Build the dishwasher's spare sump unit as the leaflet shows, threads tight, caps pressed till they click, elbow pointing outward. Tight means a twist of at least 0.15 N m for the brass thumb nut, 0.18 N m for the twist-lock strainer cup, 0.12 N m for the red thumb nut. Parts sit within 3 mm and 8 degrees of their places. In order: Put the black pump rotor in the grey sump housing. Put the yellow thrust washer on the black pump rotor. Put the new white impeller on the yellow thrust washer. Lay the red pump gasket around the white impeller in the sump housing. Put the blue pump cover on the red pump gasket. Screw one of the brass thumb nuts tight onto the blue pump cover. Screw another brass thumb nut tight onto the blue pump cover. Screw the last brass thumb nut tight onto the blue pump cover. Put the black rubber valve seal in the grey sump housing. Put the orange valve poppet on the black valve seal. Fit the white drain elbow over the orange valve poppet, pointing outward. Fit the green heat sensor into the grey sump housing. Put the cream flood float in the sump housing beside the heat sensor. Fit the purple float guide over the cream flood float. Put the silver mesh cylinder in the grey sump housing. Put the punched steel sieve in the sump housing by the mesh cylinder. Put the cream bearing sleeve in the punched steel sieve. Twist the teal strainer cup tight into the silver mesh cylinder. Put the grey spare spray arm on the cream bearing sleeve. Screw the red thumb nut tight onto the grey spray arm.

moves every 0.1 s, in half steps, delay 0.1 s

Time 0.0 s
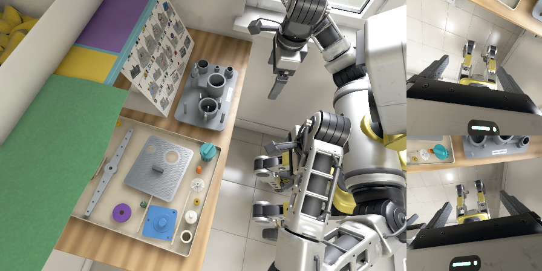C564 R551626358500600500513500599110e572604419 L561649304500600500513500599110e543619238

hold
R505508508500498500500e509500511 L491504485498496500500e511496481
R513518523500496500500e524500530 L478510463498488502500e529490452
R520528537500492500500e539502545 L464518439494474506500e549484427
R525538546500488500500e551504551 L455524421489460507500e559486420
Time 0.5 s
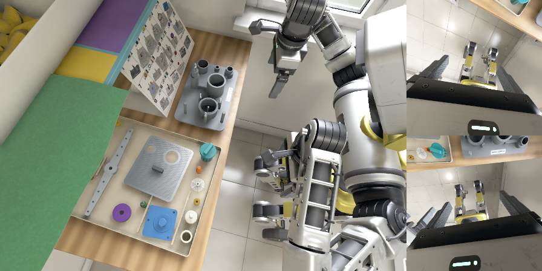C564 R553629362500600500511500599110e574604422 L557650298499600498506502600110e546618233

R529546554500482500500e560508558 L448526410489448509500e563494426
R532550562500478500500e568516561 L444526408487440513500e556504438
R534554566500476500500e564536560 L442526412487438517500e543516451
R534556568500474500500e558552556 L441522416489438519500e539514460
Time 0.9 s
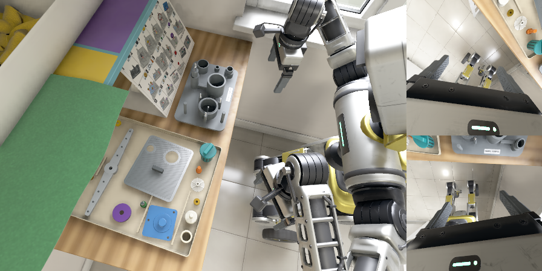C564 R560640374500600500496500600110e587607435 L545656278494599488465509593110e559616217

R534554566500474500500 L442522414489436519500e538512464
R536550564500476500500 L442522410489438521500e536518466
R532544558502480498500 L444522410491444521500
R525540548502484498500 L448520414493452522500
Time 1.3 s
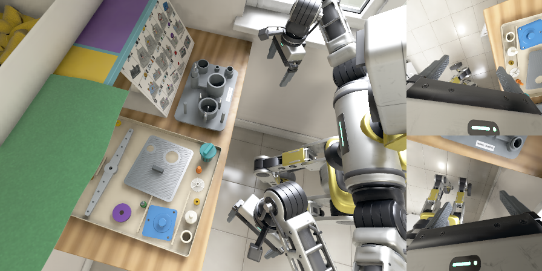C564 R566650387499600499479501598110e601619446 L534661261489597478429508570110e568620208

R520532537500490500500 L457518427495466516500
R516522531500494500500 L467514448497480510500
R509512521 L480508471498490506500
R504506506 L493504488
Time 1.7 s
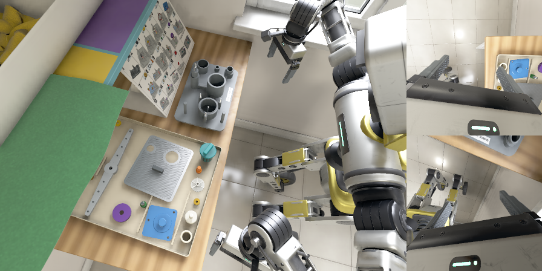C564 R572658397500600499470500595110e612628451 L524665245485594471412500547110e574626203

hold
R500500500
hold
B502500496
B506500487
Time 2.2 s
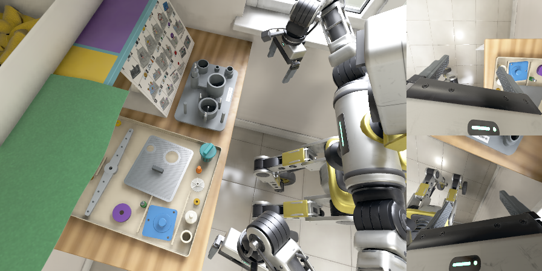C564 R572658397500600500470500595110e613628451 L524665244484594470412500547110e574627203

B512500474
L498500502 B518499461
R500500502 L496500504 B523499450
B527499442
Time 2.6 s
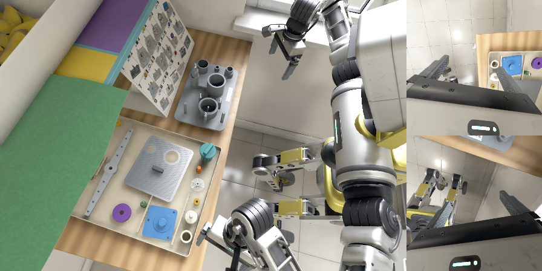C564 R573658402500600500477500597110e618628453 L514665253482594471416500554110e561627208

B530498435
B532498429
B533498427
B533498427
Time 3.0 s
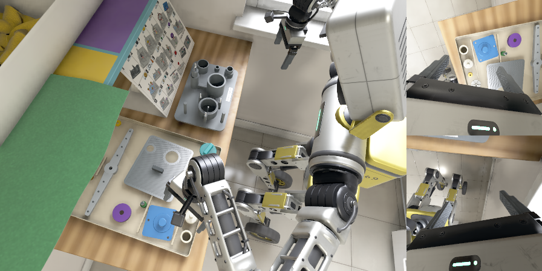C564 R577658415500600500497500600110e632628455 L489665280477594475428500569110e526626227

B532497429
B530498433
B527498441
B523499450
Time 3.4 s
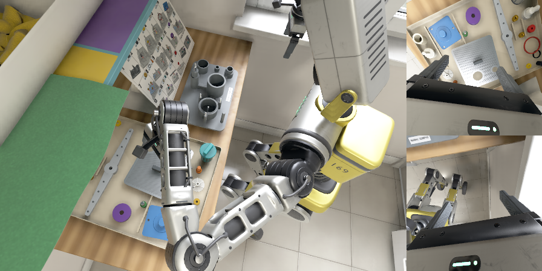C564 R584658426500600500517500599110e647628454 L471665311472594480443500582110e494626255

B518499460
B513500471
B507500484
R498500498 L500500496
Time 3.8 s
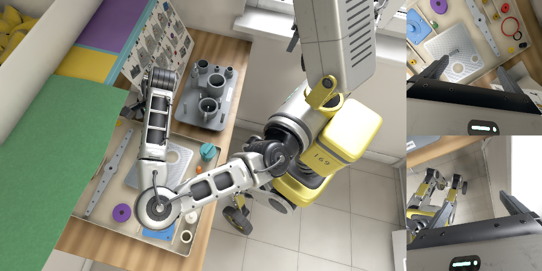C564 R591658433500600500531500595110e656628452 L462665337470594485456500590110e479626275

hold
hold
hold
hold
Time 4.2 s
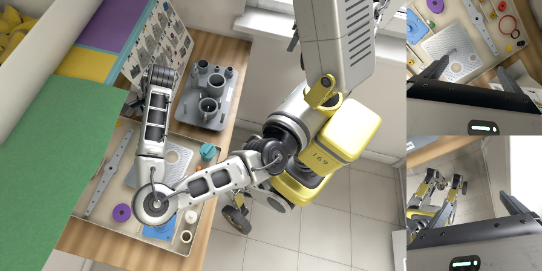C564 R591658433500600500532500595110e656628452 L462665338469594485457500590110e478627275

L481510513496512496500
L462518526495526492500
L456522531491540489500
L456522529489552487500
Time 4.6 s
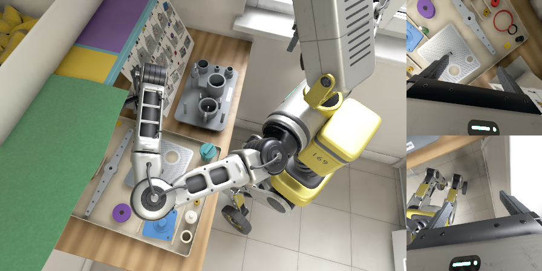C564 R591658434500600500532500595110e656628452 L456668342472595486469505595110e477627278

L458522529489558485500
L462520528489560485460
L464518526489560485460
L464516526491560485460e492496526
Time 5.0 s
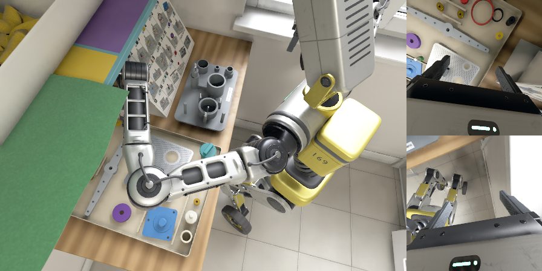C564 R591658433500600500532500595110e656628452 L448672348477597489508514599105e474627283

L466516526493560486460e494492524
L468516524493560488464
L468516524495560488500
L466516524495560488500
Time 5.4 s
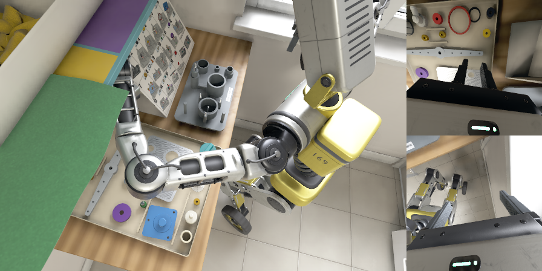C564 R591658433500600500532500595110e656628452 L440676354484598492558516580029e473627290

L466518524495560490500
L466518524497562490500
L464518522499562490500
L463518522499560490500
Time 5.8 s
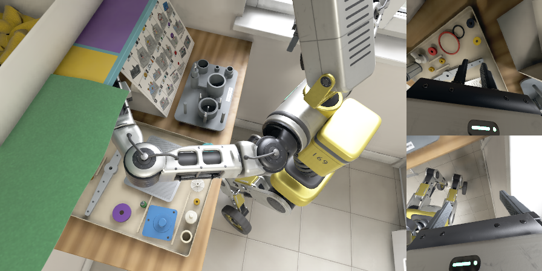C564 R591658434500600500532500595110e656628452 L432680359490599495589511544029e471628297

L464518526499560490500
L464520528501562492500e497506550
L458522529503562492500e500510558
L454524531503560492500e503514576
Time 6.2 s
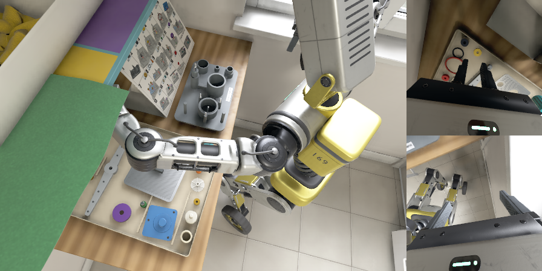C564 R591658434500600500532500595110e656628452 L425684364496600498600504505029e470631307

L458528529502546494500e507522581
L466528524502528498500e509524573
L481518513500512500500
hold
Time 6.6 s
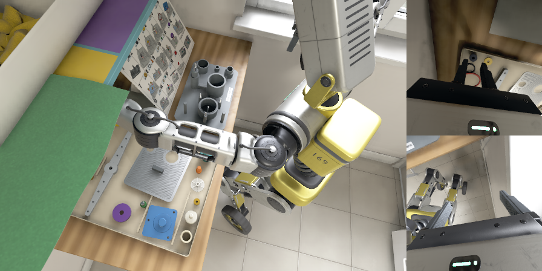C564 R591658434500600500532500595110e656628452 L416691371501600500596499470029e471635324

L498500498500500502500
hold
L500500500
L500502500500500500504
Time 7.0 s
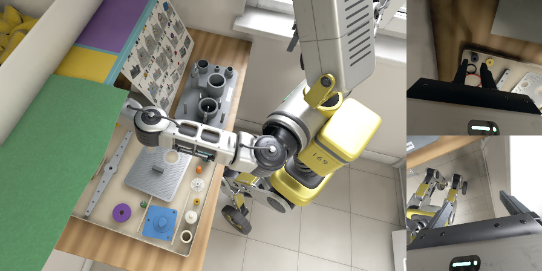C564 R591658433500600500532500595110e656628452 L415691371500600500595500470029e472636326

L502518500
L504534500
L502538500
L500534500
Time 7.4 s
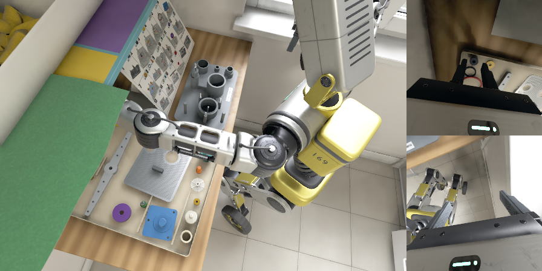C564 R591658433500600500532500595110e656628452 L416696371500600500595500470033e472637325

L500528500
L500520500
L502512498
hold
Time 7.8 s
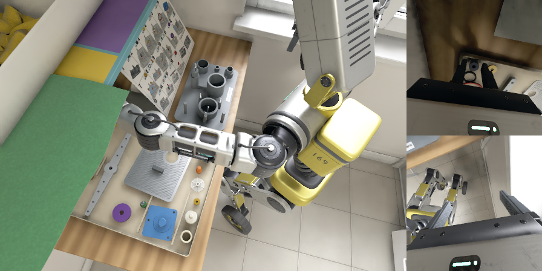C564 R591658433500600500532500595110e656628452 L416701371500600500595500470033e472640325

hold
hold
L500498502500500500478
hold
L500500500
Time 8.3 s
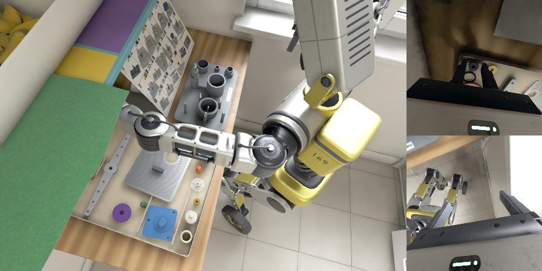C564 R591658433500600500532500595110e656628452 L416701370500600500595500470031e471641325

hold
hold
hold
L498480500
L500460500
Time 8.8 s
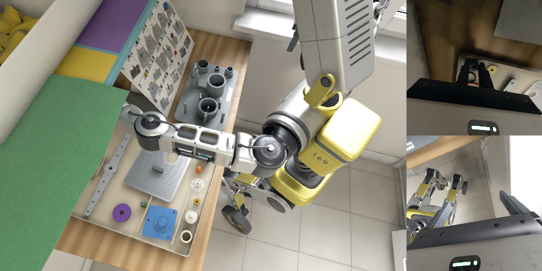C564 R591658433500600500532500595110e656628452 L416701370500600500595500470021e471641325

L510446497
L523444489
L541450479e493462429
L562458470
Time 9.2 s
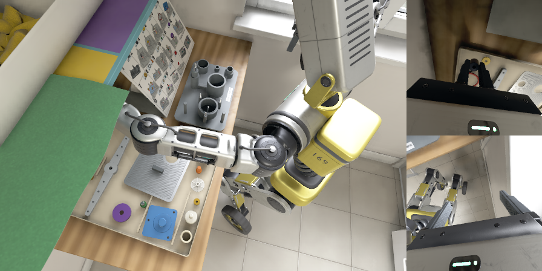C564 R591658434500600500532500595110e656628452 L419689369499600500595501470021e470635320

L581460463500498498500
L595458462
L606460473500498498500
L611462485
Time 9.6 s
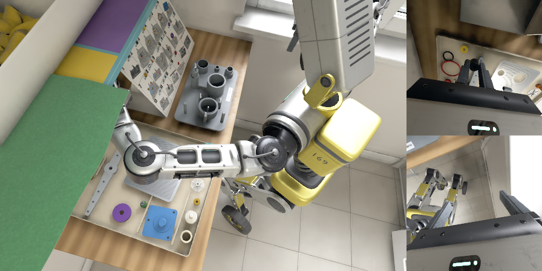C564 R591658433500600500532500595110e656628452 L438680361499600500596501471021e471630299

L614468498498498498500
L616474510e505486488
L613480521500498498500e502482506
L608484527e499484520
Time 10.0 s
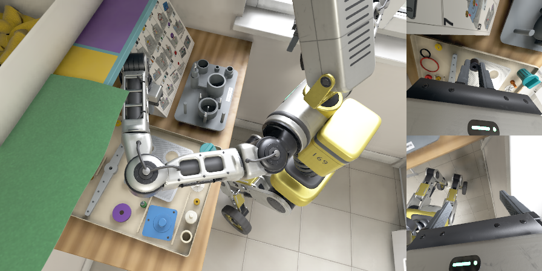C564 R591658433500600500532500595110e656628452 L460674361499600500596501472021e472628290

L608492533500498498500e496486532
L610502537500496498500e495484544
L612514535e496484554
L610524531e498488562
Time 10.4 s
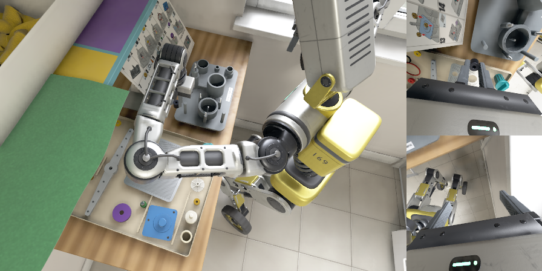C564 R591658433500600500532500595110e656628452 L484672368499600500597501474021e472624297

L602528531500498498500e500492568
L590530530e502494568
L571532525
L549532517
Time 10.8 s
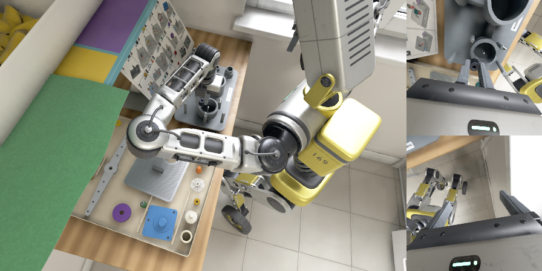C564 R591658434500600500532500595110e656628452 L506678374499600500597501475021e472621311

L525524510
L510514505
L502508502
L500506500
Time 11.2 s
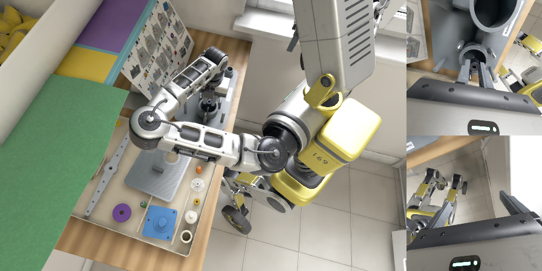C564 R591658433500600500532500595110e656628452 L513684377500600500597500475021e472623318

hold
hold
L498500502
hold
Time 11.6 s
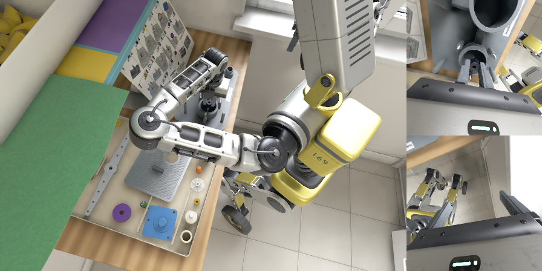C564 R591658433500600500532500595110e656628452 L513684377500600500597500475021e472623318

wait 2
L502502500
L500504498
L500508498
L500510500
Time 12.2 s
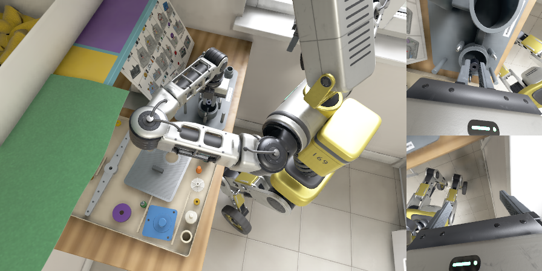C564 R591658433500600500532500595110e656628452 L513685377500600500597500475021e472624318

L500510500
L500510500
L500510500
L500510500
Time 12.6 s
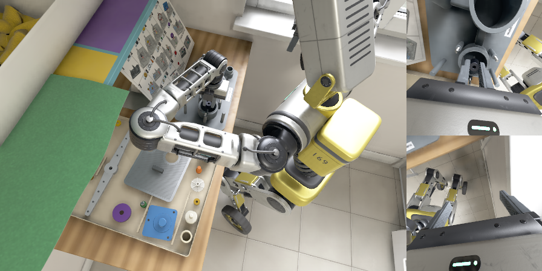C564 R591658433500600500532500595110e656628452 L513687377500600500597500475021e472625318

L500510500
L500510500
L500510500
L500510500
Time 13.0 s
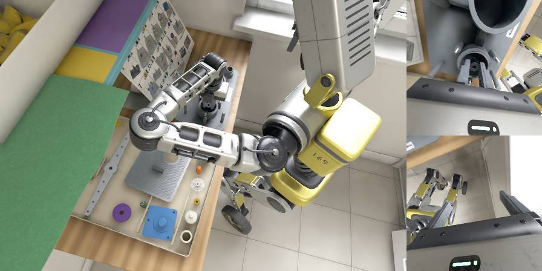C564 R591658433500600500532500595110e656628452 L513689377500600500597500475021e471626318

L500510500
L502510500
L502510500
L500510500
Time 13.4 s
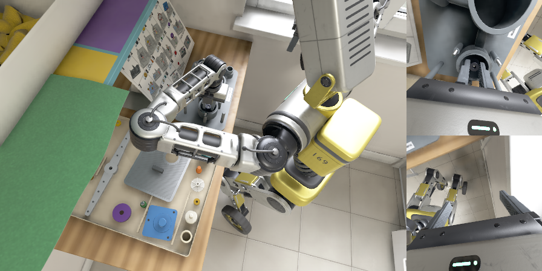C564 R591658433500600500532500595110e656628452 L513692377500600500597500475021e471627319

L500510500
L500508500
L500510500
L500510500
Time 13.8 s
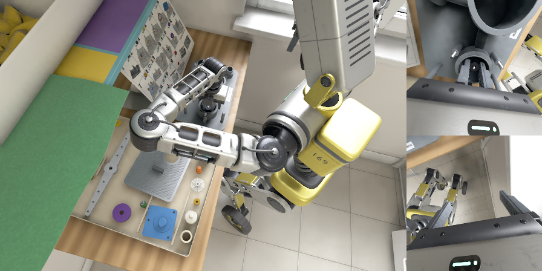C564 R591658433500600500532500595110e656628452 L513694377500600500597500475021e471628319

L500510500
hold
L500500500
hold
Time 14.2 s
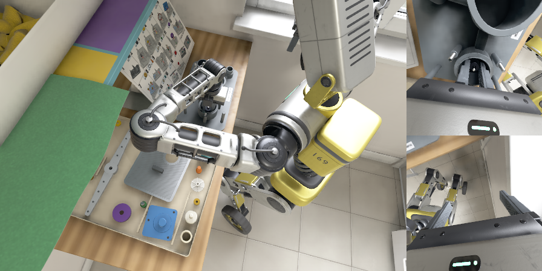C564 R591658433500600500532500595110e656628452 L513695377500600500597500475021e471629319

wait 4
L500500500500500500514
L500500500500500500507
L502500500500500498497
L502480500
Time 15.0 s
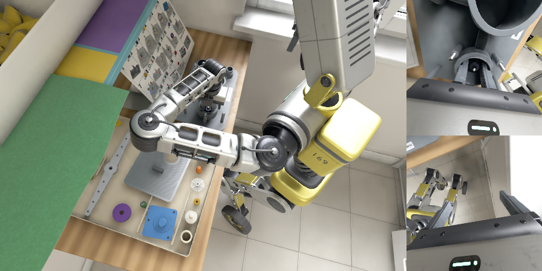C564 R591658433500600500532500595110e656628452 L513695377500600500597500475027e471629319

L500454500
L496440498
L488438497
L467446490
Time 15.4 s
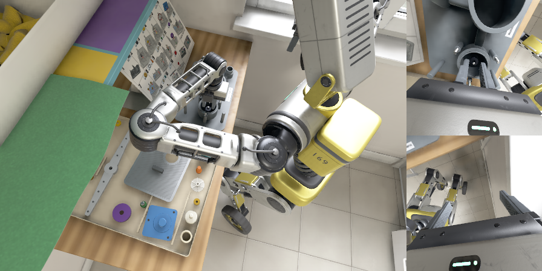C564 R591658434500600500532500595110e656628452 L513687377501600500597500475025e471626317

L441460482498500500505
L416474472
L400484463500498502500e499508422
L392494461500498502497e503510426
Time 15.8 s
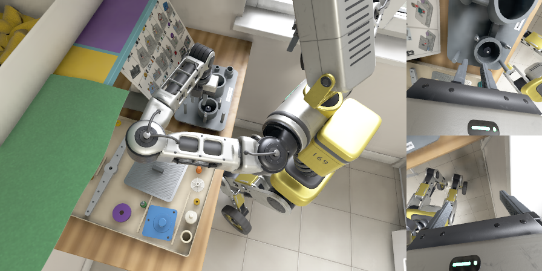C564 R591658434500600500532500595110e656628452 L500677373501600500597499475030e471624307

L388502463500498500512e504518436
L386512464e505520448
L388518463e504520462
L388522471e504514474
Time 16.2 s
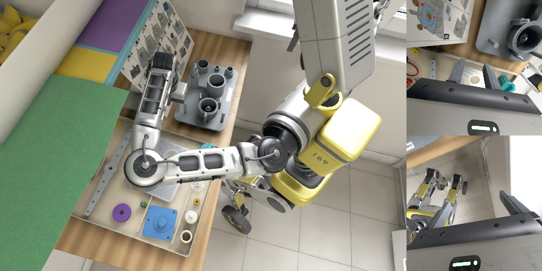C564 R591658433500600500532500595110e656628452 L476678364501600500597499477042e472627292

L385526480500498502500
L386530495
L389534507
L395536517500498502500
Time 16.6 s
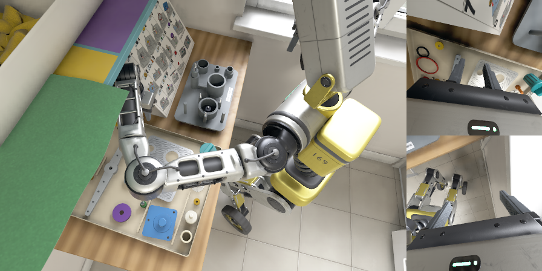C564 R591658433500600500532500595110e656628452 L451683360501600500597499477042e472631291

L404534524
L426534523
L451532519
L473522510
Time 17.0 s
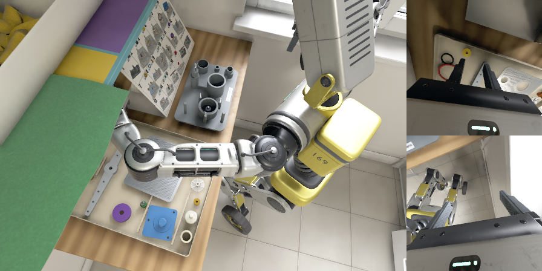C564 R591658434500600500532500595110e656628452 L430691363501600500598499478042e470634303

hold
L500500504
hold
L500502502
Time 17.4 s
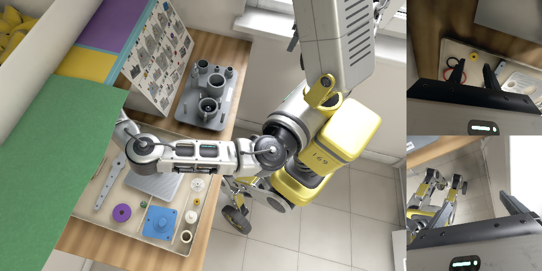C564 R591658433500600500532500595110e656628452 L427693364501600500598499478042e470635306

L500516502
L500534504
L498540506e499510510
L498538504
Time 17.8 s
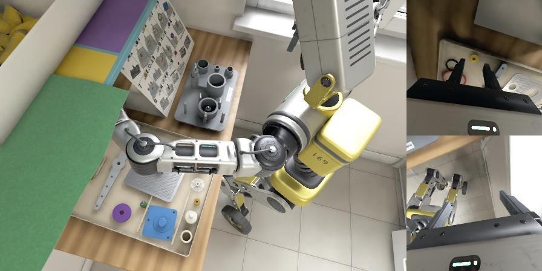C564 R591658433500600500532500595110e656628452 L427697365500600500598500478042e469637307

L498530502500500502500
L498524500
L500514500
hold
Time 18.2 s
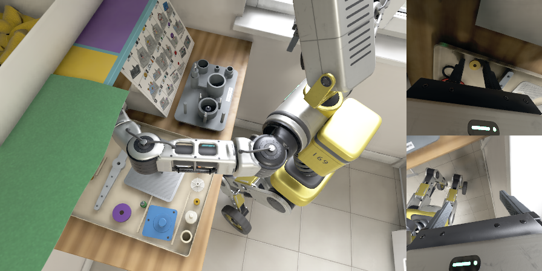C564 R591658433500600500532500595110e656628452 L426704365500600500598500478042e469639308

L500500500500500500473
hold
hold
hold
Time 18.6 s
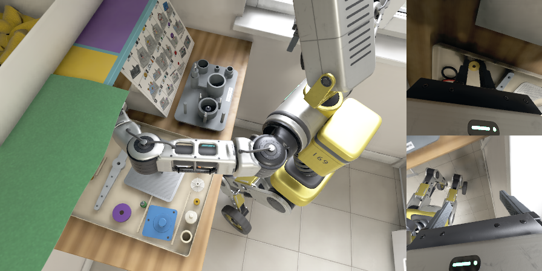C564 R591658433500600500532500595110e656628452 L426704365500600500598500478025e469639308

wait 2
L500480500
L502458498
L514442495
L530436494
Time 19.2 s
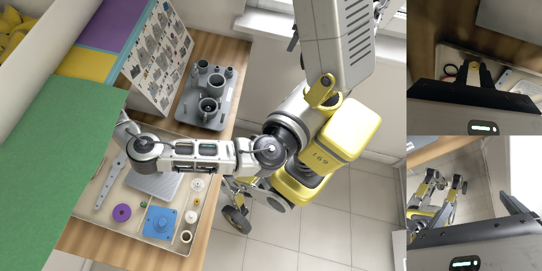C564 R591658434500600500532500595110e656628452 L426700365500600500598500478025e469637307

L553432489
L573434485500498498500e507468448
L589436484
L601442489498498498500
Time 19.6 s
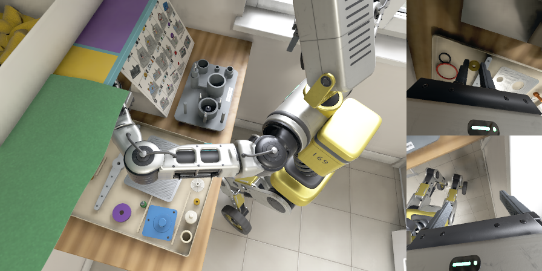C564 R591658433500600500532500595110e656628452 L437685363499600500598501479025e470631298

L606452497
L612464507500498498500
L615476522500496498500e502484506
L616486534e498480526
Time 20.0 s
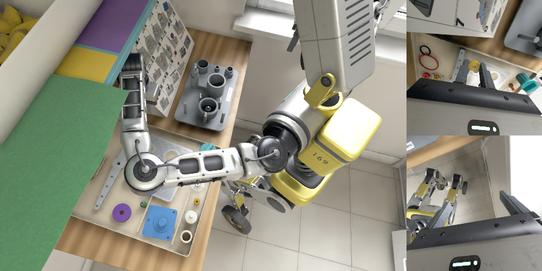C564 R591658433500600500532500595110e656628452 L457675362499600500598501480025e472628291

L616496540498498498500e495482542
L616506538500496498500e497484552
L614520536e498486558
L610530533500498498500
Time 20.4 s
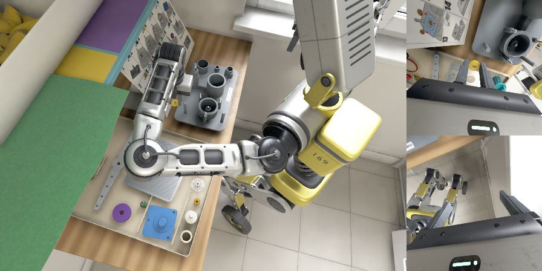C564 R591658433500600500532500595110e656628452 L486673370499600500599501483025e472624300

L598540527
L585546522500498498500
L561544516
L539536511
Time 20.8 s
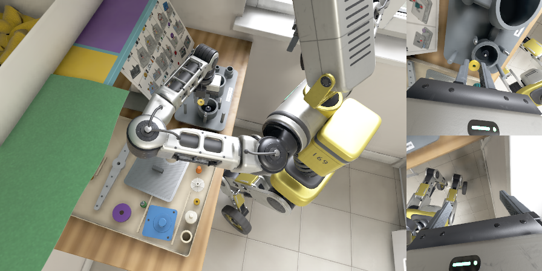C564 R591658434500600500532500595110e656628452 L505680375499600499599501484025e471623314

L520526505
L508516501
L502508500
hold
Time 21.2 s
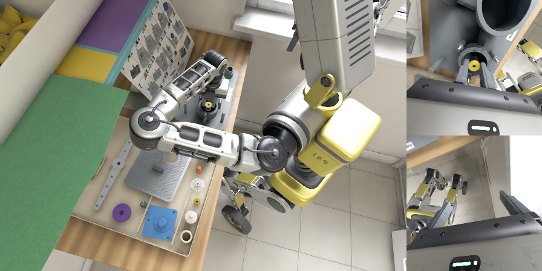C564 R591658433500600500532500595110e656628452 L513687377500600499599500485025e472625318

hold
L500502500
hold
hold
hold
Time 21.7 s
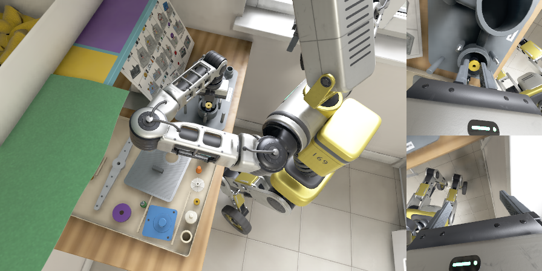C564 R591658433500600500532500595110e656628452 L513688377500600500599500485025e472626319

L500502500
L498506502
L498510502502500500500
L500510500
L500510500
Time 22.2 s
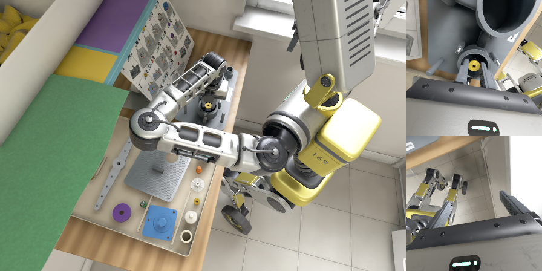C564 R591658434500600500532500595110e656628452 L513689377500600500599500484025e471626319

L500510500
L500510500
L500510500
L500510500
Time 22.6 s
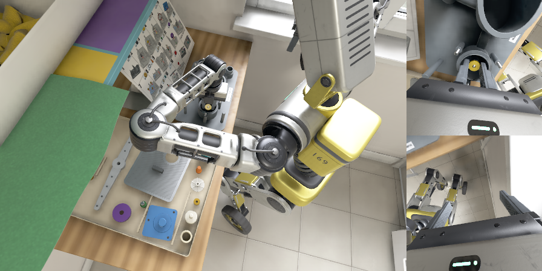C564 R591658433500600500532500595110e656628452 L513692377500600500599500485025e471628319

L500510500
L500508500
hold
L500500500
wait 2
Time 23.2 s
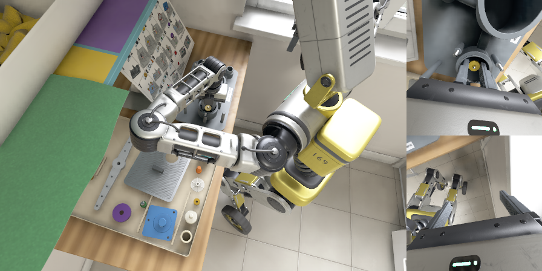C564 R591658433500600500532500595110e656628452 L513693377500600500599500485025e471629319

hold
hold
hold
L500500500500500500514
L500502500500500500507
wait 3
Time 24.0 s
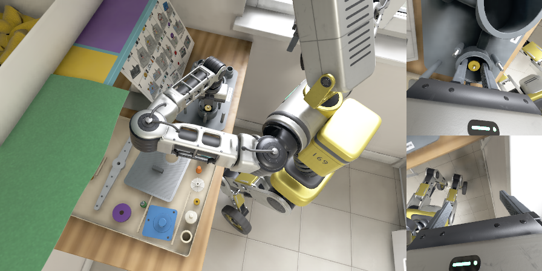C564 R591658433500600500532500595110e656628452 L513693377500600500599500484032e471629319

L500484500
L500462500
L496448496
L493446486
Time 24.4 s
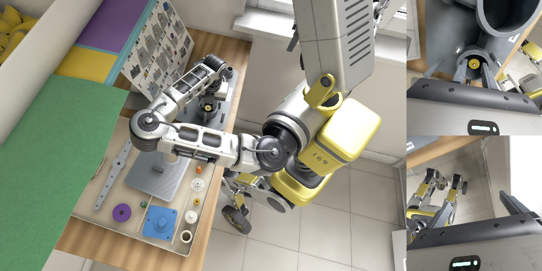C564 R591658433500600500532500595110e656628452 L513689377500600500599500484032e471627318

L486456465
L480468443
L471478422
L466486406498498500503
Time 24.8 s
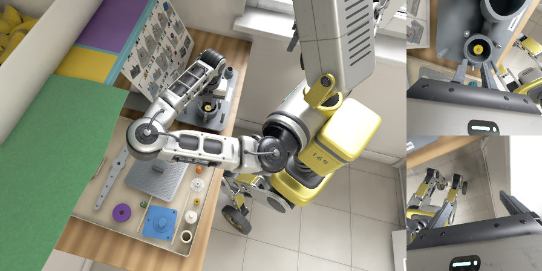C564 R591658434500600500532500595110e656628452 L510679370500600501599500485032e471624308

L459498397
L453510399498498500496
L450518401
L448522404
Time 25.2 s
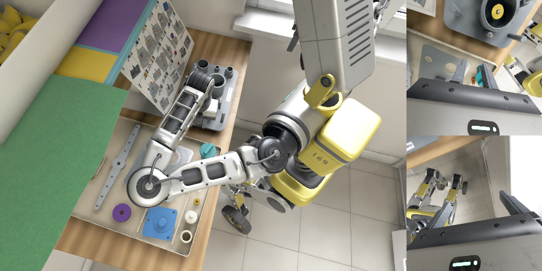C564 R591658433500600500532500595110e656628452 L501678348500600500599500486029e475630281

L454522411
L461522419498498500500
L468518434
L475514450
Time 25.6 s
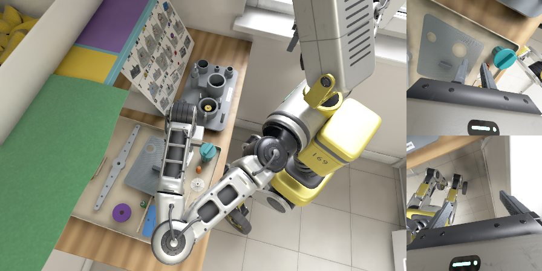C564 R591658433500600500532500595110e656628452 L491683328501600500599499487029e489639257

L486508471
L493504489
L498500498
L500500500
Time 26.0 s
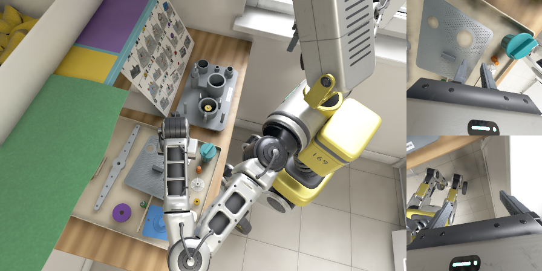C564 R591658433500600500532500595110e656628452 L488685321500600500599500487029e496641250

hold
B495500500
B481500500
B466500500
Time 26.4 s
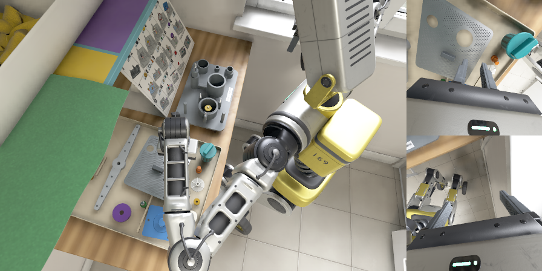C564 R592658433500600500532500595110e657628452 L488685320501600499599499487029e496641250

B456500500
B456500500
B465500500
B482500500
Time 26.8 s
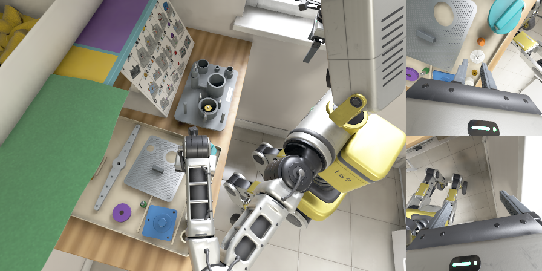C564 R606658419500600500532500595110e669628440 L502685307500600500599500487029e509641238

hold
hold
hold
hold
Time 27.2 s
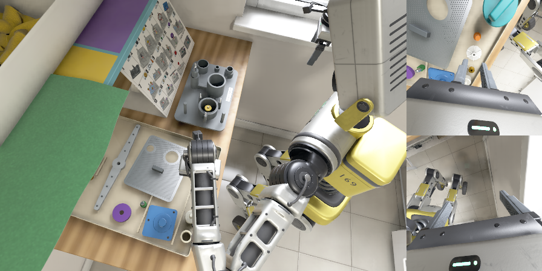C564 R607658418500600500532500595110e672628437 L503685306500600500599500487029e512641235

hold
L500502500
L500516500
L500534500
L500546500
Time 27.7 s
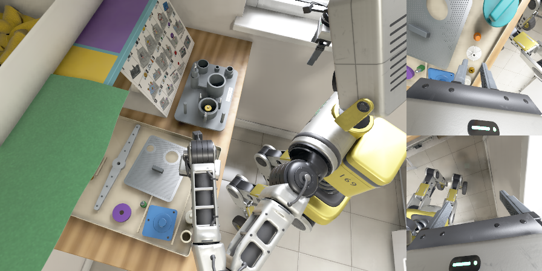C564 R607658418500600500532500595110e672628437 L504687306500600500599500487029e512641235

L500548500
L502544500
L502538500
L500530500
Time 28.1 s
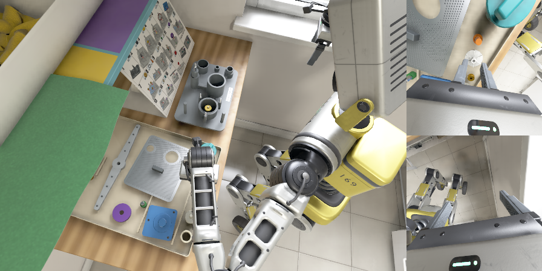C564 R607658418500600500532500595110e672628437 L504697305500600499599499487029e513641234

L498522500
L498510500
hold
hold
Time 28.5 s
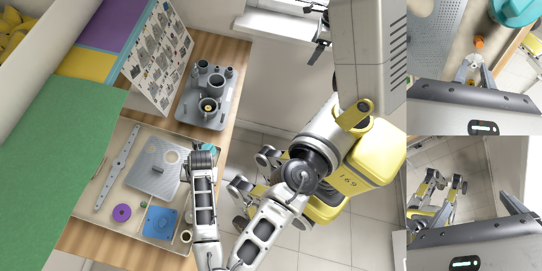C564 R607658418500600500532500595110e672628437 L504702305500600499599500487029e513641234

L500500500500500502477
hold
hold
hold
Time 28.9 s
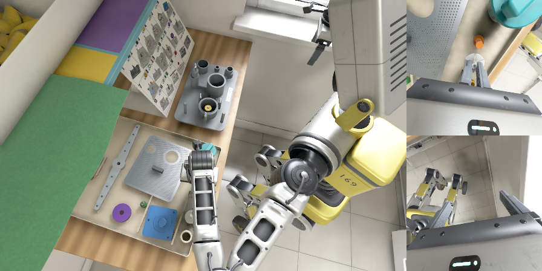C564 R607658418500600500532500595110e672628437 L504702306499600499599501487011e513641234

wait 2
L500482500
L500460500
L500438506
L499422514
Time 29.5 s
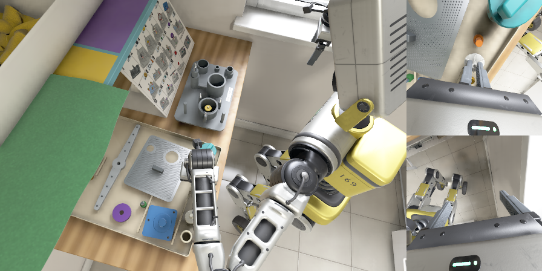C564 R607658418500600500532500595110e672628437 L504697305499600500599501487011e513641234

L502420532500500498500
L505426552
L507442577500498500500
L512458597500496500500e427462601
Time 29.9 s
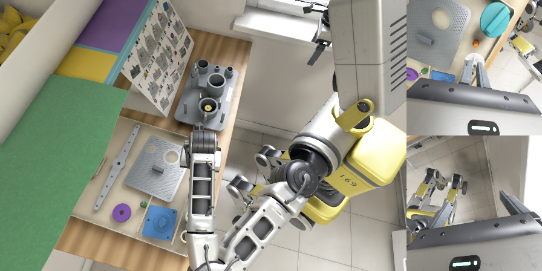C564 R607658418500600500532500595110e672628437 L504682311500600500599500487011e505638241

L517476609500496500500e434456614
L519490613500496500500
L518502615502496500500
L518508617502496500500
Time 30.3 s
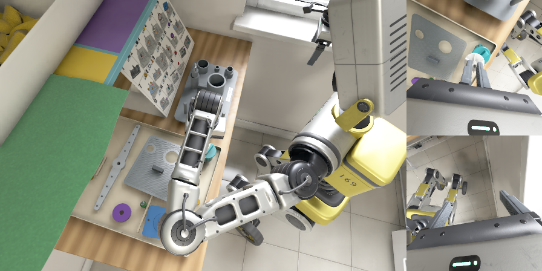C564 R607658418500600500532500595110e672628437 L507674332500600499599500490011e491630267

L518510617502496500500
L514512615502496500500
L513514603
L512516589502498500500e509496583
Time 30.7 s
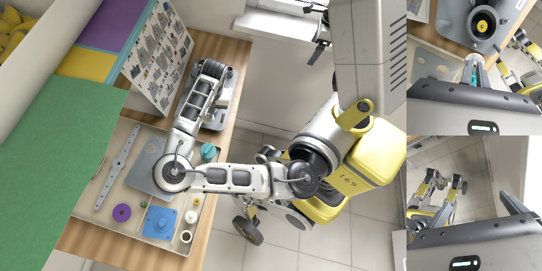C564 R607658418500600500532500595110e672628437 L511676361500600499600500493011e487627294

L508524565502498500500
L503530540
L499526520
L498514506
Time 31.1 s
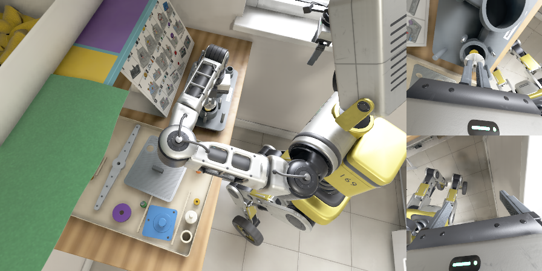C564 R607658418500600500532500595110e672628437 L513681376500600499600500495011e488627309

L498506500
L498504500
L498504500
hold
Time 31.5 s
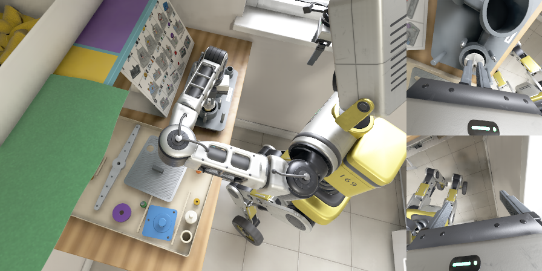C564 R607658418500600500532500595110e672628437 L513683377500600500600500494011e488629309

hold
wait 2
L498502500
L498506500
L500510500
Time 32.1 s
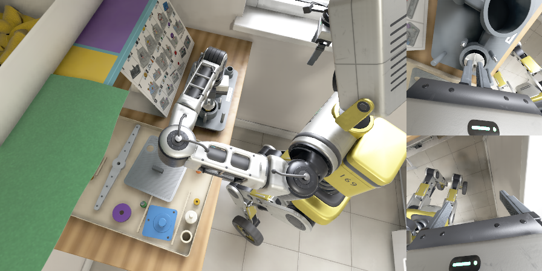C564 R607658418500600500532500595110e672628437 L513683377500600500600500494011e488629309

L502510500500500498500
L500510500
L498508500
L500508500
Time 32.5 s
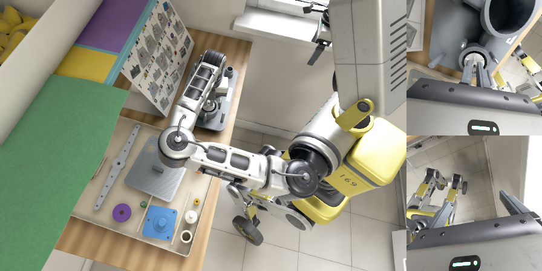C564 R607658418500600500532500595110e672628437 L513686377501600500600499494011e488630309

L500510500
L500510500
L500508500
L500508500
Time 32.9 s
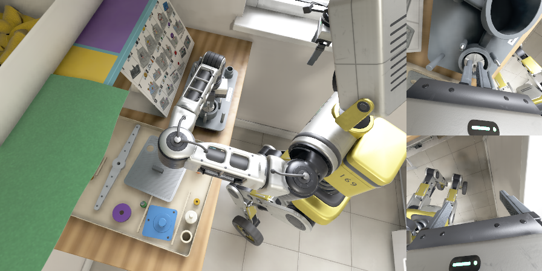C564 R607658418500600500532500595110e672628437 L513688377501600500600499494011e488631309

L500512500
L500508500
hold
hold
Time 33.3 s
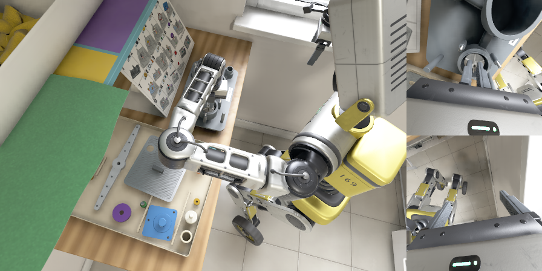C564 R607658418500600500532500595110e672628437 L513689377501600500600499494011e488632309

L498502500500500500514
L498502500500500500512
L500502500
hold
L500486500
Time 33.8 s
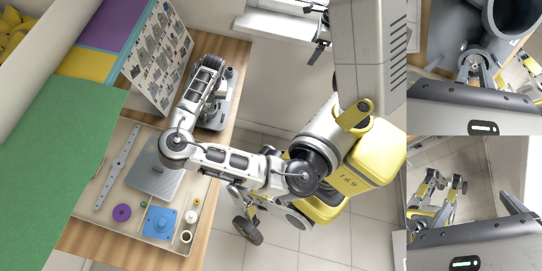C564 R607658418500600500532500595110e672628437 L512690377501600500600499494023e488632309

L500460500
L490446495
L473446486500496500500
L450456473502492500500e497478460
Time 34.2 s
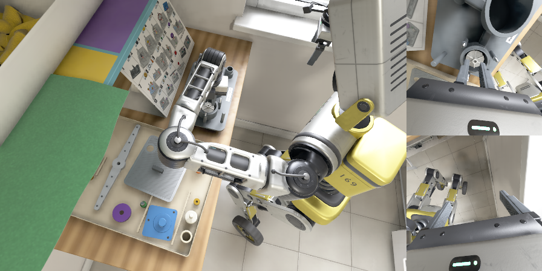C564 R607658418500600500532500595110e672628437 L512682376500600500600500494023e488629308

L427474459502488500500
L409490450502482502500
L401500445502476502500
L399510445502472500540
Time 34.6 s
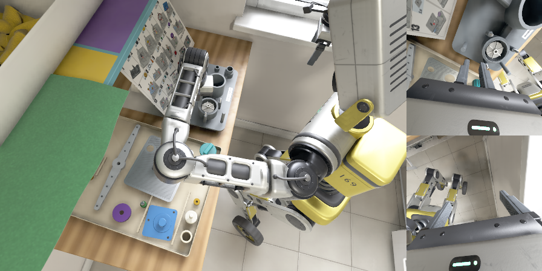C564 R607658418500600500532500595110e672628437 L496676368500600502600500504023e487627296

L397518445504472500540e500514440
L395526445504470500540e504510446
L395530445502470500539
L395532445502470500500
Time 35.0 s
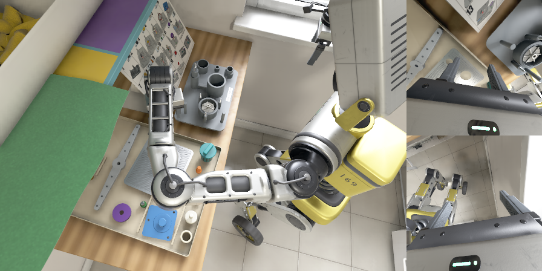C564 R607658418500600500532500595110e672628437 L473679356500600504597499526063e487630283

L397532445504470502500
L399532445504472502500
L399532445504474500500
L403528448504476500500e498508506
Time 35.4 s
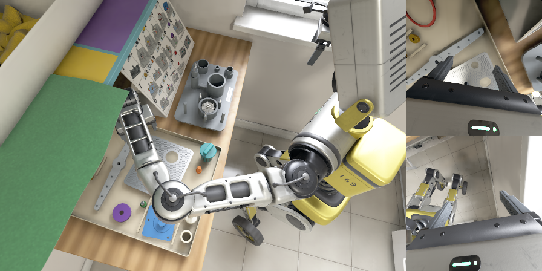C564 R607658418500600500532500595110e672628437 L451687343498600506588498547092e487635277

L413524452504482500500e497504514
L428518461502488502500
L446514472500492502500
L465506486500496502500
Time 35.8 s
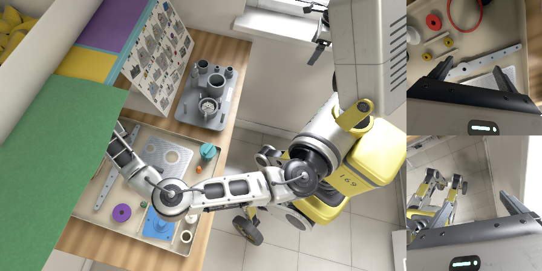C564 R607658418500600500532500595110e672628437 L431692332498600508581497559092e487637280

L484502495
hold
hold
hold
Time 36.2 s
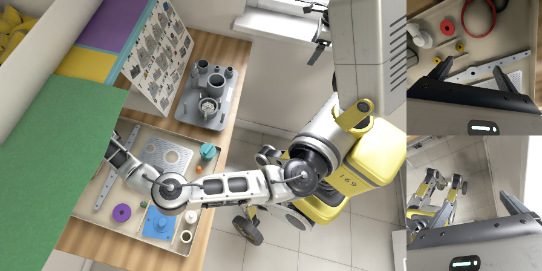C564 R607658418500600500532500595110e672628437 L427693330497600508580497561092e486637283

hold
hold
L500500502
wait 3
B505500500
B517500500
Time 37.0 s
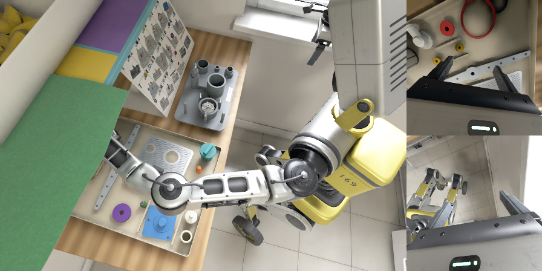C564 R607658418500600500532500595110e672628437 L427693330497600508580497561092e486637283

L498502502 B532500500
B542500500
B544500500
B536500500
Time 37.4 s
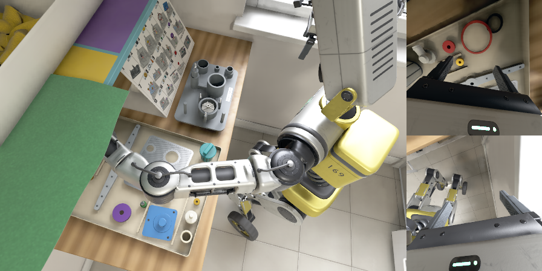C564 R600658425500600500532500595110e663628445 L420693337497600509580497561092e477637291

B520500500
hold
hold
hold
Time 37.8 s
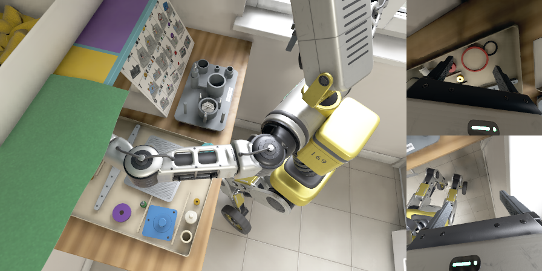C564 R590658434500600500532500595110e656628453 L410693346497600508580497561092e470637299

hold
hold
hold
L502516500500500498500
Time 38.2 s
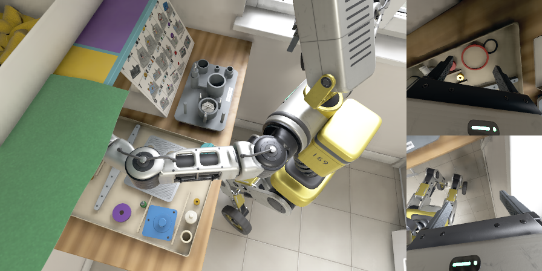C564 R591658433500600500532500595110e656628452 L411693346497600508580497561092e470637298

L504534502
L506538504500500498500
L504534504
L502528502
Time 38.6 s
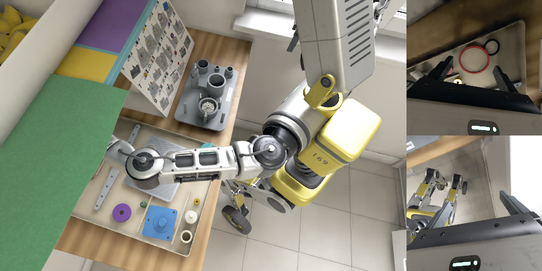C564 R591658433500600500532500595110e656628452 L411700346499600509579496561092e470640299

L500522500
L498512500
hold
hold
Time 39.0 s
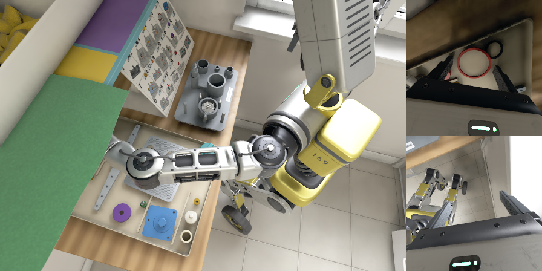C564 R591658433500600500532500595110e656628452 L411704347499600508579496561092e470642299

L500500500500500500473
hold
hold
hold
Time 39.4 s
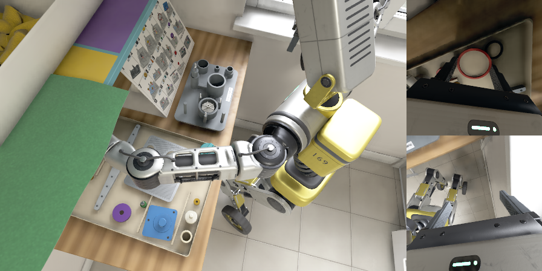C564 R591658433500600500532500595110e656628452 L411704347499600508580496561074e470642299

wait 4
L502500498
hold
hold
hold
L500478500
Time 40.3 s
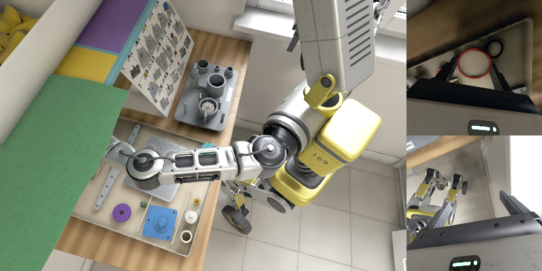C564 R591658433500600500532500595110e656628452 L411704346498600508579496561074e470642299

L502456500
L514444503
L530442506498502500500
L557446516498508500500
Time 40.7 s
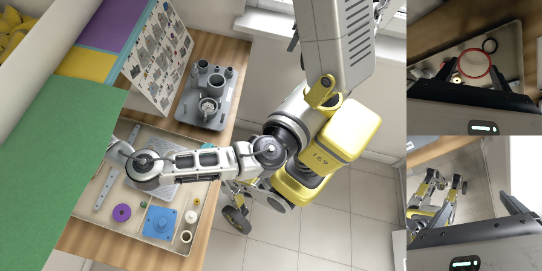C564 R591658433500600500532500595110e656628452 L413696347498600509580496560074e470639297

L583456525498514500500e509478460
L602468529498520500500e511482459
L612476529498524498500e508488470
L614480530496528498500
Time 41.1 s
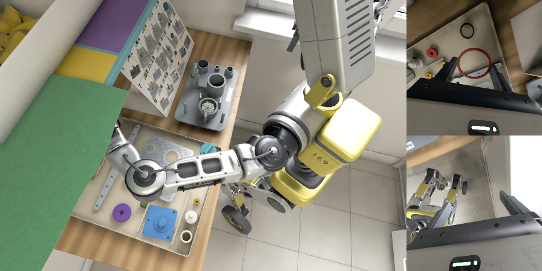C564 R591658433500600500532500595110e656628452 L430686351498600507585498552074e472634288

L614480530496530500500
L616482534498532500500
L616484538496534500500
L616484540496534500500
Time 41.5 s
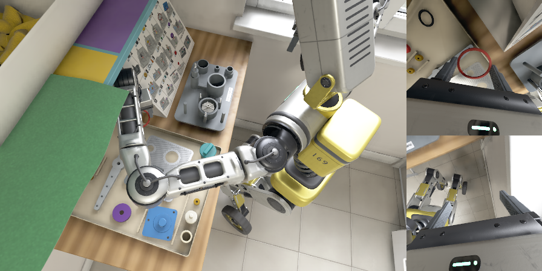C564 R591658433500600500532500595110e656628452 L455681358498600505595500532074e473633286

L616484540496532498500e492484538
L616484536496532498500e493476550
L618484536496532498500
L618490536496528498500
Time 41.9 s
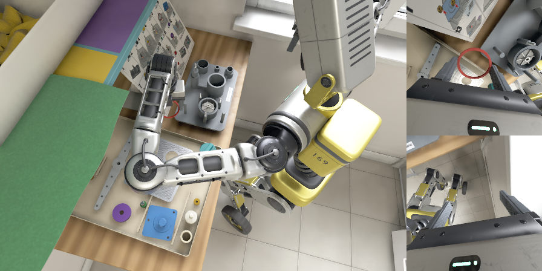C564 R591658433500600500532500595110e656628452 L480677366499600502600501507074e471629294

L614496536498524498500
L598510531498520498500
L581524525498516498500
L553538518
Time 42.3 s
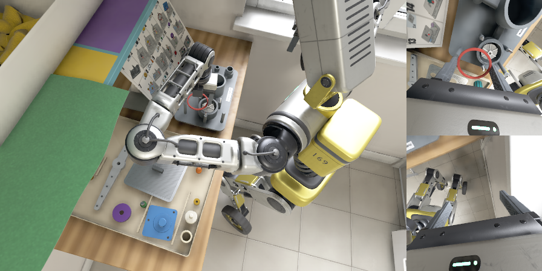C564 R591658433500600500532500595110e656628452 L505677374499600500599501488074e471626310

L529542510e500510524
L512530505
L504516502
L500508502500502500500
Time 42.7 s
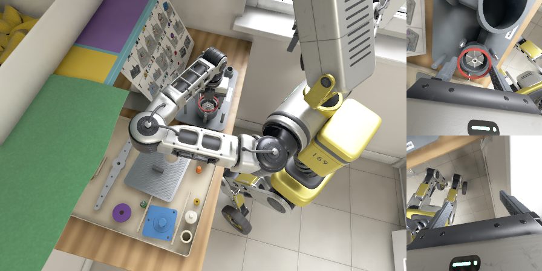C564 R591658433500600500532500595110e656628452 L512684376500600500599500485074e471628318

L500504500
L500502500
L500502500
hold
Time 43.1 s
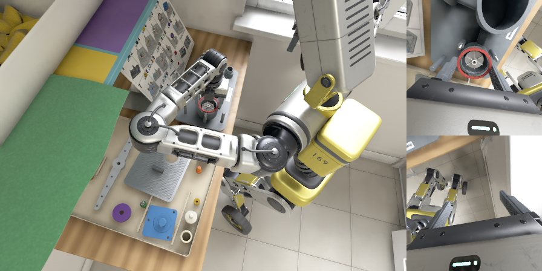C564 R591658433500600500532500595110e656628452 L513686377500600500599500484074e471629318

L500502500
hold
hold
hold
L500502500504500500500
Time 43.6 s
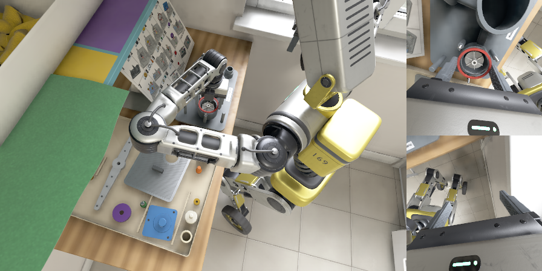C564 R591658433500600500532500595110e656628452 L513686377500600500599500484074e471629318

L500506500508500501500
L500508500508500501500
L500510500
L500510500
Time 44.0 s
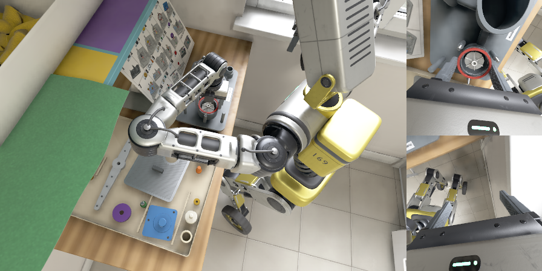C564 R591658433500600500532500595110e656628452 L513687377500600504599501484074e471630316

L500508500
L500506500
L500500500
hold
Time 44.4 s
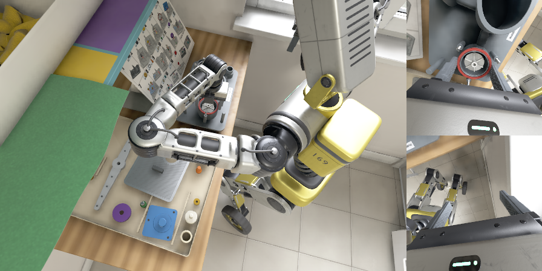C564 R591658433500600500532500595110e656628452 L513688377500600504599501484074e471631316

hold
hold
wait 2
L500500500500500500514
L500500500500500500510
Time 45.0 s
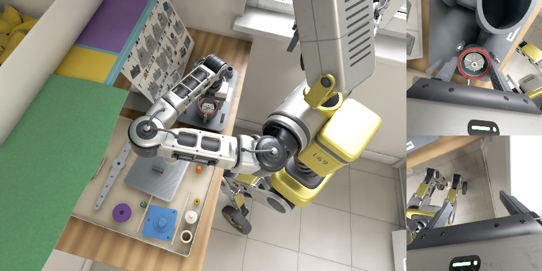C564 R591658433500600500532500595110e656628452 L513688377500600504599501484074e471631316

hold
hold
hold
L500486496
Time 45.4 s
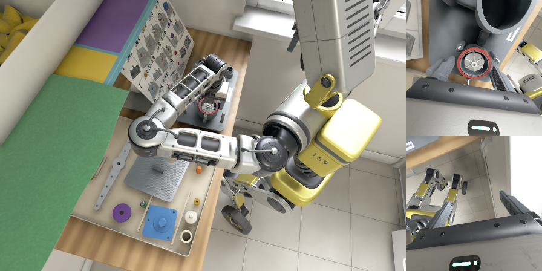C564 R591658433500600500532500595110e656628452 L513688377500600504599501484084e471631316

L499462492
L488454475
L473460452
L459470425498498500500
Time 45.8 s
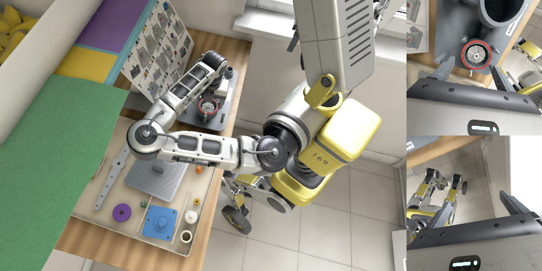C564 R591658433500600500532500595110e656628452 L511681372500600504599501484084e471628312

L448478404
L445486392
L449490386498500500460
L453496385498500500460
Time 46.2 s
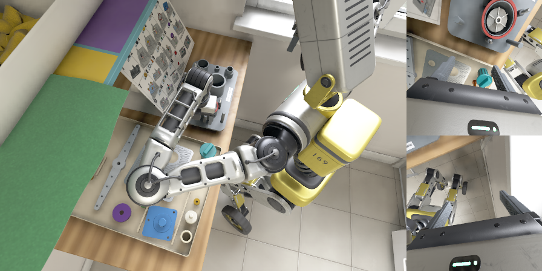C564 R591658433500600500532500595110e656628452 L500676351500600504599501485084e473630286

L457504385496498500460
L458508383496498500487
L460508381
L462512381496500502500e606542411
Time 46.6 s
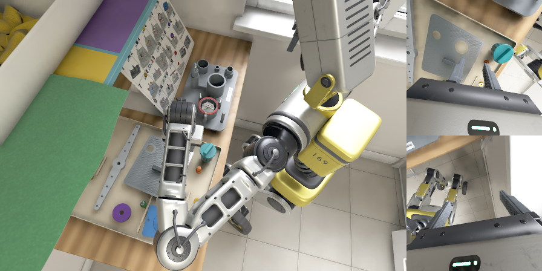C564 R591658433500600500532500595110e656628452 L490677325500600503599500486042e489638257

L464518383e607536429
L464522383498498500500e612508441
L464522379496498500500e614480447
L466522381e598476466
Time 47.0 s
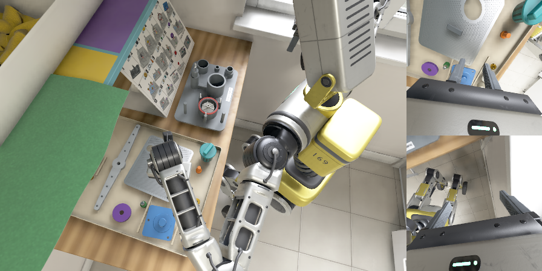C564 R591658433500600500532500595110e656628452 L482681299500600502599500487042e514644239

L469526390e580494479
L474530410
L482532435
L488524463
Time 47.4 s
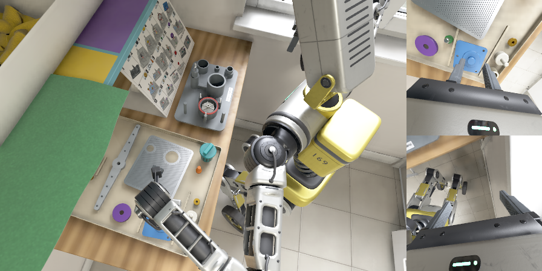C564 R591658433500600500532500595110e656629452 L476687277500600501599500487042e532642234

L495512486
hold
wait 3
L500500502
hold
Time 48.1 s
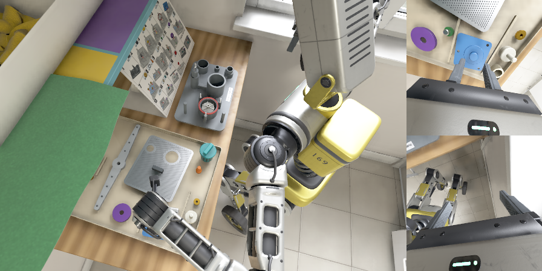C564 R591658433500600500532500595110e656628452 L476689274500600500599500487042e535642233

L500500502
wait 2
L500502500
L498514500
L496528498498498500500
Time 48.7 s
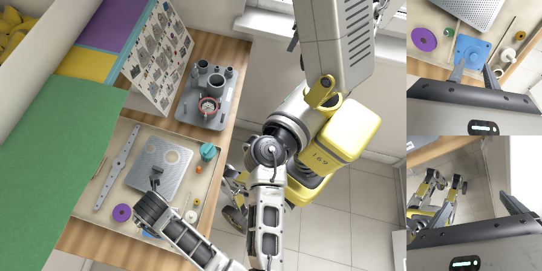C564 R591658433500600500532500595110e656628452 L476689275500600500599500487042e535642233

L496536498
L498538500
L500536500e502510500
L500530500
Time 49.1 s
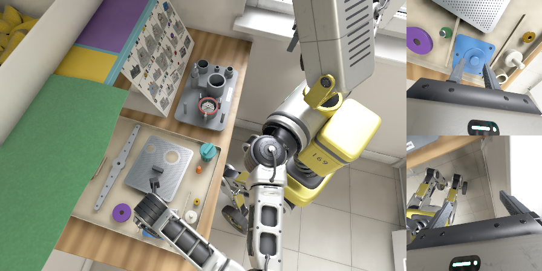C564 R591658433500600500532500595110e656628452 L475697274500600499599500488042e534641233

L500522500
L502516500
hold
hold
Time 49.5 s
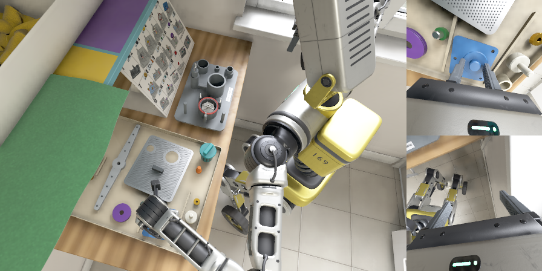C564 R591658433500600500532500595110e656628452 L475702274500600500599500488042e534643233

L500500500500500500473
hold
hold
hold
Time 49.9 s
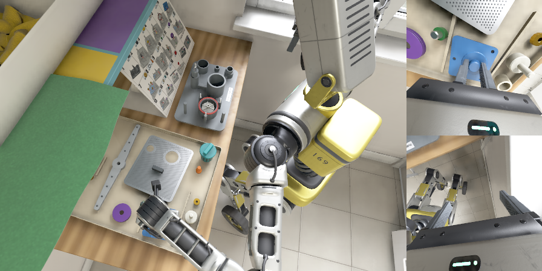C564 R591658433500600500532500595110e656628452 L475702274500600499599500488025e534643233

hold
hold
L500478500
L500456500
L500444504
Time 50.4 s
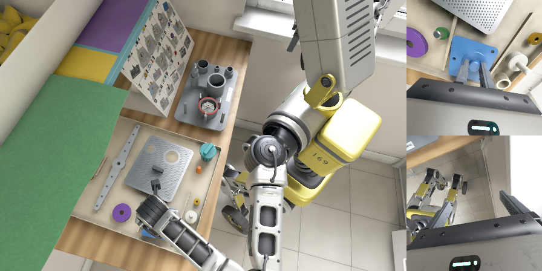C564 R591658433500600500532500595110e656628452 L475699274500600499599500488025e534642233

L501440514e488500501
L509446539500492498500e476502502
L516458567500482500500e462498505
L522466592500470500500e439494512
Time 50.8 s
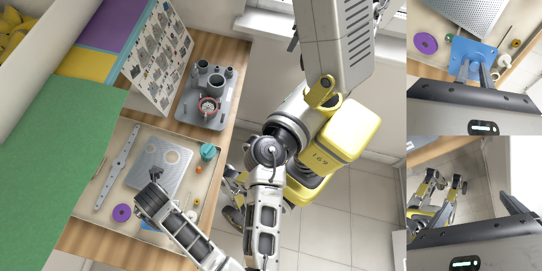C564 R591658433500600500532500595110e656628452 L477687280500600499600500492025e532642234

L527472608500460498500e418492521
L533476614502454498500e406494534
L536478617502448500500
L538484617502444500500
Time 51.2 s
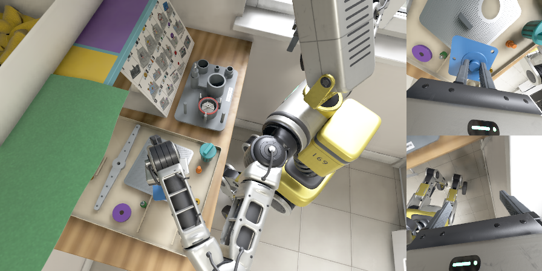C564 R591658433500600500532500595110e656628452 L482681301500600499598500518025e515640239

L538488617502440500500
L541488615502440500500
L545486615502440498500
L546488617502440498500e407490636
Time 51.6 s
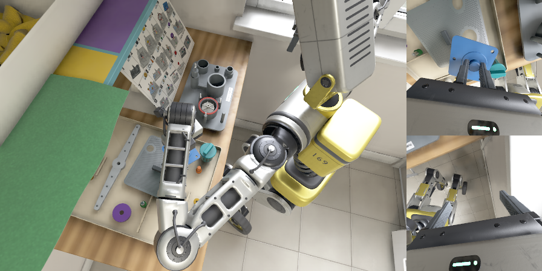C564 R591658433500600500532500595110e656628452 L492677330499600500578501563025e490638256

L548490619500440498500e422482645
L550492618502444500500
L551492614502448500500
L547494607502456500500
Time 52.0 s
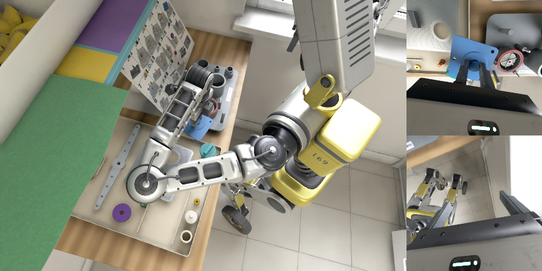C564 R591658433500600500532500595110e656628452 L503675355500600499544501590025e472635288

L542498597502464500500
L533504578502474500500
L522508556502484498500
L510512529
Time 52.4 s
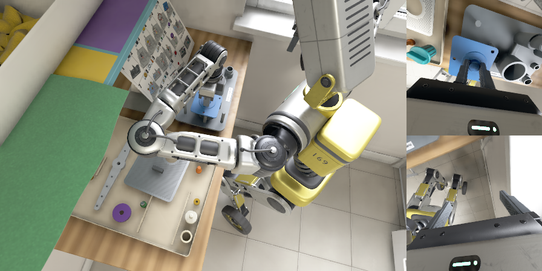C564 R591658433500600500532500595110e656628452 L511675374500600500521501598025e470632315

L501512510
L500508502
L500506500
hold
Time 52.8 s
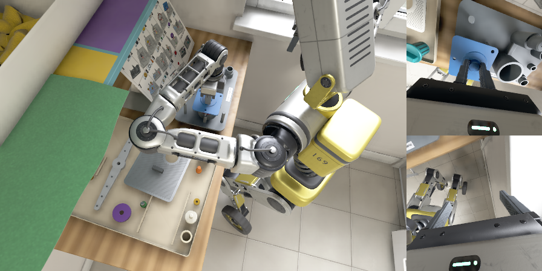C564 R591658433500600500532500595110e656628452 L512677377500600500519500598025e471633318

L502502500
hold
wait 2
L500502500
L500506500
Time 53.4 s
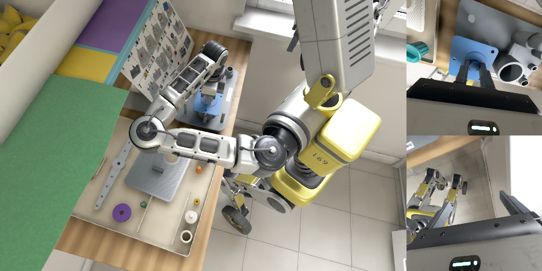C564 R591658433500600500532500595110e656628452 L512678377500600500519500598025e471634319

L502508500498500500500
L502508500
L502510500
L500510500
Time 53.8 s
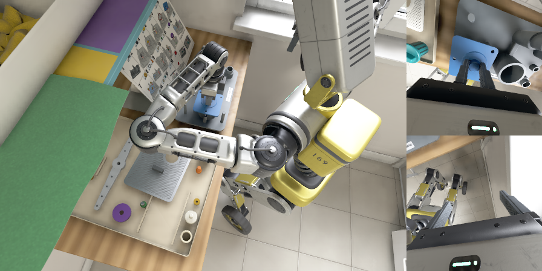C564 R591658433500600500532500595110e656628452 L513679377500600499519500598025e471634319

L500510500
L500510500
L500510500
L498510500
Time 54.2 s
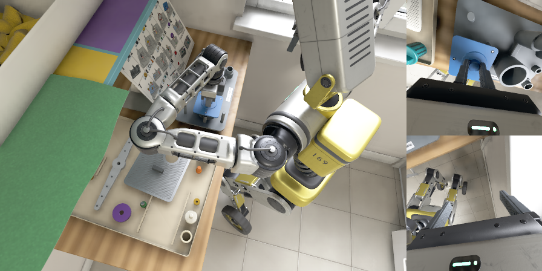C564 R591658433500600500532500595110e656628452 L513682377500600499519500598025e471636319

L500510500
L500510500
L500510500
L500510500
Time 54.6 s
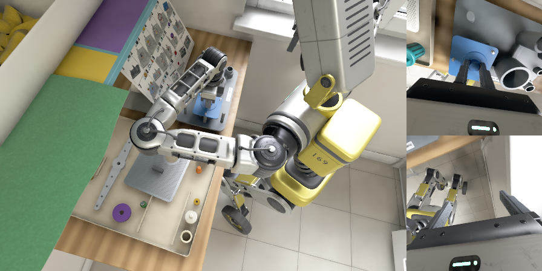C564 R591658433500600500532500595110e656628452 L513684377500600499519500598025e470637319

L500508500
L500500500
hold
hold
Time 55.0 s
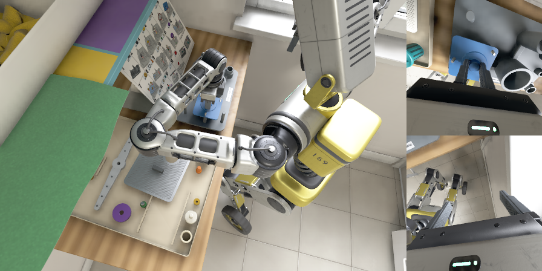C564 R591658433500600500532500595110e656628452 L513685377500600500519500598025e470638319

hold
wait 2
L500500500500500500515
L500500500500500500511
hold
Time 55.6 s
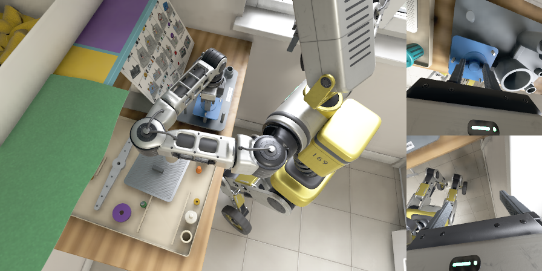C564 R591658433500600500532500595110e656628452 L513685377500600500519500598039e470638319

hold
hold
L500484500
L500460500
L488452493
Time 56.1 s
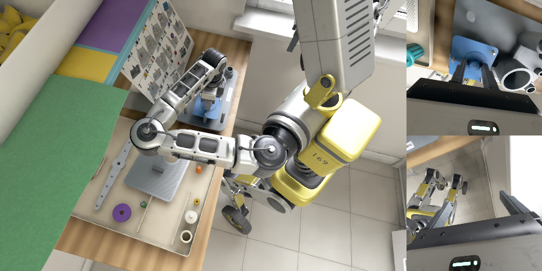C564 R591658433500600500532500595110e656628452 L513684377500600500519500598036e470637319

L469462480
L444478464500498500500
L423494449500496500500
L408506438500496500500
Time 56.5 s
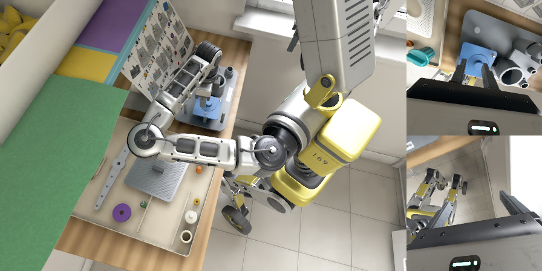C564 R591658433500600500532500595110e656628452 L506676373500600500519500598036e470634311

L398508435500496500503
L394510433500496500500
L394512433500496502500
L394512433498494502500
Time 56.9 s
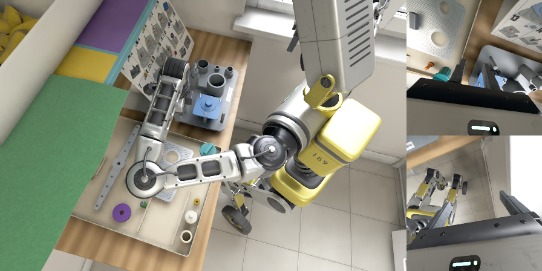C564 R591658433500600500532500595110e656628452 L484677358501600500516499599039e472637288

L394510433498494502500
L394510431500494502500
L392510431500494502500e521498461
L392512433e516498475
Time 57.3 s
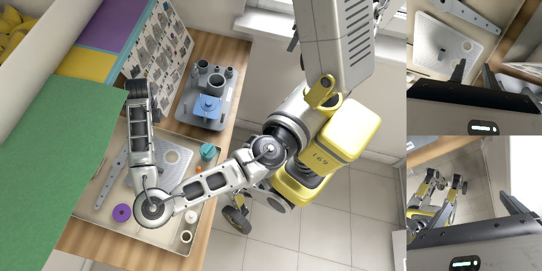C564 R591658433500600500532500595110e656628452 L460680343500600500511500599039e477639274

L394512435500496502500e509500487
L394510435500494500500e502500498
L394508435500494502500
L398508435500496502500
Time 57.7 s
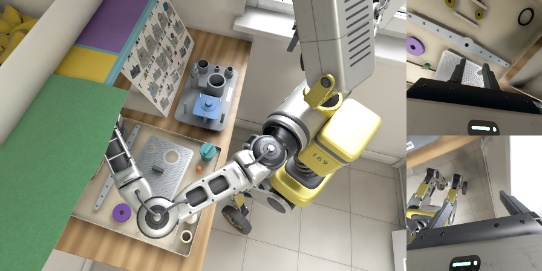C564 R591658433500600500532500595110e656628452 L437682327501600500507500600039e479639271

L406508438500496502500
L423512451
L442518466
L465514484
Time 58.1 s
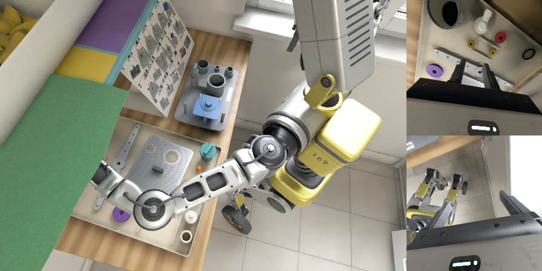C564 R591658433500600500532500595110e656628452 L417684313501600501504499600039e477639275

L486506497
hold
L500500502
hold
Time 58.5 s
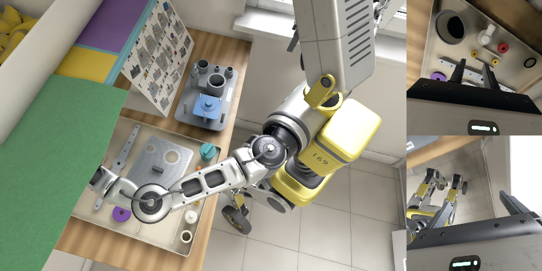C564 R591658433500600500532500595110e656628452 L412686311500600500505500600039e476640278

L498512502
L498528502
L498542502498498500500
L498550502
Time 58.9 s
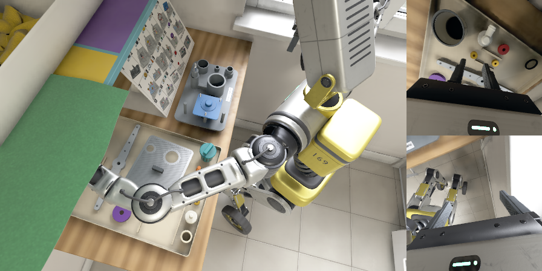C564 R591658433500600500532500595110e656628452 L412689311500600500505500600039e476641278

L500550502
L500544500
L500534498
L500526500
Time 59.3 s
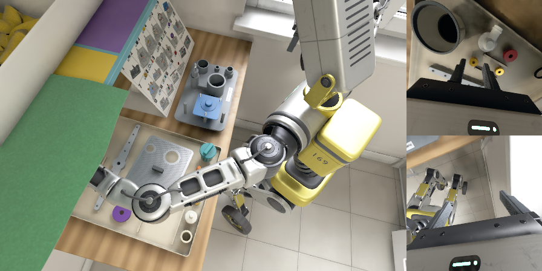C564 R591658433500600500532500595110e656628452 L412700311500600499504501600039e475644278

L500516500
hold
hold
L500500500500500500473
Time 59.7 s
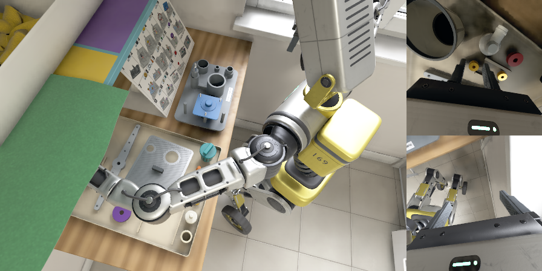C564 R591658433500600500532500595110e656628452 L411704311500600499504501600039e476645278

hold
hold
hold
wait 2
L500478500
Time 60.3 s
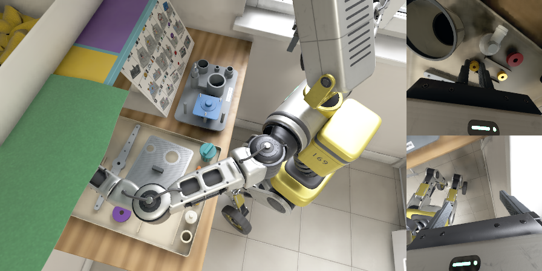C564 R591658433500600500532500595110e656628452 L411704311500600499504501600021e476645278

L500456500
L500440498e500476496
L504436498
L520442507
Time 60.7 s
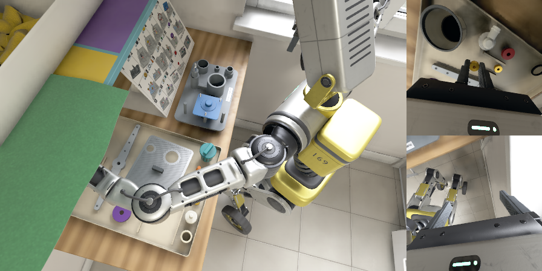C564 R591658433500600500532500595110e656628452 L412693311500600499504501600021e476642278

L537456520500498500500
L560472532500492500500
L581482543500488500500
L593488550500486498500
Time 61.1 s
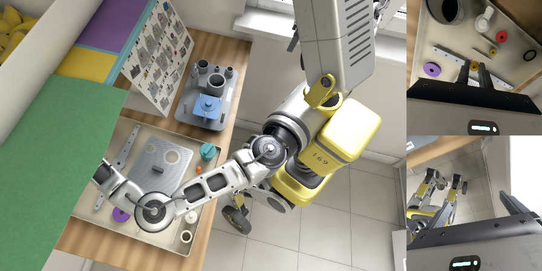C564 R591658433500600500532500595110e656628452 L420685315499600499501501600021e478639273

L601490555500484498500
L602492557502480498500
L604492559502478498500
L604492561500480498500
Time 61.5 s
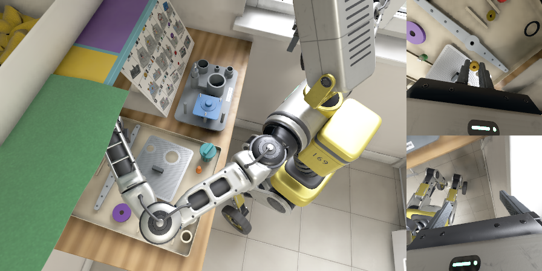C564 R591658433500600500532500595110e656628452 L444682329499600500486500599021e481640268

L606490563500480498500
Re500502500 L606490561502478498500e484492525
L606492561502478498500e482490535
L606492561500478498500e475494552
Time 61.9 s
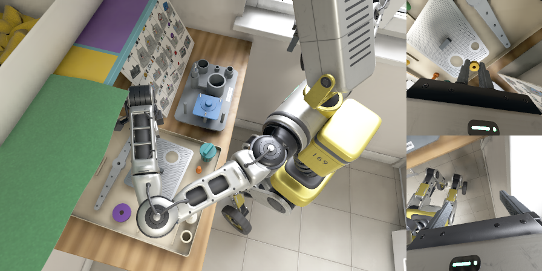C564 R591658433500600500532500595110e656628452 L467680342499600500470500596021e479639271

L604492563500478498500e472492562
L604490563502480498500
L602490561502482498500
L595494554500486498500
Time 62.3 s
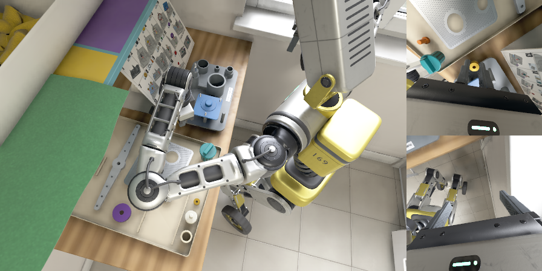C564 R591658433500600500532500595110e656628452 L490678355499600500456500590021e473637285

L585496548500488498500
L568502539502492498500
L550508525500496498500
L527510514500498498500
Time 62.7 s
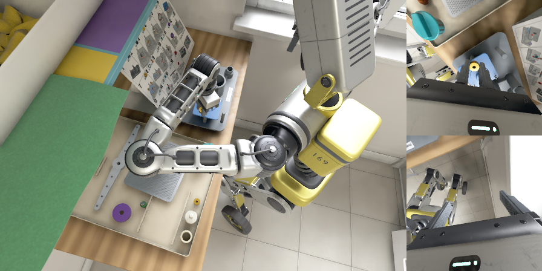C564 R591658433500600500532500595110e656628452 L507678365499600500449500586021e470635303

L510510505
L502506500
L500502500
L500502500
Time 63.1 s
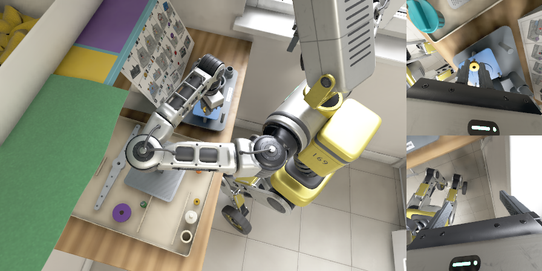C564 R591658433500600500532500595110e656628452 L510680366500600500449500586021e470636307

hold
hold
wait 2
L500504500
L500508500
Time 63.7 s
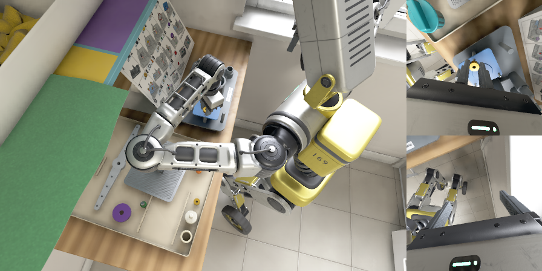C564 R591658433500600500532500595110e656628452 L510680366500600500449500586021e470636307

L502508500
L502508500
L500510500
L500510500
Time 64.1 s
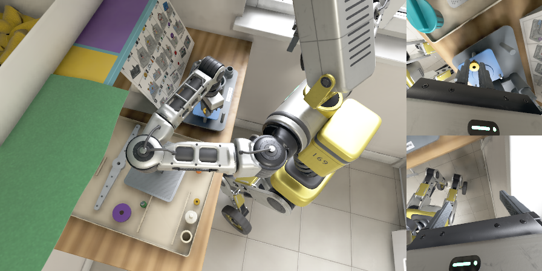C564 R591658433500600500532500595110e656628452 L510682366500600500449500586021e470637307

L500498500
hold
hold
hold
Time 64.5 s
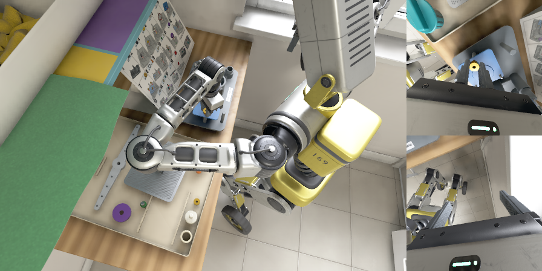C564 R591658433500600500532500595110e656628452 L510682366500600500449500586021e470637307

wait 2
L500498500
L500496500
L500496500
hold
L502502500
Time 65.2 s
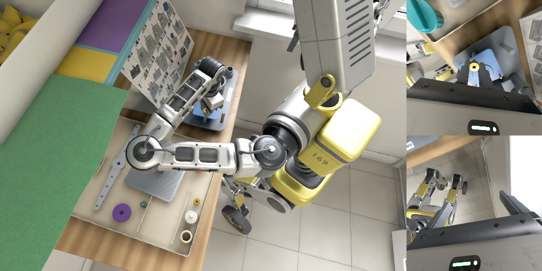C564 R591658433500600500532500595110e656628452 L510681366500600500449500586021e470637307

L502506500
L500510498
L500512498
L500512500
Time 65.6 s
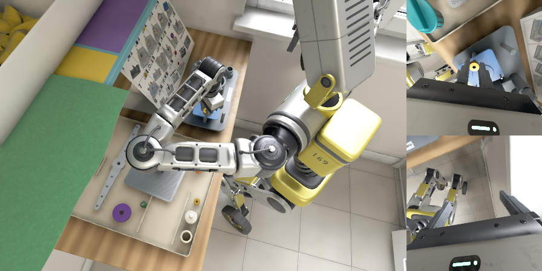C564 R591658433500600500532500595110e656628452 L510682366500600500449500586021e470637307

L500510500
L500508500
hold
hold
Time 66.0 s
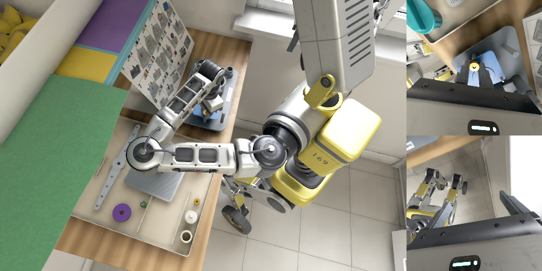C564 R591658433500600500532500595110e656628452 L510685366500600500449500586021e470639306

L500502500500524500500
L500502500500552500500
L502502500500580500500
L502502500500602500500
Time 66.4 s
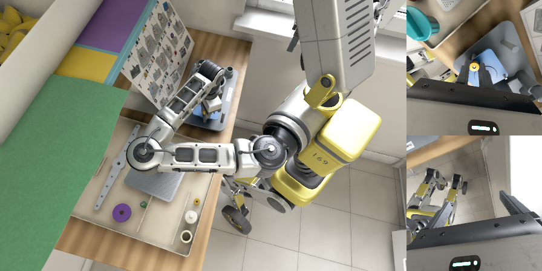C564 R591658433500600500532500595110e656628452 L510685366500600500460500592021e470639307

L502502500500614500500
L502502500500616500500
L502502500500616500500e500498502
L502502500500614500500
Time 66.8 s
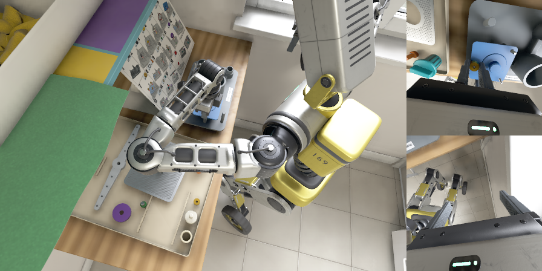C564 R591658433500600500532500595110e656628452 L510685366500600500535500594021e470641307

L502502500498614500500
L502502498498616500500
L502502498500616498500
L502502498500616498500
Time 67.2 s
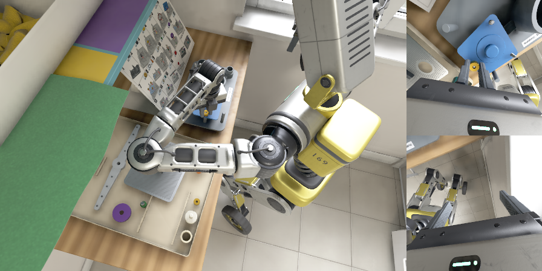C564 R591658433500600500532500595110e656628452 L510685366500600500594501533021e470641307

L502502498498616500500
L502502498498614500500e500498502
L500502498498614498500
L500502498500616498500
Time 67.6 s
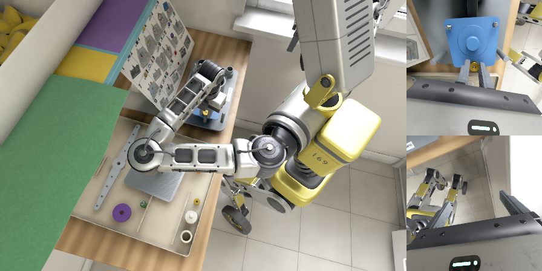C564 R591658433500600500532500595110e656628452 L510685366500600500580500440021e470642307

L500502498500616500500
L500502498498614500500
L500502498498614500500
L500502498500616500500
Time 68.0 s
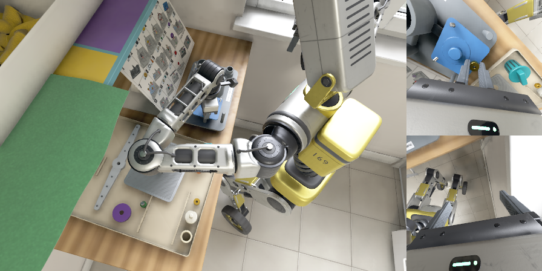C564 R591658433500600500532500595110e656628452 L510685366500600500505500400021e470644307

L500502498500616500500
L498502498498614500500e500496500
L498502498498614500500
L498502500500614500500
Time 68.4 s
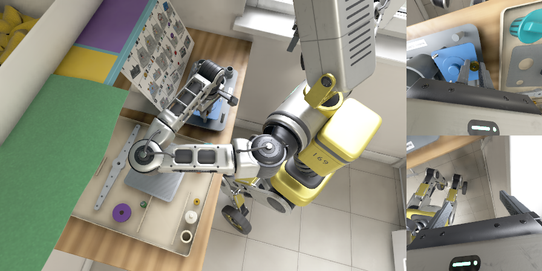C564 R591658433500600500532500595110e656628452 L510685366500600500426500432021e470644307

L500502500500614500500
L500502498500610500500
L500502500500590500500
L500502500498564500500
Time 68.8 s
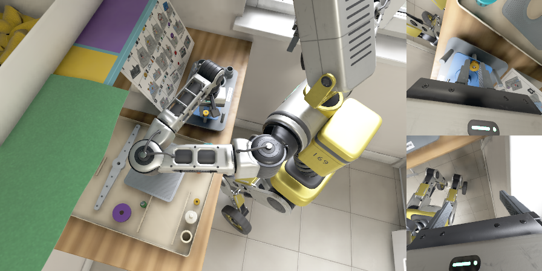C564 R591658433500600500532500595110e656628452 L510685366500600500401500512021e470645308

L500502500498534500500
L500502500500512500514
L500502500500502500511
hold
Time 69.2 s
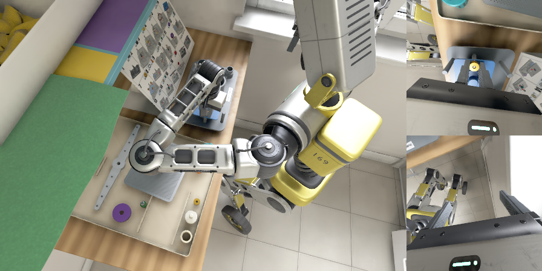C564 R591658433500600500532500595110e656628452 L510685366500600500409500541021e470646308

hold
L500500500500496500500
L500500500500476500500
L500500500500454500500
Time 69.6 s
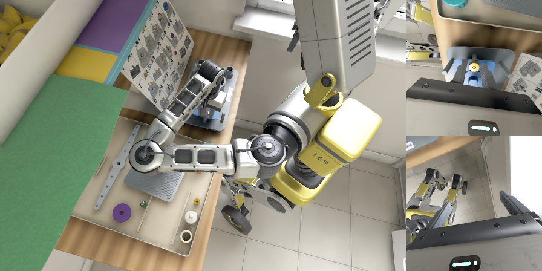C564 R591658433500600500532500595110e656628452 L510685366500600499409500540032e470646308

L500500500500426500500
L500498500500404500500e500490500
L500498500500396500500
L498500500500394502500
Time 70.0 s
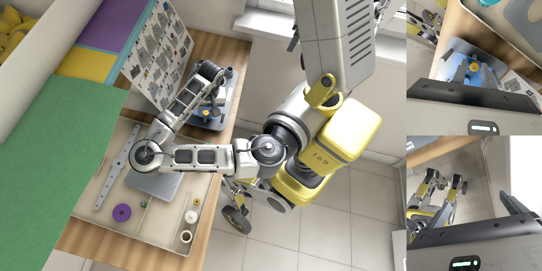C564 R591658433500600500532500595110e656628452 L510685366500600499401500488032e470645308

L500500500500394502500
L500500500500394500500
L500500500500394500500
L500500500500394500500e500488498
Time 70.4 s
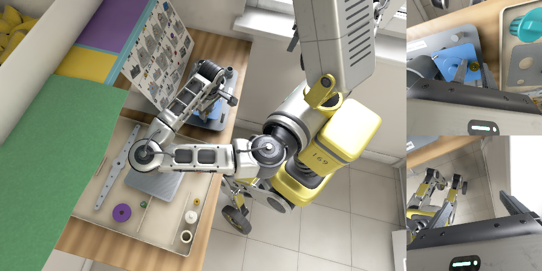C564 R591658433500600500532500595110e656628452 L510685366500600499441500420032e470645308

L502500500500394502500
L500500500500392502500
L500500500500394500500
L500498500500398500500
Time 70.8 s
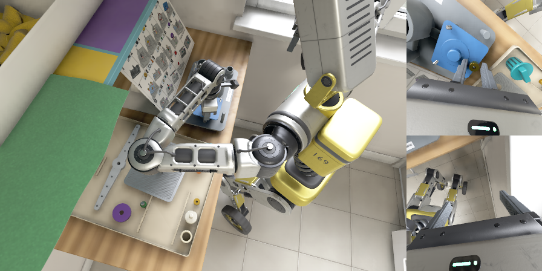C564 R591658433500600500532500595110e656628452 L510685366500600499518499402032e470643308

L500498500500416500500
L500500500500440500469
L500502500500468500500
hold
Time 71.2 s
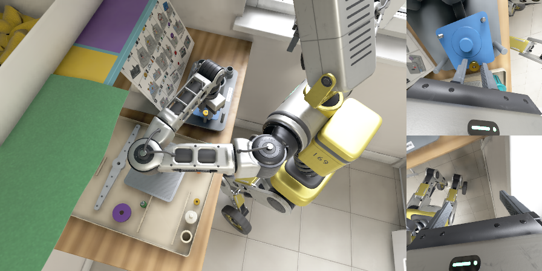C564 R591658433500600500532500595110e656628452 L510685366500600499570500429032e470643307

hold
L500500500500504500500
L500502500500522500500
L500502500500546500500
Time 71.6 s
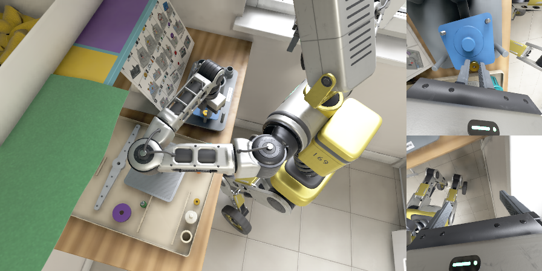C564 R591658433500600500532500595110e656628452 L510685366500600500575500434021e470643307

L500502500500576500500
L500502500500598500500e500498500
L500502500500606500500
L502500500500606500500
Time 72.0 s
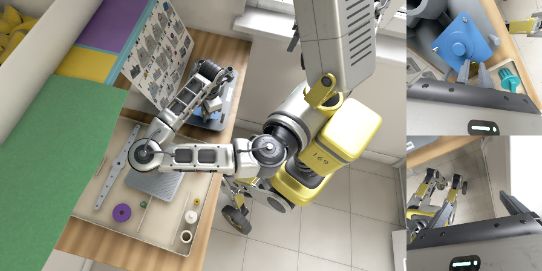C564 R591658433500600500532500595110e656628452 L510685366500600500541500409021e470643307

L500500500500606500500
L500500500500608498500
L500500500498608498500
L500500500500606500500
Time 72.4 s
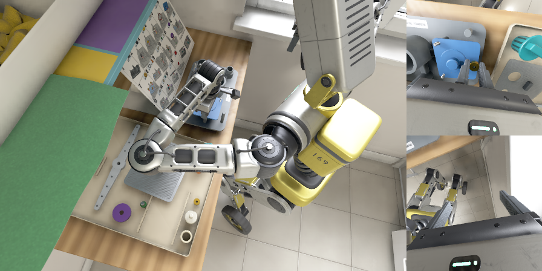C564 R591658433500600500532500595110e656628452 L510685366500600500452500412021e470644308

L500500500500606500500e500496500
L502500500500606500500
L502500500500606500500
L500500500500604500500
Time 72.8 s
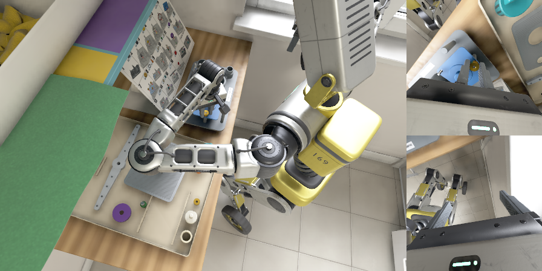C564 R591658433500600500532500595110e656628452 L510685366500600500406500465021e470644308

L500500500500584500500
L502500500500560500500
L502500500500532500500
hold
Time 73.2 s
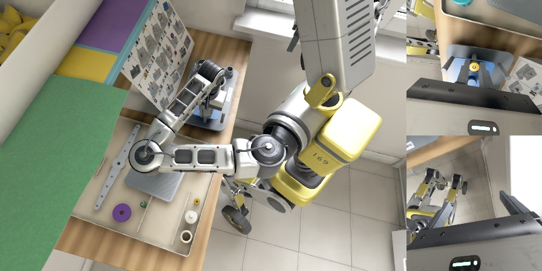C564 R591658433500600500532500595110e656628452 L510685366500600500407500537021e470646308

hold
L502500500500500500515
L502500500500500500510
hold
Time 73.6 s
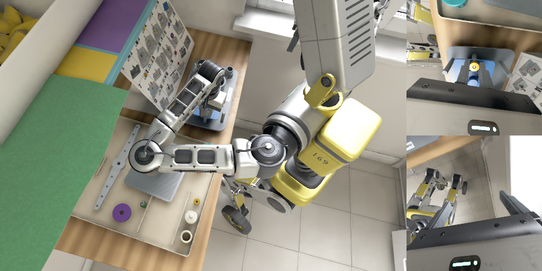C564 R591658433500600500532500595110e656628452 L510685366500600500409500541021e470646308

hold
L498500500500496500500
L498500500500476500500
L498500500500452500500
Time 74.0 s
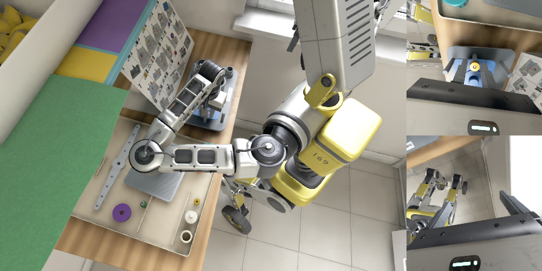C564 R591658433500600500532500595110e656628452 L510685366500600500409500540031e470646308

L500500500500424500500
L500500500500402500500
L500500500500394500500e500492500
L500500500500394500500
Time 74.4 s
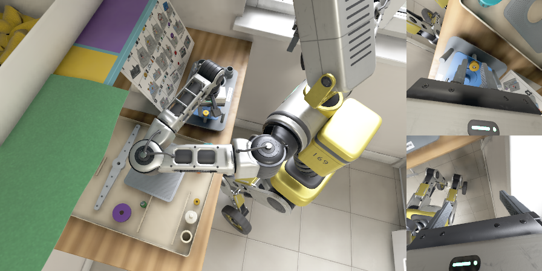C564 R591658433500600500532500595110e656628452 L510685366500600500401500487031e470646308

L500500500500392500500
L500502500500392500500
L500502498500392500500e498492494
L500500498500392500500
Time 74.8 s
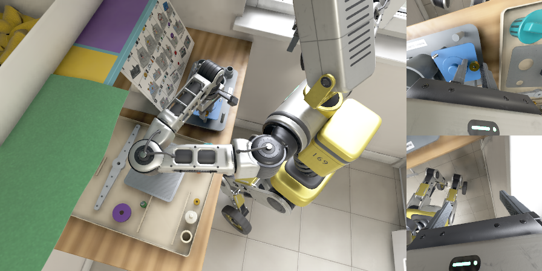C564 R591658433500600500532500595110e656628452 L510685366500600500434500425031e470645308

L500498500500392500500
L500498500498392500500
L500500500498392500500
L500500500500392500500
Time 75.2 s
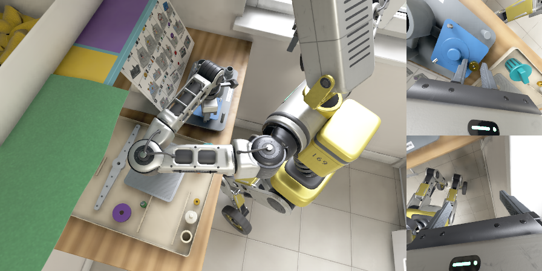C564 R591658433500600500532500595110e656629452 L510685365500600500522500402031e470643307

L500498500500392500500
L500498500500394500500e500490498
L500500502498394500500
L500500502498392500500
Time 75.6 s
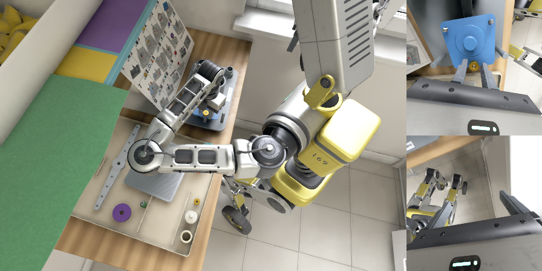C564 R591658433500600500532500595110e656628452 L510685365501600500586499450031e470642307

L500500500500392500500
L500500500500392502500
L500500500500392502500
L500500500500392500500e500490498
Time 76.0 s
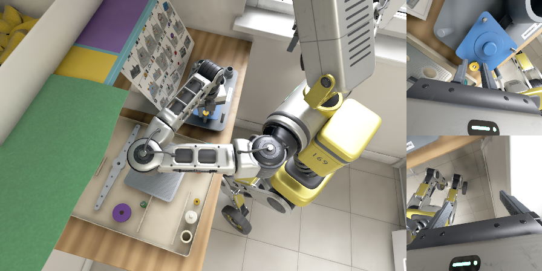C564 R591658433500600500532500595110e656628452 L510685366501600500598500520031e470642307

L500500500500392500500
L500500500500392500500
L500500500500392500500
L498500498500392500500
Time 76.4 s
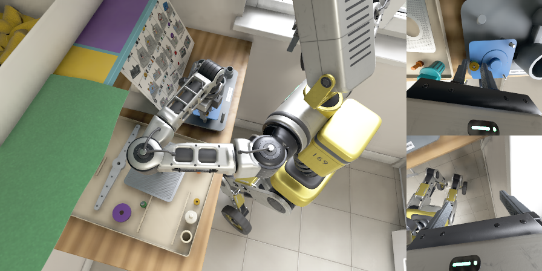C564 R591658433500600500532500595110e656628452 L510685366500600500543500590031e470640307

L500500498500392500500e500490494
L500500500500396500500
L500500502500416500500
L500500500500440500469
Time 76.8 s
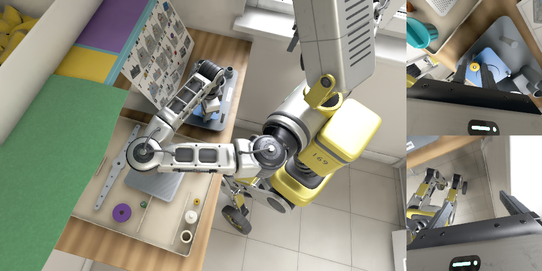C564 R591658433500600500532500595110e656628452 L510685365500600500463500593031e470639306

L500500500500468500500
L500500500500490500500
hold
L500500500500504500500
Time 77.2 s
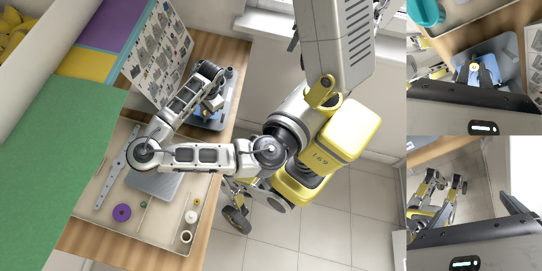C564 R591658433500600500532500595110e656628452 L510685365500600500438500579021e470639306

L500500500500524500500
L500500500500548500500
L500500500500576500500
L500502500500598500500
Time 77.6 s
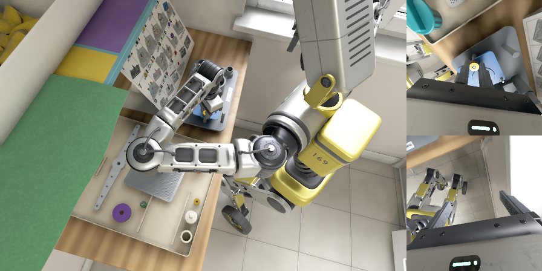C564 R591658433500600500532500595110e656628452 L510685365500600500454500589021e470639306

L500502500500606500500e498502500
L500502498500608500500
L500502498500608500500
L500502498500608498500
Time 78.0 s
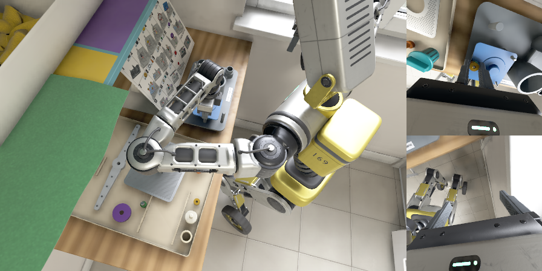C564 R591658433500600500532500595110e656628452 L510685366500600500530500595021e470640307

L500502498500608498500
L500502498500608500500
L500502498500608500500e500500500
L500502498500608500500
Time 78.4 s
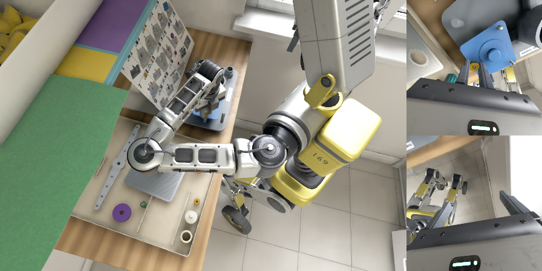C564 R591658433500600500532500595110e656628452 L510685366500600500591500542021e470642307

L500502498500608498500
L500502498500608498500
L500502498500608500500
L500502498500610500500
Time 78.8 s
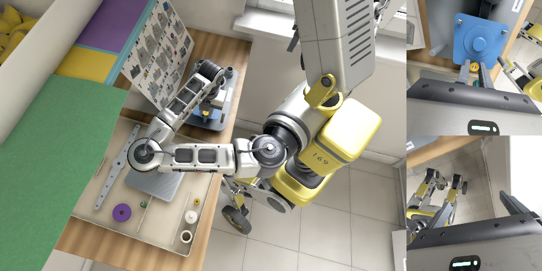C564 R591658433500600500532500595110e656628452 L510685366500600500592500462021e470642307

L500502498500610500500e498500496
L498502498500608500500
L498502500500608498500
L498502500500608498500
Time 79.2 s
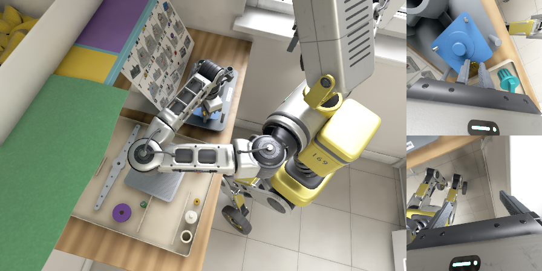C564 R591658433500600500532500595110e656629452 L510685366500600500534500406021e470643307

L498502500500608500500
L498502500500608500500
L498502500500608500500e500500500
L498502500502608500500
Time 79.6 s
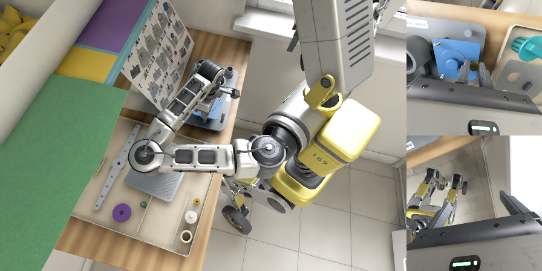C564 R591658433500600500532500595110e656629452 L510685365501600499453500412021e470645308

L498502500502608500500
L500502500500608500500
L500502500500608498500
L500500500500604498500e500498498
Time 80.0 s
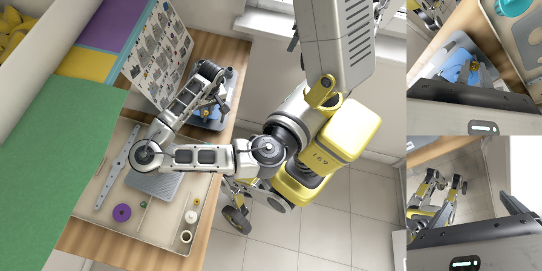C564 R591658433500600500532500595110e656628452 L510685365500600499403500475021e470645308

L500500500500586498500
L500502500500562498500
L500500500500532498500
L500500500500510498500
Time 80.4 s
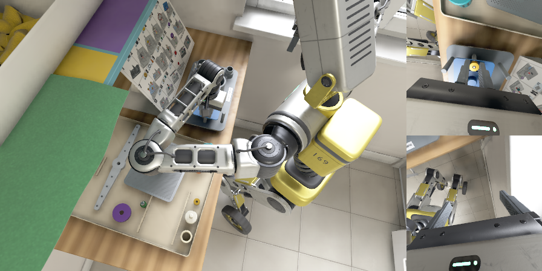C564 R591658433500600500532500595110e656628452 L510685365500600499408500539021e470645308

hold
hold
L500500500500500500515
L500500500500500500510
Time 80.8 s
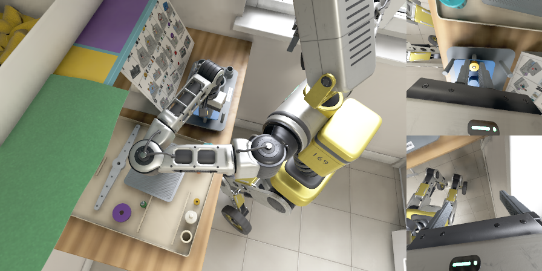C564 R591658433500600500532500595110e656628452 L510685365500600500410500543021e470645308

hold
hold
L500500500500488498500
L500502500500468500500
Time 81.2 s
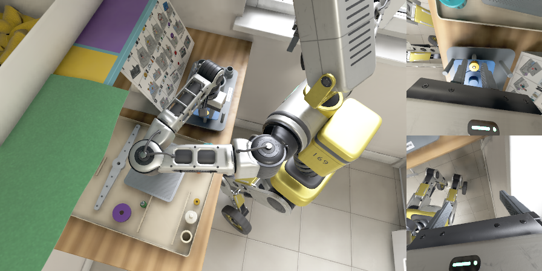C564 R591658433500600500532500595110e656628452 L510685365500600500409500542031e470645308

L500500500500442500500
L500500500500418500500
L500500502500404500500
L500500500500400500500
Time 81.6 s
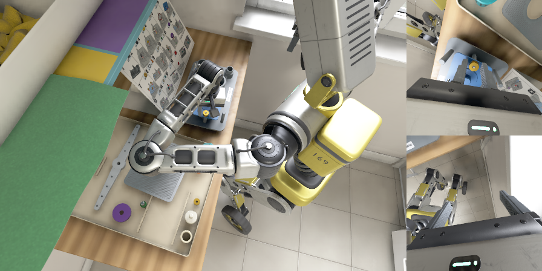C564 R591658433500600500532500595110e656628452 L510685365501600500400501493031e470645307

L500500500500398500500e498492496
L500500500500398500500
L500500502500398500500
L500500500500400500500
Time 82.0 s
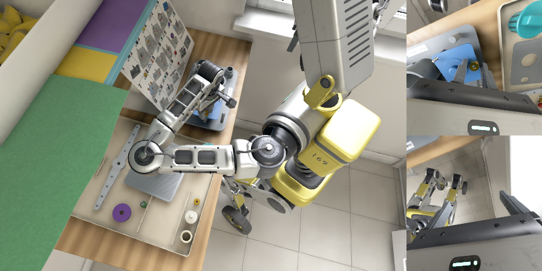C564 R591658433500600500532500595110e656629452 L510685366501600500434501425031e470644307

L500500500500400500500
L500500500498398500500
L500500500498398500500
L500500500500400500500e500490498
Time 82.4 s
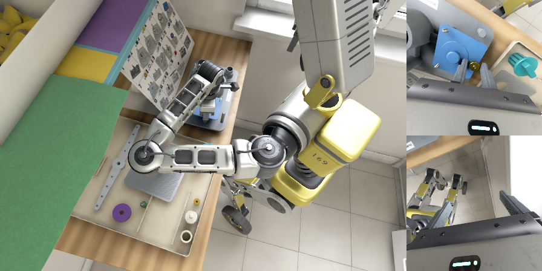C564 R591658433500600500532500595110e656629452 L510685366500600500506500400031e470644307

L500500500500400500500
L500500500500398500500
L500502500500398500500
L500500500500400500500
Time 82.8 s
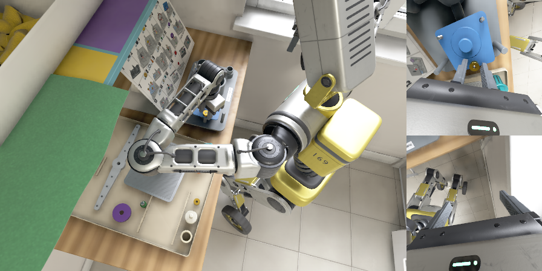C564 R591658433500600500532500595110e656628452 L510685366500600500575500433031e470643307

L500500500500400500500
L500500500498400498500e500492500
L500500500500400498500
L500500500500398500500
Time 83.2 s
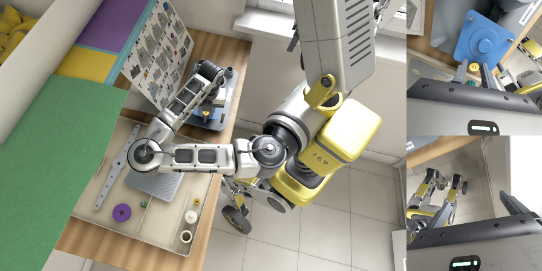C564 R591658433500600500532500595110e656628452 L510685366500600500600500504031e470642307

L500500498500398500500
L500500500500398500500
L500500500500400500500e500492500
L500500500500400500500
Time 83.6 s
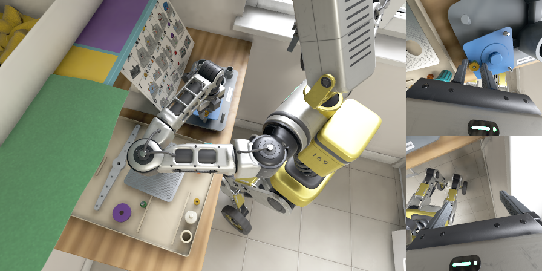C564 R591658433500600500532500595110e656628452 L510685366500600500568500573031e470642307

L500500500500398498500
L500500500500398498500
L500500500500400500500
L500500500500400500500e500492502
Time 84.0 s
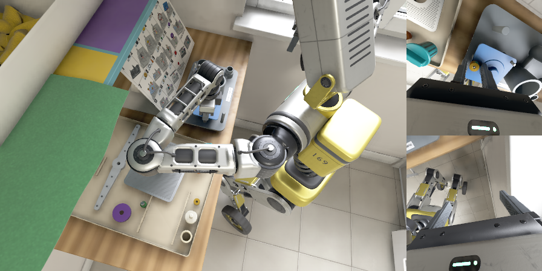C564 R591658433500600500532500595110e656628452 L510685366500600500497500600031e470641306

L500500500500410500500
L500500500500430500500
L500500500500458500500
L500500500500482500500
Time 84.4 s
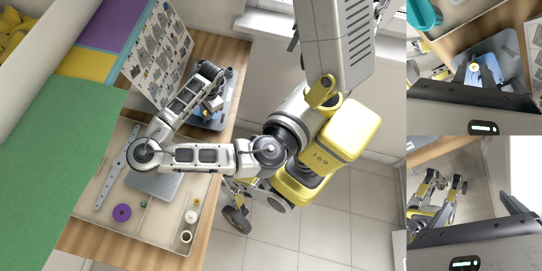C564 R591658433500600500532500595110e656628452 L510685366500600500441500581031e470639306

hold
hold
L500500500500502500469
hold
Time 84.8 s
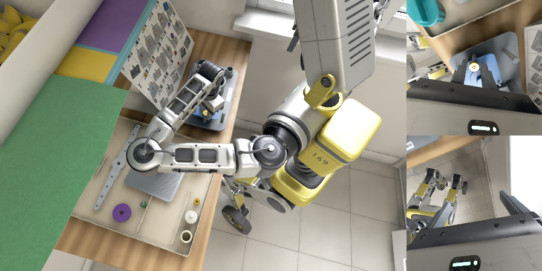C564 R591658433500600500532500595110e656628452 L510685366500600500437500578031e470639306

hold
hold
L500500500500512500500
L500500500500534500500
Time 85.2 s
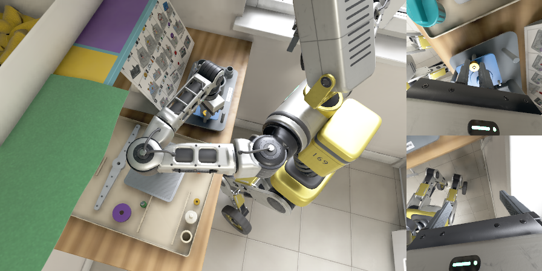C564 R591658433500600500532500595110e656628452 L510685365500600500439500579021e470639306

L500500500500560500500
L500500500500586500500
L500500500500600500500e500498502
L500500500500604500500
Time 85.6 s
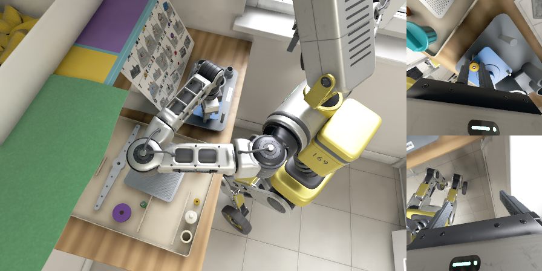C564 R591658433500600500532500595110e656628452 L510685366500600500487500599021e470640306

L500500500500606500500
L500500500500606500500
L500500500500606500500
L500500500500606500500
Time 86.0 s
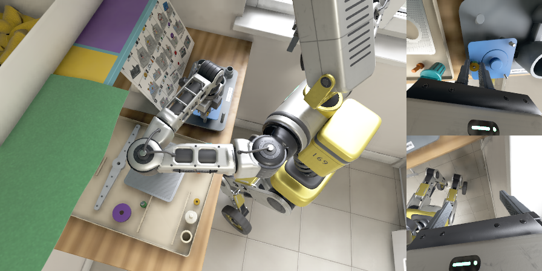C564 R591658433500600500532500595110e656628452 L510685366500600500563500578021e470641307

L500500500500606500500e500498500
L500500500500606500500
L500500500500606500500
L500500498500606500500
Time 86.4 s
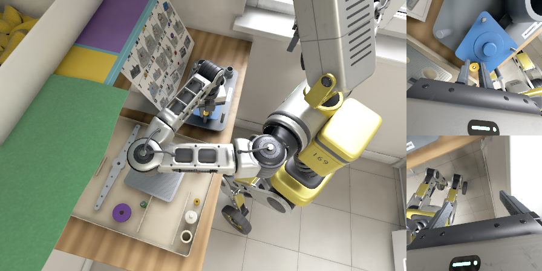C564 R591658433500600500532500595110e656628452 L510685366500600500598500518021e470641307

L500500498502606500500
L500500498502606500500
L500500500500606500500
L500500500500606500500e500500502
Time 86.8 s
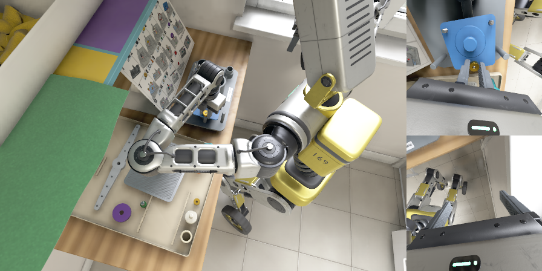C564 R591658433500600500532500595110e656628452 L510685366501600500574500433021e470643307

L500500500500604500500
L500500500500604500500
L500500500500606500500
L500500500502606500500e502498500
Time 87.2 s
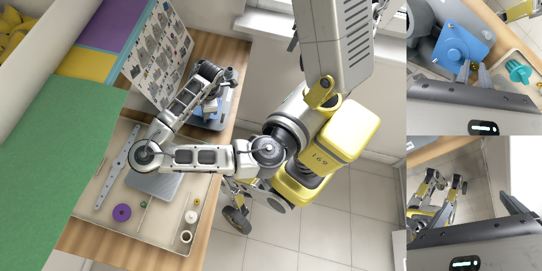C564 R591658433500600500532500595110e656629452 L510685366501600500513500401021e470644307

L500500500502600500500
L500500500502588500500
L500500500502572500500
L500500500502558500500
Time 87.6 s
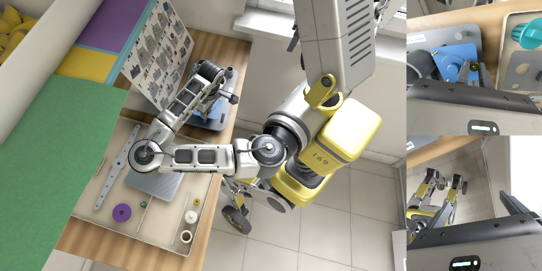C564 R591658433500600500532500595110e656628452 L510685365500600500436500423021e470644307

L500500500500550500500
L500500500500546500500
L500500500500540500500
L500500500500528500500
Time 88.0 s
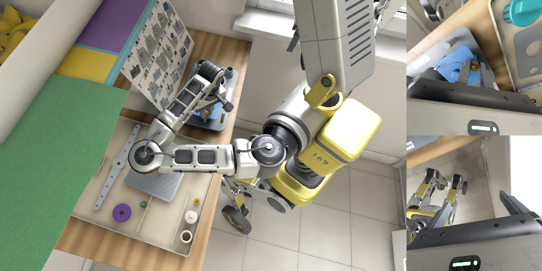C564 R591658433500600500532500595110e656628452 L510685365500600500413500451021e470645307

L500500500500492500500
hold
hold
hold
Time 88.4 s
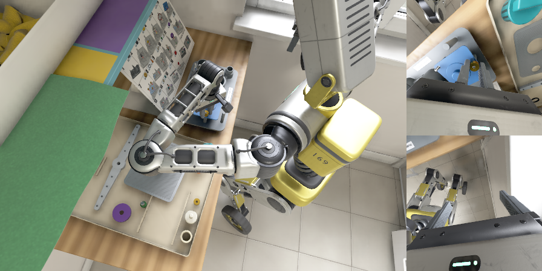C564 R591658433500600500532500595110e656628452 L510685365500600500413500451021e470645307

hold
L500500500500500500515
L500500500500500500510
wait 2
L500494500
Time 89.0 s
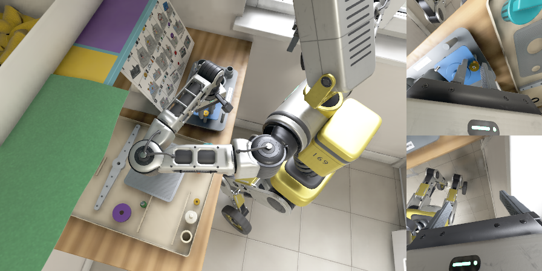C564 R591658433500600500532500595110e656628452 L510685365500600500413500451031e470645307

L500474500
L496456498500498500500e498464498
Re502500500 L480458493500490500500e499458478
L463472486500480500500e501472460
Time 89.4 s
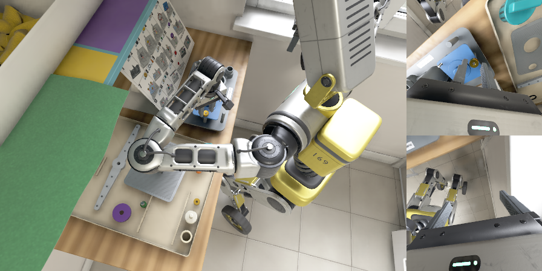C564 R591658433500600500532500595110e656628452 L510680365500600500413500451031e470641307

L447488480500460500500
L437498478500444500500
L435506476498438500500
L439510476498436500507
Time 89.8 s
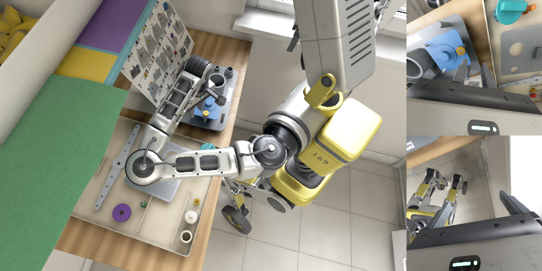C564 R591658433500600500532500595110e656628452 L499676361500600500431500428031e470638297

L443510478500434500500
L447508478500436502500
L451510479500436502500
L453510479500436500500
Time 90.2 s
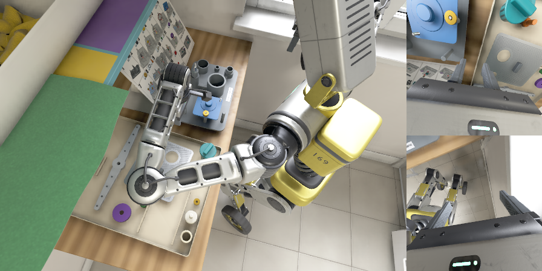C564 R591658433500600500532500595110e656628452 L486678356500600500474500404038e472639287

L453508481500438500500
L453506483500438502500
L455506483500436502500
L455506483500436500500
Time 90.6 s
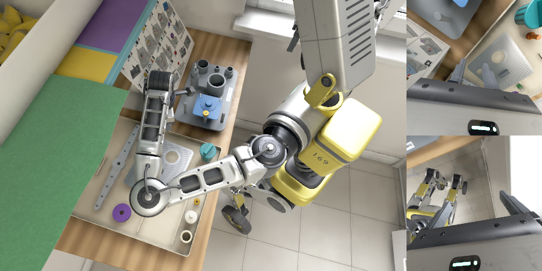C564 R591658433500600500532500595110e656628452 L477680352500600500517500401038e474640281

L455506483500436500500e505496484
L455508483500436500500e503494488
L455508485500436500500
L455508485500436500500
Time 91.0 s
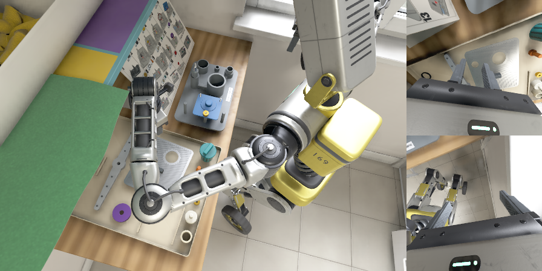C564 R591658433500600500532500595110e656628452 L465682348500600500567500426038e476640278

L455508483500436502500
L457508481498438502500
L455508481500438500500
L453510483500436500500
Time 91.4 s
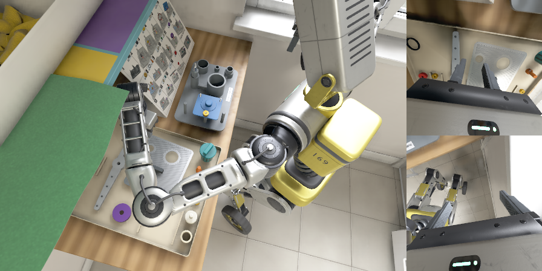C564 R591658433500600500532500595110e656628452 L455684344500600500594500466038e476640276

L455510483500436500500
L455508483500436500500
L453508481500436502500
L451510481500438502500e496496506
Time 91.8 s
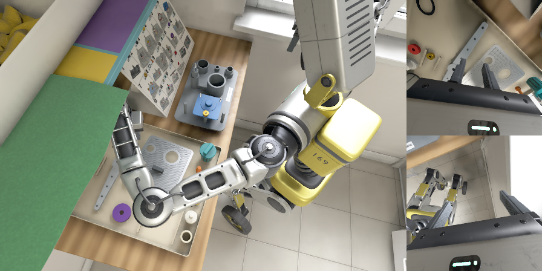C564 R591658433500600500532500595110e656628452 L445686340501600500599499516038e476641276

L451510481500436500500e498496506
L449510481500436500500e495500510
L447510478500436500500
L443510478500436502500
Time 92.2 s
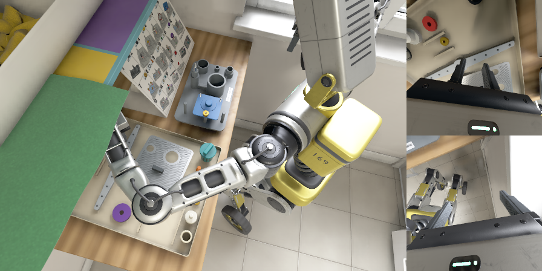C564 R591658433500600500532500595110e656628452 L435688336501600500583500556038e476641278

L439510478500438502500
L437512478500442500500
L445520480500456500500
L457522483500472502500
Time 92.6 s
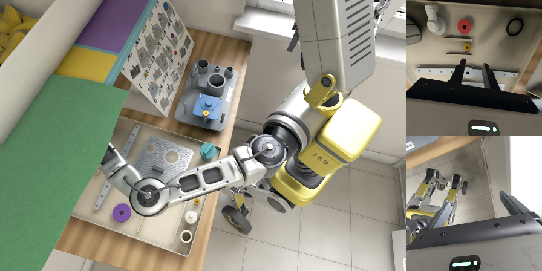C564 R591658433500600500532500595110e656628452 L421690331501600500542500591038e474642283

L477514490500486502500
hold
hold
hold
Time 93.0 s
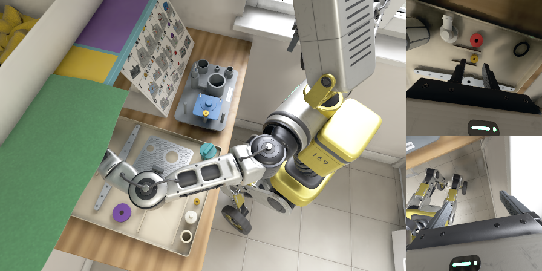C564 R591658433500600500532500595110e656628452 L415694329500600500529500596038e473643286

L500516500
L500532500498502500500
L500538500
L500534500
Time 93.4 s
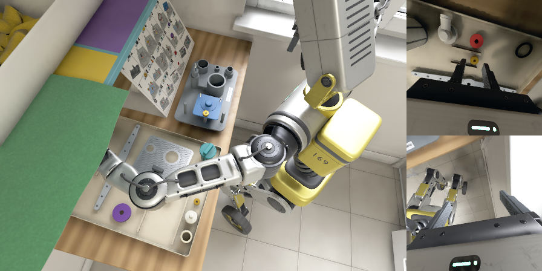C564 R591658433500600500532500595110e656628452 L415697329500600500530500595038e473644286

L500526500
L500518500
L500510500
hold
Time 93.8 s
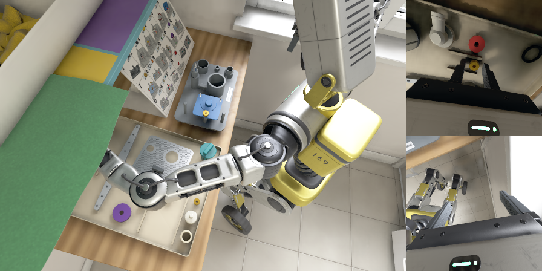C564 R591658433500600500532500595110e656628452 L415703329500600499530501595038e473646286

hold
L500500500500500500473
hold
hold
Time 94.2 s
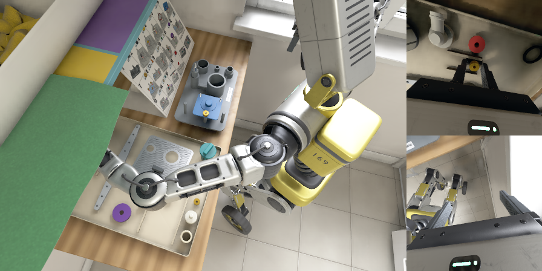C564 R591658433500600500532500595110e656628452 L415704329500600499530501595021e473646286

hold
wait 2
L500480500
L502458500
L512446507e503476490
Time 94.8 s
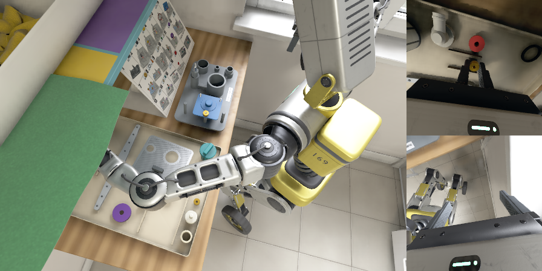C564 R591658433500600500532500595110e656628452 L415701329500600499530501595021e473646286

L523446518
L544450531500500500500
L565458542
L583464552
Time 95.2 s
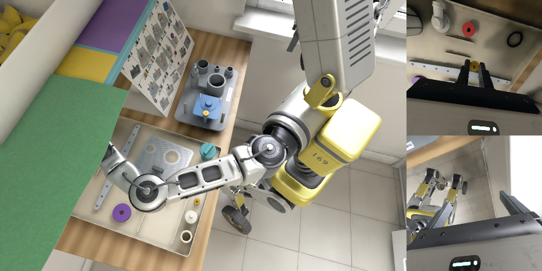C564 R591658433500600500532500595110e656628452 L420690333500600499530501595021e473641284

L592468560500498498500
L598474563
L600480561500498498500
L600484561500496498500e491492519
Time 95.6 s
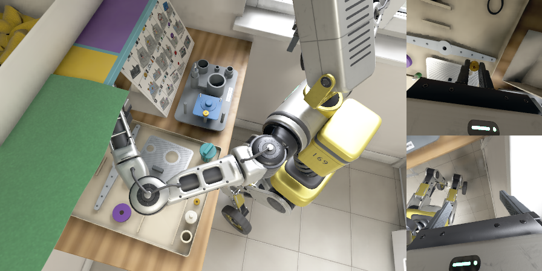C564 R591658433500600500532500595110e656628452 L443683347499600499529501596021e474640283

L600484565e490490531
L600484567502498498500e487496543
L600484565500498498500e488494553
L600488563500496500500
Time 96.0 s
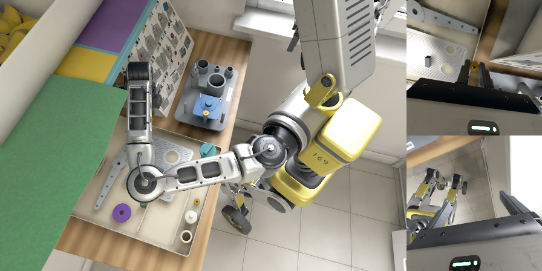C564 R591658433500600500532500595110e656628452 L465679361500600500527500596021e472639289

L600490563
L600492563502498498500
L596492562
L588494558500498498500
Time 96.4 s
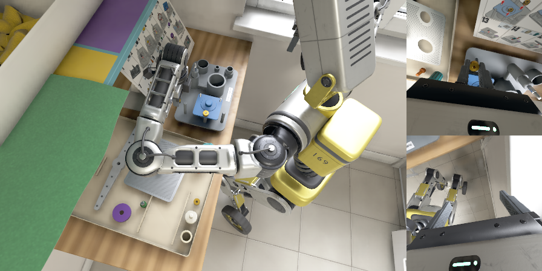C564 R591658433500600500532500595110e656628452 L487677375500600500525500597021e470638304

L579496551e507486575
L561506540e508494559
L544512529e507504543
L523514514
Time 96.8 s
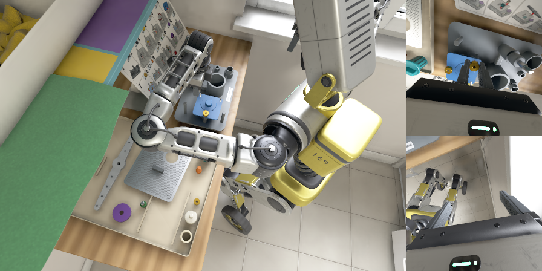C564 R591658433500600500532500595110e656628452 L503677385500600499524501597021e471636321

L508510503
L502506500
L500504500
hold
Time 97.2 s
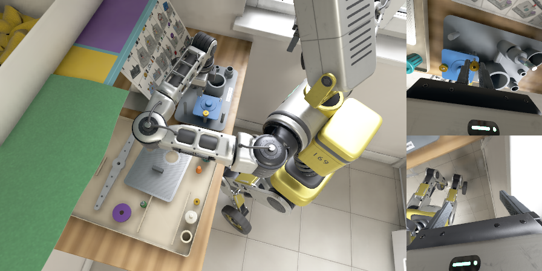C564 R591658433500600500532500595110e656628452 L505679386500600500524500597021e471638324

L500502500
hold
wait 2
L500502500
L500506500
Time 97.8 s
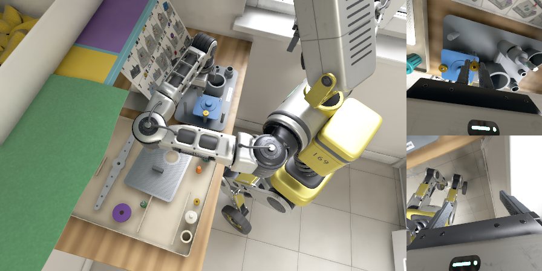C564 R591658433500600500532500595110e656628452 L505680386500600500524500597021e471638324

L502508500502500502500
L500510498
L500510498
L500510500
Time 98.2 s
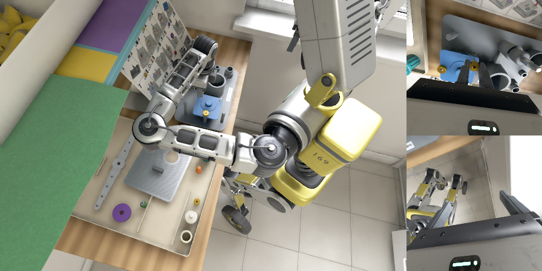C564 R591658433500600500532500595110e656628452 L505681386499600501524500597021e471639323

L500510500
L500510500
L500510498
L500510498
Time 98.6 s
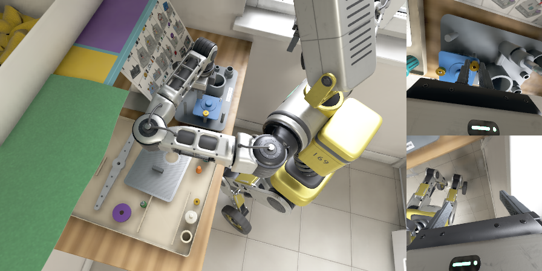C564 R591658433500600500532500595110e656628452 L505683386499600501524500597021e471640323

hold
L500502498
L500500498
hold
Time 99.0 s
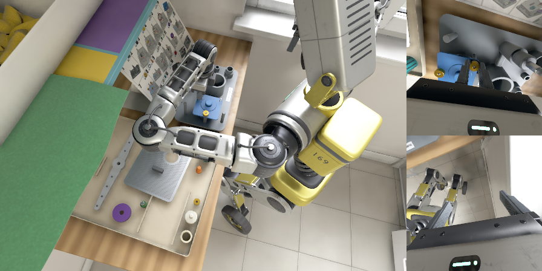C564 R591658433500600500532500595110e656628452 L505685386499600501524499597021e471640323

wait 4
L500500498498524500500
L500500498498552500500
L500500498500580498500
L500500498498602498500
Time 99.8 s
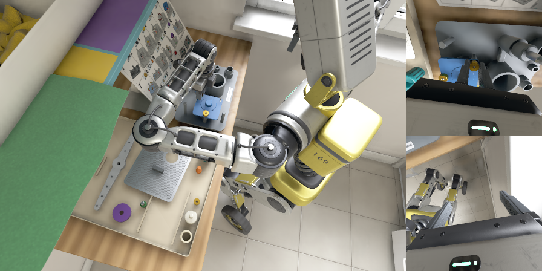C564 R591658433500600500532500595110e656628452 L505685386500600501549499587021e471641323

L500500498498612500500
L500500498500614500500e500498500
L500500498500614500500
L500500498500614500500
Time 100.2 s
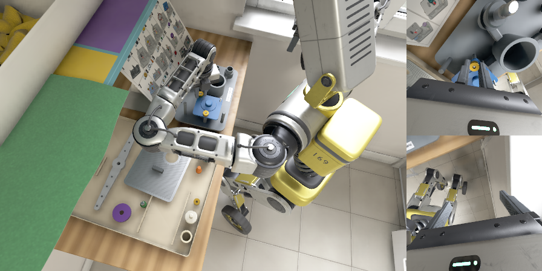C564 R591658433500600500532500595110e656628452 L505685386501600501598499520021e471641323

L500500498500614498500
L500500498500614498500
L500500498500614498500e500496500
L500500498498612500500
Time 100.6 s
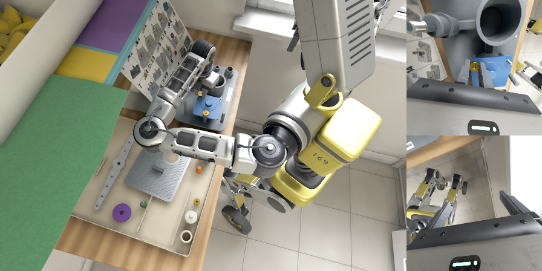C564 R591658433500600500532500595110e656628452 L505685386501600500578499438021e471642323

L500500498498612500500
L500500498498614498500
L500500498498614498500
L502500498500614498500e500498500
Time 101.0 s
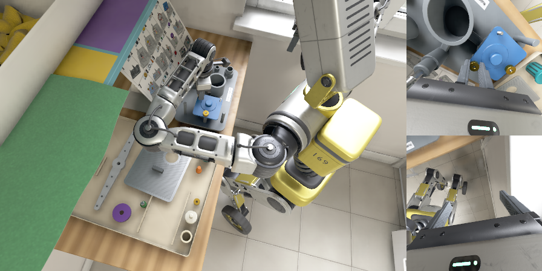C564 R591658433500600500532500595110e656628452 L505685386501600499503499400021e471642324

L502500498500614498500
L502500498498614500500
L502500498498614500500
L502500498500614498500
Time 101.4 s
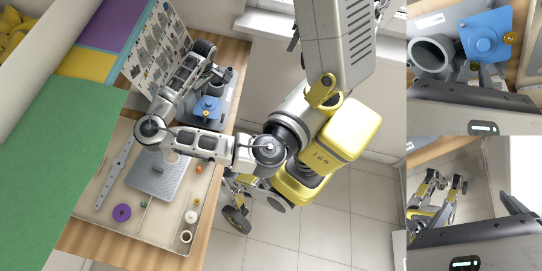C564 R591658433500600500532500595110e656628452 L505685386500600498425499433021e472642324

L502500498500614498500e500494500
L500500498498610500500
L500500498498590500500
L502500498500564498500
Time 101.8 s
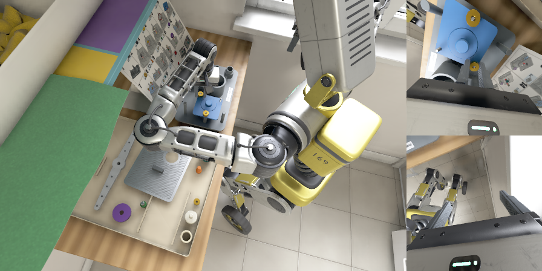C564 R591658433500600500532500595110e656628452 L505685386499600499401499511021e472642324

L502500498500534498500
L502500498498512500515
L502500498498502500511
hold
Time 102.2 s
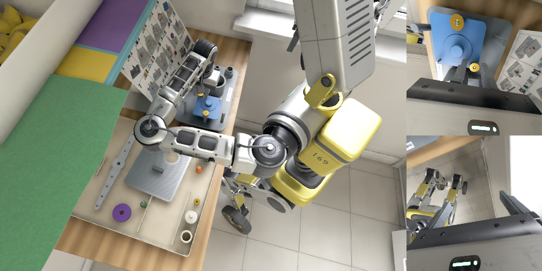C564 R591658433500600500532500595110e656628452 L505685386499600498406499533036e472643324

hold
L500500500500496500500
L500500500500476500500
L500500500500452500500
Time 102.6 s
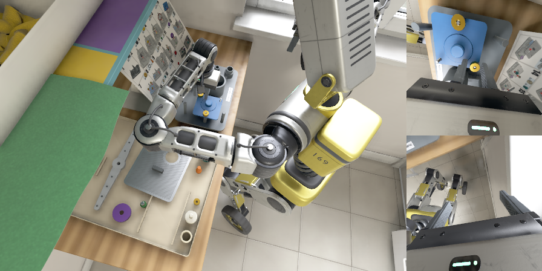C564 R591658433500600500532500595110e656628452 L505685386499600498404500529032e472643324

L500500500502424500500
L500498500502402500500
L500498500500394500500
L498500500500392500500e500496498
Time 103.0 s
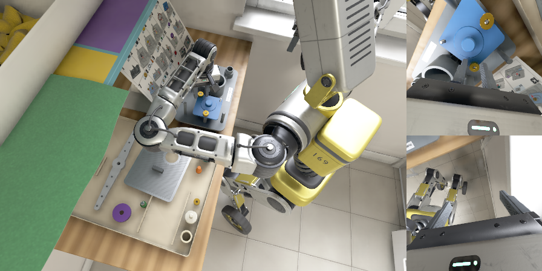C564 R591658433500600500532500595110e656628452 L505685386500600499406500467032e471643324

L500502500500392502500
L500502500500392502500
L500502500500392500500e500496500
L500500500500392500500
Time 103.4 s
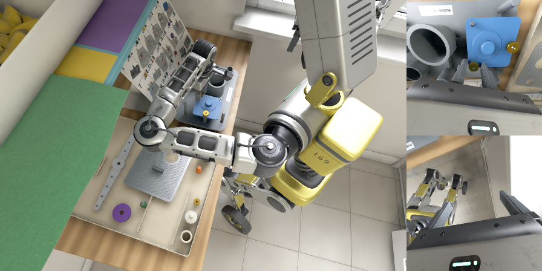C564 R591658433500600500532500595110e657627452 L505685386500600499460499408032e472643324

L500498500500392502500
L500498500500392502500
L500500500500392500500
L500500500500392500500e498496496
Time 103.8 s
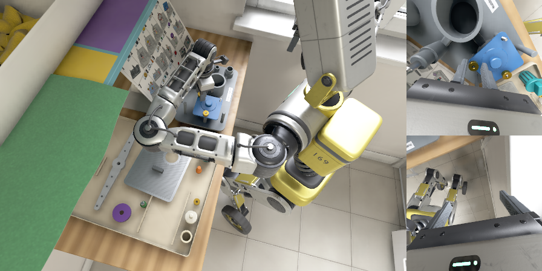C564 R591658433500600500532500595110e656628452 L505685386500600499541499409032e471642324

L500500500500392500500
L500500500500392502500
L500500500500392500500
L500500500500396500500
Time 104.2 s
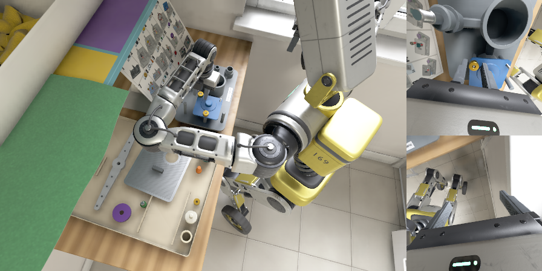C564 R591658433500600500532500595110e656628452 L505685386500600499591500459032e471642323

L500500500498414500500e498494498
L500500500500440500469
L500500500500468500500
hold
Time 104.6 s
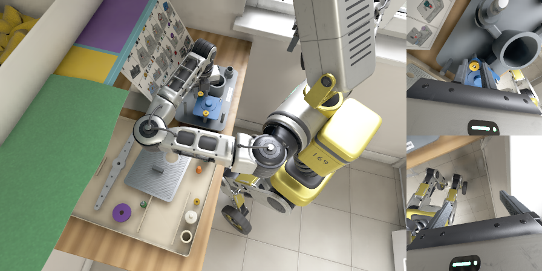C564 R591658433500600500532500595110e656628452 L505685386500600500597500525021e471641323

hold
L502500500500504500500
L502500500500522500500
L502500500500548500500
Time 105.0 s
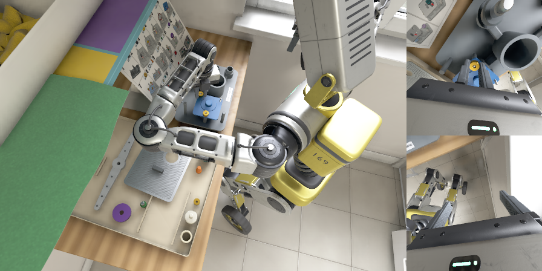C564 R591658433500600500532500595110e656628452 L505685386500600499597500524021e471641323

L502500500500576500500
L502500500500598498500
L502500500500608498500
L502500500500610498500e500500500
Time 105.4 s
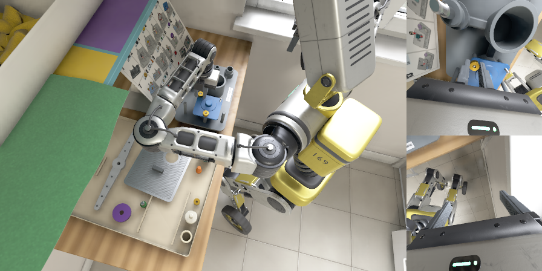C564 R591658433500600500532500595110e656628452 L505685386500600499593500464021e471642323

L502500500500610498500
L502500498500610498500
L504500498500610498500
L504500498498610498500e498496498
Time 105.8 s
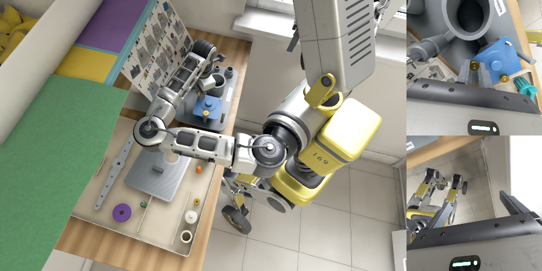C564 R591658433500600500532500595110e656628452 L505685386500600500536500407021e471642323

L504500498498610498500
L504500498498610498500
L504500498498610498500
L504500496498610498500
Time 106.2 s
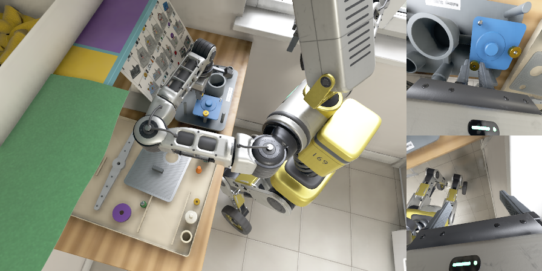C564 R591658433500600500532500595110e656628452 L505685386500600500455500411021e471642324

L504500496498610498500e500498500
L504500496500610498500
L504500496500610498500
L502500496498608500500
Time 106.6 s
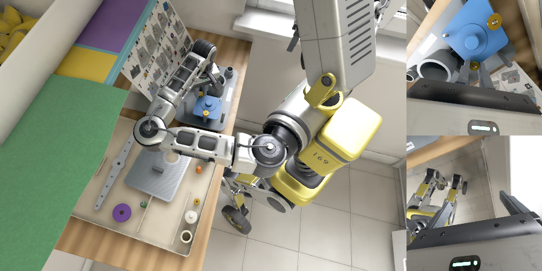C564 R591658433500600500532500595110e656628452 L505685386500600500404500473021e471643324

L502500496498588500500
L502500496498562500500
L502500496498534500500
hold
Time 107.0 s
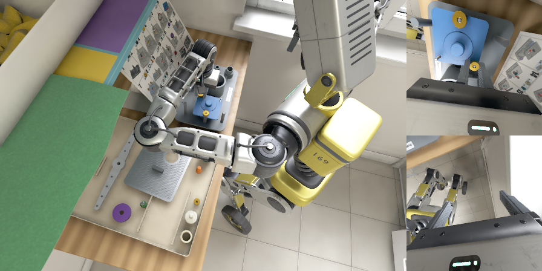C564 R591658433500600500532500595110e656628452 L505685386500600500405500530021e472643324

hold
L500500500500500500500
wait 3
L500500500500500500515
L500500500500500500511
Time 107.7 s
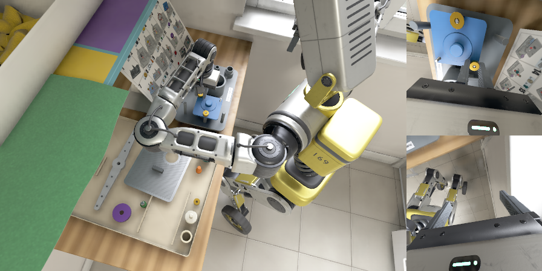C564 R591658433500600500532500595110e656628452 L505685386500600500405500532021e472644324

L500500500500498500500
L500500498498482500500
L500500496498460500500
L500500498500430500500
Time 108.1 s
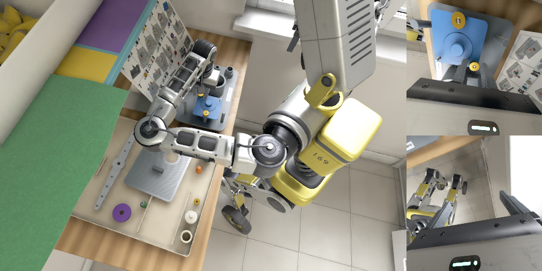C564 R591658433500600500532500595110e656628452 L505685386500600499403500526032e472644324

L500500500500406500500
L500502500500396500500
L500502502500392500500
L500500502500392500500e500494500
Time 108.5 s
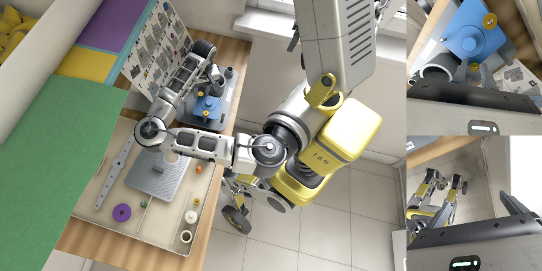C564 R591658433500600500532500595110e656628452 L505685386501600499407500462032e472644324

L500500500500392502500
L500500500500392502500
L500500500498392500500
L500500500498392500500
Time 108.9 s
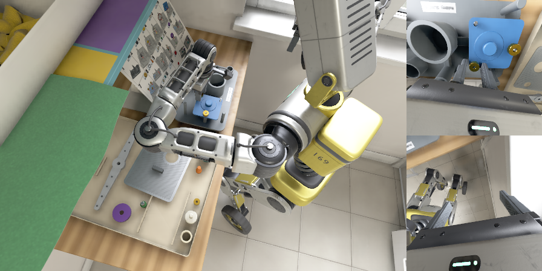C564 R591658433500600500532500595110e656628452 L505685386500600500466500406032e472644324

L500500500500392500500e498496496
L500500500500392500500
L500500500500392500500
L500500500498392502500
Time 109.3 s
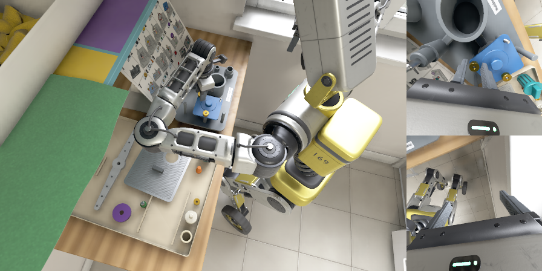C564 R591658433500600500532500595110e656628452 L505685386501600500546499411032e471644324

L500500500498392502500
L500500500500392500500e498494496
L500500500500392500500
L500500500500392500500
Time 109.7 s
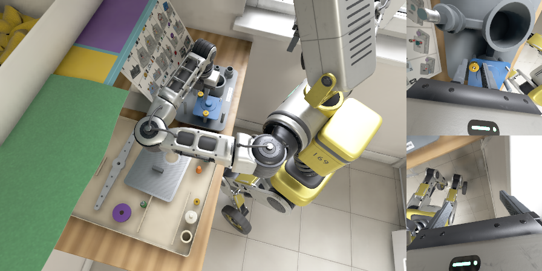C564 R591658433500600500532500595110e656628452 L505685386500600499593499465032e471643324

L500500500500392500500
L500500500500392500500
L500500500498392500500
L500500500498392500500e500498500
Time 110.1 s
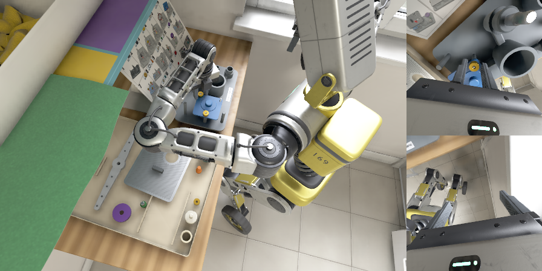C564 R591658433500600500532500595110e656628452 L505685386501600500589500545032e471644324

L500500500500392500500
L500502500500392502500
L500502500500392502500e498496498
L500500500500392500500
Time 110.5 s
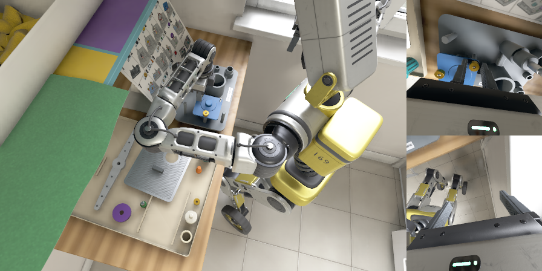C564 R591658433500600500532500595110e656627452 L505685386500600499517500599032e472644324

L500498498500394500500
L500498500500410500500
L500500500500434500469
L500500500500462500500
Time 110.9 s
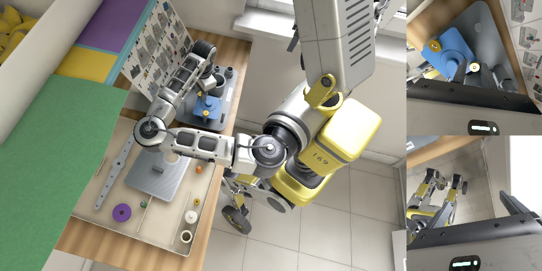C564 R591658433500600500532500595110e656628452 L505685386501600500443501582032e471643323

hold
hold
hold
L500500500500518500500
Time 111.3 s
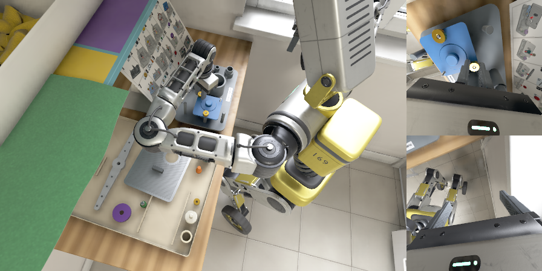C564 R591658433500600500532500595110e656628452 L505685386501600500430500571021e471643323

L500500500500542500500
L500500500500572500500
L500500500500596500500e500494500
L502500500500604500500
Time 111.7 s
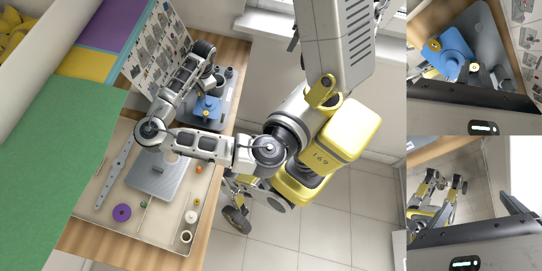C564 R591658433500600500532500595110e656628452 L505685386501600500448500585021e471644324

L502500500500606500500
L500500500500608498500
L500500500500610498500
L500500500500608498500
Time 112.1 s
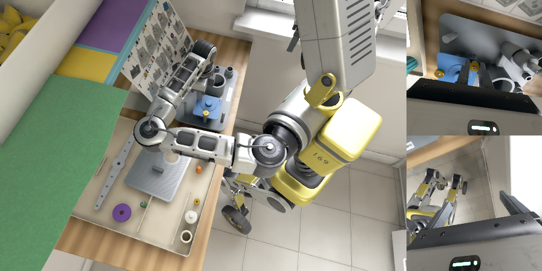C564 R591658433500600500532500595110e656628452 L505685386500600499535500594021e471643324

L500500500500608498500e500498500
L502500502502608498500
L502500502502608498500
L502500502502608498500
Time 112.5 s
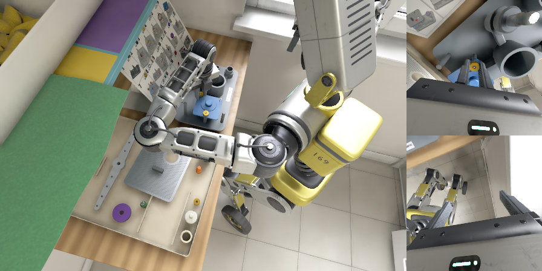C564 R591658433500600500532500595110e656628452 L505685386500600499593500537021e472643324

L502502502502608498500
L502502502500610498500e498494498
L502502502500610498500
L502500500500608498500
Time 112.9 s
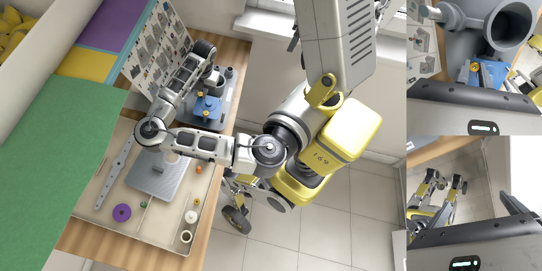C564 R591658433500600500532500595110e656628452 L505685386500600499594500466021e471643324

L502500500500608498500
L502500500500608498500
L502502500500608498500
L502502500500608498500
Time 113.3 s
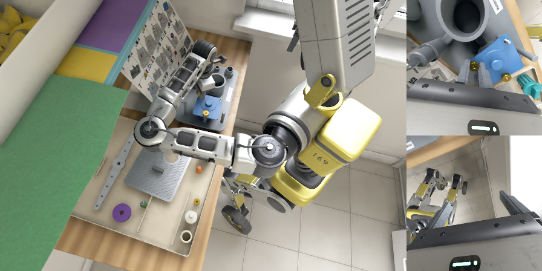C564 R591658433500600500532500595110e656628452 L505685386500600499528499404021e472644324

L502502500500608498500e500498498
L502502500500610498500
L502502500500610498500
L502502500500608498500
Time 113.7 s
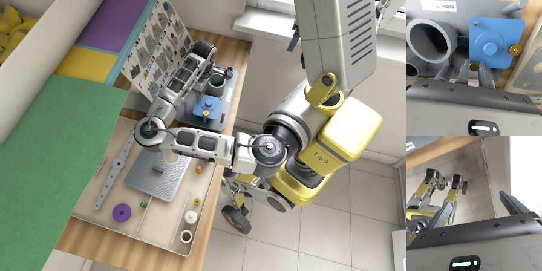C564 R591658433500600500532500595110e656627452 L505685386500600500448500415021e472644324

L502502500500608498500
L502502500500608498500
L502500500500606498500
L502500500500590498500
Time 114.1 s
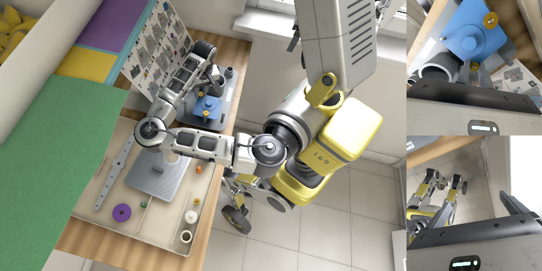C564 R591658433500600500532500595110e656627452 L505685386500600500402500481021e472644324

L500500500500568498500e500496500
L500500500500538498500
hold
L500500500500502498500
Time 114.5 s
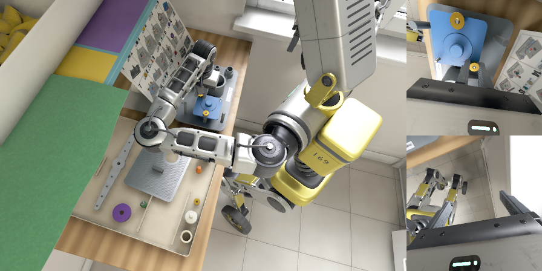C564 R591658433500600500532500595110e656628452 L505686386500600500405500532021e472644324

hold
L500500500498500498514
L500500500498500500511
L500500500500500500500
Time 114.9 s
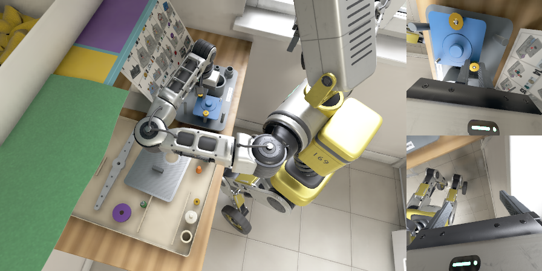C564 R591658433500600500532500595110e656628452 L505686386500600499406501533032e472644324

hold
L500500500500498498500
L500500500500482500500
L500500500500460500500
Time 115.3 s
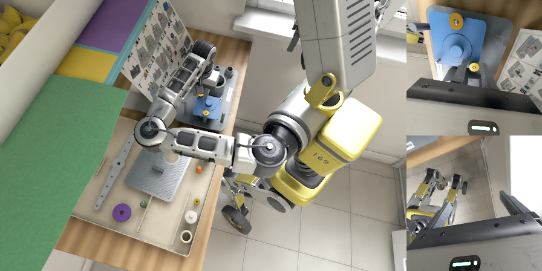C564 R591658433500600500532500595110e656628452 L505686386501600499405501532032e472644324

L500500500500434500500
L500500500500412500500
L500498500500402500500e500494500
L500498500500400500500
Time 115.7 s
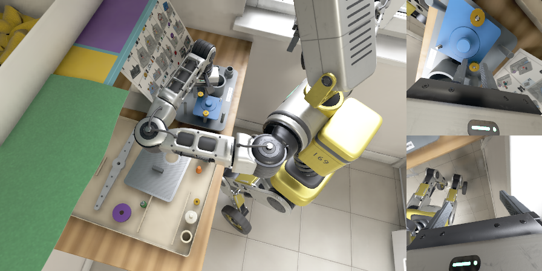C564 R591658433500600500532500595110e656628452 L505686386501600500401501485032e472644324

L500498500498400500500
L500500500498398500500
L500500500500398502500
L502500500500400502500
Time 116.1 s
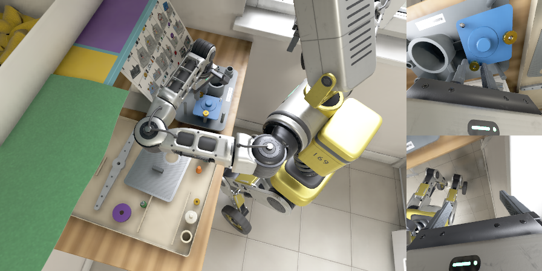C564 R591658433500600500532500595110e656628452 L505685386501600500440500420032e472644324

L502500500500400500500e500496500
L500500500500398500500
L500500500498398500500
L500500500498400500500
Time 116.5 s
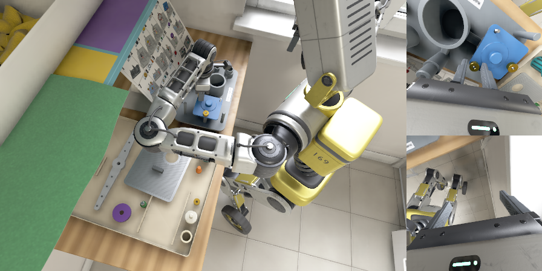C564 R591658433500600500532500595110e656628452 L505685386500600500513500401032e472644324

L500500500500400500500e500494500
L500500500500400500500
L500500500500398500500
L500500500498398500500
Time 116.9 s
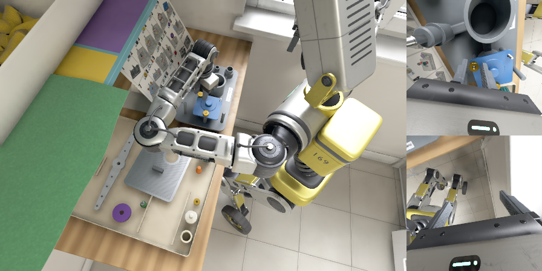C564 R591658433500600500532500595110e656628452 L505685386501600500579500438032e471643324

L500500500498400500500
L500500500500400500500
L500500500500398500500e498494496
L500500500500398500500
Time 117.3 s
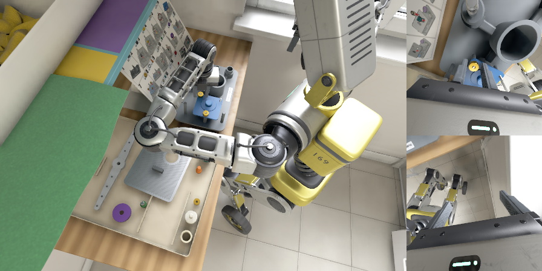C564 R591658433500600500532500595110e656628452 L505685386501600499600499501032e472644324

L500500500500400500500
L500500500500400500500
L498500500498398500500
L500500500498398500500
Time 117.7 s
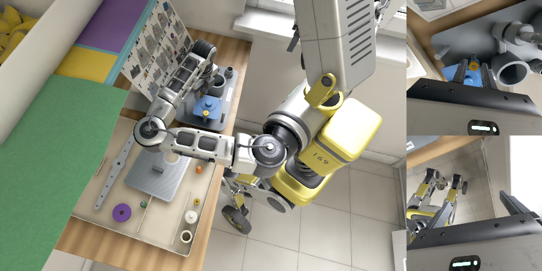C564 R591658433500600500532500595110e656628452 L505685386501600500563499578032e471643324

L500500500500400500500e498494496
L500500498500400500500
L500500498500398500500
L500500500500400500500
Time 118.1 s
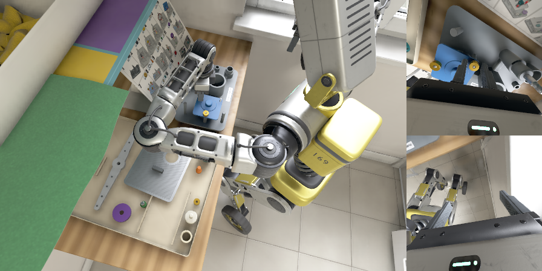C564 R591658433500600500532500595110e656628452 L505685386501600500500500600032e471643323

L500500500498416500500
L500500500498438500500
L500500500500466500500
L500500500500488500500
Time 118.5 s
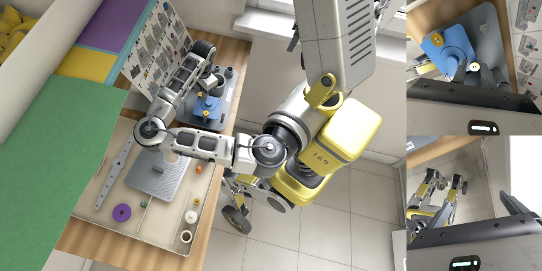C564 R591658433500600500532500595110e656628452 L505685386501600499433501574032e471643323

hold
L500500500500500500469
hold
hold
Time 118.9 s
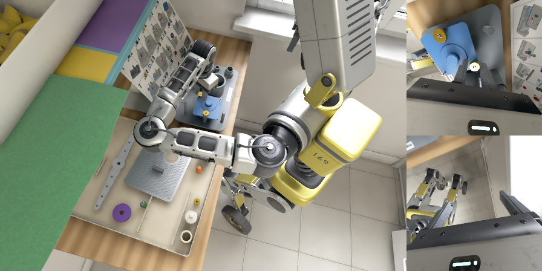C564 R591658433500600500532500595110e656628452 L505685386501600500429501571021e471643323

hold
L502500500500502500500
L502500500500520500500
L502500500500542500500
L500500500500568500500
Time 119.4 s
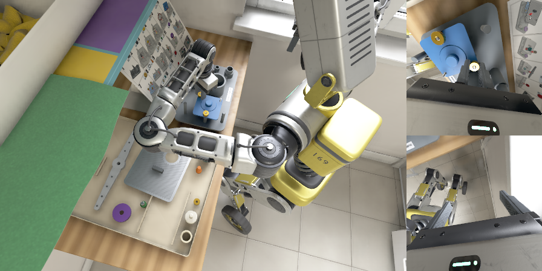C564 R591658433500600500532500595110e656628452 L505685386501600500437501578021e471643324

L500500500502592500500e502494502
L500500502502604500500
L500500502502606500500
L500500502500606500500
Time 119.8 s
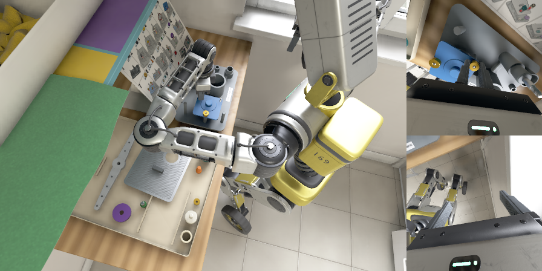C564 R591658433500600500532500595110e657627452 L505685386501600500502500600021e471643323

L500500502500606500500
L500500502502606498500
L500500502502606498500
L500500502502606500500e500498500
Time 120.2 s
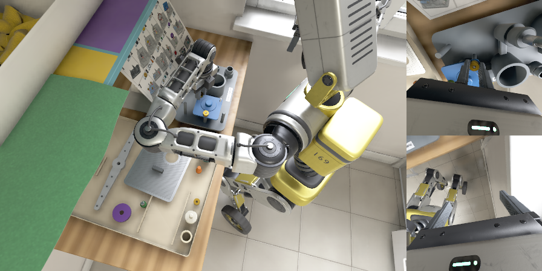C564 R591658433500600500532500595110e657627452 L505685386501600499574500567021e472643324

L500500502502606500500
L500500502502604500500
L500500502502604498500
L500500502500606498500
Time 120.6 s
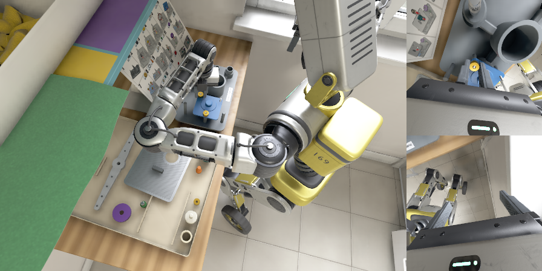C564 R591658433500600500532500595110e656627452 L505685386500600500600500493021e472644324

L500500502500606498500e498496498
L500500502502606498500
L500500502502606498500
L500500502502606500500
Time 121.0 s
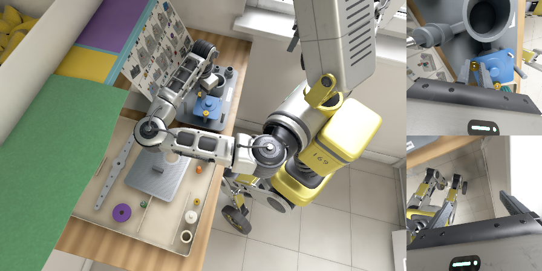C564 R591658433500600500532500595110e656628452 L505685386501600499563499422021e471643324

L500500502502606500500
L500500500502606500500
L502500500502604500500e498494496
L502500500500596500500
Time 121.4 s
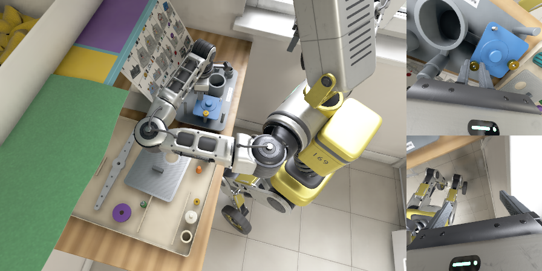C564 R591658433500600500532500595110e656628452 L505685386500600500487500401021e472644324

L502500500500584500500
L502500500500568498500
L500500500500554498500
L500500500500548500500
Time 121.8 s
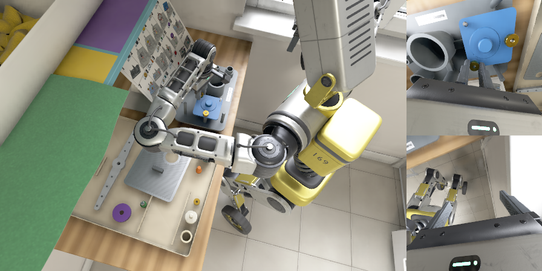C564 R591658433500600500532500595110e656628452 L505685386501600499434500425021e471644324

L500500500502546500500
L502500500502546500500
L502500500500546500500
L500500500500538498500
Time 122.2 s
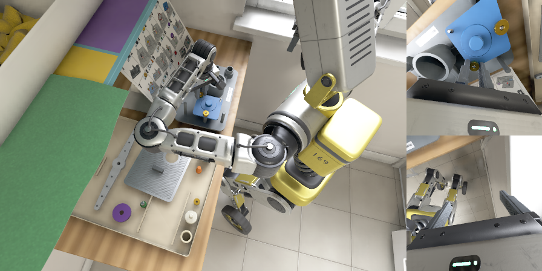C564 R591658433500600500532500595110e656628452 L505685386500600500412500452021e471644324

L500500500500496500500
hold
hold
hold
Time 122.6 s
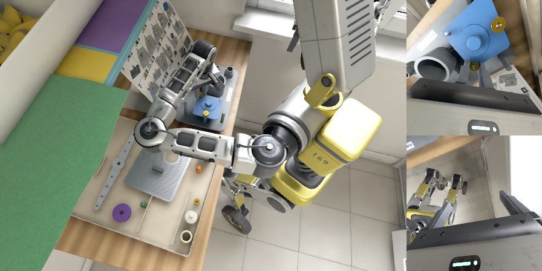C564 R591658433500600500532500595110e656628452 L505685386500600500410500455021e472644324

hold
L500500500500498500514
L500500500500498500511
L500498500
L500478500
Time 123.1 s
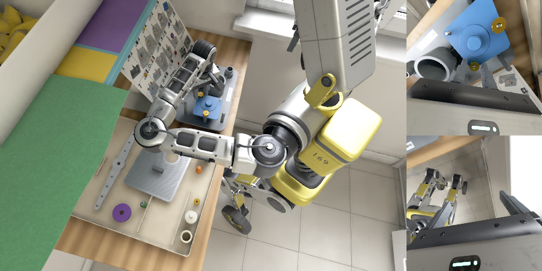C564 R591658433500600500532500595110e656628452 L505685386500600500411500455032e472644324

L498452498e498456502
L493448486500492500500e497450486
L488460467500480500500e494470468
L483478453500460500500e493484451
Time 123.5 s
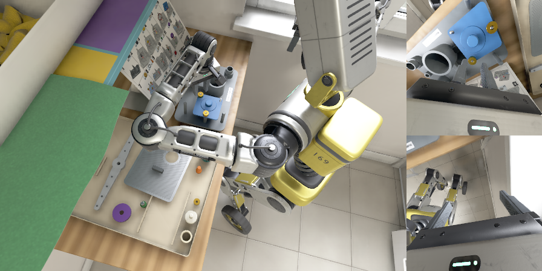C564 R591658433500600500532500595110e656628452 L504676384500600500413500450032e471637322

L481494447500442500500
L483504447500434500500
L483506449498434500505
L483508453498434500500
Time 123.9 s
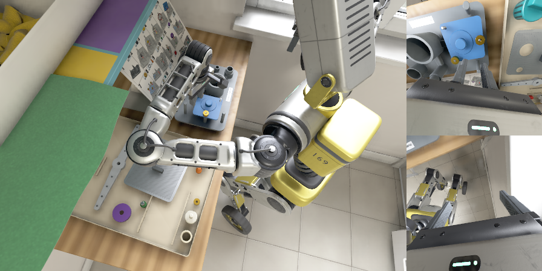C564 R591658433500600500532500595110e656628452 L501675372500600500443500418032e470636310

L485508457500434500496
L485508459500432500500
L483506459498432500500
L483506459498434500500
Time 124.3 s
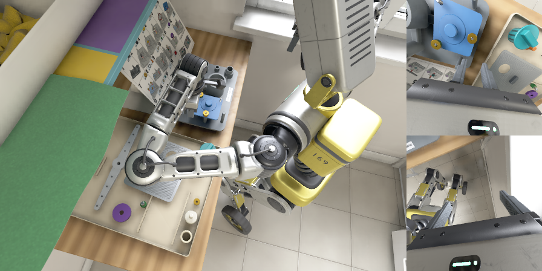C564 R591658433500600500532500595110e656628452 L497677362500600500491500400033e470637298

L485508461500434500500e511494451
L487508461500434500500
L486506463500434500500
L486506463500434500500
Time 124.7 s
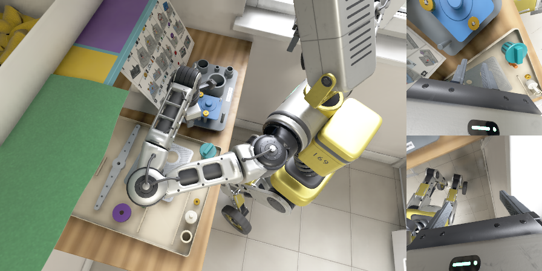C564 R591658433500600500532500595110e656628452 L494678353500600500541500409033e472636287

L486506463500432500500
L486508463498432500500
L486508463498434500500
L486508463500434500500
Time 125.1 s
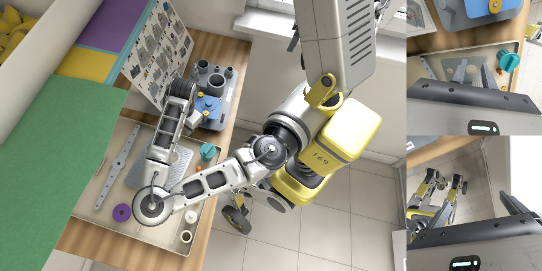C564 R591658433500600500532500595110e656628452 L491680345500600500581500442033e476637277

L487506461500434500500
L489506461500434500500
L489508461500434500500
L489510459500434500500
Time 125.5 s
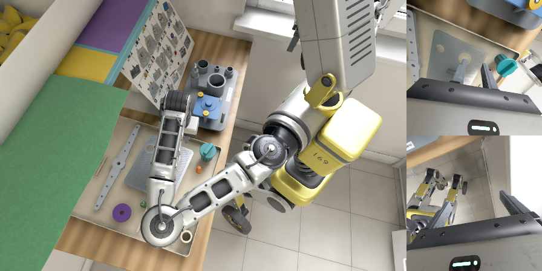C564 R591658433500600500532500595110e656628452 L488681338500600500599500483033e482638267

L491510455498434500500
L493510453498432500500
L495512454500432500500
L497512454500434500500
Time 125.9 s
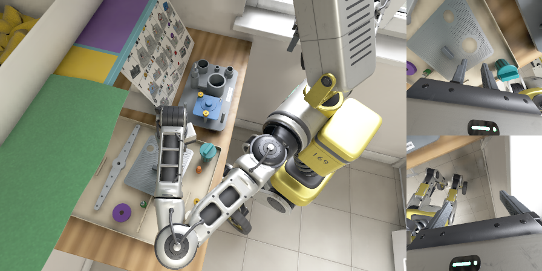C564 R591658433500600500532500595110e656628452 L486684327500600500591500540033e489638257

L497514452500434500500e545502459
L499516448500434500500e553506455
L502518444500436500500
L504516444500446500500
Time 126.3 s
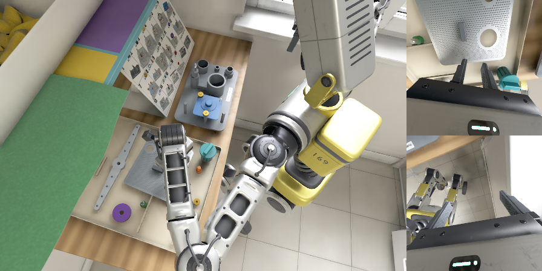C564 R591658433500600500532500595110e656628452 L485687315500600500560500580033e501639247

L503514450500460500500
L500510468500478500500
hold
hold
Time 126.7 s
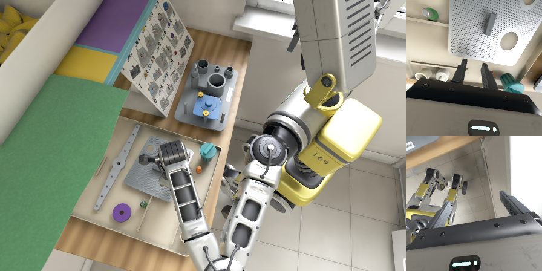C564 R591658433500600500532500595110e656628452 L486690306500600500537500593033e513638240

hold
hold
B493500500
B478500500
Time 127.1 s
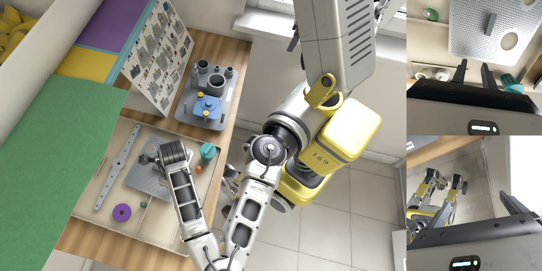C564 R591658433500600500532500595110e656628452 L486690306500600500538500593033e513638240

B463500500
B455500500
B456500499
B466500499
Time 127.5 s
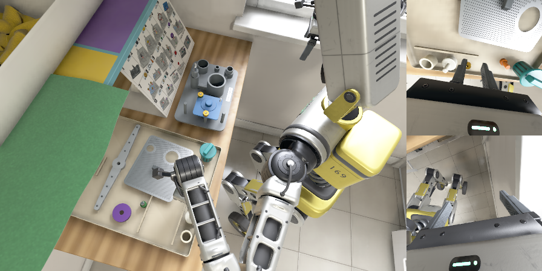C564 R603658422500600500532500595110e666628443 L498690295500600500538500593033e523638230

B482500500
hold
hold
hold
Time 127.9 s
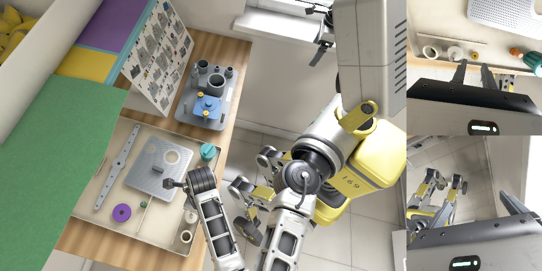C564 R608658417500600500532500595110e674628436 L503690290500600500538500593033e530638223

hold
hold
L500502500
L500516500
L500530500
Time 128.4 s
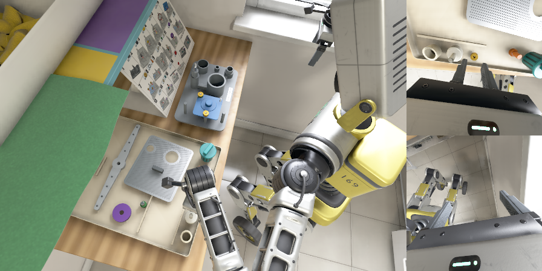C564 R608658417500600500532500595110e673628436 L503690291500600500538500593033e530638224

L500538498
L500540498
L500536498
L500530500
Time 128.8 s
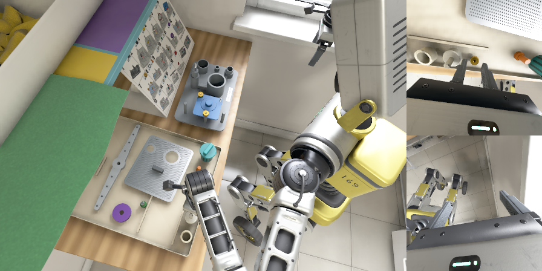C564 R608658417500600500532500595110e673628436 L503697290500600500538500592033e530637224

L500524500
L500516500
L500508500
hold
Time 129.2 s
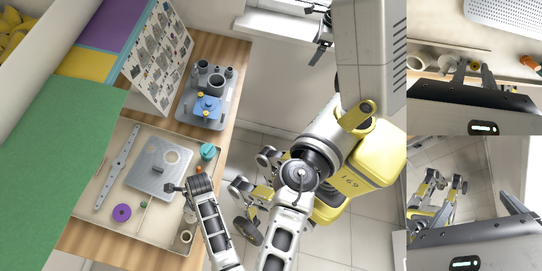C564 R608658417500600500532500595110e673628436 L503703290500600500538500592033e529636224

hold
L500500500500500500478
hold
hold
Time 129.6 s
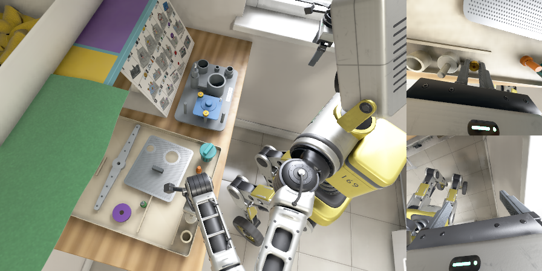C564 R608658417500600500532500595110e673628436 L503704290500600500538500592021e529636224

hold
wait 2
L500478498
L500456498
L500442504e500512502
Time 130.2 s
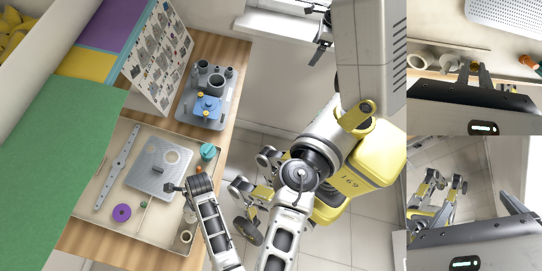C564 R608658417500600500532500595110e673628436 L503700290500600500538500593021e529636224

L501436514
L503440540498496500500
L508450569498490500500
L510458595500482500500
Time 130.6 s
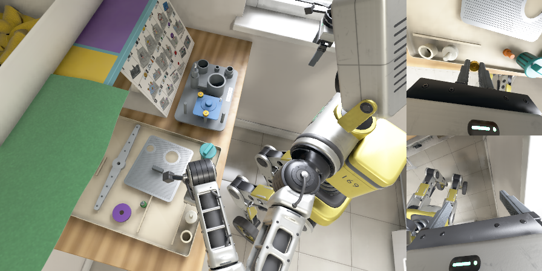C564 R608658417500600500532500595110e673628436 L503687296500600500536501593021e525638226

L513464609502476500500
L516472617500472500500
L520478620500468498500
L524482620502466500500
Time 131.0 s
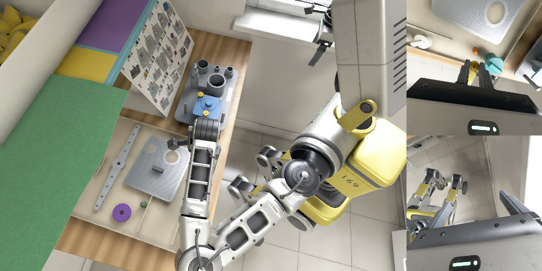C564 R608658417500600500532500595110e673628436 L506680321500600499517501598021e501638247

L528484620502466500500e445488637
L532488618502464500500e463482638
L534492617502464500500e477486631
L538500617502466500500e491486630
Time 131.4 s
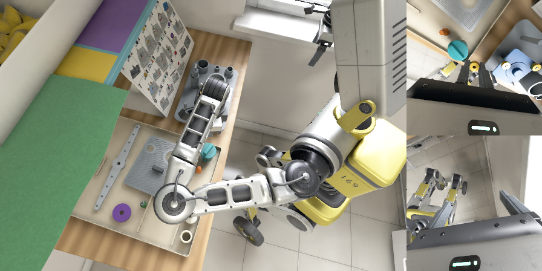C564 R608658417500600500532500595110e673628436 L513676347500600499490501600021e488636278

L540506617502470500500e504492627
L539504611502474500500e514496617
L534504598502478500500e521498602
L523508576502486500500e519500571
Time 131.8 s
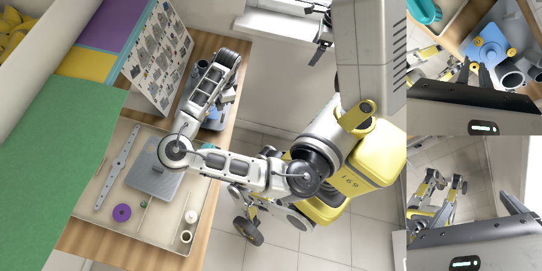C564 R608658417500600500532500595110e673628436 L522677372500600499469501595021e488634306

L515514551502492500500e515500545
L506514526
L499510508
L498506500
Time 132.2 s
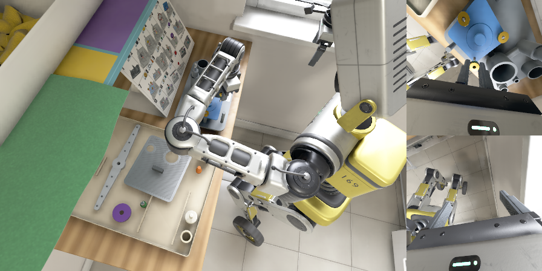C564 R608658417500600500532500595110e673628436 L525679381500600500464500593021e492633318

L498504500
hold
hold
hold
L498500498
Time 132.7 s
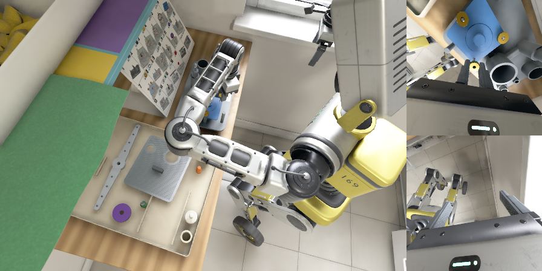C564 R608658417500600500532500595110e673628436 L524680381500600500464500593021e492634318

hold
L500500500
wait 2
L500502500
L500504498
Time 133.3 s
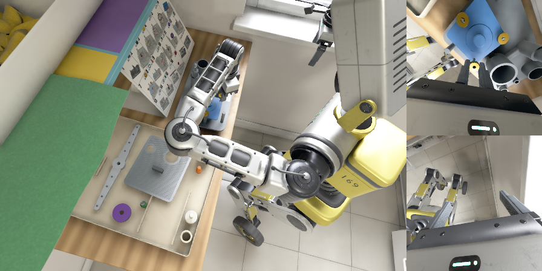C564 R608658417500600500532500595110e673628436 L524680381500600500464500593021e491634318

L500508498
L500510498
L500510500
L500508500
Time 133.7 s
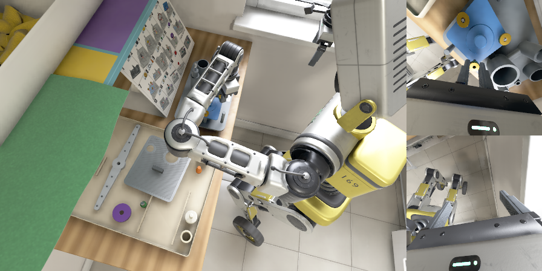C564 R608658417500600500532500595110e673628436 L524682381500600500464500593021e491635317

L500508500
L500510500
L500510498
L500508498
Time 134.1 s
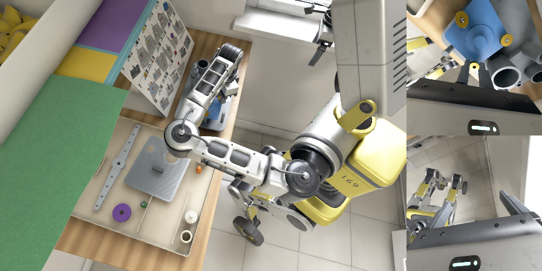C564 R608658417500600500532500595110e673628436 L524684381500600500464500593021e491636317

L500508500
hold
hold
L502502498498522500500
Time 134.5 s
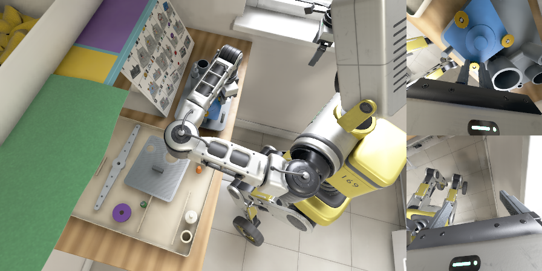C564 R608658417500600500532500595110e673628436 L524685381500600500464500593021e491637317

L502502500498550500500
L502504500500578500500
L500504500500598498500
L500504500498606498500
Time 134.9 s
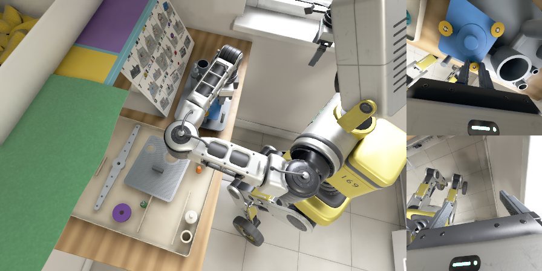C564 R608658417500600500532500595110e673628436 L524685381500600500508500600021e491637317

L502502500500608500500e500500500
L502502500500610500500
L502502500500610500500
L502502500500608500500
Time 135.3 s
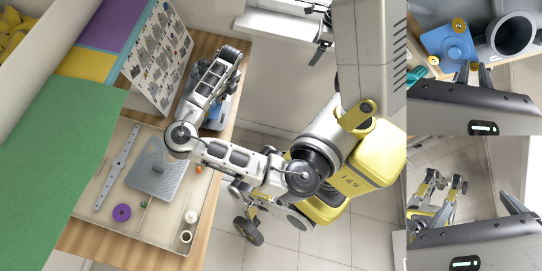C564 R608658417500600500532500595110e673628436 L524685381500600500579500562021e491638317

L502502500498608500500e500500500
L502502500500608498500
L502502500500608498500
L502502500500610500500
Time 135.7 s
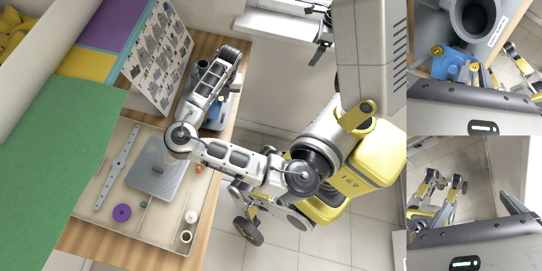C564 R608658417500600500532500595110e673628436 L524685381500600500599500484021e491638317

L502502502500610500500e502498502
L502502500500608500500
L502502500500608498500
L502502500498608498500
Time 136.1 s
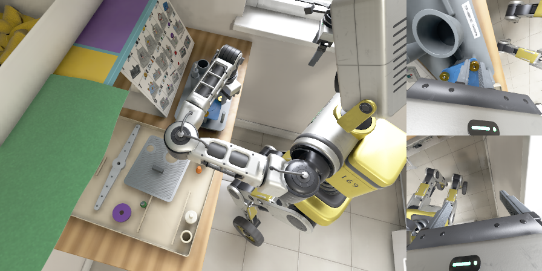C564 R608658417500600500532500595110e673628436 L524685381500600500555500416021e491639317

L502502500500608500500
L502502500500610500500e500498502
L502502500500610500500
L502502500500608498500
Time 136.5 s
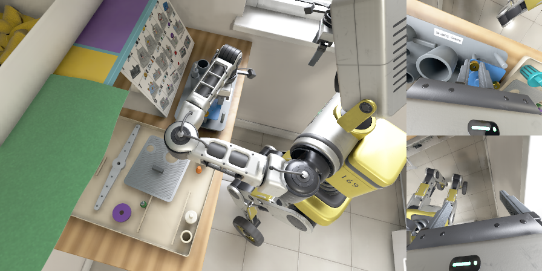C564 R608658417500600500532500595110e673628436 L524685381500600500475500403021e491639318

L502502500498608498500
L502502500500608500500
L502502500500608500500e500496502
L502502500500608498500
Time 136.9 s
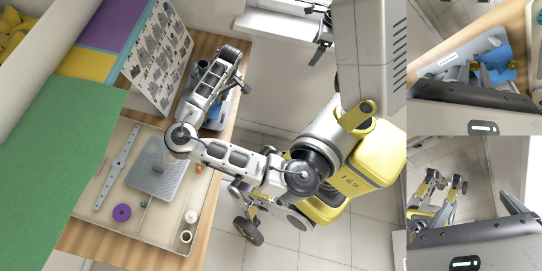C564 R608658417500600500532500595110e673628436 L524685381500600499412499453021e491640318

L502502500500606498500
L502502500500586498500
L502502500500560498500
L500502500500532500500
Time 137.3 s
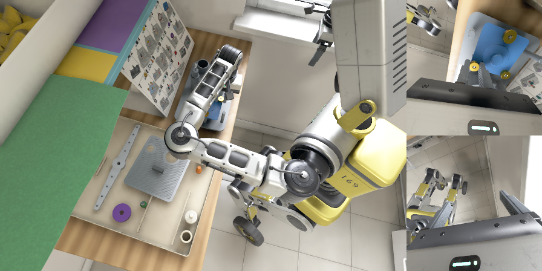C564 R608658417500600500532500595110e673628436 L524685381500600500402500521021e491640318

L500502500500512500514
L500502500500502498511
hold
L500500500
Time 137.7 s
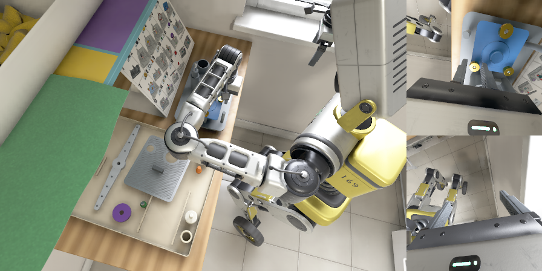C564 R608658417500600500532500595110e673628436 L524685381500600500405500530032e491641318

L500500500500496502500
L500500500500478502500
L500500500500456500500
L500500500500428500500e500492502
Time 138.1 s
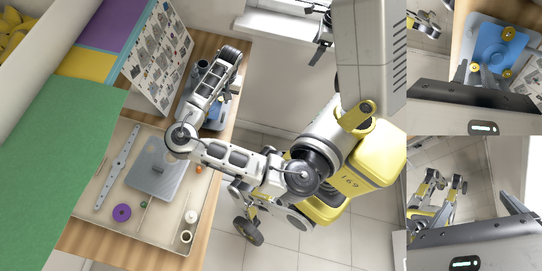C564 R608658417500600500532500595110e673628436 L524685381500600500402500519032e491641318

L500500500500408500500
L500498500500400500500
L500498500500398500500
L500500500500396500500
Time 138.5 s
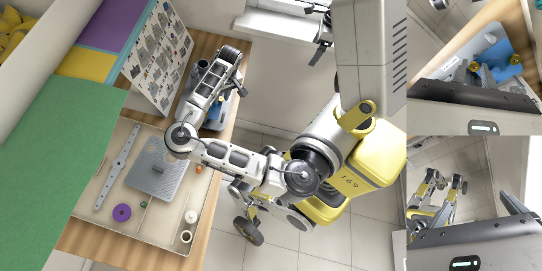C564 R608658417500600500532500595110e673628436 L524685381500600499413500451032e491640318

L500500500500396500500e498494500
L498500500500398500500
L500500500500398502500
L502500500500398502500
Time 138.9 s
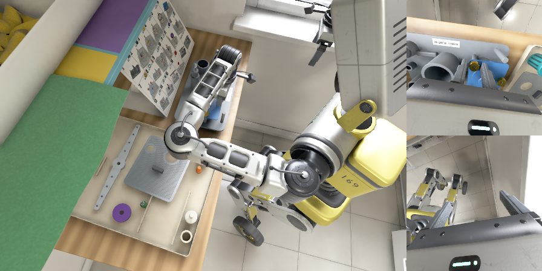C564 R608658417500600500532500595110e673628436 L524685381500600500464500407032e491639317

L502500500500398500500
L500500500500398500500e500496502
L498500500500398500500
L500500500500398500500
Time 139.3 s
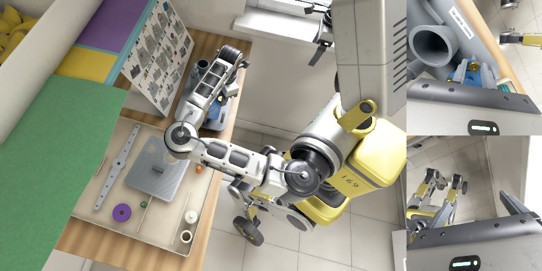C564 R608658417500600500532500595110e673628436 L524685381500600500549500413032e491639318

L500500500500400500500e500498502
L500500500500420500500
L500502500500444500469
L500502500500470500500
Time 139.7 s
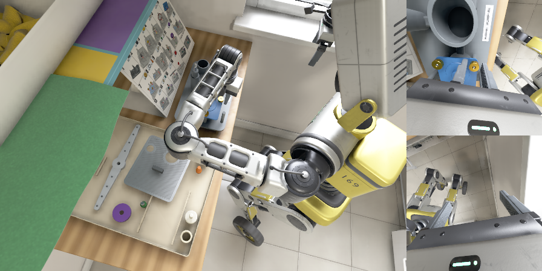C564 R608658417500600500532500595110e673628436 L524685381500600500593500462032e491639317

L500500500500490500500
hold
L500500500500504500500
L500500500500522500500
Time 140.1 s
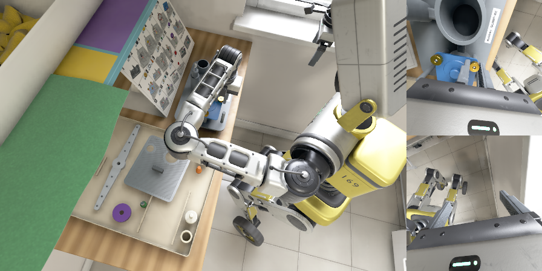C564 R608658417500600500532500595110e673628436 L524685381500600500596500470021e491639317

L500500500500546500500
L502498500500572500500e500496502
L502498502500592500500
L502498500500600498500
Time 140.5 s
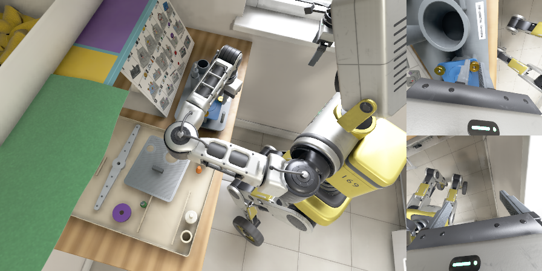C564 R608658417500600500532500595110e673628436 L524685381500600500575500434021e491639317

L500498500500602498500
L500498500500602500500e500496502
L500498500500602500500
L502498500500604500500
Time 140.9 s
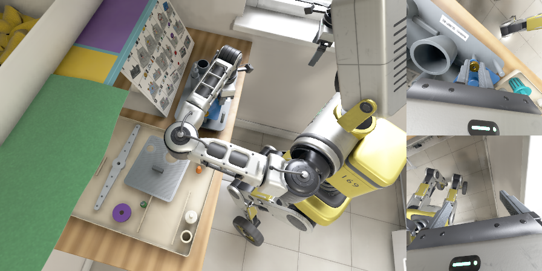C564 R608658417500600500532500595110e673628436 L524685381500600500506500400021e491639317

L502498500500604500500
L502498500500602500500
L502498500500602500500e500496502
L502498500500602498500
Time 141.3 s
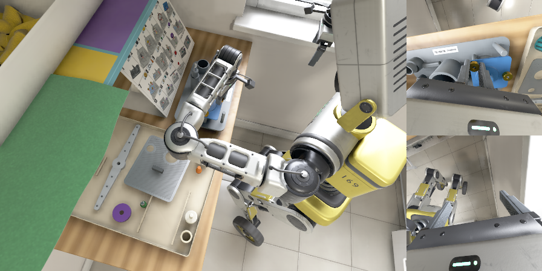C564 R608658417500600500532500595110e673628436 L524686381500600500434500425021e491640318

L502498500500602498500
L502498500500604500500
L502498500500600500500
L502498500500580498500e500496500
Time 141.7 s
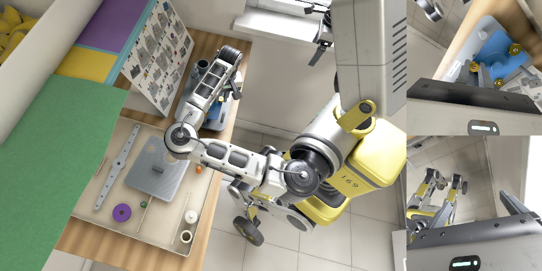C564 R608658417500600500532500595110e673628436 L524686381500600500400500494021e491640318

L502498500500558498500
L502498500500532500500
hold
hold
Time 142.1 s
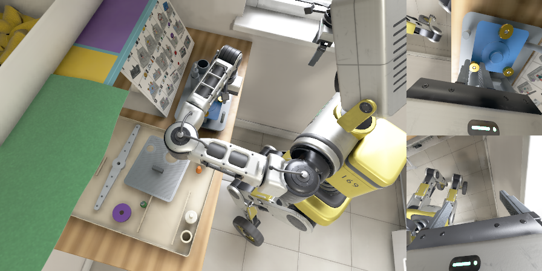C564 R608658417500600500532500595110e673628436 L524686381500600500405500531021e491640318

L502498500500498500515
L502498500500498500511
hold
hold
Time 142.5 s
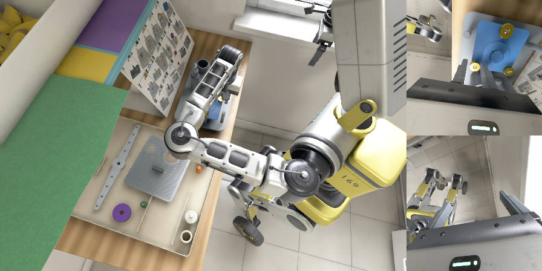C564 R608658417500600500532500595110e673628436 L525685381500600500405500530032e491640318

L498502500500496500500
L500500500500476500500
L500500500500452500500
L500500500500426500500
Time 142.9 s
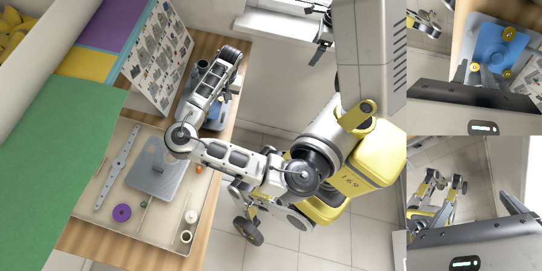C564 R608658417500600500532500595110e673628436 L524685381500600500402500518032e491640318

L498500500500404500500
L498500500500394500500e498492498
L500500500500390500500
L500500500500390500500
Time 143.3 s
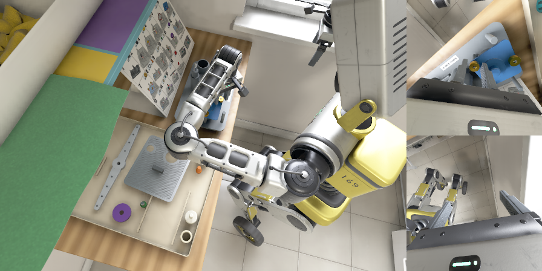C564 R608658417500600500532500595110e673628436 L524685381500600500410500456032e491640318

L500500500500392500500
L500500500500392500500
L500498500500392500500e500496502
L500498500500392500500
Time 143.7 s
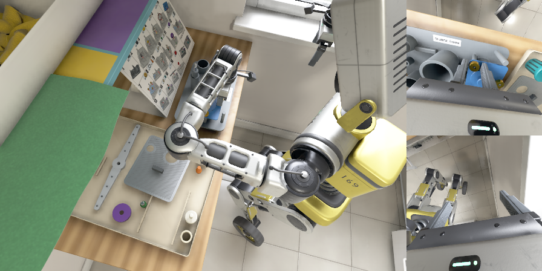C564 R608658417500600500532500595110e673628436 L524685381500600500482500402032e491640317

L500500500500392500500
L500500500498392500500e500496502
L500500500498392500500
L500500500500392500500
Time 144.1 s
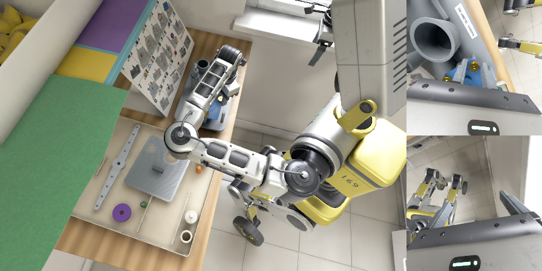C564 R608658417500600500532500595110e673628436 L524685381500600500561499421032e491639317

L500500500500392500500e498498498
L500500500500392500500
L500500500500392500500
L500500498500392500500e500494498
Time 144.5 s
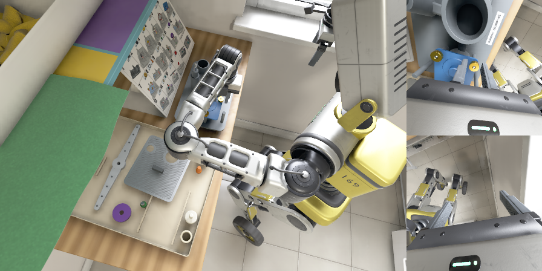C564 R608658417500600500532500595110e673628436 L524685381500600500600500491032e491639317

L500500498500392500500
L500500500500392500500
L498500500498392500500
L498500500498392500500e502492500
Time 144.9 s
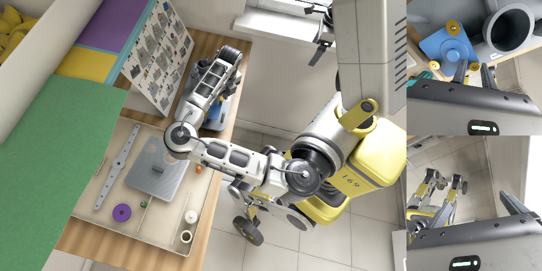C564 R608658417500600500532500595110e674627436 L524685381500600500574500568032e491638317

L500500500500392500500
L500500502500392500500
L500500502500392500500
L500500500500392500500
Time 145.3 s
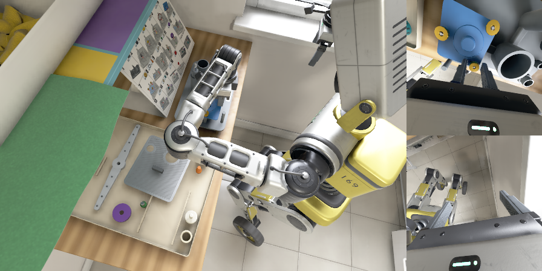C564 R608658417500600500532500595110e673628436 L524685381500600499500501600032e491638317

L500500500500396500500e498492496
L500500500500414500500
L500500500500438500469
L500500500500468500500
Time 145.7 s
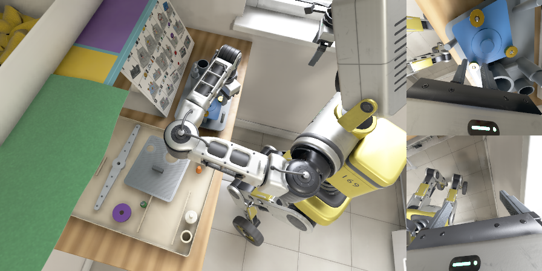C564 R608658417500600500532500595110e673628436 L524685381501600500435501576032e491637317

L500500500500490500500
hold
L500500500500504500500
L500500500500524500500
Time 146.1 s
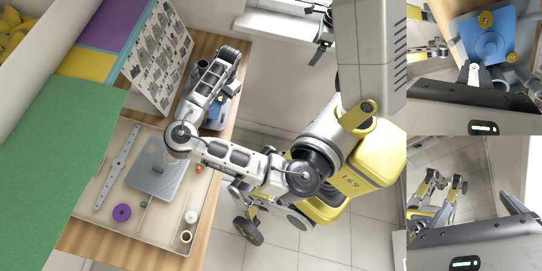C564 R608658417500600500532500595110e673628436 L524685381501600500428501569021e491637317

L500500500500548500500
L500500500500576500500
L500500500502598500500
L500500500502606500500
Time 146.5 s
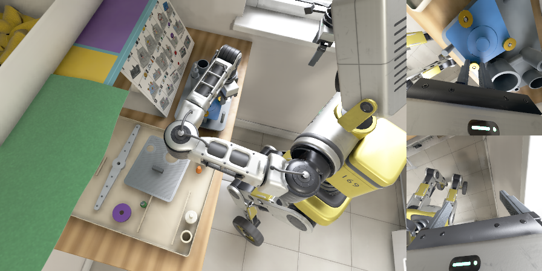C564 R608658417500600500532500595110e673628436 L524685381501600500466501594021e491637317

L500500500500608500500e500498500
L500500500500608500500
L500500500502608500500
L500500500502608500500
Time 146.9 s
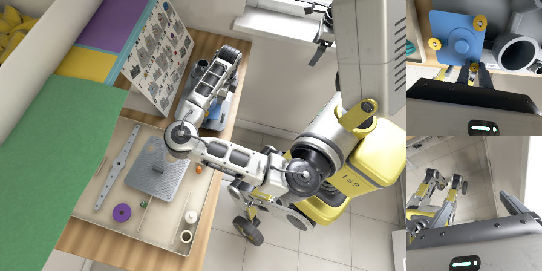C564 R608658417500600500532500595110e673627436 L524685381500600500546500589021e491638317

L500500500500608500500
Re500502500 L500500500500608500500e500498500
L500500500500608500500
L500500500500608498500
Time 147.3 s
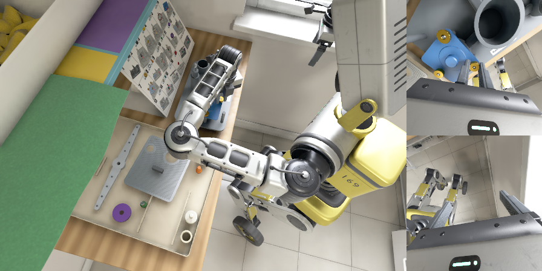C564 R608658417500600500532500595110e673628436 L524685381500600500597500526021e491638317

L500500500500608498500
L500500500500608500500
L500500500500608500500e498498498
L500500500500608498500
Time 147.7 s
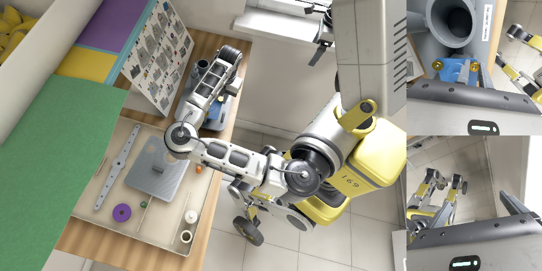C564 R608658417500600500532500595110e673628436 L524685381500600500590500455021e491639318

L500500500500608498500
L500500500500608500500
L500500500500610500500e498498500
L500500500500610500500
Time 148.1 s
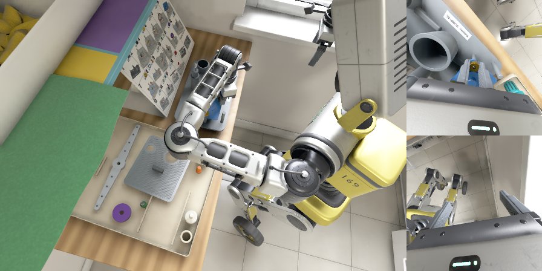C564 R608658417500600500532500595110e673628436 L524685381500600500517500402021e491640318

L500500500500608498500
L500500500500608498500
L500500500502608500500e500498500
L500500502502608500500
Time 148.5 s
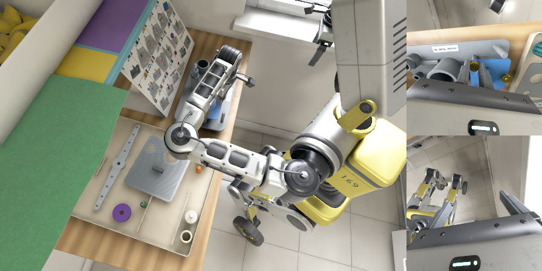C564 R608658417500600500532500595110e673628436 L524685381500600499447500415021e491640318

L500500502500608498500
L500500502500608498500
L500500502502604498500
L500500502502586498500e498498496
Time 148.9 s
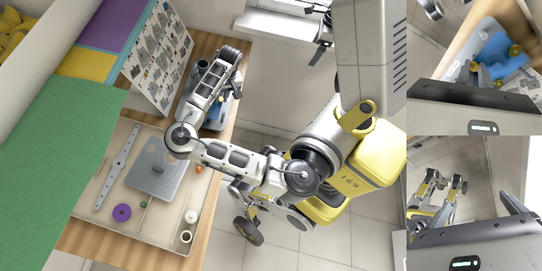C564 R608658417500600500532500595110e673628436 L524685381500600499400500492021e491640318

L500500502502562498500
L500500502502532500500
L500500502500510500500
hold
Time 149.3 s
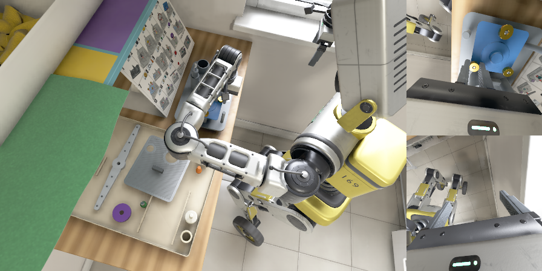C564 R608658417500600500532500595110e673628436 L524685381500600500405500530021e491640318

hold
L500500502500498500515
L500500502500498500511
L500500500
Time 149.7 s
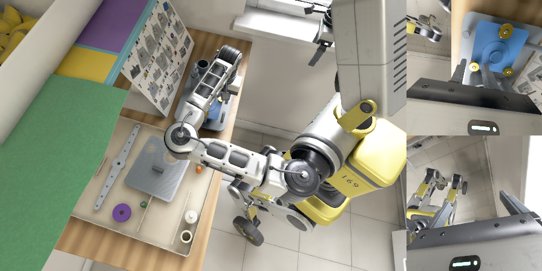C564 R608658417500600500532500595110e673628436 L524685381500600500405500530036e491640318

hold
L500500498500496500500
L500500500500478500500
L500500500500456500500
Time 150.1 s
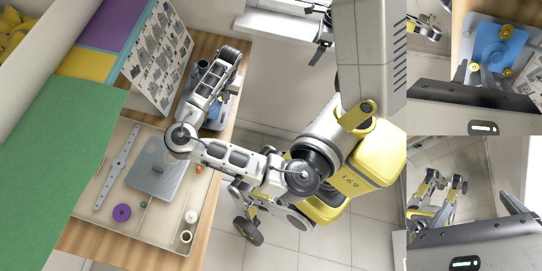C564 R608658417500600500532500595110e673628436 L524685381500600500404500526032e491640318

L500500500500430500500
L500500498500410500500
L500500498500402500500e498492498
L500500500500400500500
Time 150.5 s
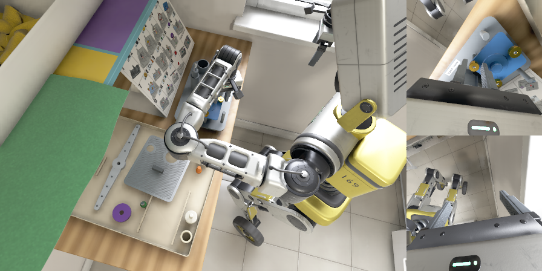C564 R608658417500600500532500595110e673628436 L524685381500600500405500470032e491641318

L502500500500398500500
L502502500500398500500
L500502500500400500500
L500500500500400500500
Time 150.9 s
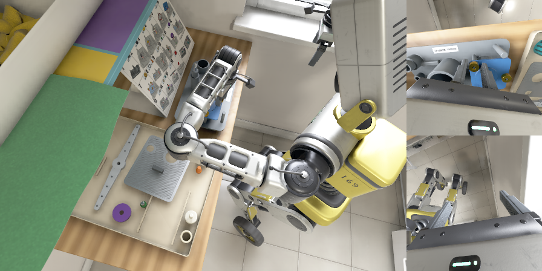C564 R608658417500600500532500595110e673628436 L524686381500600500454500411032e491640317

L500500500500398500500e498492500
L500500500500398500500
L500500500500400500500
L500500500500400500500
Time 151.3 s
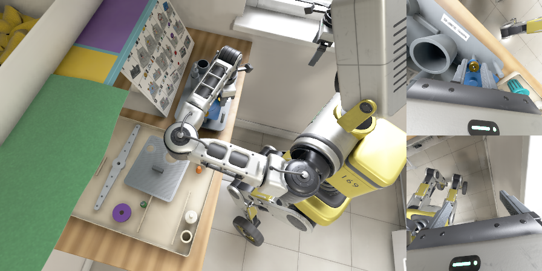C564 R608658417500600500532500595110e673628436 L524686381500600500529500404032e491639317

L500500500500398498500
L500500500500398498500e500496502
L500500500498400500500
L500500500498400500500
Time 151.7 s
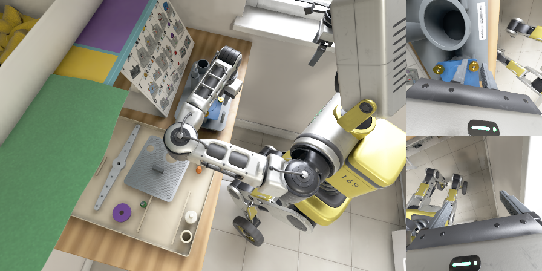C564 R608658417500600500532500595110e673628436 L524686381500600501588500452032e491639317

L500500500500400500500
L500500500500398500500e500492498
L500500500500398498500
L500500500500400498500
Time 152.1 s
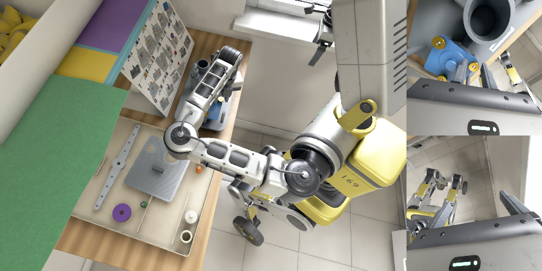C564 R608658417500600500532500595110e673628436 L524686381500600500596500528032e491639317

L500500500500400500500
L500500500498398500500
L500500500500398498500e502496500
L500500500500400500500
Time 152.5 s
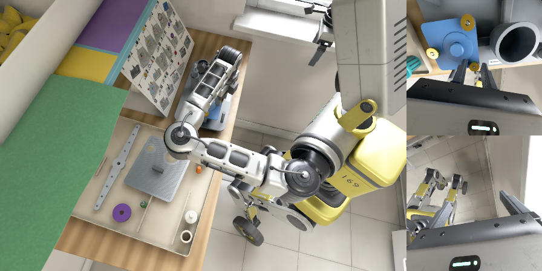C564 R608658417500600500532500595110e673628436 L524686381500600500558500582032e491639317

L500500500500400500500
L500500500500400498500
L500500500500398498500
L500500500500402500500e500494500
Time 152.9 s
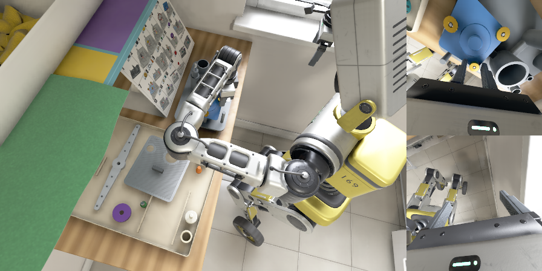C564 R608658417500600500532500595110e673628436 L524686381501600501475500597032e491638317

L500500500500422500500
L500500500500444500500
L500502498498470500500
L500500500500490500500
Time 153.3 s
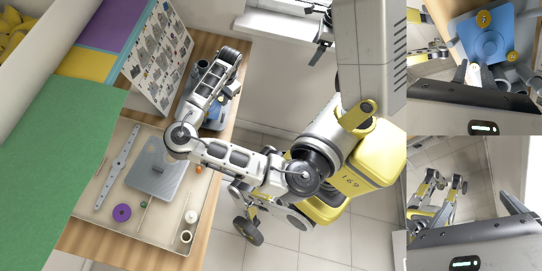C564 R608658417500600500532500595110e673628436 L524686381500600501431500572032e491638317

hold
L500500500500500500469
hold
hold
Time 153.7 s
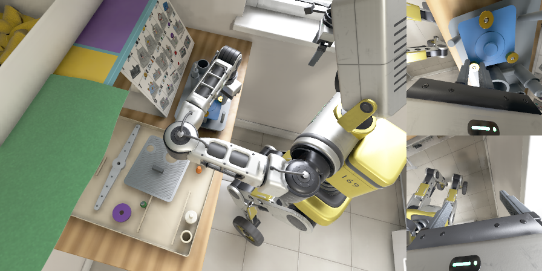C564 R608658417500600500532500595110e673628436 L524686381500600501427500569021e491638317

hold
L500500500500504500500
L500500500500524500500
L500500500500548500500
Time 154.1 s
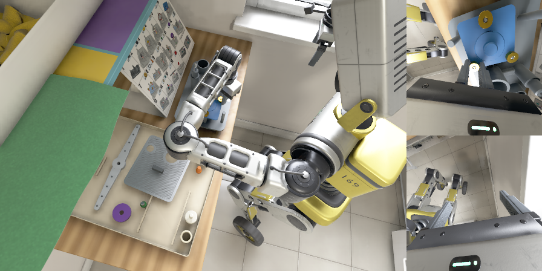C564 R608658417500600500532500595110e673628436 L524686381500600500428500570021e491638317

L500500500500574500500
L500500500500594500500e502496502
L500500500500604500500
L500500500500606500500
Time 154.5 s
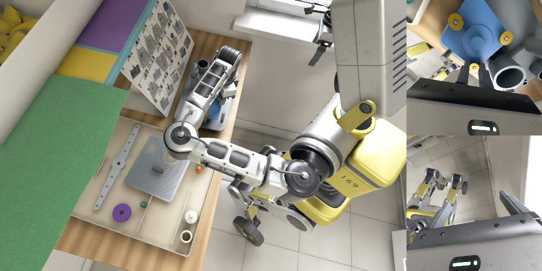C564 R608658417500600500532500595110e673628436 L524686381501600500474500596021e491638317

L502500500502606500500
L502500500502606500500e500498500
L502500500502606500500
L500500500502600500500
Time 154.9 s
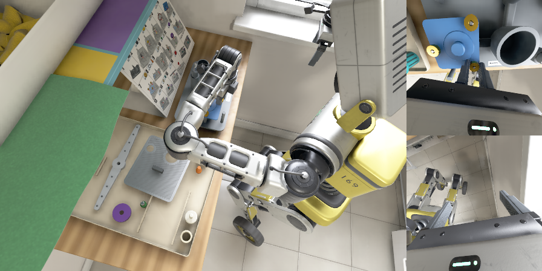C564 R608658417500600500532500595110e673628436 L524686381500600500560499580021e491638317

L500500500500576500500
L500500500500550500500
L500500500500538500500
L502500500500536500500
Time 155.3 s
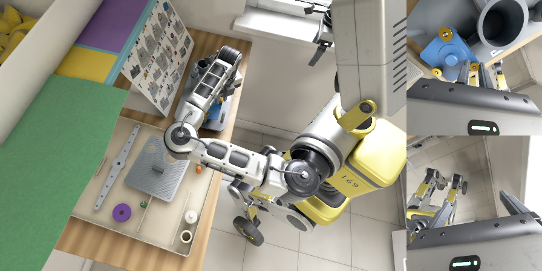C564 R608658417500600500532500595110e673628436 L524686381500600500592500540021e491639317

L502500500500536500500
L502500500500536500500
L502500500500536500500
L502500500502536500500
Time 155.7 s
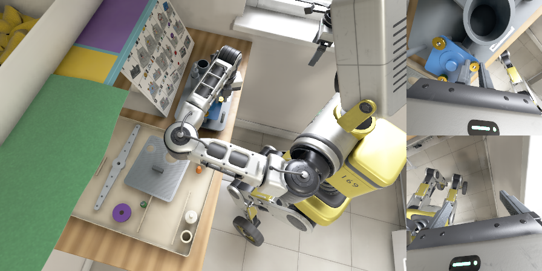C564 R608658417500600500532500595110e673628436 L524686381500600500599500517021e491639317

L502500500502536500500e498496498
L502500500500536500500
L502500500500536500500
L502500500500536500500
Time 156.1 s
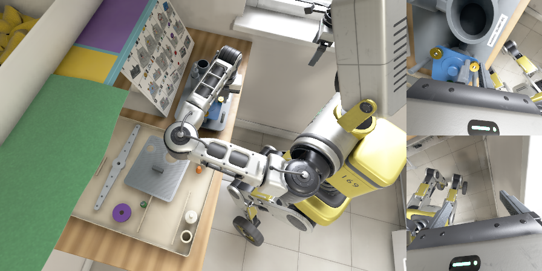C564 R608658417500600500532500595110e673628436 L524686381500600500599500490021e491639317

L502500500500536500500
L502500500500536500500
L502500500500536498500
L502500500500534498500
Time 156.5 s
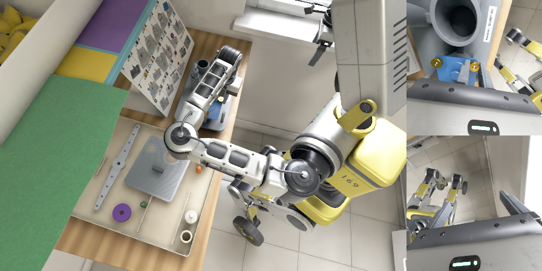C564 R608658417500600500532500595110e673628436 L524686381500600500592500460021e491639317

L502500500502534500500
L502500500502540500500
L502500500500566500500e498498498
L502500500500592500500
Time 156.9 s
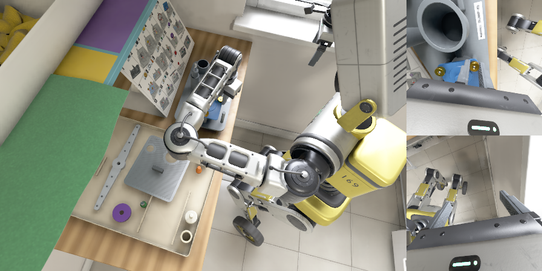C564 R608658417500600500532500595110e673628436 L524686381500600500575500433021e491640317

L502500500500602500500
L502500500500606500500
L502500500500606500500e498496498
L502500500500604500500
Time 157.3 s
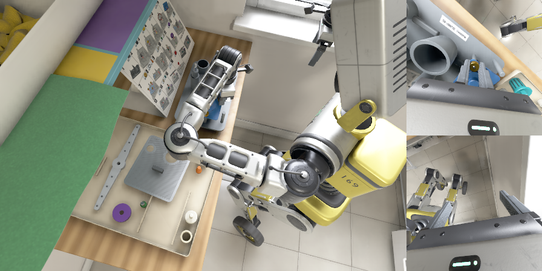C564 R608658417500600500532500595110e673628436 L524686381500600500505500400021e491640317

L502500500502594500500
L502500500502580500500
L500500500500564500500
L500500500500496500500
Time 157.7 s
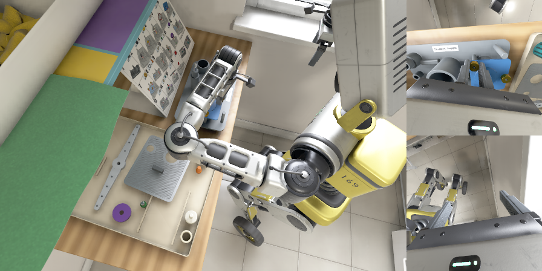C564 R608658417500600500532500595110e673628436 L524686381500600500443500418021e491640317

L500500500500470500500
hold
hold
hold
L500500500500510500500
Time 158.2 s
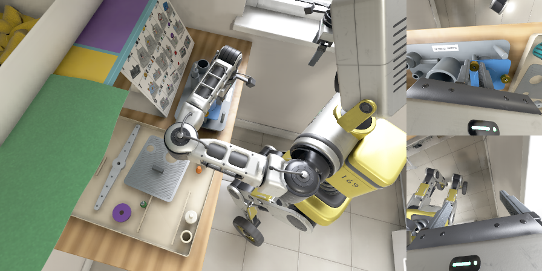C564 R608658417500600500532500595110e673628436 L524686381500600500449500414021e491640317

L500500500500520500500
L500500500500524500500
L500500500500524500500
L500500500500524500500
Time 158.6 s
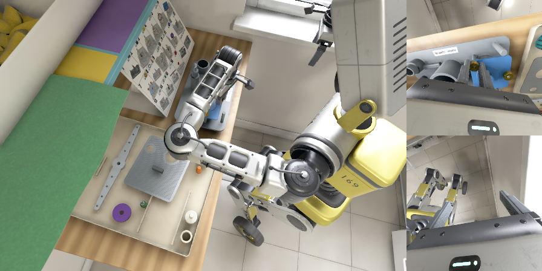C564 R608658417500600500532500595110e673628436 L524686381500600500437500422021e491640317

L500500500500522500500
L500500500500516500500
L500500500500512500500
L500500500500510500500
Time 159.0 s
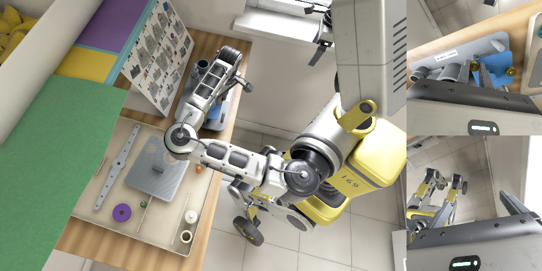C564 R608658417500600500532500595110e673628436 L524686381500600500427500432021e491641317

L500500500500508500500
L500500500500508500500
L500500500500508500500
L500500500500508500500
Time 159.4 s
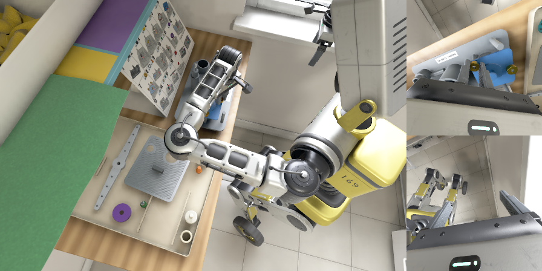C564 R608658417500600500532500595110e673628436 L524686381500600500423500436021e491641317

L500500500500510500500
L500500500500510500500
L500500500500508500500
L500500500500508500500
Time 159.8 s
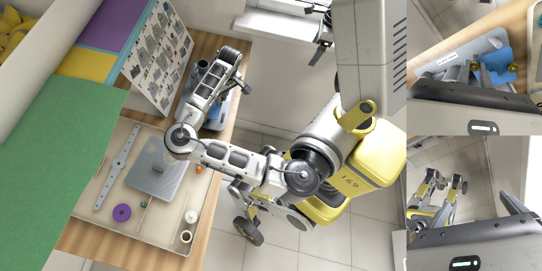C564 R608658417500600500532500595110e673628436 L524686381500600500419500441021e491641317

L500500500500508500500
L502500500500508500500
L502500500500510500500
L502500500500510500500
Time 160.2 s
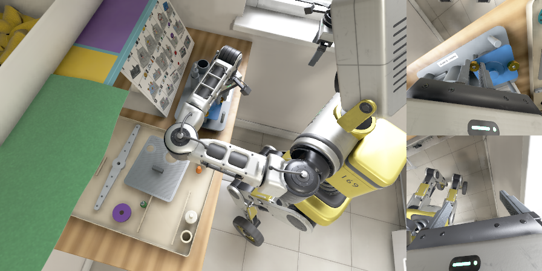C564 R608658417500600500532500595110e673628436 L524686381500600500416500445021e491641317

L502500500500510500500
L502500500500510500500
L502500500500508500500
L502500500500508500500
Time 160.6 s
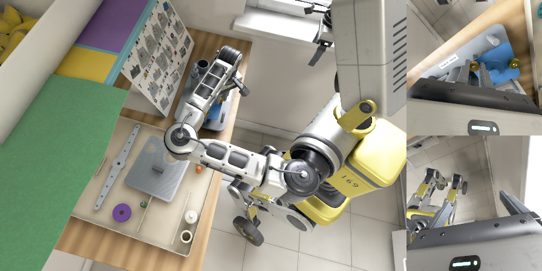C564 R608658417500600500532500595110e673628436 L524686381500600500413500451021e491641318

L502500500500510500500
L502500500500510500500
L500500500500500500500
L500500500500496500500
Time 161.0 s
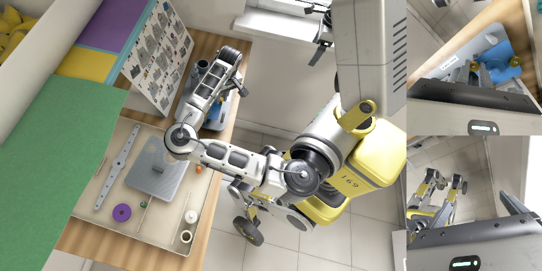C564 R608658417500600500532500595110e673628436 L524686381500600500410500456021e491641318

hold
hold
hold
L500500500500506500500
L500500500500512500500
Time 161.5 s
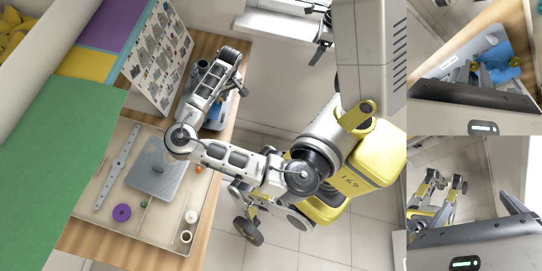C564 R608658417500600500532500595110e673628436 L524686381500600500411500454021e491641317

L500500500500516500500
L500500500500516500500
L500500500500512500500
hold
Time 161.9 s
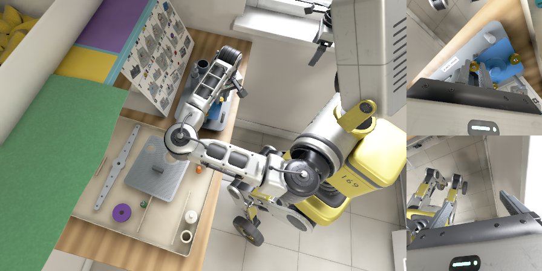C564 R608658417500600500532500595110e673628436 L524686381500600500407500463021e491641318

hold
L500500500500510500500
L500500500500518500500
L500500500500522500500
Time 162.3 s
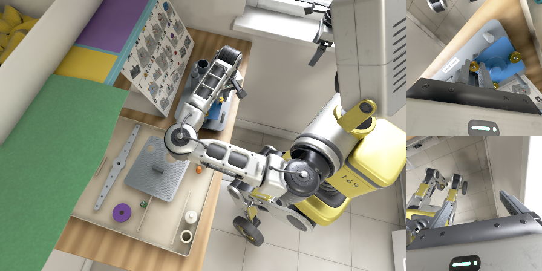C564 R608658417500600500532500595110e673628436 L524686381500600500405500467021e491641318

L500500500500524500500
L500500500500524500500
L502500500500522500500
L502500500500514500500
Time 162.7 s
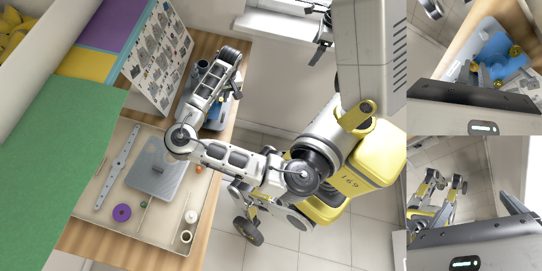C564 R608658417500600500532500595110e673628436 L524686381500600500402500481021e491641318

hold
hold
L500500500500500500515
L500500500500500500511
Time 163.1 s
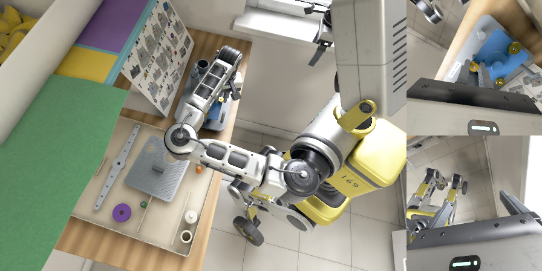C564 R608658417500600500532500595110e673628436 L524686381500600500401500489021e491641318

hold
hold
L500496502
L498476500
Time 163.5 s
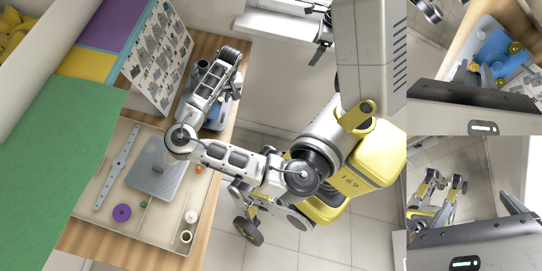C564 R608658417500600500532500595110e673628436 L524686381500600500401500489032e491641318

L496458500500498500500
L484464503500488500500
L474480506500474500500
L469490508500458500500
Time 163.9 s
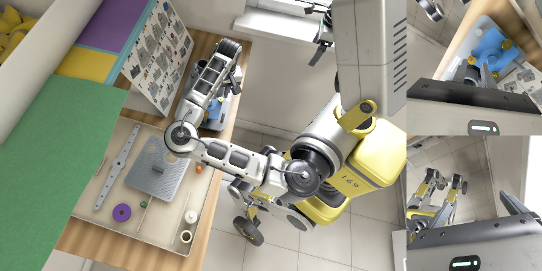C564 R608658417500600500532500595110e673628436 L522679381500600500402500483032e491638318

L471496508500444500500
L473500508500440500500e498490494
L476502506500438500500
L478502507500438502500
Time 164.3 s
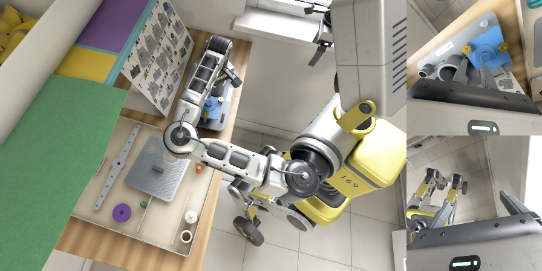C564 R608658417500600500532500595110e673628436 L515678383500600500417500444032e491637317

L478504507500438502500
L475506508502438500500
L473506508502440500500
L469506508500452500500
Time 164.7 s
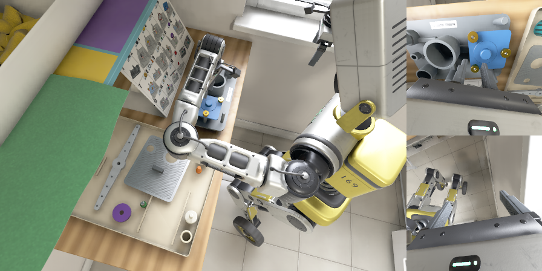C564 R608658417500600500532500595110e673628436 L510679385500600500453500412032e491637316

L469508508500464500500
L482512505500480500500
L494518502
L500520500
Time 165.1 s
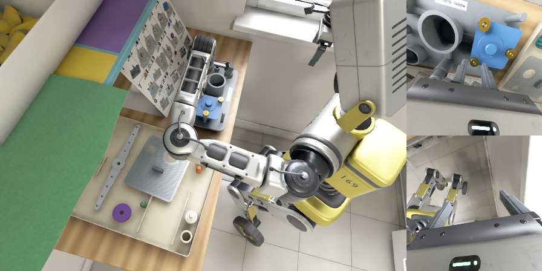C564 R608658417500600500532500595110e673628436 L505681386500600500474500403032e491638316

L500520498
L500516500
L500512502
hold
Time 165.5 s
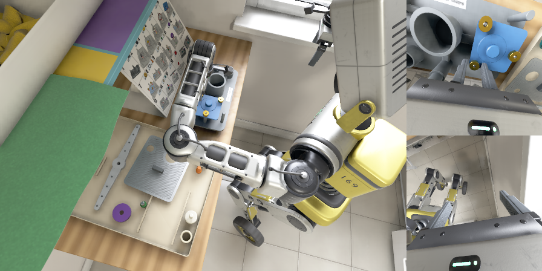C564 R608658417500600500532500595110e673628436 L505685386500600500474500403032e491640316

L500502500500500500469
hold
hold
hold
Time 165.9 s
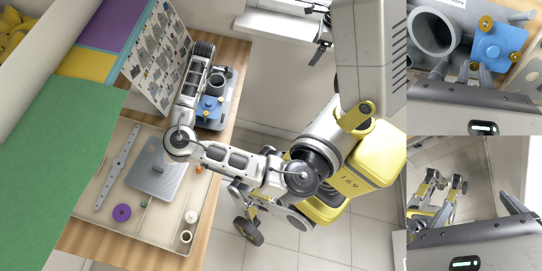C564 R608658417500600500532500595110e673628436 L505686386500600500474500403021e491641316

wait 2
L502500502500512500500
L500500500500522500500
L500500500500526500500
L500500500500528500500
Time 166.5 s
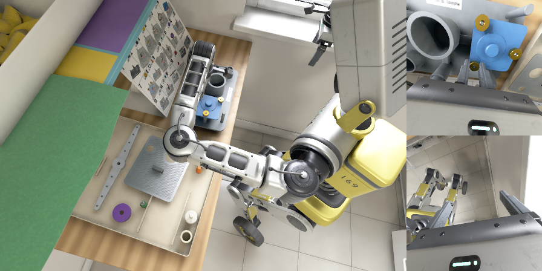C564 R608658417500600500532500595110e673628436 L505686386500600500465500406021e491641316

L502500500500522500500e500494500
L502500500500514500500
L500500500500510500500
L500500500500510500500
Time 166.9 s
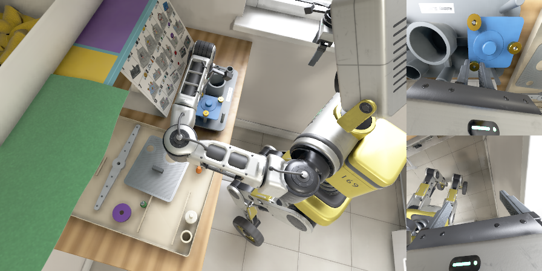C564 R608658417500600500532500595110e673628436 L505686386500600500452500412021e491640316

L500500500500508500500
L500500500500508500500
hold
hold
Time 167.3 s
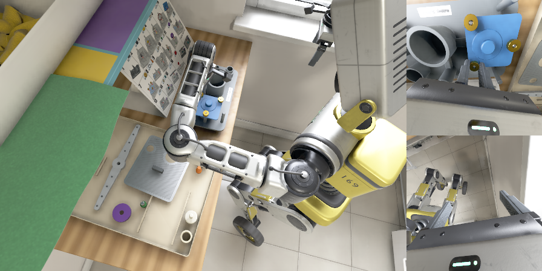C564 R608658417500600500532500595110e673628436 L505686386500600500447500415021e491640316

L500500500500510500500
L500500500500516500500
L500500500500518500500
L500500500500518500500
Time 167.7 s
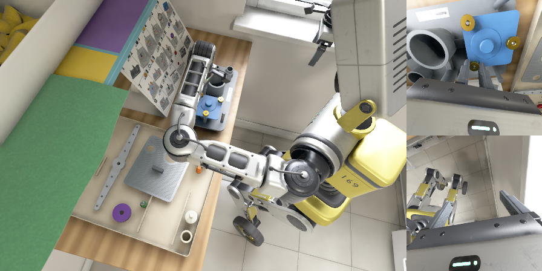C564 R608658417500600500532500595110e673628436 L505686386500600500443500418021e491640316

L500500500500500500500
hold
hold
hold
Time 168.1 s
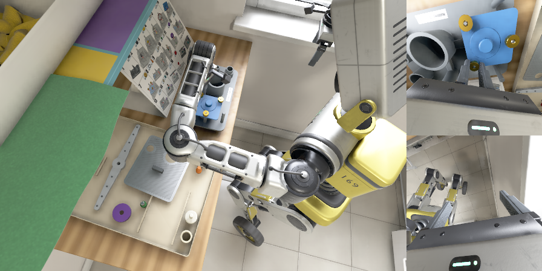C564 R608658417500600500532500595110e673628436 L505686386500600500439500421021e491640316

hold
L500500500500498500514
L500500500500498500511
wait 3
L500484500
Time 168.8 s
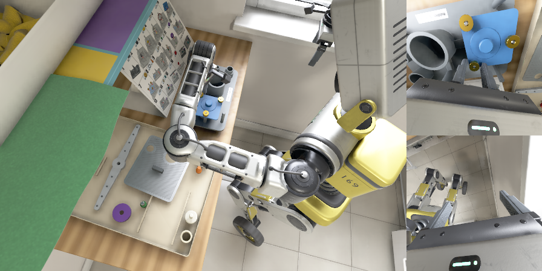C564 R608658417500600500532500595110e673628436 L505686386500600500440500420032e491640316

L500464500
L503462488500490500500
L506474474500478500500
L508488466500462500500
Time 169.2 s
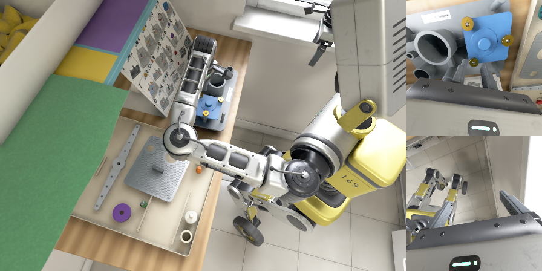C564 R608658417500600500532500595110e673628436 L505680385500600500443500418032e490638315

L508496468500448500500
L508502470500440500500
L506502472500438500500e494494474
L506502474500438500500
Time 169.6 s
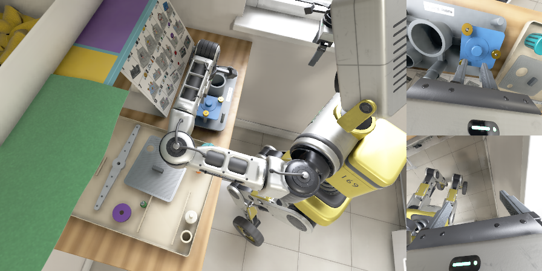C564 R608658417500600500532500595110e673628436 L507678378499600500476500403032e489638310

L508502474498438498500
L508504474498438498500
L506504472500440500500
L506504470500448500500
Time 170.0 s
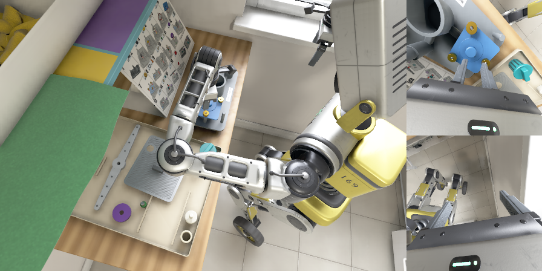C564 R608658417500600500532500595110e673628436 L509679372500600500523500403032e488637305

L508506468500458500500
L506512476500474500500
L503518490
L500520498
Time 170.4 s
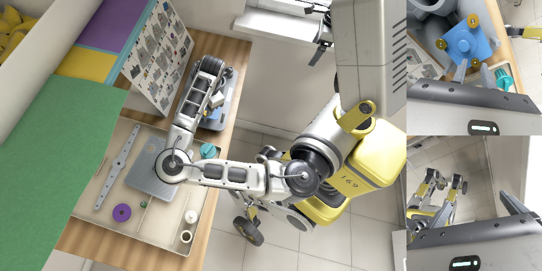C564 R608658417500600500532500595110e673628436 L510680366499600500552501414032e487638299

L500518500
L500516500
L500512500
L500506500
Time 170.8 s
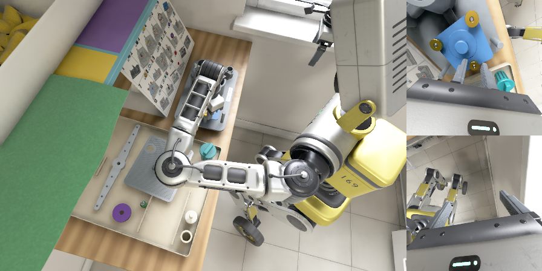C564 R608658417500600500532500595110e673628436 L510685366500600500553500415032e487640298

L500502500500500500469
hold
hold
hold
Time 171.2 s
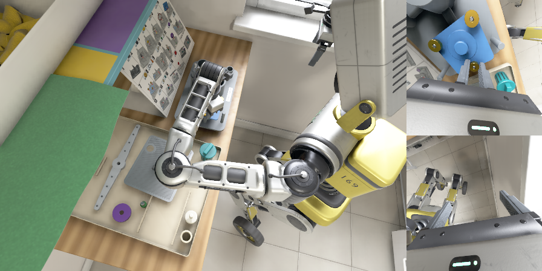C564 R608658417500600500532500595110e673628436 L510685366500600500553500415021e487641298

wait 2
L500500500500510500500
L500500500500520500500
L500500500500524500500
L500500500500496500500
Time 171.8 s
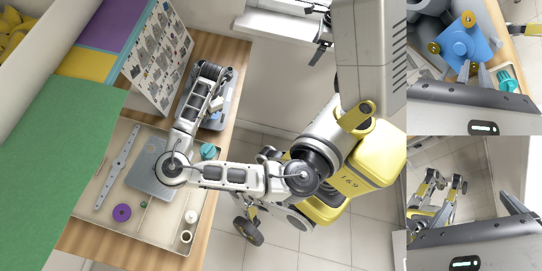C564 R608658417500600500532500595110e673628436 L510685366500600500546500411021e487641298

L500500500500486500500
hold
hold
hold
L500500500500498500514
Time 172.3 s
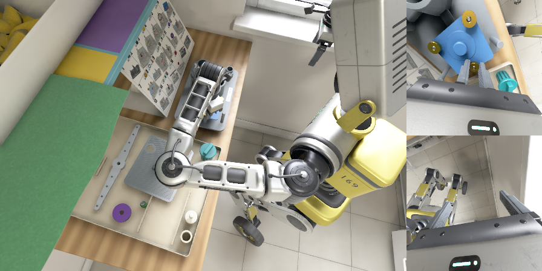C564 R608658417500600500532500595110e673628436 L510685366500600500549500413021e487641298

L500500500500498500511
L500500500500500500500
hold
L500494500
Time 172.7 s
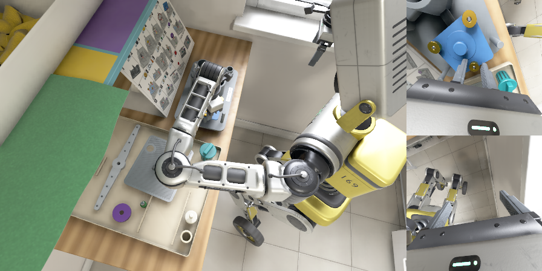C564 R608658417500600500532500595110e673628436 L510685366500600500549500413032e487641298

L500474500
L496456500
L484456495500496500500
L467468490500490500500
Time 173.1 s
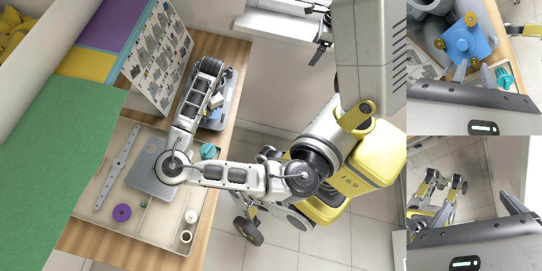C564 R608658417500600500532500595110e673628436 L509679365500600500550500413032e487639299

L443490484500474500500
L425508481500460500500
L415520474500448500500
L412524472500440500523
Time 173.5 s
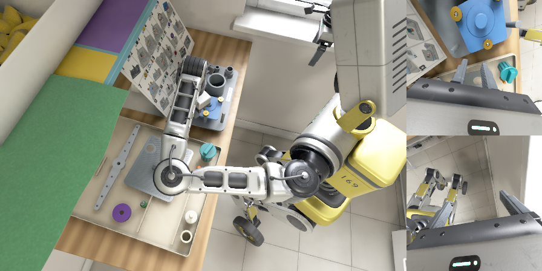C564 R608658417500600500532500595110e673628436 L496677362500600500568500427032e486638293

L414524472500438500500e500504466
L419522475500438500500e500502474
L423520479500438502500e501504484
L425520479500438502500e501504492
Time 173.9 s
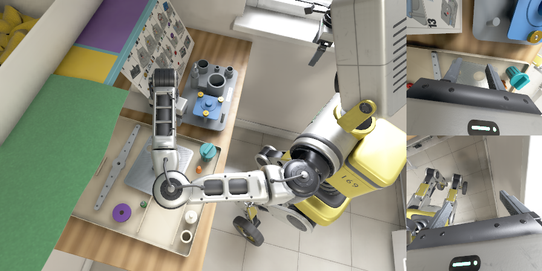C564 R608658417500600500532500595110e673628436 L477683356500600500594500467055e487639286

L427516481500438500500
L425516479500438500500
L423518479500438500500
L421518479500438502500
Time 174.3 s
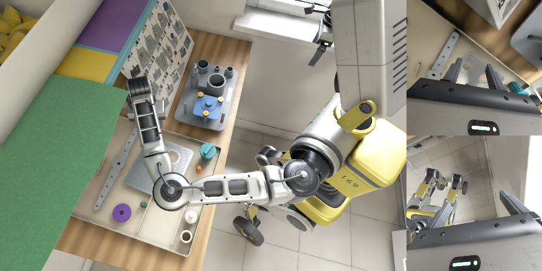C564 R608658417500600500532500595110e673628436 L460687351501600500599499515055e487641285

L417518479500438502500
L415520476500440500500
L415520476500446500500
L419516481500454502500
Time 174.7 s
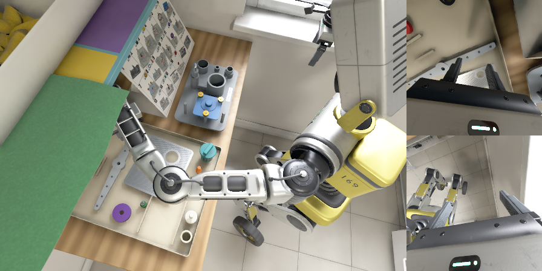C564 R608658417500600500532500595110e673628436 L442691346501600500581499559055e486642289

L433512486500470502500
L452510491500484502500
L476504496500494502500
hold
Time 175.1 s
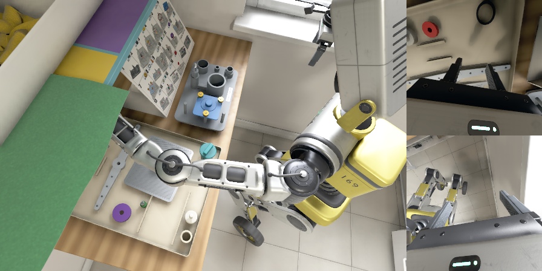C564 R608658417500600500532500595110e673628436 L429694343501600500567499574055e487642300

hold
hold
B502500500
B511500500
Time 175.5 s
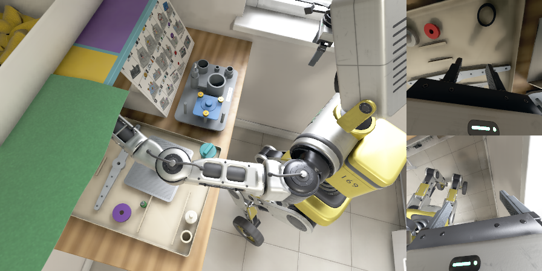C564 R608658417500600500532500595110e673628436 L429694343500600500567500574055e487642301

L500502500 B526500500
B540500500
B546500500
B542500499
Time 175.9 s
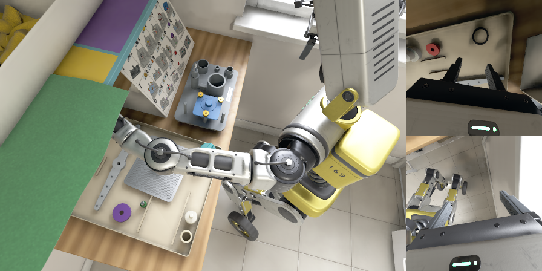C564 R601658424500600500532500595110e666628443 L421694350500600500567500574055e480642307

B531500499
B515500500
hold
hold
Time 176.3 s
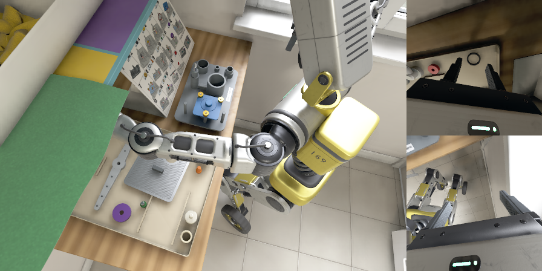C564 R590658434500600500532500595110e656628453 L411694360500600500567500574055e469642318

hold
hold
hold
hold
L500518500500492500500
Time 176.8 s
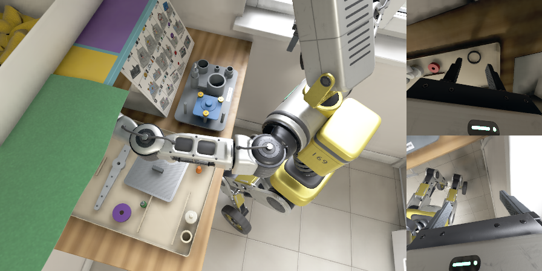C564 R591658434500600500532500595110e656628452 L412694359500600500567500574055e470642317

L500534500500486500500
L500538500500490500500
L500536502500494500500
L500528500500496500500
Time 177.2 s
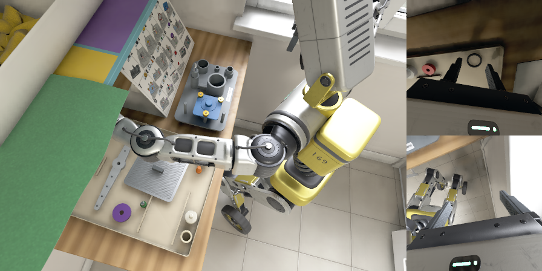C564 R591658434500600500532500595110e656628452 L411699359500600500563500578055e470645317

L500520500
L500510500
hold
hold
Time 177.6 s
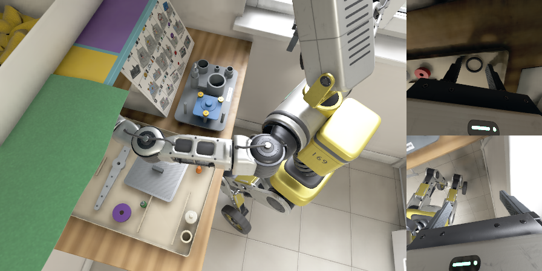C564 R591658434500600500532500595110e656628452 L411704359500600500561500579055e470647318

L500500500500500500473
hold
hold
hold
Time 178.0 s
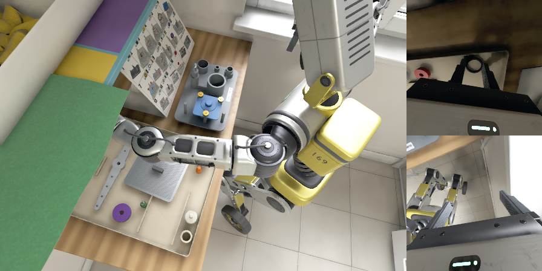C564 R591658434500600500532500595110e656628452 L411704359500600500561500579037e470647318

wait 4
L500500498
hold
hold
hold
L502480500
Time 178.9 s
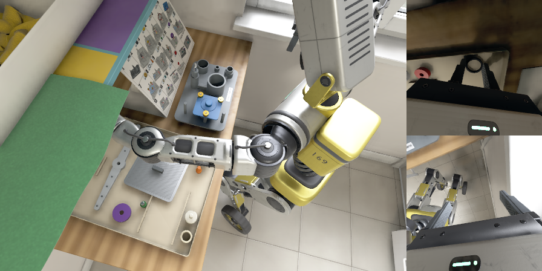C564 R591658434500600500532500595110e656628452 L411704359500600500561500579037e470647317

L504458500
L514440501
L530434500
L556432498
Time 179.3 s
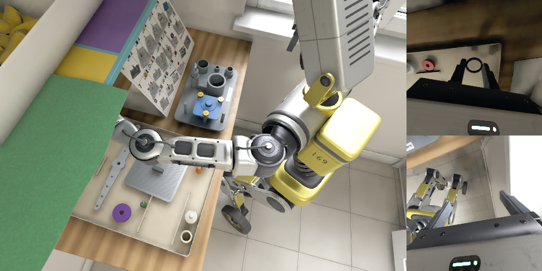C564 R591658434500600500532500595110e656628452 L414694360500600500561500579037e470644315

L580434497e499478430
L594436498
L604442501500498498500
L610446507
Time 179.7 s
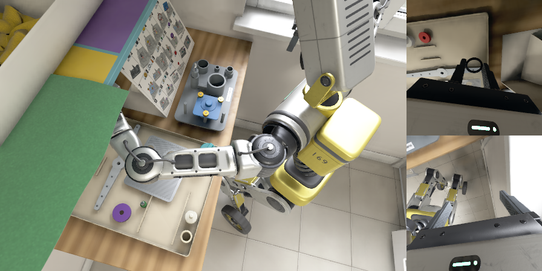C564 R591658434500600500532500595110e656628452 L432680359499600500561501580037e469640300

L611450515
L611458525
L608466535500498498500e499474514
L609474547e498466530
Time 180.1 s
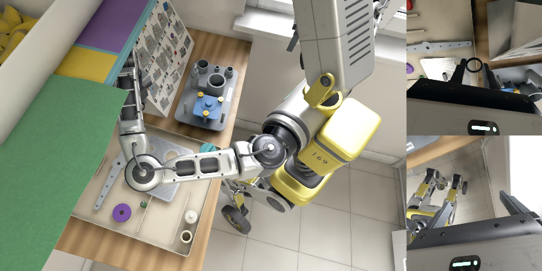C564 R591658434500600500532500595110e656628452 L456670363499600500560500580037e470638295

L611482555500498498500e497468542
L606490563e498470558
L602496569500498498500e501474576
L599502573
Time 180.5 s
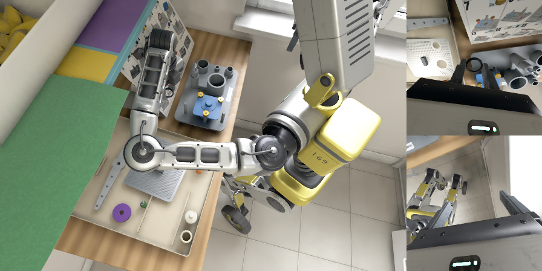C564 R591658434500600500532500595110e656628453 L477666374499600500559501581037e470630305

L597504575500498498500
L595510576
L593514576
L591520576502498500500
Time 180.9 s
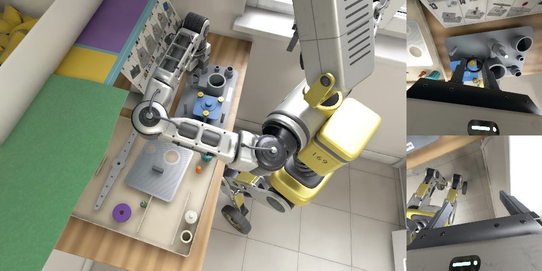C564 R591658434500600500532500595110e656628452 L501668392500600499558501582037e472628325

L589526578e540500593
L585534578e548502591
L581540575e552510586
L576542567e553516576
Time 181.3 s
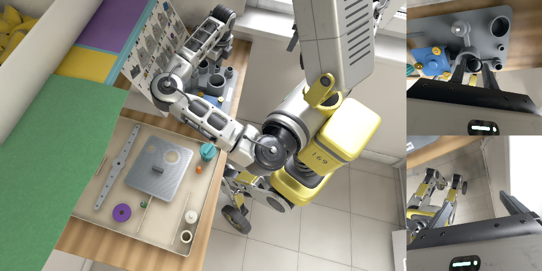C564 R591658434500600500532500595110e656628453 L521674409499600499557501582037e481628347

L568542561e552516564
L553538546502498498500
L534532530
L515522517
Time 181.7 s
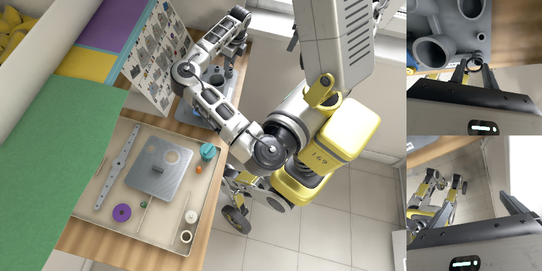C564 R591658434500600500532500595110e656628453 L534682420500600500556500583037e492631361

L506514504
L500508500
L498504500
hold
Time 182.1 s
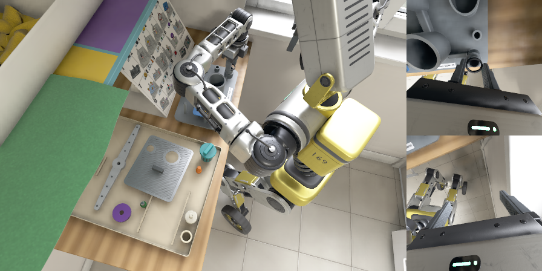C564 R591658434500600500532500595110e656628453 L536686422500600500556500583037e494633363

L500502500
hold
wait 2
L500502500
L500506502498500498500
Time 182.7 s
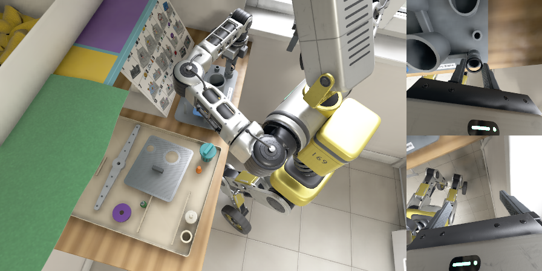C564 R591658434500600500532500595110e656628453 L536686422500600500556500583037e494634363

L500510502498500496500
L502510500
L500508498
L500508498
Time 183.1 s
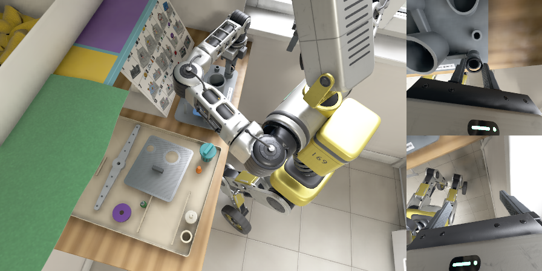C564 R591658434500600500532500595110e656628453 L536688423502600500556499583037e494635363

L498510500
L500500500
hold
hold
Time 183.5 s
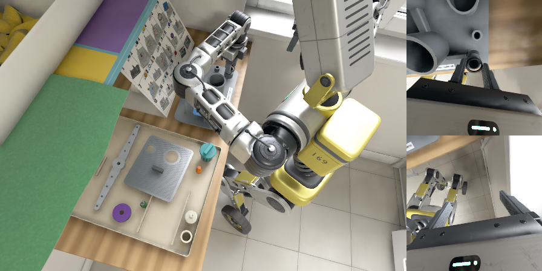C564 R591658434500600500532500595110e656628452 L536688423502600500556499583037e494635363

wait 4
L500498500
L498494500
hold
L496500500
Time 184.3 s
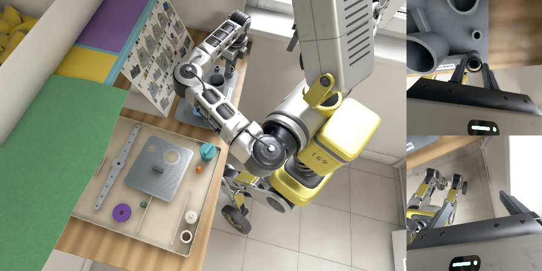C564 R591658434500600500532500595110e656628453 L536688422502600500556499583037e494635363

L496506500
L498510500
L500510500
L500510500
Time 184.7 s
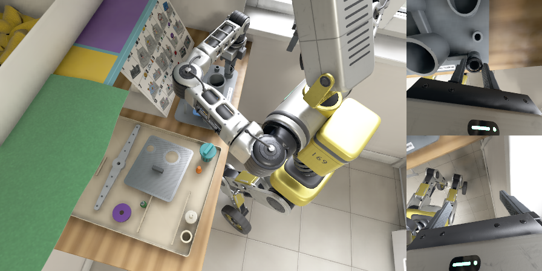C564 R591658434500600500532500595110e656628453 L535688422502600500556499583037e494636363

L500512500
L500512500
L500512500
L500510500
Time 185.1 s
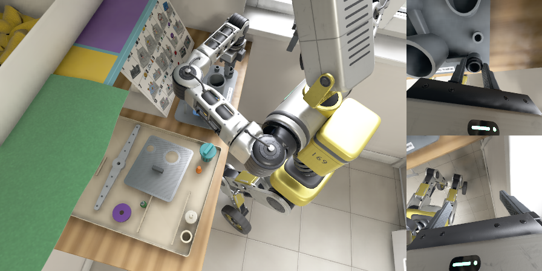C564 R591658434500600500532500595110e656628453 L535691422502600500556499583037e494637363

L500506500
hold
hold
L500500500
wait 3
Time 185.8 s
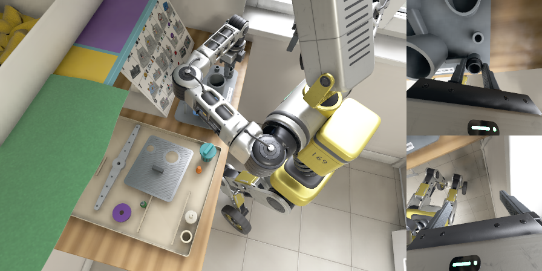C564 R591658434500600500532500595110e656628453 L535692422502600500556499583037e494638363

L500500500500500500514
L500500500500500500509
hold
hold
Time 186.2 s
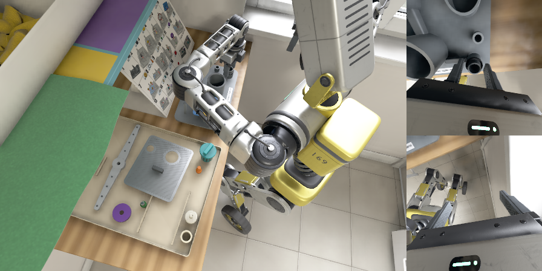C564 R591658434500600500532500595110e656628452 L535692422502600500556499583046e494637363

L500494500
L500472500
L498452496
L489448479
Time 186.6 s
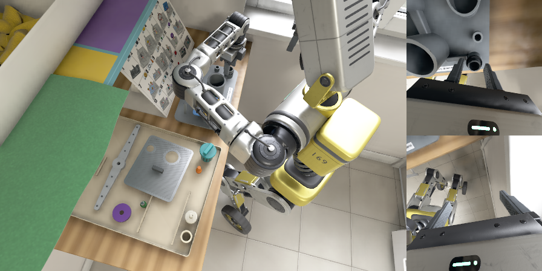C564 R591658434500600500532500595110e656628453 L535688422502600500556499583046e494636363

L479454457
L467462430
L456472409
L449482396500498500500e438488408
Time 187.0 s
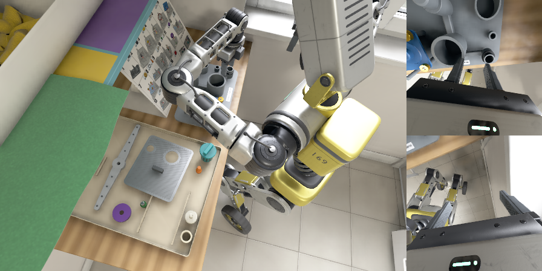C564 R591658434500600500532500595110e656628452 L530678410502600500556499583046e487632356

L445490392500498500482
L445496390
L445502388
L445504386498498502500
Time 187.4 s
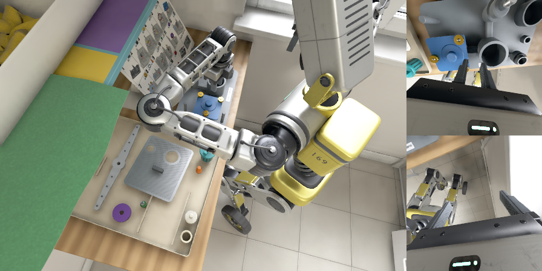C564 R591658434500600500532500595110e656628452 L518676387502600501555498583028e474631333

L447506386
L447510386
L445512386
L445516384498498502500
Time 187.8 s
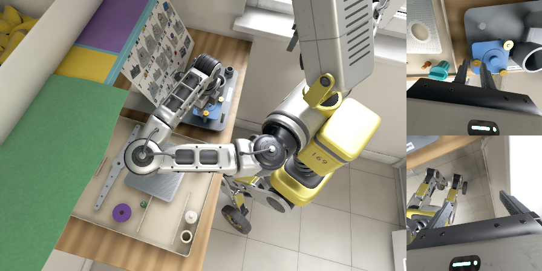C564 R591658434500600500532500595110e656628452 L506678361501600501555499584028e469634303

L447522390
L450524405
L455522419
L466520438
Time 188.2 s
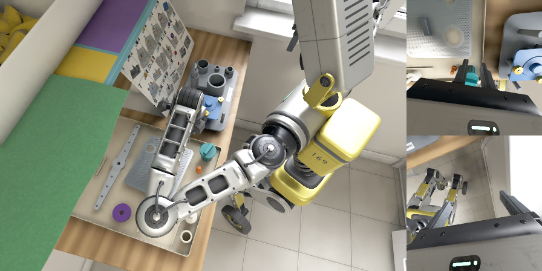C564 R591658434500600500532500595110e656628452 L495682339500600501554499584028e478638272

L479516457
L489508479
hold
hold
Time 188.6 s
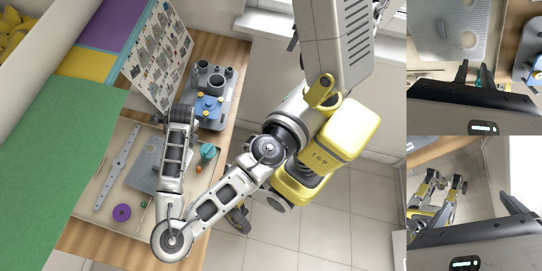C564 R591658434500600500532500595110e656628452 L491685331500600501554499584028e487639259

hold
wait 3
L498500502
hold
L500500500
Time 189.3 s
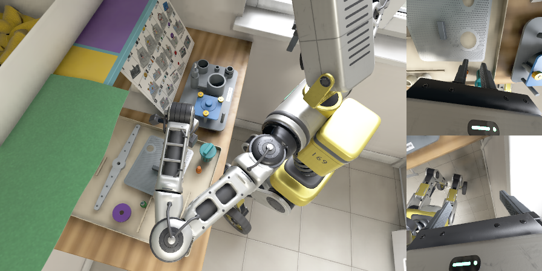C564 R591658434500600500532500595110e656628453 L490685331500600500554500584028e487639260

hold
B498500500
B488500500
B473500500
B461500500
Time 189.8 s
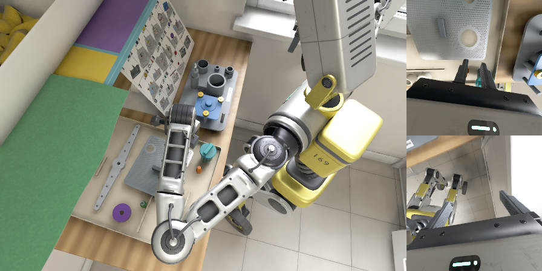C564 R592658433500600500532500595110e657628451 L491685330500600500554500584028e488639258

B460500501
B469500501
B485500500
hold
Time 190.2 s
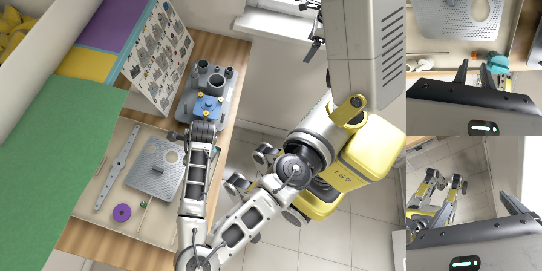C564 R605658420499600500532500595110e669628440 L504685318500600500554500584028e500639247

hold
hold
hold
hold
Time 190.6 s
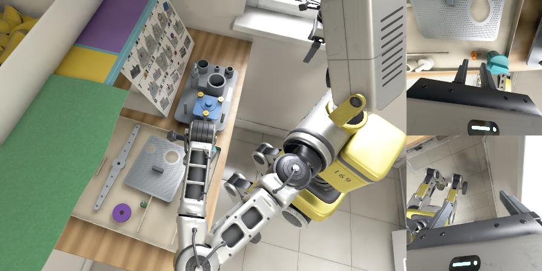C564 R604658421500600500532500595110e669628440 L504685318500600500554500584028e500639247

L502518500
L504536498
L504540498
L502536498
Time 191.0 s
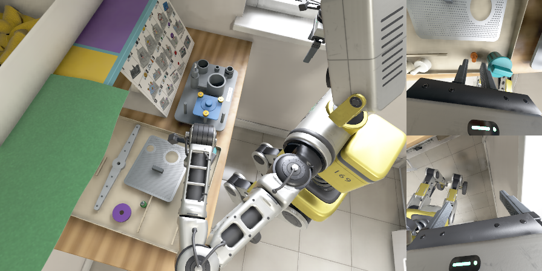C564 R604658421500600500532500595110e669628440 L504690318500600500554500584028e500639246

L500528500
L500522500
L500512500
hold
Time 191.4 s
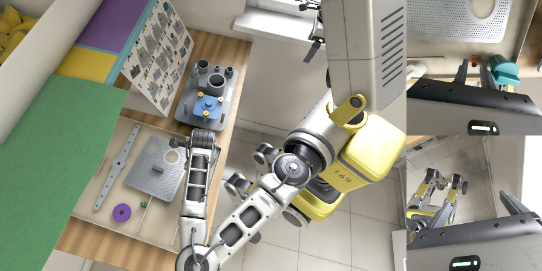C564 R604658421500600500532500595110e669628440 L504696318500600500554500584028e501640246

hold
L500500500500500500472
hold
hold
hold
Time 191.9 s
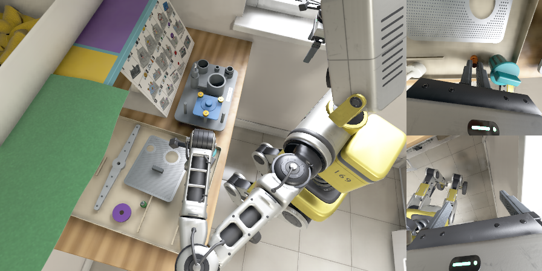C564 R604658421500600500532500595110e669628440 L504696318500600500554500584011e501640246

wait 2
L500478500
L502454500
L500434500
L500422504
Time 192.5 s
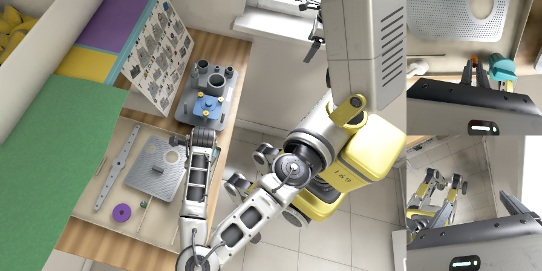C564 R604658421500600500532500595110e669628440 L505691318500600500554500584011e501640246

L505428514
L512442531
L518456561
L524466590e438482612
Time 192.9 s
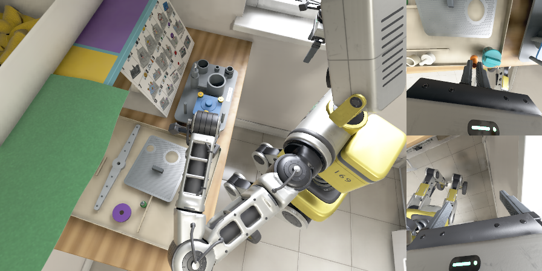C564 R604658421500600500532500595110e669628440 L506675321500600500554500584011e496638252

L531476608500498500500e445476633
L538484617500496500500
L540490619
L538494619502498500500
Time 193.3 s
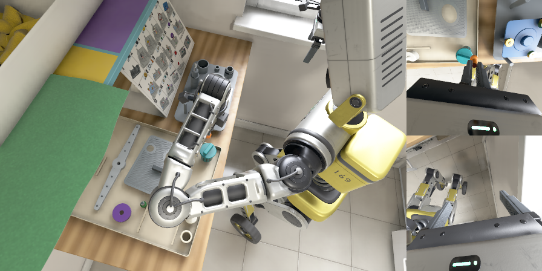C564 R604658421500600500532500595110e669628440 L512669344500600499552501585011e484633281

L536494621
L532496622502498500500e518464615
L534494621e531460610
L536490619504498500500e539474607
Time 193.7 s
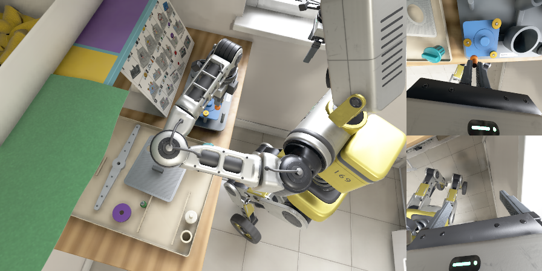C564 R604658421500600500532500595110e669628440 L521668371500600499551501586011e485628310

L534494619
L532496618502498500500
L534506621502496500500
L532516618
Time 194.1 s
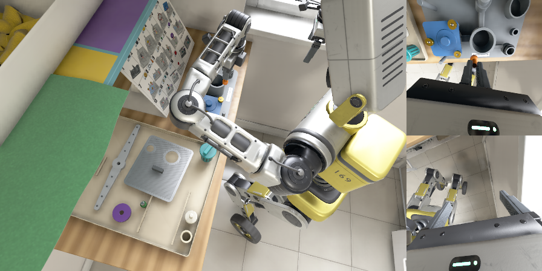C564 R604658421500600500532500595110e669628440 L529666397500600499550501587011e496624334

L527530602
L521540580502500500500
L511544549
L502542524e513516513
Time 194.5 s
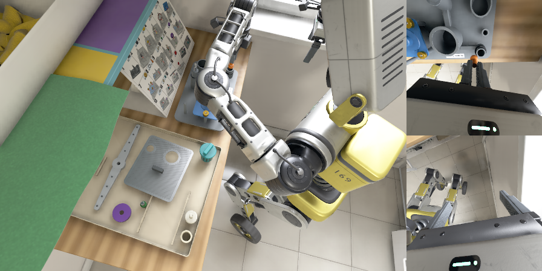C564 R604658421500600500532500595110e669628440 L535672419500600499548501587011e511627352

L499526510
L498510502
L498502500
hold
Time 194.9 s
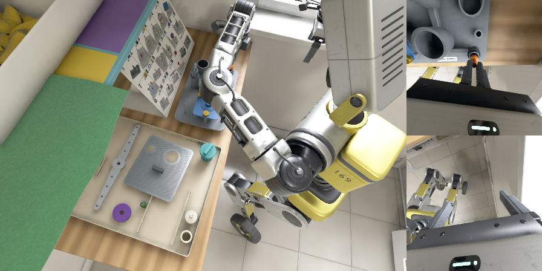C564 R604658421500600500532500595110e669628440 L536678422500600500549500587011e513629354

hold
L498504502
L498508502
L500512500
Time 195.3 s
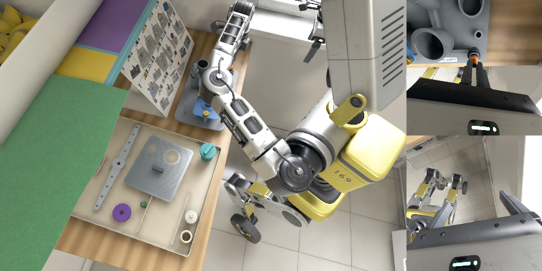C564 R604658421500600500532500595110e669628440 L536678423500600500549500587011e513630354

L500516498
L498520498
L498524500
L500528500
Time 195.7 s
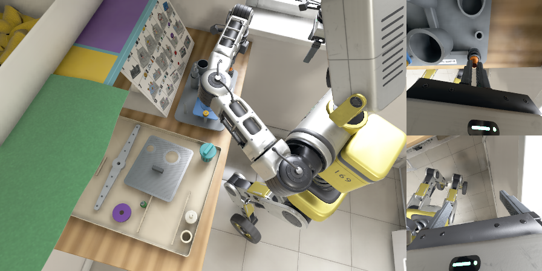C564 R604658421500600500532500595110e669628440 L536682422500600500549500587011e513631354

L500526500
L498518500
L498512500
hold
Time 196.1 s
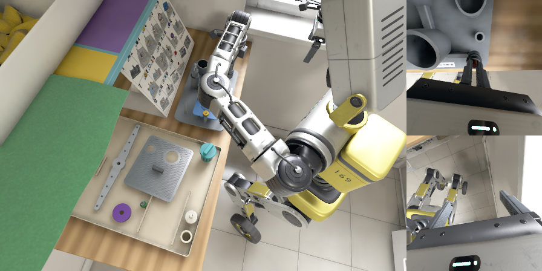C564 R604658421500600500532500595110e669628440 L536687422500600500549500587011e512634354

hold
hold
L500500500500500500514
L500500500500500500511
hold
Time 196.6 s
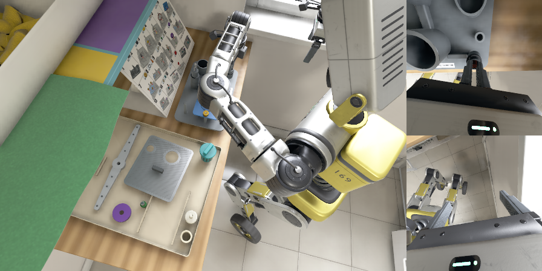C564 R604658421500600500532500595110e669628440 L535688422500600500549500587016e512635354

hold
L498488498
L494466496
L483454483
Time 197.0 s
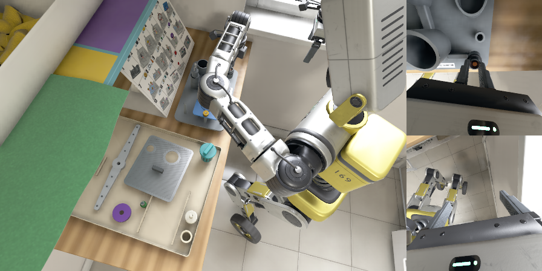C564 R604658421500600500532500595110e669628440 L535687422500600500549500587022e512634354

L468456464500498500500
L447464446e447476446
L428476431498498500500
L417488420498496500500
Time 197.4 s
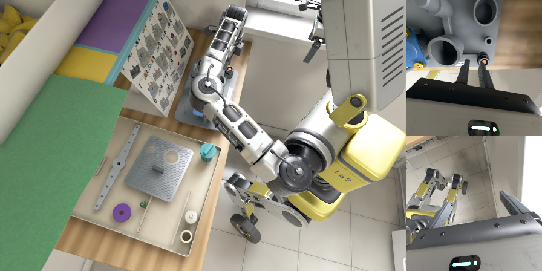C564 R604658421500600500532500595110e669628440 L528677415500600501548499588022e504629347

L413498416500496500500
L413504414500496500516e444506406
L413508414498496500500e454504405
L415510416498494500500e464508409
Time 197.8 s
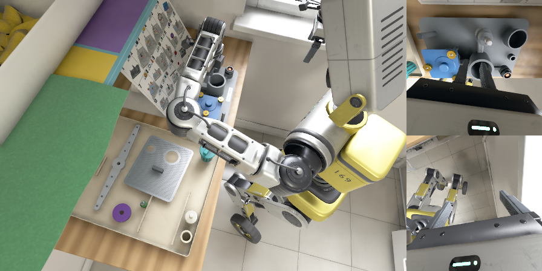C564 R604658421500600500532500595110e669628440 L509676397500600501545499589038e491630327

L415510418498494500500e472510410
L415508418498496500500e480510414
L415506420500496500500e486510413
L415504422500494500500e491510421
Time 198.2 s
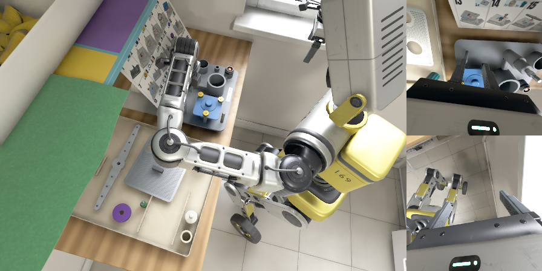C564 R604658421500600500532500595110e669628440 L490678378500600500542500591038e484632307

L413504420498494500500e497508430
L411506418498494500500e503502430
L409506418500494500500
L413504418500494500500
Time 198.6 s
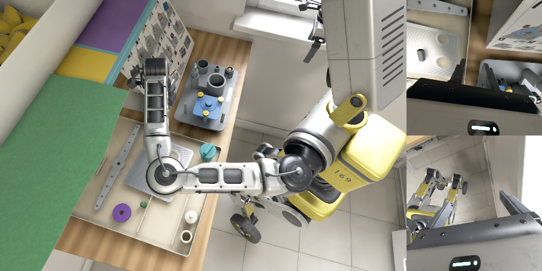C564 R604658421500600500532500595110e669629440 L473679362501600500538500592038e483633289

L417504416500494502500
L417506416500494502500
L415504418
L413504418498496500500e508498476
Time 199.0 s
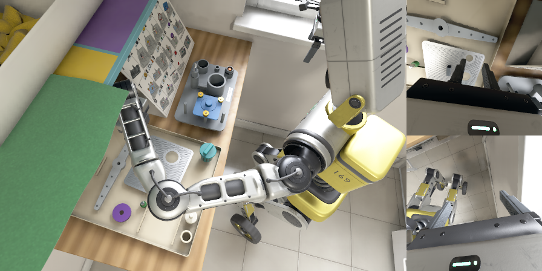C564 R604658421500600500532500595110e669629440 L452680341500600501534499594038e485636278

L415504416498494500500e503492488
L413504416500494502500
L413506416500496502500
L419506423500496502500
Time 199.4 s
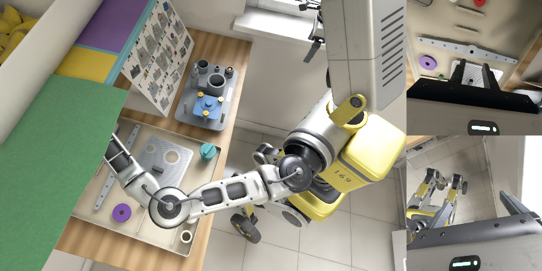C564 R604658421500600500532500595110e669628440 L435681325501600500531500595038e485635275

L428504433
L440504444498498502500
L453504459
L472502474
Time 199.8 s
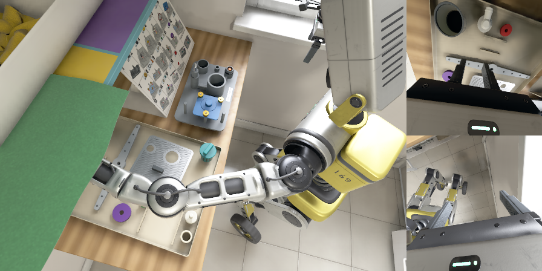C564 R604658421500600500532500595110e669628440 L417682307501600500528499596038e484635282

L489500491
hold
hold
hold
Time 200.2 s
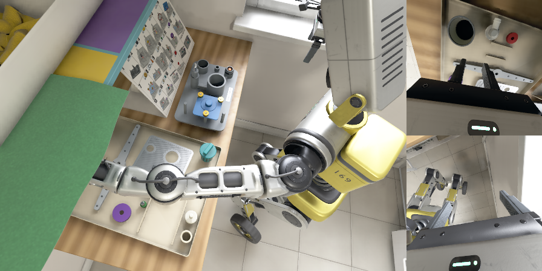C564 R604658421500600500532500595110e669628440 L413683303500600500528500596038e483635288

hold
B502500500
B510500500
B524500500
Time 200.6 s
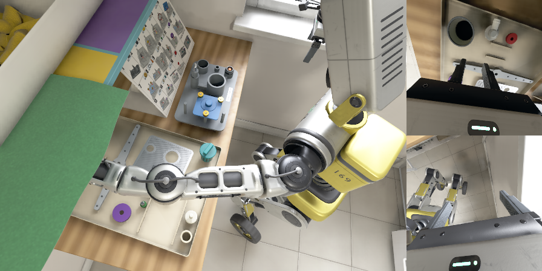C564 R604658421500600500532500595110e669628440 L413682304500600500528500596038e483635288

B537500500
B541500500
B534500500
B519500500
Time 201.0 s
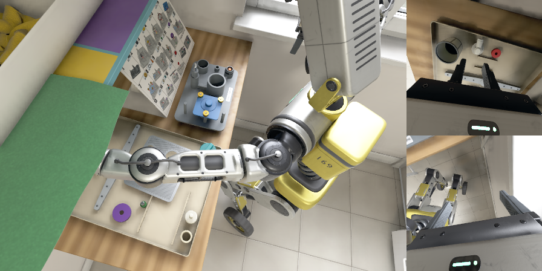C564 R594658431500600500532500595110e659628450 L403683313500600500528500596038e473635297

hold
hold
hold
hold
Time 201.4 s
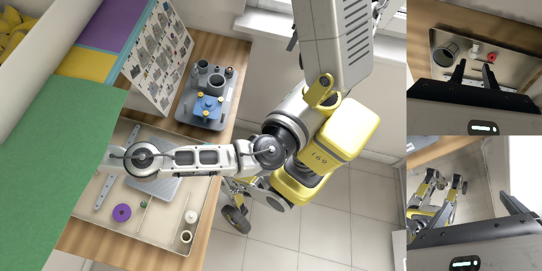C564 R591658434500600500532500595110e655628453 L399682316500600500528500596038e469635301

hold
hold
L500518498
L500540498
L500552498
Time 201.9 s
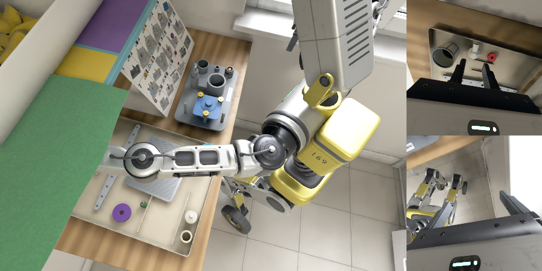C564 R591658434500600500532500595110e656628453 L399684316500600500528500596038e469635300

L502552500
L500548500
L498540500
L498530500
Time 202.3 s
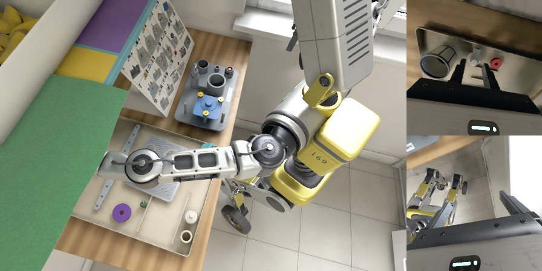C564 R590658434500600500532500595110e656628453 L400694316500600500528500596038e469641299

L500522500
L500512500
hold
hold
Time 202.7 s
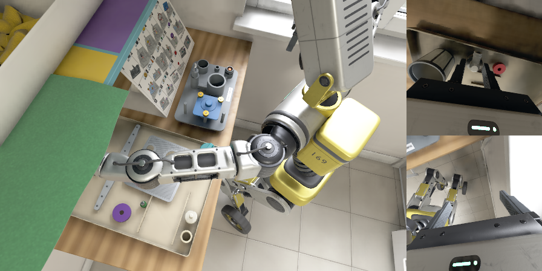C564 R590658434500600500532500595110e656628453 L399701316500600500528500596038e469643299

L500500500500502500473
L500500500
hold
hold
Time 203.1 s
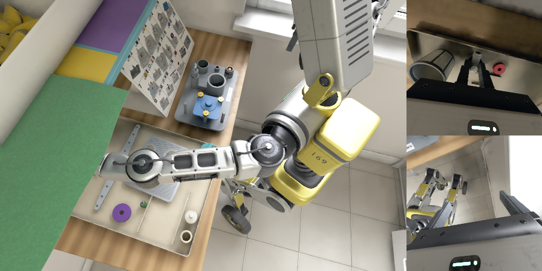C564 R590658434500600500532500595110e656628453 L399700316500600500529500596021e469643299

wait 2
L502478502
L502454502
L502436500
L504430504
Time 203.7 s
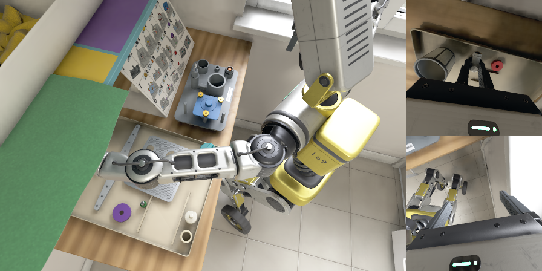C564 R590658434500600500532500595110e656628453 L399696316500600500529500596021e469641299

L521438517500502500500
L544452535500506500500e512482447
L565468548500514500500e514490439
L580478561500520498500e515498449
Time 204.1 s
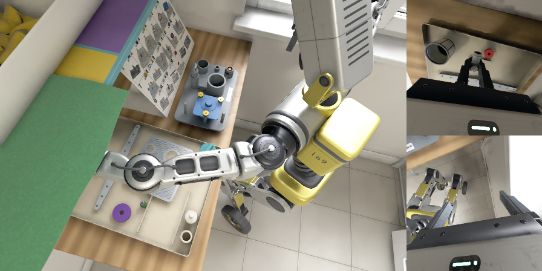C564 R590658434500600500532500595110e656628453 L404682320499600500531501595021e471636292

L590484570502524498500e508500466
L595488574500528498500e507502478
L599488577500530498500e503500492
L603488577500532496500e500498502
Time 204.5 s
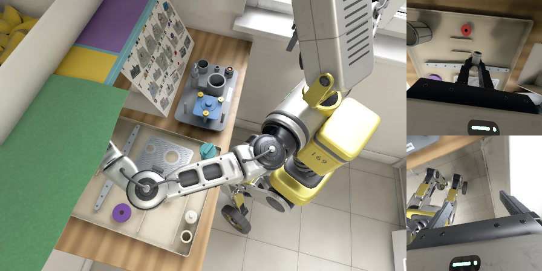C564 R590658434500600500532500595110e656628453 L423678335499600500548501588021e473635284

L603488577500536498500e495494516
L601488579500538498500
L603492579500538498500
L605494579500538498500
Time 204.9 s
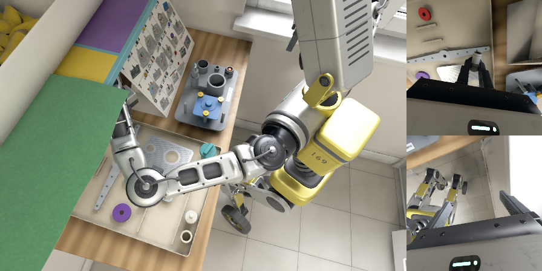C564 R590658434500600500532500595110e656628453 L446675352499600499569501573021e472634286

L603494577500540498500
L601492577502540498500e490490561
L601492577502540498500e493484572
L601494577500540498500e497486582
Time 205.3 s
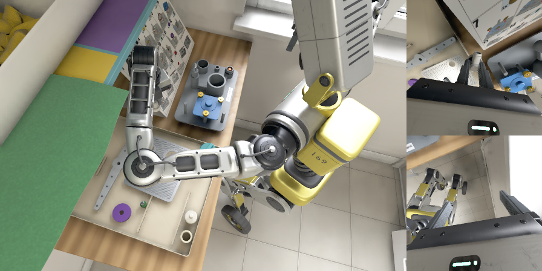C564 R590658434500600500532500595110e656628453 L469673369499600500587501549021e470633298

L603494577500538498500e502490592
L603490577500538500500e510486599
L603490577500536500500e517486601
L601490581502534498500e527486604
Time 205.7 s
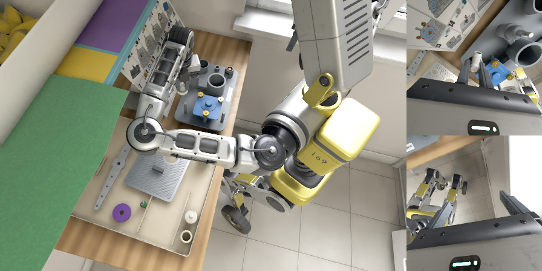C564 R590658434500600500532500595110e656628453 L491672386500600499598501521021e470630319

L599492581502534498500
L599496581500534500500
L597500583502530500500
L593504582502526500500
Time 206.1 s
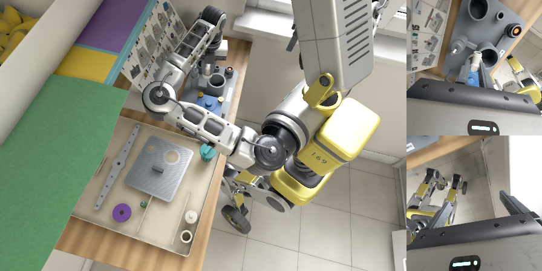C564 R590658434500600500532500595110e656628453 L514670404500600499600500494021e479627343

L581516574502522500500e563502580
L568530563502518498500e558508566
L545542543502510498500e537516541
L524550524502504500500
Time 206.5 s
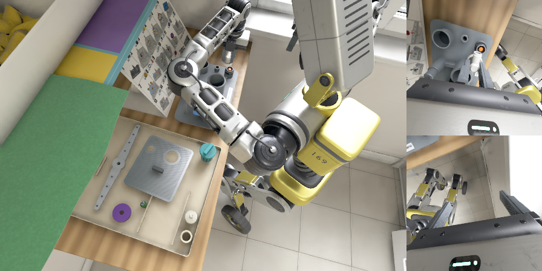C564 R591658434500600500532500595110e656628453 L533673420500600500597500477021e492628361

L509538509
L502520502
L498508500
L496504500
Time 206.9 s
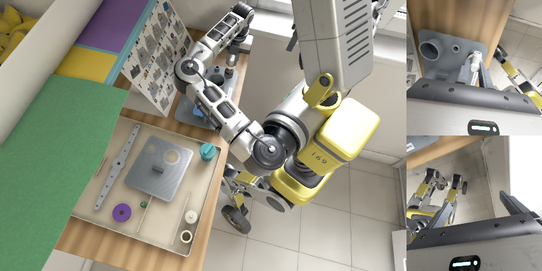C564 R590658434500600500532500595110e656628453 L536681423500600500597500475021e495632364

hold
L500502498
L500502498
hold
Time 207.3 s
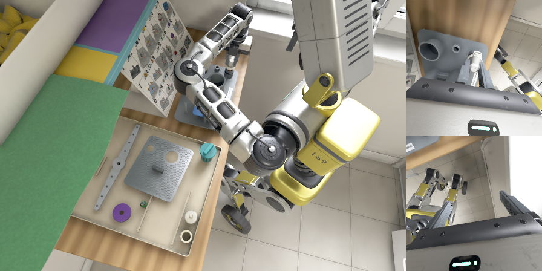C564 R590658434500600500532500595110e656628453 L536682423500600500597500475021e495632364

hold
L500502500
L500504496500496500500
L500506494498494500500
L500508494498494500500
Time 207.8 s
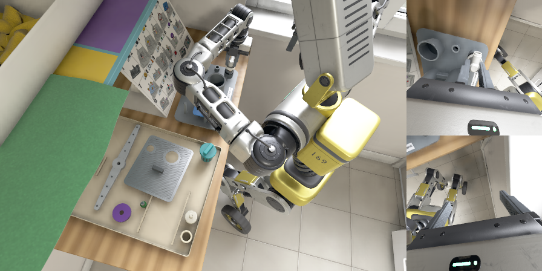C564 R590658434500600500532500595110e656628453 L536683423500600500597500476021e494632364

L500510498
L500510500
L500510500
L500510500
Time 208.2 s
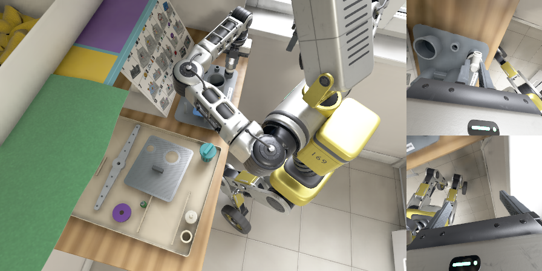C564 R590658434500600500532500595110e656628453 L536685422500600499598500478021e494634364

L498510500
L498510500
L500510500
L500510500
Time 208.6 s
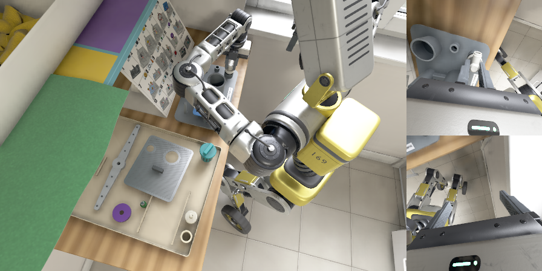C564 R590658434500600500532500595110e656628453 L536687422500600500598500478021e494635363

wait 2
L500506500
L500506500500500500515
L500504500500500500511
hold
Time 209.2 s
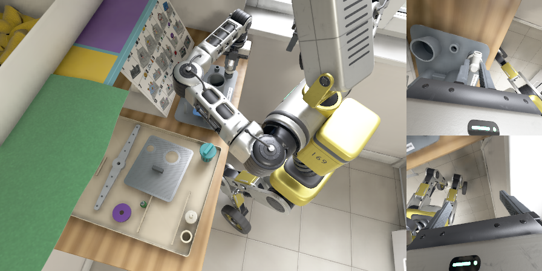C564 R590658434500600500532500595110e656628453 L536687422500600500598500478036e494635364

L500502500
L500498500
L500476498
L500454496
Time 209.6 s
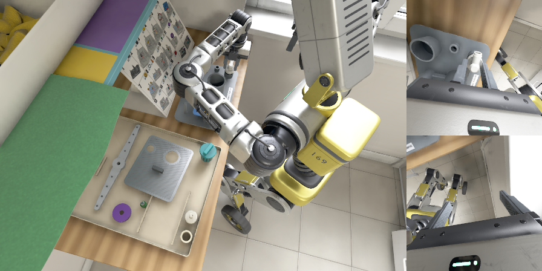C564 R590658434500600500532500595110e656628453 L536686422500600500598500478032e494635364

L491450483
L480460467
L468474442e457486453
L457486423e444492434
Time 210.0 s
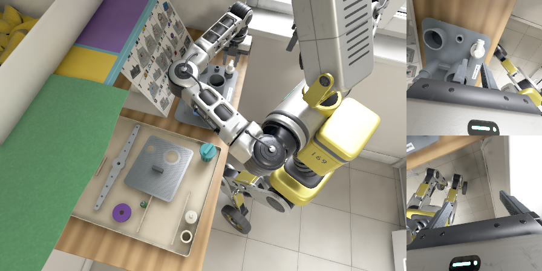C564 R590658434500600500532500595110e656628453 L533677417500600500598500478032e491630360

L448496408e439496418
L443502398500500500497
L441506394498500500507
L441508392
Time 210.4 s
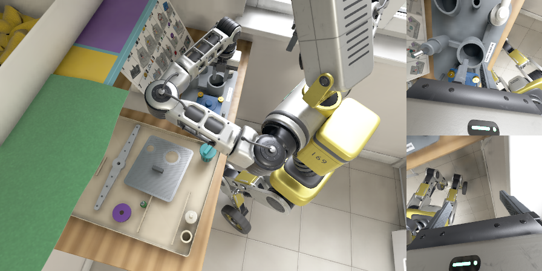C564 R590658434500600500532500595110e656628453 L521676396500600501598500478029e478630342

L439508392
L439510392
L439512394
L437516396
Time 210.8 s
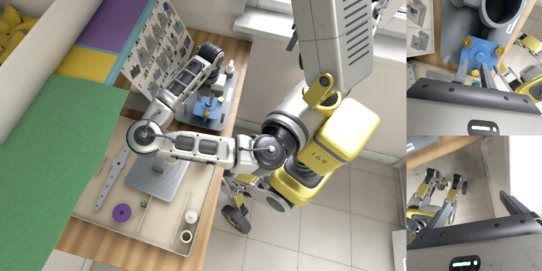C564 R590658434500600500532500595110e656628453 L508678372500600500598500478029e470633315

L435514397
L435514397
L437512398500500500500
L437510398
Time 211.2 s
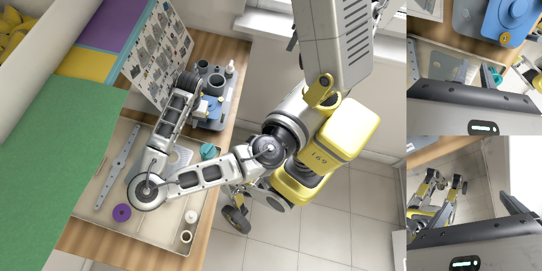C564 R590658434500600500532500595110e656628453 L493681349500600500598500478029e473638284

L437508396
L439510396
L441510396
L441512394e577504427
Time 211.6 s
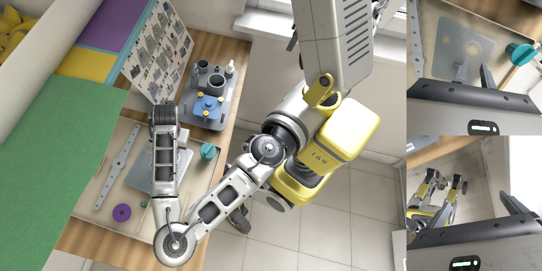C564 R590658434500600500532500595110e656628453 L481683329500600501598500478029e488639258

L439514394e572506441
L441516396e567504454
L446514400e554500467
L452512411e540502477
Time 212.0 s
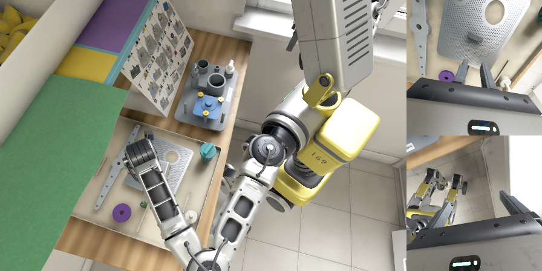C564 R590658434500600500532500595110e656628453 L467686302501600501598500479029e505639244

L460518431
L473522452
L488516475
hold
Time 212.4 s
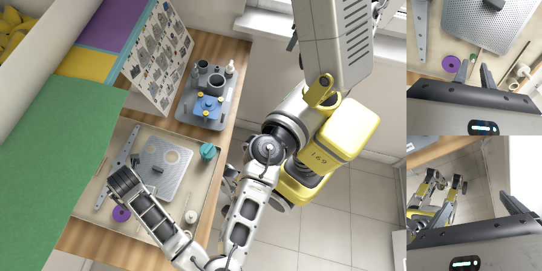C564 R590658434500600500532500595110e656628453 L459690289501600500598500479029e512639240

hold
hold
hold
L498516502
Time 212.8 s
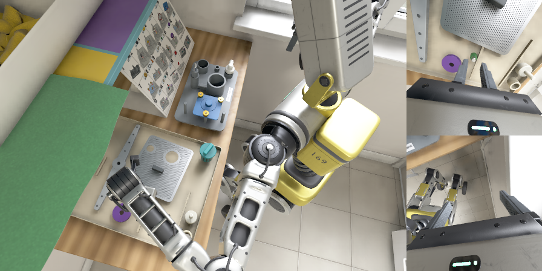C564 R590658434500600500532500595110e656628453 L459690288500600500598500479029e513639240

L498530502
L498534502
L498530500
L500524500
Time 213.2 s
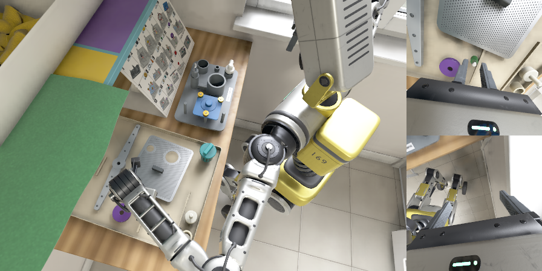C564 R590658434500600500532500595110e656628453 L459696289500600500598500478029e512639240

L500516500
L500508500
hold
hold
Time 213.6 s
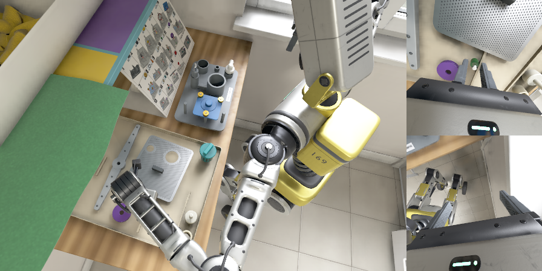C564 R590658434500600500532500595110e656628453 L459699289500600500598500478029e512639240

L500500500500500500472
hold
hold
hold
hold
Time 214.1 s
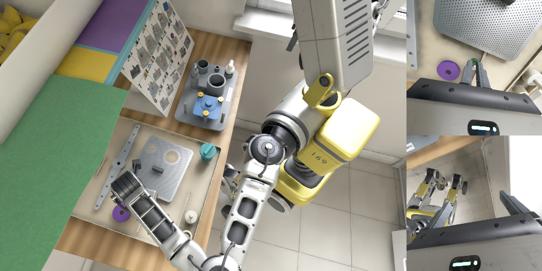C564 R590658434500600500532500595110e656628453 L459699289500600500598500478011e512639240

hold
R477498486494506504500 L500480500
R452494471484512505500 L502460500
R431492459471522508500 L507450511
R417490452459532513500 L512446527504500498500e492508503
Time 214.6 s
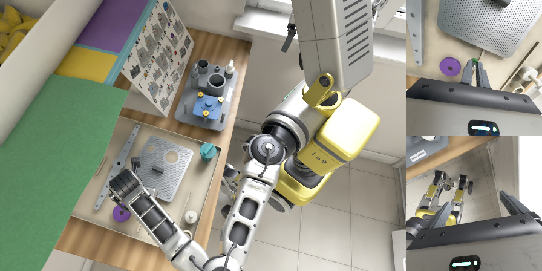C564 R583657430497600491539509592110e651626455 L459693289500600500598500479011e512639240

R415486452453536513500 L521444549512500495500e484512507
R419486453449536509460 L531444570521500491500
R423486453445536506460 L541444585527500488500
R425486455444534504460e477508509 L546444593533500482500
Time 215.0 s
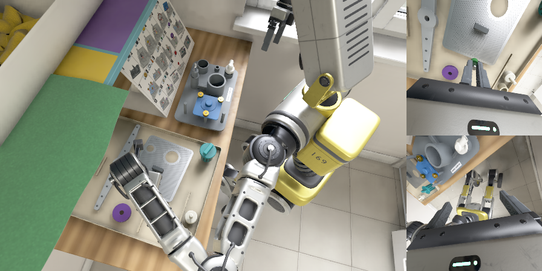C564 R567655420485592463557538573110e642625458 L464682299503600509598499479011e510640241

R429484457444532502460 L548442599541500481500
R433482459444530498500 L547442601545500481500
R434482462440528494500 L549442601547500479500
R432480461440526494500 L550444599550500477500
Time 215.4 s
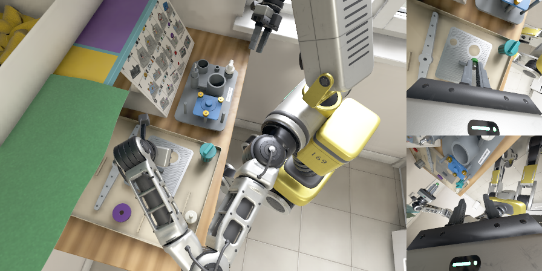C564 R549651409471566431572563530040e636628460 L476668323518590541597492477011e505641244

R432478461440522492500 L548442599550500477500
R434478464439518490500e457530509 L548440597549500479500e486508507
R432478465437514488500e449536507 L548440599547500479500e481508513
R430478463437510488500e439546506 L546440599545500479500
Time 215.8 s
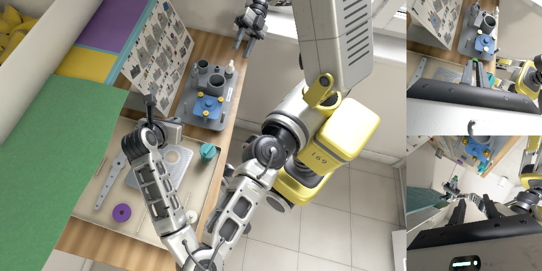C564 R536647402463536415578563493040e627634462 L485657342529569566595486473011e502641246

R428478463437506486500 L544440597543500481500
R426478465439504486500 L544440591539498483500
R424478465443500488500 L537448581533498486500
R426480467451498489500 L528458568527498490500
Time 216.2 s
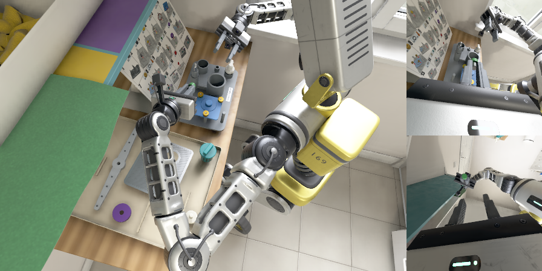C564 R518641393460493408583539461040e612646462 L497642366538538584592481467011e495641251

R440486472464498492500 L519468553516498493500
R459492479480500497500 L514476537510500497500
R481496489492500499500 L509486519506500498500
R494500498
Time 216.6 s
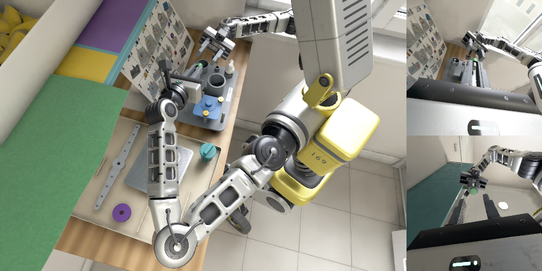C564 R507639388461474412586525455040e598657457 L501636376539526588592481465011e488639258

R500500500
hold
hold
hold
R493498484
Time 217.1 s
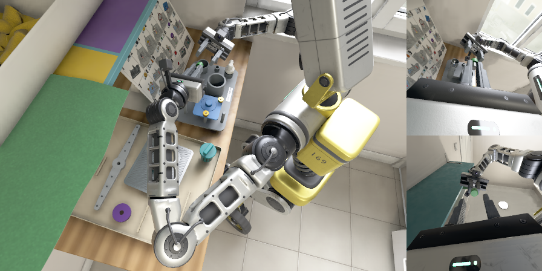C564 R506638387461474412586525455040e597657457 L501635376539526588592481465011e488638258

R486496469e478496493
R482494463e476492492
R482492465
R488492473 L500500502
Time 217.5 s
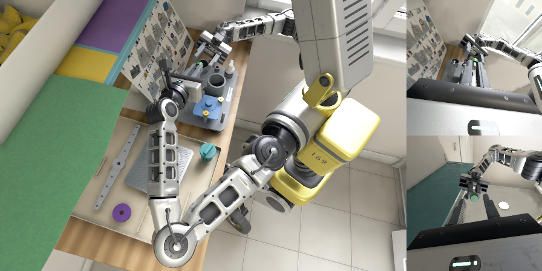C564 R503637381461474412586525455040e593656455 L501635376539526588592481465011e488638258

R493494484
R499498492
hold
R500500500
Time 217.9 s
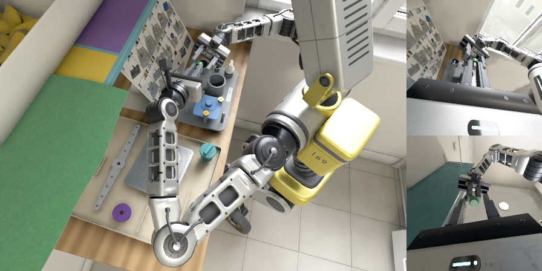C564 R502636378461474412586525455040e590656454 L501635376539526588592481465011e488638258

R500500500500502500469
hold
hold
R500500500
hold
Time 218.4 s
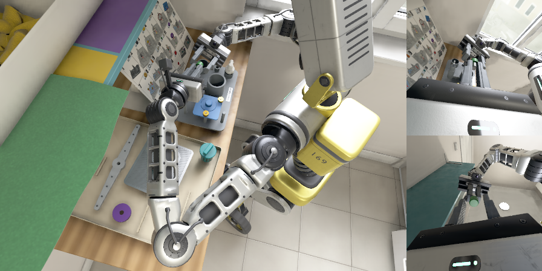C564 R502636378460474412585525454040e590656454 L501635376539526588592481465011e488638258

hold
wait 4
L500500500500500500516
hold
hold
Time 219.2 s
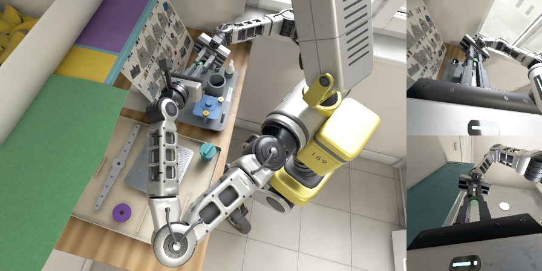C564 R502636378460474412585525454018e590656454 L501635376539526588592481465019e488638258

hold
L498498496
L495496488
R503508508504500498500 L489492477
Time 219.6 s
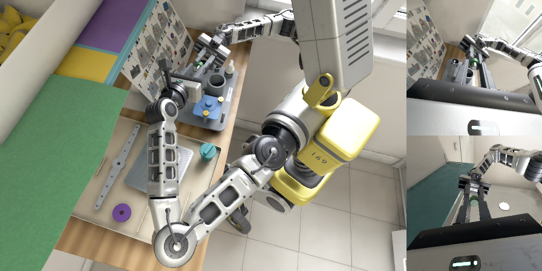C564 R502636378460474412585525454018e590656454 L501635375539526588592481465027e488638258

R511520523510500495500 L484490465
R516536535525500490500 L483488457
R521550545543498483500 L481486451
R523556550555498480500 L485496447498500502500
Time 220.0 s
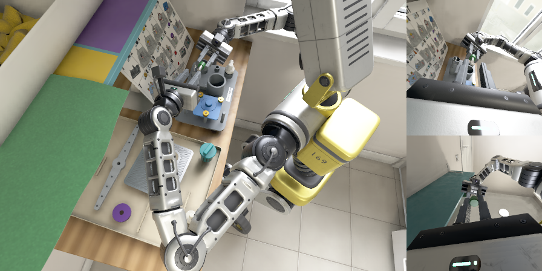C564 R505643383460489409587526458018e594652457 L497633367539526588592481465027e493640253

R521556551562500478500 L498518446493502508500
R521554549562500476500e516392497 L504540436489506517500e548520467
R521554549562500474500 L503558418480508529500e557524464
R521552551562498476500 L505566400471514540500e556522470
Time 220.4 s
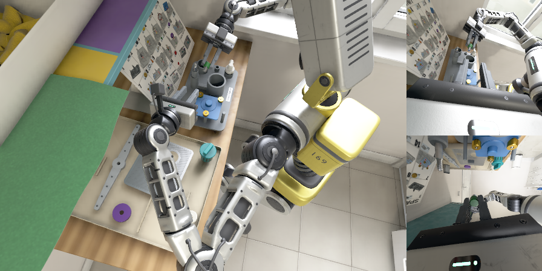C564 R509655395462537415592527471018e600630459 L496638353538535585592488464027e502643246

R521546553562498476500 L505570392465520548500
R521544553562498476500 L501572390463524550504
R523542554560498476500 L499572392461528548500
R524542556560498474500 L499568392457530545500
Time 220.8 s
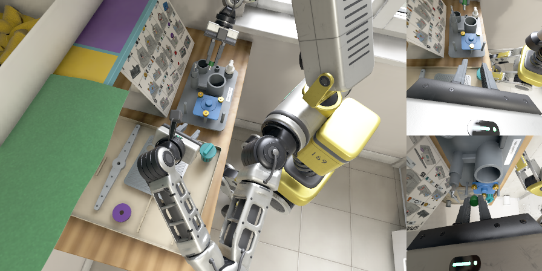C564 R514665407474577442597520484018e599611454 L497654329531567567586509450031e515647239

R524542560560496474500e467436448 L499564392455532543500
R526546564560496474500 L499564388455536539500e551494485
R529550570558498476500e465470460 L502564382456538535500e575470481
R526552562545498481500e473502486 L506560382456536529503e593454482
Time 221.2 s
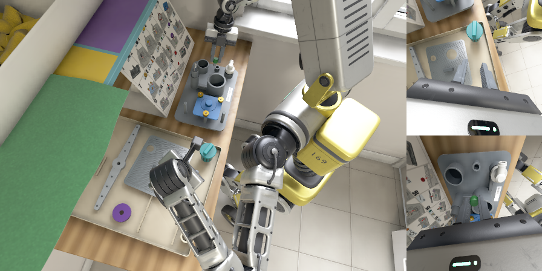C564 R520675421493598483599506492018e592598443 L497668305519592534567514427031e526648236

R517550541525498490500e483524509 L509552388460532523500e597454490
R509542521510498497500e491526515 L508548406469526516494e586466498
R504524506 L504544434481516509500
R500510500500500500500 L501532462492506505500
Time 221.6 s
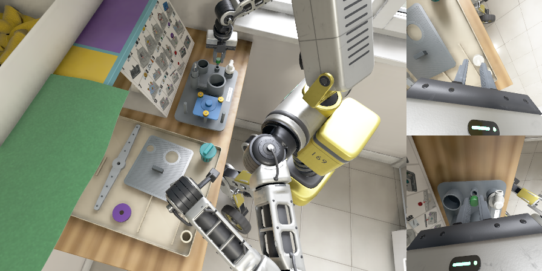C564 R523685429500600500600500493018e588601443 L499680283509599507548501412028e547640233

R500506498 L501514484496502502500
R500504500
R500502500
hold
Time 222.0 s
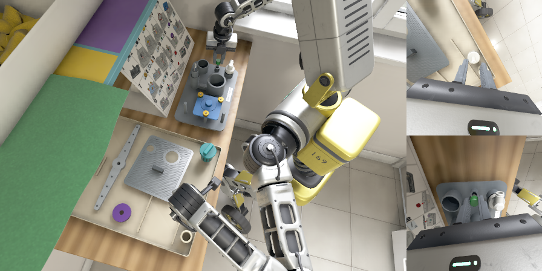C564 R523686429500600500600500493018e588602443 L499683279508600504546500411028e551640234

R500502498
hold
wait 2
R500502502
R500504504
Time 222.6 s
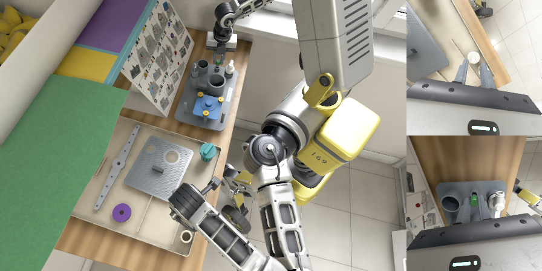C564 R523687429500600500600500493018e588602443 L499683279508600504546500411028e551640234

R500508504
R500510502
R500510500
R500510498e498512506
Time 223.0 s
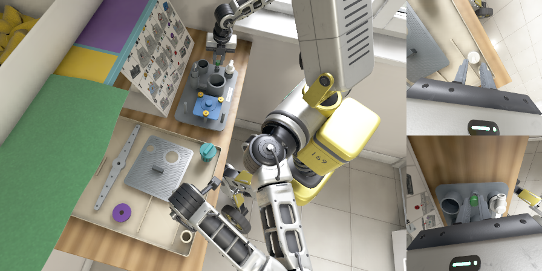C564 R523688429500600500600500493018e587603444 L499683279508600504546500411028e551640234

R500512498e497516508
R502514500e499518510
R502510500e499514508
R500510500
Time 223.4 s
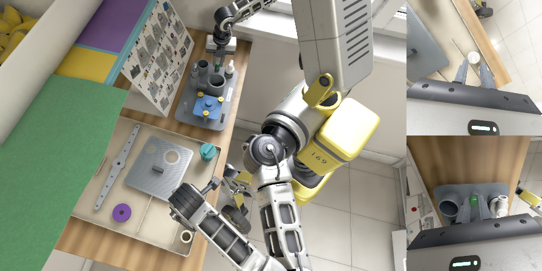C564 R524691429500600500600500493018e587605445 L499683279508600504546500411028e551640234

R500512500
R500512500
R500510500
R500508500
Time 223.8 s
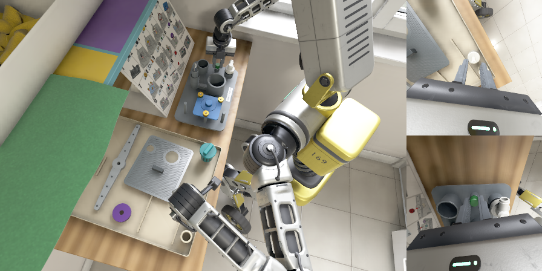C564 R523692429500600500600500493018e587607446 L499683279508600504546500411028e551640234

R500508500500500498500
hold
hold
R500506500 L494518498
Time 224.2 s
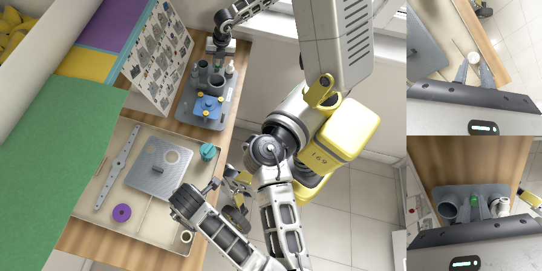C564 R523692429500600500600500493018e587607446 L499683279508600504546500411028e551640234

R500504498500500500515 L492536493
R500504498500500500512 L494540494
R500500500 L496538498
R502476500 L498530500
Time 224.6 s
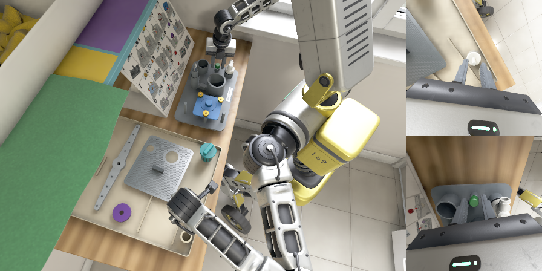C564 R524693429500600500600500493030e586607446 L498689278508600504546500411028e552640234

R508452501 L500520500
R528446502500492500500 L500510498500500502500
R552450503500480498500 L500504500502500502473
R580452507500462498500
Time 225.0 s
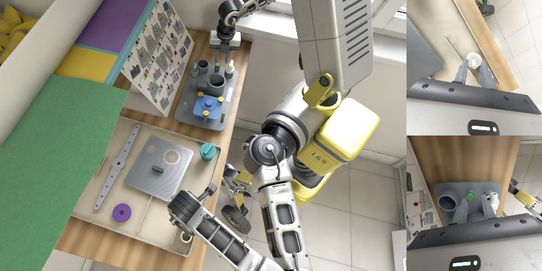C564 R528683429500600500600500498030e591603446 L498694278508600504546500411022e552641234

R600456509498444500500e607486523 L500500500500500500500
R604462507498436500500e611496521
R602466505500434498500e607508517
R598468506500434498500e605518513
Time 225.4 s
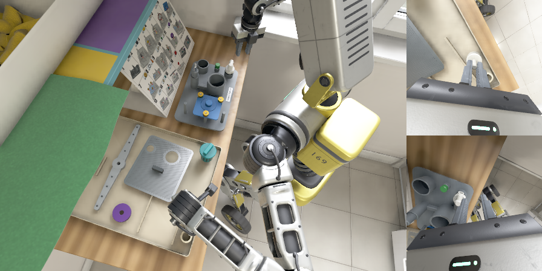C564 R549674431500600500592500539030e613600451 L498694278507600504546500411011e553641234

R598470508500434498500e606528507
R600468509500432500500e608540501
R600466507500434498500e609546495
R596466504500442498500e597552488
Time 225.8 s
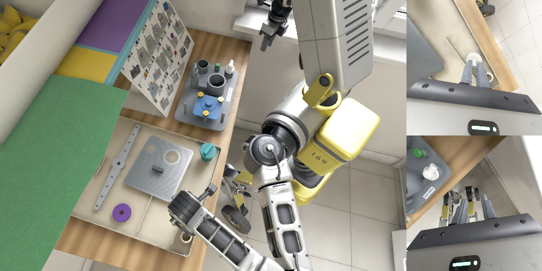C564 R568668432499600500566500575030e638607453 L498694278507600504546500411011e553641234

R588470504500452498500e583556485
R570476503500468498500
R548482501498482498500
R524490500 L500500500
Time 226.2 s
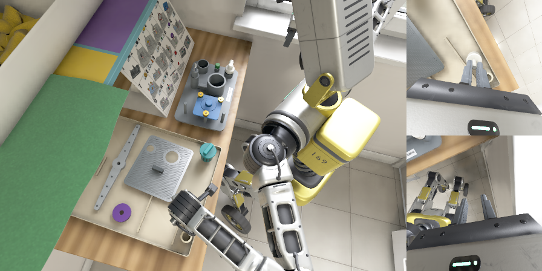C564 R587661433499600500535500594030e657619450 L498694278507600504546500411011e553641234

R508496501
hold
hold
L500476498e496504502
L498454502
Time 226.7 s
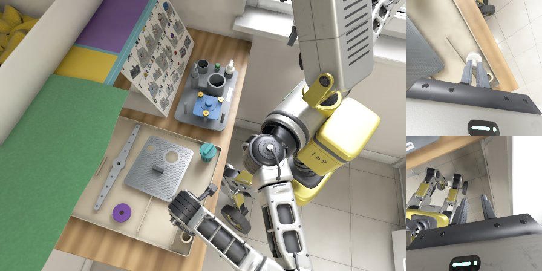C564 R590660433500600499532501595030e659621449 L498694278507600504546500411011e553641234

L495444516
L492442534
L486444565
L480448591e387460507
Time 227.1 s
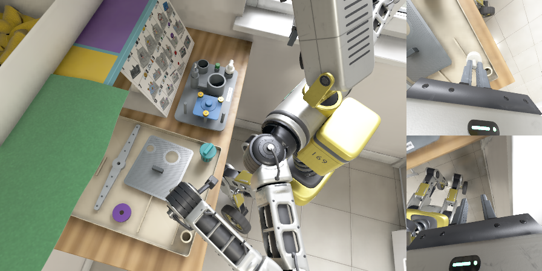C564 R590660433500600499532501595030e659621449 L497682282507600504546500411011e548639233

L479456609500498498500e362462521
L482464621
L492468624
L506470625502498500500
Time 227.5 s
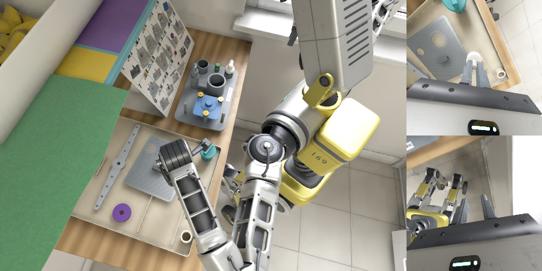C564 R590660433500600499532501595030e659621449 L493672304508600503547500412011e518633238

L518474623
L524478622e362536641
Re500500500 L530482624500498500500e385524657
Re500502500 L536484627502498500500e415502661
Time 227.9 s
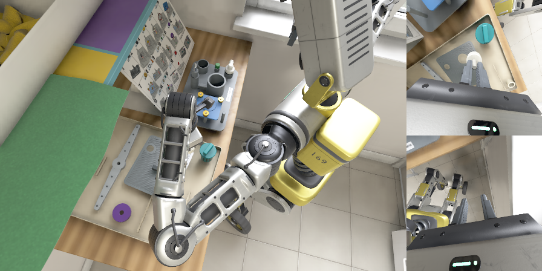C564 R590659433500600500532500595030e659621449 L496666331507600504548500412011e484639263

L542486621502498500500e446474645
L542488617e469456632
L540490619502498498500e485458629
L536494623e500458624
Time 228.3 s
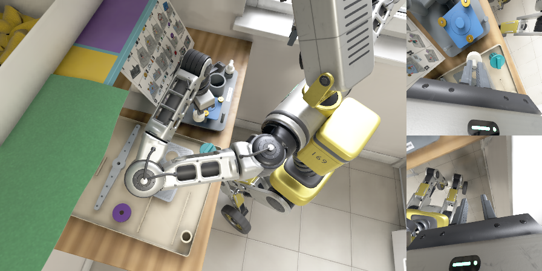C564 R590659433500600500532500595030e659621449 L503663355507600504549500413011e470634297

L530496626500498500500e510464621
L522500628
L516508629502498500500
L510518629
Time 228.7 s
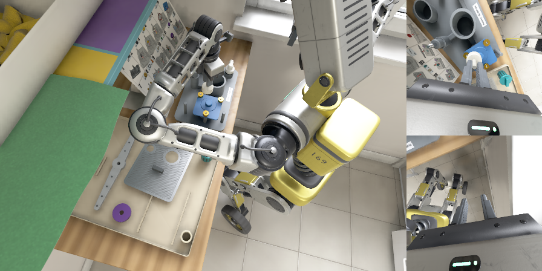C564 R590660433500600500532500595030e659621449 L511661383507600503550499413011e472627325

L496528626
L484534621502498500500
L479540607
L480544589e538512557
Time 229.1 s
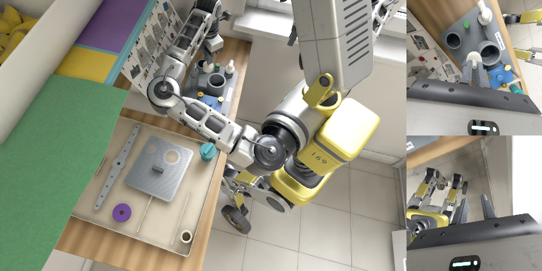C564 R590660433500600500532500595030e659621449 L511666414508600503551499414011e481629347

L486544561504500500500
L490540537
L491526517
hold
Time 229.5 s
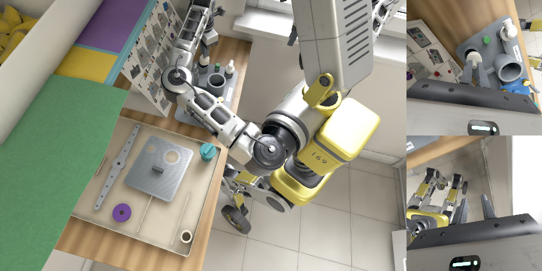C564 R590660433500600499532501595030e659621449 L509674427507600504552499414011e487632357

hold
hold
L498504500
L496508500
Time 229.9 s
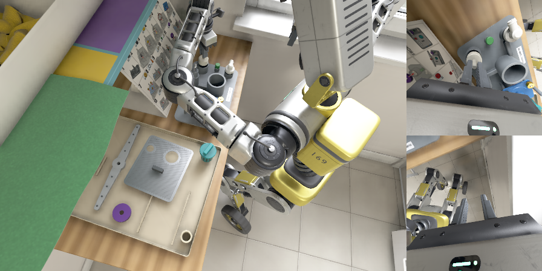C564 R590660433500600499532501595030e659621449 L508677429507600505552500414011e488633357

L496512500
L500514502
L502518502
L502522500
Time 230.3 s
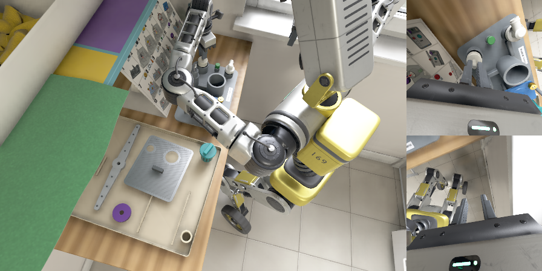C564 R590660433500600499532501595030e659621449 L508679429507600505552500414011e487634357

L500524500
L498524500
L498524498
L500524498
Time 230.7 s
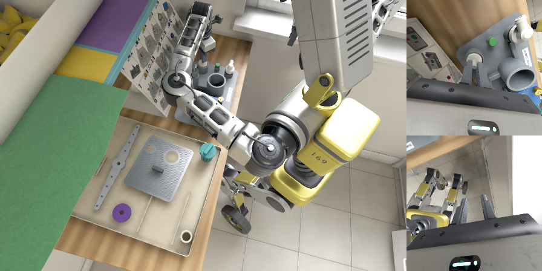C564 R590660433500600499532501595030e659621449 L508683429507600505552500414011e487637357

L500516500
L500510500
hold
hold
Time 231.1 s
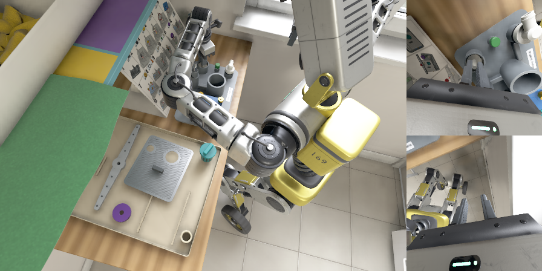C564 R590660433500600499532501595030e659621449 L508688429507600505552500414011e487639356

hold
L500500500500500498514
L500500500500500498511
hold
hold
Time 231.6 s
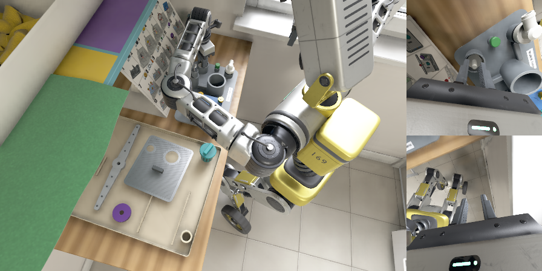C564 R590660433500600499532501595030e659621449 L507688429508600505552500414022e487639356

L500486500
L502462500
L505446488
L508442468e485462479
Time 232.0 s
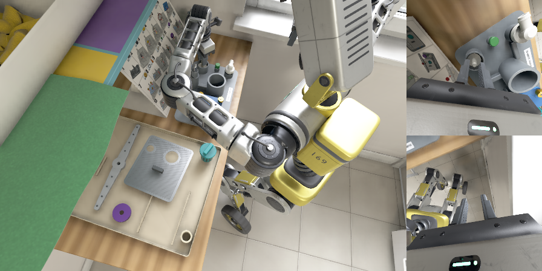C564 R590660433500600499532501595030e659621449 L508684429508600505552500414022e487637356

L512446443e472470462
L517454419498498502500e464478443
L519466399
L517474387498498500500
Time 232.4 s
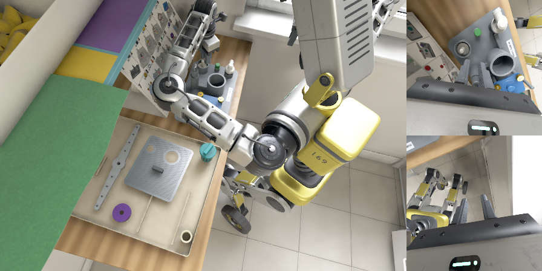C564 R590660433500600499532501595030e659621449 L510672417507600505552500415022e481631348

L504480382498498500540
L486488383498498502540
L468498384496498502540
L451506387496498500512e478510382
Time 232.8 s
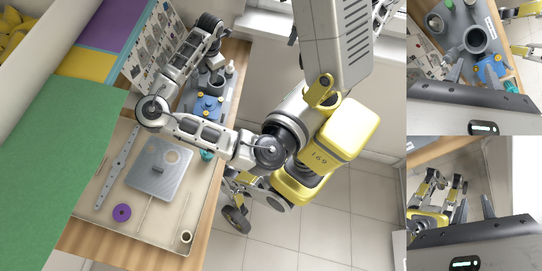C564 R590660433500600499532501595030e659621449 L512668395506600505553501415049e472630329

L439512392498498500500e488510373
L433514397498496502500
L426518401
L420520401496498502500
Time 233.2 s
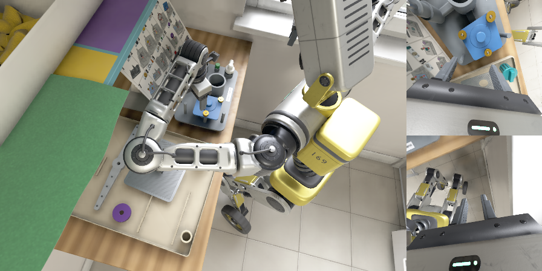C564 R590659433500600499532501595030e659621449 L501669370505600504555500416074e469633301

L418522400496498502500
L420524403498496502500
L422524405498496502500
L424524407498498504500
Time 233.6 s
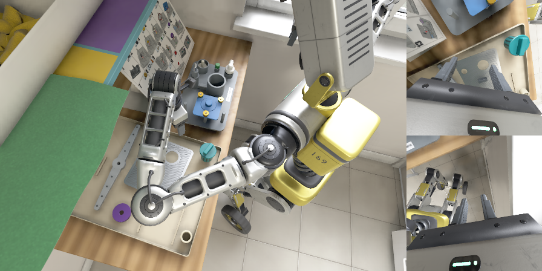C564 R590660433500600499532501595030e659621449 L481675346504600503557500418074e477638274

L428524407498498504500
L432524403498496502500
L434526401498496502500
L432528399
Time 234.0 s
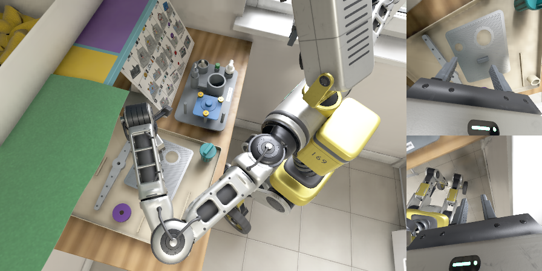C564 R590660433500600499532501595030e659621449 L465680325502600502559500419074e489639257

L435530395498498502500e545502459
L443528390498498504500e543504463
L451526393
L458524403500498502500
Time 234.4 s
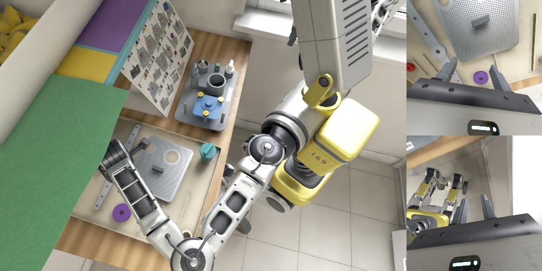C564 R590660433500600499532501595030e659621449 L451687301501600500560500420074e499639248

L467526422
L476526444
L486522465498500502500
hold
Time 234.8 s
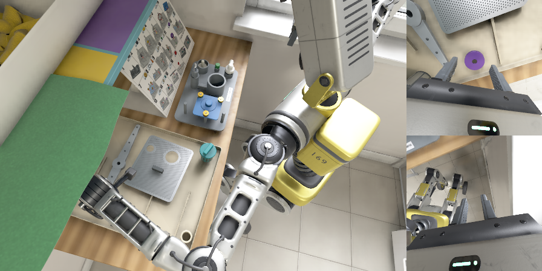C564 R590660433500600499532501595030e659621449 L444692283501600501561500421074e504638245

L498502500
hold
L500500500
L500508502
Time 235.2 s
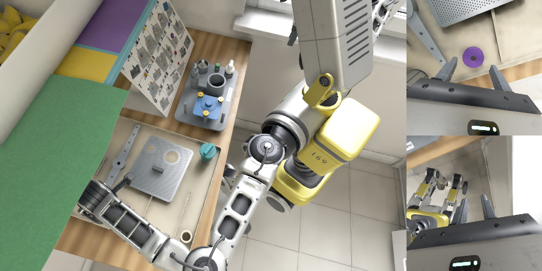C564 R590660433500600499532501595030e659621449 L443694281500600500561500421074e505638244

L498524504
L496536506
L498536504
L500528504
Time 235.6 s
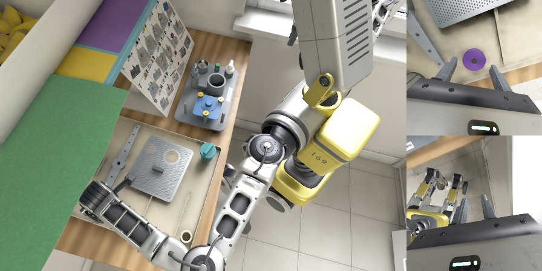C564 R590660433500600499532501595030e659621449 L442698282500600500561500421074e504637245

L500522502
L498514500
L498506500
hold
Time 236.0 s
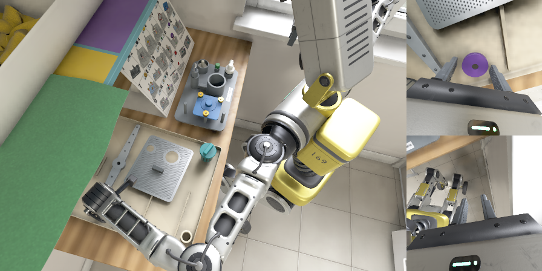C564 R590660433500600499532501595030e659621449 L442703283500600500561500421074e503637245

hold
L500500500500500500473
hold
hold
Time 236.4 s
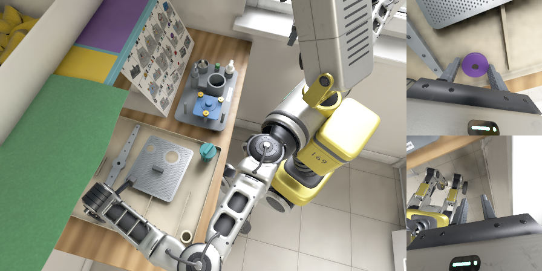C564 R590660433500600499532501595030e659621449 L442704283500600500561500421063e503637245

hold
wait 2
L500476500
L500454502
L509448513e504506496
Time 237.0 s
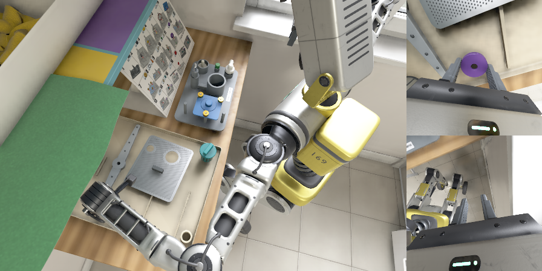C564 R590660433500600499532501595030e659621449 L442702283500600500561500421057e503637245

L520450529
L535456554500498498500
L547464577
L556470594
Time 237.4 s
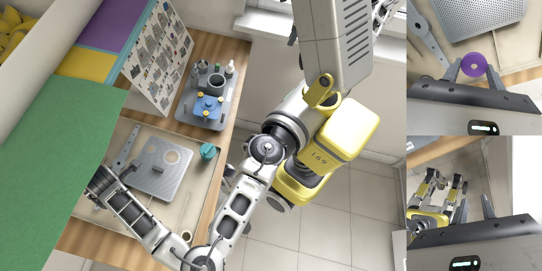C564 R590660433500600499532501595030e659621449 L448690292500600500562500421057e503638245

L561472604
L563470604
L565470603500498500500
L568474601
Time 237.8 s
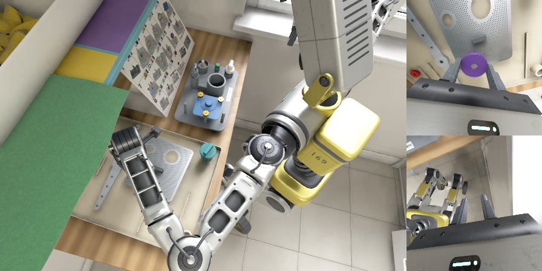C564 R590660433500600499532501595030e659621449 L461683314500600499562500421057e496638250

L570476601
L572476601
Re500500500 L572474601502498498500e438490588
L568472601
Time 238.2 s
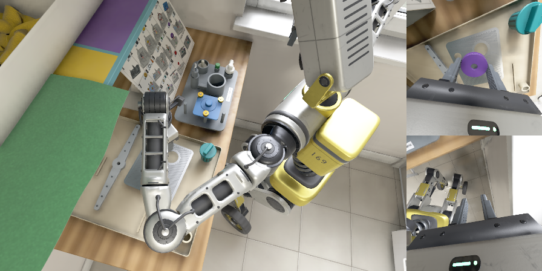C564 R590660433500600499532501595030e659621449 L475678334500600499562499422057e483639264

L565472603
L565478603500498498500
L567478605
L567480605502498500500e485474633
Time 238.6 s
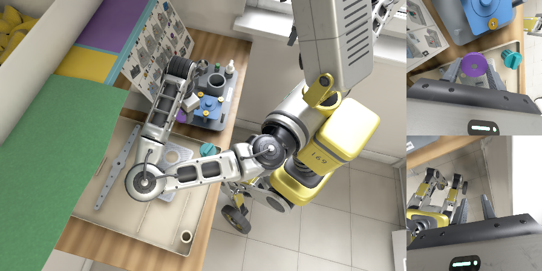C564 R590660433500600500532500595030e659621449 L492672359500600499563499423057e471636290

L567482607502498500500e498472628
L563484608e512466625
L559486612e526458620
L548492617502498500500e537466615
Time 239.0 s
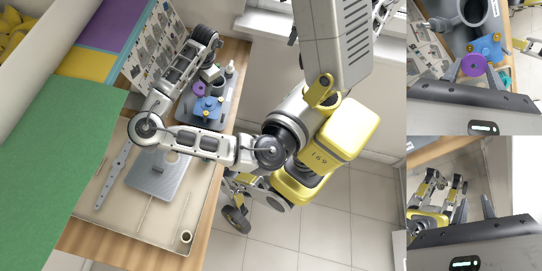C564 R590660433500600500532500595030e659621449 L506668383500600499564499423057e470629319

L538500621e543484609
L516514617502498500500
L495528614
L479538603
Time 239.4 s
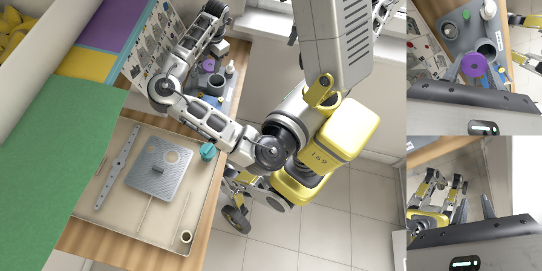C564 R590660433500600500532500595030e659621449 L513668406500600499565499424057e480625344

L472542590
L474544566
L481542543
L487530521
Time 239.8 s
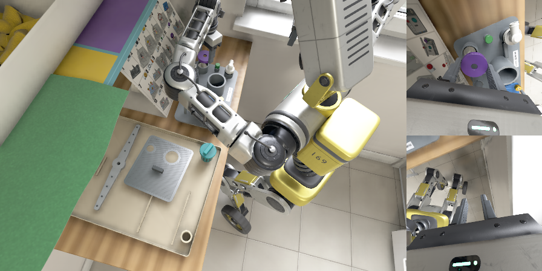C564 R590660433500600499532501595030e659621449 L509678427500600499565499424057e488630357

L493516508
L498508502
L500506502
hold
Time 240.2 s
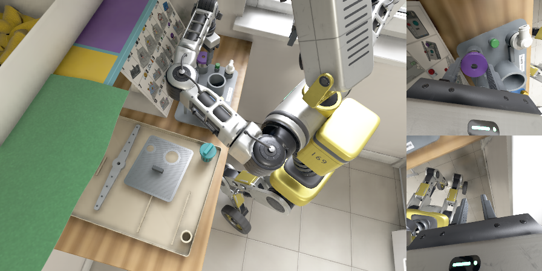C564 R590660433500600499532501595030e659621449 L508681429500600500565500424057e490632359

L500502500
L500502500
hold
L500502500
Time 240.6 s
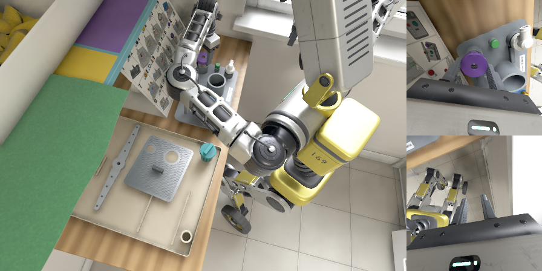C564 R590660433500600499532501595030e659621449 L508682429500600500565500424057e490633359

hold
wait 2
L498502500
L498506500
L500508498
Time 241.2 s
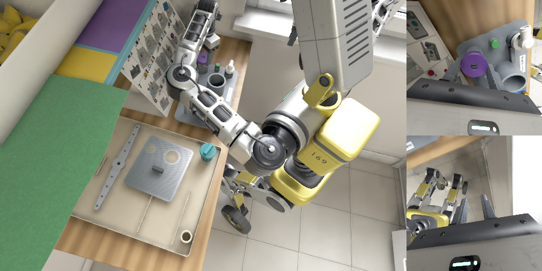C564 R590660433500600499532501595030e659621449 L508682429500600500565500424057e490633359

L502510498
L500510500e500496500
L500510502
L502510500
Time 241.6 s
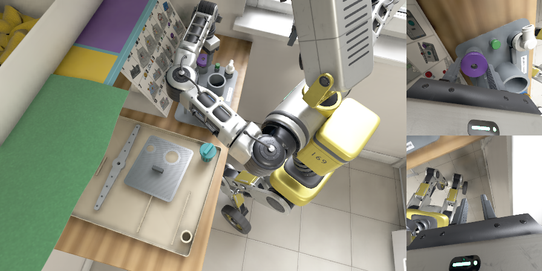C564 R590660433500600499532501595030e659621449 L508684429500600500565500424057e490633359

L502512500
L500510500
L498510500
L498514500
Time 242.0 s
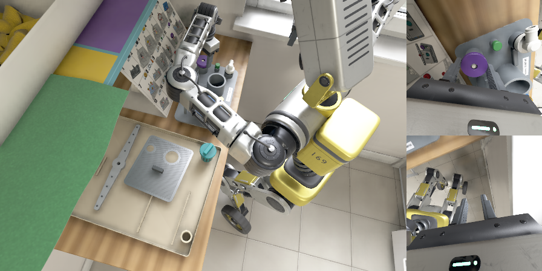C564 R590660433500600499532501595030e659621449 L508686429500600500565500424057e490634359

L500512500
L500510500
L500510500
L498512500
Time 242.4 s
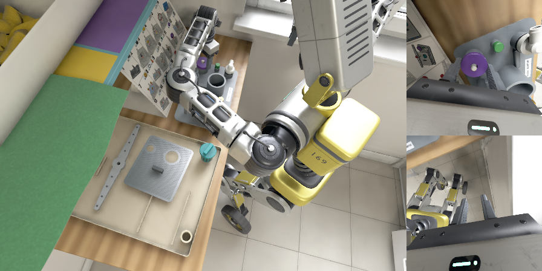C564 R590660433500600499532501595030e659621449 L508689429500600500565500424057e489636359

L500512500
L500510500
hold
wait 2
L500506500500500500515
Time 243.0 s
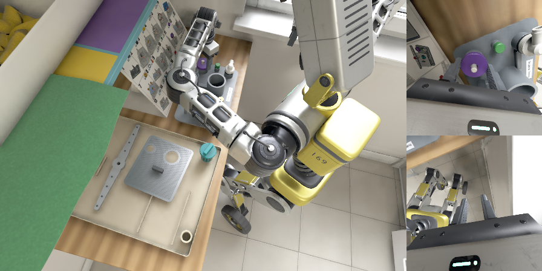C564 R590660433500600499532501595030e659621449 L508690429500600500565500424057e489636359

L500506500500500500511
hold
hold
L500496500
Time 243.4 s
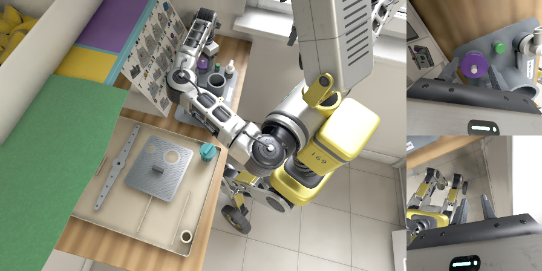C564 R590660433500600499532501595030e659621449 L508691429500600500565500424068e489637359

L498474500
L496448500
L494424494
L491412485
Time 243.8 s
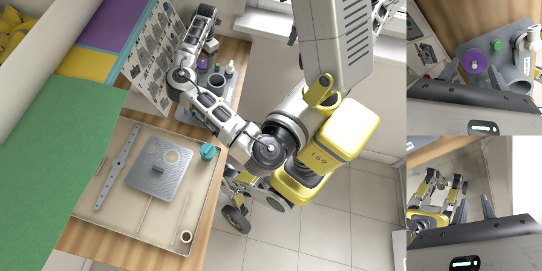C564 R590660433500600499532501595030e659621449 L508685429500600500565500424068e489634359

L480416469e486454475
L467428448498498500500e471460454
L455450425e456476435
L448472410e447492416
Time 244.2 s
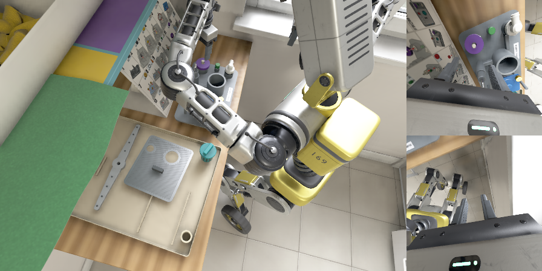C564 R590660433500600499532501595030e659621449 L503667422500600500566500425068e486625353

L440492404498498500500e448502404
L434504401498498502504
L430512401498498502500
L428514401
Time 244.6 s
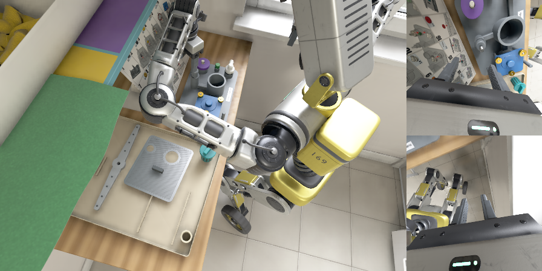C564 R590660433500600499532501595030e659621449 L490664401499600500567500426072e475625333

L426512401498498502500
L424512401496496502500e488512401
L424512405e496512408
L422512409498498502500e502514416
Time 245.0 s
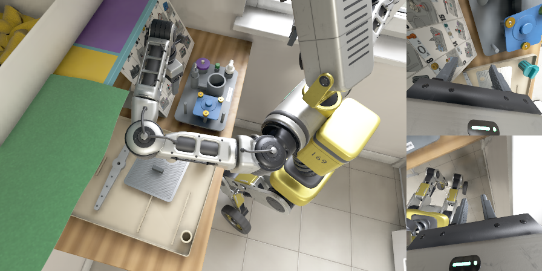C564 R590660433500600499532501595030e659621449 L474667379498600498568500427072e470629310

L420510413498496502500e507512424
L415506416498496502500e510508435
L411506416498498502500
L412508412498498502500
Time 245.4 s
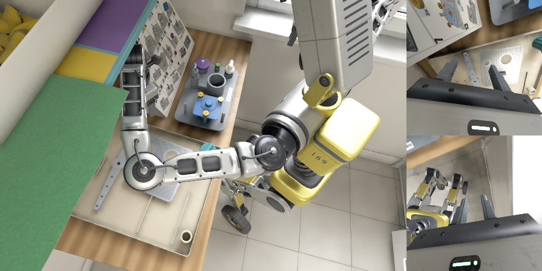C564 R590660433500600499532501595030e659621449 L456669359497600497570500429072e471631292

L414510410498496502500
L416510410498496502500
L416510412498498504500
L413510414498498504500
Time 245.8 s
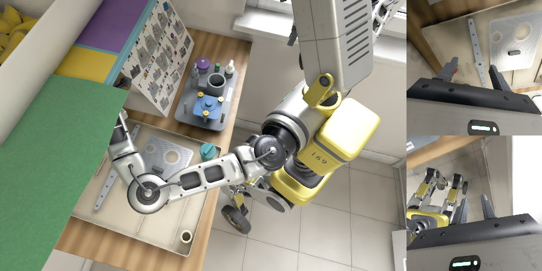C564 R590660433500600499532501595030e659621449 L436671339497600496572499430072e474634281

L417512414498496502500e507498486
L421514415
L421514415498498504500
L421516417
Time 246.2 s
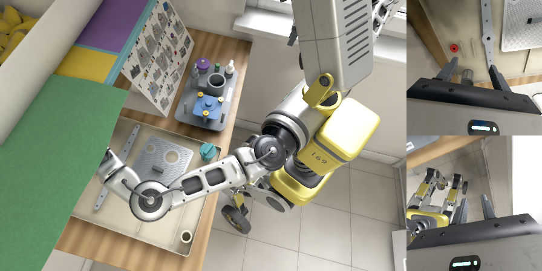C564 R590660433500600499532501595030e659621449 L418673320496600495573499432072e475634278

L423518423
L430518429498498502500
L445520446
L462520465
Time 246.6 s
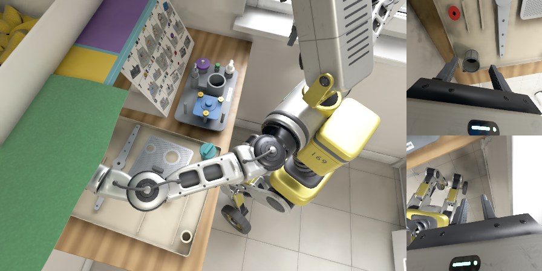C564 R590660433500600499532501595030e659621449 L402677302496600494574499432072e473634285

L481514485
hold
hold
L498498502500500502500
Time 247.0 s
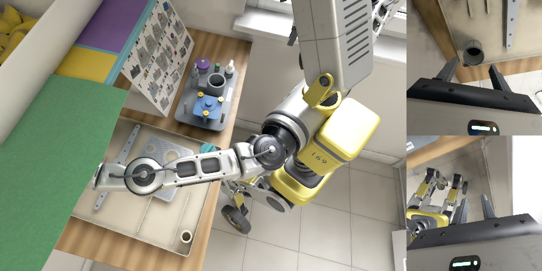C564 R590660433500600499532501595030e659621449 L397680297495600494574499433072e471634292

hold
hold
L500514500
L500530500
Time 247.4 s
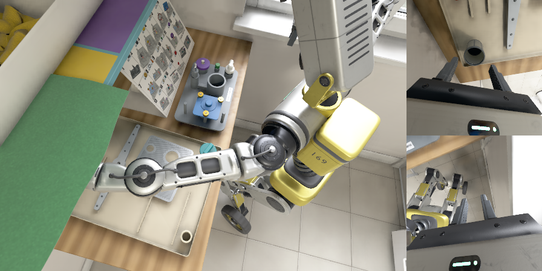C564 R590660433500600499532501595030e659621449 L397680297494600493574500433072e471634291

L500532500
L500528502
L500522502
L500516500
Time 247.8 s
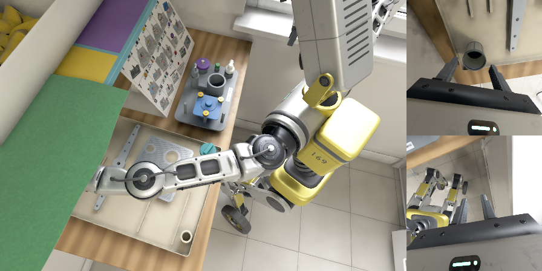C564 R590660433500600499532501595030e659621449 L397686297494600493574500433072e471637290

L500510500
hold
hold
L500500500500500500473
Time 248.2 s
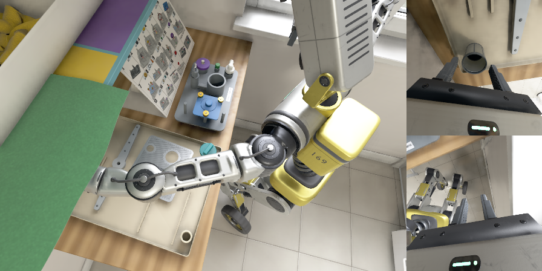C564 R590660433500600499532501595030e659621449 L397689297494600494574500433072e471638290

hold
hold
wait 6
L500500498
hold
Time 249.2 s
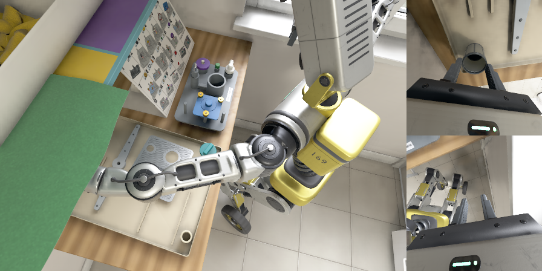C564 R590660433500600499532501595030e659621449 L397689297494600494574500433054e471638290

hold
hold
L500482500
L502464502
L506460506
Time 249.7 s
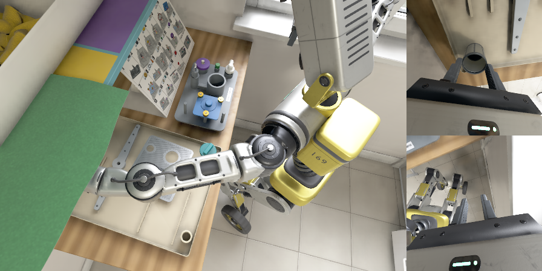C564 R590660433500600499532501595030e659621449 L397687296494600494574500433054e471638290

L513464513e507482482
L528478526
L546490539
L555498546
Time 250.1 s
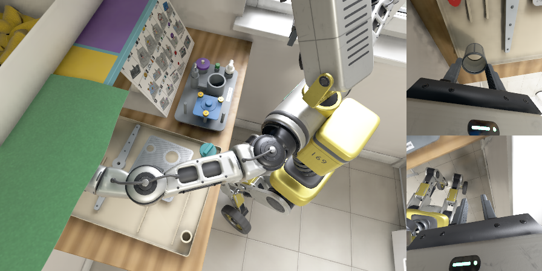C564 R590660433500600499532501595030e659621449 L400680300494600493574500433054e473635285

L559500544
L550502537
L534502528
L517500515
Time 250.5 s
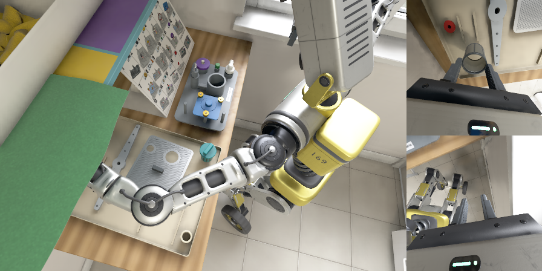C564 R590660433500600499532501595030e659621449 L412680309494600493574500433054e476636276

L506500504
hold
hold
B498500500
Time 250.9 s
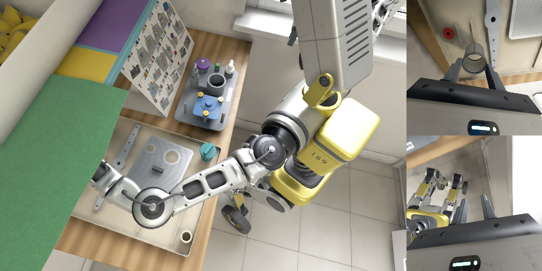C564 R590660433500600499532501595030e659621449 L414680311494600494574500433054e477637275

B490500500
B475500500
R502498496502500500500 B462500500
B458500500
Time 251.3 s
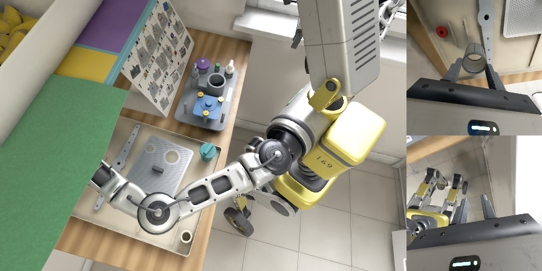C564 R595660428500600499532501595030e662621446 L419680306495600493574499433054e480637272

R500500500 B464500500
B479500501
hold
hold
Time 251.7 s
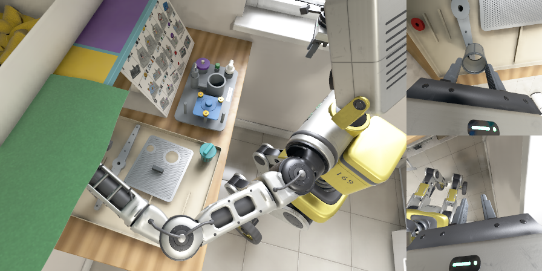C564 R605659418500600500532500595030e673621435 L429680296494600494574500433054e491637261

hold
hold
hold
hold
L513496515
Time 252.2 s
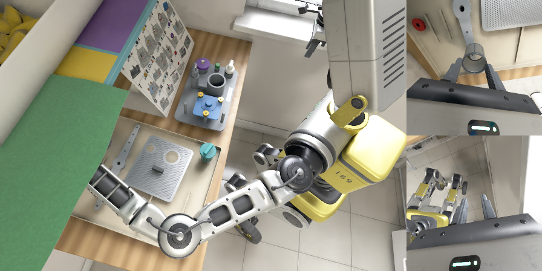C564 R604660419500600500532500595030e673621436 L428680297494600494574500433054e491637261

L530490534
L545482551
L556476566
L565472578500498500500
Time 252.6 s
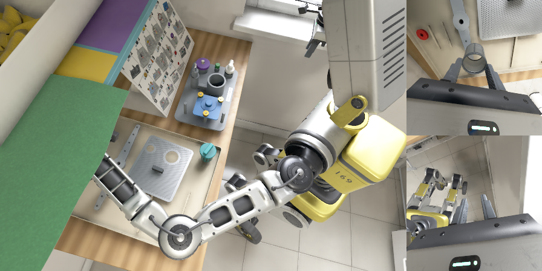C564 R604660419500600500532500595030e673621436 L434678304494600493574500433054e491637261

L571470585
L576470587
L578474589500498498500e485486539
L580476589e485478547
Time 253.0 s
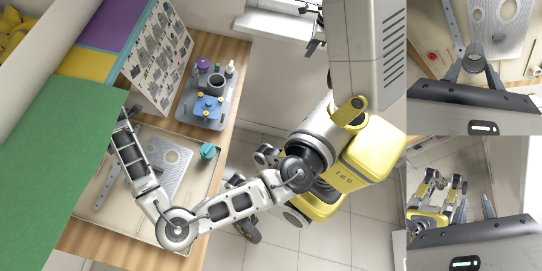C564 R604660419500600500532500595030e673621436 L450671322494600493575500433054e489635266

L582476590
L580478589500498498500
L580482589e490472565
L580486589e495458570
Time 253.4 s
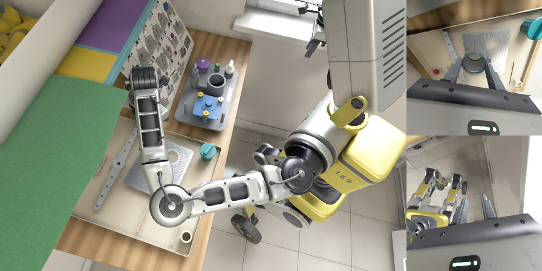C564 R604660419500600500532500595030e673621436 L468666342494600493576500435054e485631278

L580484591502498500500e499460576
L580484591e504464586
L580486591500498500500
L582488592
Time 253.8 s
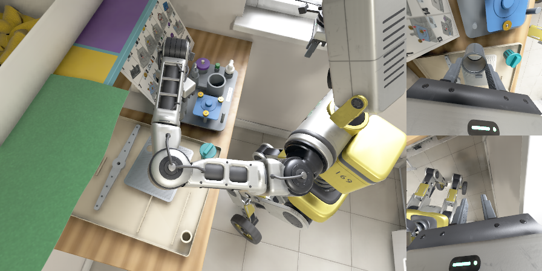C564 R604660419500600500532500595030e673621436 L484663360494600493576500435054e485623296

L582492592502498498500
L582494596502498498500e531484600
L580498597e543484605
L576502589e546490593
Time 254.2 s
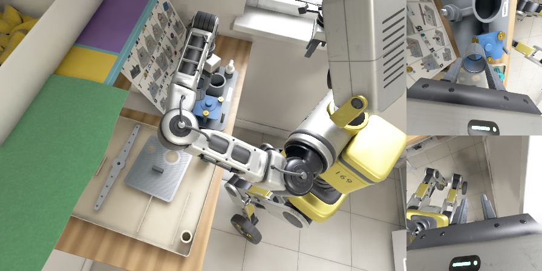C564 R604659419500600500532500595030e673621436 L504661383495600493578499437054e490619318

L567508573e543498575
L549514551502498500500
L530520532
L513514517
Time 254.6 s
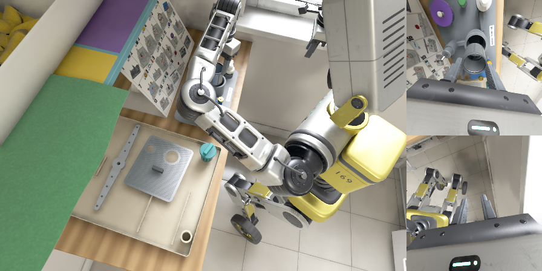C564 R604660419500600500532500595030e673621436 L519662400495600493578500437054e500618336

hold
hold
hold
hold
hold
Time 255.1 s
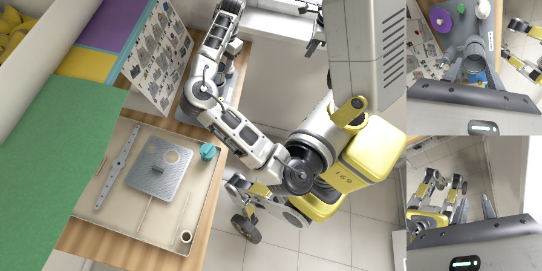C564 R604660419500600500532500595030e673621436 L521664402495600493578500438054e501619337

L498500500
hold
L498500500
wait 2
L500502498
L500506496
L500510496
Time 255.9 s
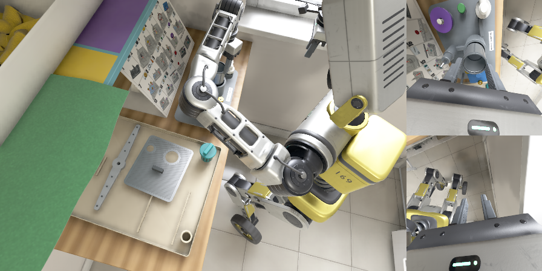C564 R604660419500600500532500595030e673621436 L520664402495600493578500438054e501619337

L500514498
L500520500
L500526500
L498536498
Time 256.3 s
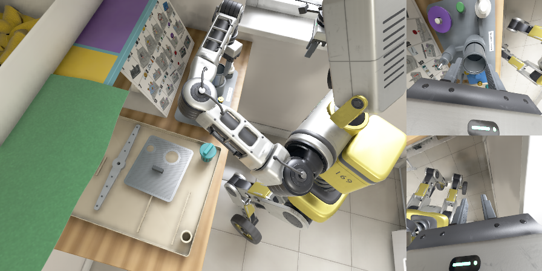C564 R604660419500600500532500595030e673621436 L521666401495600494578500438054e500620337

L494544494
L491550489494502502500
L487552487
L496532494
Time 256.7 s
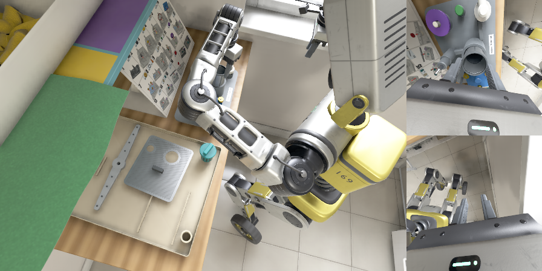C564 R604660419500600500532500595030e673621436 L521672402495600494578501437055e499623337

L500524498
L498526498e500504502
L498526498
L498518498
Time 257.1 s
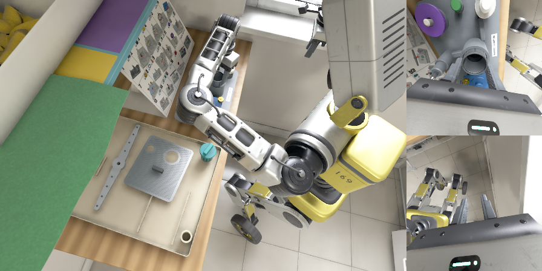C564 R604660419500600500532500595030e673621436 L520678401495600494578500437054e498626337

L498512498
hold
hold
hold
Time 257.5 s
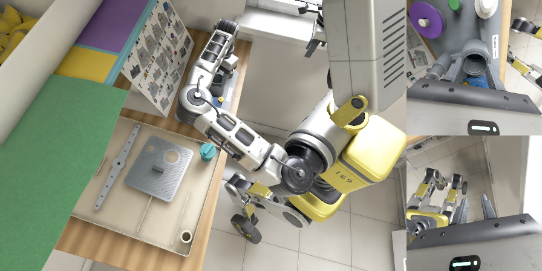C564 R604660419500600500532500595030e673621436 L520681401495600494578500437054e498627337

L500498498
L500494498
L500494498502500500500
L498496496506500496500
L498500496506500496500
L500506500
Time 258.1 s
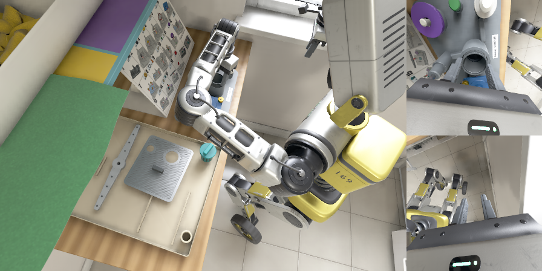C564 R604660419500600500532500595030e673621436 L520680401496600496578501437054e497627335

L500508500500500500500
L500508500
L500508500
L500500500
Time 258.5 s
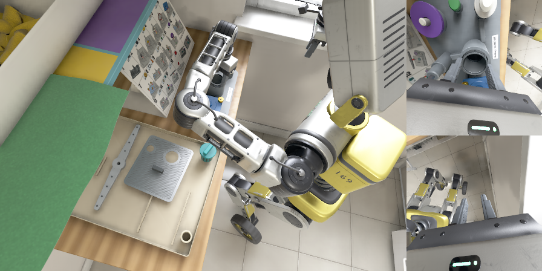C564 R604660419500600500532500595030e673621436 L520681401497600497578501437054e496628335

hold
hold
hold
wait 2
L500500500500500500514
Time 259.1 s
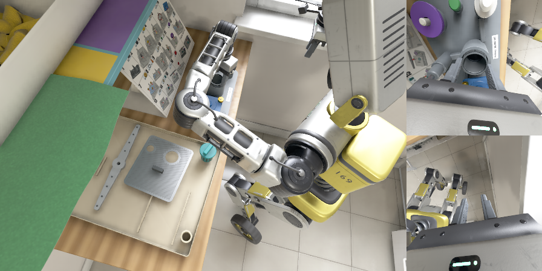C564 R604660419500600500532500595030e673621436 L520681401497600497578501437054e496628335

L500500500500500500510
hold
hold
L498498500
L494482494
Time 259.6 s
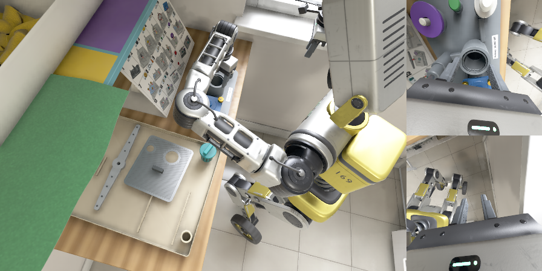C564 R604660419500600500532500595030e673621436 L520681401497600497578501437064e496628335

L489464485
L476464462500508500500
L462474437498520500500
L445486416498532498500
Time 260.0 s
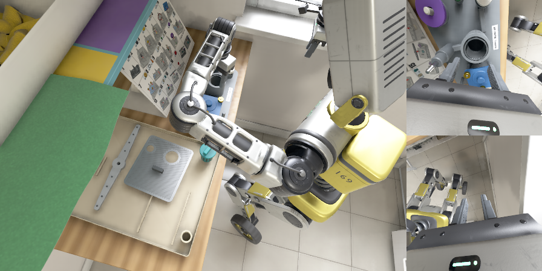C564 R604660419500600500532500595030e673621436 L516675395496600497575501434064e494625330

L436496402498542498466e459504393
L435506391496548498500e465512385
L435512389496552498500e476518384
L433518391496556498500e486522383
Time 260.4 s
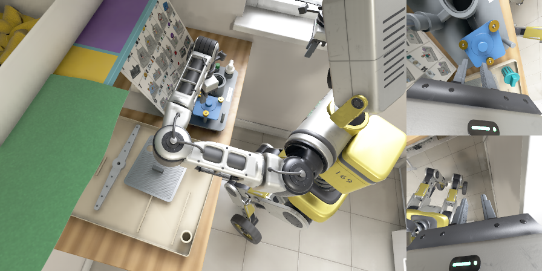C564 R604660419500600500532500595030e673621436 L502674372497600497549499413030e486627308

L433520393494558498500e497520390
L435524393494558498500
L435526395496556498500
L435526395496554496500
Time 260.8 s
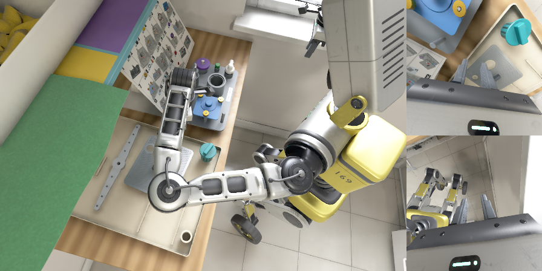C564 R604660419500600500532500595030e673621436 L488679348497600496507496400030e485632282

L437528398496550498500
L442530402496544498500
L450530409498536498500
L461530429498524500500
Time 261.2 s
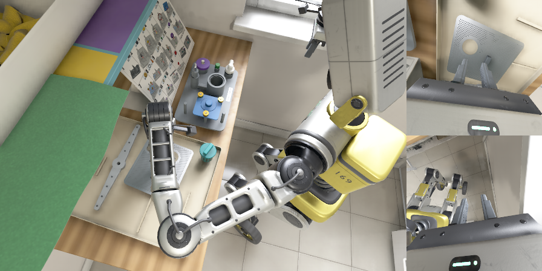C564 R604660419500600500532500595030e673621436 L474686326498600494472494404030e491637261

L473530450498514500500
L484520475
L495506492
L500500500
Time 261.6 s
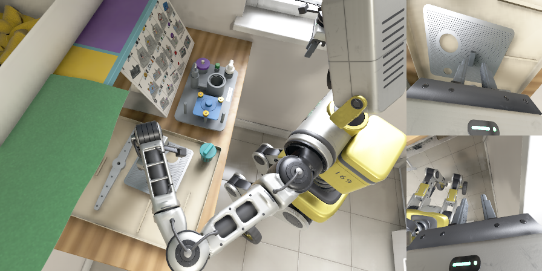C564 R604660419500600500532500595030e673621436 L469691317498600494463494407030e496639253

hold
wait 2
L500516504502502500500
L499534508
L500540506
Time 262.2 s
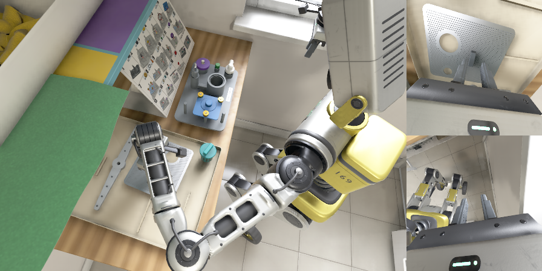C564 R604660419500600500532500595030e673621436 L469691317498600494463494407030e496639253

L500536504
L500528500
L500520500
L500512500
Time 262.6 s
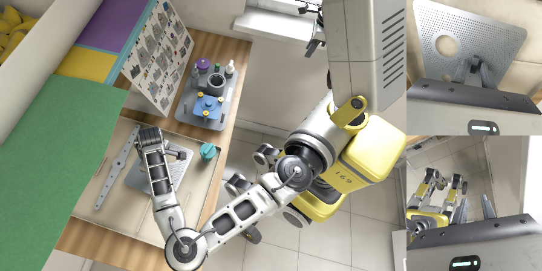C564 R604660419500600500532500595030e673621436 L469700318498600495462494408030e495641253

hold
hold
L500498500502500500476
hold
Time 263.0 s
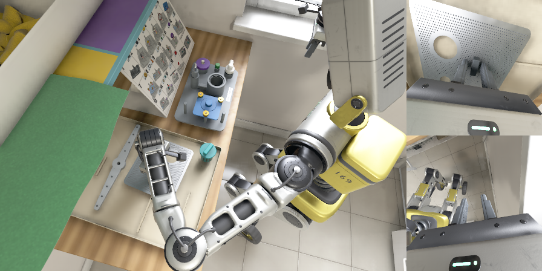C564 R604660419500600500532500595030e673621436 L469702318498600495463494407030e495641253

hold
hold
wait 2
L500482502
L500460502e498488502
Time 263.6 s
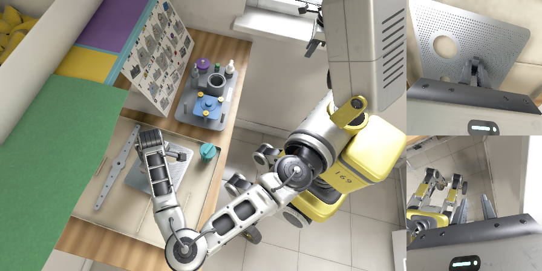C564 R604660419500600500532500595030e673621436 L469701318498600495463495407013e496641253

L500438502e502484502
L502424502e500486504
L505426510e495486512
L513432521
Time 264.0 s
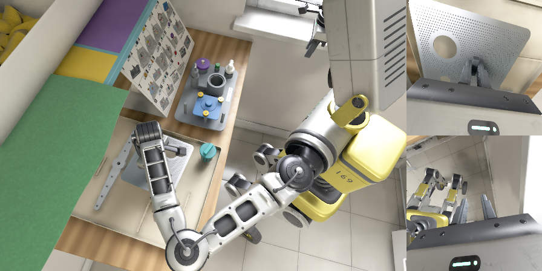C564 R604660419500600500532500595030e673620436 L469689318498600496463495407013e495638253

L525440544500498500500
L540446567500498500500
L549452581500496500500
L554458590502494498500
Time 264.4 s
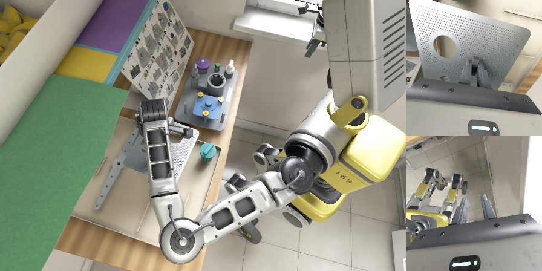C564 R604660419500600500532500595030e673621436 L474675328498600496463495407013e491634261

L556464596502494498500
L558468598502494498500e480470591
L560470598504494498500e488468589
L562474596504494498500e496470594
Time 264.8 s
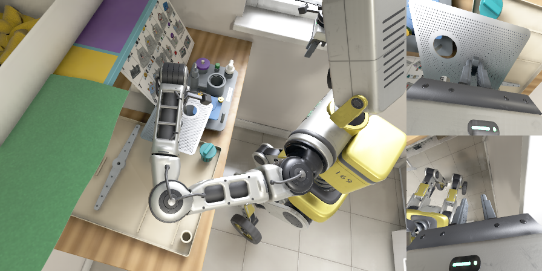C564 R604660419500600500532500595030e673620436 L487667349499600496468496405013e485629281

L562478596504494498500
L560484594504494500500
L558494592502496500500
L554502588502496498500
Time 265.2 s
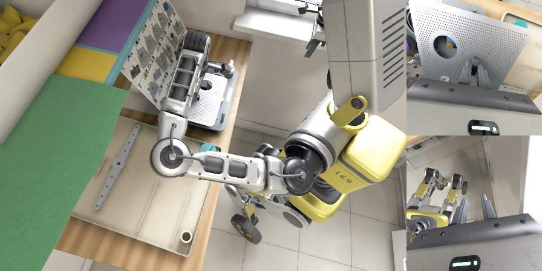C564 R604660419500600500532500595030e673621436 L499662367500600498472498404013e486623302

L545506575e521490574
L535510554502498500500
L518520529
L503532508
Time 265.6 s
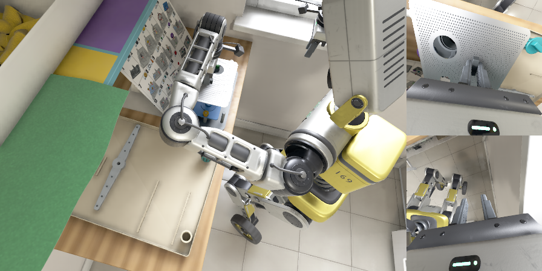C564 R604660419500600500532500595030e673621436 L511663387500600499475499403013e490621319

L498530498
L498522498
L498516500
L500510500
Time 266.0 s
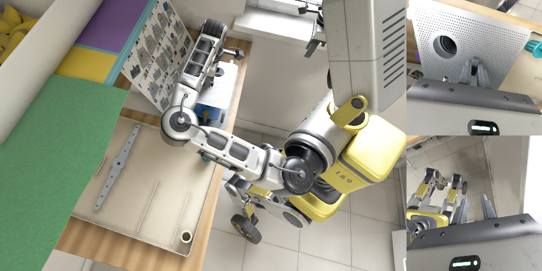C564 R604660419500600500532500595030e673621436 L511669387500600500475500403013e489625320

L500506500
hold
L500502500
hold
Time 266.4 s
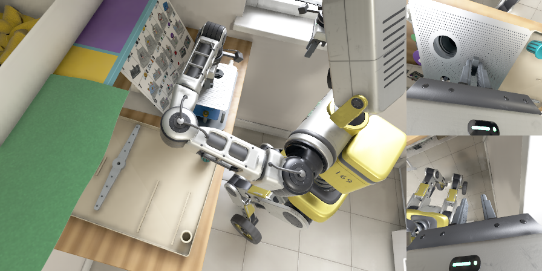C564 R604660419500600500532500595030e673621436 L511671388500600500475500403013e489626320

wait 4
L500500500
L502504500
L502508500
L500508500
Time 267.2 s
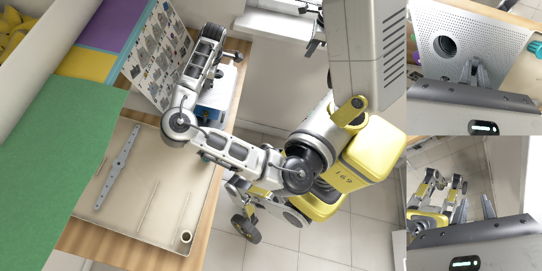C564 R604660419500600500532500595030e673621436 L511672388500600500475500403013e489626320

L500508500
L500510500
L500510500
L500510500
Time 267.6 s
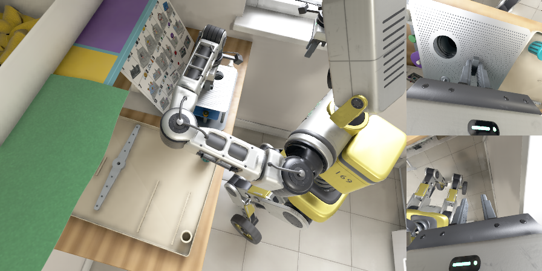C564 R604660419500600500532500595030e673621436 L511674388500600500475500403013e489627320

L500510500
L500508500
L500508500
L500510500
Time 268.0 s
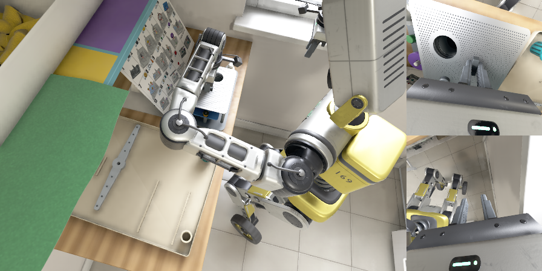C564 R604660419500600500532500595030e673621436 L511676388500600500475500403013e489628320

L500510500
L500510500
L500508500
L500508500
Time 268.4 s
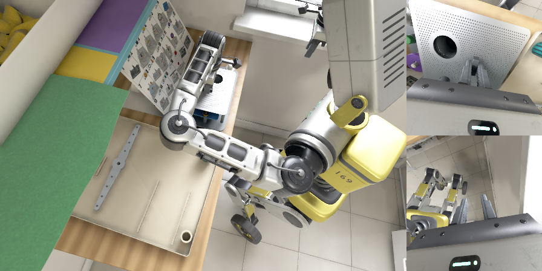C564 R604660419500600500532500595030e673621436 L511679388500600499475500403013e488629320

L500510500
hold
L500504500500500500500
hold
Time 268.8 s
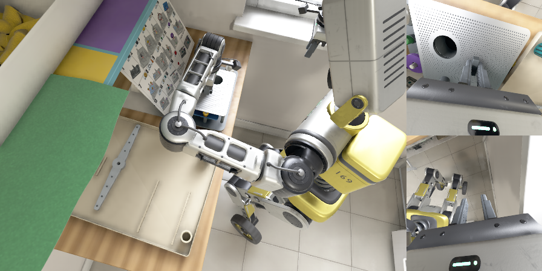C564 R604660419500600500532500595030e673621436 L511680388500600500475500403013e488630319

L500500500
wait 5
L500500500500500500514
L500500500500500500513
hold
L500482500
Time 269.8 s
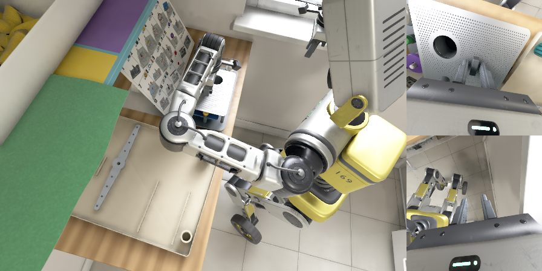C564 R604660419500600500532500595030e673621436 L511680388500600500475500403026e488630319

L500458500
L499452486
L494464466
L490480441
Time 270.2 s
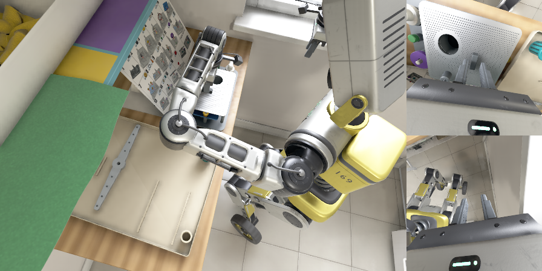C564 R604660419500600500532500595030e673621436 L511674387500600500475500403026e488627318

L489496419
L488510401
L485516389498498500526e487512391
L484518383e496512377
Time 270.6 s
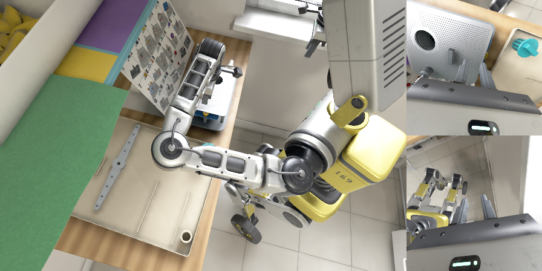C564 R604660419500600500532500595030e673621436 L509672370500600501475501403026e485628302

L482518381
L480520378
L480522374498498498500
L484522377
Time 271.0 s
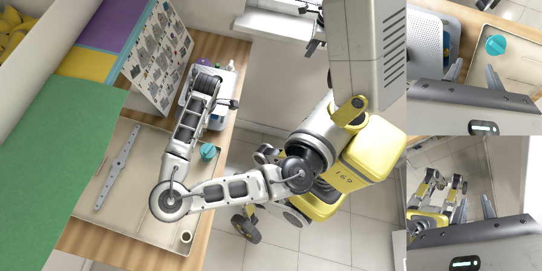C564 R604660419500600500532500595030e673621436 L505676343499600500476500403052e486632274

L486522381
L486522383
L488520383500498500500
L488520383e615526401
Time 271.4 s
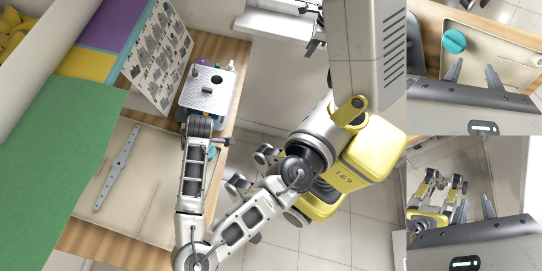C564 R604660419500600500532500595030e673621436 L501680316500600500477500403052e502638245

L484520381e620530420
L482518381
L484518383498498500500
L485518389e607494465
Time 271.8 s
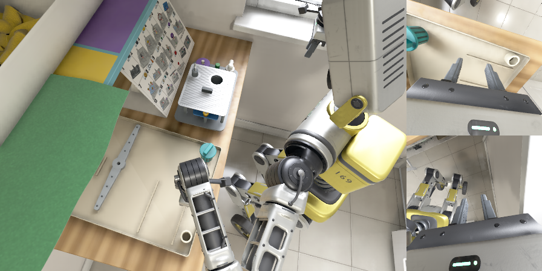C564 R604660419500600500532500595030e673621436 L498685290500600501477501403052e529644226

L485516397
L487518417
L492522441
L496516470
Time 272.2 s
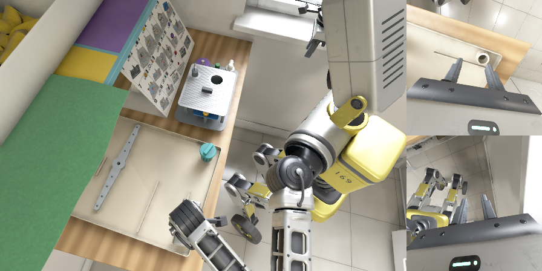C564 R604660419500600500532500595030e673621436 L495689268501600501478501402052e549643220

L499506490
hold
hold
L498516500
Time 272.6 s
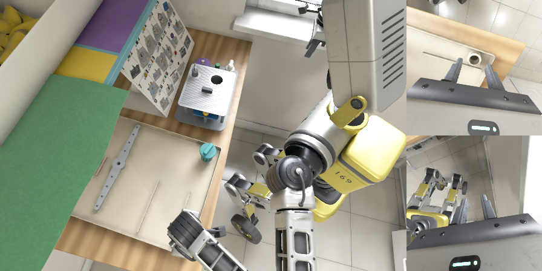C564 R604660419500600500532500595030e673621436 L495691264500600500478500402052e552643220

L498534500500498502500
L500538500
L500534500e500508502
L500528500
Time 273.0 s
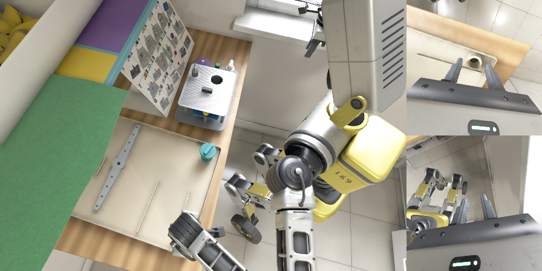C564 R604660419500600500532500595030e673621436 L495697264500600500479500402052e552643220

L500520500
L500510500
L500504500
hold
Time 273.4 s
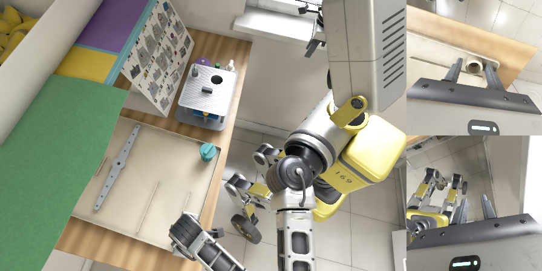C564 R604660419500600500532500595030e673621436 L495701264500600500479500402052e552644220

hold
L500500500500500500473
hold
hold
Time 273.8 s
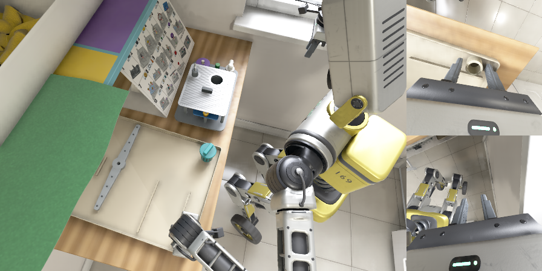C564 R604660419500600500532500595030e673621436 L495701264500600500479500402052e552644220

hold
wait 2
L500478498
L500456500
L501450512
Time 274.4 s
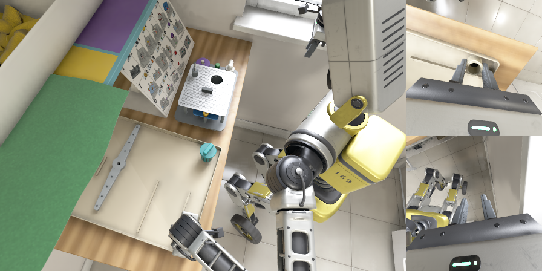C564 R604660419500600500532500595030e673621436 L495700264499600500479500402035e552644220

L500452532e472502502
L500458564e441502508
L500466592e415496514
L503474608
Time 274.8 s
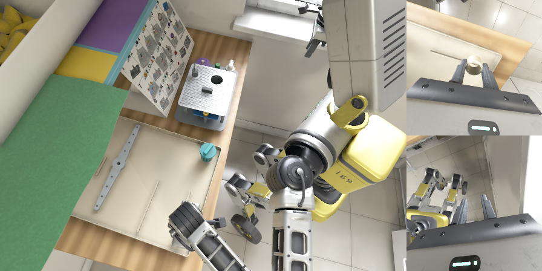C564 R604660419500600500532500595030e673621436 L495689271499600500479500402035e546643221

L506476619500498500500
L506474623
L504472621
L504472623502498498500
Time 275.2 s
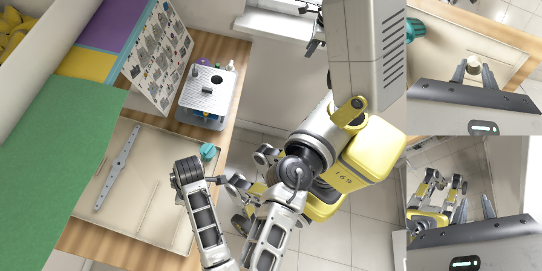C564 R604660419500600500532500595030e673621436 L496683297499600499480499402035e519640230

L504474623
L506478623502498500500e410482614
L510480621e424480621
L508476621500498500500e439476628
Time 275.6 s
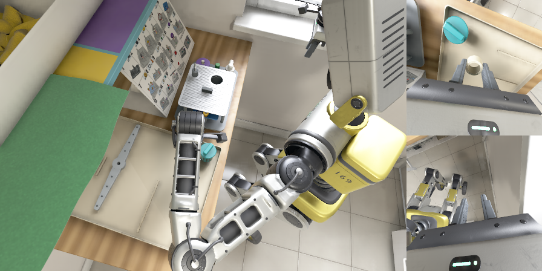C564 R604660419500600500532500595030e673621436 L497677324500600500481500402035e495637254

L506476623500498500500
L506472623502498500500
L508472621502498500500
L504472621
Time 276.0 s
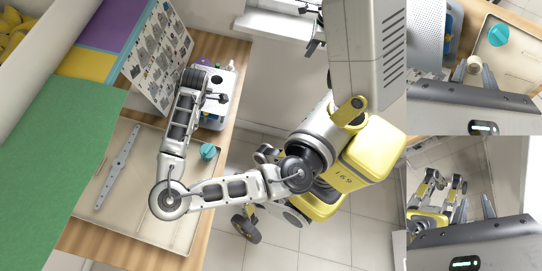C564 R604660419500600500532500595030e673621436 L498672351500600499483499402035e484632283

L500474622
L500476622502498500500e518478615
L500478622e531474614
L500478618
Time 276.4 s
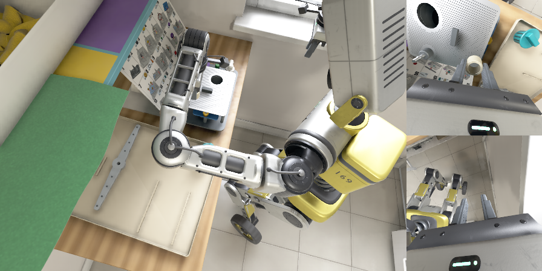C564 R604660419500600500532500595030e673621436 L499666378501600499484499401035e486628310

L501480612
L500488594
L499500570502500502500
L498516538
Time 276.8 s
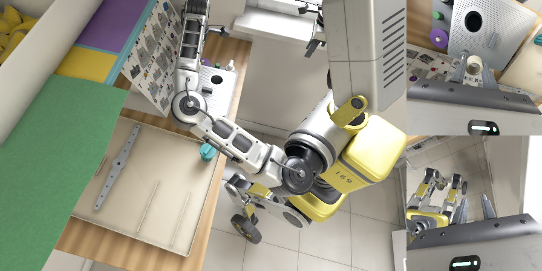C564 R604660419500600500532500595030e673621436 L500662402501600499484499401035e496624333

L495530512
L494532500
L496526498
L498516498
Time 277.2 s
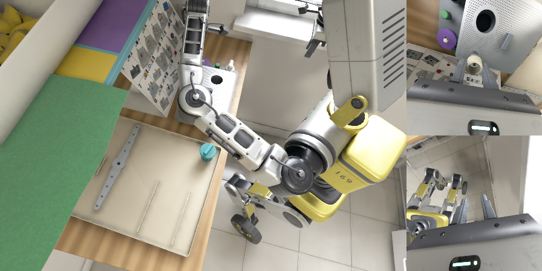C564 R604660419500600500532500595030e673621436 L500666407500600499484499401035e498627337

L498510498
L498506500
L498504502
hold
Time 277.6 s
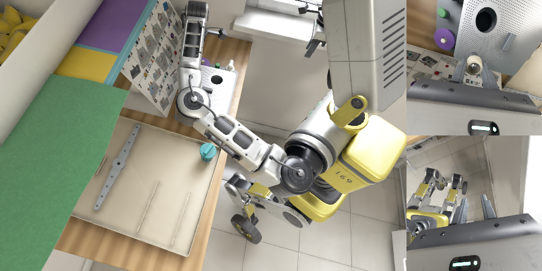C564 R604660419500600500532500595030e673621436 L499669407500600500484500401035e497628336

hold
L500500500
L500502500
hold
hold
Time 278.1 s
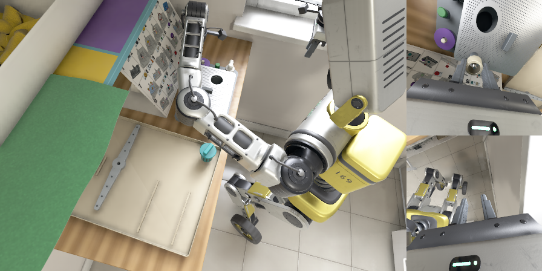C564 R604660419500600500532500595030e673621436 L499670407500600500484500401035e498628337

hold
L502502500
L504506500
L502508500502500500500
L502510498
L500510498
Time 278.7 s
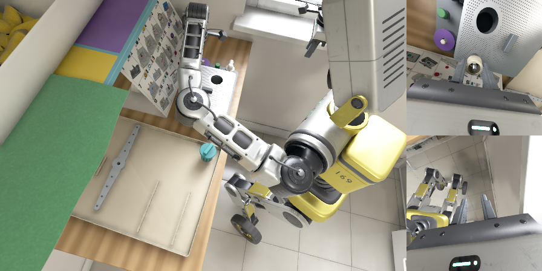C564 R604660419500600500532500595030e673621436 L500671407500600500484500401035e497629336

L500510500
L500512500
L500512500
L500510500e500496502
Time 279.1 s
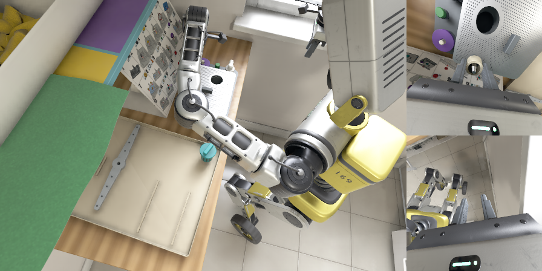C564 R604660419500600500532500595030e673621436 L500673407500600500484500401035e497630336

L500510500
L500510500
L500512500
L500512500
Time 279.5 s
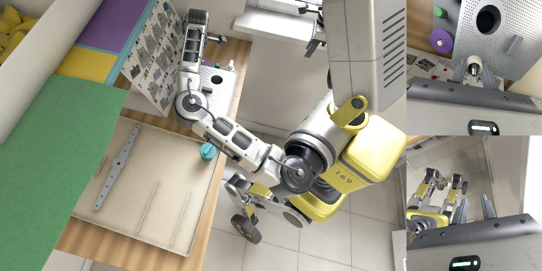C564 R604660419500600500532500595030e673621436 L500676407500600501484500401035e496631335

L500510500
L502508500
hold
hold
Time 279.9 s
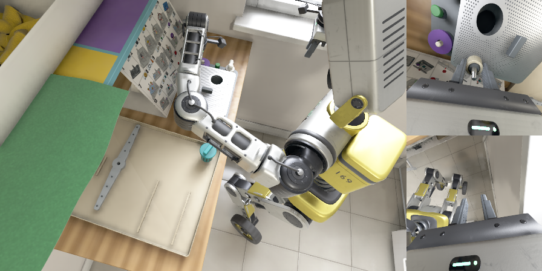C564 R604660419500600500532500595030e673621436 L500678407500600501484501401035e496632335

L500502500500500498514
L500502500500500498512
hold
hold
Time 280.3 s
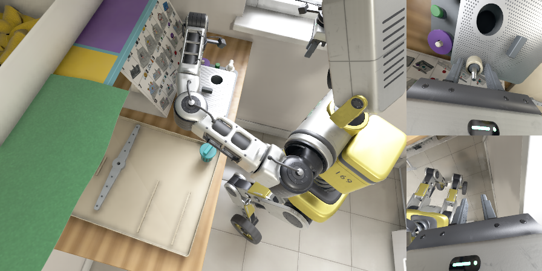C564 R604660419500600500532500595030e673621436 L500678407500600501484501401047e496632335

L500486500
L500460500
L502440494500498502500
L501434480500494502500
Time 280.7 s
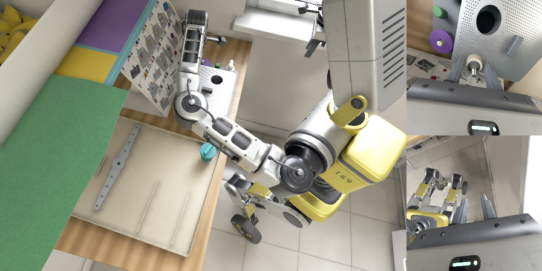C564 R604660419500600500532500595030e673621436 L500674407501600501485501401047e497630336

L503442460500482500500
L508460438500462498500
L511480427498448500500e470486436
L511496427498440500500e472492436
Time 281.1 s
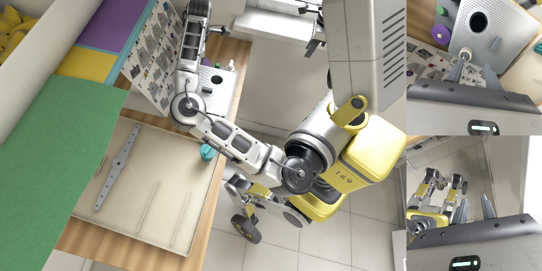C564 R604660419500600500532500595030e673621436 L501662399500600501500501400047e493625329

L511504431500436498482e474500436
L510510435500434498500e478504438
L512512437498434498500e484504445
L512512437498436498500e487502447
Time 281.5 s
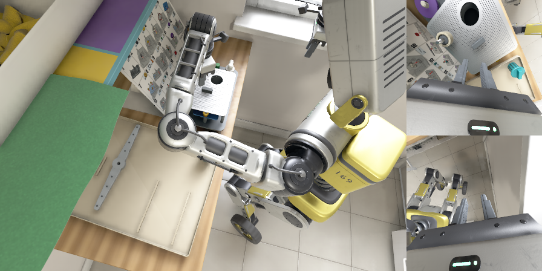C564 R604660419500600500532500595030e673621436 L503662383500600501546501411029e488624314

L510514439498436500500
L508516440498436500500
L510518443500436498500
L510518443500436498500
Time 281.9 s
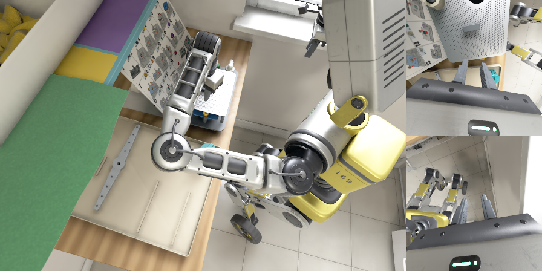C564 R604660419500600500532500595030e673621436 L505665371499600500579501439029e485625302

L510518443498436500500
L512518441498436500500
L512520437500436500500e504502436
L510520435500434500500
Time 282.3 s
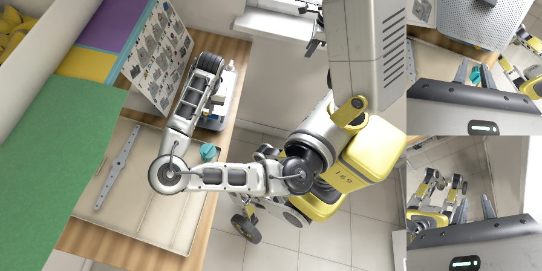C564 R604660419500600500532500595030e673621436 L508669356500600500600500490029e484627289

L511520431498436498500
L511522425498438498500
L511524429500448500500
L510528443500466500500
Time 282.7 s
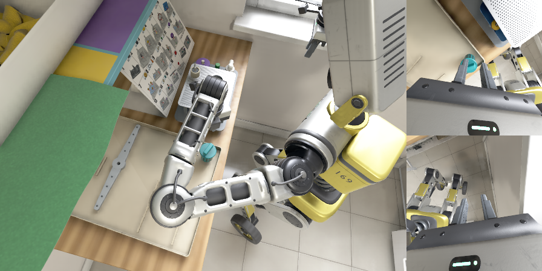C564 R604660419500600500532500595030e673621436 L511674341500600500592500539029e487629273

L506522464498482500500
L501510486
hold
hold
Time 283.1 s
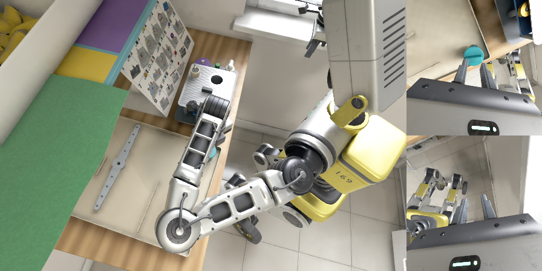C564 R604660419500600500532500595030e673621436 L512678332500600500584500554029e490632264

L500500500
L500498500500510500500
L500494498502526498500
L500494498502534498500
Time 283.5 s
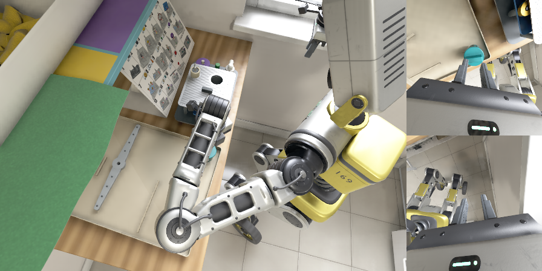C564 R604660419500600500532500595030e673621436 L512678332500600500586500551029e490632264

L500500498500530500500
L500504498500520500500
L500504500500510500500
hold
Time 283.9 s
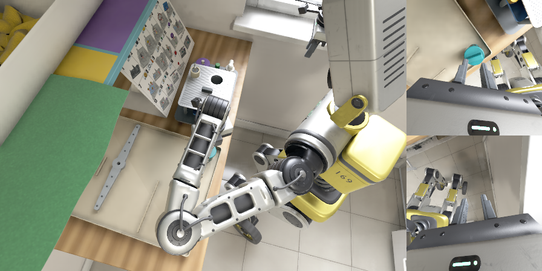C564 R604660419500600500532500595030e673621436 L512678332500600500594500533029e490633263

L500500500
hold
hold
L500516500500508500500
L500534500500516500500
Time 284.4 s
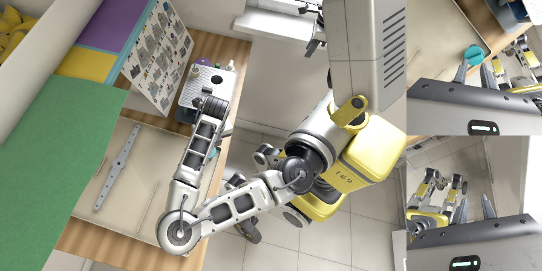C564 R604660419500600500532500595030e673621436 L512678332500600500595500530029e490633263

L500538500500514500500
L500536500500510500500
L500528500
L500530498
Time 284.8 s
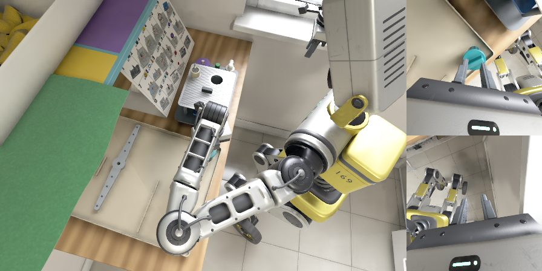C564 R604659419500600500532500595030e673620436 L512684332500600500598500521029e490635263

L500532498
L500532498498500498472
hold
R496500502 L494502502500500500507
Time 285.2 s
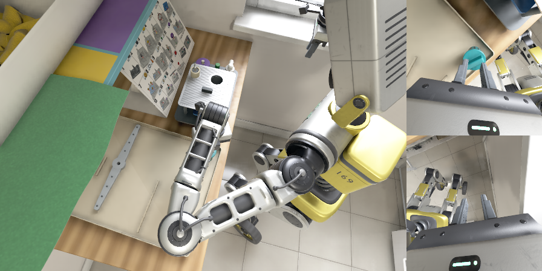C564 R605660419500600500532500595030e673621436 L512684332500600501598500521012e490635262

hold
hold
L502502498
hold
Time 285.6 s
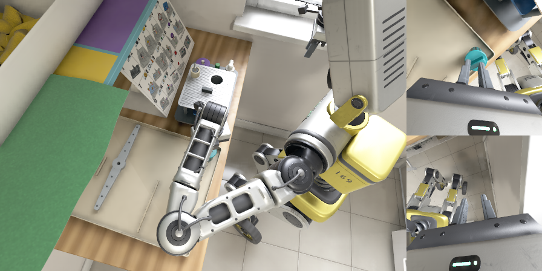C564 R604660419500600500532500595030e673621436 L511684332500600501598500521019e490636263

L502502498500500500509
L502496498500510500500
L500490500500522500500
L500488500500538500500
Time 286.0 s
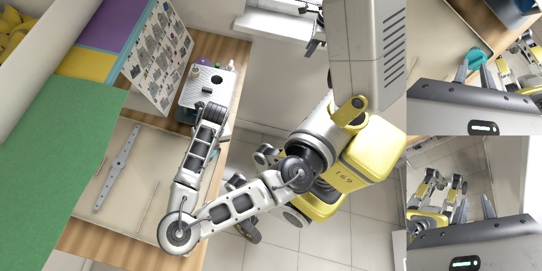C564 R604660419500600500532500595030e673621436 L511684332499600501598500520028e490636262

L502492500498554500500
L502494500498560500500
L502496502500562500500
L504496502500562500500
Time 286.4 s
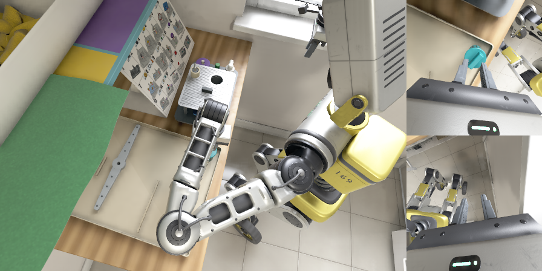C564 R604660419500600500532500595030e673621436 L512682332500600500599500486028e490635263

L506496502498560500500
L504498500498540500500
L500500500500514500500
L500500500
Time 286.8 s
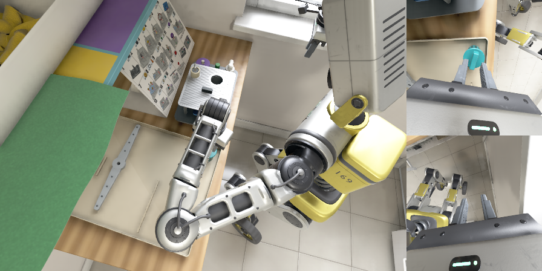C564 R604660420500600500532500595030e673621436 L512681332500600499582500443028e489636264

hold
L500500500500500500500
hold
L500504500
L500516500
L500526498e502500494
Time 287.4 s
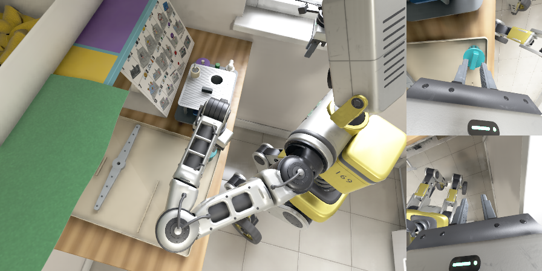C564 R604660419500600500532500595030e673621436 L512682332500600500582500442028e490636264

L500526498
L500522500
L500518500
L500512500
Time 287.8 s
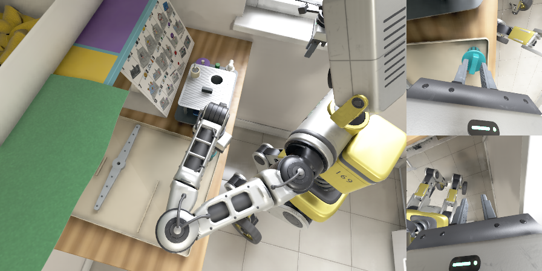C564 R604660419500600500532500595030e673620436 L513686332500600500582500442028e490636264

hold
hold
L500500502500500500472
hold
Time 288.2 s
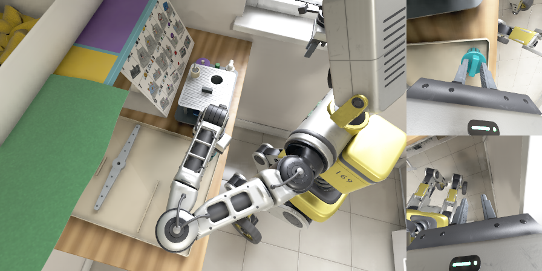C564 R604660419500600500532500595030e673620436 L513689332500600500582500442028e490637264

L500500500
hold
hold
hold
L500480500
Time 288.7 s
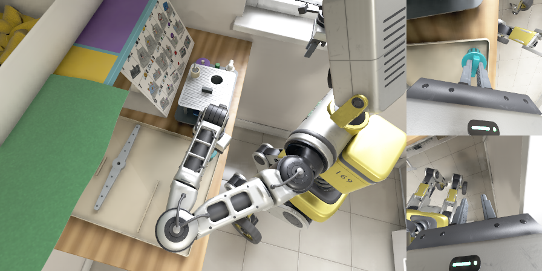C564 R604660419500600500532500595030e673620436 L513689332500600500582500442013e490637264

L502456502
L503438510
L503426520
L505424544500494500500
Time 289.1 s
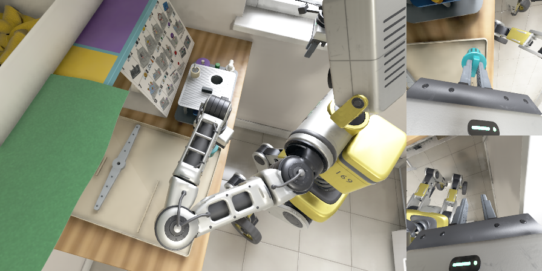C564 R604660419500600500532500595030e673620436 L513678333500600500582500442013e489634265

L507428571500484500500
L510438591500476500500e485452605
L509450603500468500500e495450608
L509462611502464500500
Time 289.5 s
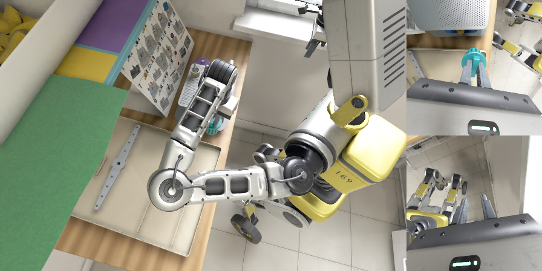C564 R604660419500600500532500595030e673620436 L515663350500600499589500454013e485625283

L510470615502460500500
L512474617502458500500
L514478617502460502500
L515488613502462502500
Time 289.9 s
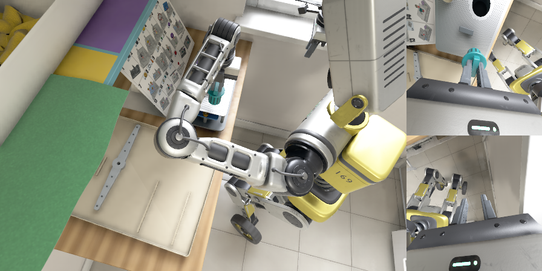C564 R604660419500600500532500595030e673620436 L517656376500600499599500484013e488617308

L513500607502466500500
L508518591502474500500e535498572
L505532571502482500500e528506556
L503540542e512518531
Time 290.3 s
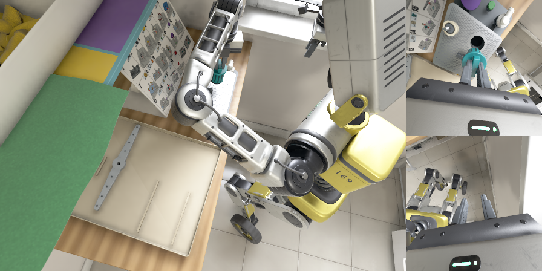C564 R604660420500600500532500595030e673620436 L520657397500600499600500507013e497615329

L501542520502498500500e501520514
R500500498 L498528506
hold
L498502500
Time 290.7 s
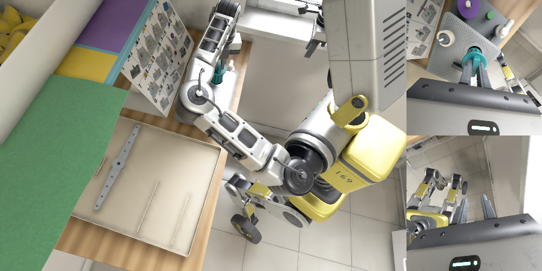C564 R604660419500600500532500595030e673621436 L521664402500600500600500509013e498618334

hold
hold
L502504500
L504508500
L502512500
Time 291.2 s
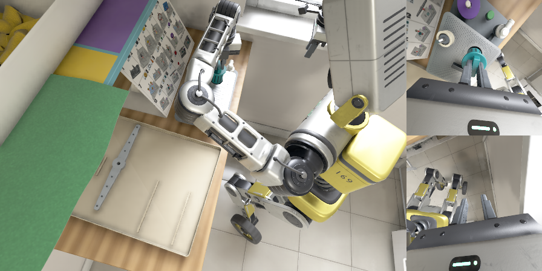C564 R604660419500600500532500595030e673621436 L521665402500600500600500509013e498618334

L500514500
L500518500
L500520498
L498522498
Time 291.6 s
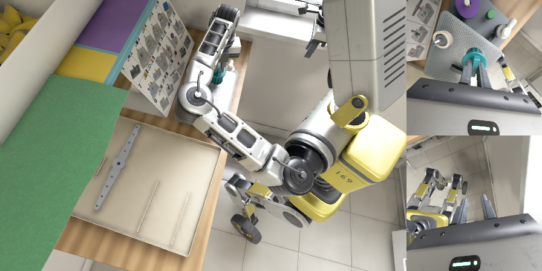C564 R604660419500600500532500595030e673621436 L521668402500600500600500509013e498620334

L498524500
L500526500
L500524500
L500524500
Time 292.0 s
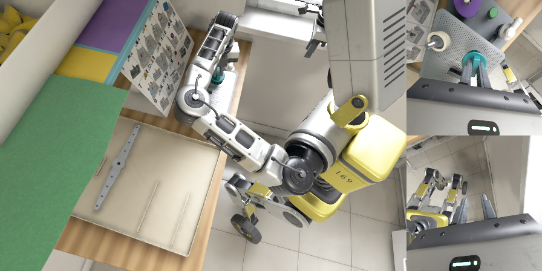C564 R604660419500600500532500595030e673621436 L521674402500600500600500509013e497623334

L500524500
L500518502
L500510502
hold
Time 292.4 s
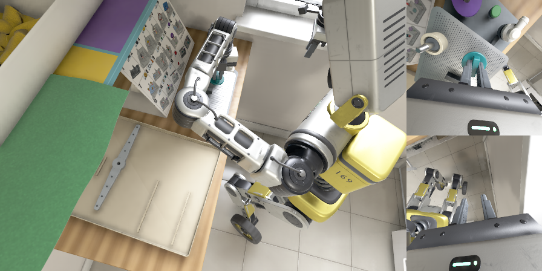C564 R604660419500600500532500595030e673621436 L521678402501600501600499509013e496625334

L500502498498500502500
hold
hold
L500500498498524502500e502494500
L500500498498552502500
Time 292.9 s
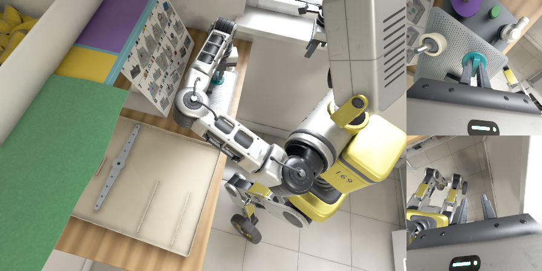C564 R604660419500600500532500595030e673621436 L521678402500600500600500506013e496626334

L500500498498580502500
L500500498498602502500
L500500498498612502500e500504500
L500500498498614502500
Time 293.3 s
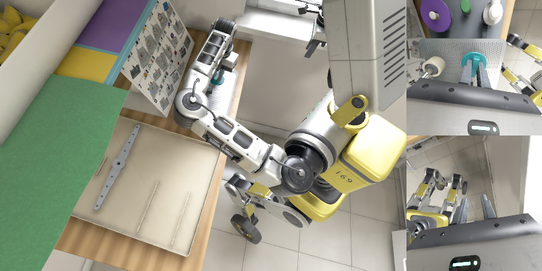C564 R604660419500600500532500595030e673621436 L521679402500600500583500444013e496627334

L500500498498612502500
L498500498498612502500e500504500
L498502498498614502500
L498502498498614502500
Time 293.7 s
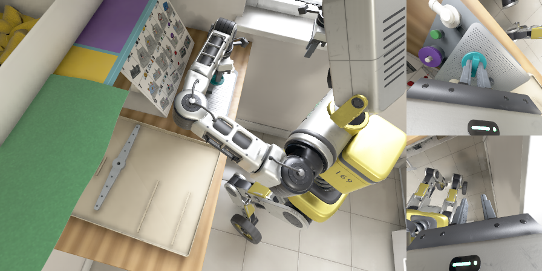C564 R604660419500600500532500595030e673621436 L521679402500600500511500401013e496628334

L498502498498612502500e500504500
L498502498498612502500
L498502498498614502500
L498502500498610502500e502500502
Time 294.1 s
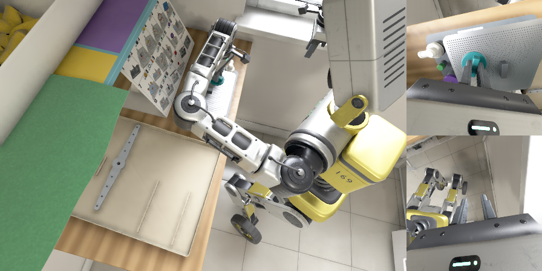C564 R604660419500600500532500595030e673621436 L521679402500600500431500428013e496630334

L498502500498594502500
L498502500498576502500
L498502500498558502500
L498502500498544502500
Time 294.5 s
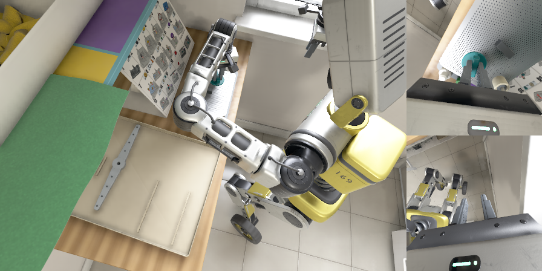C564 R604660419500600500532500595030e673621436 L521679401500600500401500486013e496631334

L498502500498532502500
L498502500498522502500
L498502500498516502500
L498502500498512502500
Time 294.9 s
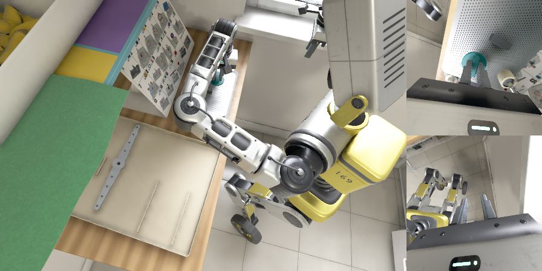C564 R604660419500600500532500595030e673621436 L521679401500600500400500506013e496632335

L498502500500510502500
hold
hold
L500500500500500500500
hold
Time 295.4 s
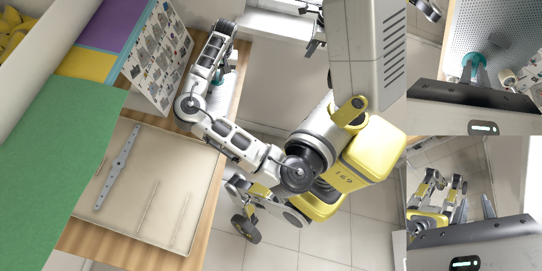C564 R604660419500600500532500595030e673621436 L521679402499600499400499509013e496632335

hold
hold
L500500500500502500514
L500500500500502500509
hold
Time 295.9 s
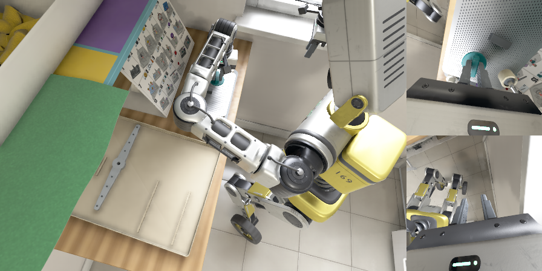C564 R604660419500600500532500595030e673621436 L521679402500600499400500509027e496632335

hold
hold
hold
L500500500500500500505
hold
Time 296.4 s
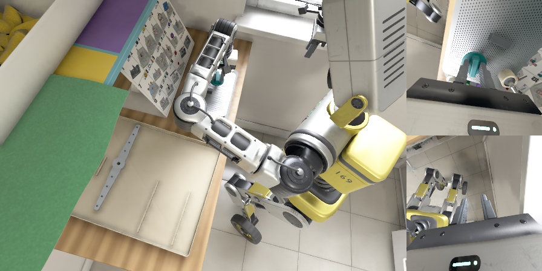C564 R604660419500600500532500595030e673621436 L521679401500600499400500509022e496632335

L500498500
L498480500500504500500
L498456498
L489450487500498500500
L474460474500490502500
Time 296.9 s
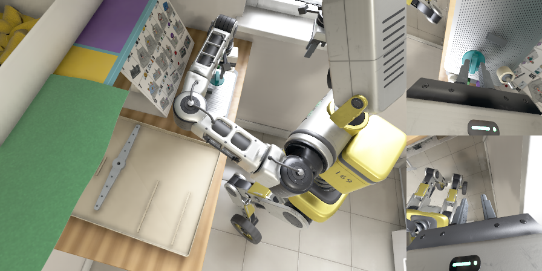C564 R604660419500600500532500595030e673621436 L520674401500600500401500511022e496630335

L455480455500472500500
L438498436500454500500e465498430
L431510427500440500500e463502417
L433512427500434500538e469506418
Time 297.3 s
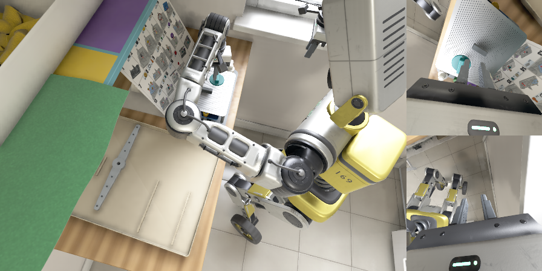C564 R604660419500600500532500595030e673621436 L511669392499600500400499490022e491628324

L436514432500432500500
L438514438500430500500
L440514442500430500500
L442512444500432500500
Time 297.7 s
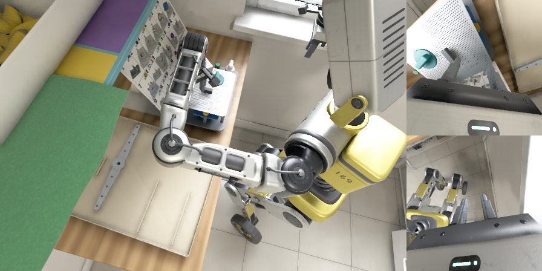C564 R604660419500600500532500595030e673621436 L498672378499600500415499447060e485630306

L443512446500432500500
L445514448500432500500e498504446
L445516450498432500500e501500452
L443514450500432500500
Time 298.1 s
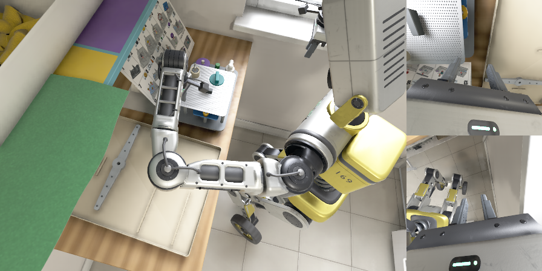C564 R604660419500600500532500595030e673620436 L484675364500600500460500408060e484632293

L441512450500432500500
L441512450500432500500
L441516450500434500500
L439520450500434502500
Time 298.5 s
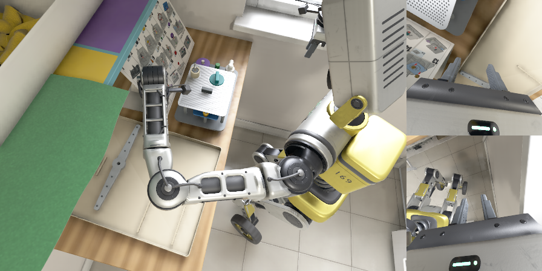C564 R604660419500600500532500595030e673621436 L471678353500600500512500401060e484634283

L435522450500432502500
L433522448500432500500e506502474
L431524445500434500500
L428524443500434500500
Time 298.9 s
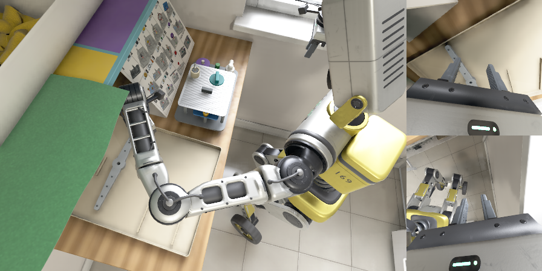C564 R604660419500600500532500595030e673621436 L457683342500600500560500420060e486636276

L426528439500436500500
L428530439500442500500
L437530448500456502500
L454530461500474502500
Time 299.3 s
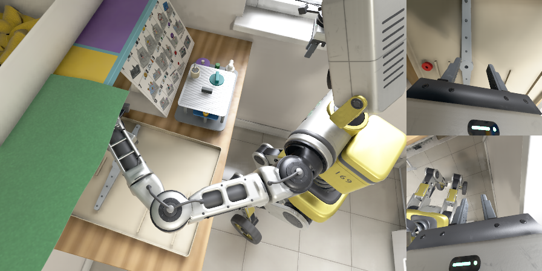C564 R604660419500600500532500595030e673621436 L440689328501600500591500458060e486638273

L475520478500490502500
L490508493498498500500
hold
L502500502500500500500
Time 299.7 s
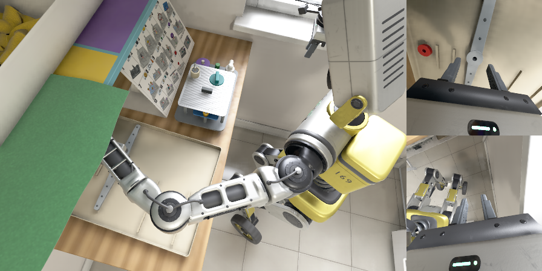C564 R604660419500600500532500595030e673621436 L434694323500600500595500469060e486639273

hold
L500500500
L500512500
L502530500
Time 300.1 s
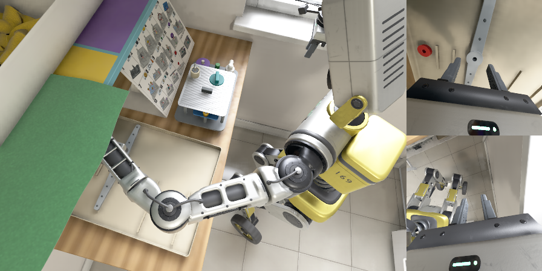C564 R604660419500600500532500595030e673621436 L434694323500600500595500469060e486639273

L504538500500502500500
L502534500
L500528502
L500520502e502498498
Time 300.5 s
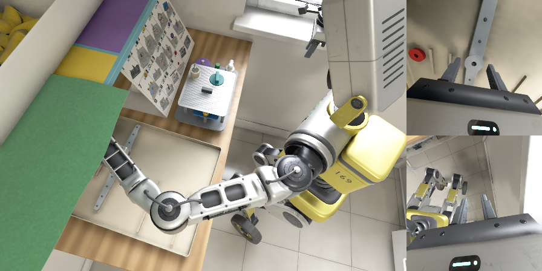C564 R604660419500600500532500595030e673621436 L434701323500600500595500469060e486642273

L500512502
L500502500
hold
hold
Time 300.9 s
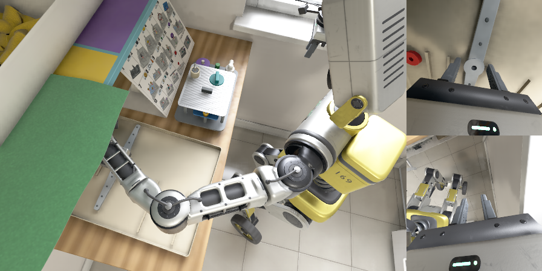C564 R604660419500600500532500595030e673621436 L434704323500600500595500469060e486642273

L500500500502500502473
hold
L500500500500500500500
hold
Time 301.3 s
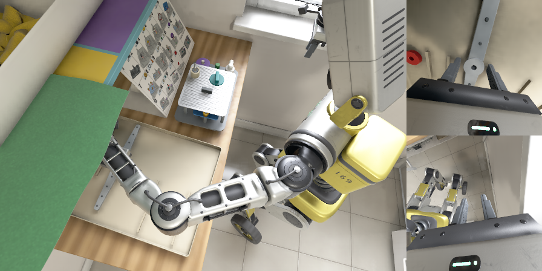C564 R604660419500600500532500595030e673621436 L434704323499600501595501469060e486642273

hold
hold
hold
hold
L500480500
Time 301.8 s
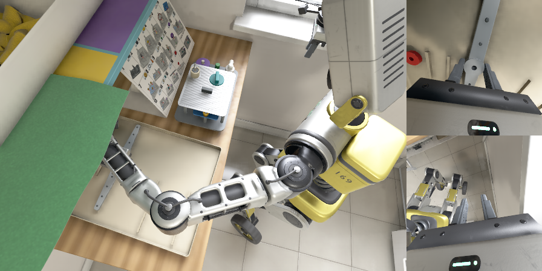C564 R604660419500600500532500595030e673621436 L434704323499600500595501468043e486642273

L502458502
L511444509
L525440518
L544440537
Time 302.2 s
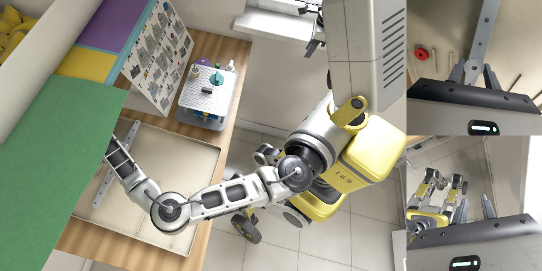C564 R604660419500600500532500595030e673621436 L435696324499600501595501468043e486640272

L562442556
L572448571500498498500
L573454577e492476536
L571456583500498500500
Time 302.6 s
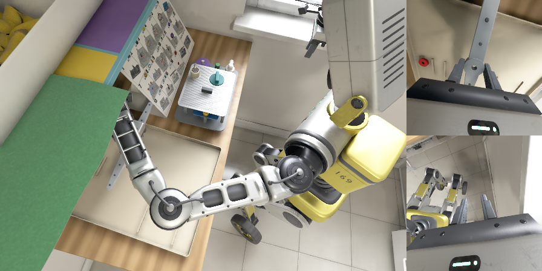C564 R604660419500600500532500595030e673621436 L450682337499600500595501470043e486636274

L568456587
L566458589500498498500
L566460591
L566460593500498500500
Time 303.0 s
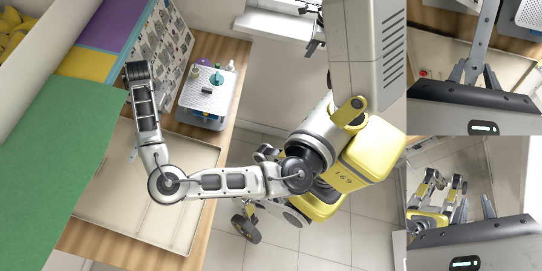C564 R604660419500600500532500595030e673621436 L465673357500600500596500471043e484631286

L566460595e506470585
L564462596500498500500
L564466596
L566472597502498500500
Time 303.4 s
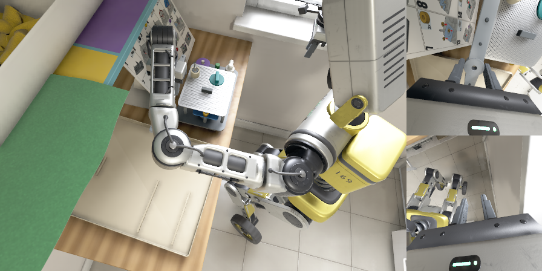C564 R604660419500600500532500595030e673621436 L480664378500600499596500472043e485626306

L566480597502498500500
L562490588e539484585
L559500576500498500500e539488573
L546506559e532498556
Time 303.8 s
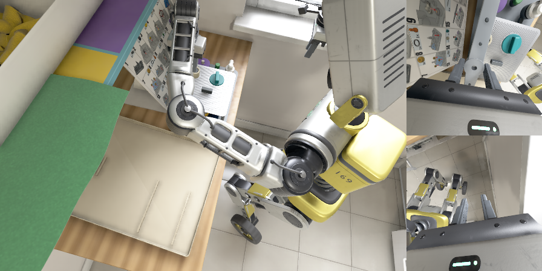C564 R604660419500600500532500595030e673621436 L494660398500600500596500474043e493622326

L531512544e525502542
L516512525
L505510508
hold
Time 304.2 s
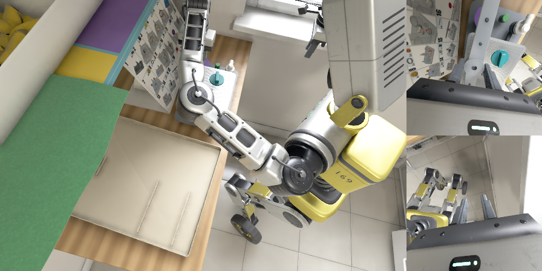C564 R604660419500600500532500595030e673621436 L500663407500600500597500474043e499622336

L498502500
L500502500
hold
L500502500
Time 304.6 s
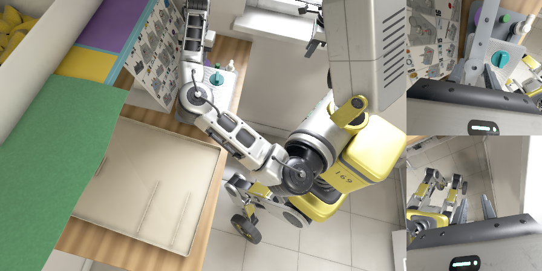C564 R604660419500600500532500595030e673621436 L500664407500600500597500474043e498623336

hold
hold
hold
L500502502502500500500
L498506504504500498500
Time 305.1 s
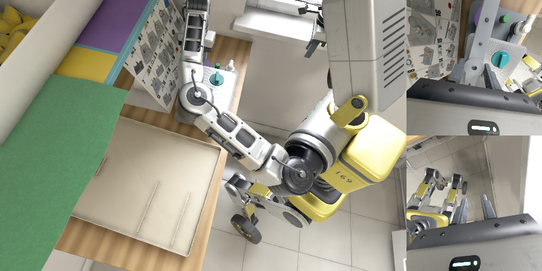C564 R604660419500600500532500595030e673621436 L500664407500600500597500474043e498623336

L496508504504500498500
L498510500
L500510500
L500510500
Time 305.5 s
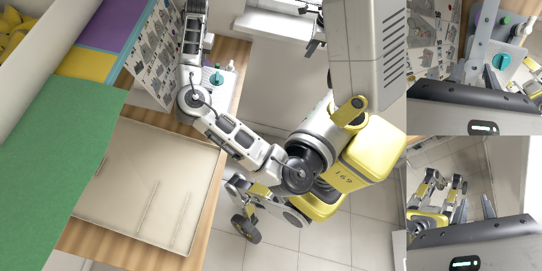C564 R604660419500600500532500595030e673621436 L500666407500600502597500474043e497624335

L500510500
L500510500
L500510500
L500510500
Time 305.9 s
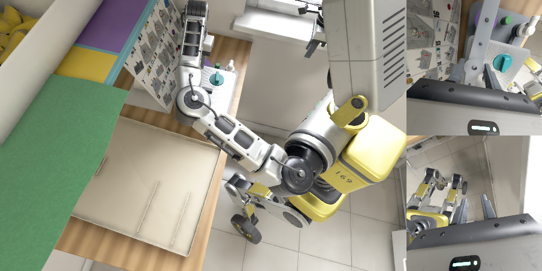C564 R604660419500600500532500595030e673621436 L500668407500600502597500474043e497625335

L500508500
L500508500
L500510500
L500510500
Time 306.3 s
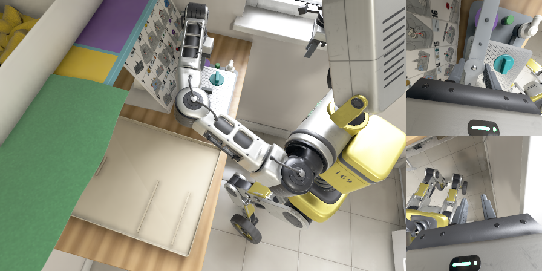C564 R604660419500600500532500595030e673621436 L500671407500600502597500474043e497626335

L500510500
L498508500
L498506500
hold
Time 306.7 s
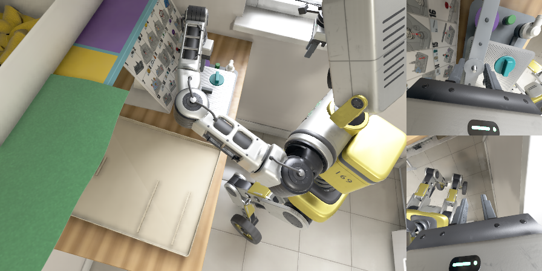C564 R604660419500600500532500595030e673621436 L500673408501600502597500474043e496628335

hold
hold
L500500500500500500514
L500500500500500500511
hold
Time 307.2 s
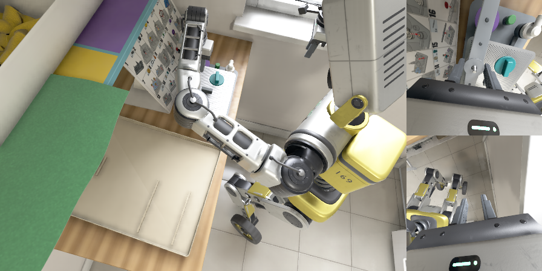C564 R604660419500600500532500595030e673621436 L500673408500600502597500474057e496628335

hold
L500488500
L500466500
L493454491500498500500
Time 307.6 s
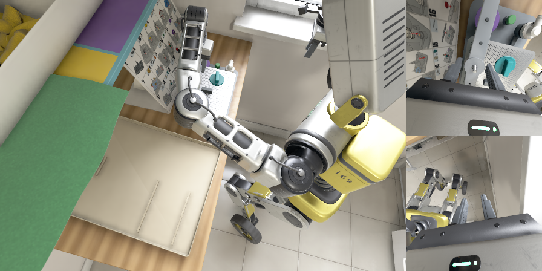C564 R604660419500600500532500595030e673621436 L499672407501600502597500474054e497627335

L481460477500496500500
L461476457500488498500
L444492440500476498500e470492444
L431502425500466500500
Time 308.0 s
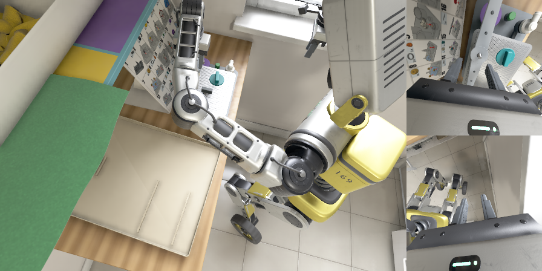C564 R604660419500600500532500595030e673621436 L496664404501600502597500477054e494624330

L425508417498458500500
L422514413498454498492
L420520413498450500500
L422524413498446500500e483510421
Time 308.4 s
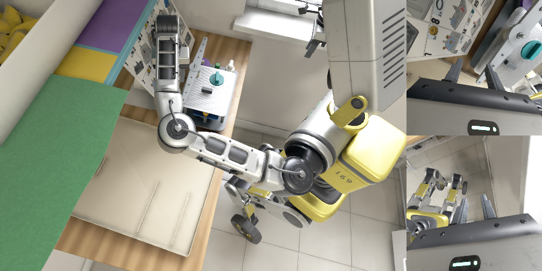C564 R604660419500600500532500595030e673621436 L479665384501600502600499509046e487626313

L424528413498444500500
L422528413498444500500
L422530413498444500500
L419532415498442500500
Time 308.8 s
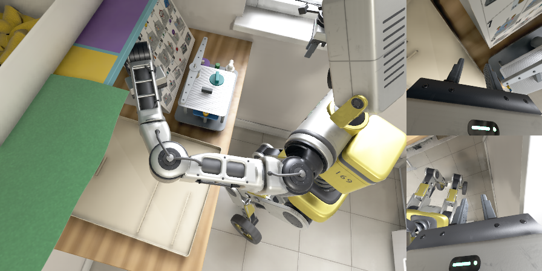C564 R604660419500600500532500595030e673621436 L461671365500600501587499550046e484629297

L417534416500444500500
L419536419500446500500e502508462
L421536417498448500500
L421536417498452500500
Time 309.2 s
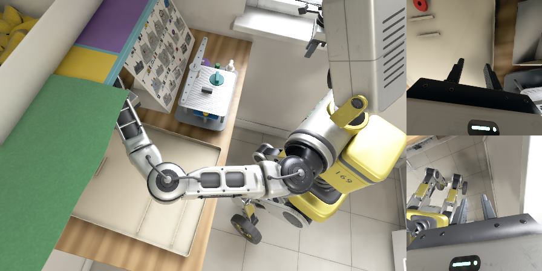C564 R604660419500600500532500595030e673621436 L443679346500600501557499582046e484632287

L423540417500454500500
L429538421500460502500
L436536430498468502500
L450530445498478502500
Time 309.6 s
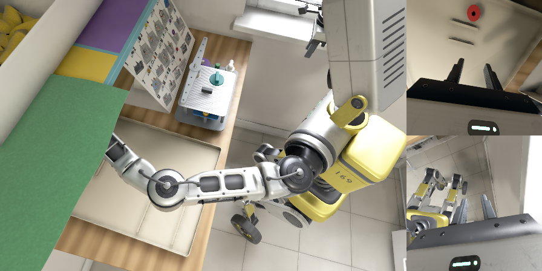C564 R604660419500600500532500595030e673621436 L426687327500600501525499597046e484636284

L462524461500488502500
L476514476500494502500
L489506489
hold
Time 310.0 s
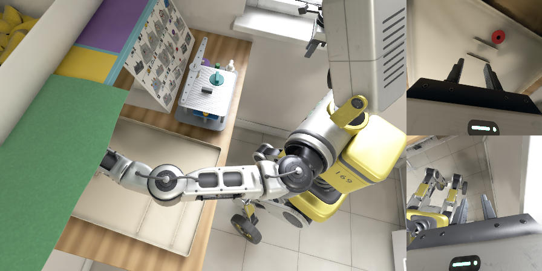C564 R604660419500600500532500595030e673621436 L417693318500600500513500599046e483639288

L500500500500500500500
hold
hold
B504500500
B517500500
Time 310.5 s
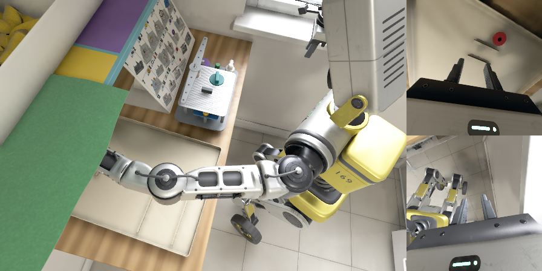C564 R604660419500600500532500595030e673621436 L417693317500600500513500599046e483639289

B532500500
B541500501
B539500501
B527500500
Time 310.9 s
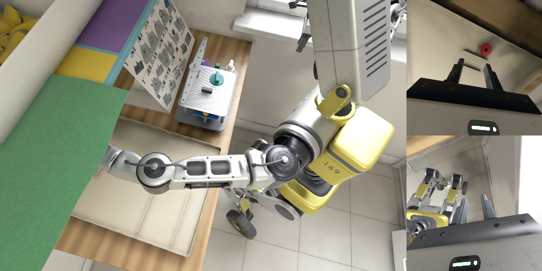C564 R595660428500600500532500595030e664621444 L408693326500600500513500599046e475639297

B511500500
hold
hold
hold
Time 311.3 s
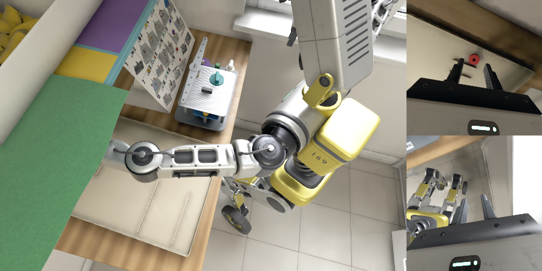C564 R590660433500600500532500595030e658621449 L403693330500600500513500599046e469639302

hold
hold
L502518502
L502536504
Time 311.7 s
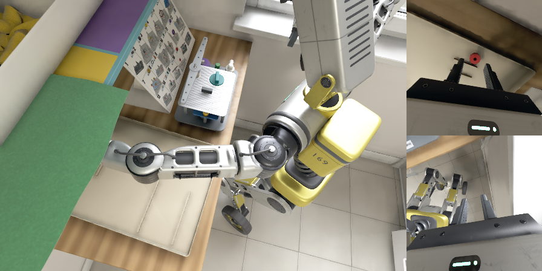C564 R590660432500600500532500595030e659621449 L403693330500600500513500599046e470639302

L500540502
L502536502
L502530502
L500522500
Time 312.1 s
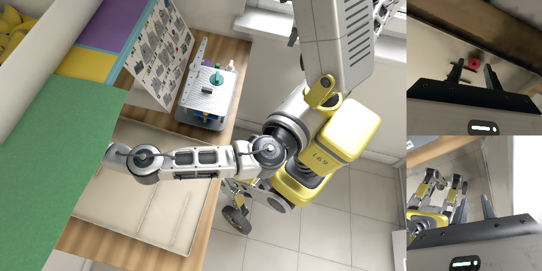C564 R590660432500600500532500595030e659621449 L404701331500600500513500599046e470642302

hold
L500502500
L500500500500500500473
L500500500
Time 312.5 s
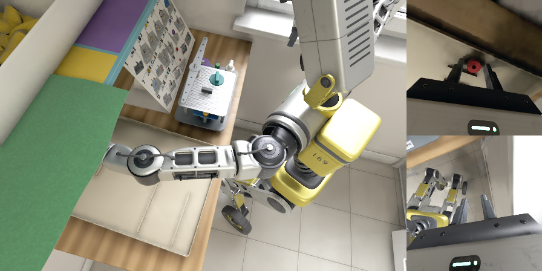C564 R590660432500600500532500595030e659621449 L404704331500600500513500599046e470644302

hold
hold
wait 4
L502500500
hold
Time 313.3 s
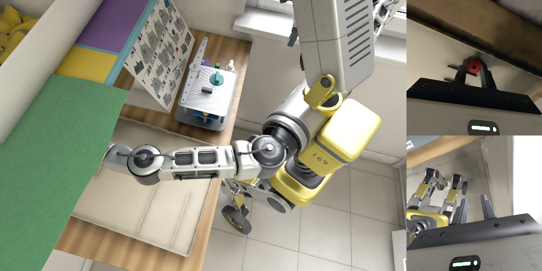C564 R590660432500600500532500595030e659621449 L404704331500600500513500599028e470644302

hold
hold
L500480500
L502458500
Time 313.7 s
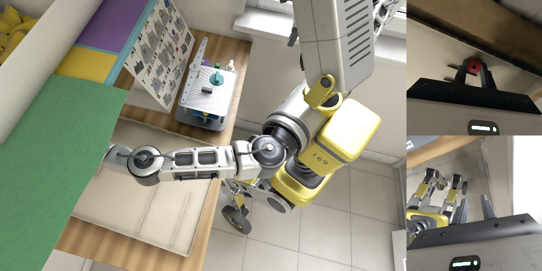C564 R590660432500600500532500595030e659621449 L404703331500600500513500599028e470644302

L512444505
L529440514500498500500
L556442526500492500500
L580446537500486498500e514478443
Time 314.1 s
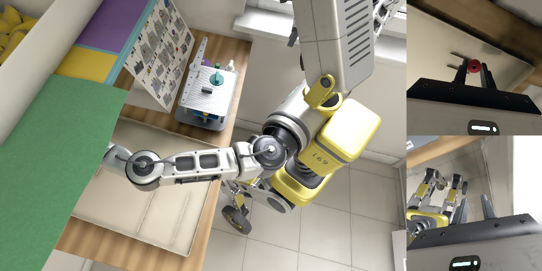C564 R590660432500600500532500595030e659621449 L409691333499600500511500599028e470639297

L593452544500482498500e513478453
L599458549500478498500
L601462555500474498500
L600462563500472498500
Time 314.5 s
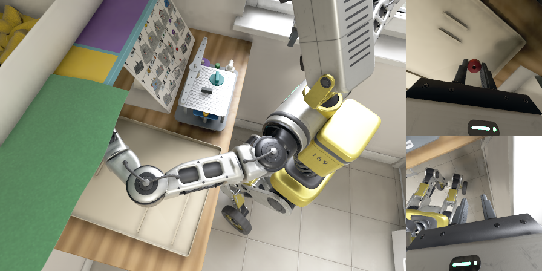C564 R590660432500600500532500595030e659621449 L429681343499600500496500600028e473635286

L598466569500470498500
L595468574502470498500
L593470578500470498500e491480548
L593470580500468498500e492474556
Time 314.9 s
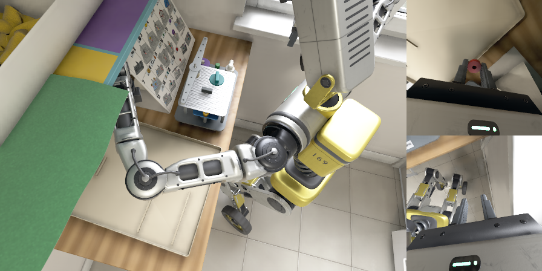C564 R590660432500600500532500595030e659621449 L451673358499600500474500597028e472633289

L589474580500468498500
L583480580500468498500
L581480583502470498500
L583480586502470500500
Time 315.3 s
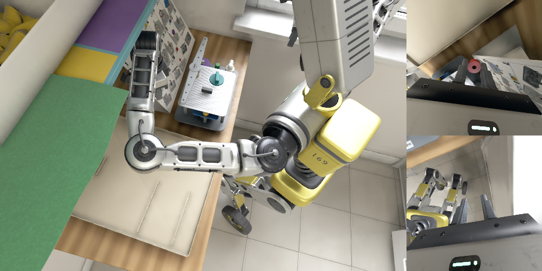C564 R590660432500600500532500595030e659621449 L468668374500600499454500589028e471628304

L585482586500472500500e512476587
L583484586500474500500e520472590
L575488579502476500500
L570492571502482498500
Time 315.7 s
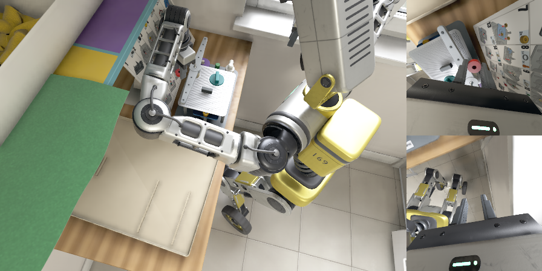C564 R590660432500600500532500595030e659621449 L488664395499600499434500575028e473623324

L556494558502488498500
L539498543500492500500
L521502521
L506506506
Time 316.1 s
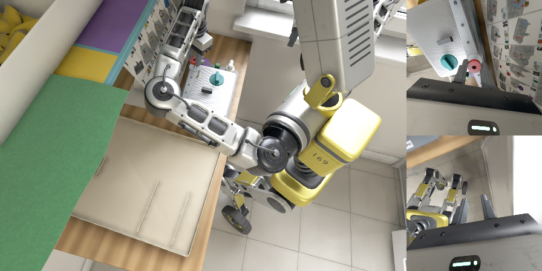C564 R590660432500600500532500595030e659621449 L499663407500600500428500570028e479621338

L500506500
L500504500
hold
hold
L500502500
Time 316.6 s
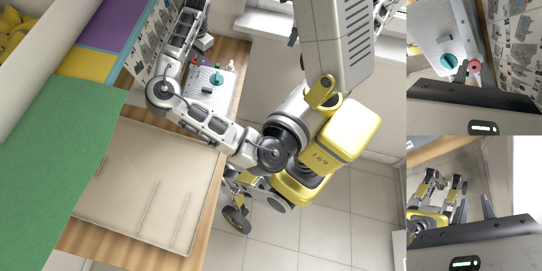C564 R590660432500600500532500595030e659621449 L500664407500600500428500569028e479621339

hold
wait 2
L502502500
L502506502
L502508504
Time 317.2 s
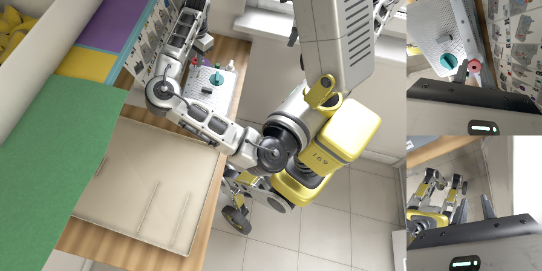C564 R590660432500600500532500595030e659621449 L500664407500600500428500570028e479622339

L502508504
L500510502
L500510500
L500500500
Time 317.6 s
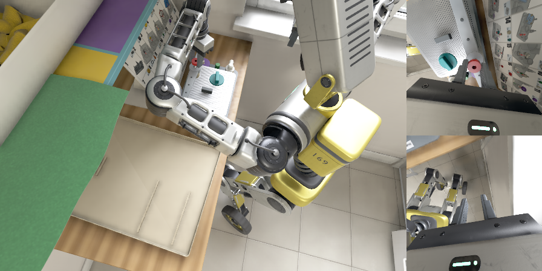C564 R590660432500600500532500595030e659621449 L500665408500600500428500569028e479622340

hold
hold
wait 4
L500498498
hold
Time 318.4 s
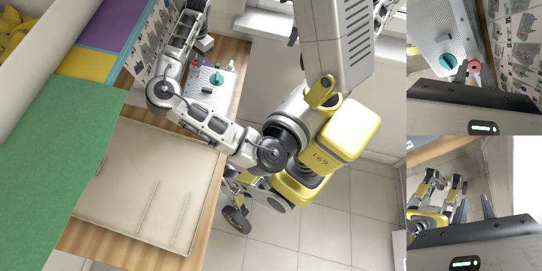C564 R590660432500600500532500595030e659621449 L500665408500600500428500570028e479622340

L500498500502500500500
L498500500
L498504500
L498508500
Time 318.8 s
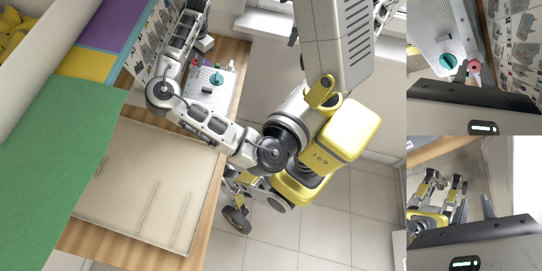C564 R590660432500600500532500595030e659621449 L500665407500600501428500570028e479622339

L498510500
L500510500
L500510500
L500510500
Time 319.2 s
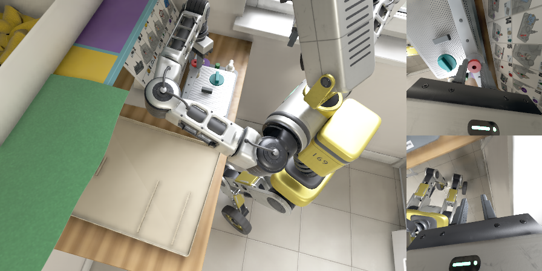C564 R590660432500600500532500595030e659621449 L500667407500600501428500570028e479623339

hold
hold
hold
hold
L498500500500524500500
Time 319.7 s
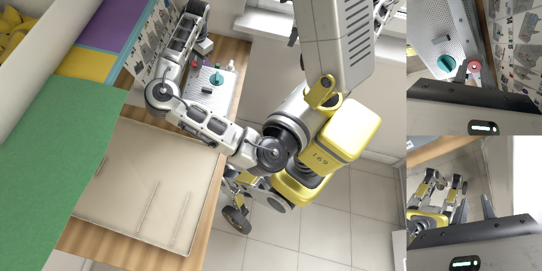C564 R590660432500600500532500595030e659621449 L500668407500600501428500570028e478624339

L498500500500552500500
L500500500500580500500
L500500500500602500500
L500500498500610500500e498506498
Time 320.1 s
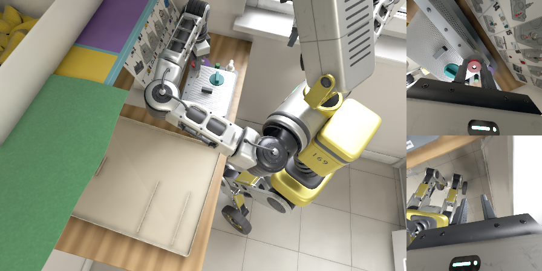C564 R590660432500600500532500595030e659621449 L500668407500600500468500595028e478625339

L498500498500612500500
L498500498500614500500
L498500498500614500500
L498500498500612500500e500502502
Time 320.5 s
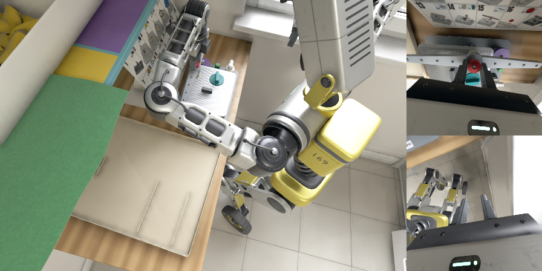C564 R590660432500600500532500595030e659621449 L500668407501600501542499591028e478627339

L498500498500612500500
L498500498500612500500
L498500498500612500500
L498500498500614500500e500502500
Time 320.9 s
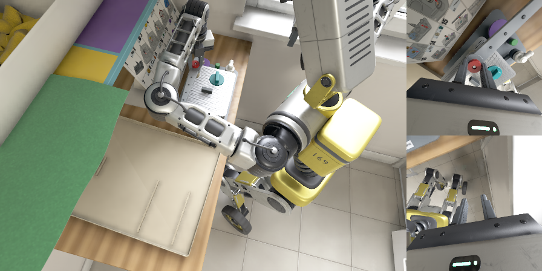C564 R590660432500600500532500595030e659621449 L500668407501600500599499517028e478629340

L498500498500614500500
L498500498500612500500
L498500498500612500500e500486496
L498500498500614500500
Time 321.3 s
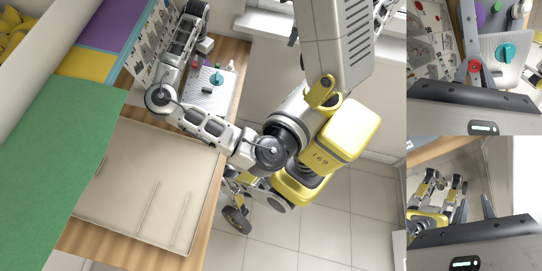C564 R590660432500600500532500595030e659621449 L500668407500600500577499436028e478630340

L498500498500614500500e500498500
L498500498500612500500
L498500500500612500500
L496500500500614500500e500502500
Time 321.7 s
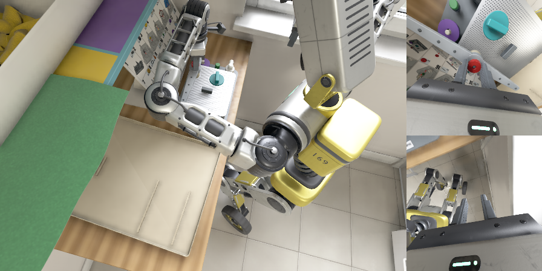C564 R590660432500600500532500595030e659621449 L500668407500600500500500400028e478629340

L496500500500614500500
L498500500500612500500
L498500500502612500500
L498500500502612500500e498504498
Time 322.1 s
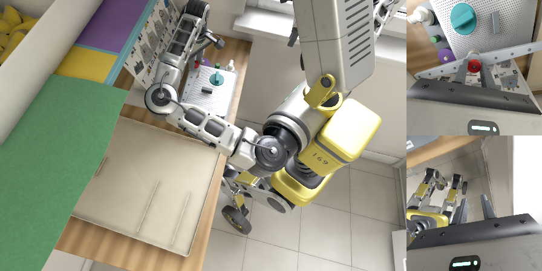C564 R590660432500600500532500595030e659621449 L500668407500600500431500427028e478630341

L498500500500608500500
L498500500500590500500
L498500500502564500500
L498500500502534500500
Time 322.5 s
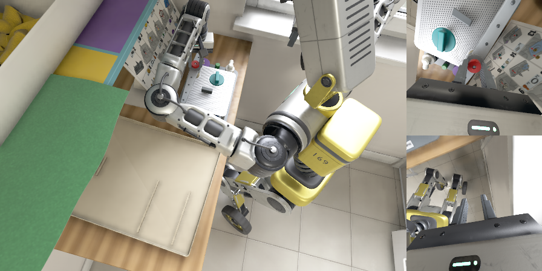C564 R590660432500600500532500595030e659621449 L500668407500600500400500503028e478632341

L498500500500510500515
L498500500500502500511
L498500500500500500500
hold
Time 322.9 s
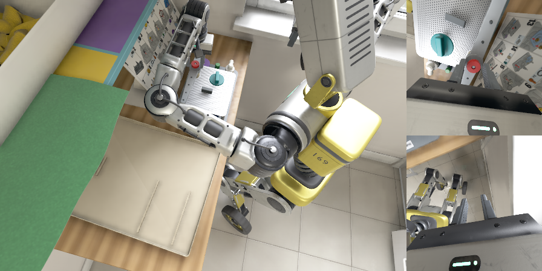C564 R590660432500600500532500595030e659621449 L499668407500600500401500513039e478632341

L502500500500496500500
L502500502500478500500e500490496
L500500502500456500500
L500498500500432500500
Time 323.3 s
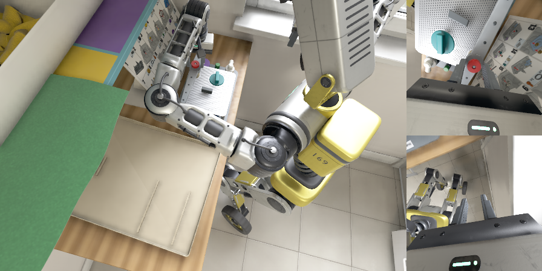C564 R590660432500600500532500595030e659621449 L500669407500600500400500501039e478631341

L500500500500412500500e500476494
L500500498500404500500
L500498498500402500500
L500500500500400498500e502490500
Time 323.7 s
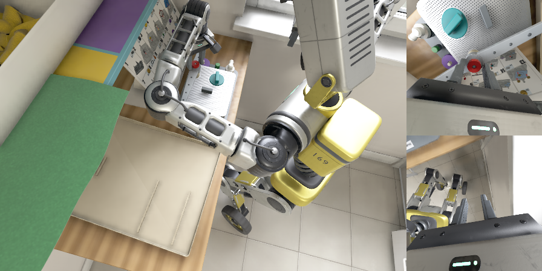C564 R590660432500600500532500595030e659620449 L500668407500600500421500439039e478627340

L500500500500400500500
L500498498500402500500
L500498500500402500500e500492496
L498500500500402500500
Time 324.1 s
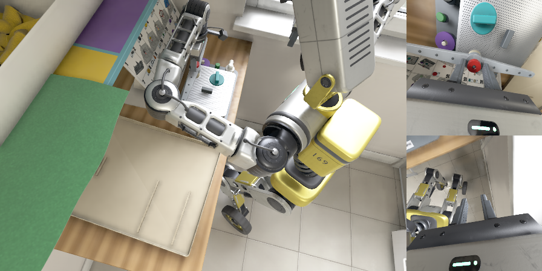C564 R590660432500600500532500595030e659621449 L500668407500600500485500401039e478626339

L500500500500402500500
L500498500500402498500e502488500
L500498502500406500500
L500500500500422500500
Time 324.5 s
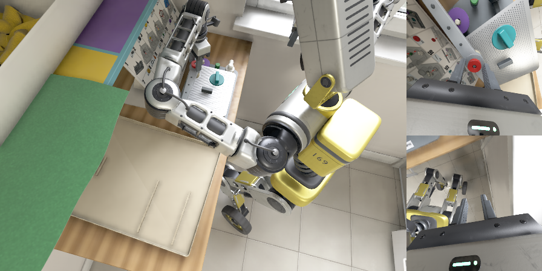C564 R590660432500600500532500595030e659621449 L499668407500600500556500417039e478624339

L502502500500444500461
L500500500500470500500
hold
hold
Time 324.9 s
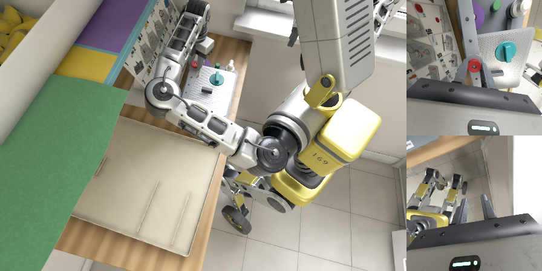C564 R590660432500600500532500595030e659621449 L500668407500600500581500442028e479623339

L498500502500504500500
L498500500500522500500
L498500500500544500500e500498498
L500500500500570500500
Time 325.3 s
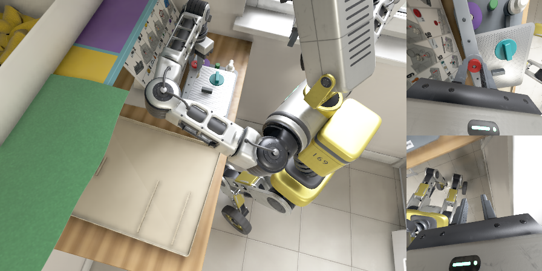C564 R590660432500600500532500595030e659621449 L500668407500600500574500433028e479623339

L500500500500588500500
L500500500500596500500
L500500500500598500500e498508500
L498500500500600500500
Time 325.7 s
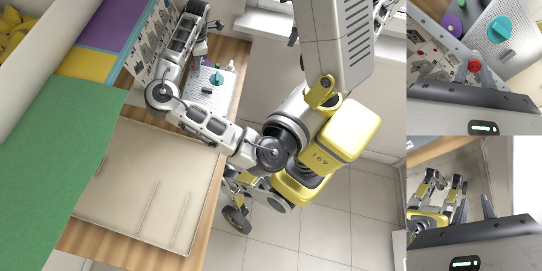C564 R590660432500600500532500595030e659621449 L500668407500600500516500401028e478625339

L498500500500600500500e500504502
L498500500500598500500
L498500500500598500500
L498500500500598500500
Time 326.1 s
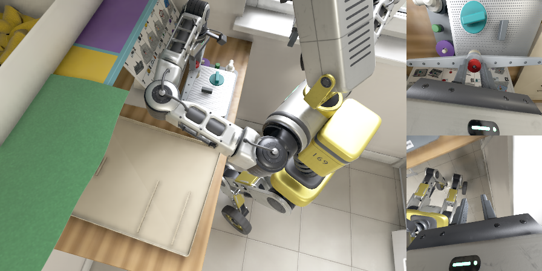C564 R590660432500600500532500595030e659621449 L500668407500600500444500417028e478626340

L498500500500598500500e500502500
L498500500500598500500
L498500500500594500500
L498500500500578500500
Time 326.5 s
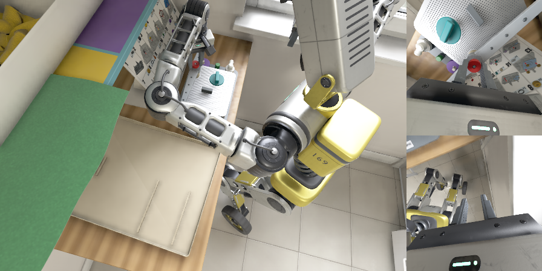C564 R590660432500600500532500595030e659621449 L500668407500600500402500478028e478628340

L498500500500556500500
L498500500500530500500
hold
hold
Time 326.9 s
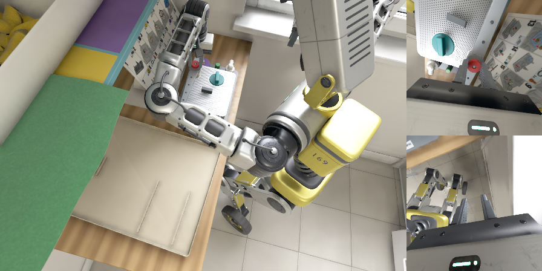C564 R590660432500600500532500595030e659621449 L500668407501600500401501513028e478629340

L498500500500498502515
L498500500500498502511
hold
hold
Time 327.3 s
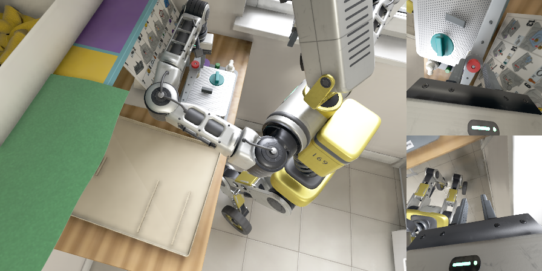C564 R590660432500600500532500595030e659621449 L499668407500600500401500513039e478629340

L502500500500496500500
L502500500500478500500e500492498
L500498500502454500500
L500498498502424500500
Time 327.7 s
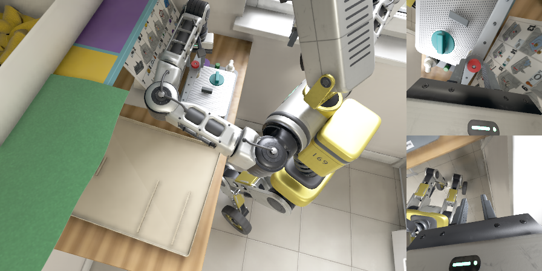C564 R590660432500600500532500595030e659621449 L500668407500600500400500506039e478629340

L500500498500402500500e500494498
L500500500500394500500
L500500502500392500500e502490500
L500500500500392500500
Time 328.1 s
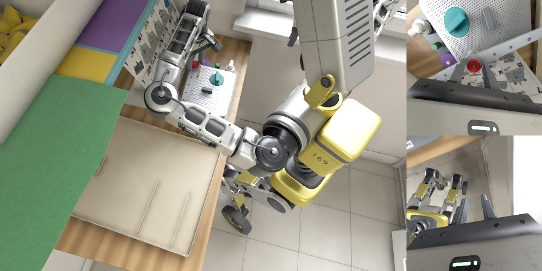C564 R590660432500600500532500595030e659621449 L500668407500600500426500433039e478627340

L500500500500392500500
L500500500502392500500e500488496
L500500500502392500500
L500500498500392500500
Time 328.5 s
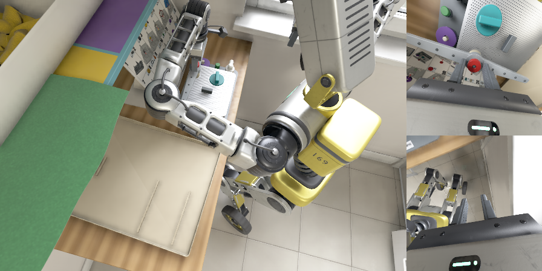C564 R590660432500600500532500595030e659621449 L500668407499600501499501400039e478625339

L500500500500392498500e502490498
L500498500500392498500
L500498500500392500500
L500500500500392500500e502488498
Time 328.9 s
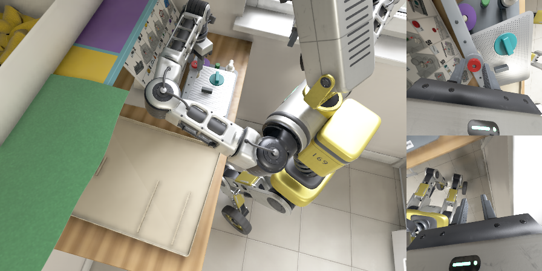C564 R590660432500600500532500595030e659621449 L500668407500600500574500432039e479623339

L500500502500392500500
L500500500500392500500
L502502500502392500500e502486496
L500500500502392500500
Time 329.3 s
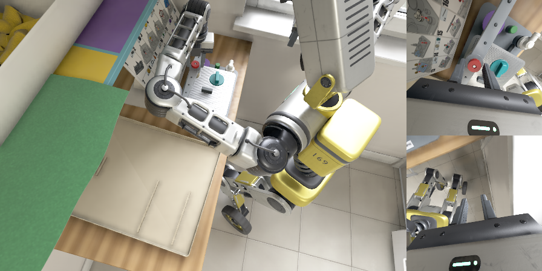C564 R590660432500600500532500595030e659621449 L500668407499600500600501509039e479621339

L500498500500392498500
L500500500500392498500e504486498
L500500500502392500500
L502500500502392500500
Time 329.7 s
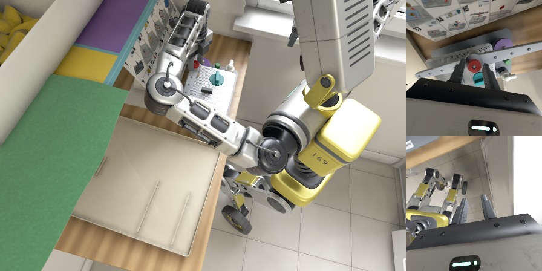C564 R590660432500600500532500595030e659621449 L500668407499600500561500579039e480618338

L500500500500392500500e504484496
L500500500500392500500
L500500500500392500500
L500500500502392498500e506482498
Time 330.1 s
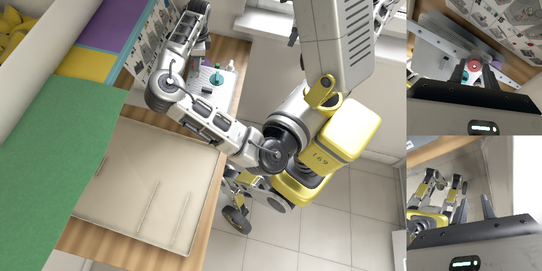C564 R590660432500600500532500595030e659621449 L500668407499600500482500598039e481615338

L500500500502396498500
L500498500500414500500
L500500500500438500461
L500500500500468500500
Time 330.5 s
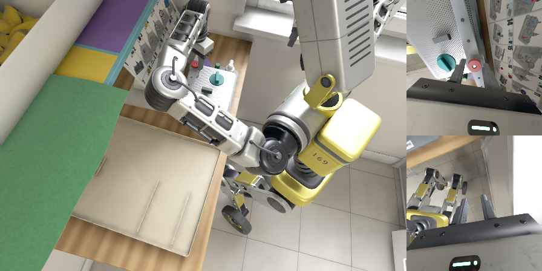C564 R590660432500600500532500595030e659621449 L500668407500600500422500563034e482611337

hold
hold
L500500500500504500500
L500500500500524500500
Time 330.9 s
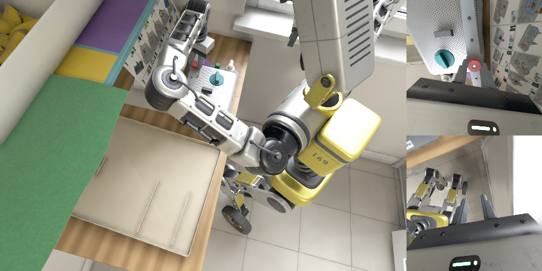C564 R590660432500600500532500595030e659621449 L500668407500600500417499556028e482611337

L500500500500548500500
L500500500500576500500e496508500
L500500500500596500500
L500500500500606500500
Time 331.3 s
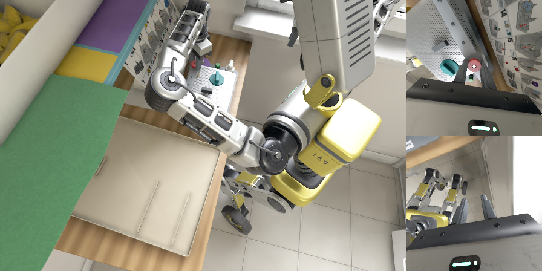C564 R590660432500600500532500595030e659621449 L500668407500600500450499587028e482612337

L500500500500608500500e496514502
L500500500500608502500
L500500500500608502500
L500500500498608500500
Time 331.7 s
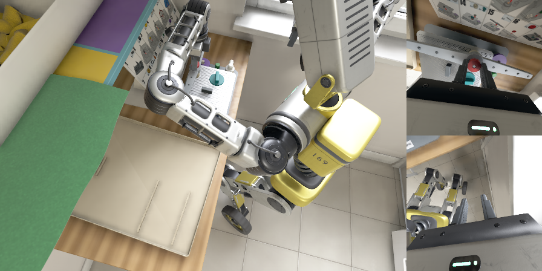C564 R590660432500600500532500595030e659621449 L500668407499600501530500595028e480616338

L500500500498608500500e498510502
L500500500500608500500
L500500500500608502500
L500500500500608502500e498510502
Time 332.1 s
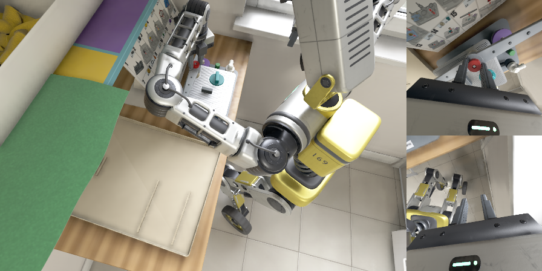C564 R590660432500600500532500595030e659621449 L500668407500600501591500542028e479619338

L500500500498608502500
L500502500498608502500
L500502500500610502500e498508502
L500502500500610502500
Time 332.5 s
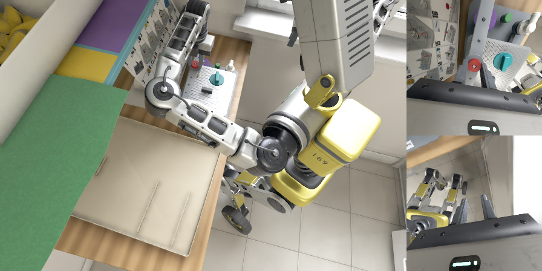C564 R590660432500600500532500595030e659621449 L500668407500600500592500462028e479622339

L500502500500608502500
L500502500500608502500e500506502
L500502500500608502500
L500502500500608502500
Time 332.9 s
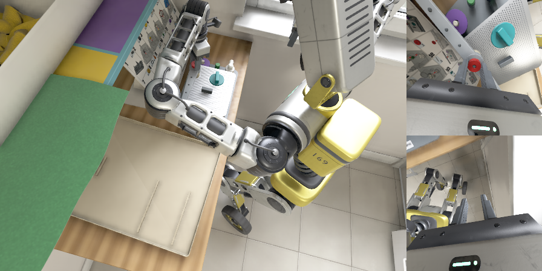C564 R590660432500600500532500595030e659621449 L500668407500600500534500406028e478624339

L500502498500608502500
L500502498500608500500e498506500
L500502500500608500500
L500502500500608500500
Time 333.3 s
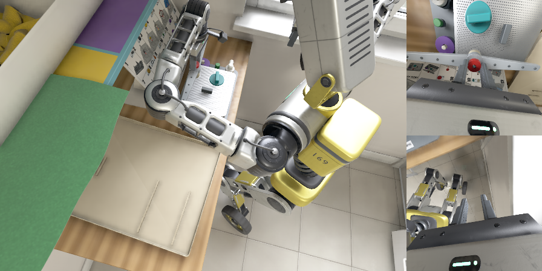C564 R590660432500600500532500595030e659621449 L500668407500600500453500412028e478626339

L500502498500608500500
L500502498500608500500e500504502
L500502498500606500500
L500502498500586500500
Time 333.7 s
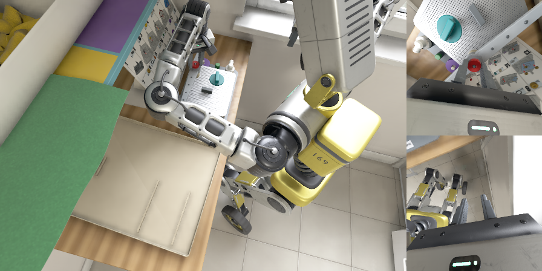C564 R590660432500600500532500595030e659621449 L500668407500600500403500475028e478628340

L500502498500560500500
L500500498500532500500
hold
hold
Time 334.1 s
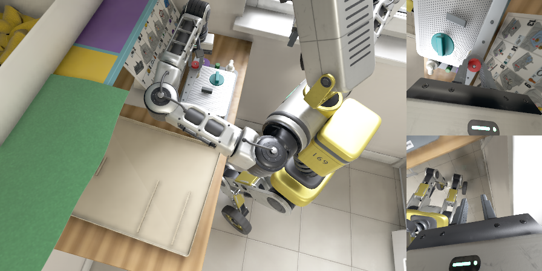C564 R590660432500600500532500595030e659621449 L500668407500600501401499513028e478629340

L500500498500500500515
L500500498500500500511
hold
hold
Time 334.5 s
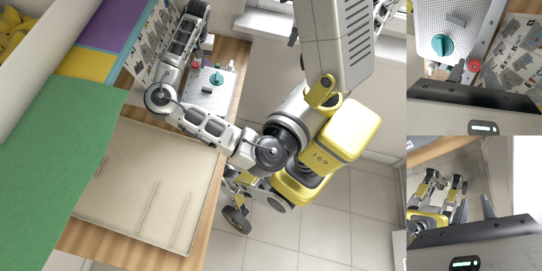C564 R590660432500600500532500595030e659621449 L500668407499600501401499514043e478629340

L500500500500496500500
L500500500500478500500
L500500502498456500506e502490500
L500500502498430500500
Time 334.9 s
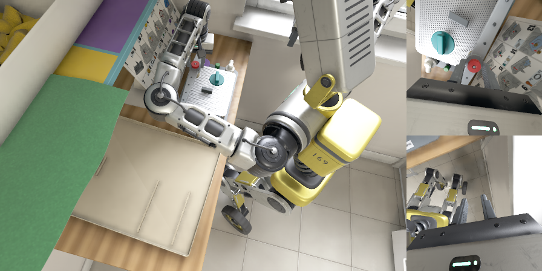C564 R590660432500600500532500595030e659621449 L500668407499600500400499501039e478629340

L500500500500408500500
L500500500500400500500
L500500500500400500500e502490500
L500500500500400500500
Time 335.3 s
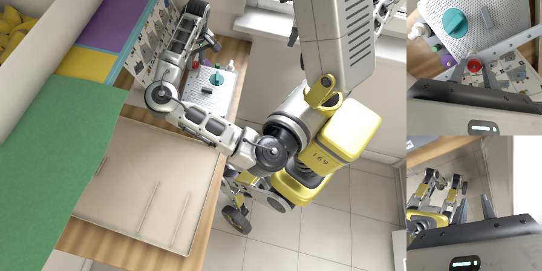C564 R590660432500600500532500595030e659621449 L500668407500600499422499437039e478628340

L500500500500400500500
L500500500500400500500e500490496
L500500500500400500500
L500500500500400500500
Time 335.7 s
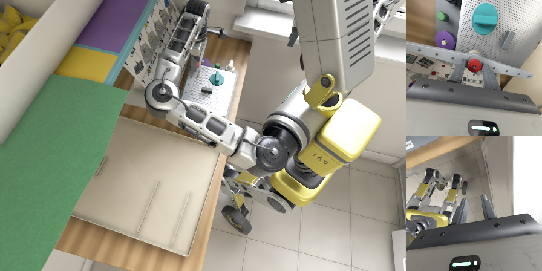C564 R590660432500600500532500595030e659621449 L500668407500600499488499401039e478626340

L500502500500398500500
L500502500500398502500e500490494
L500500500500400502500
L500498500500400500500
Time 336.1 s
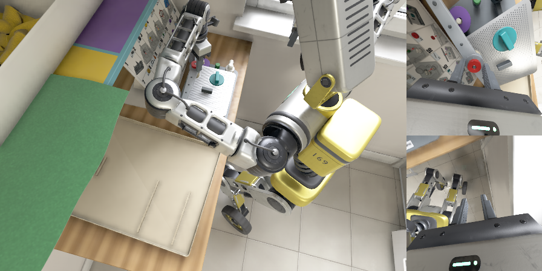C564 R590660432500600500532500595030e659621449 L500669407500600499561500421039e479624339

L500500500500400500500e502488498
L500500500500400500500
L500500500500400500500
L500500500500400500500e502488498
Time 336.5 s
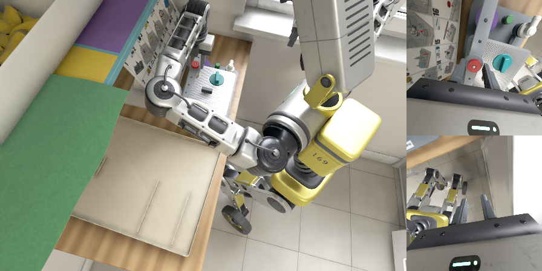C564 R590660432500600500532500595030e659621449 L500668407500600499599500485039e479622339

L500500502500398500500
L500498500500398500500
L500500500500400500500e504484496
L500500500500400502500
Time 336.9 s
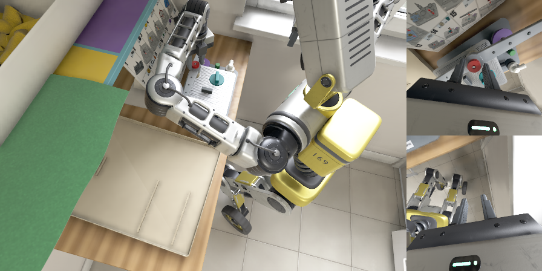C564 R590660432500600500532500595030e659621449 L500668407500600499581500559039e479620339

L500500500500400500500
L500500500502400500500
L500500500500400500500e504484496
L500500500500400500500
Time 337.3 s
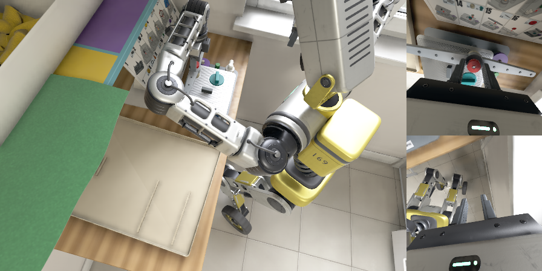C564 R590660432500600500532500595030e659621449 L500668407500600500517500599039e480617338

L500500500500400500500
L500502500500400500500e506484498
L500500500500402502500
L502500500500420502500
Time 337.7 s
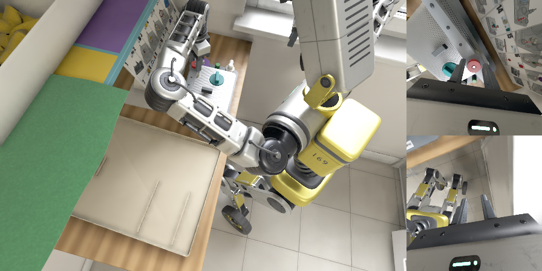C564 R590660432500600500532500595030e659621449 L500669407500600500451500587039e481613338

L502500500500444500500
L500500498500470500500
hold
L500500500
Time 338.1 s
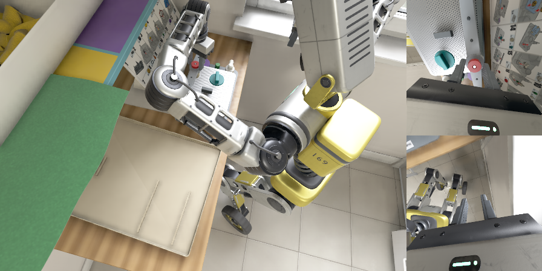C564 R590660432500600500532500595030e659621449 L500668407500600499418500557039e482611338

L500500502500500500461
hold
hold
hold
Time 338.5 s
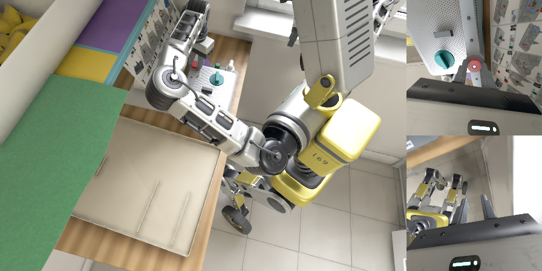C564 R590660432500600500532500595030e659621449 L500668407500600499418500557029e482611338

L500500498500504500500
L500500498500522500500
L500500498500544500500
L500500500500570500500e496506500
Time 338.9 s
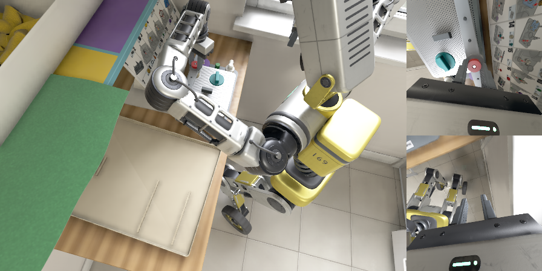C564 R590660432500600500532500595030e659621449 L500668407499600500425500566028e482612338

L500500500500590498500
L500500500500598498500
L500500500500600500500
L500500500500600500500e498510502
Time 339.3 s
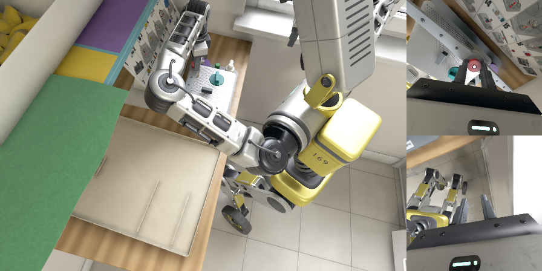C564 R590660432500600500532500595030e659621449 L500669407500600500484500599028e481615338

L500500500498600500500
L498500500498600500500
L498500500500600498500
L498500502500600500500e498508502
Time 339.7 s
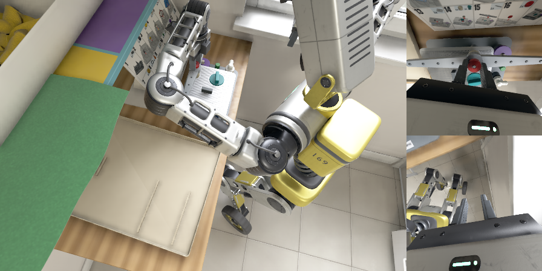C564 R590660432500600500532500595030e659621449 L500669407500600500557500582028e480618338

L500500502498600500500
L500500502500598500500
L500500502500600500500
L500500502500600500500e500506502
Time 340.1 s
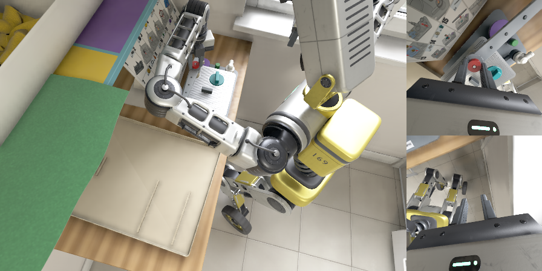C564 R590660432500600500532500595030e659621449 L500669407500600500596500529028e479621338

L500500502500600500500
L500500502500600500500
L500500502500600500500
L500500502502600500500e498506500
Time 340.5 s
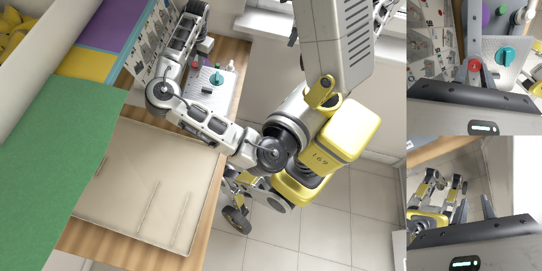C564 R590660432500600500532500595030e659621449 L500669407500600499589499454028e479623339

L500500500502600500500
L502498500500600500500
L502498500500598500500
L502498500500588500500e500502500
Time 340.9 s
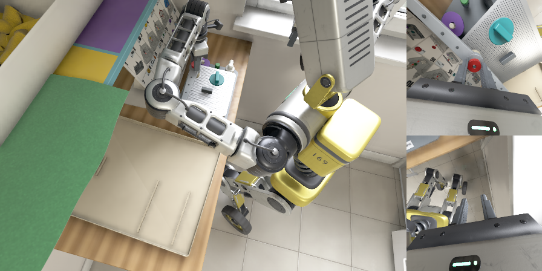C564 R590660432500600500532500595030e659621449 L500669407500600499523499403028e478625339

L500498500500576500500
L500500500500562500500
L500500500500548498500
L502500500500544500500
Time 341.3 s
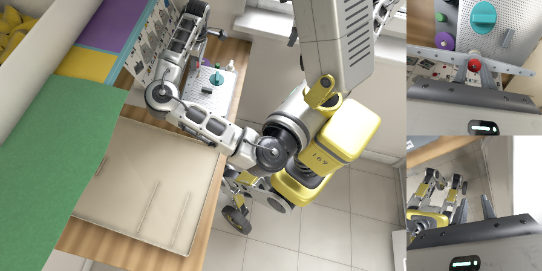C564 R590660432500600500532500595030e659621449 L500669407500600500470500405028e478626340

L502500498500544500500
L502500498500544500500
L502500498500542500500e500498500
L502500498500532498500
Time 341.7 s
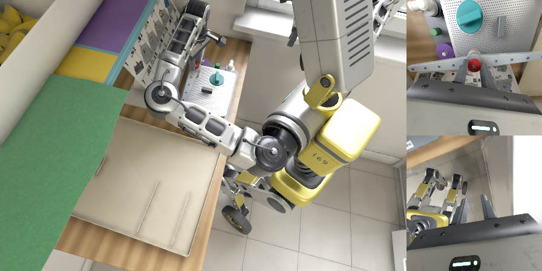C564 R590660433500600500532500595030e659621449 L500669407499600500441499420028e478628340

L500500498500520498500
L500500498498516500500
L500500498498516500500
L500500498500516500500
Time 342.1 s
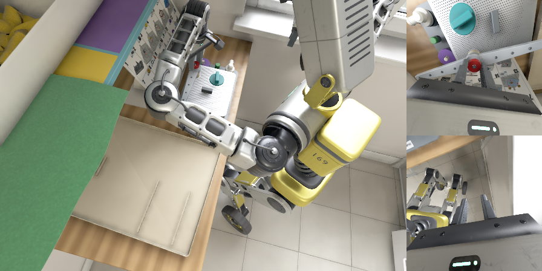C564 R590660432500600500532500595030e659621449 L500669407500600500429500430028e478627340

L500500500500500500500
hold
hold
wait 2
L500500500500498500514
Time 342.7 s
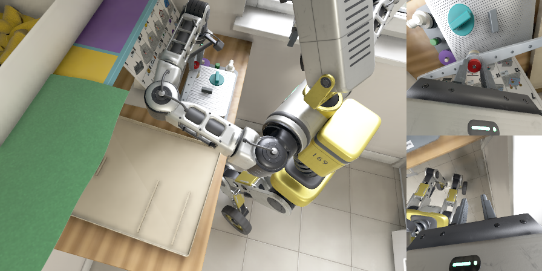C564 R590660432500600500532500595030e659621449 L500669407500600500427500432028e478628340

L500500500500498500511
hold
L500486500
L500466500
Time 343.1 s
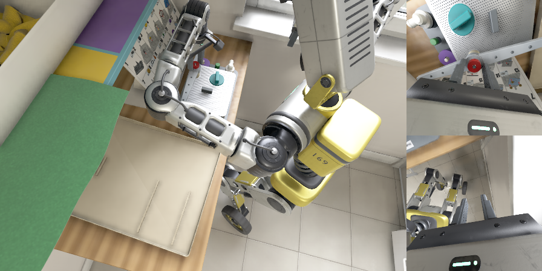C564 R590660432500600500532500595030e659621449 L500669407500600500428500431039e478628340

L514458497
L535464492e510462501
L561476486e512458501
L583482481e513472509
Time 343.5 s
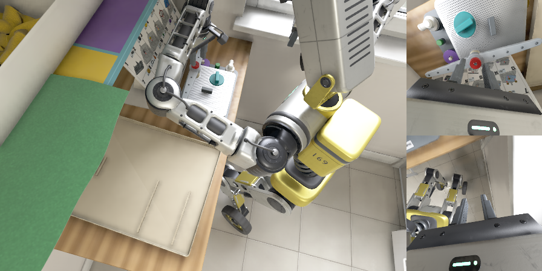C564 R590660432500600500532500595030e659621449 L503661406500600500428500431039e480622340

L590486478e513484515
L584488477e513484515
L567492480e513486513
L551496487e511490511
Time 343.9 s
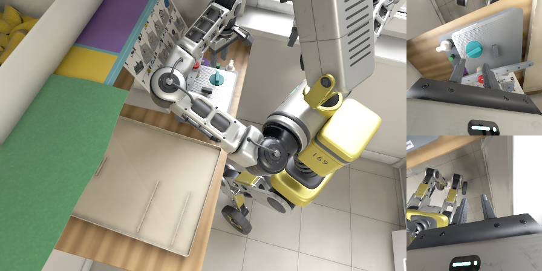C564 R590660432500600500532500595030e659621449 L522658402499600500428500431039e483617343

L530498494
hold
hold
hold
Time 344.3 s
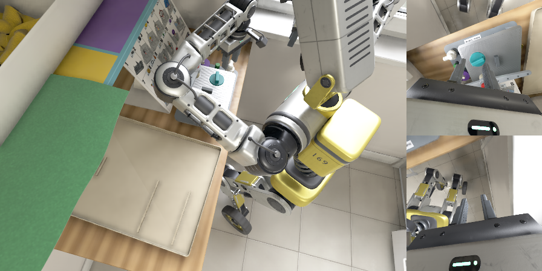C564 R590660432500600500532500595030e659621449 L529657400500600500428500431039e485615345

hold
hold
hold
hold
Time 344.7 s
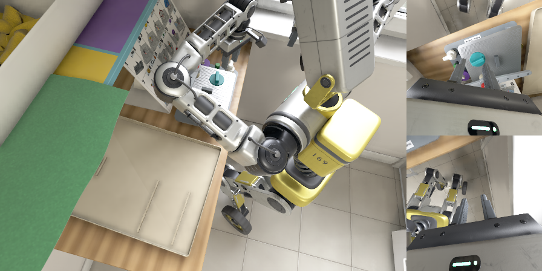C564 R590660432500600500532500595030e659621449 L529657400500600500428500431039e485615345

hold
hold
hold
hold
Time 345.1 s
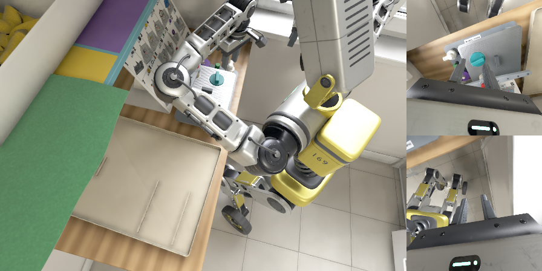C564 R590660432500600500532500595030e659621449 L529657400500600500428500431039e485616345

done
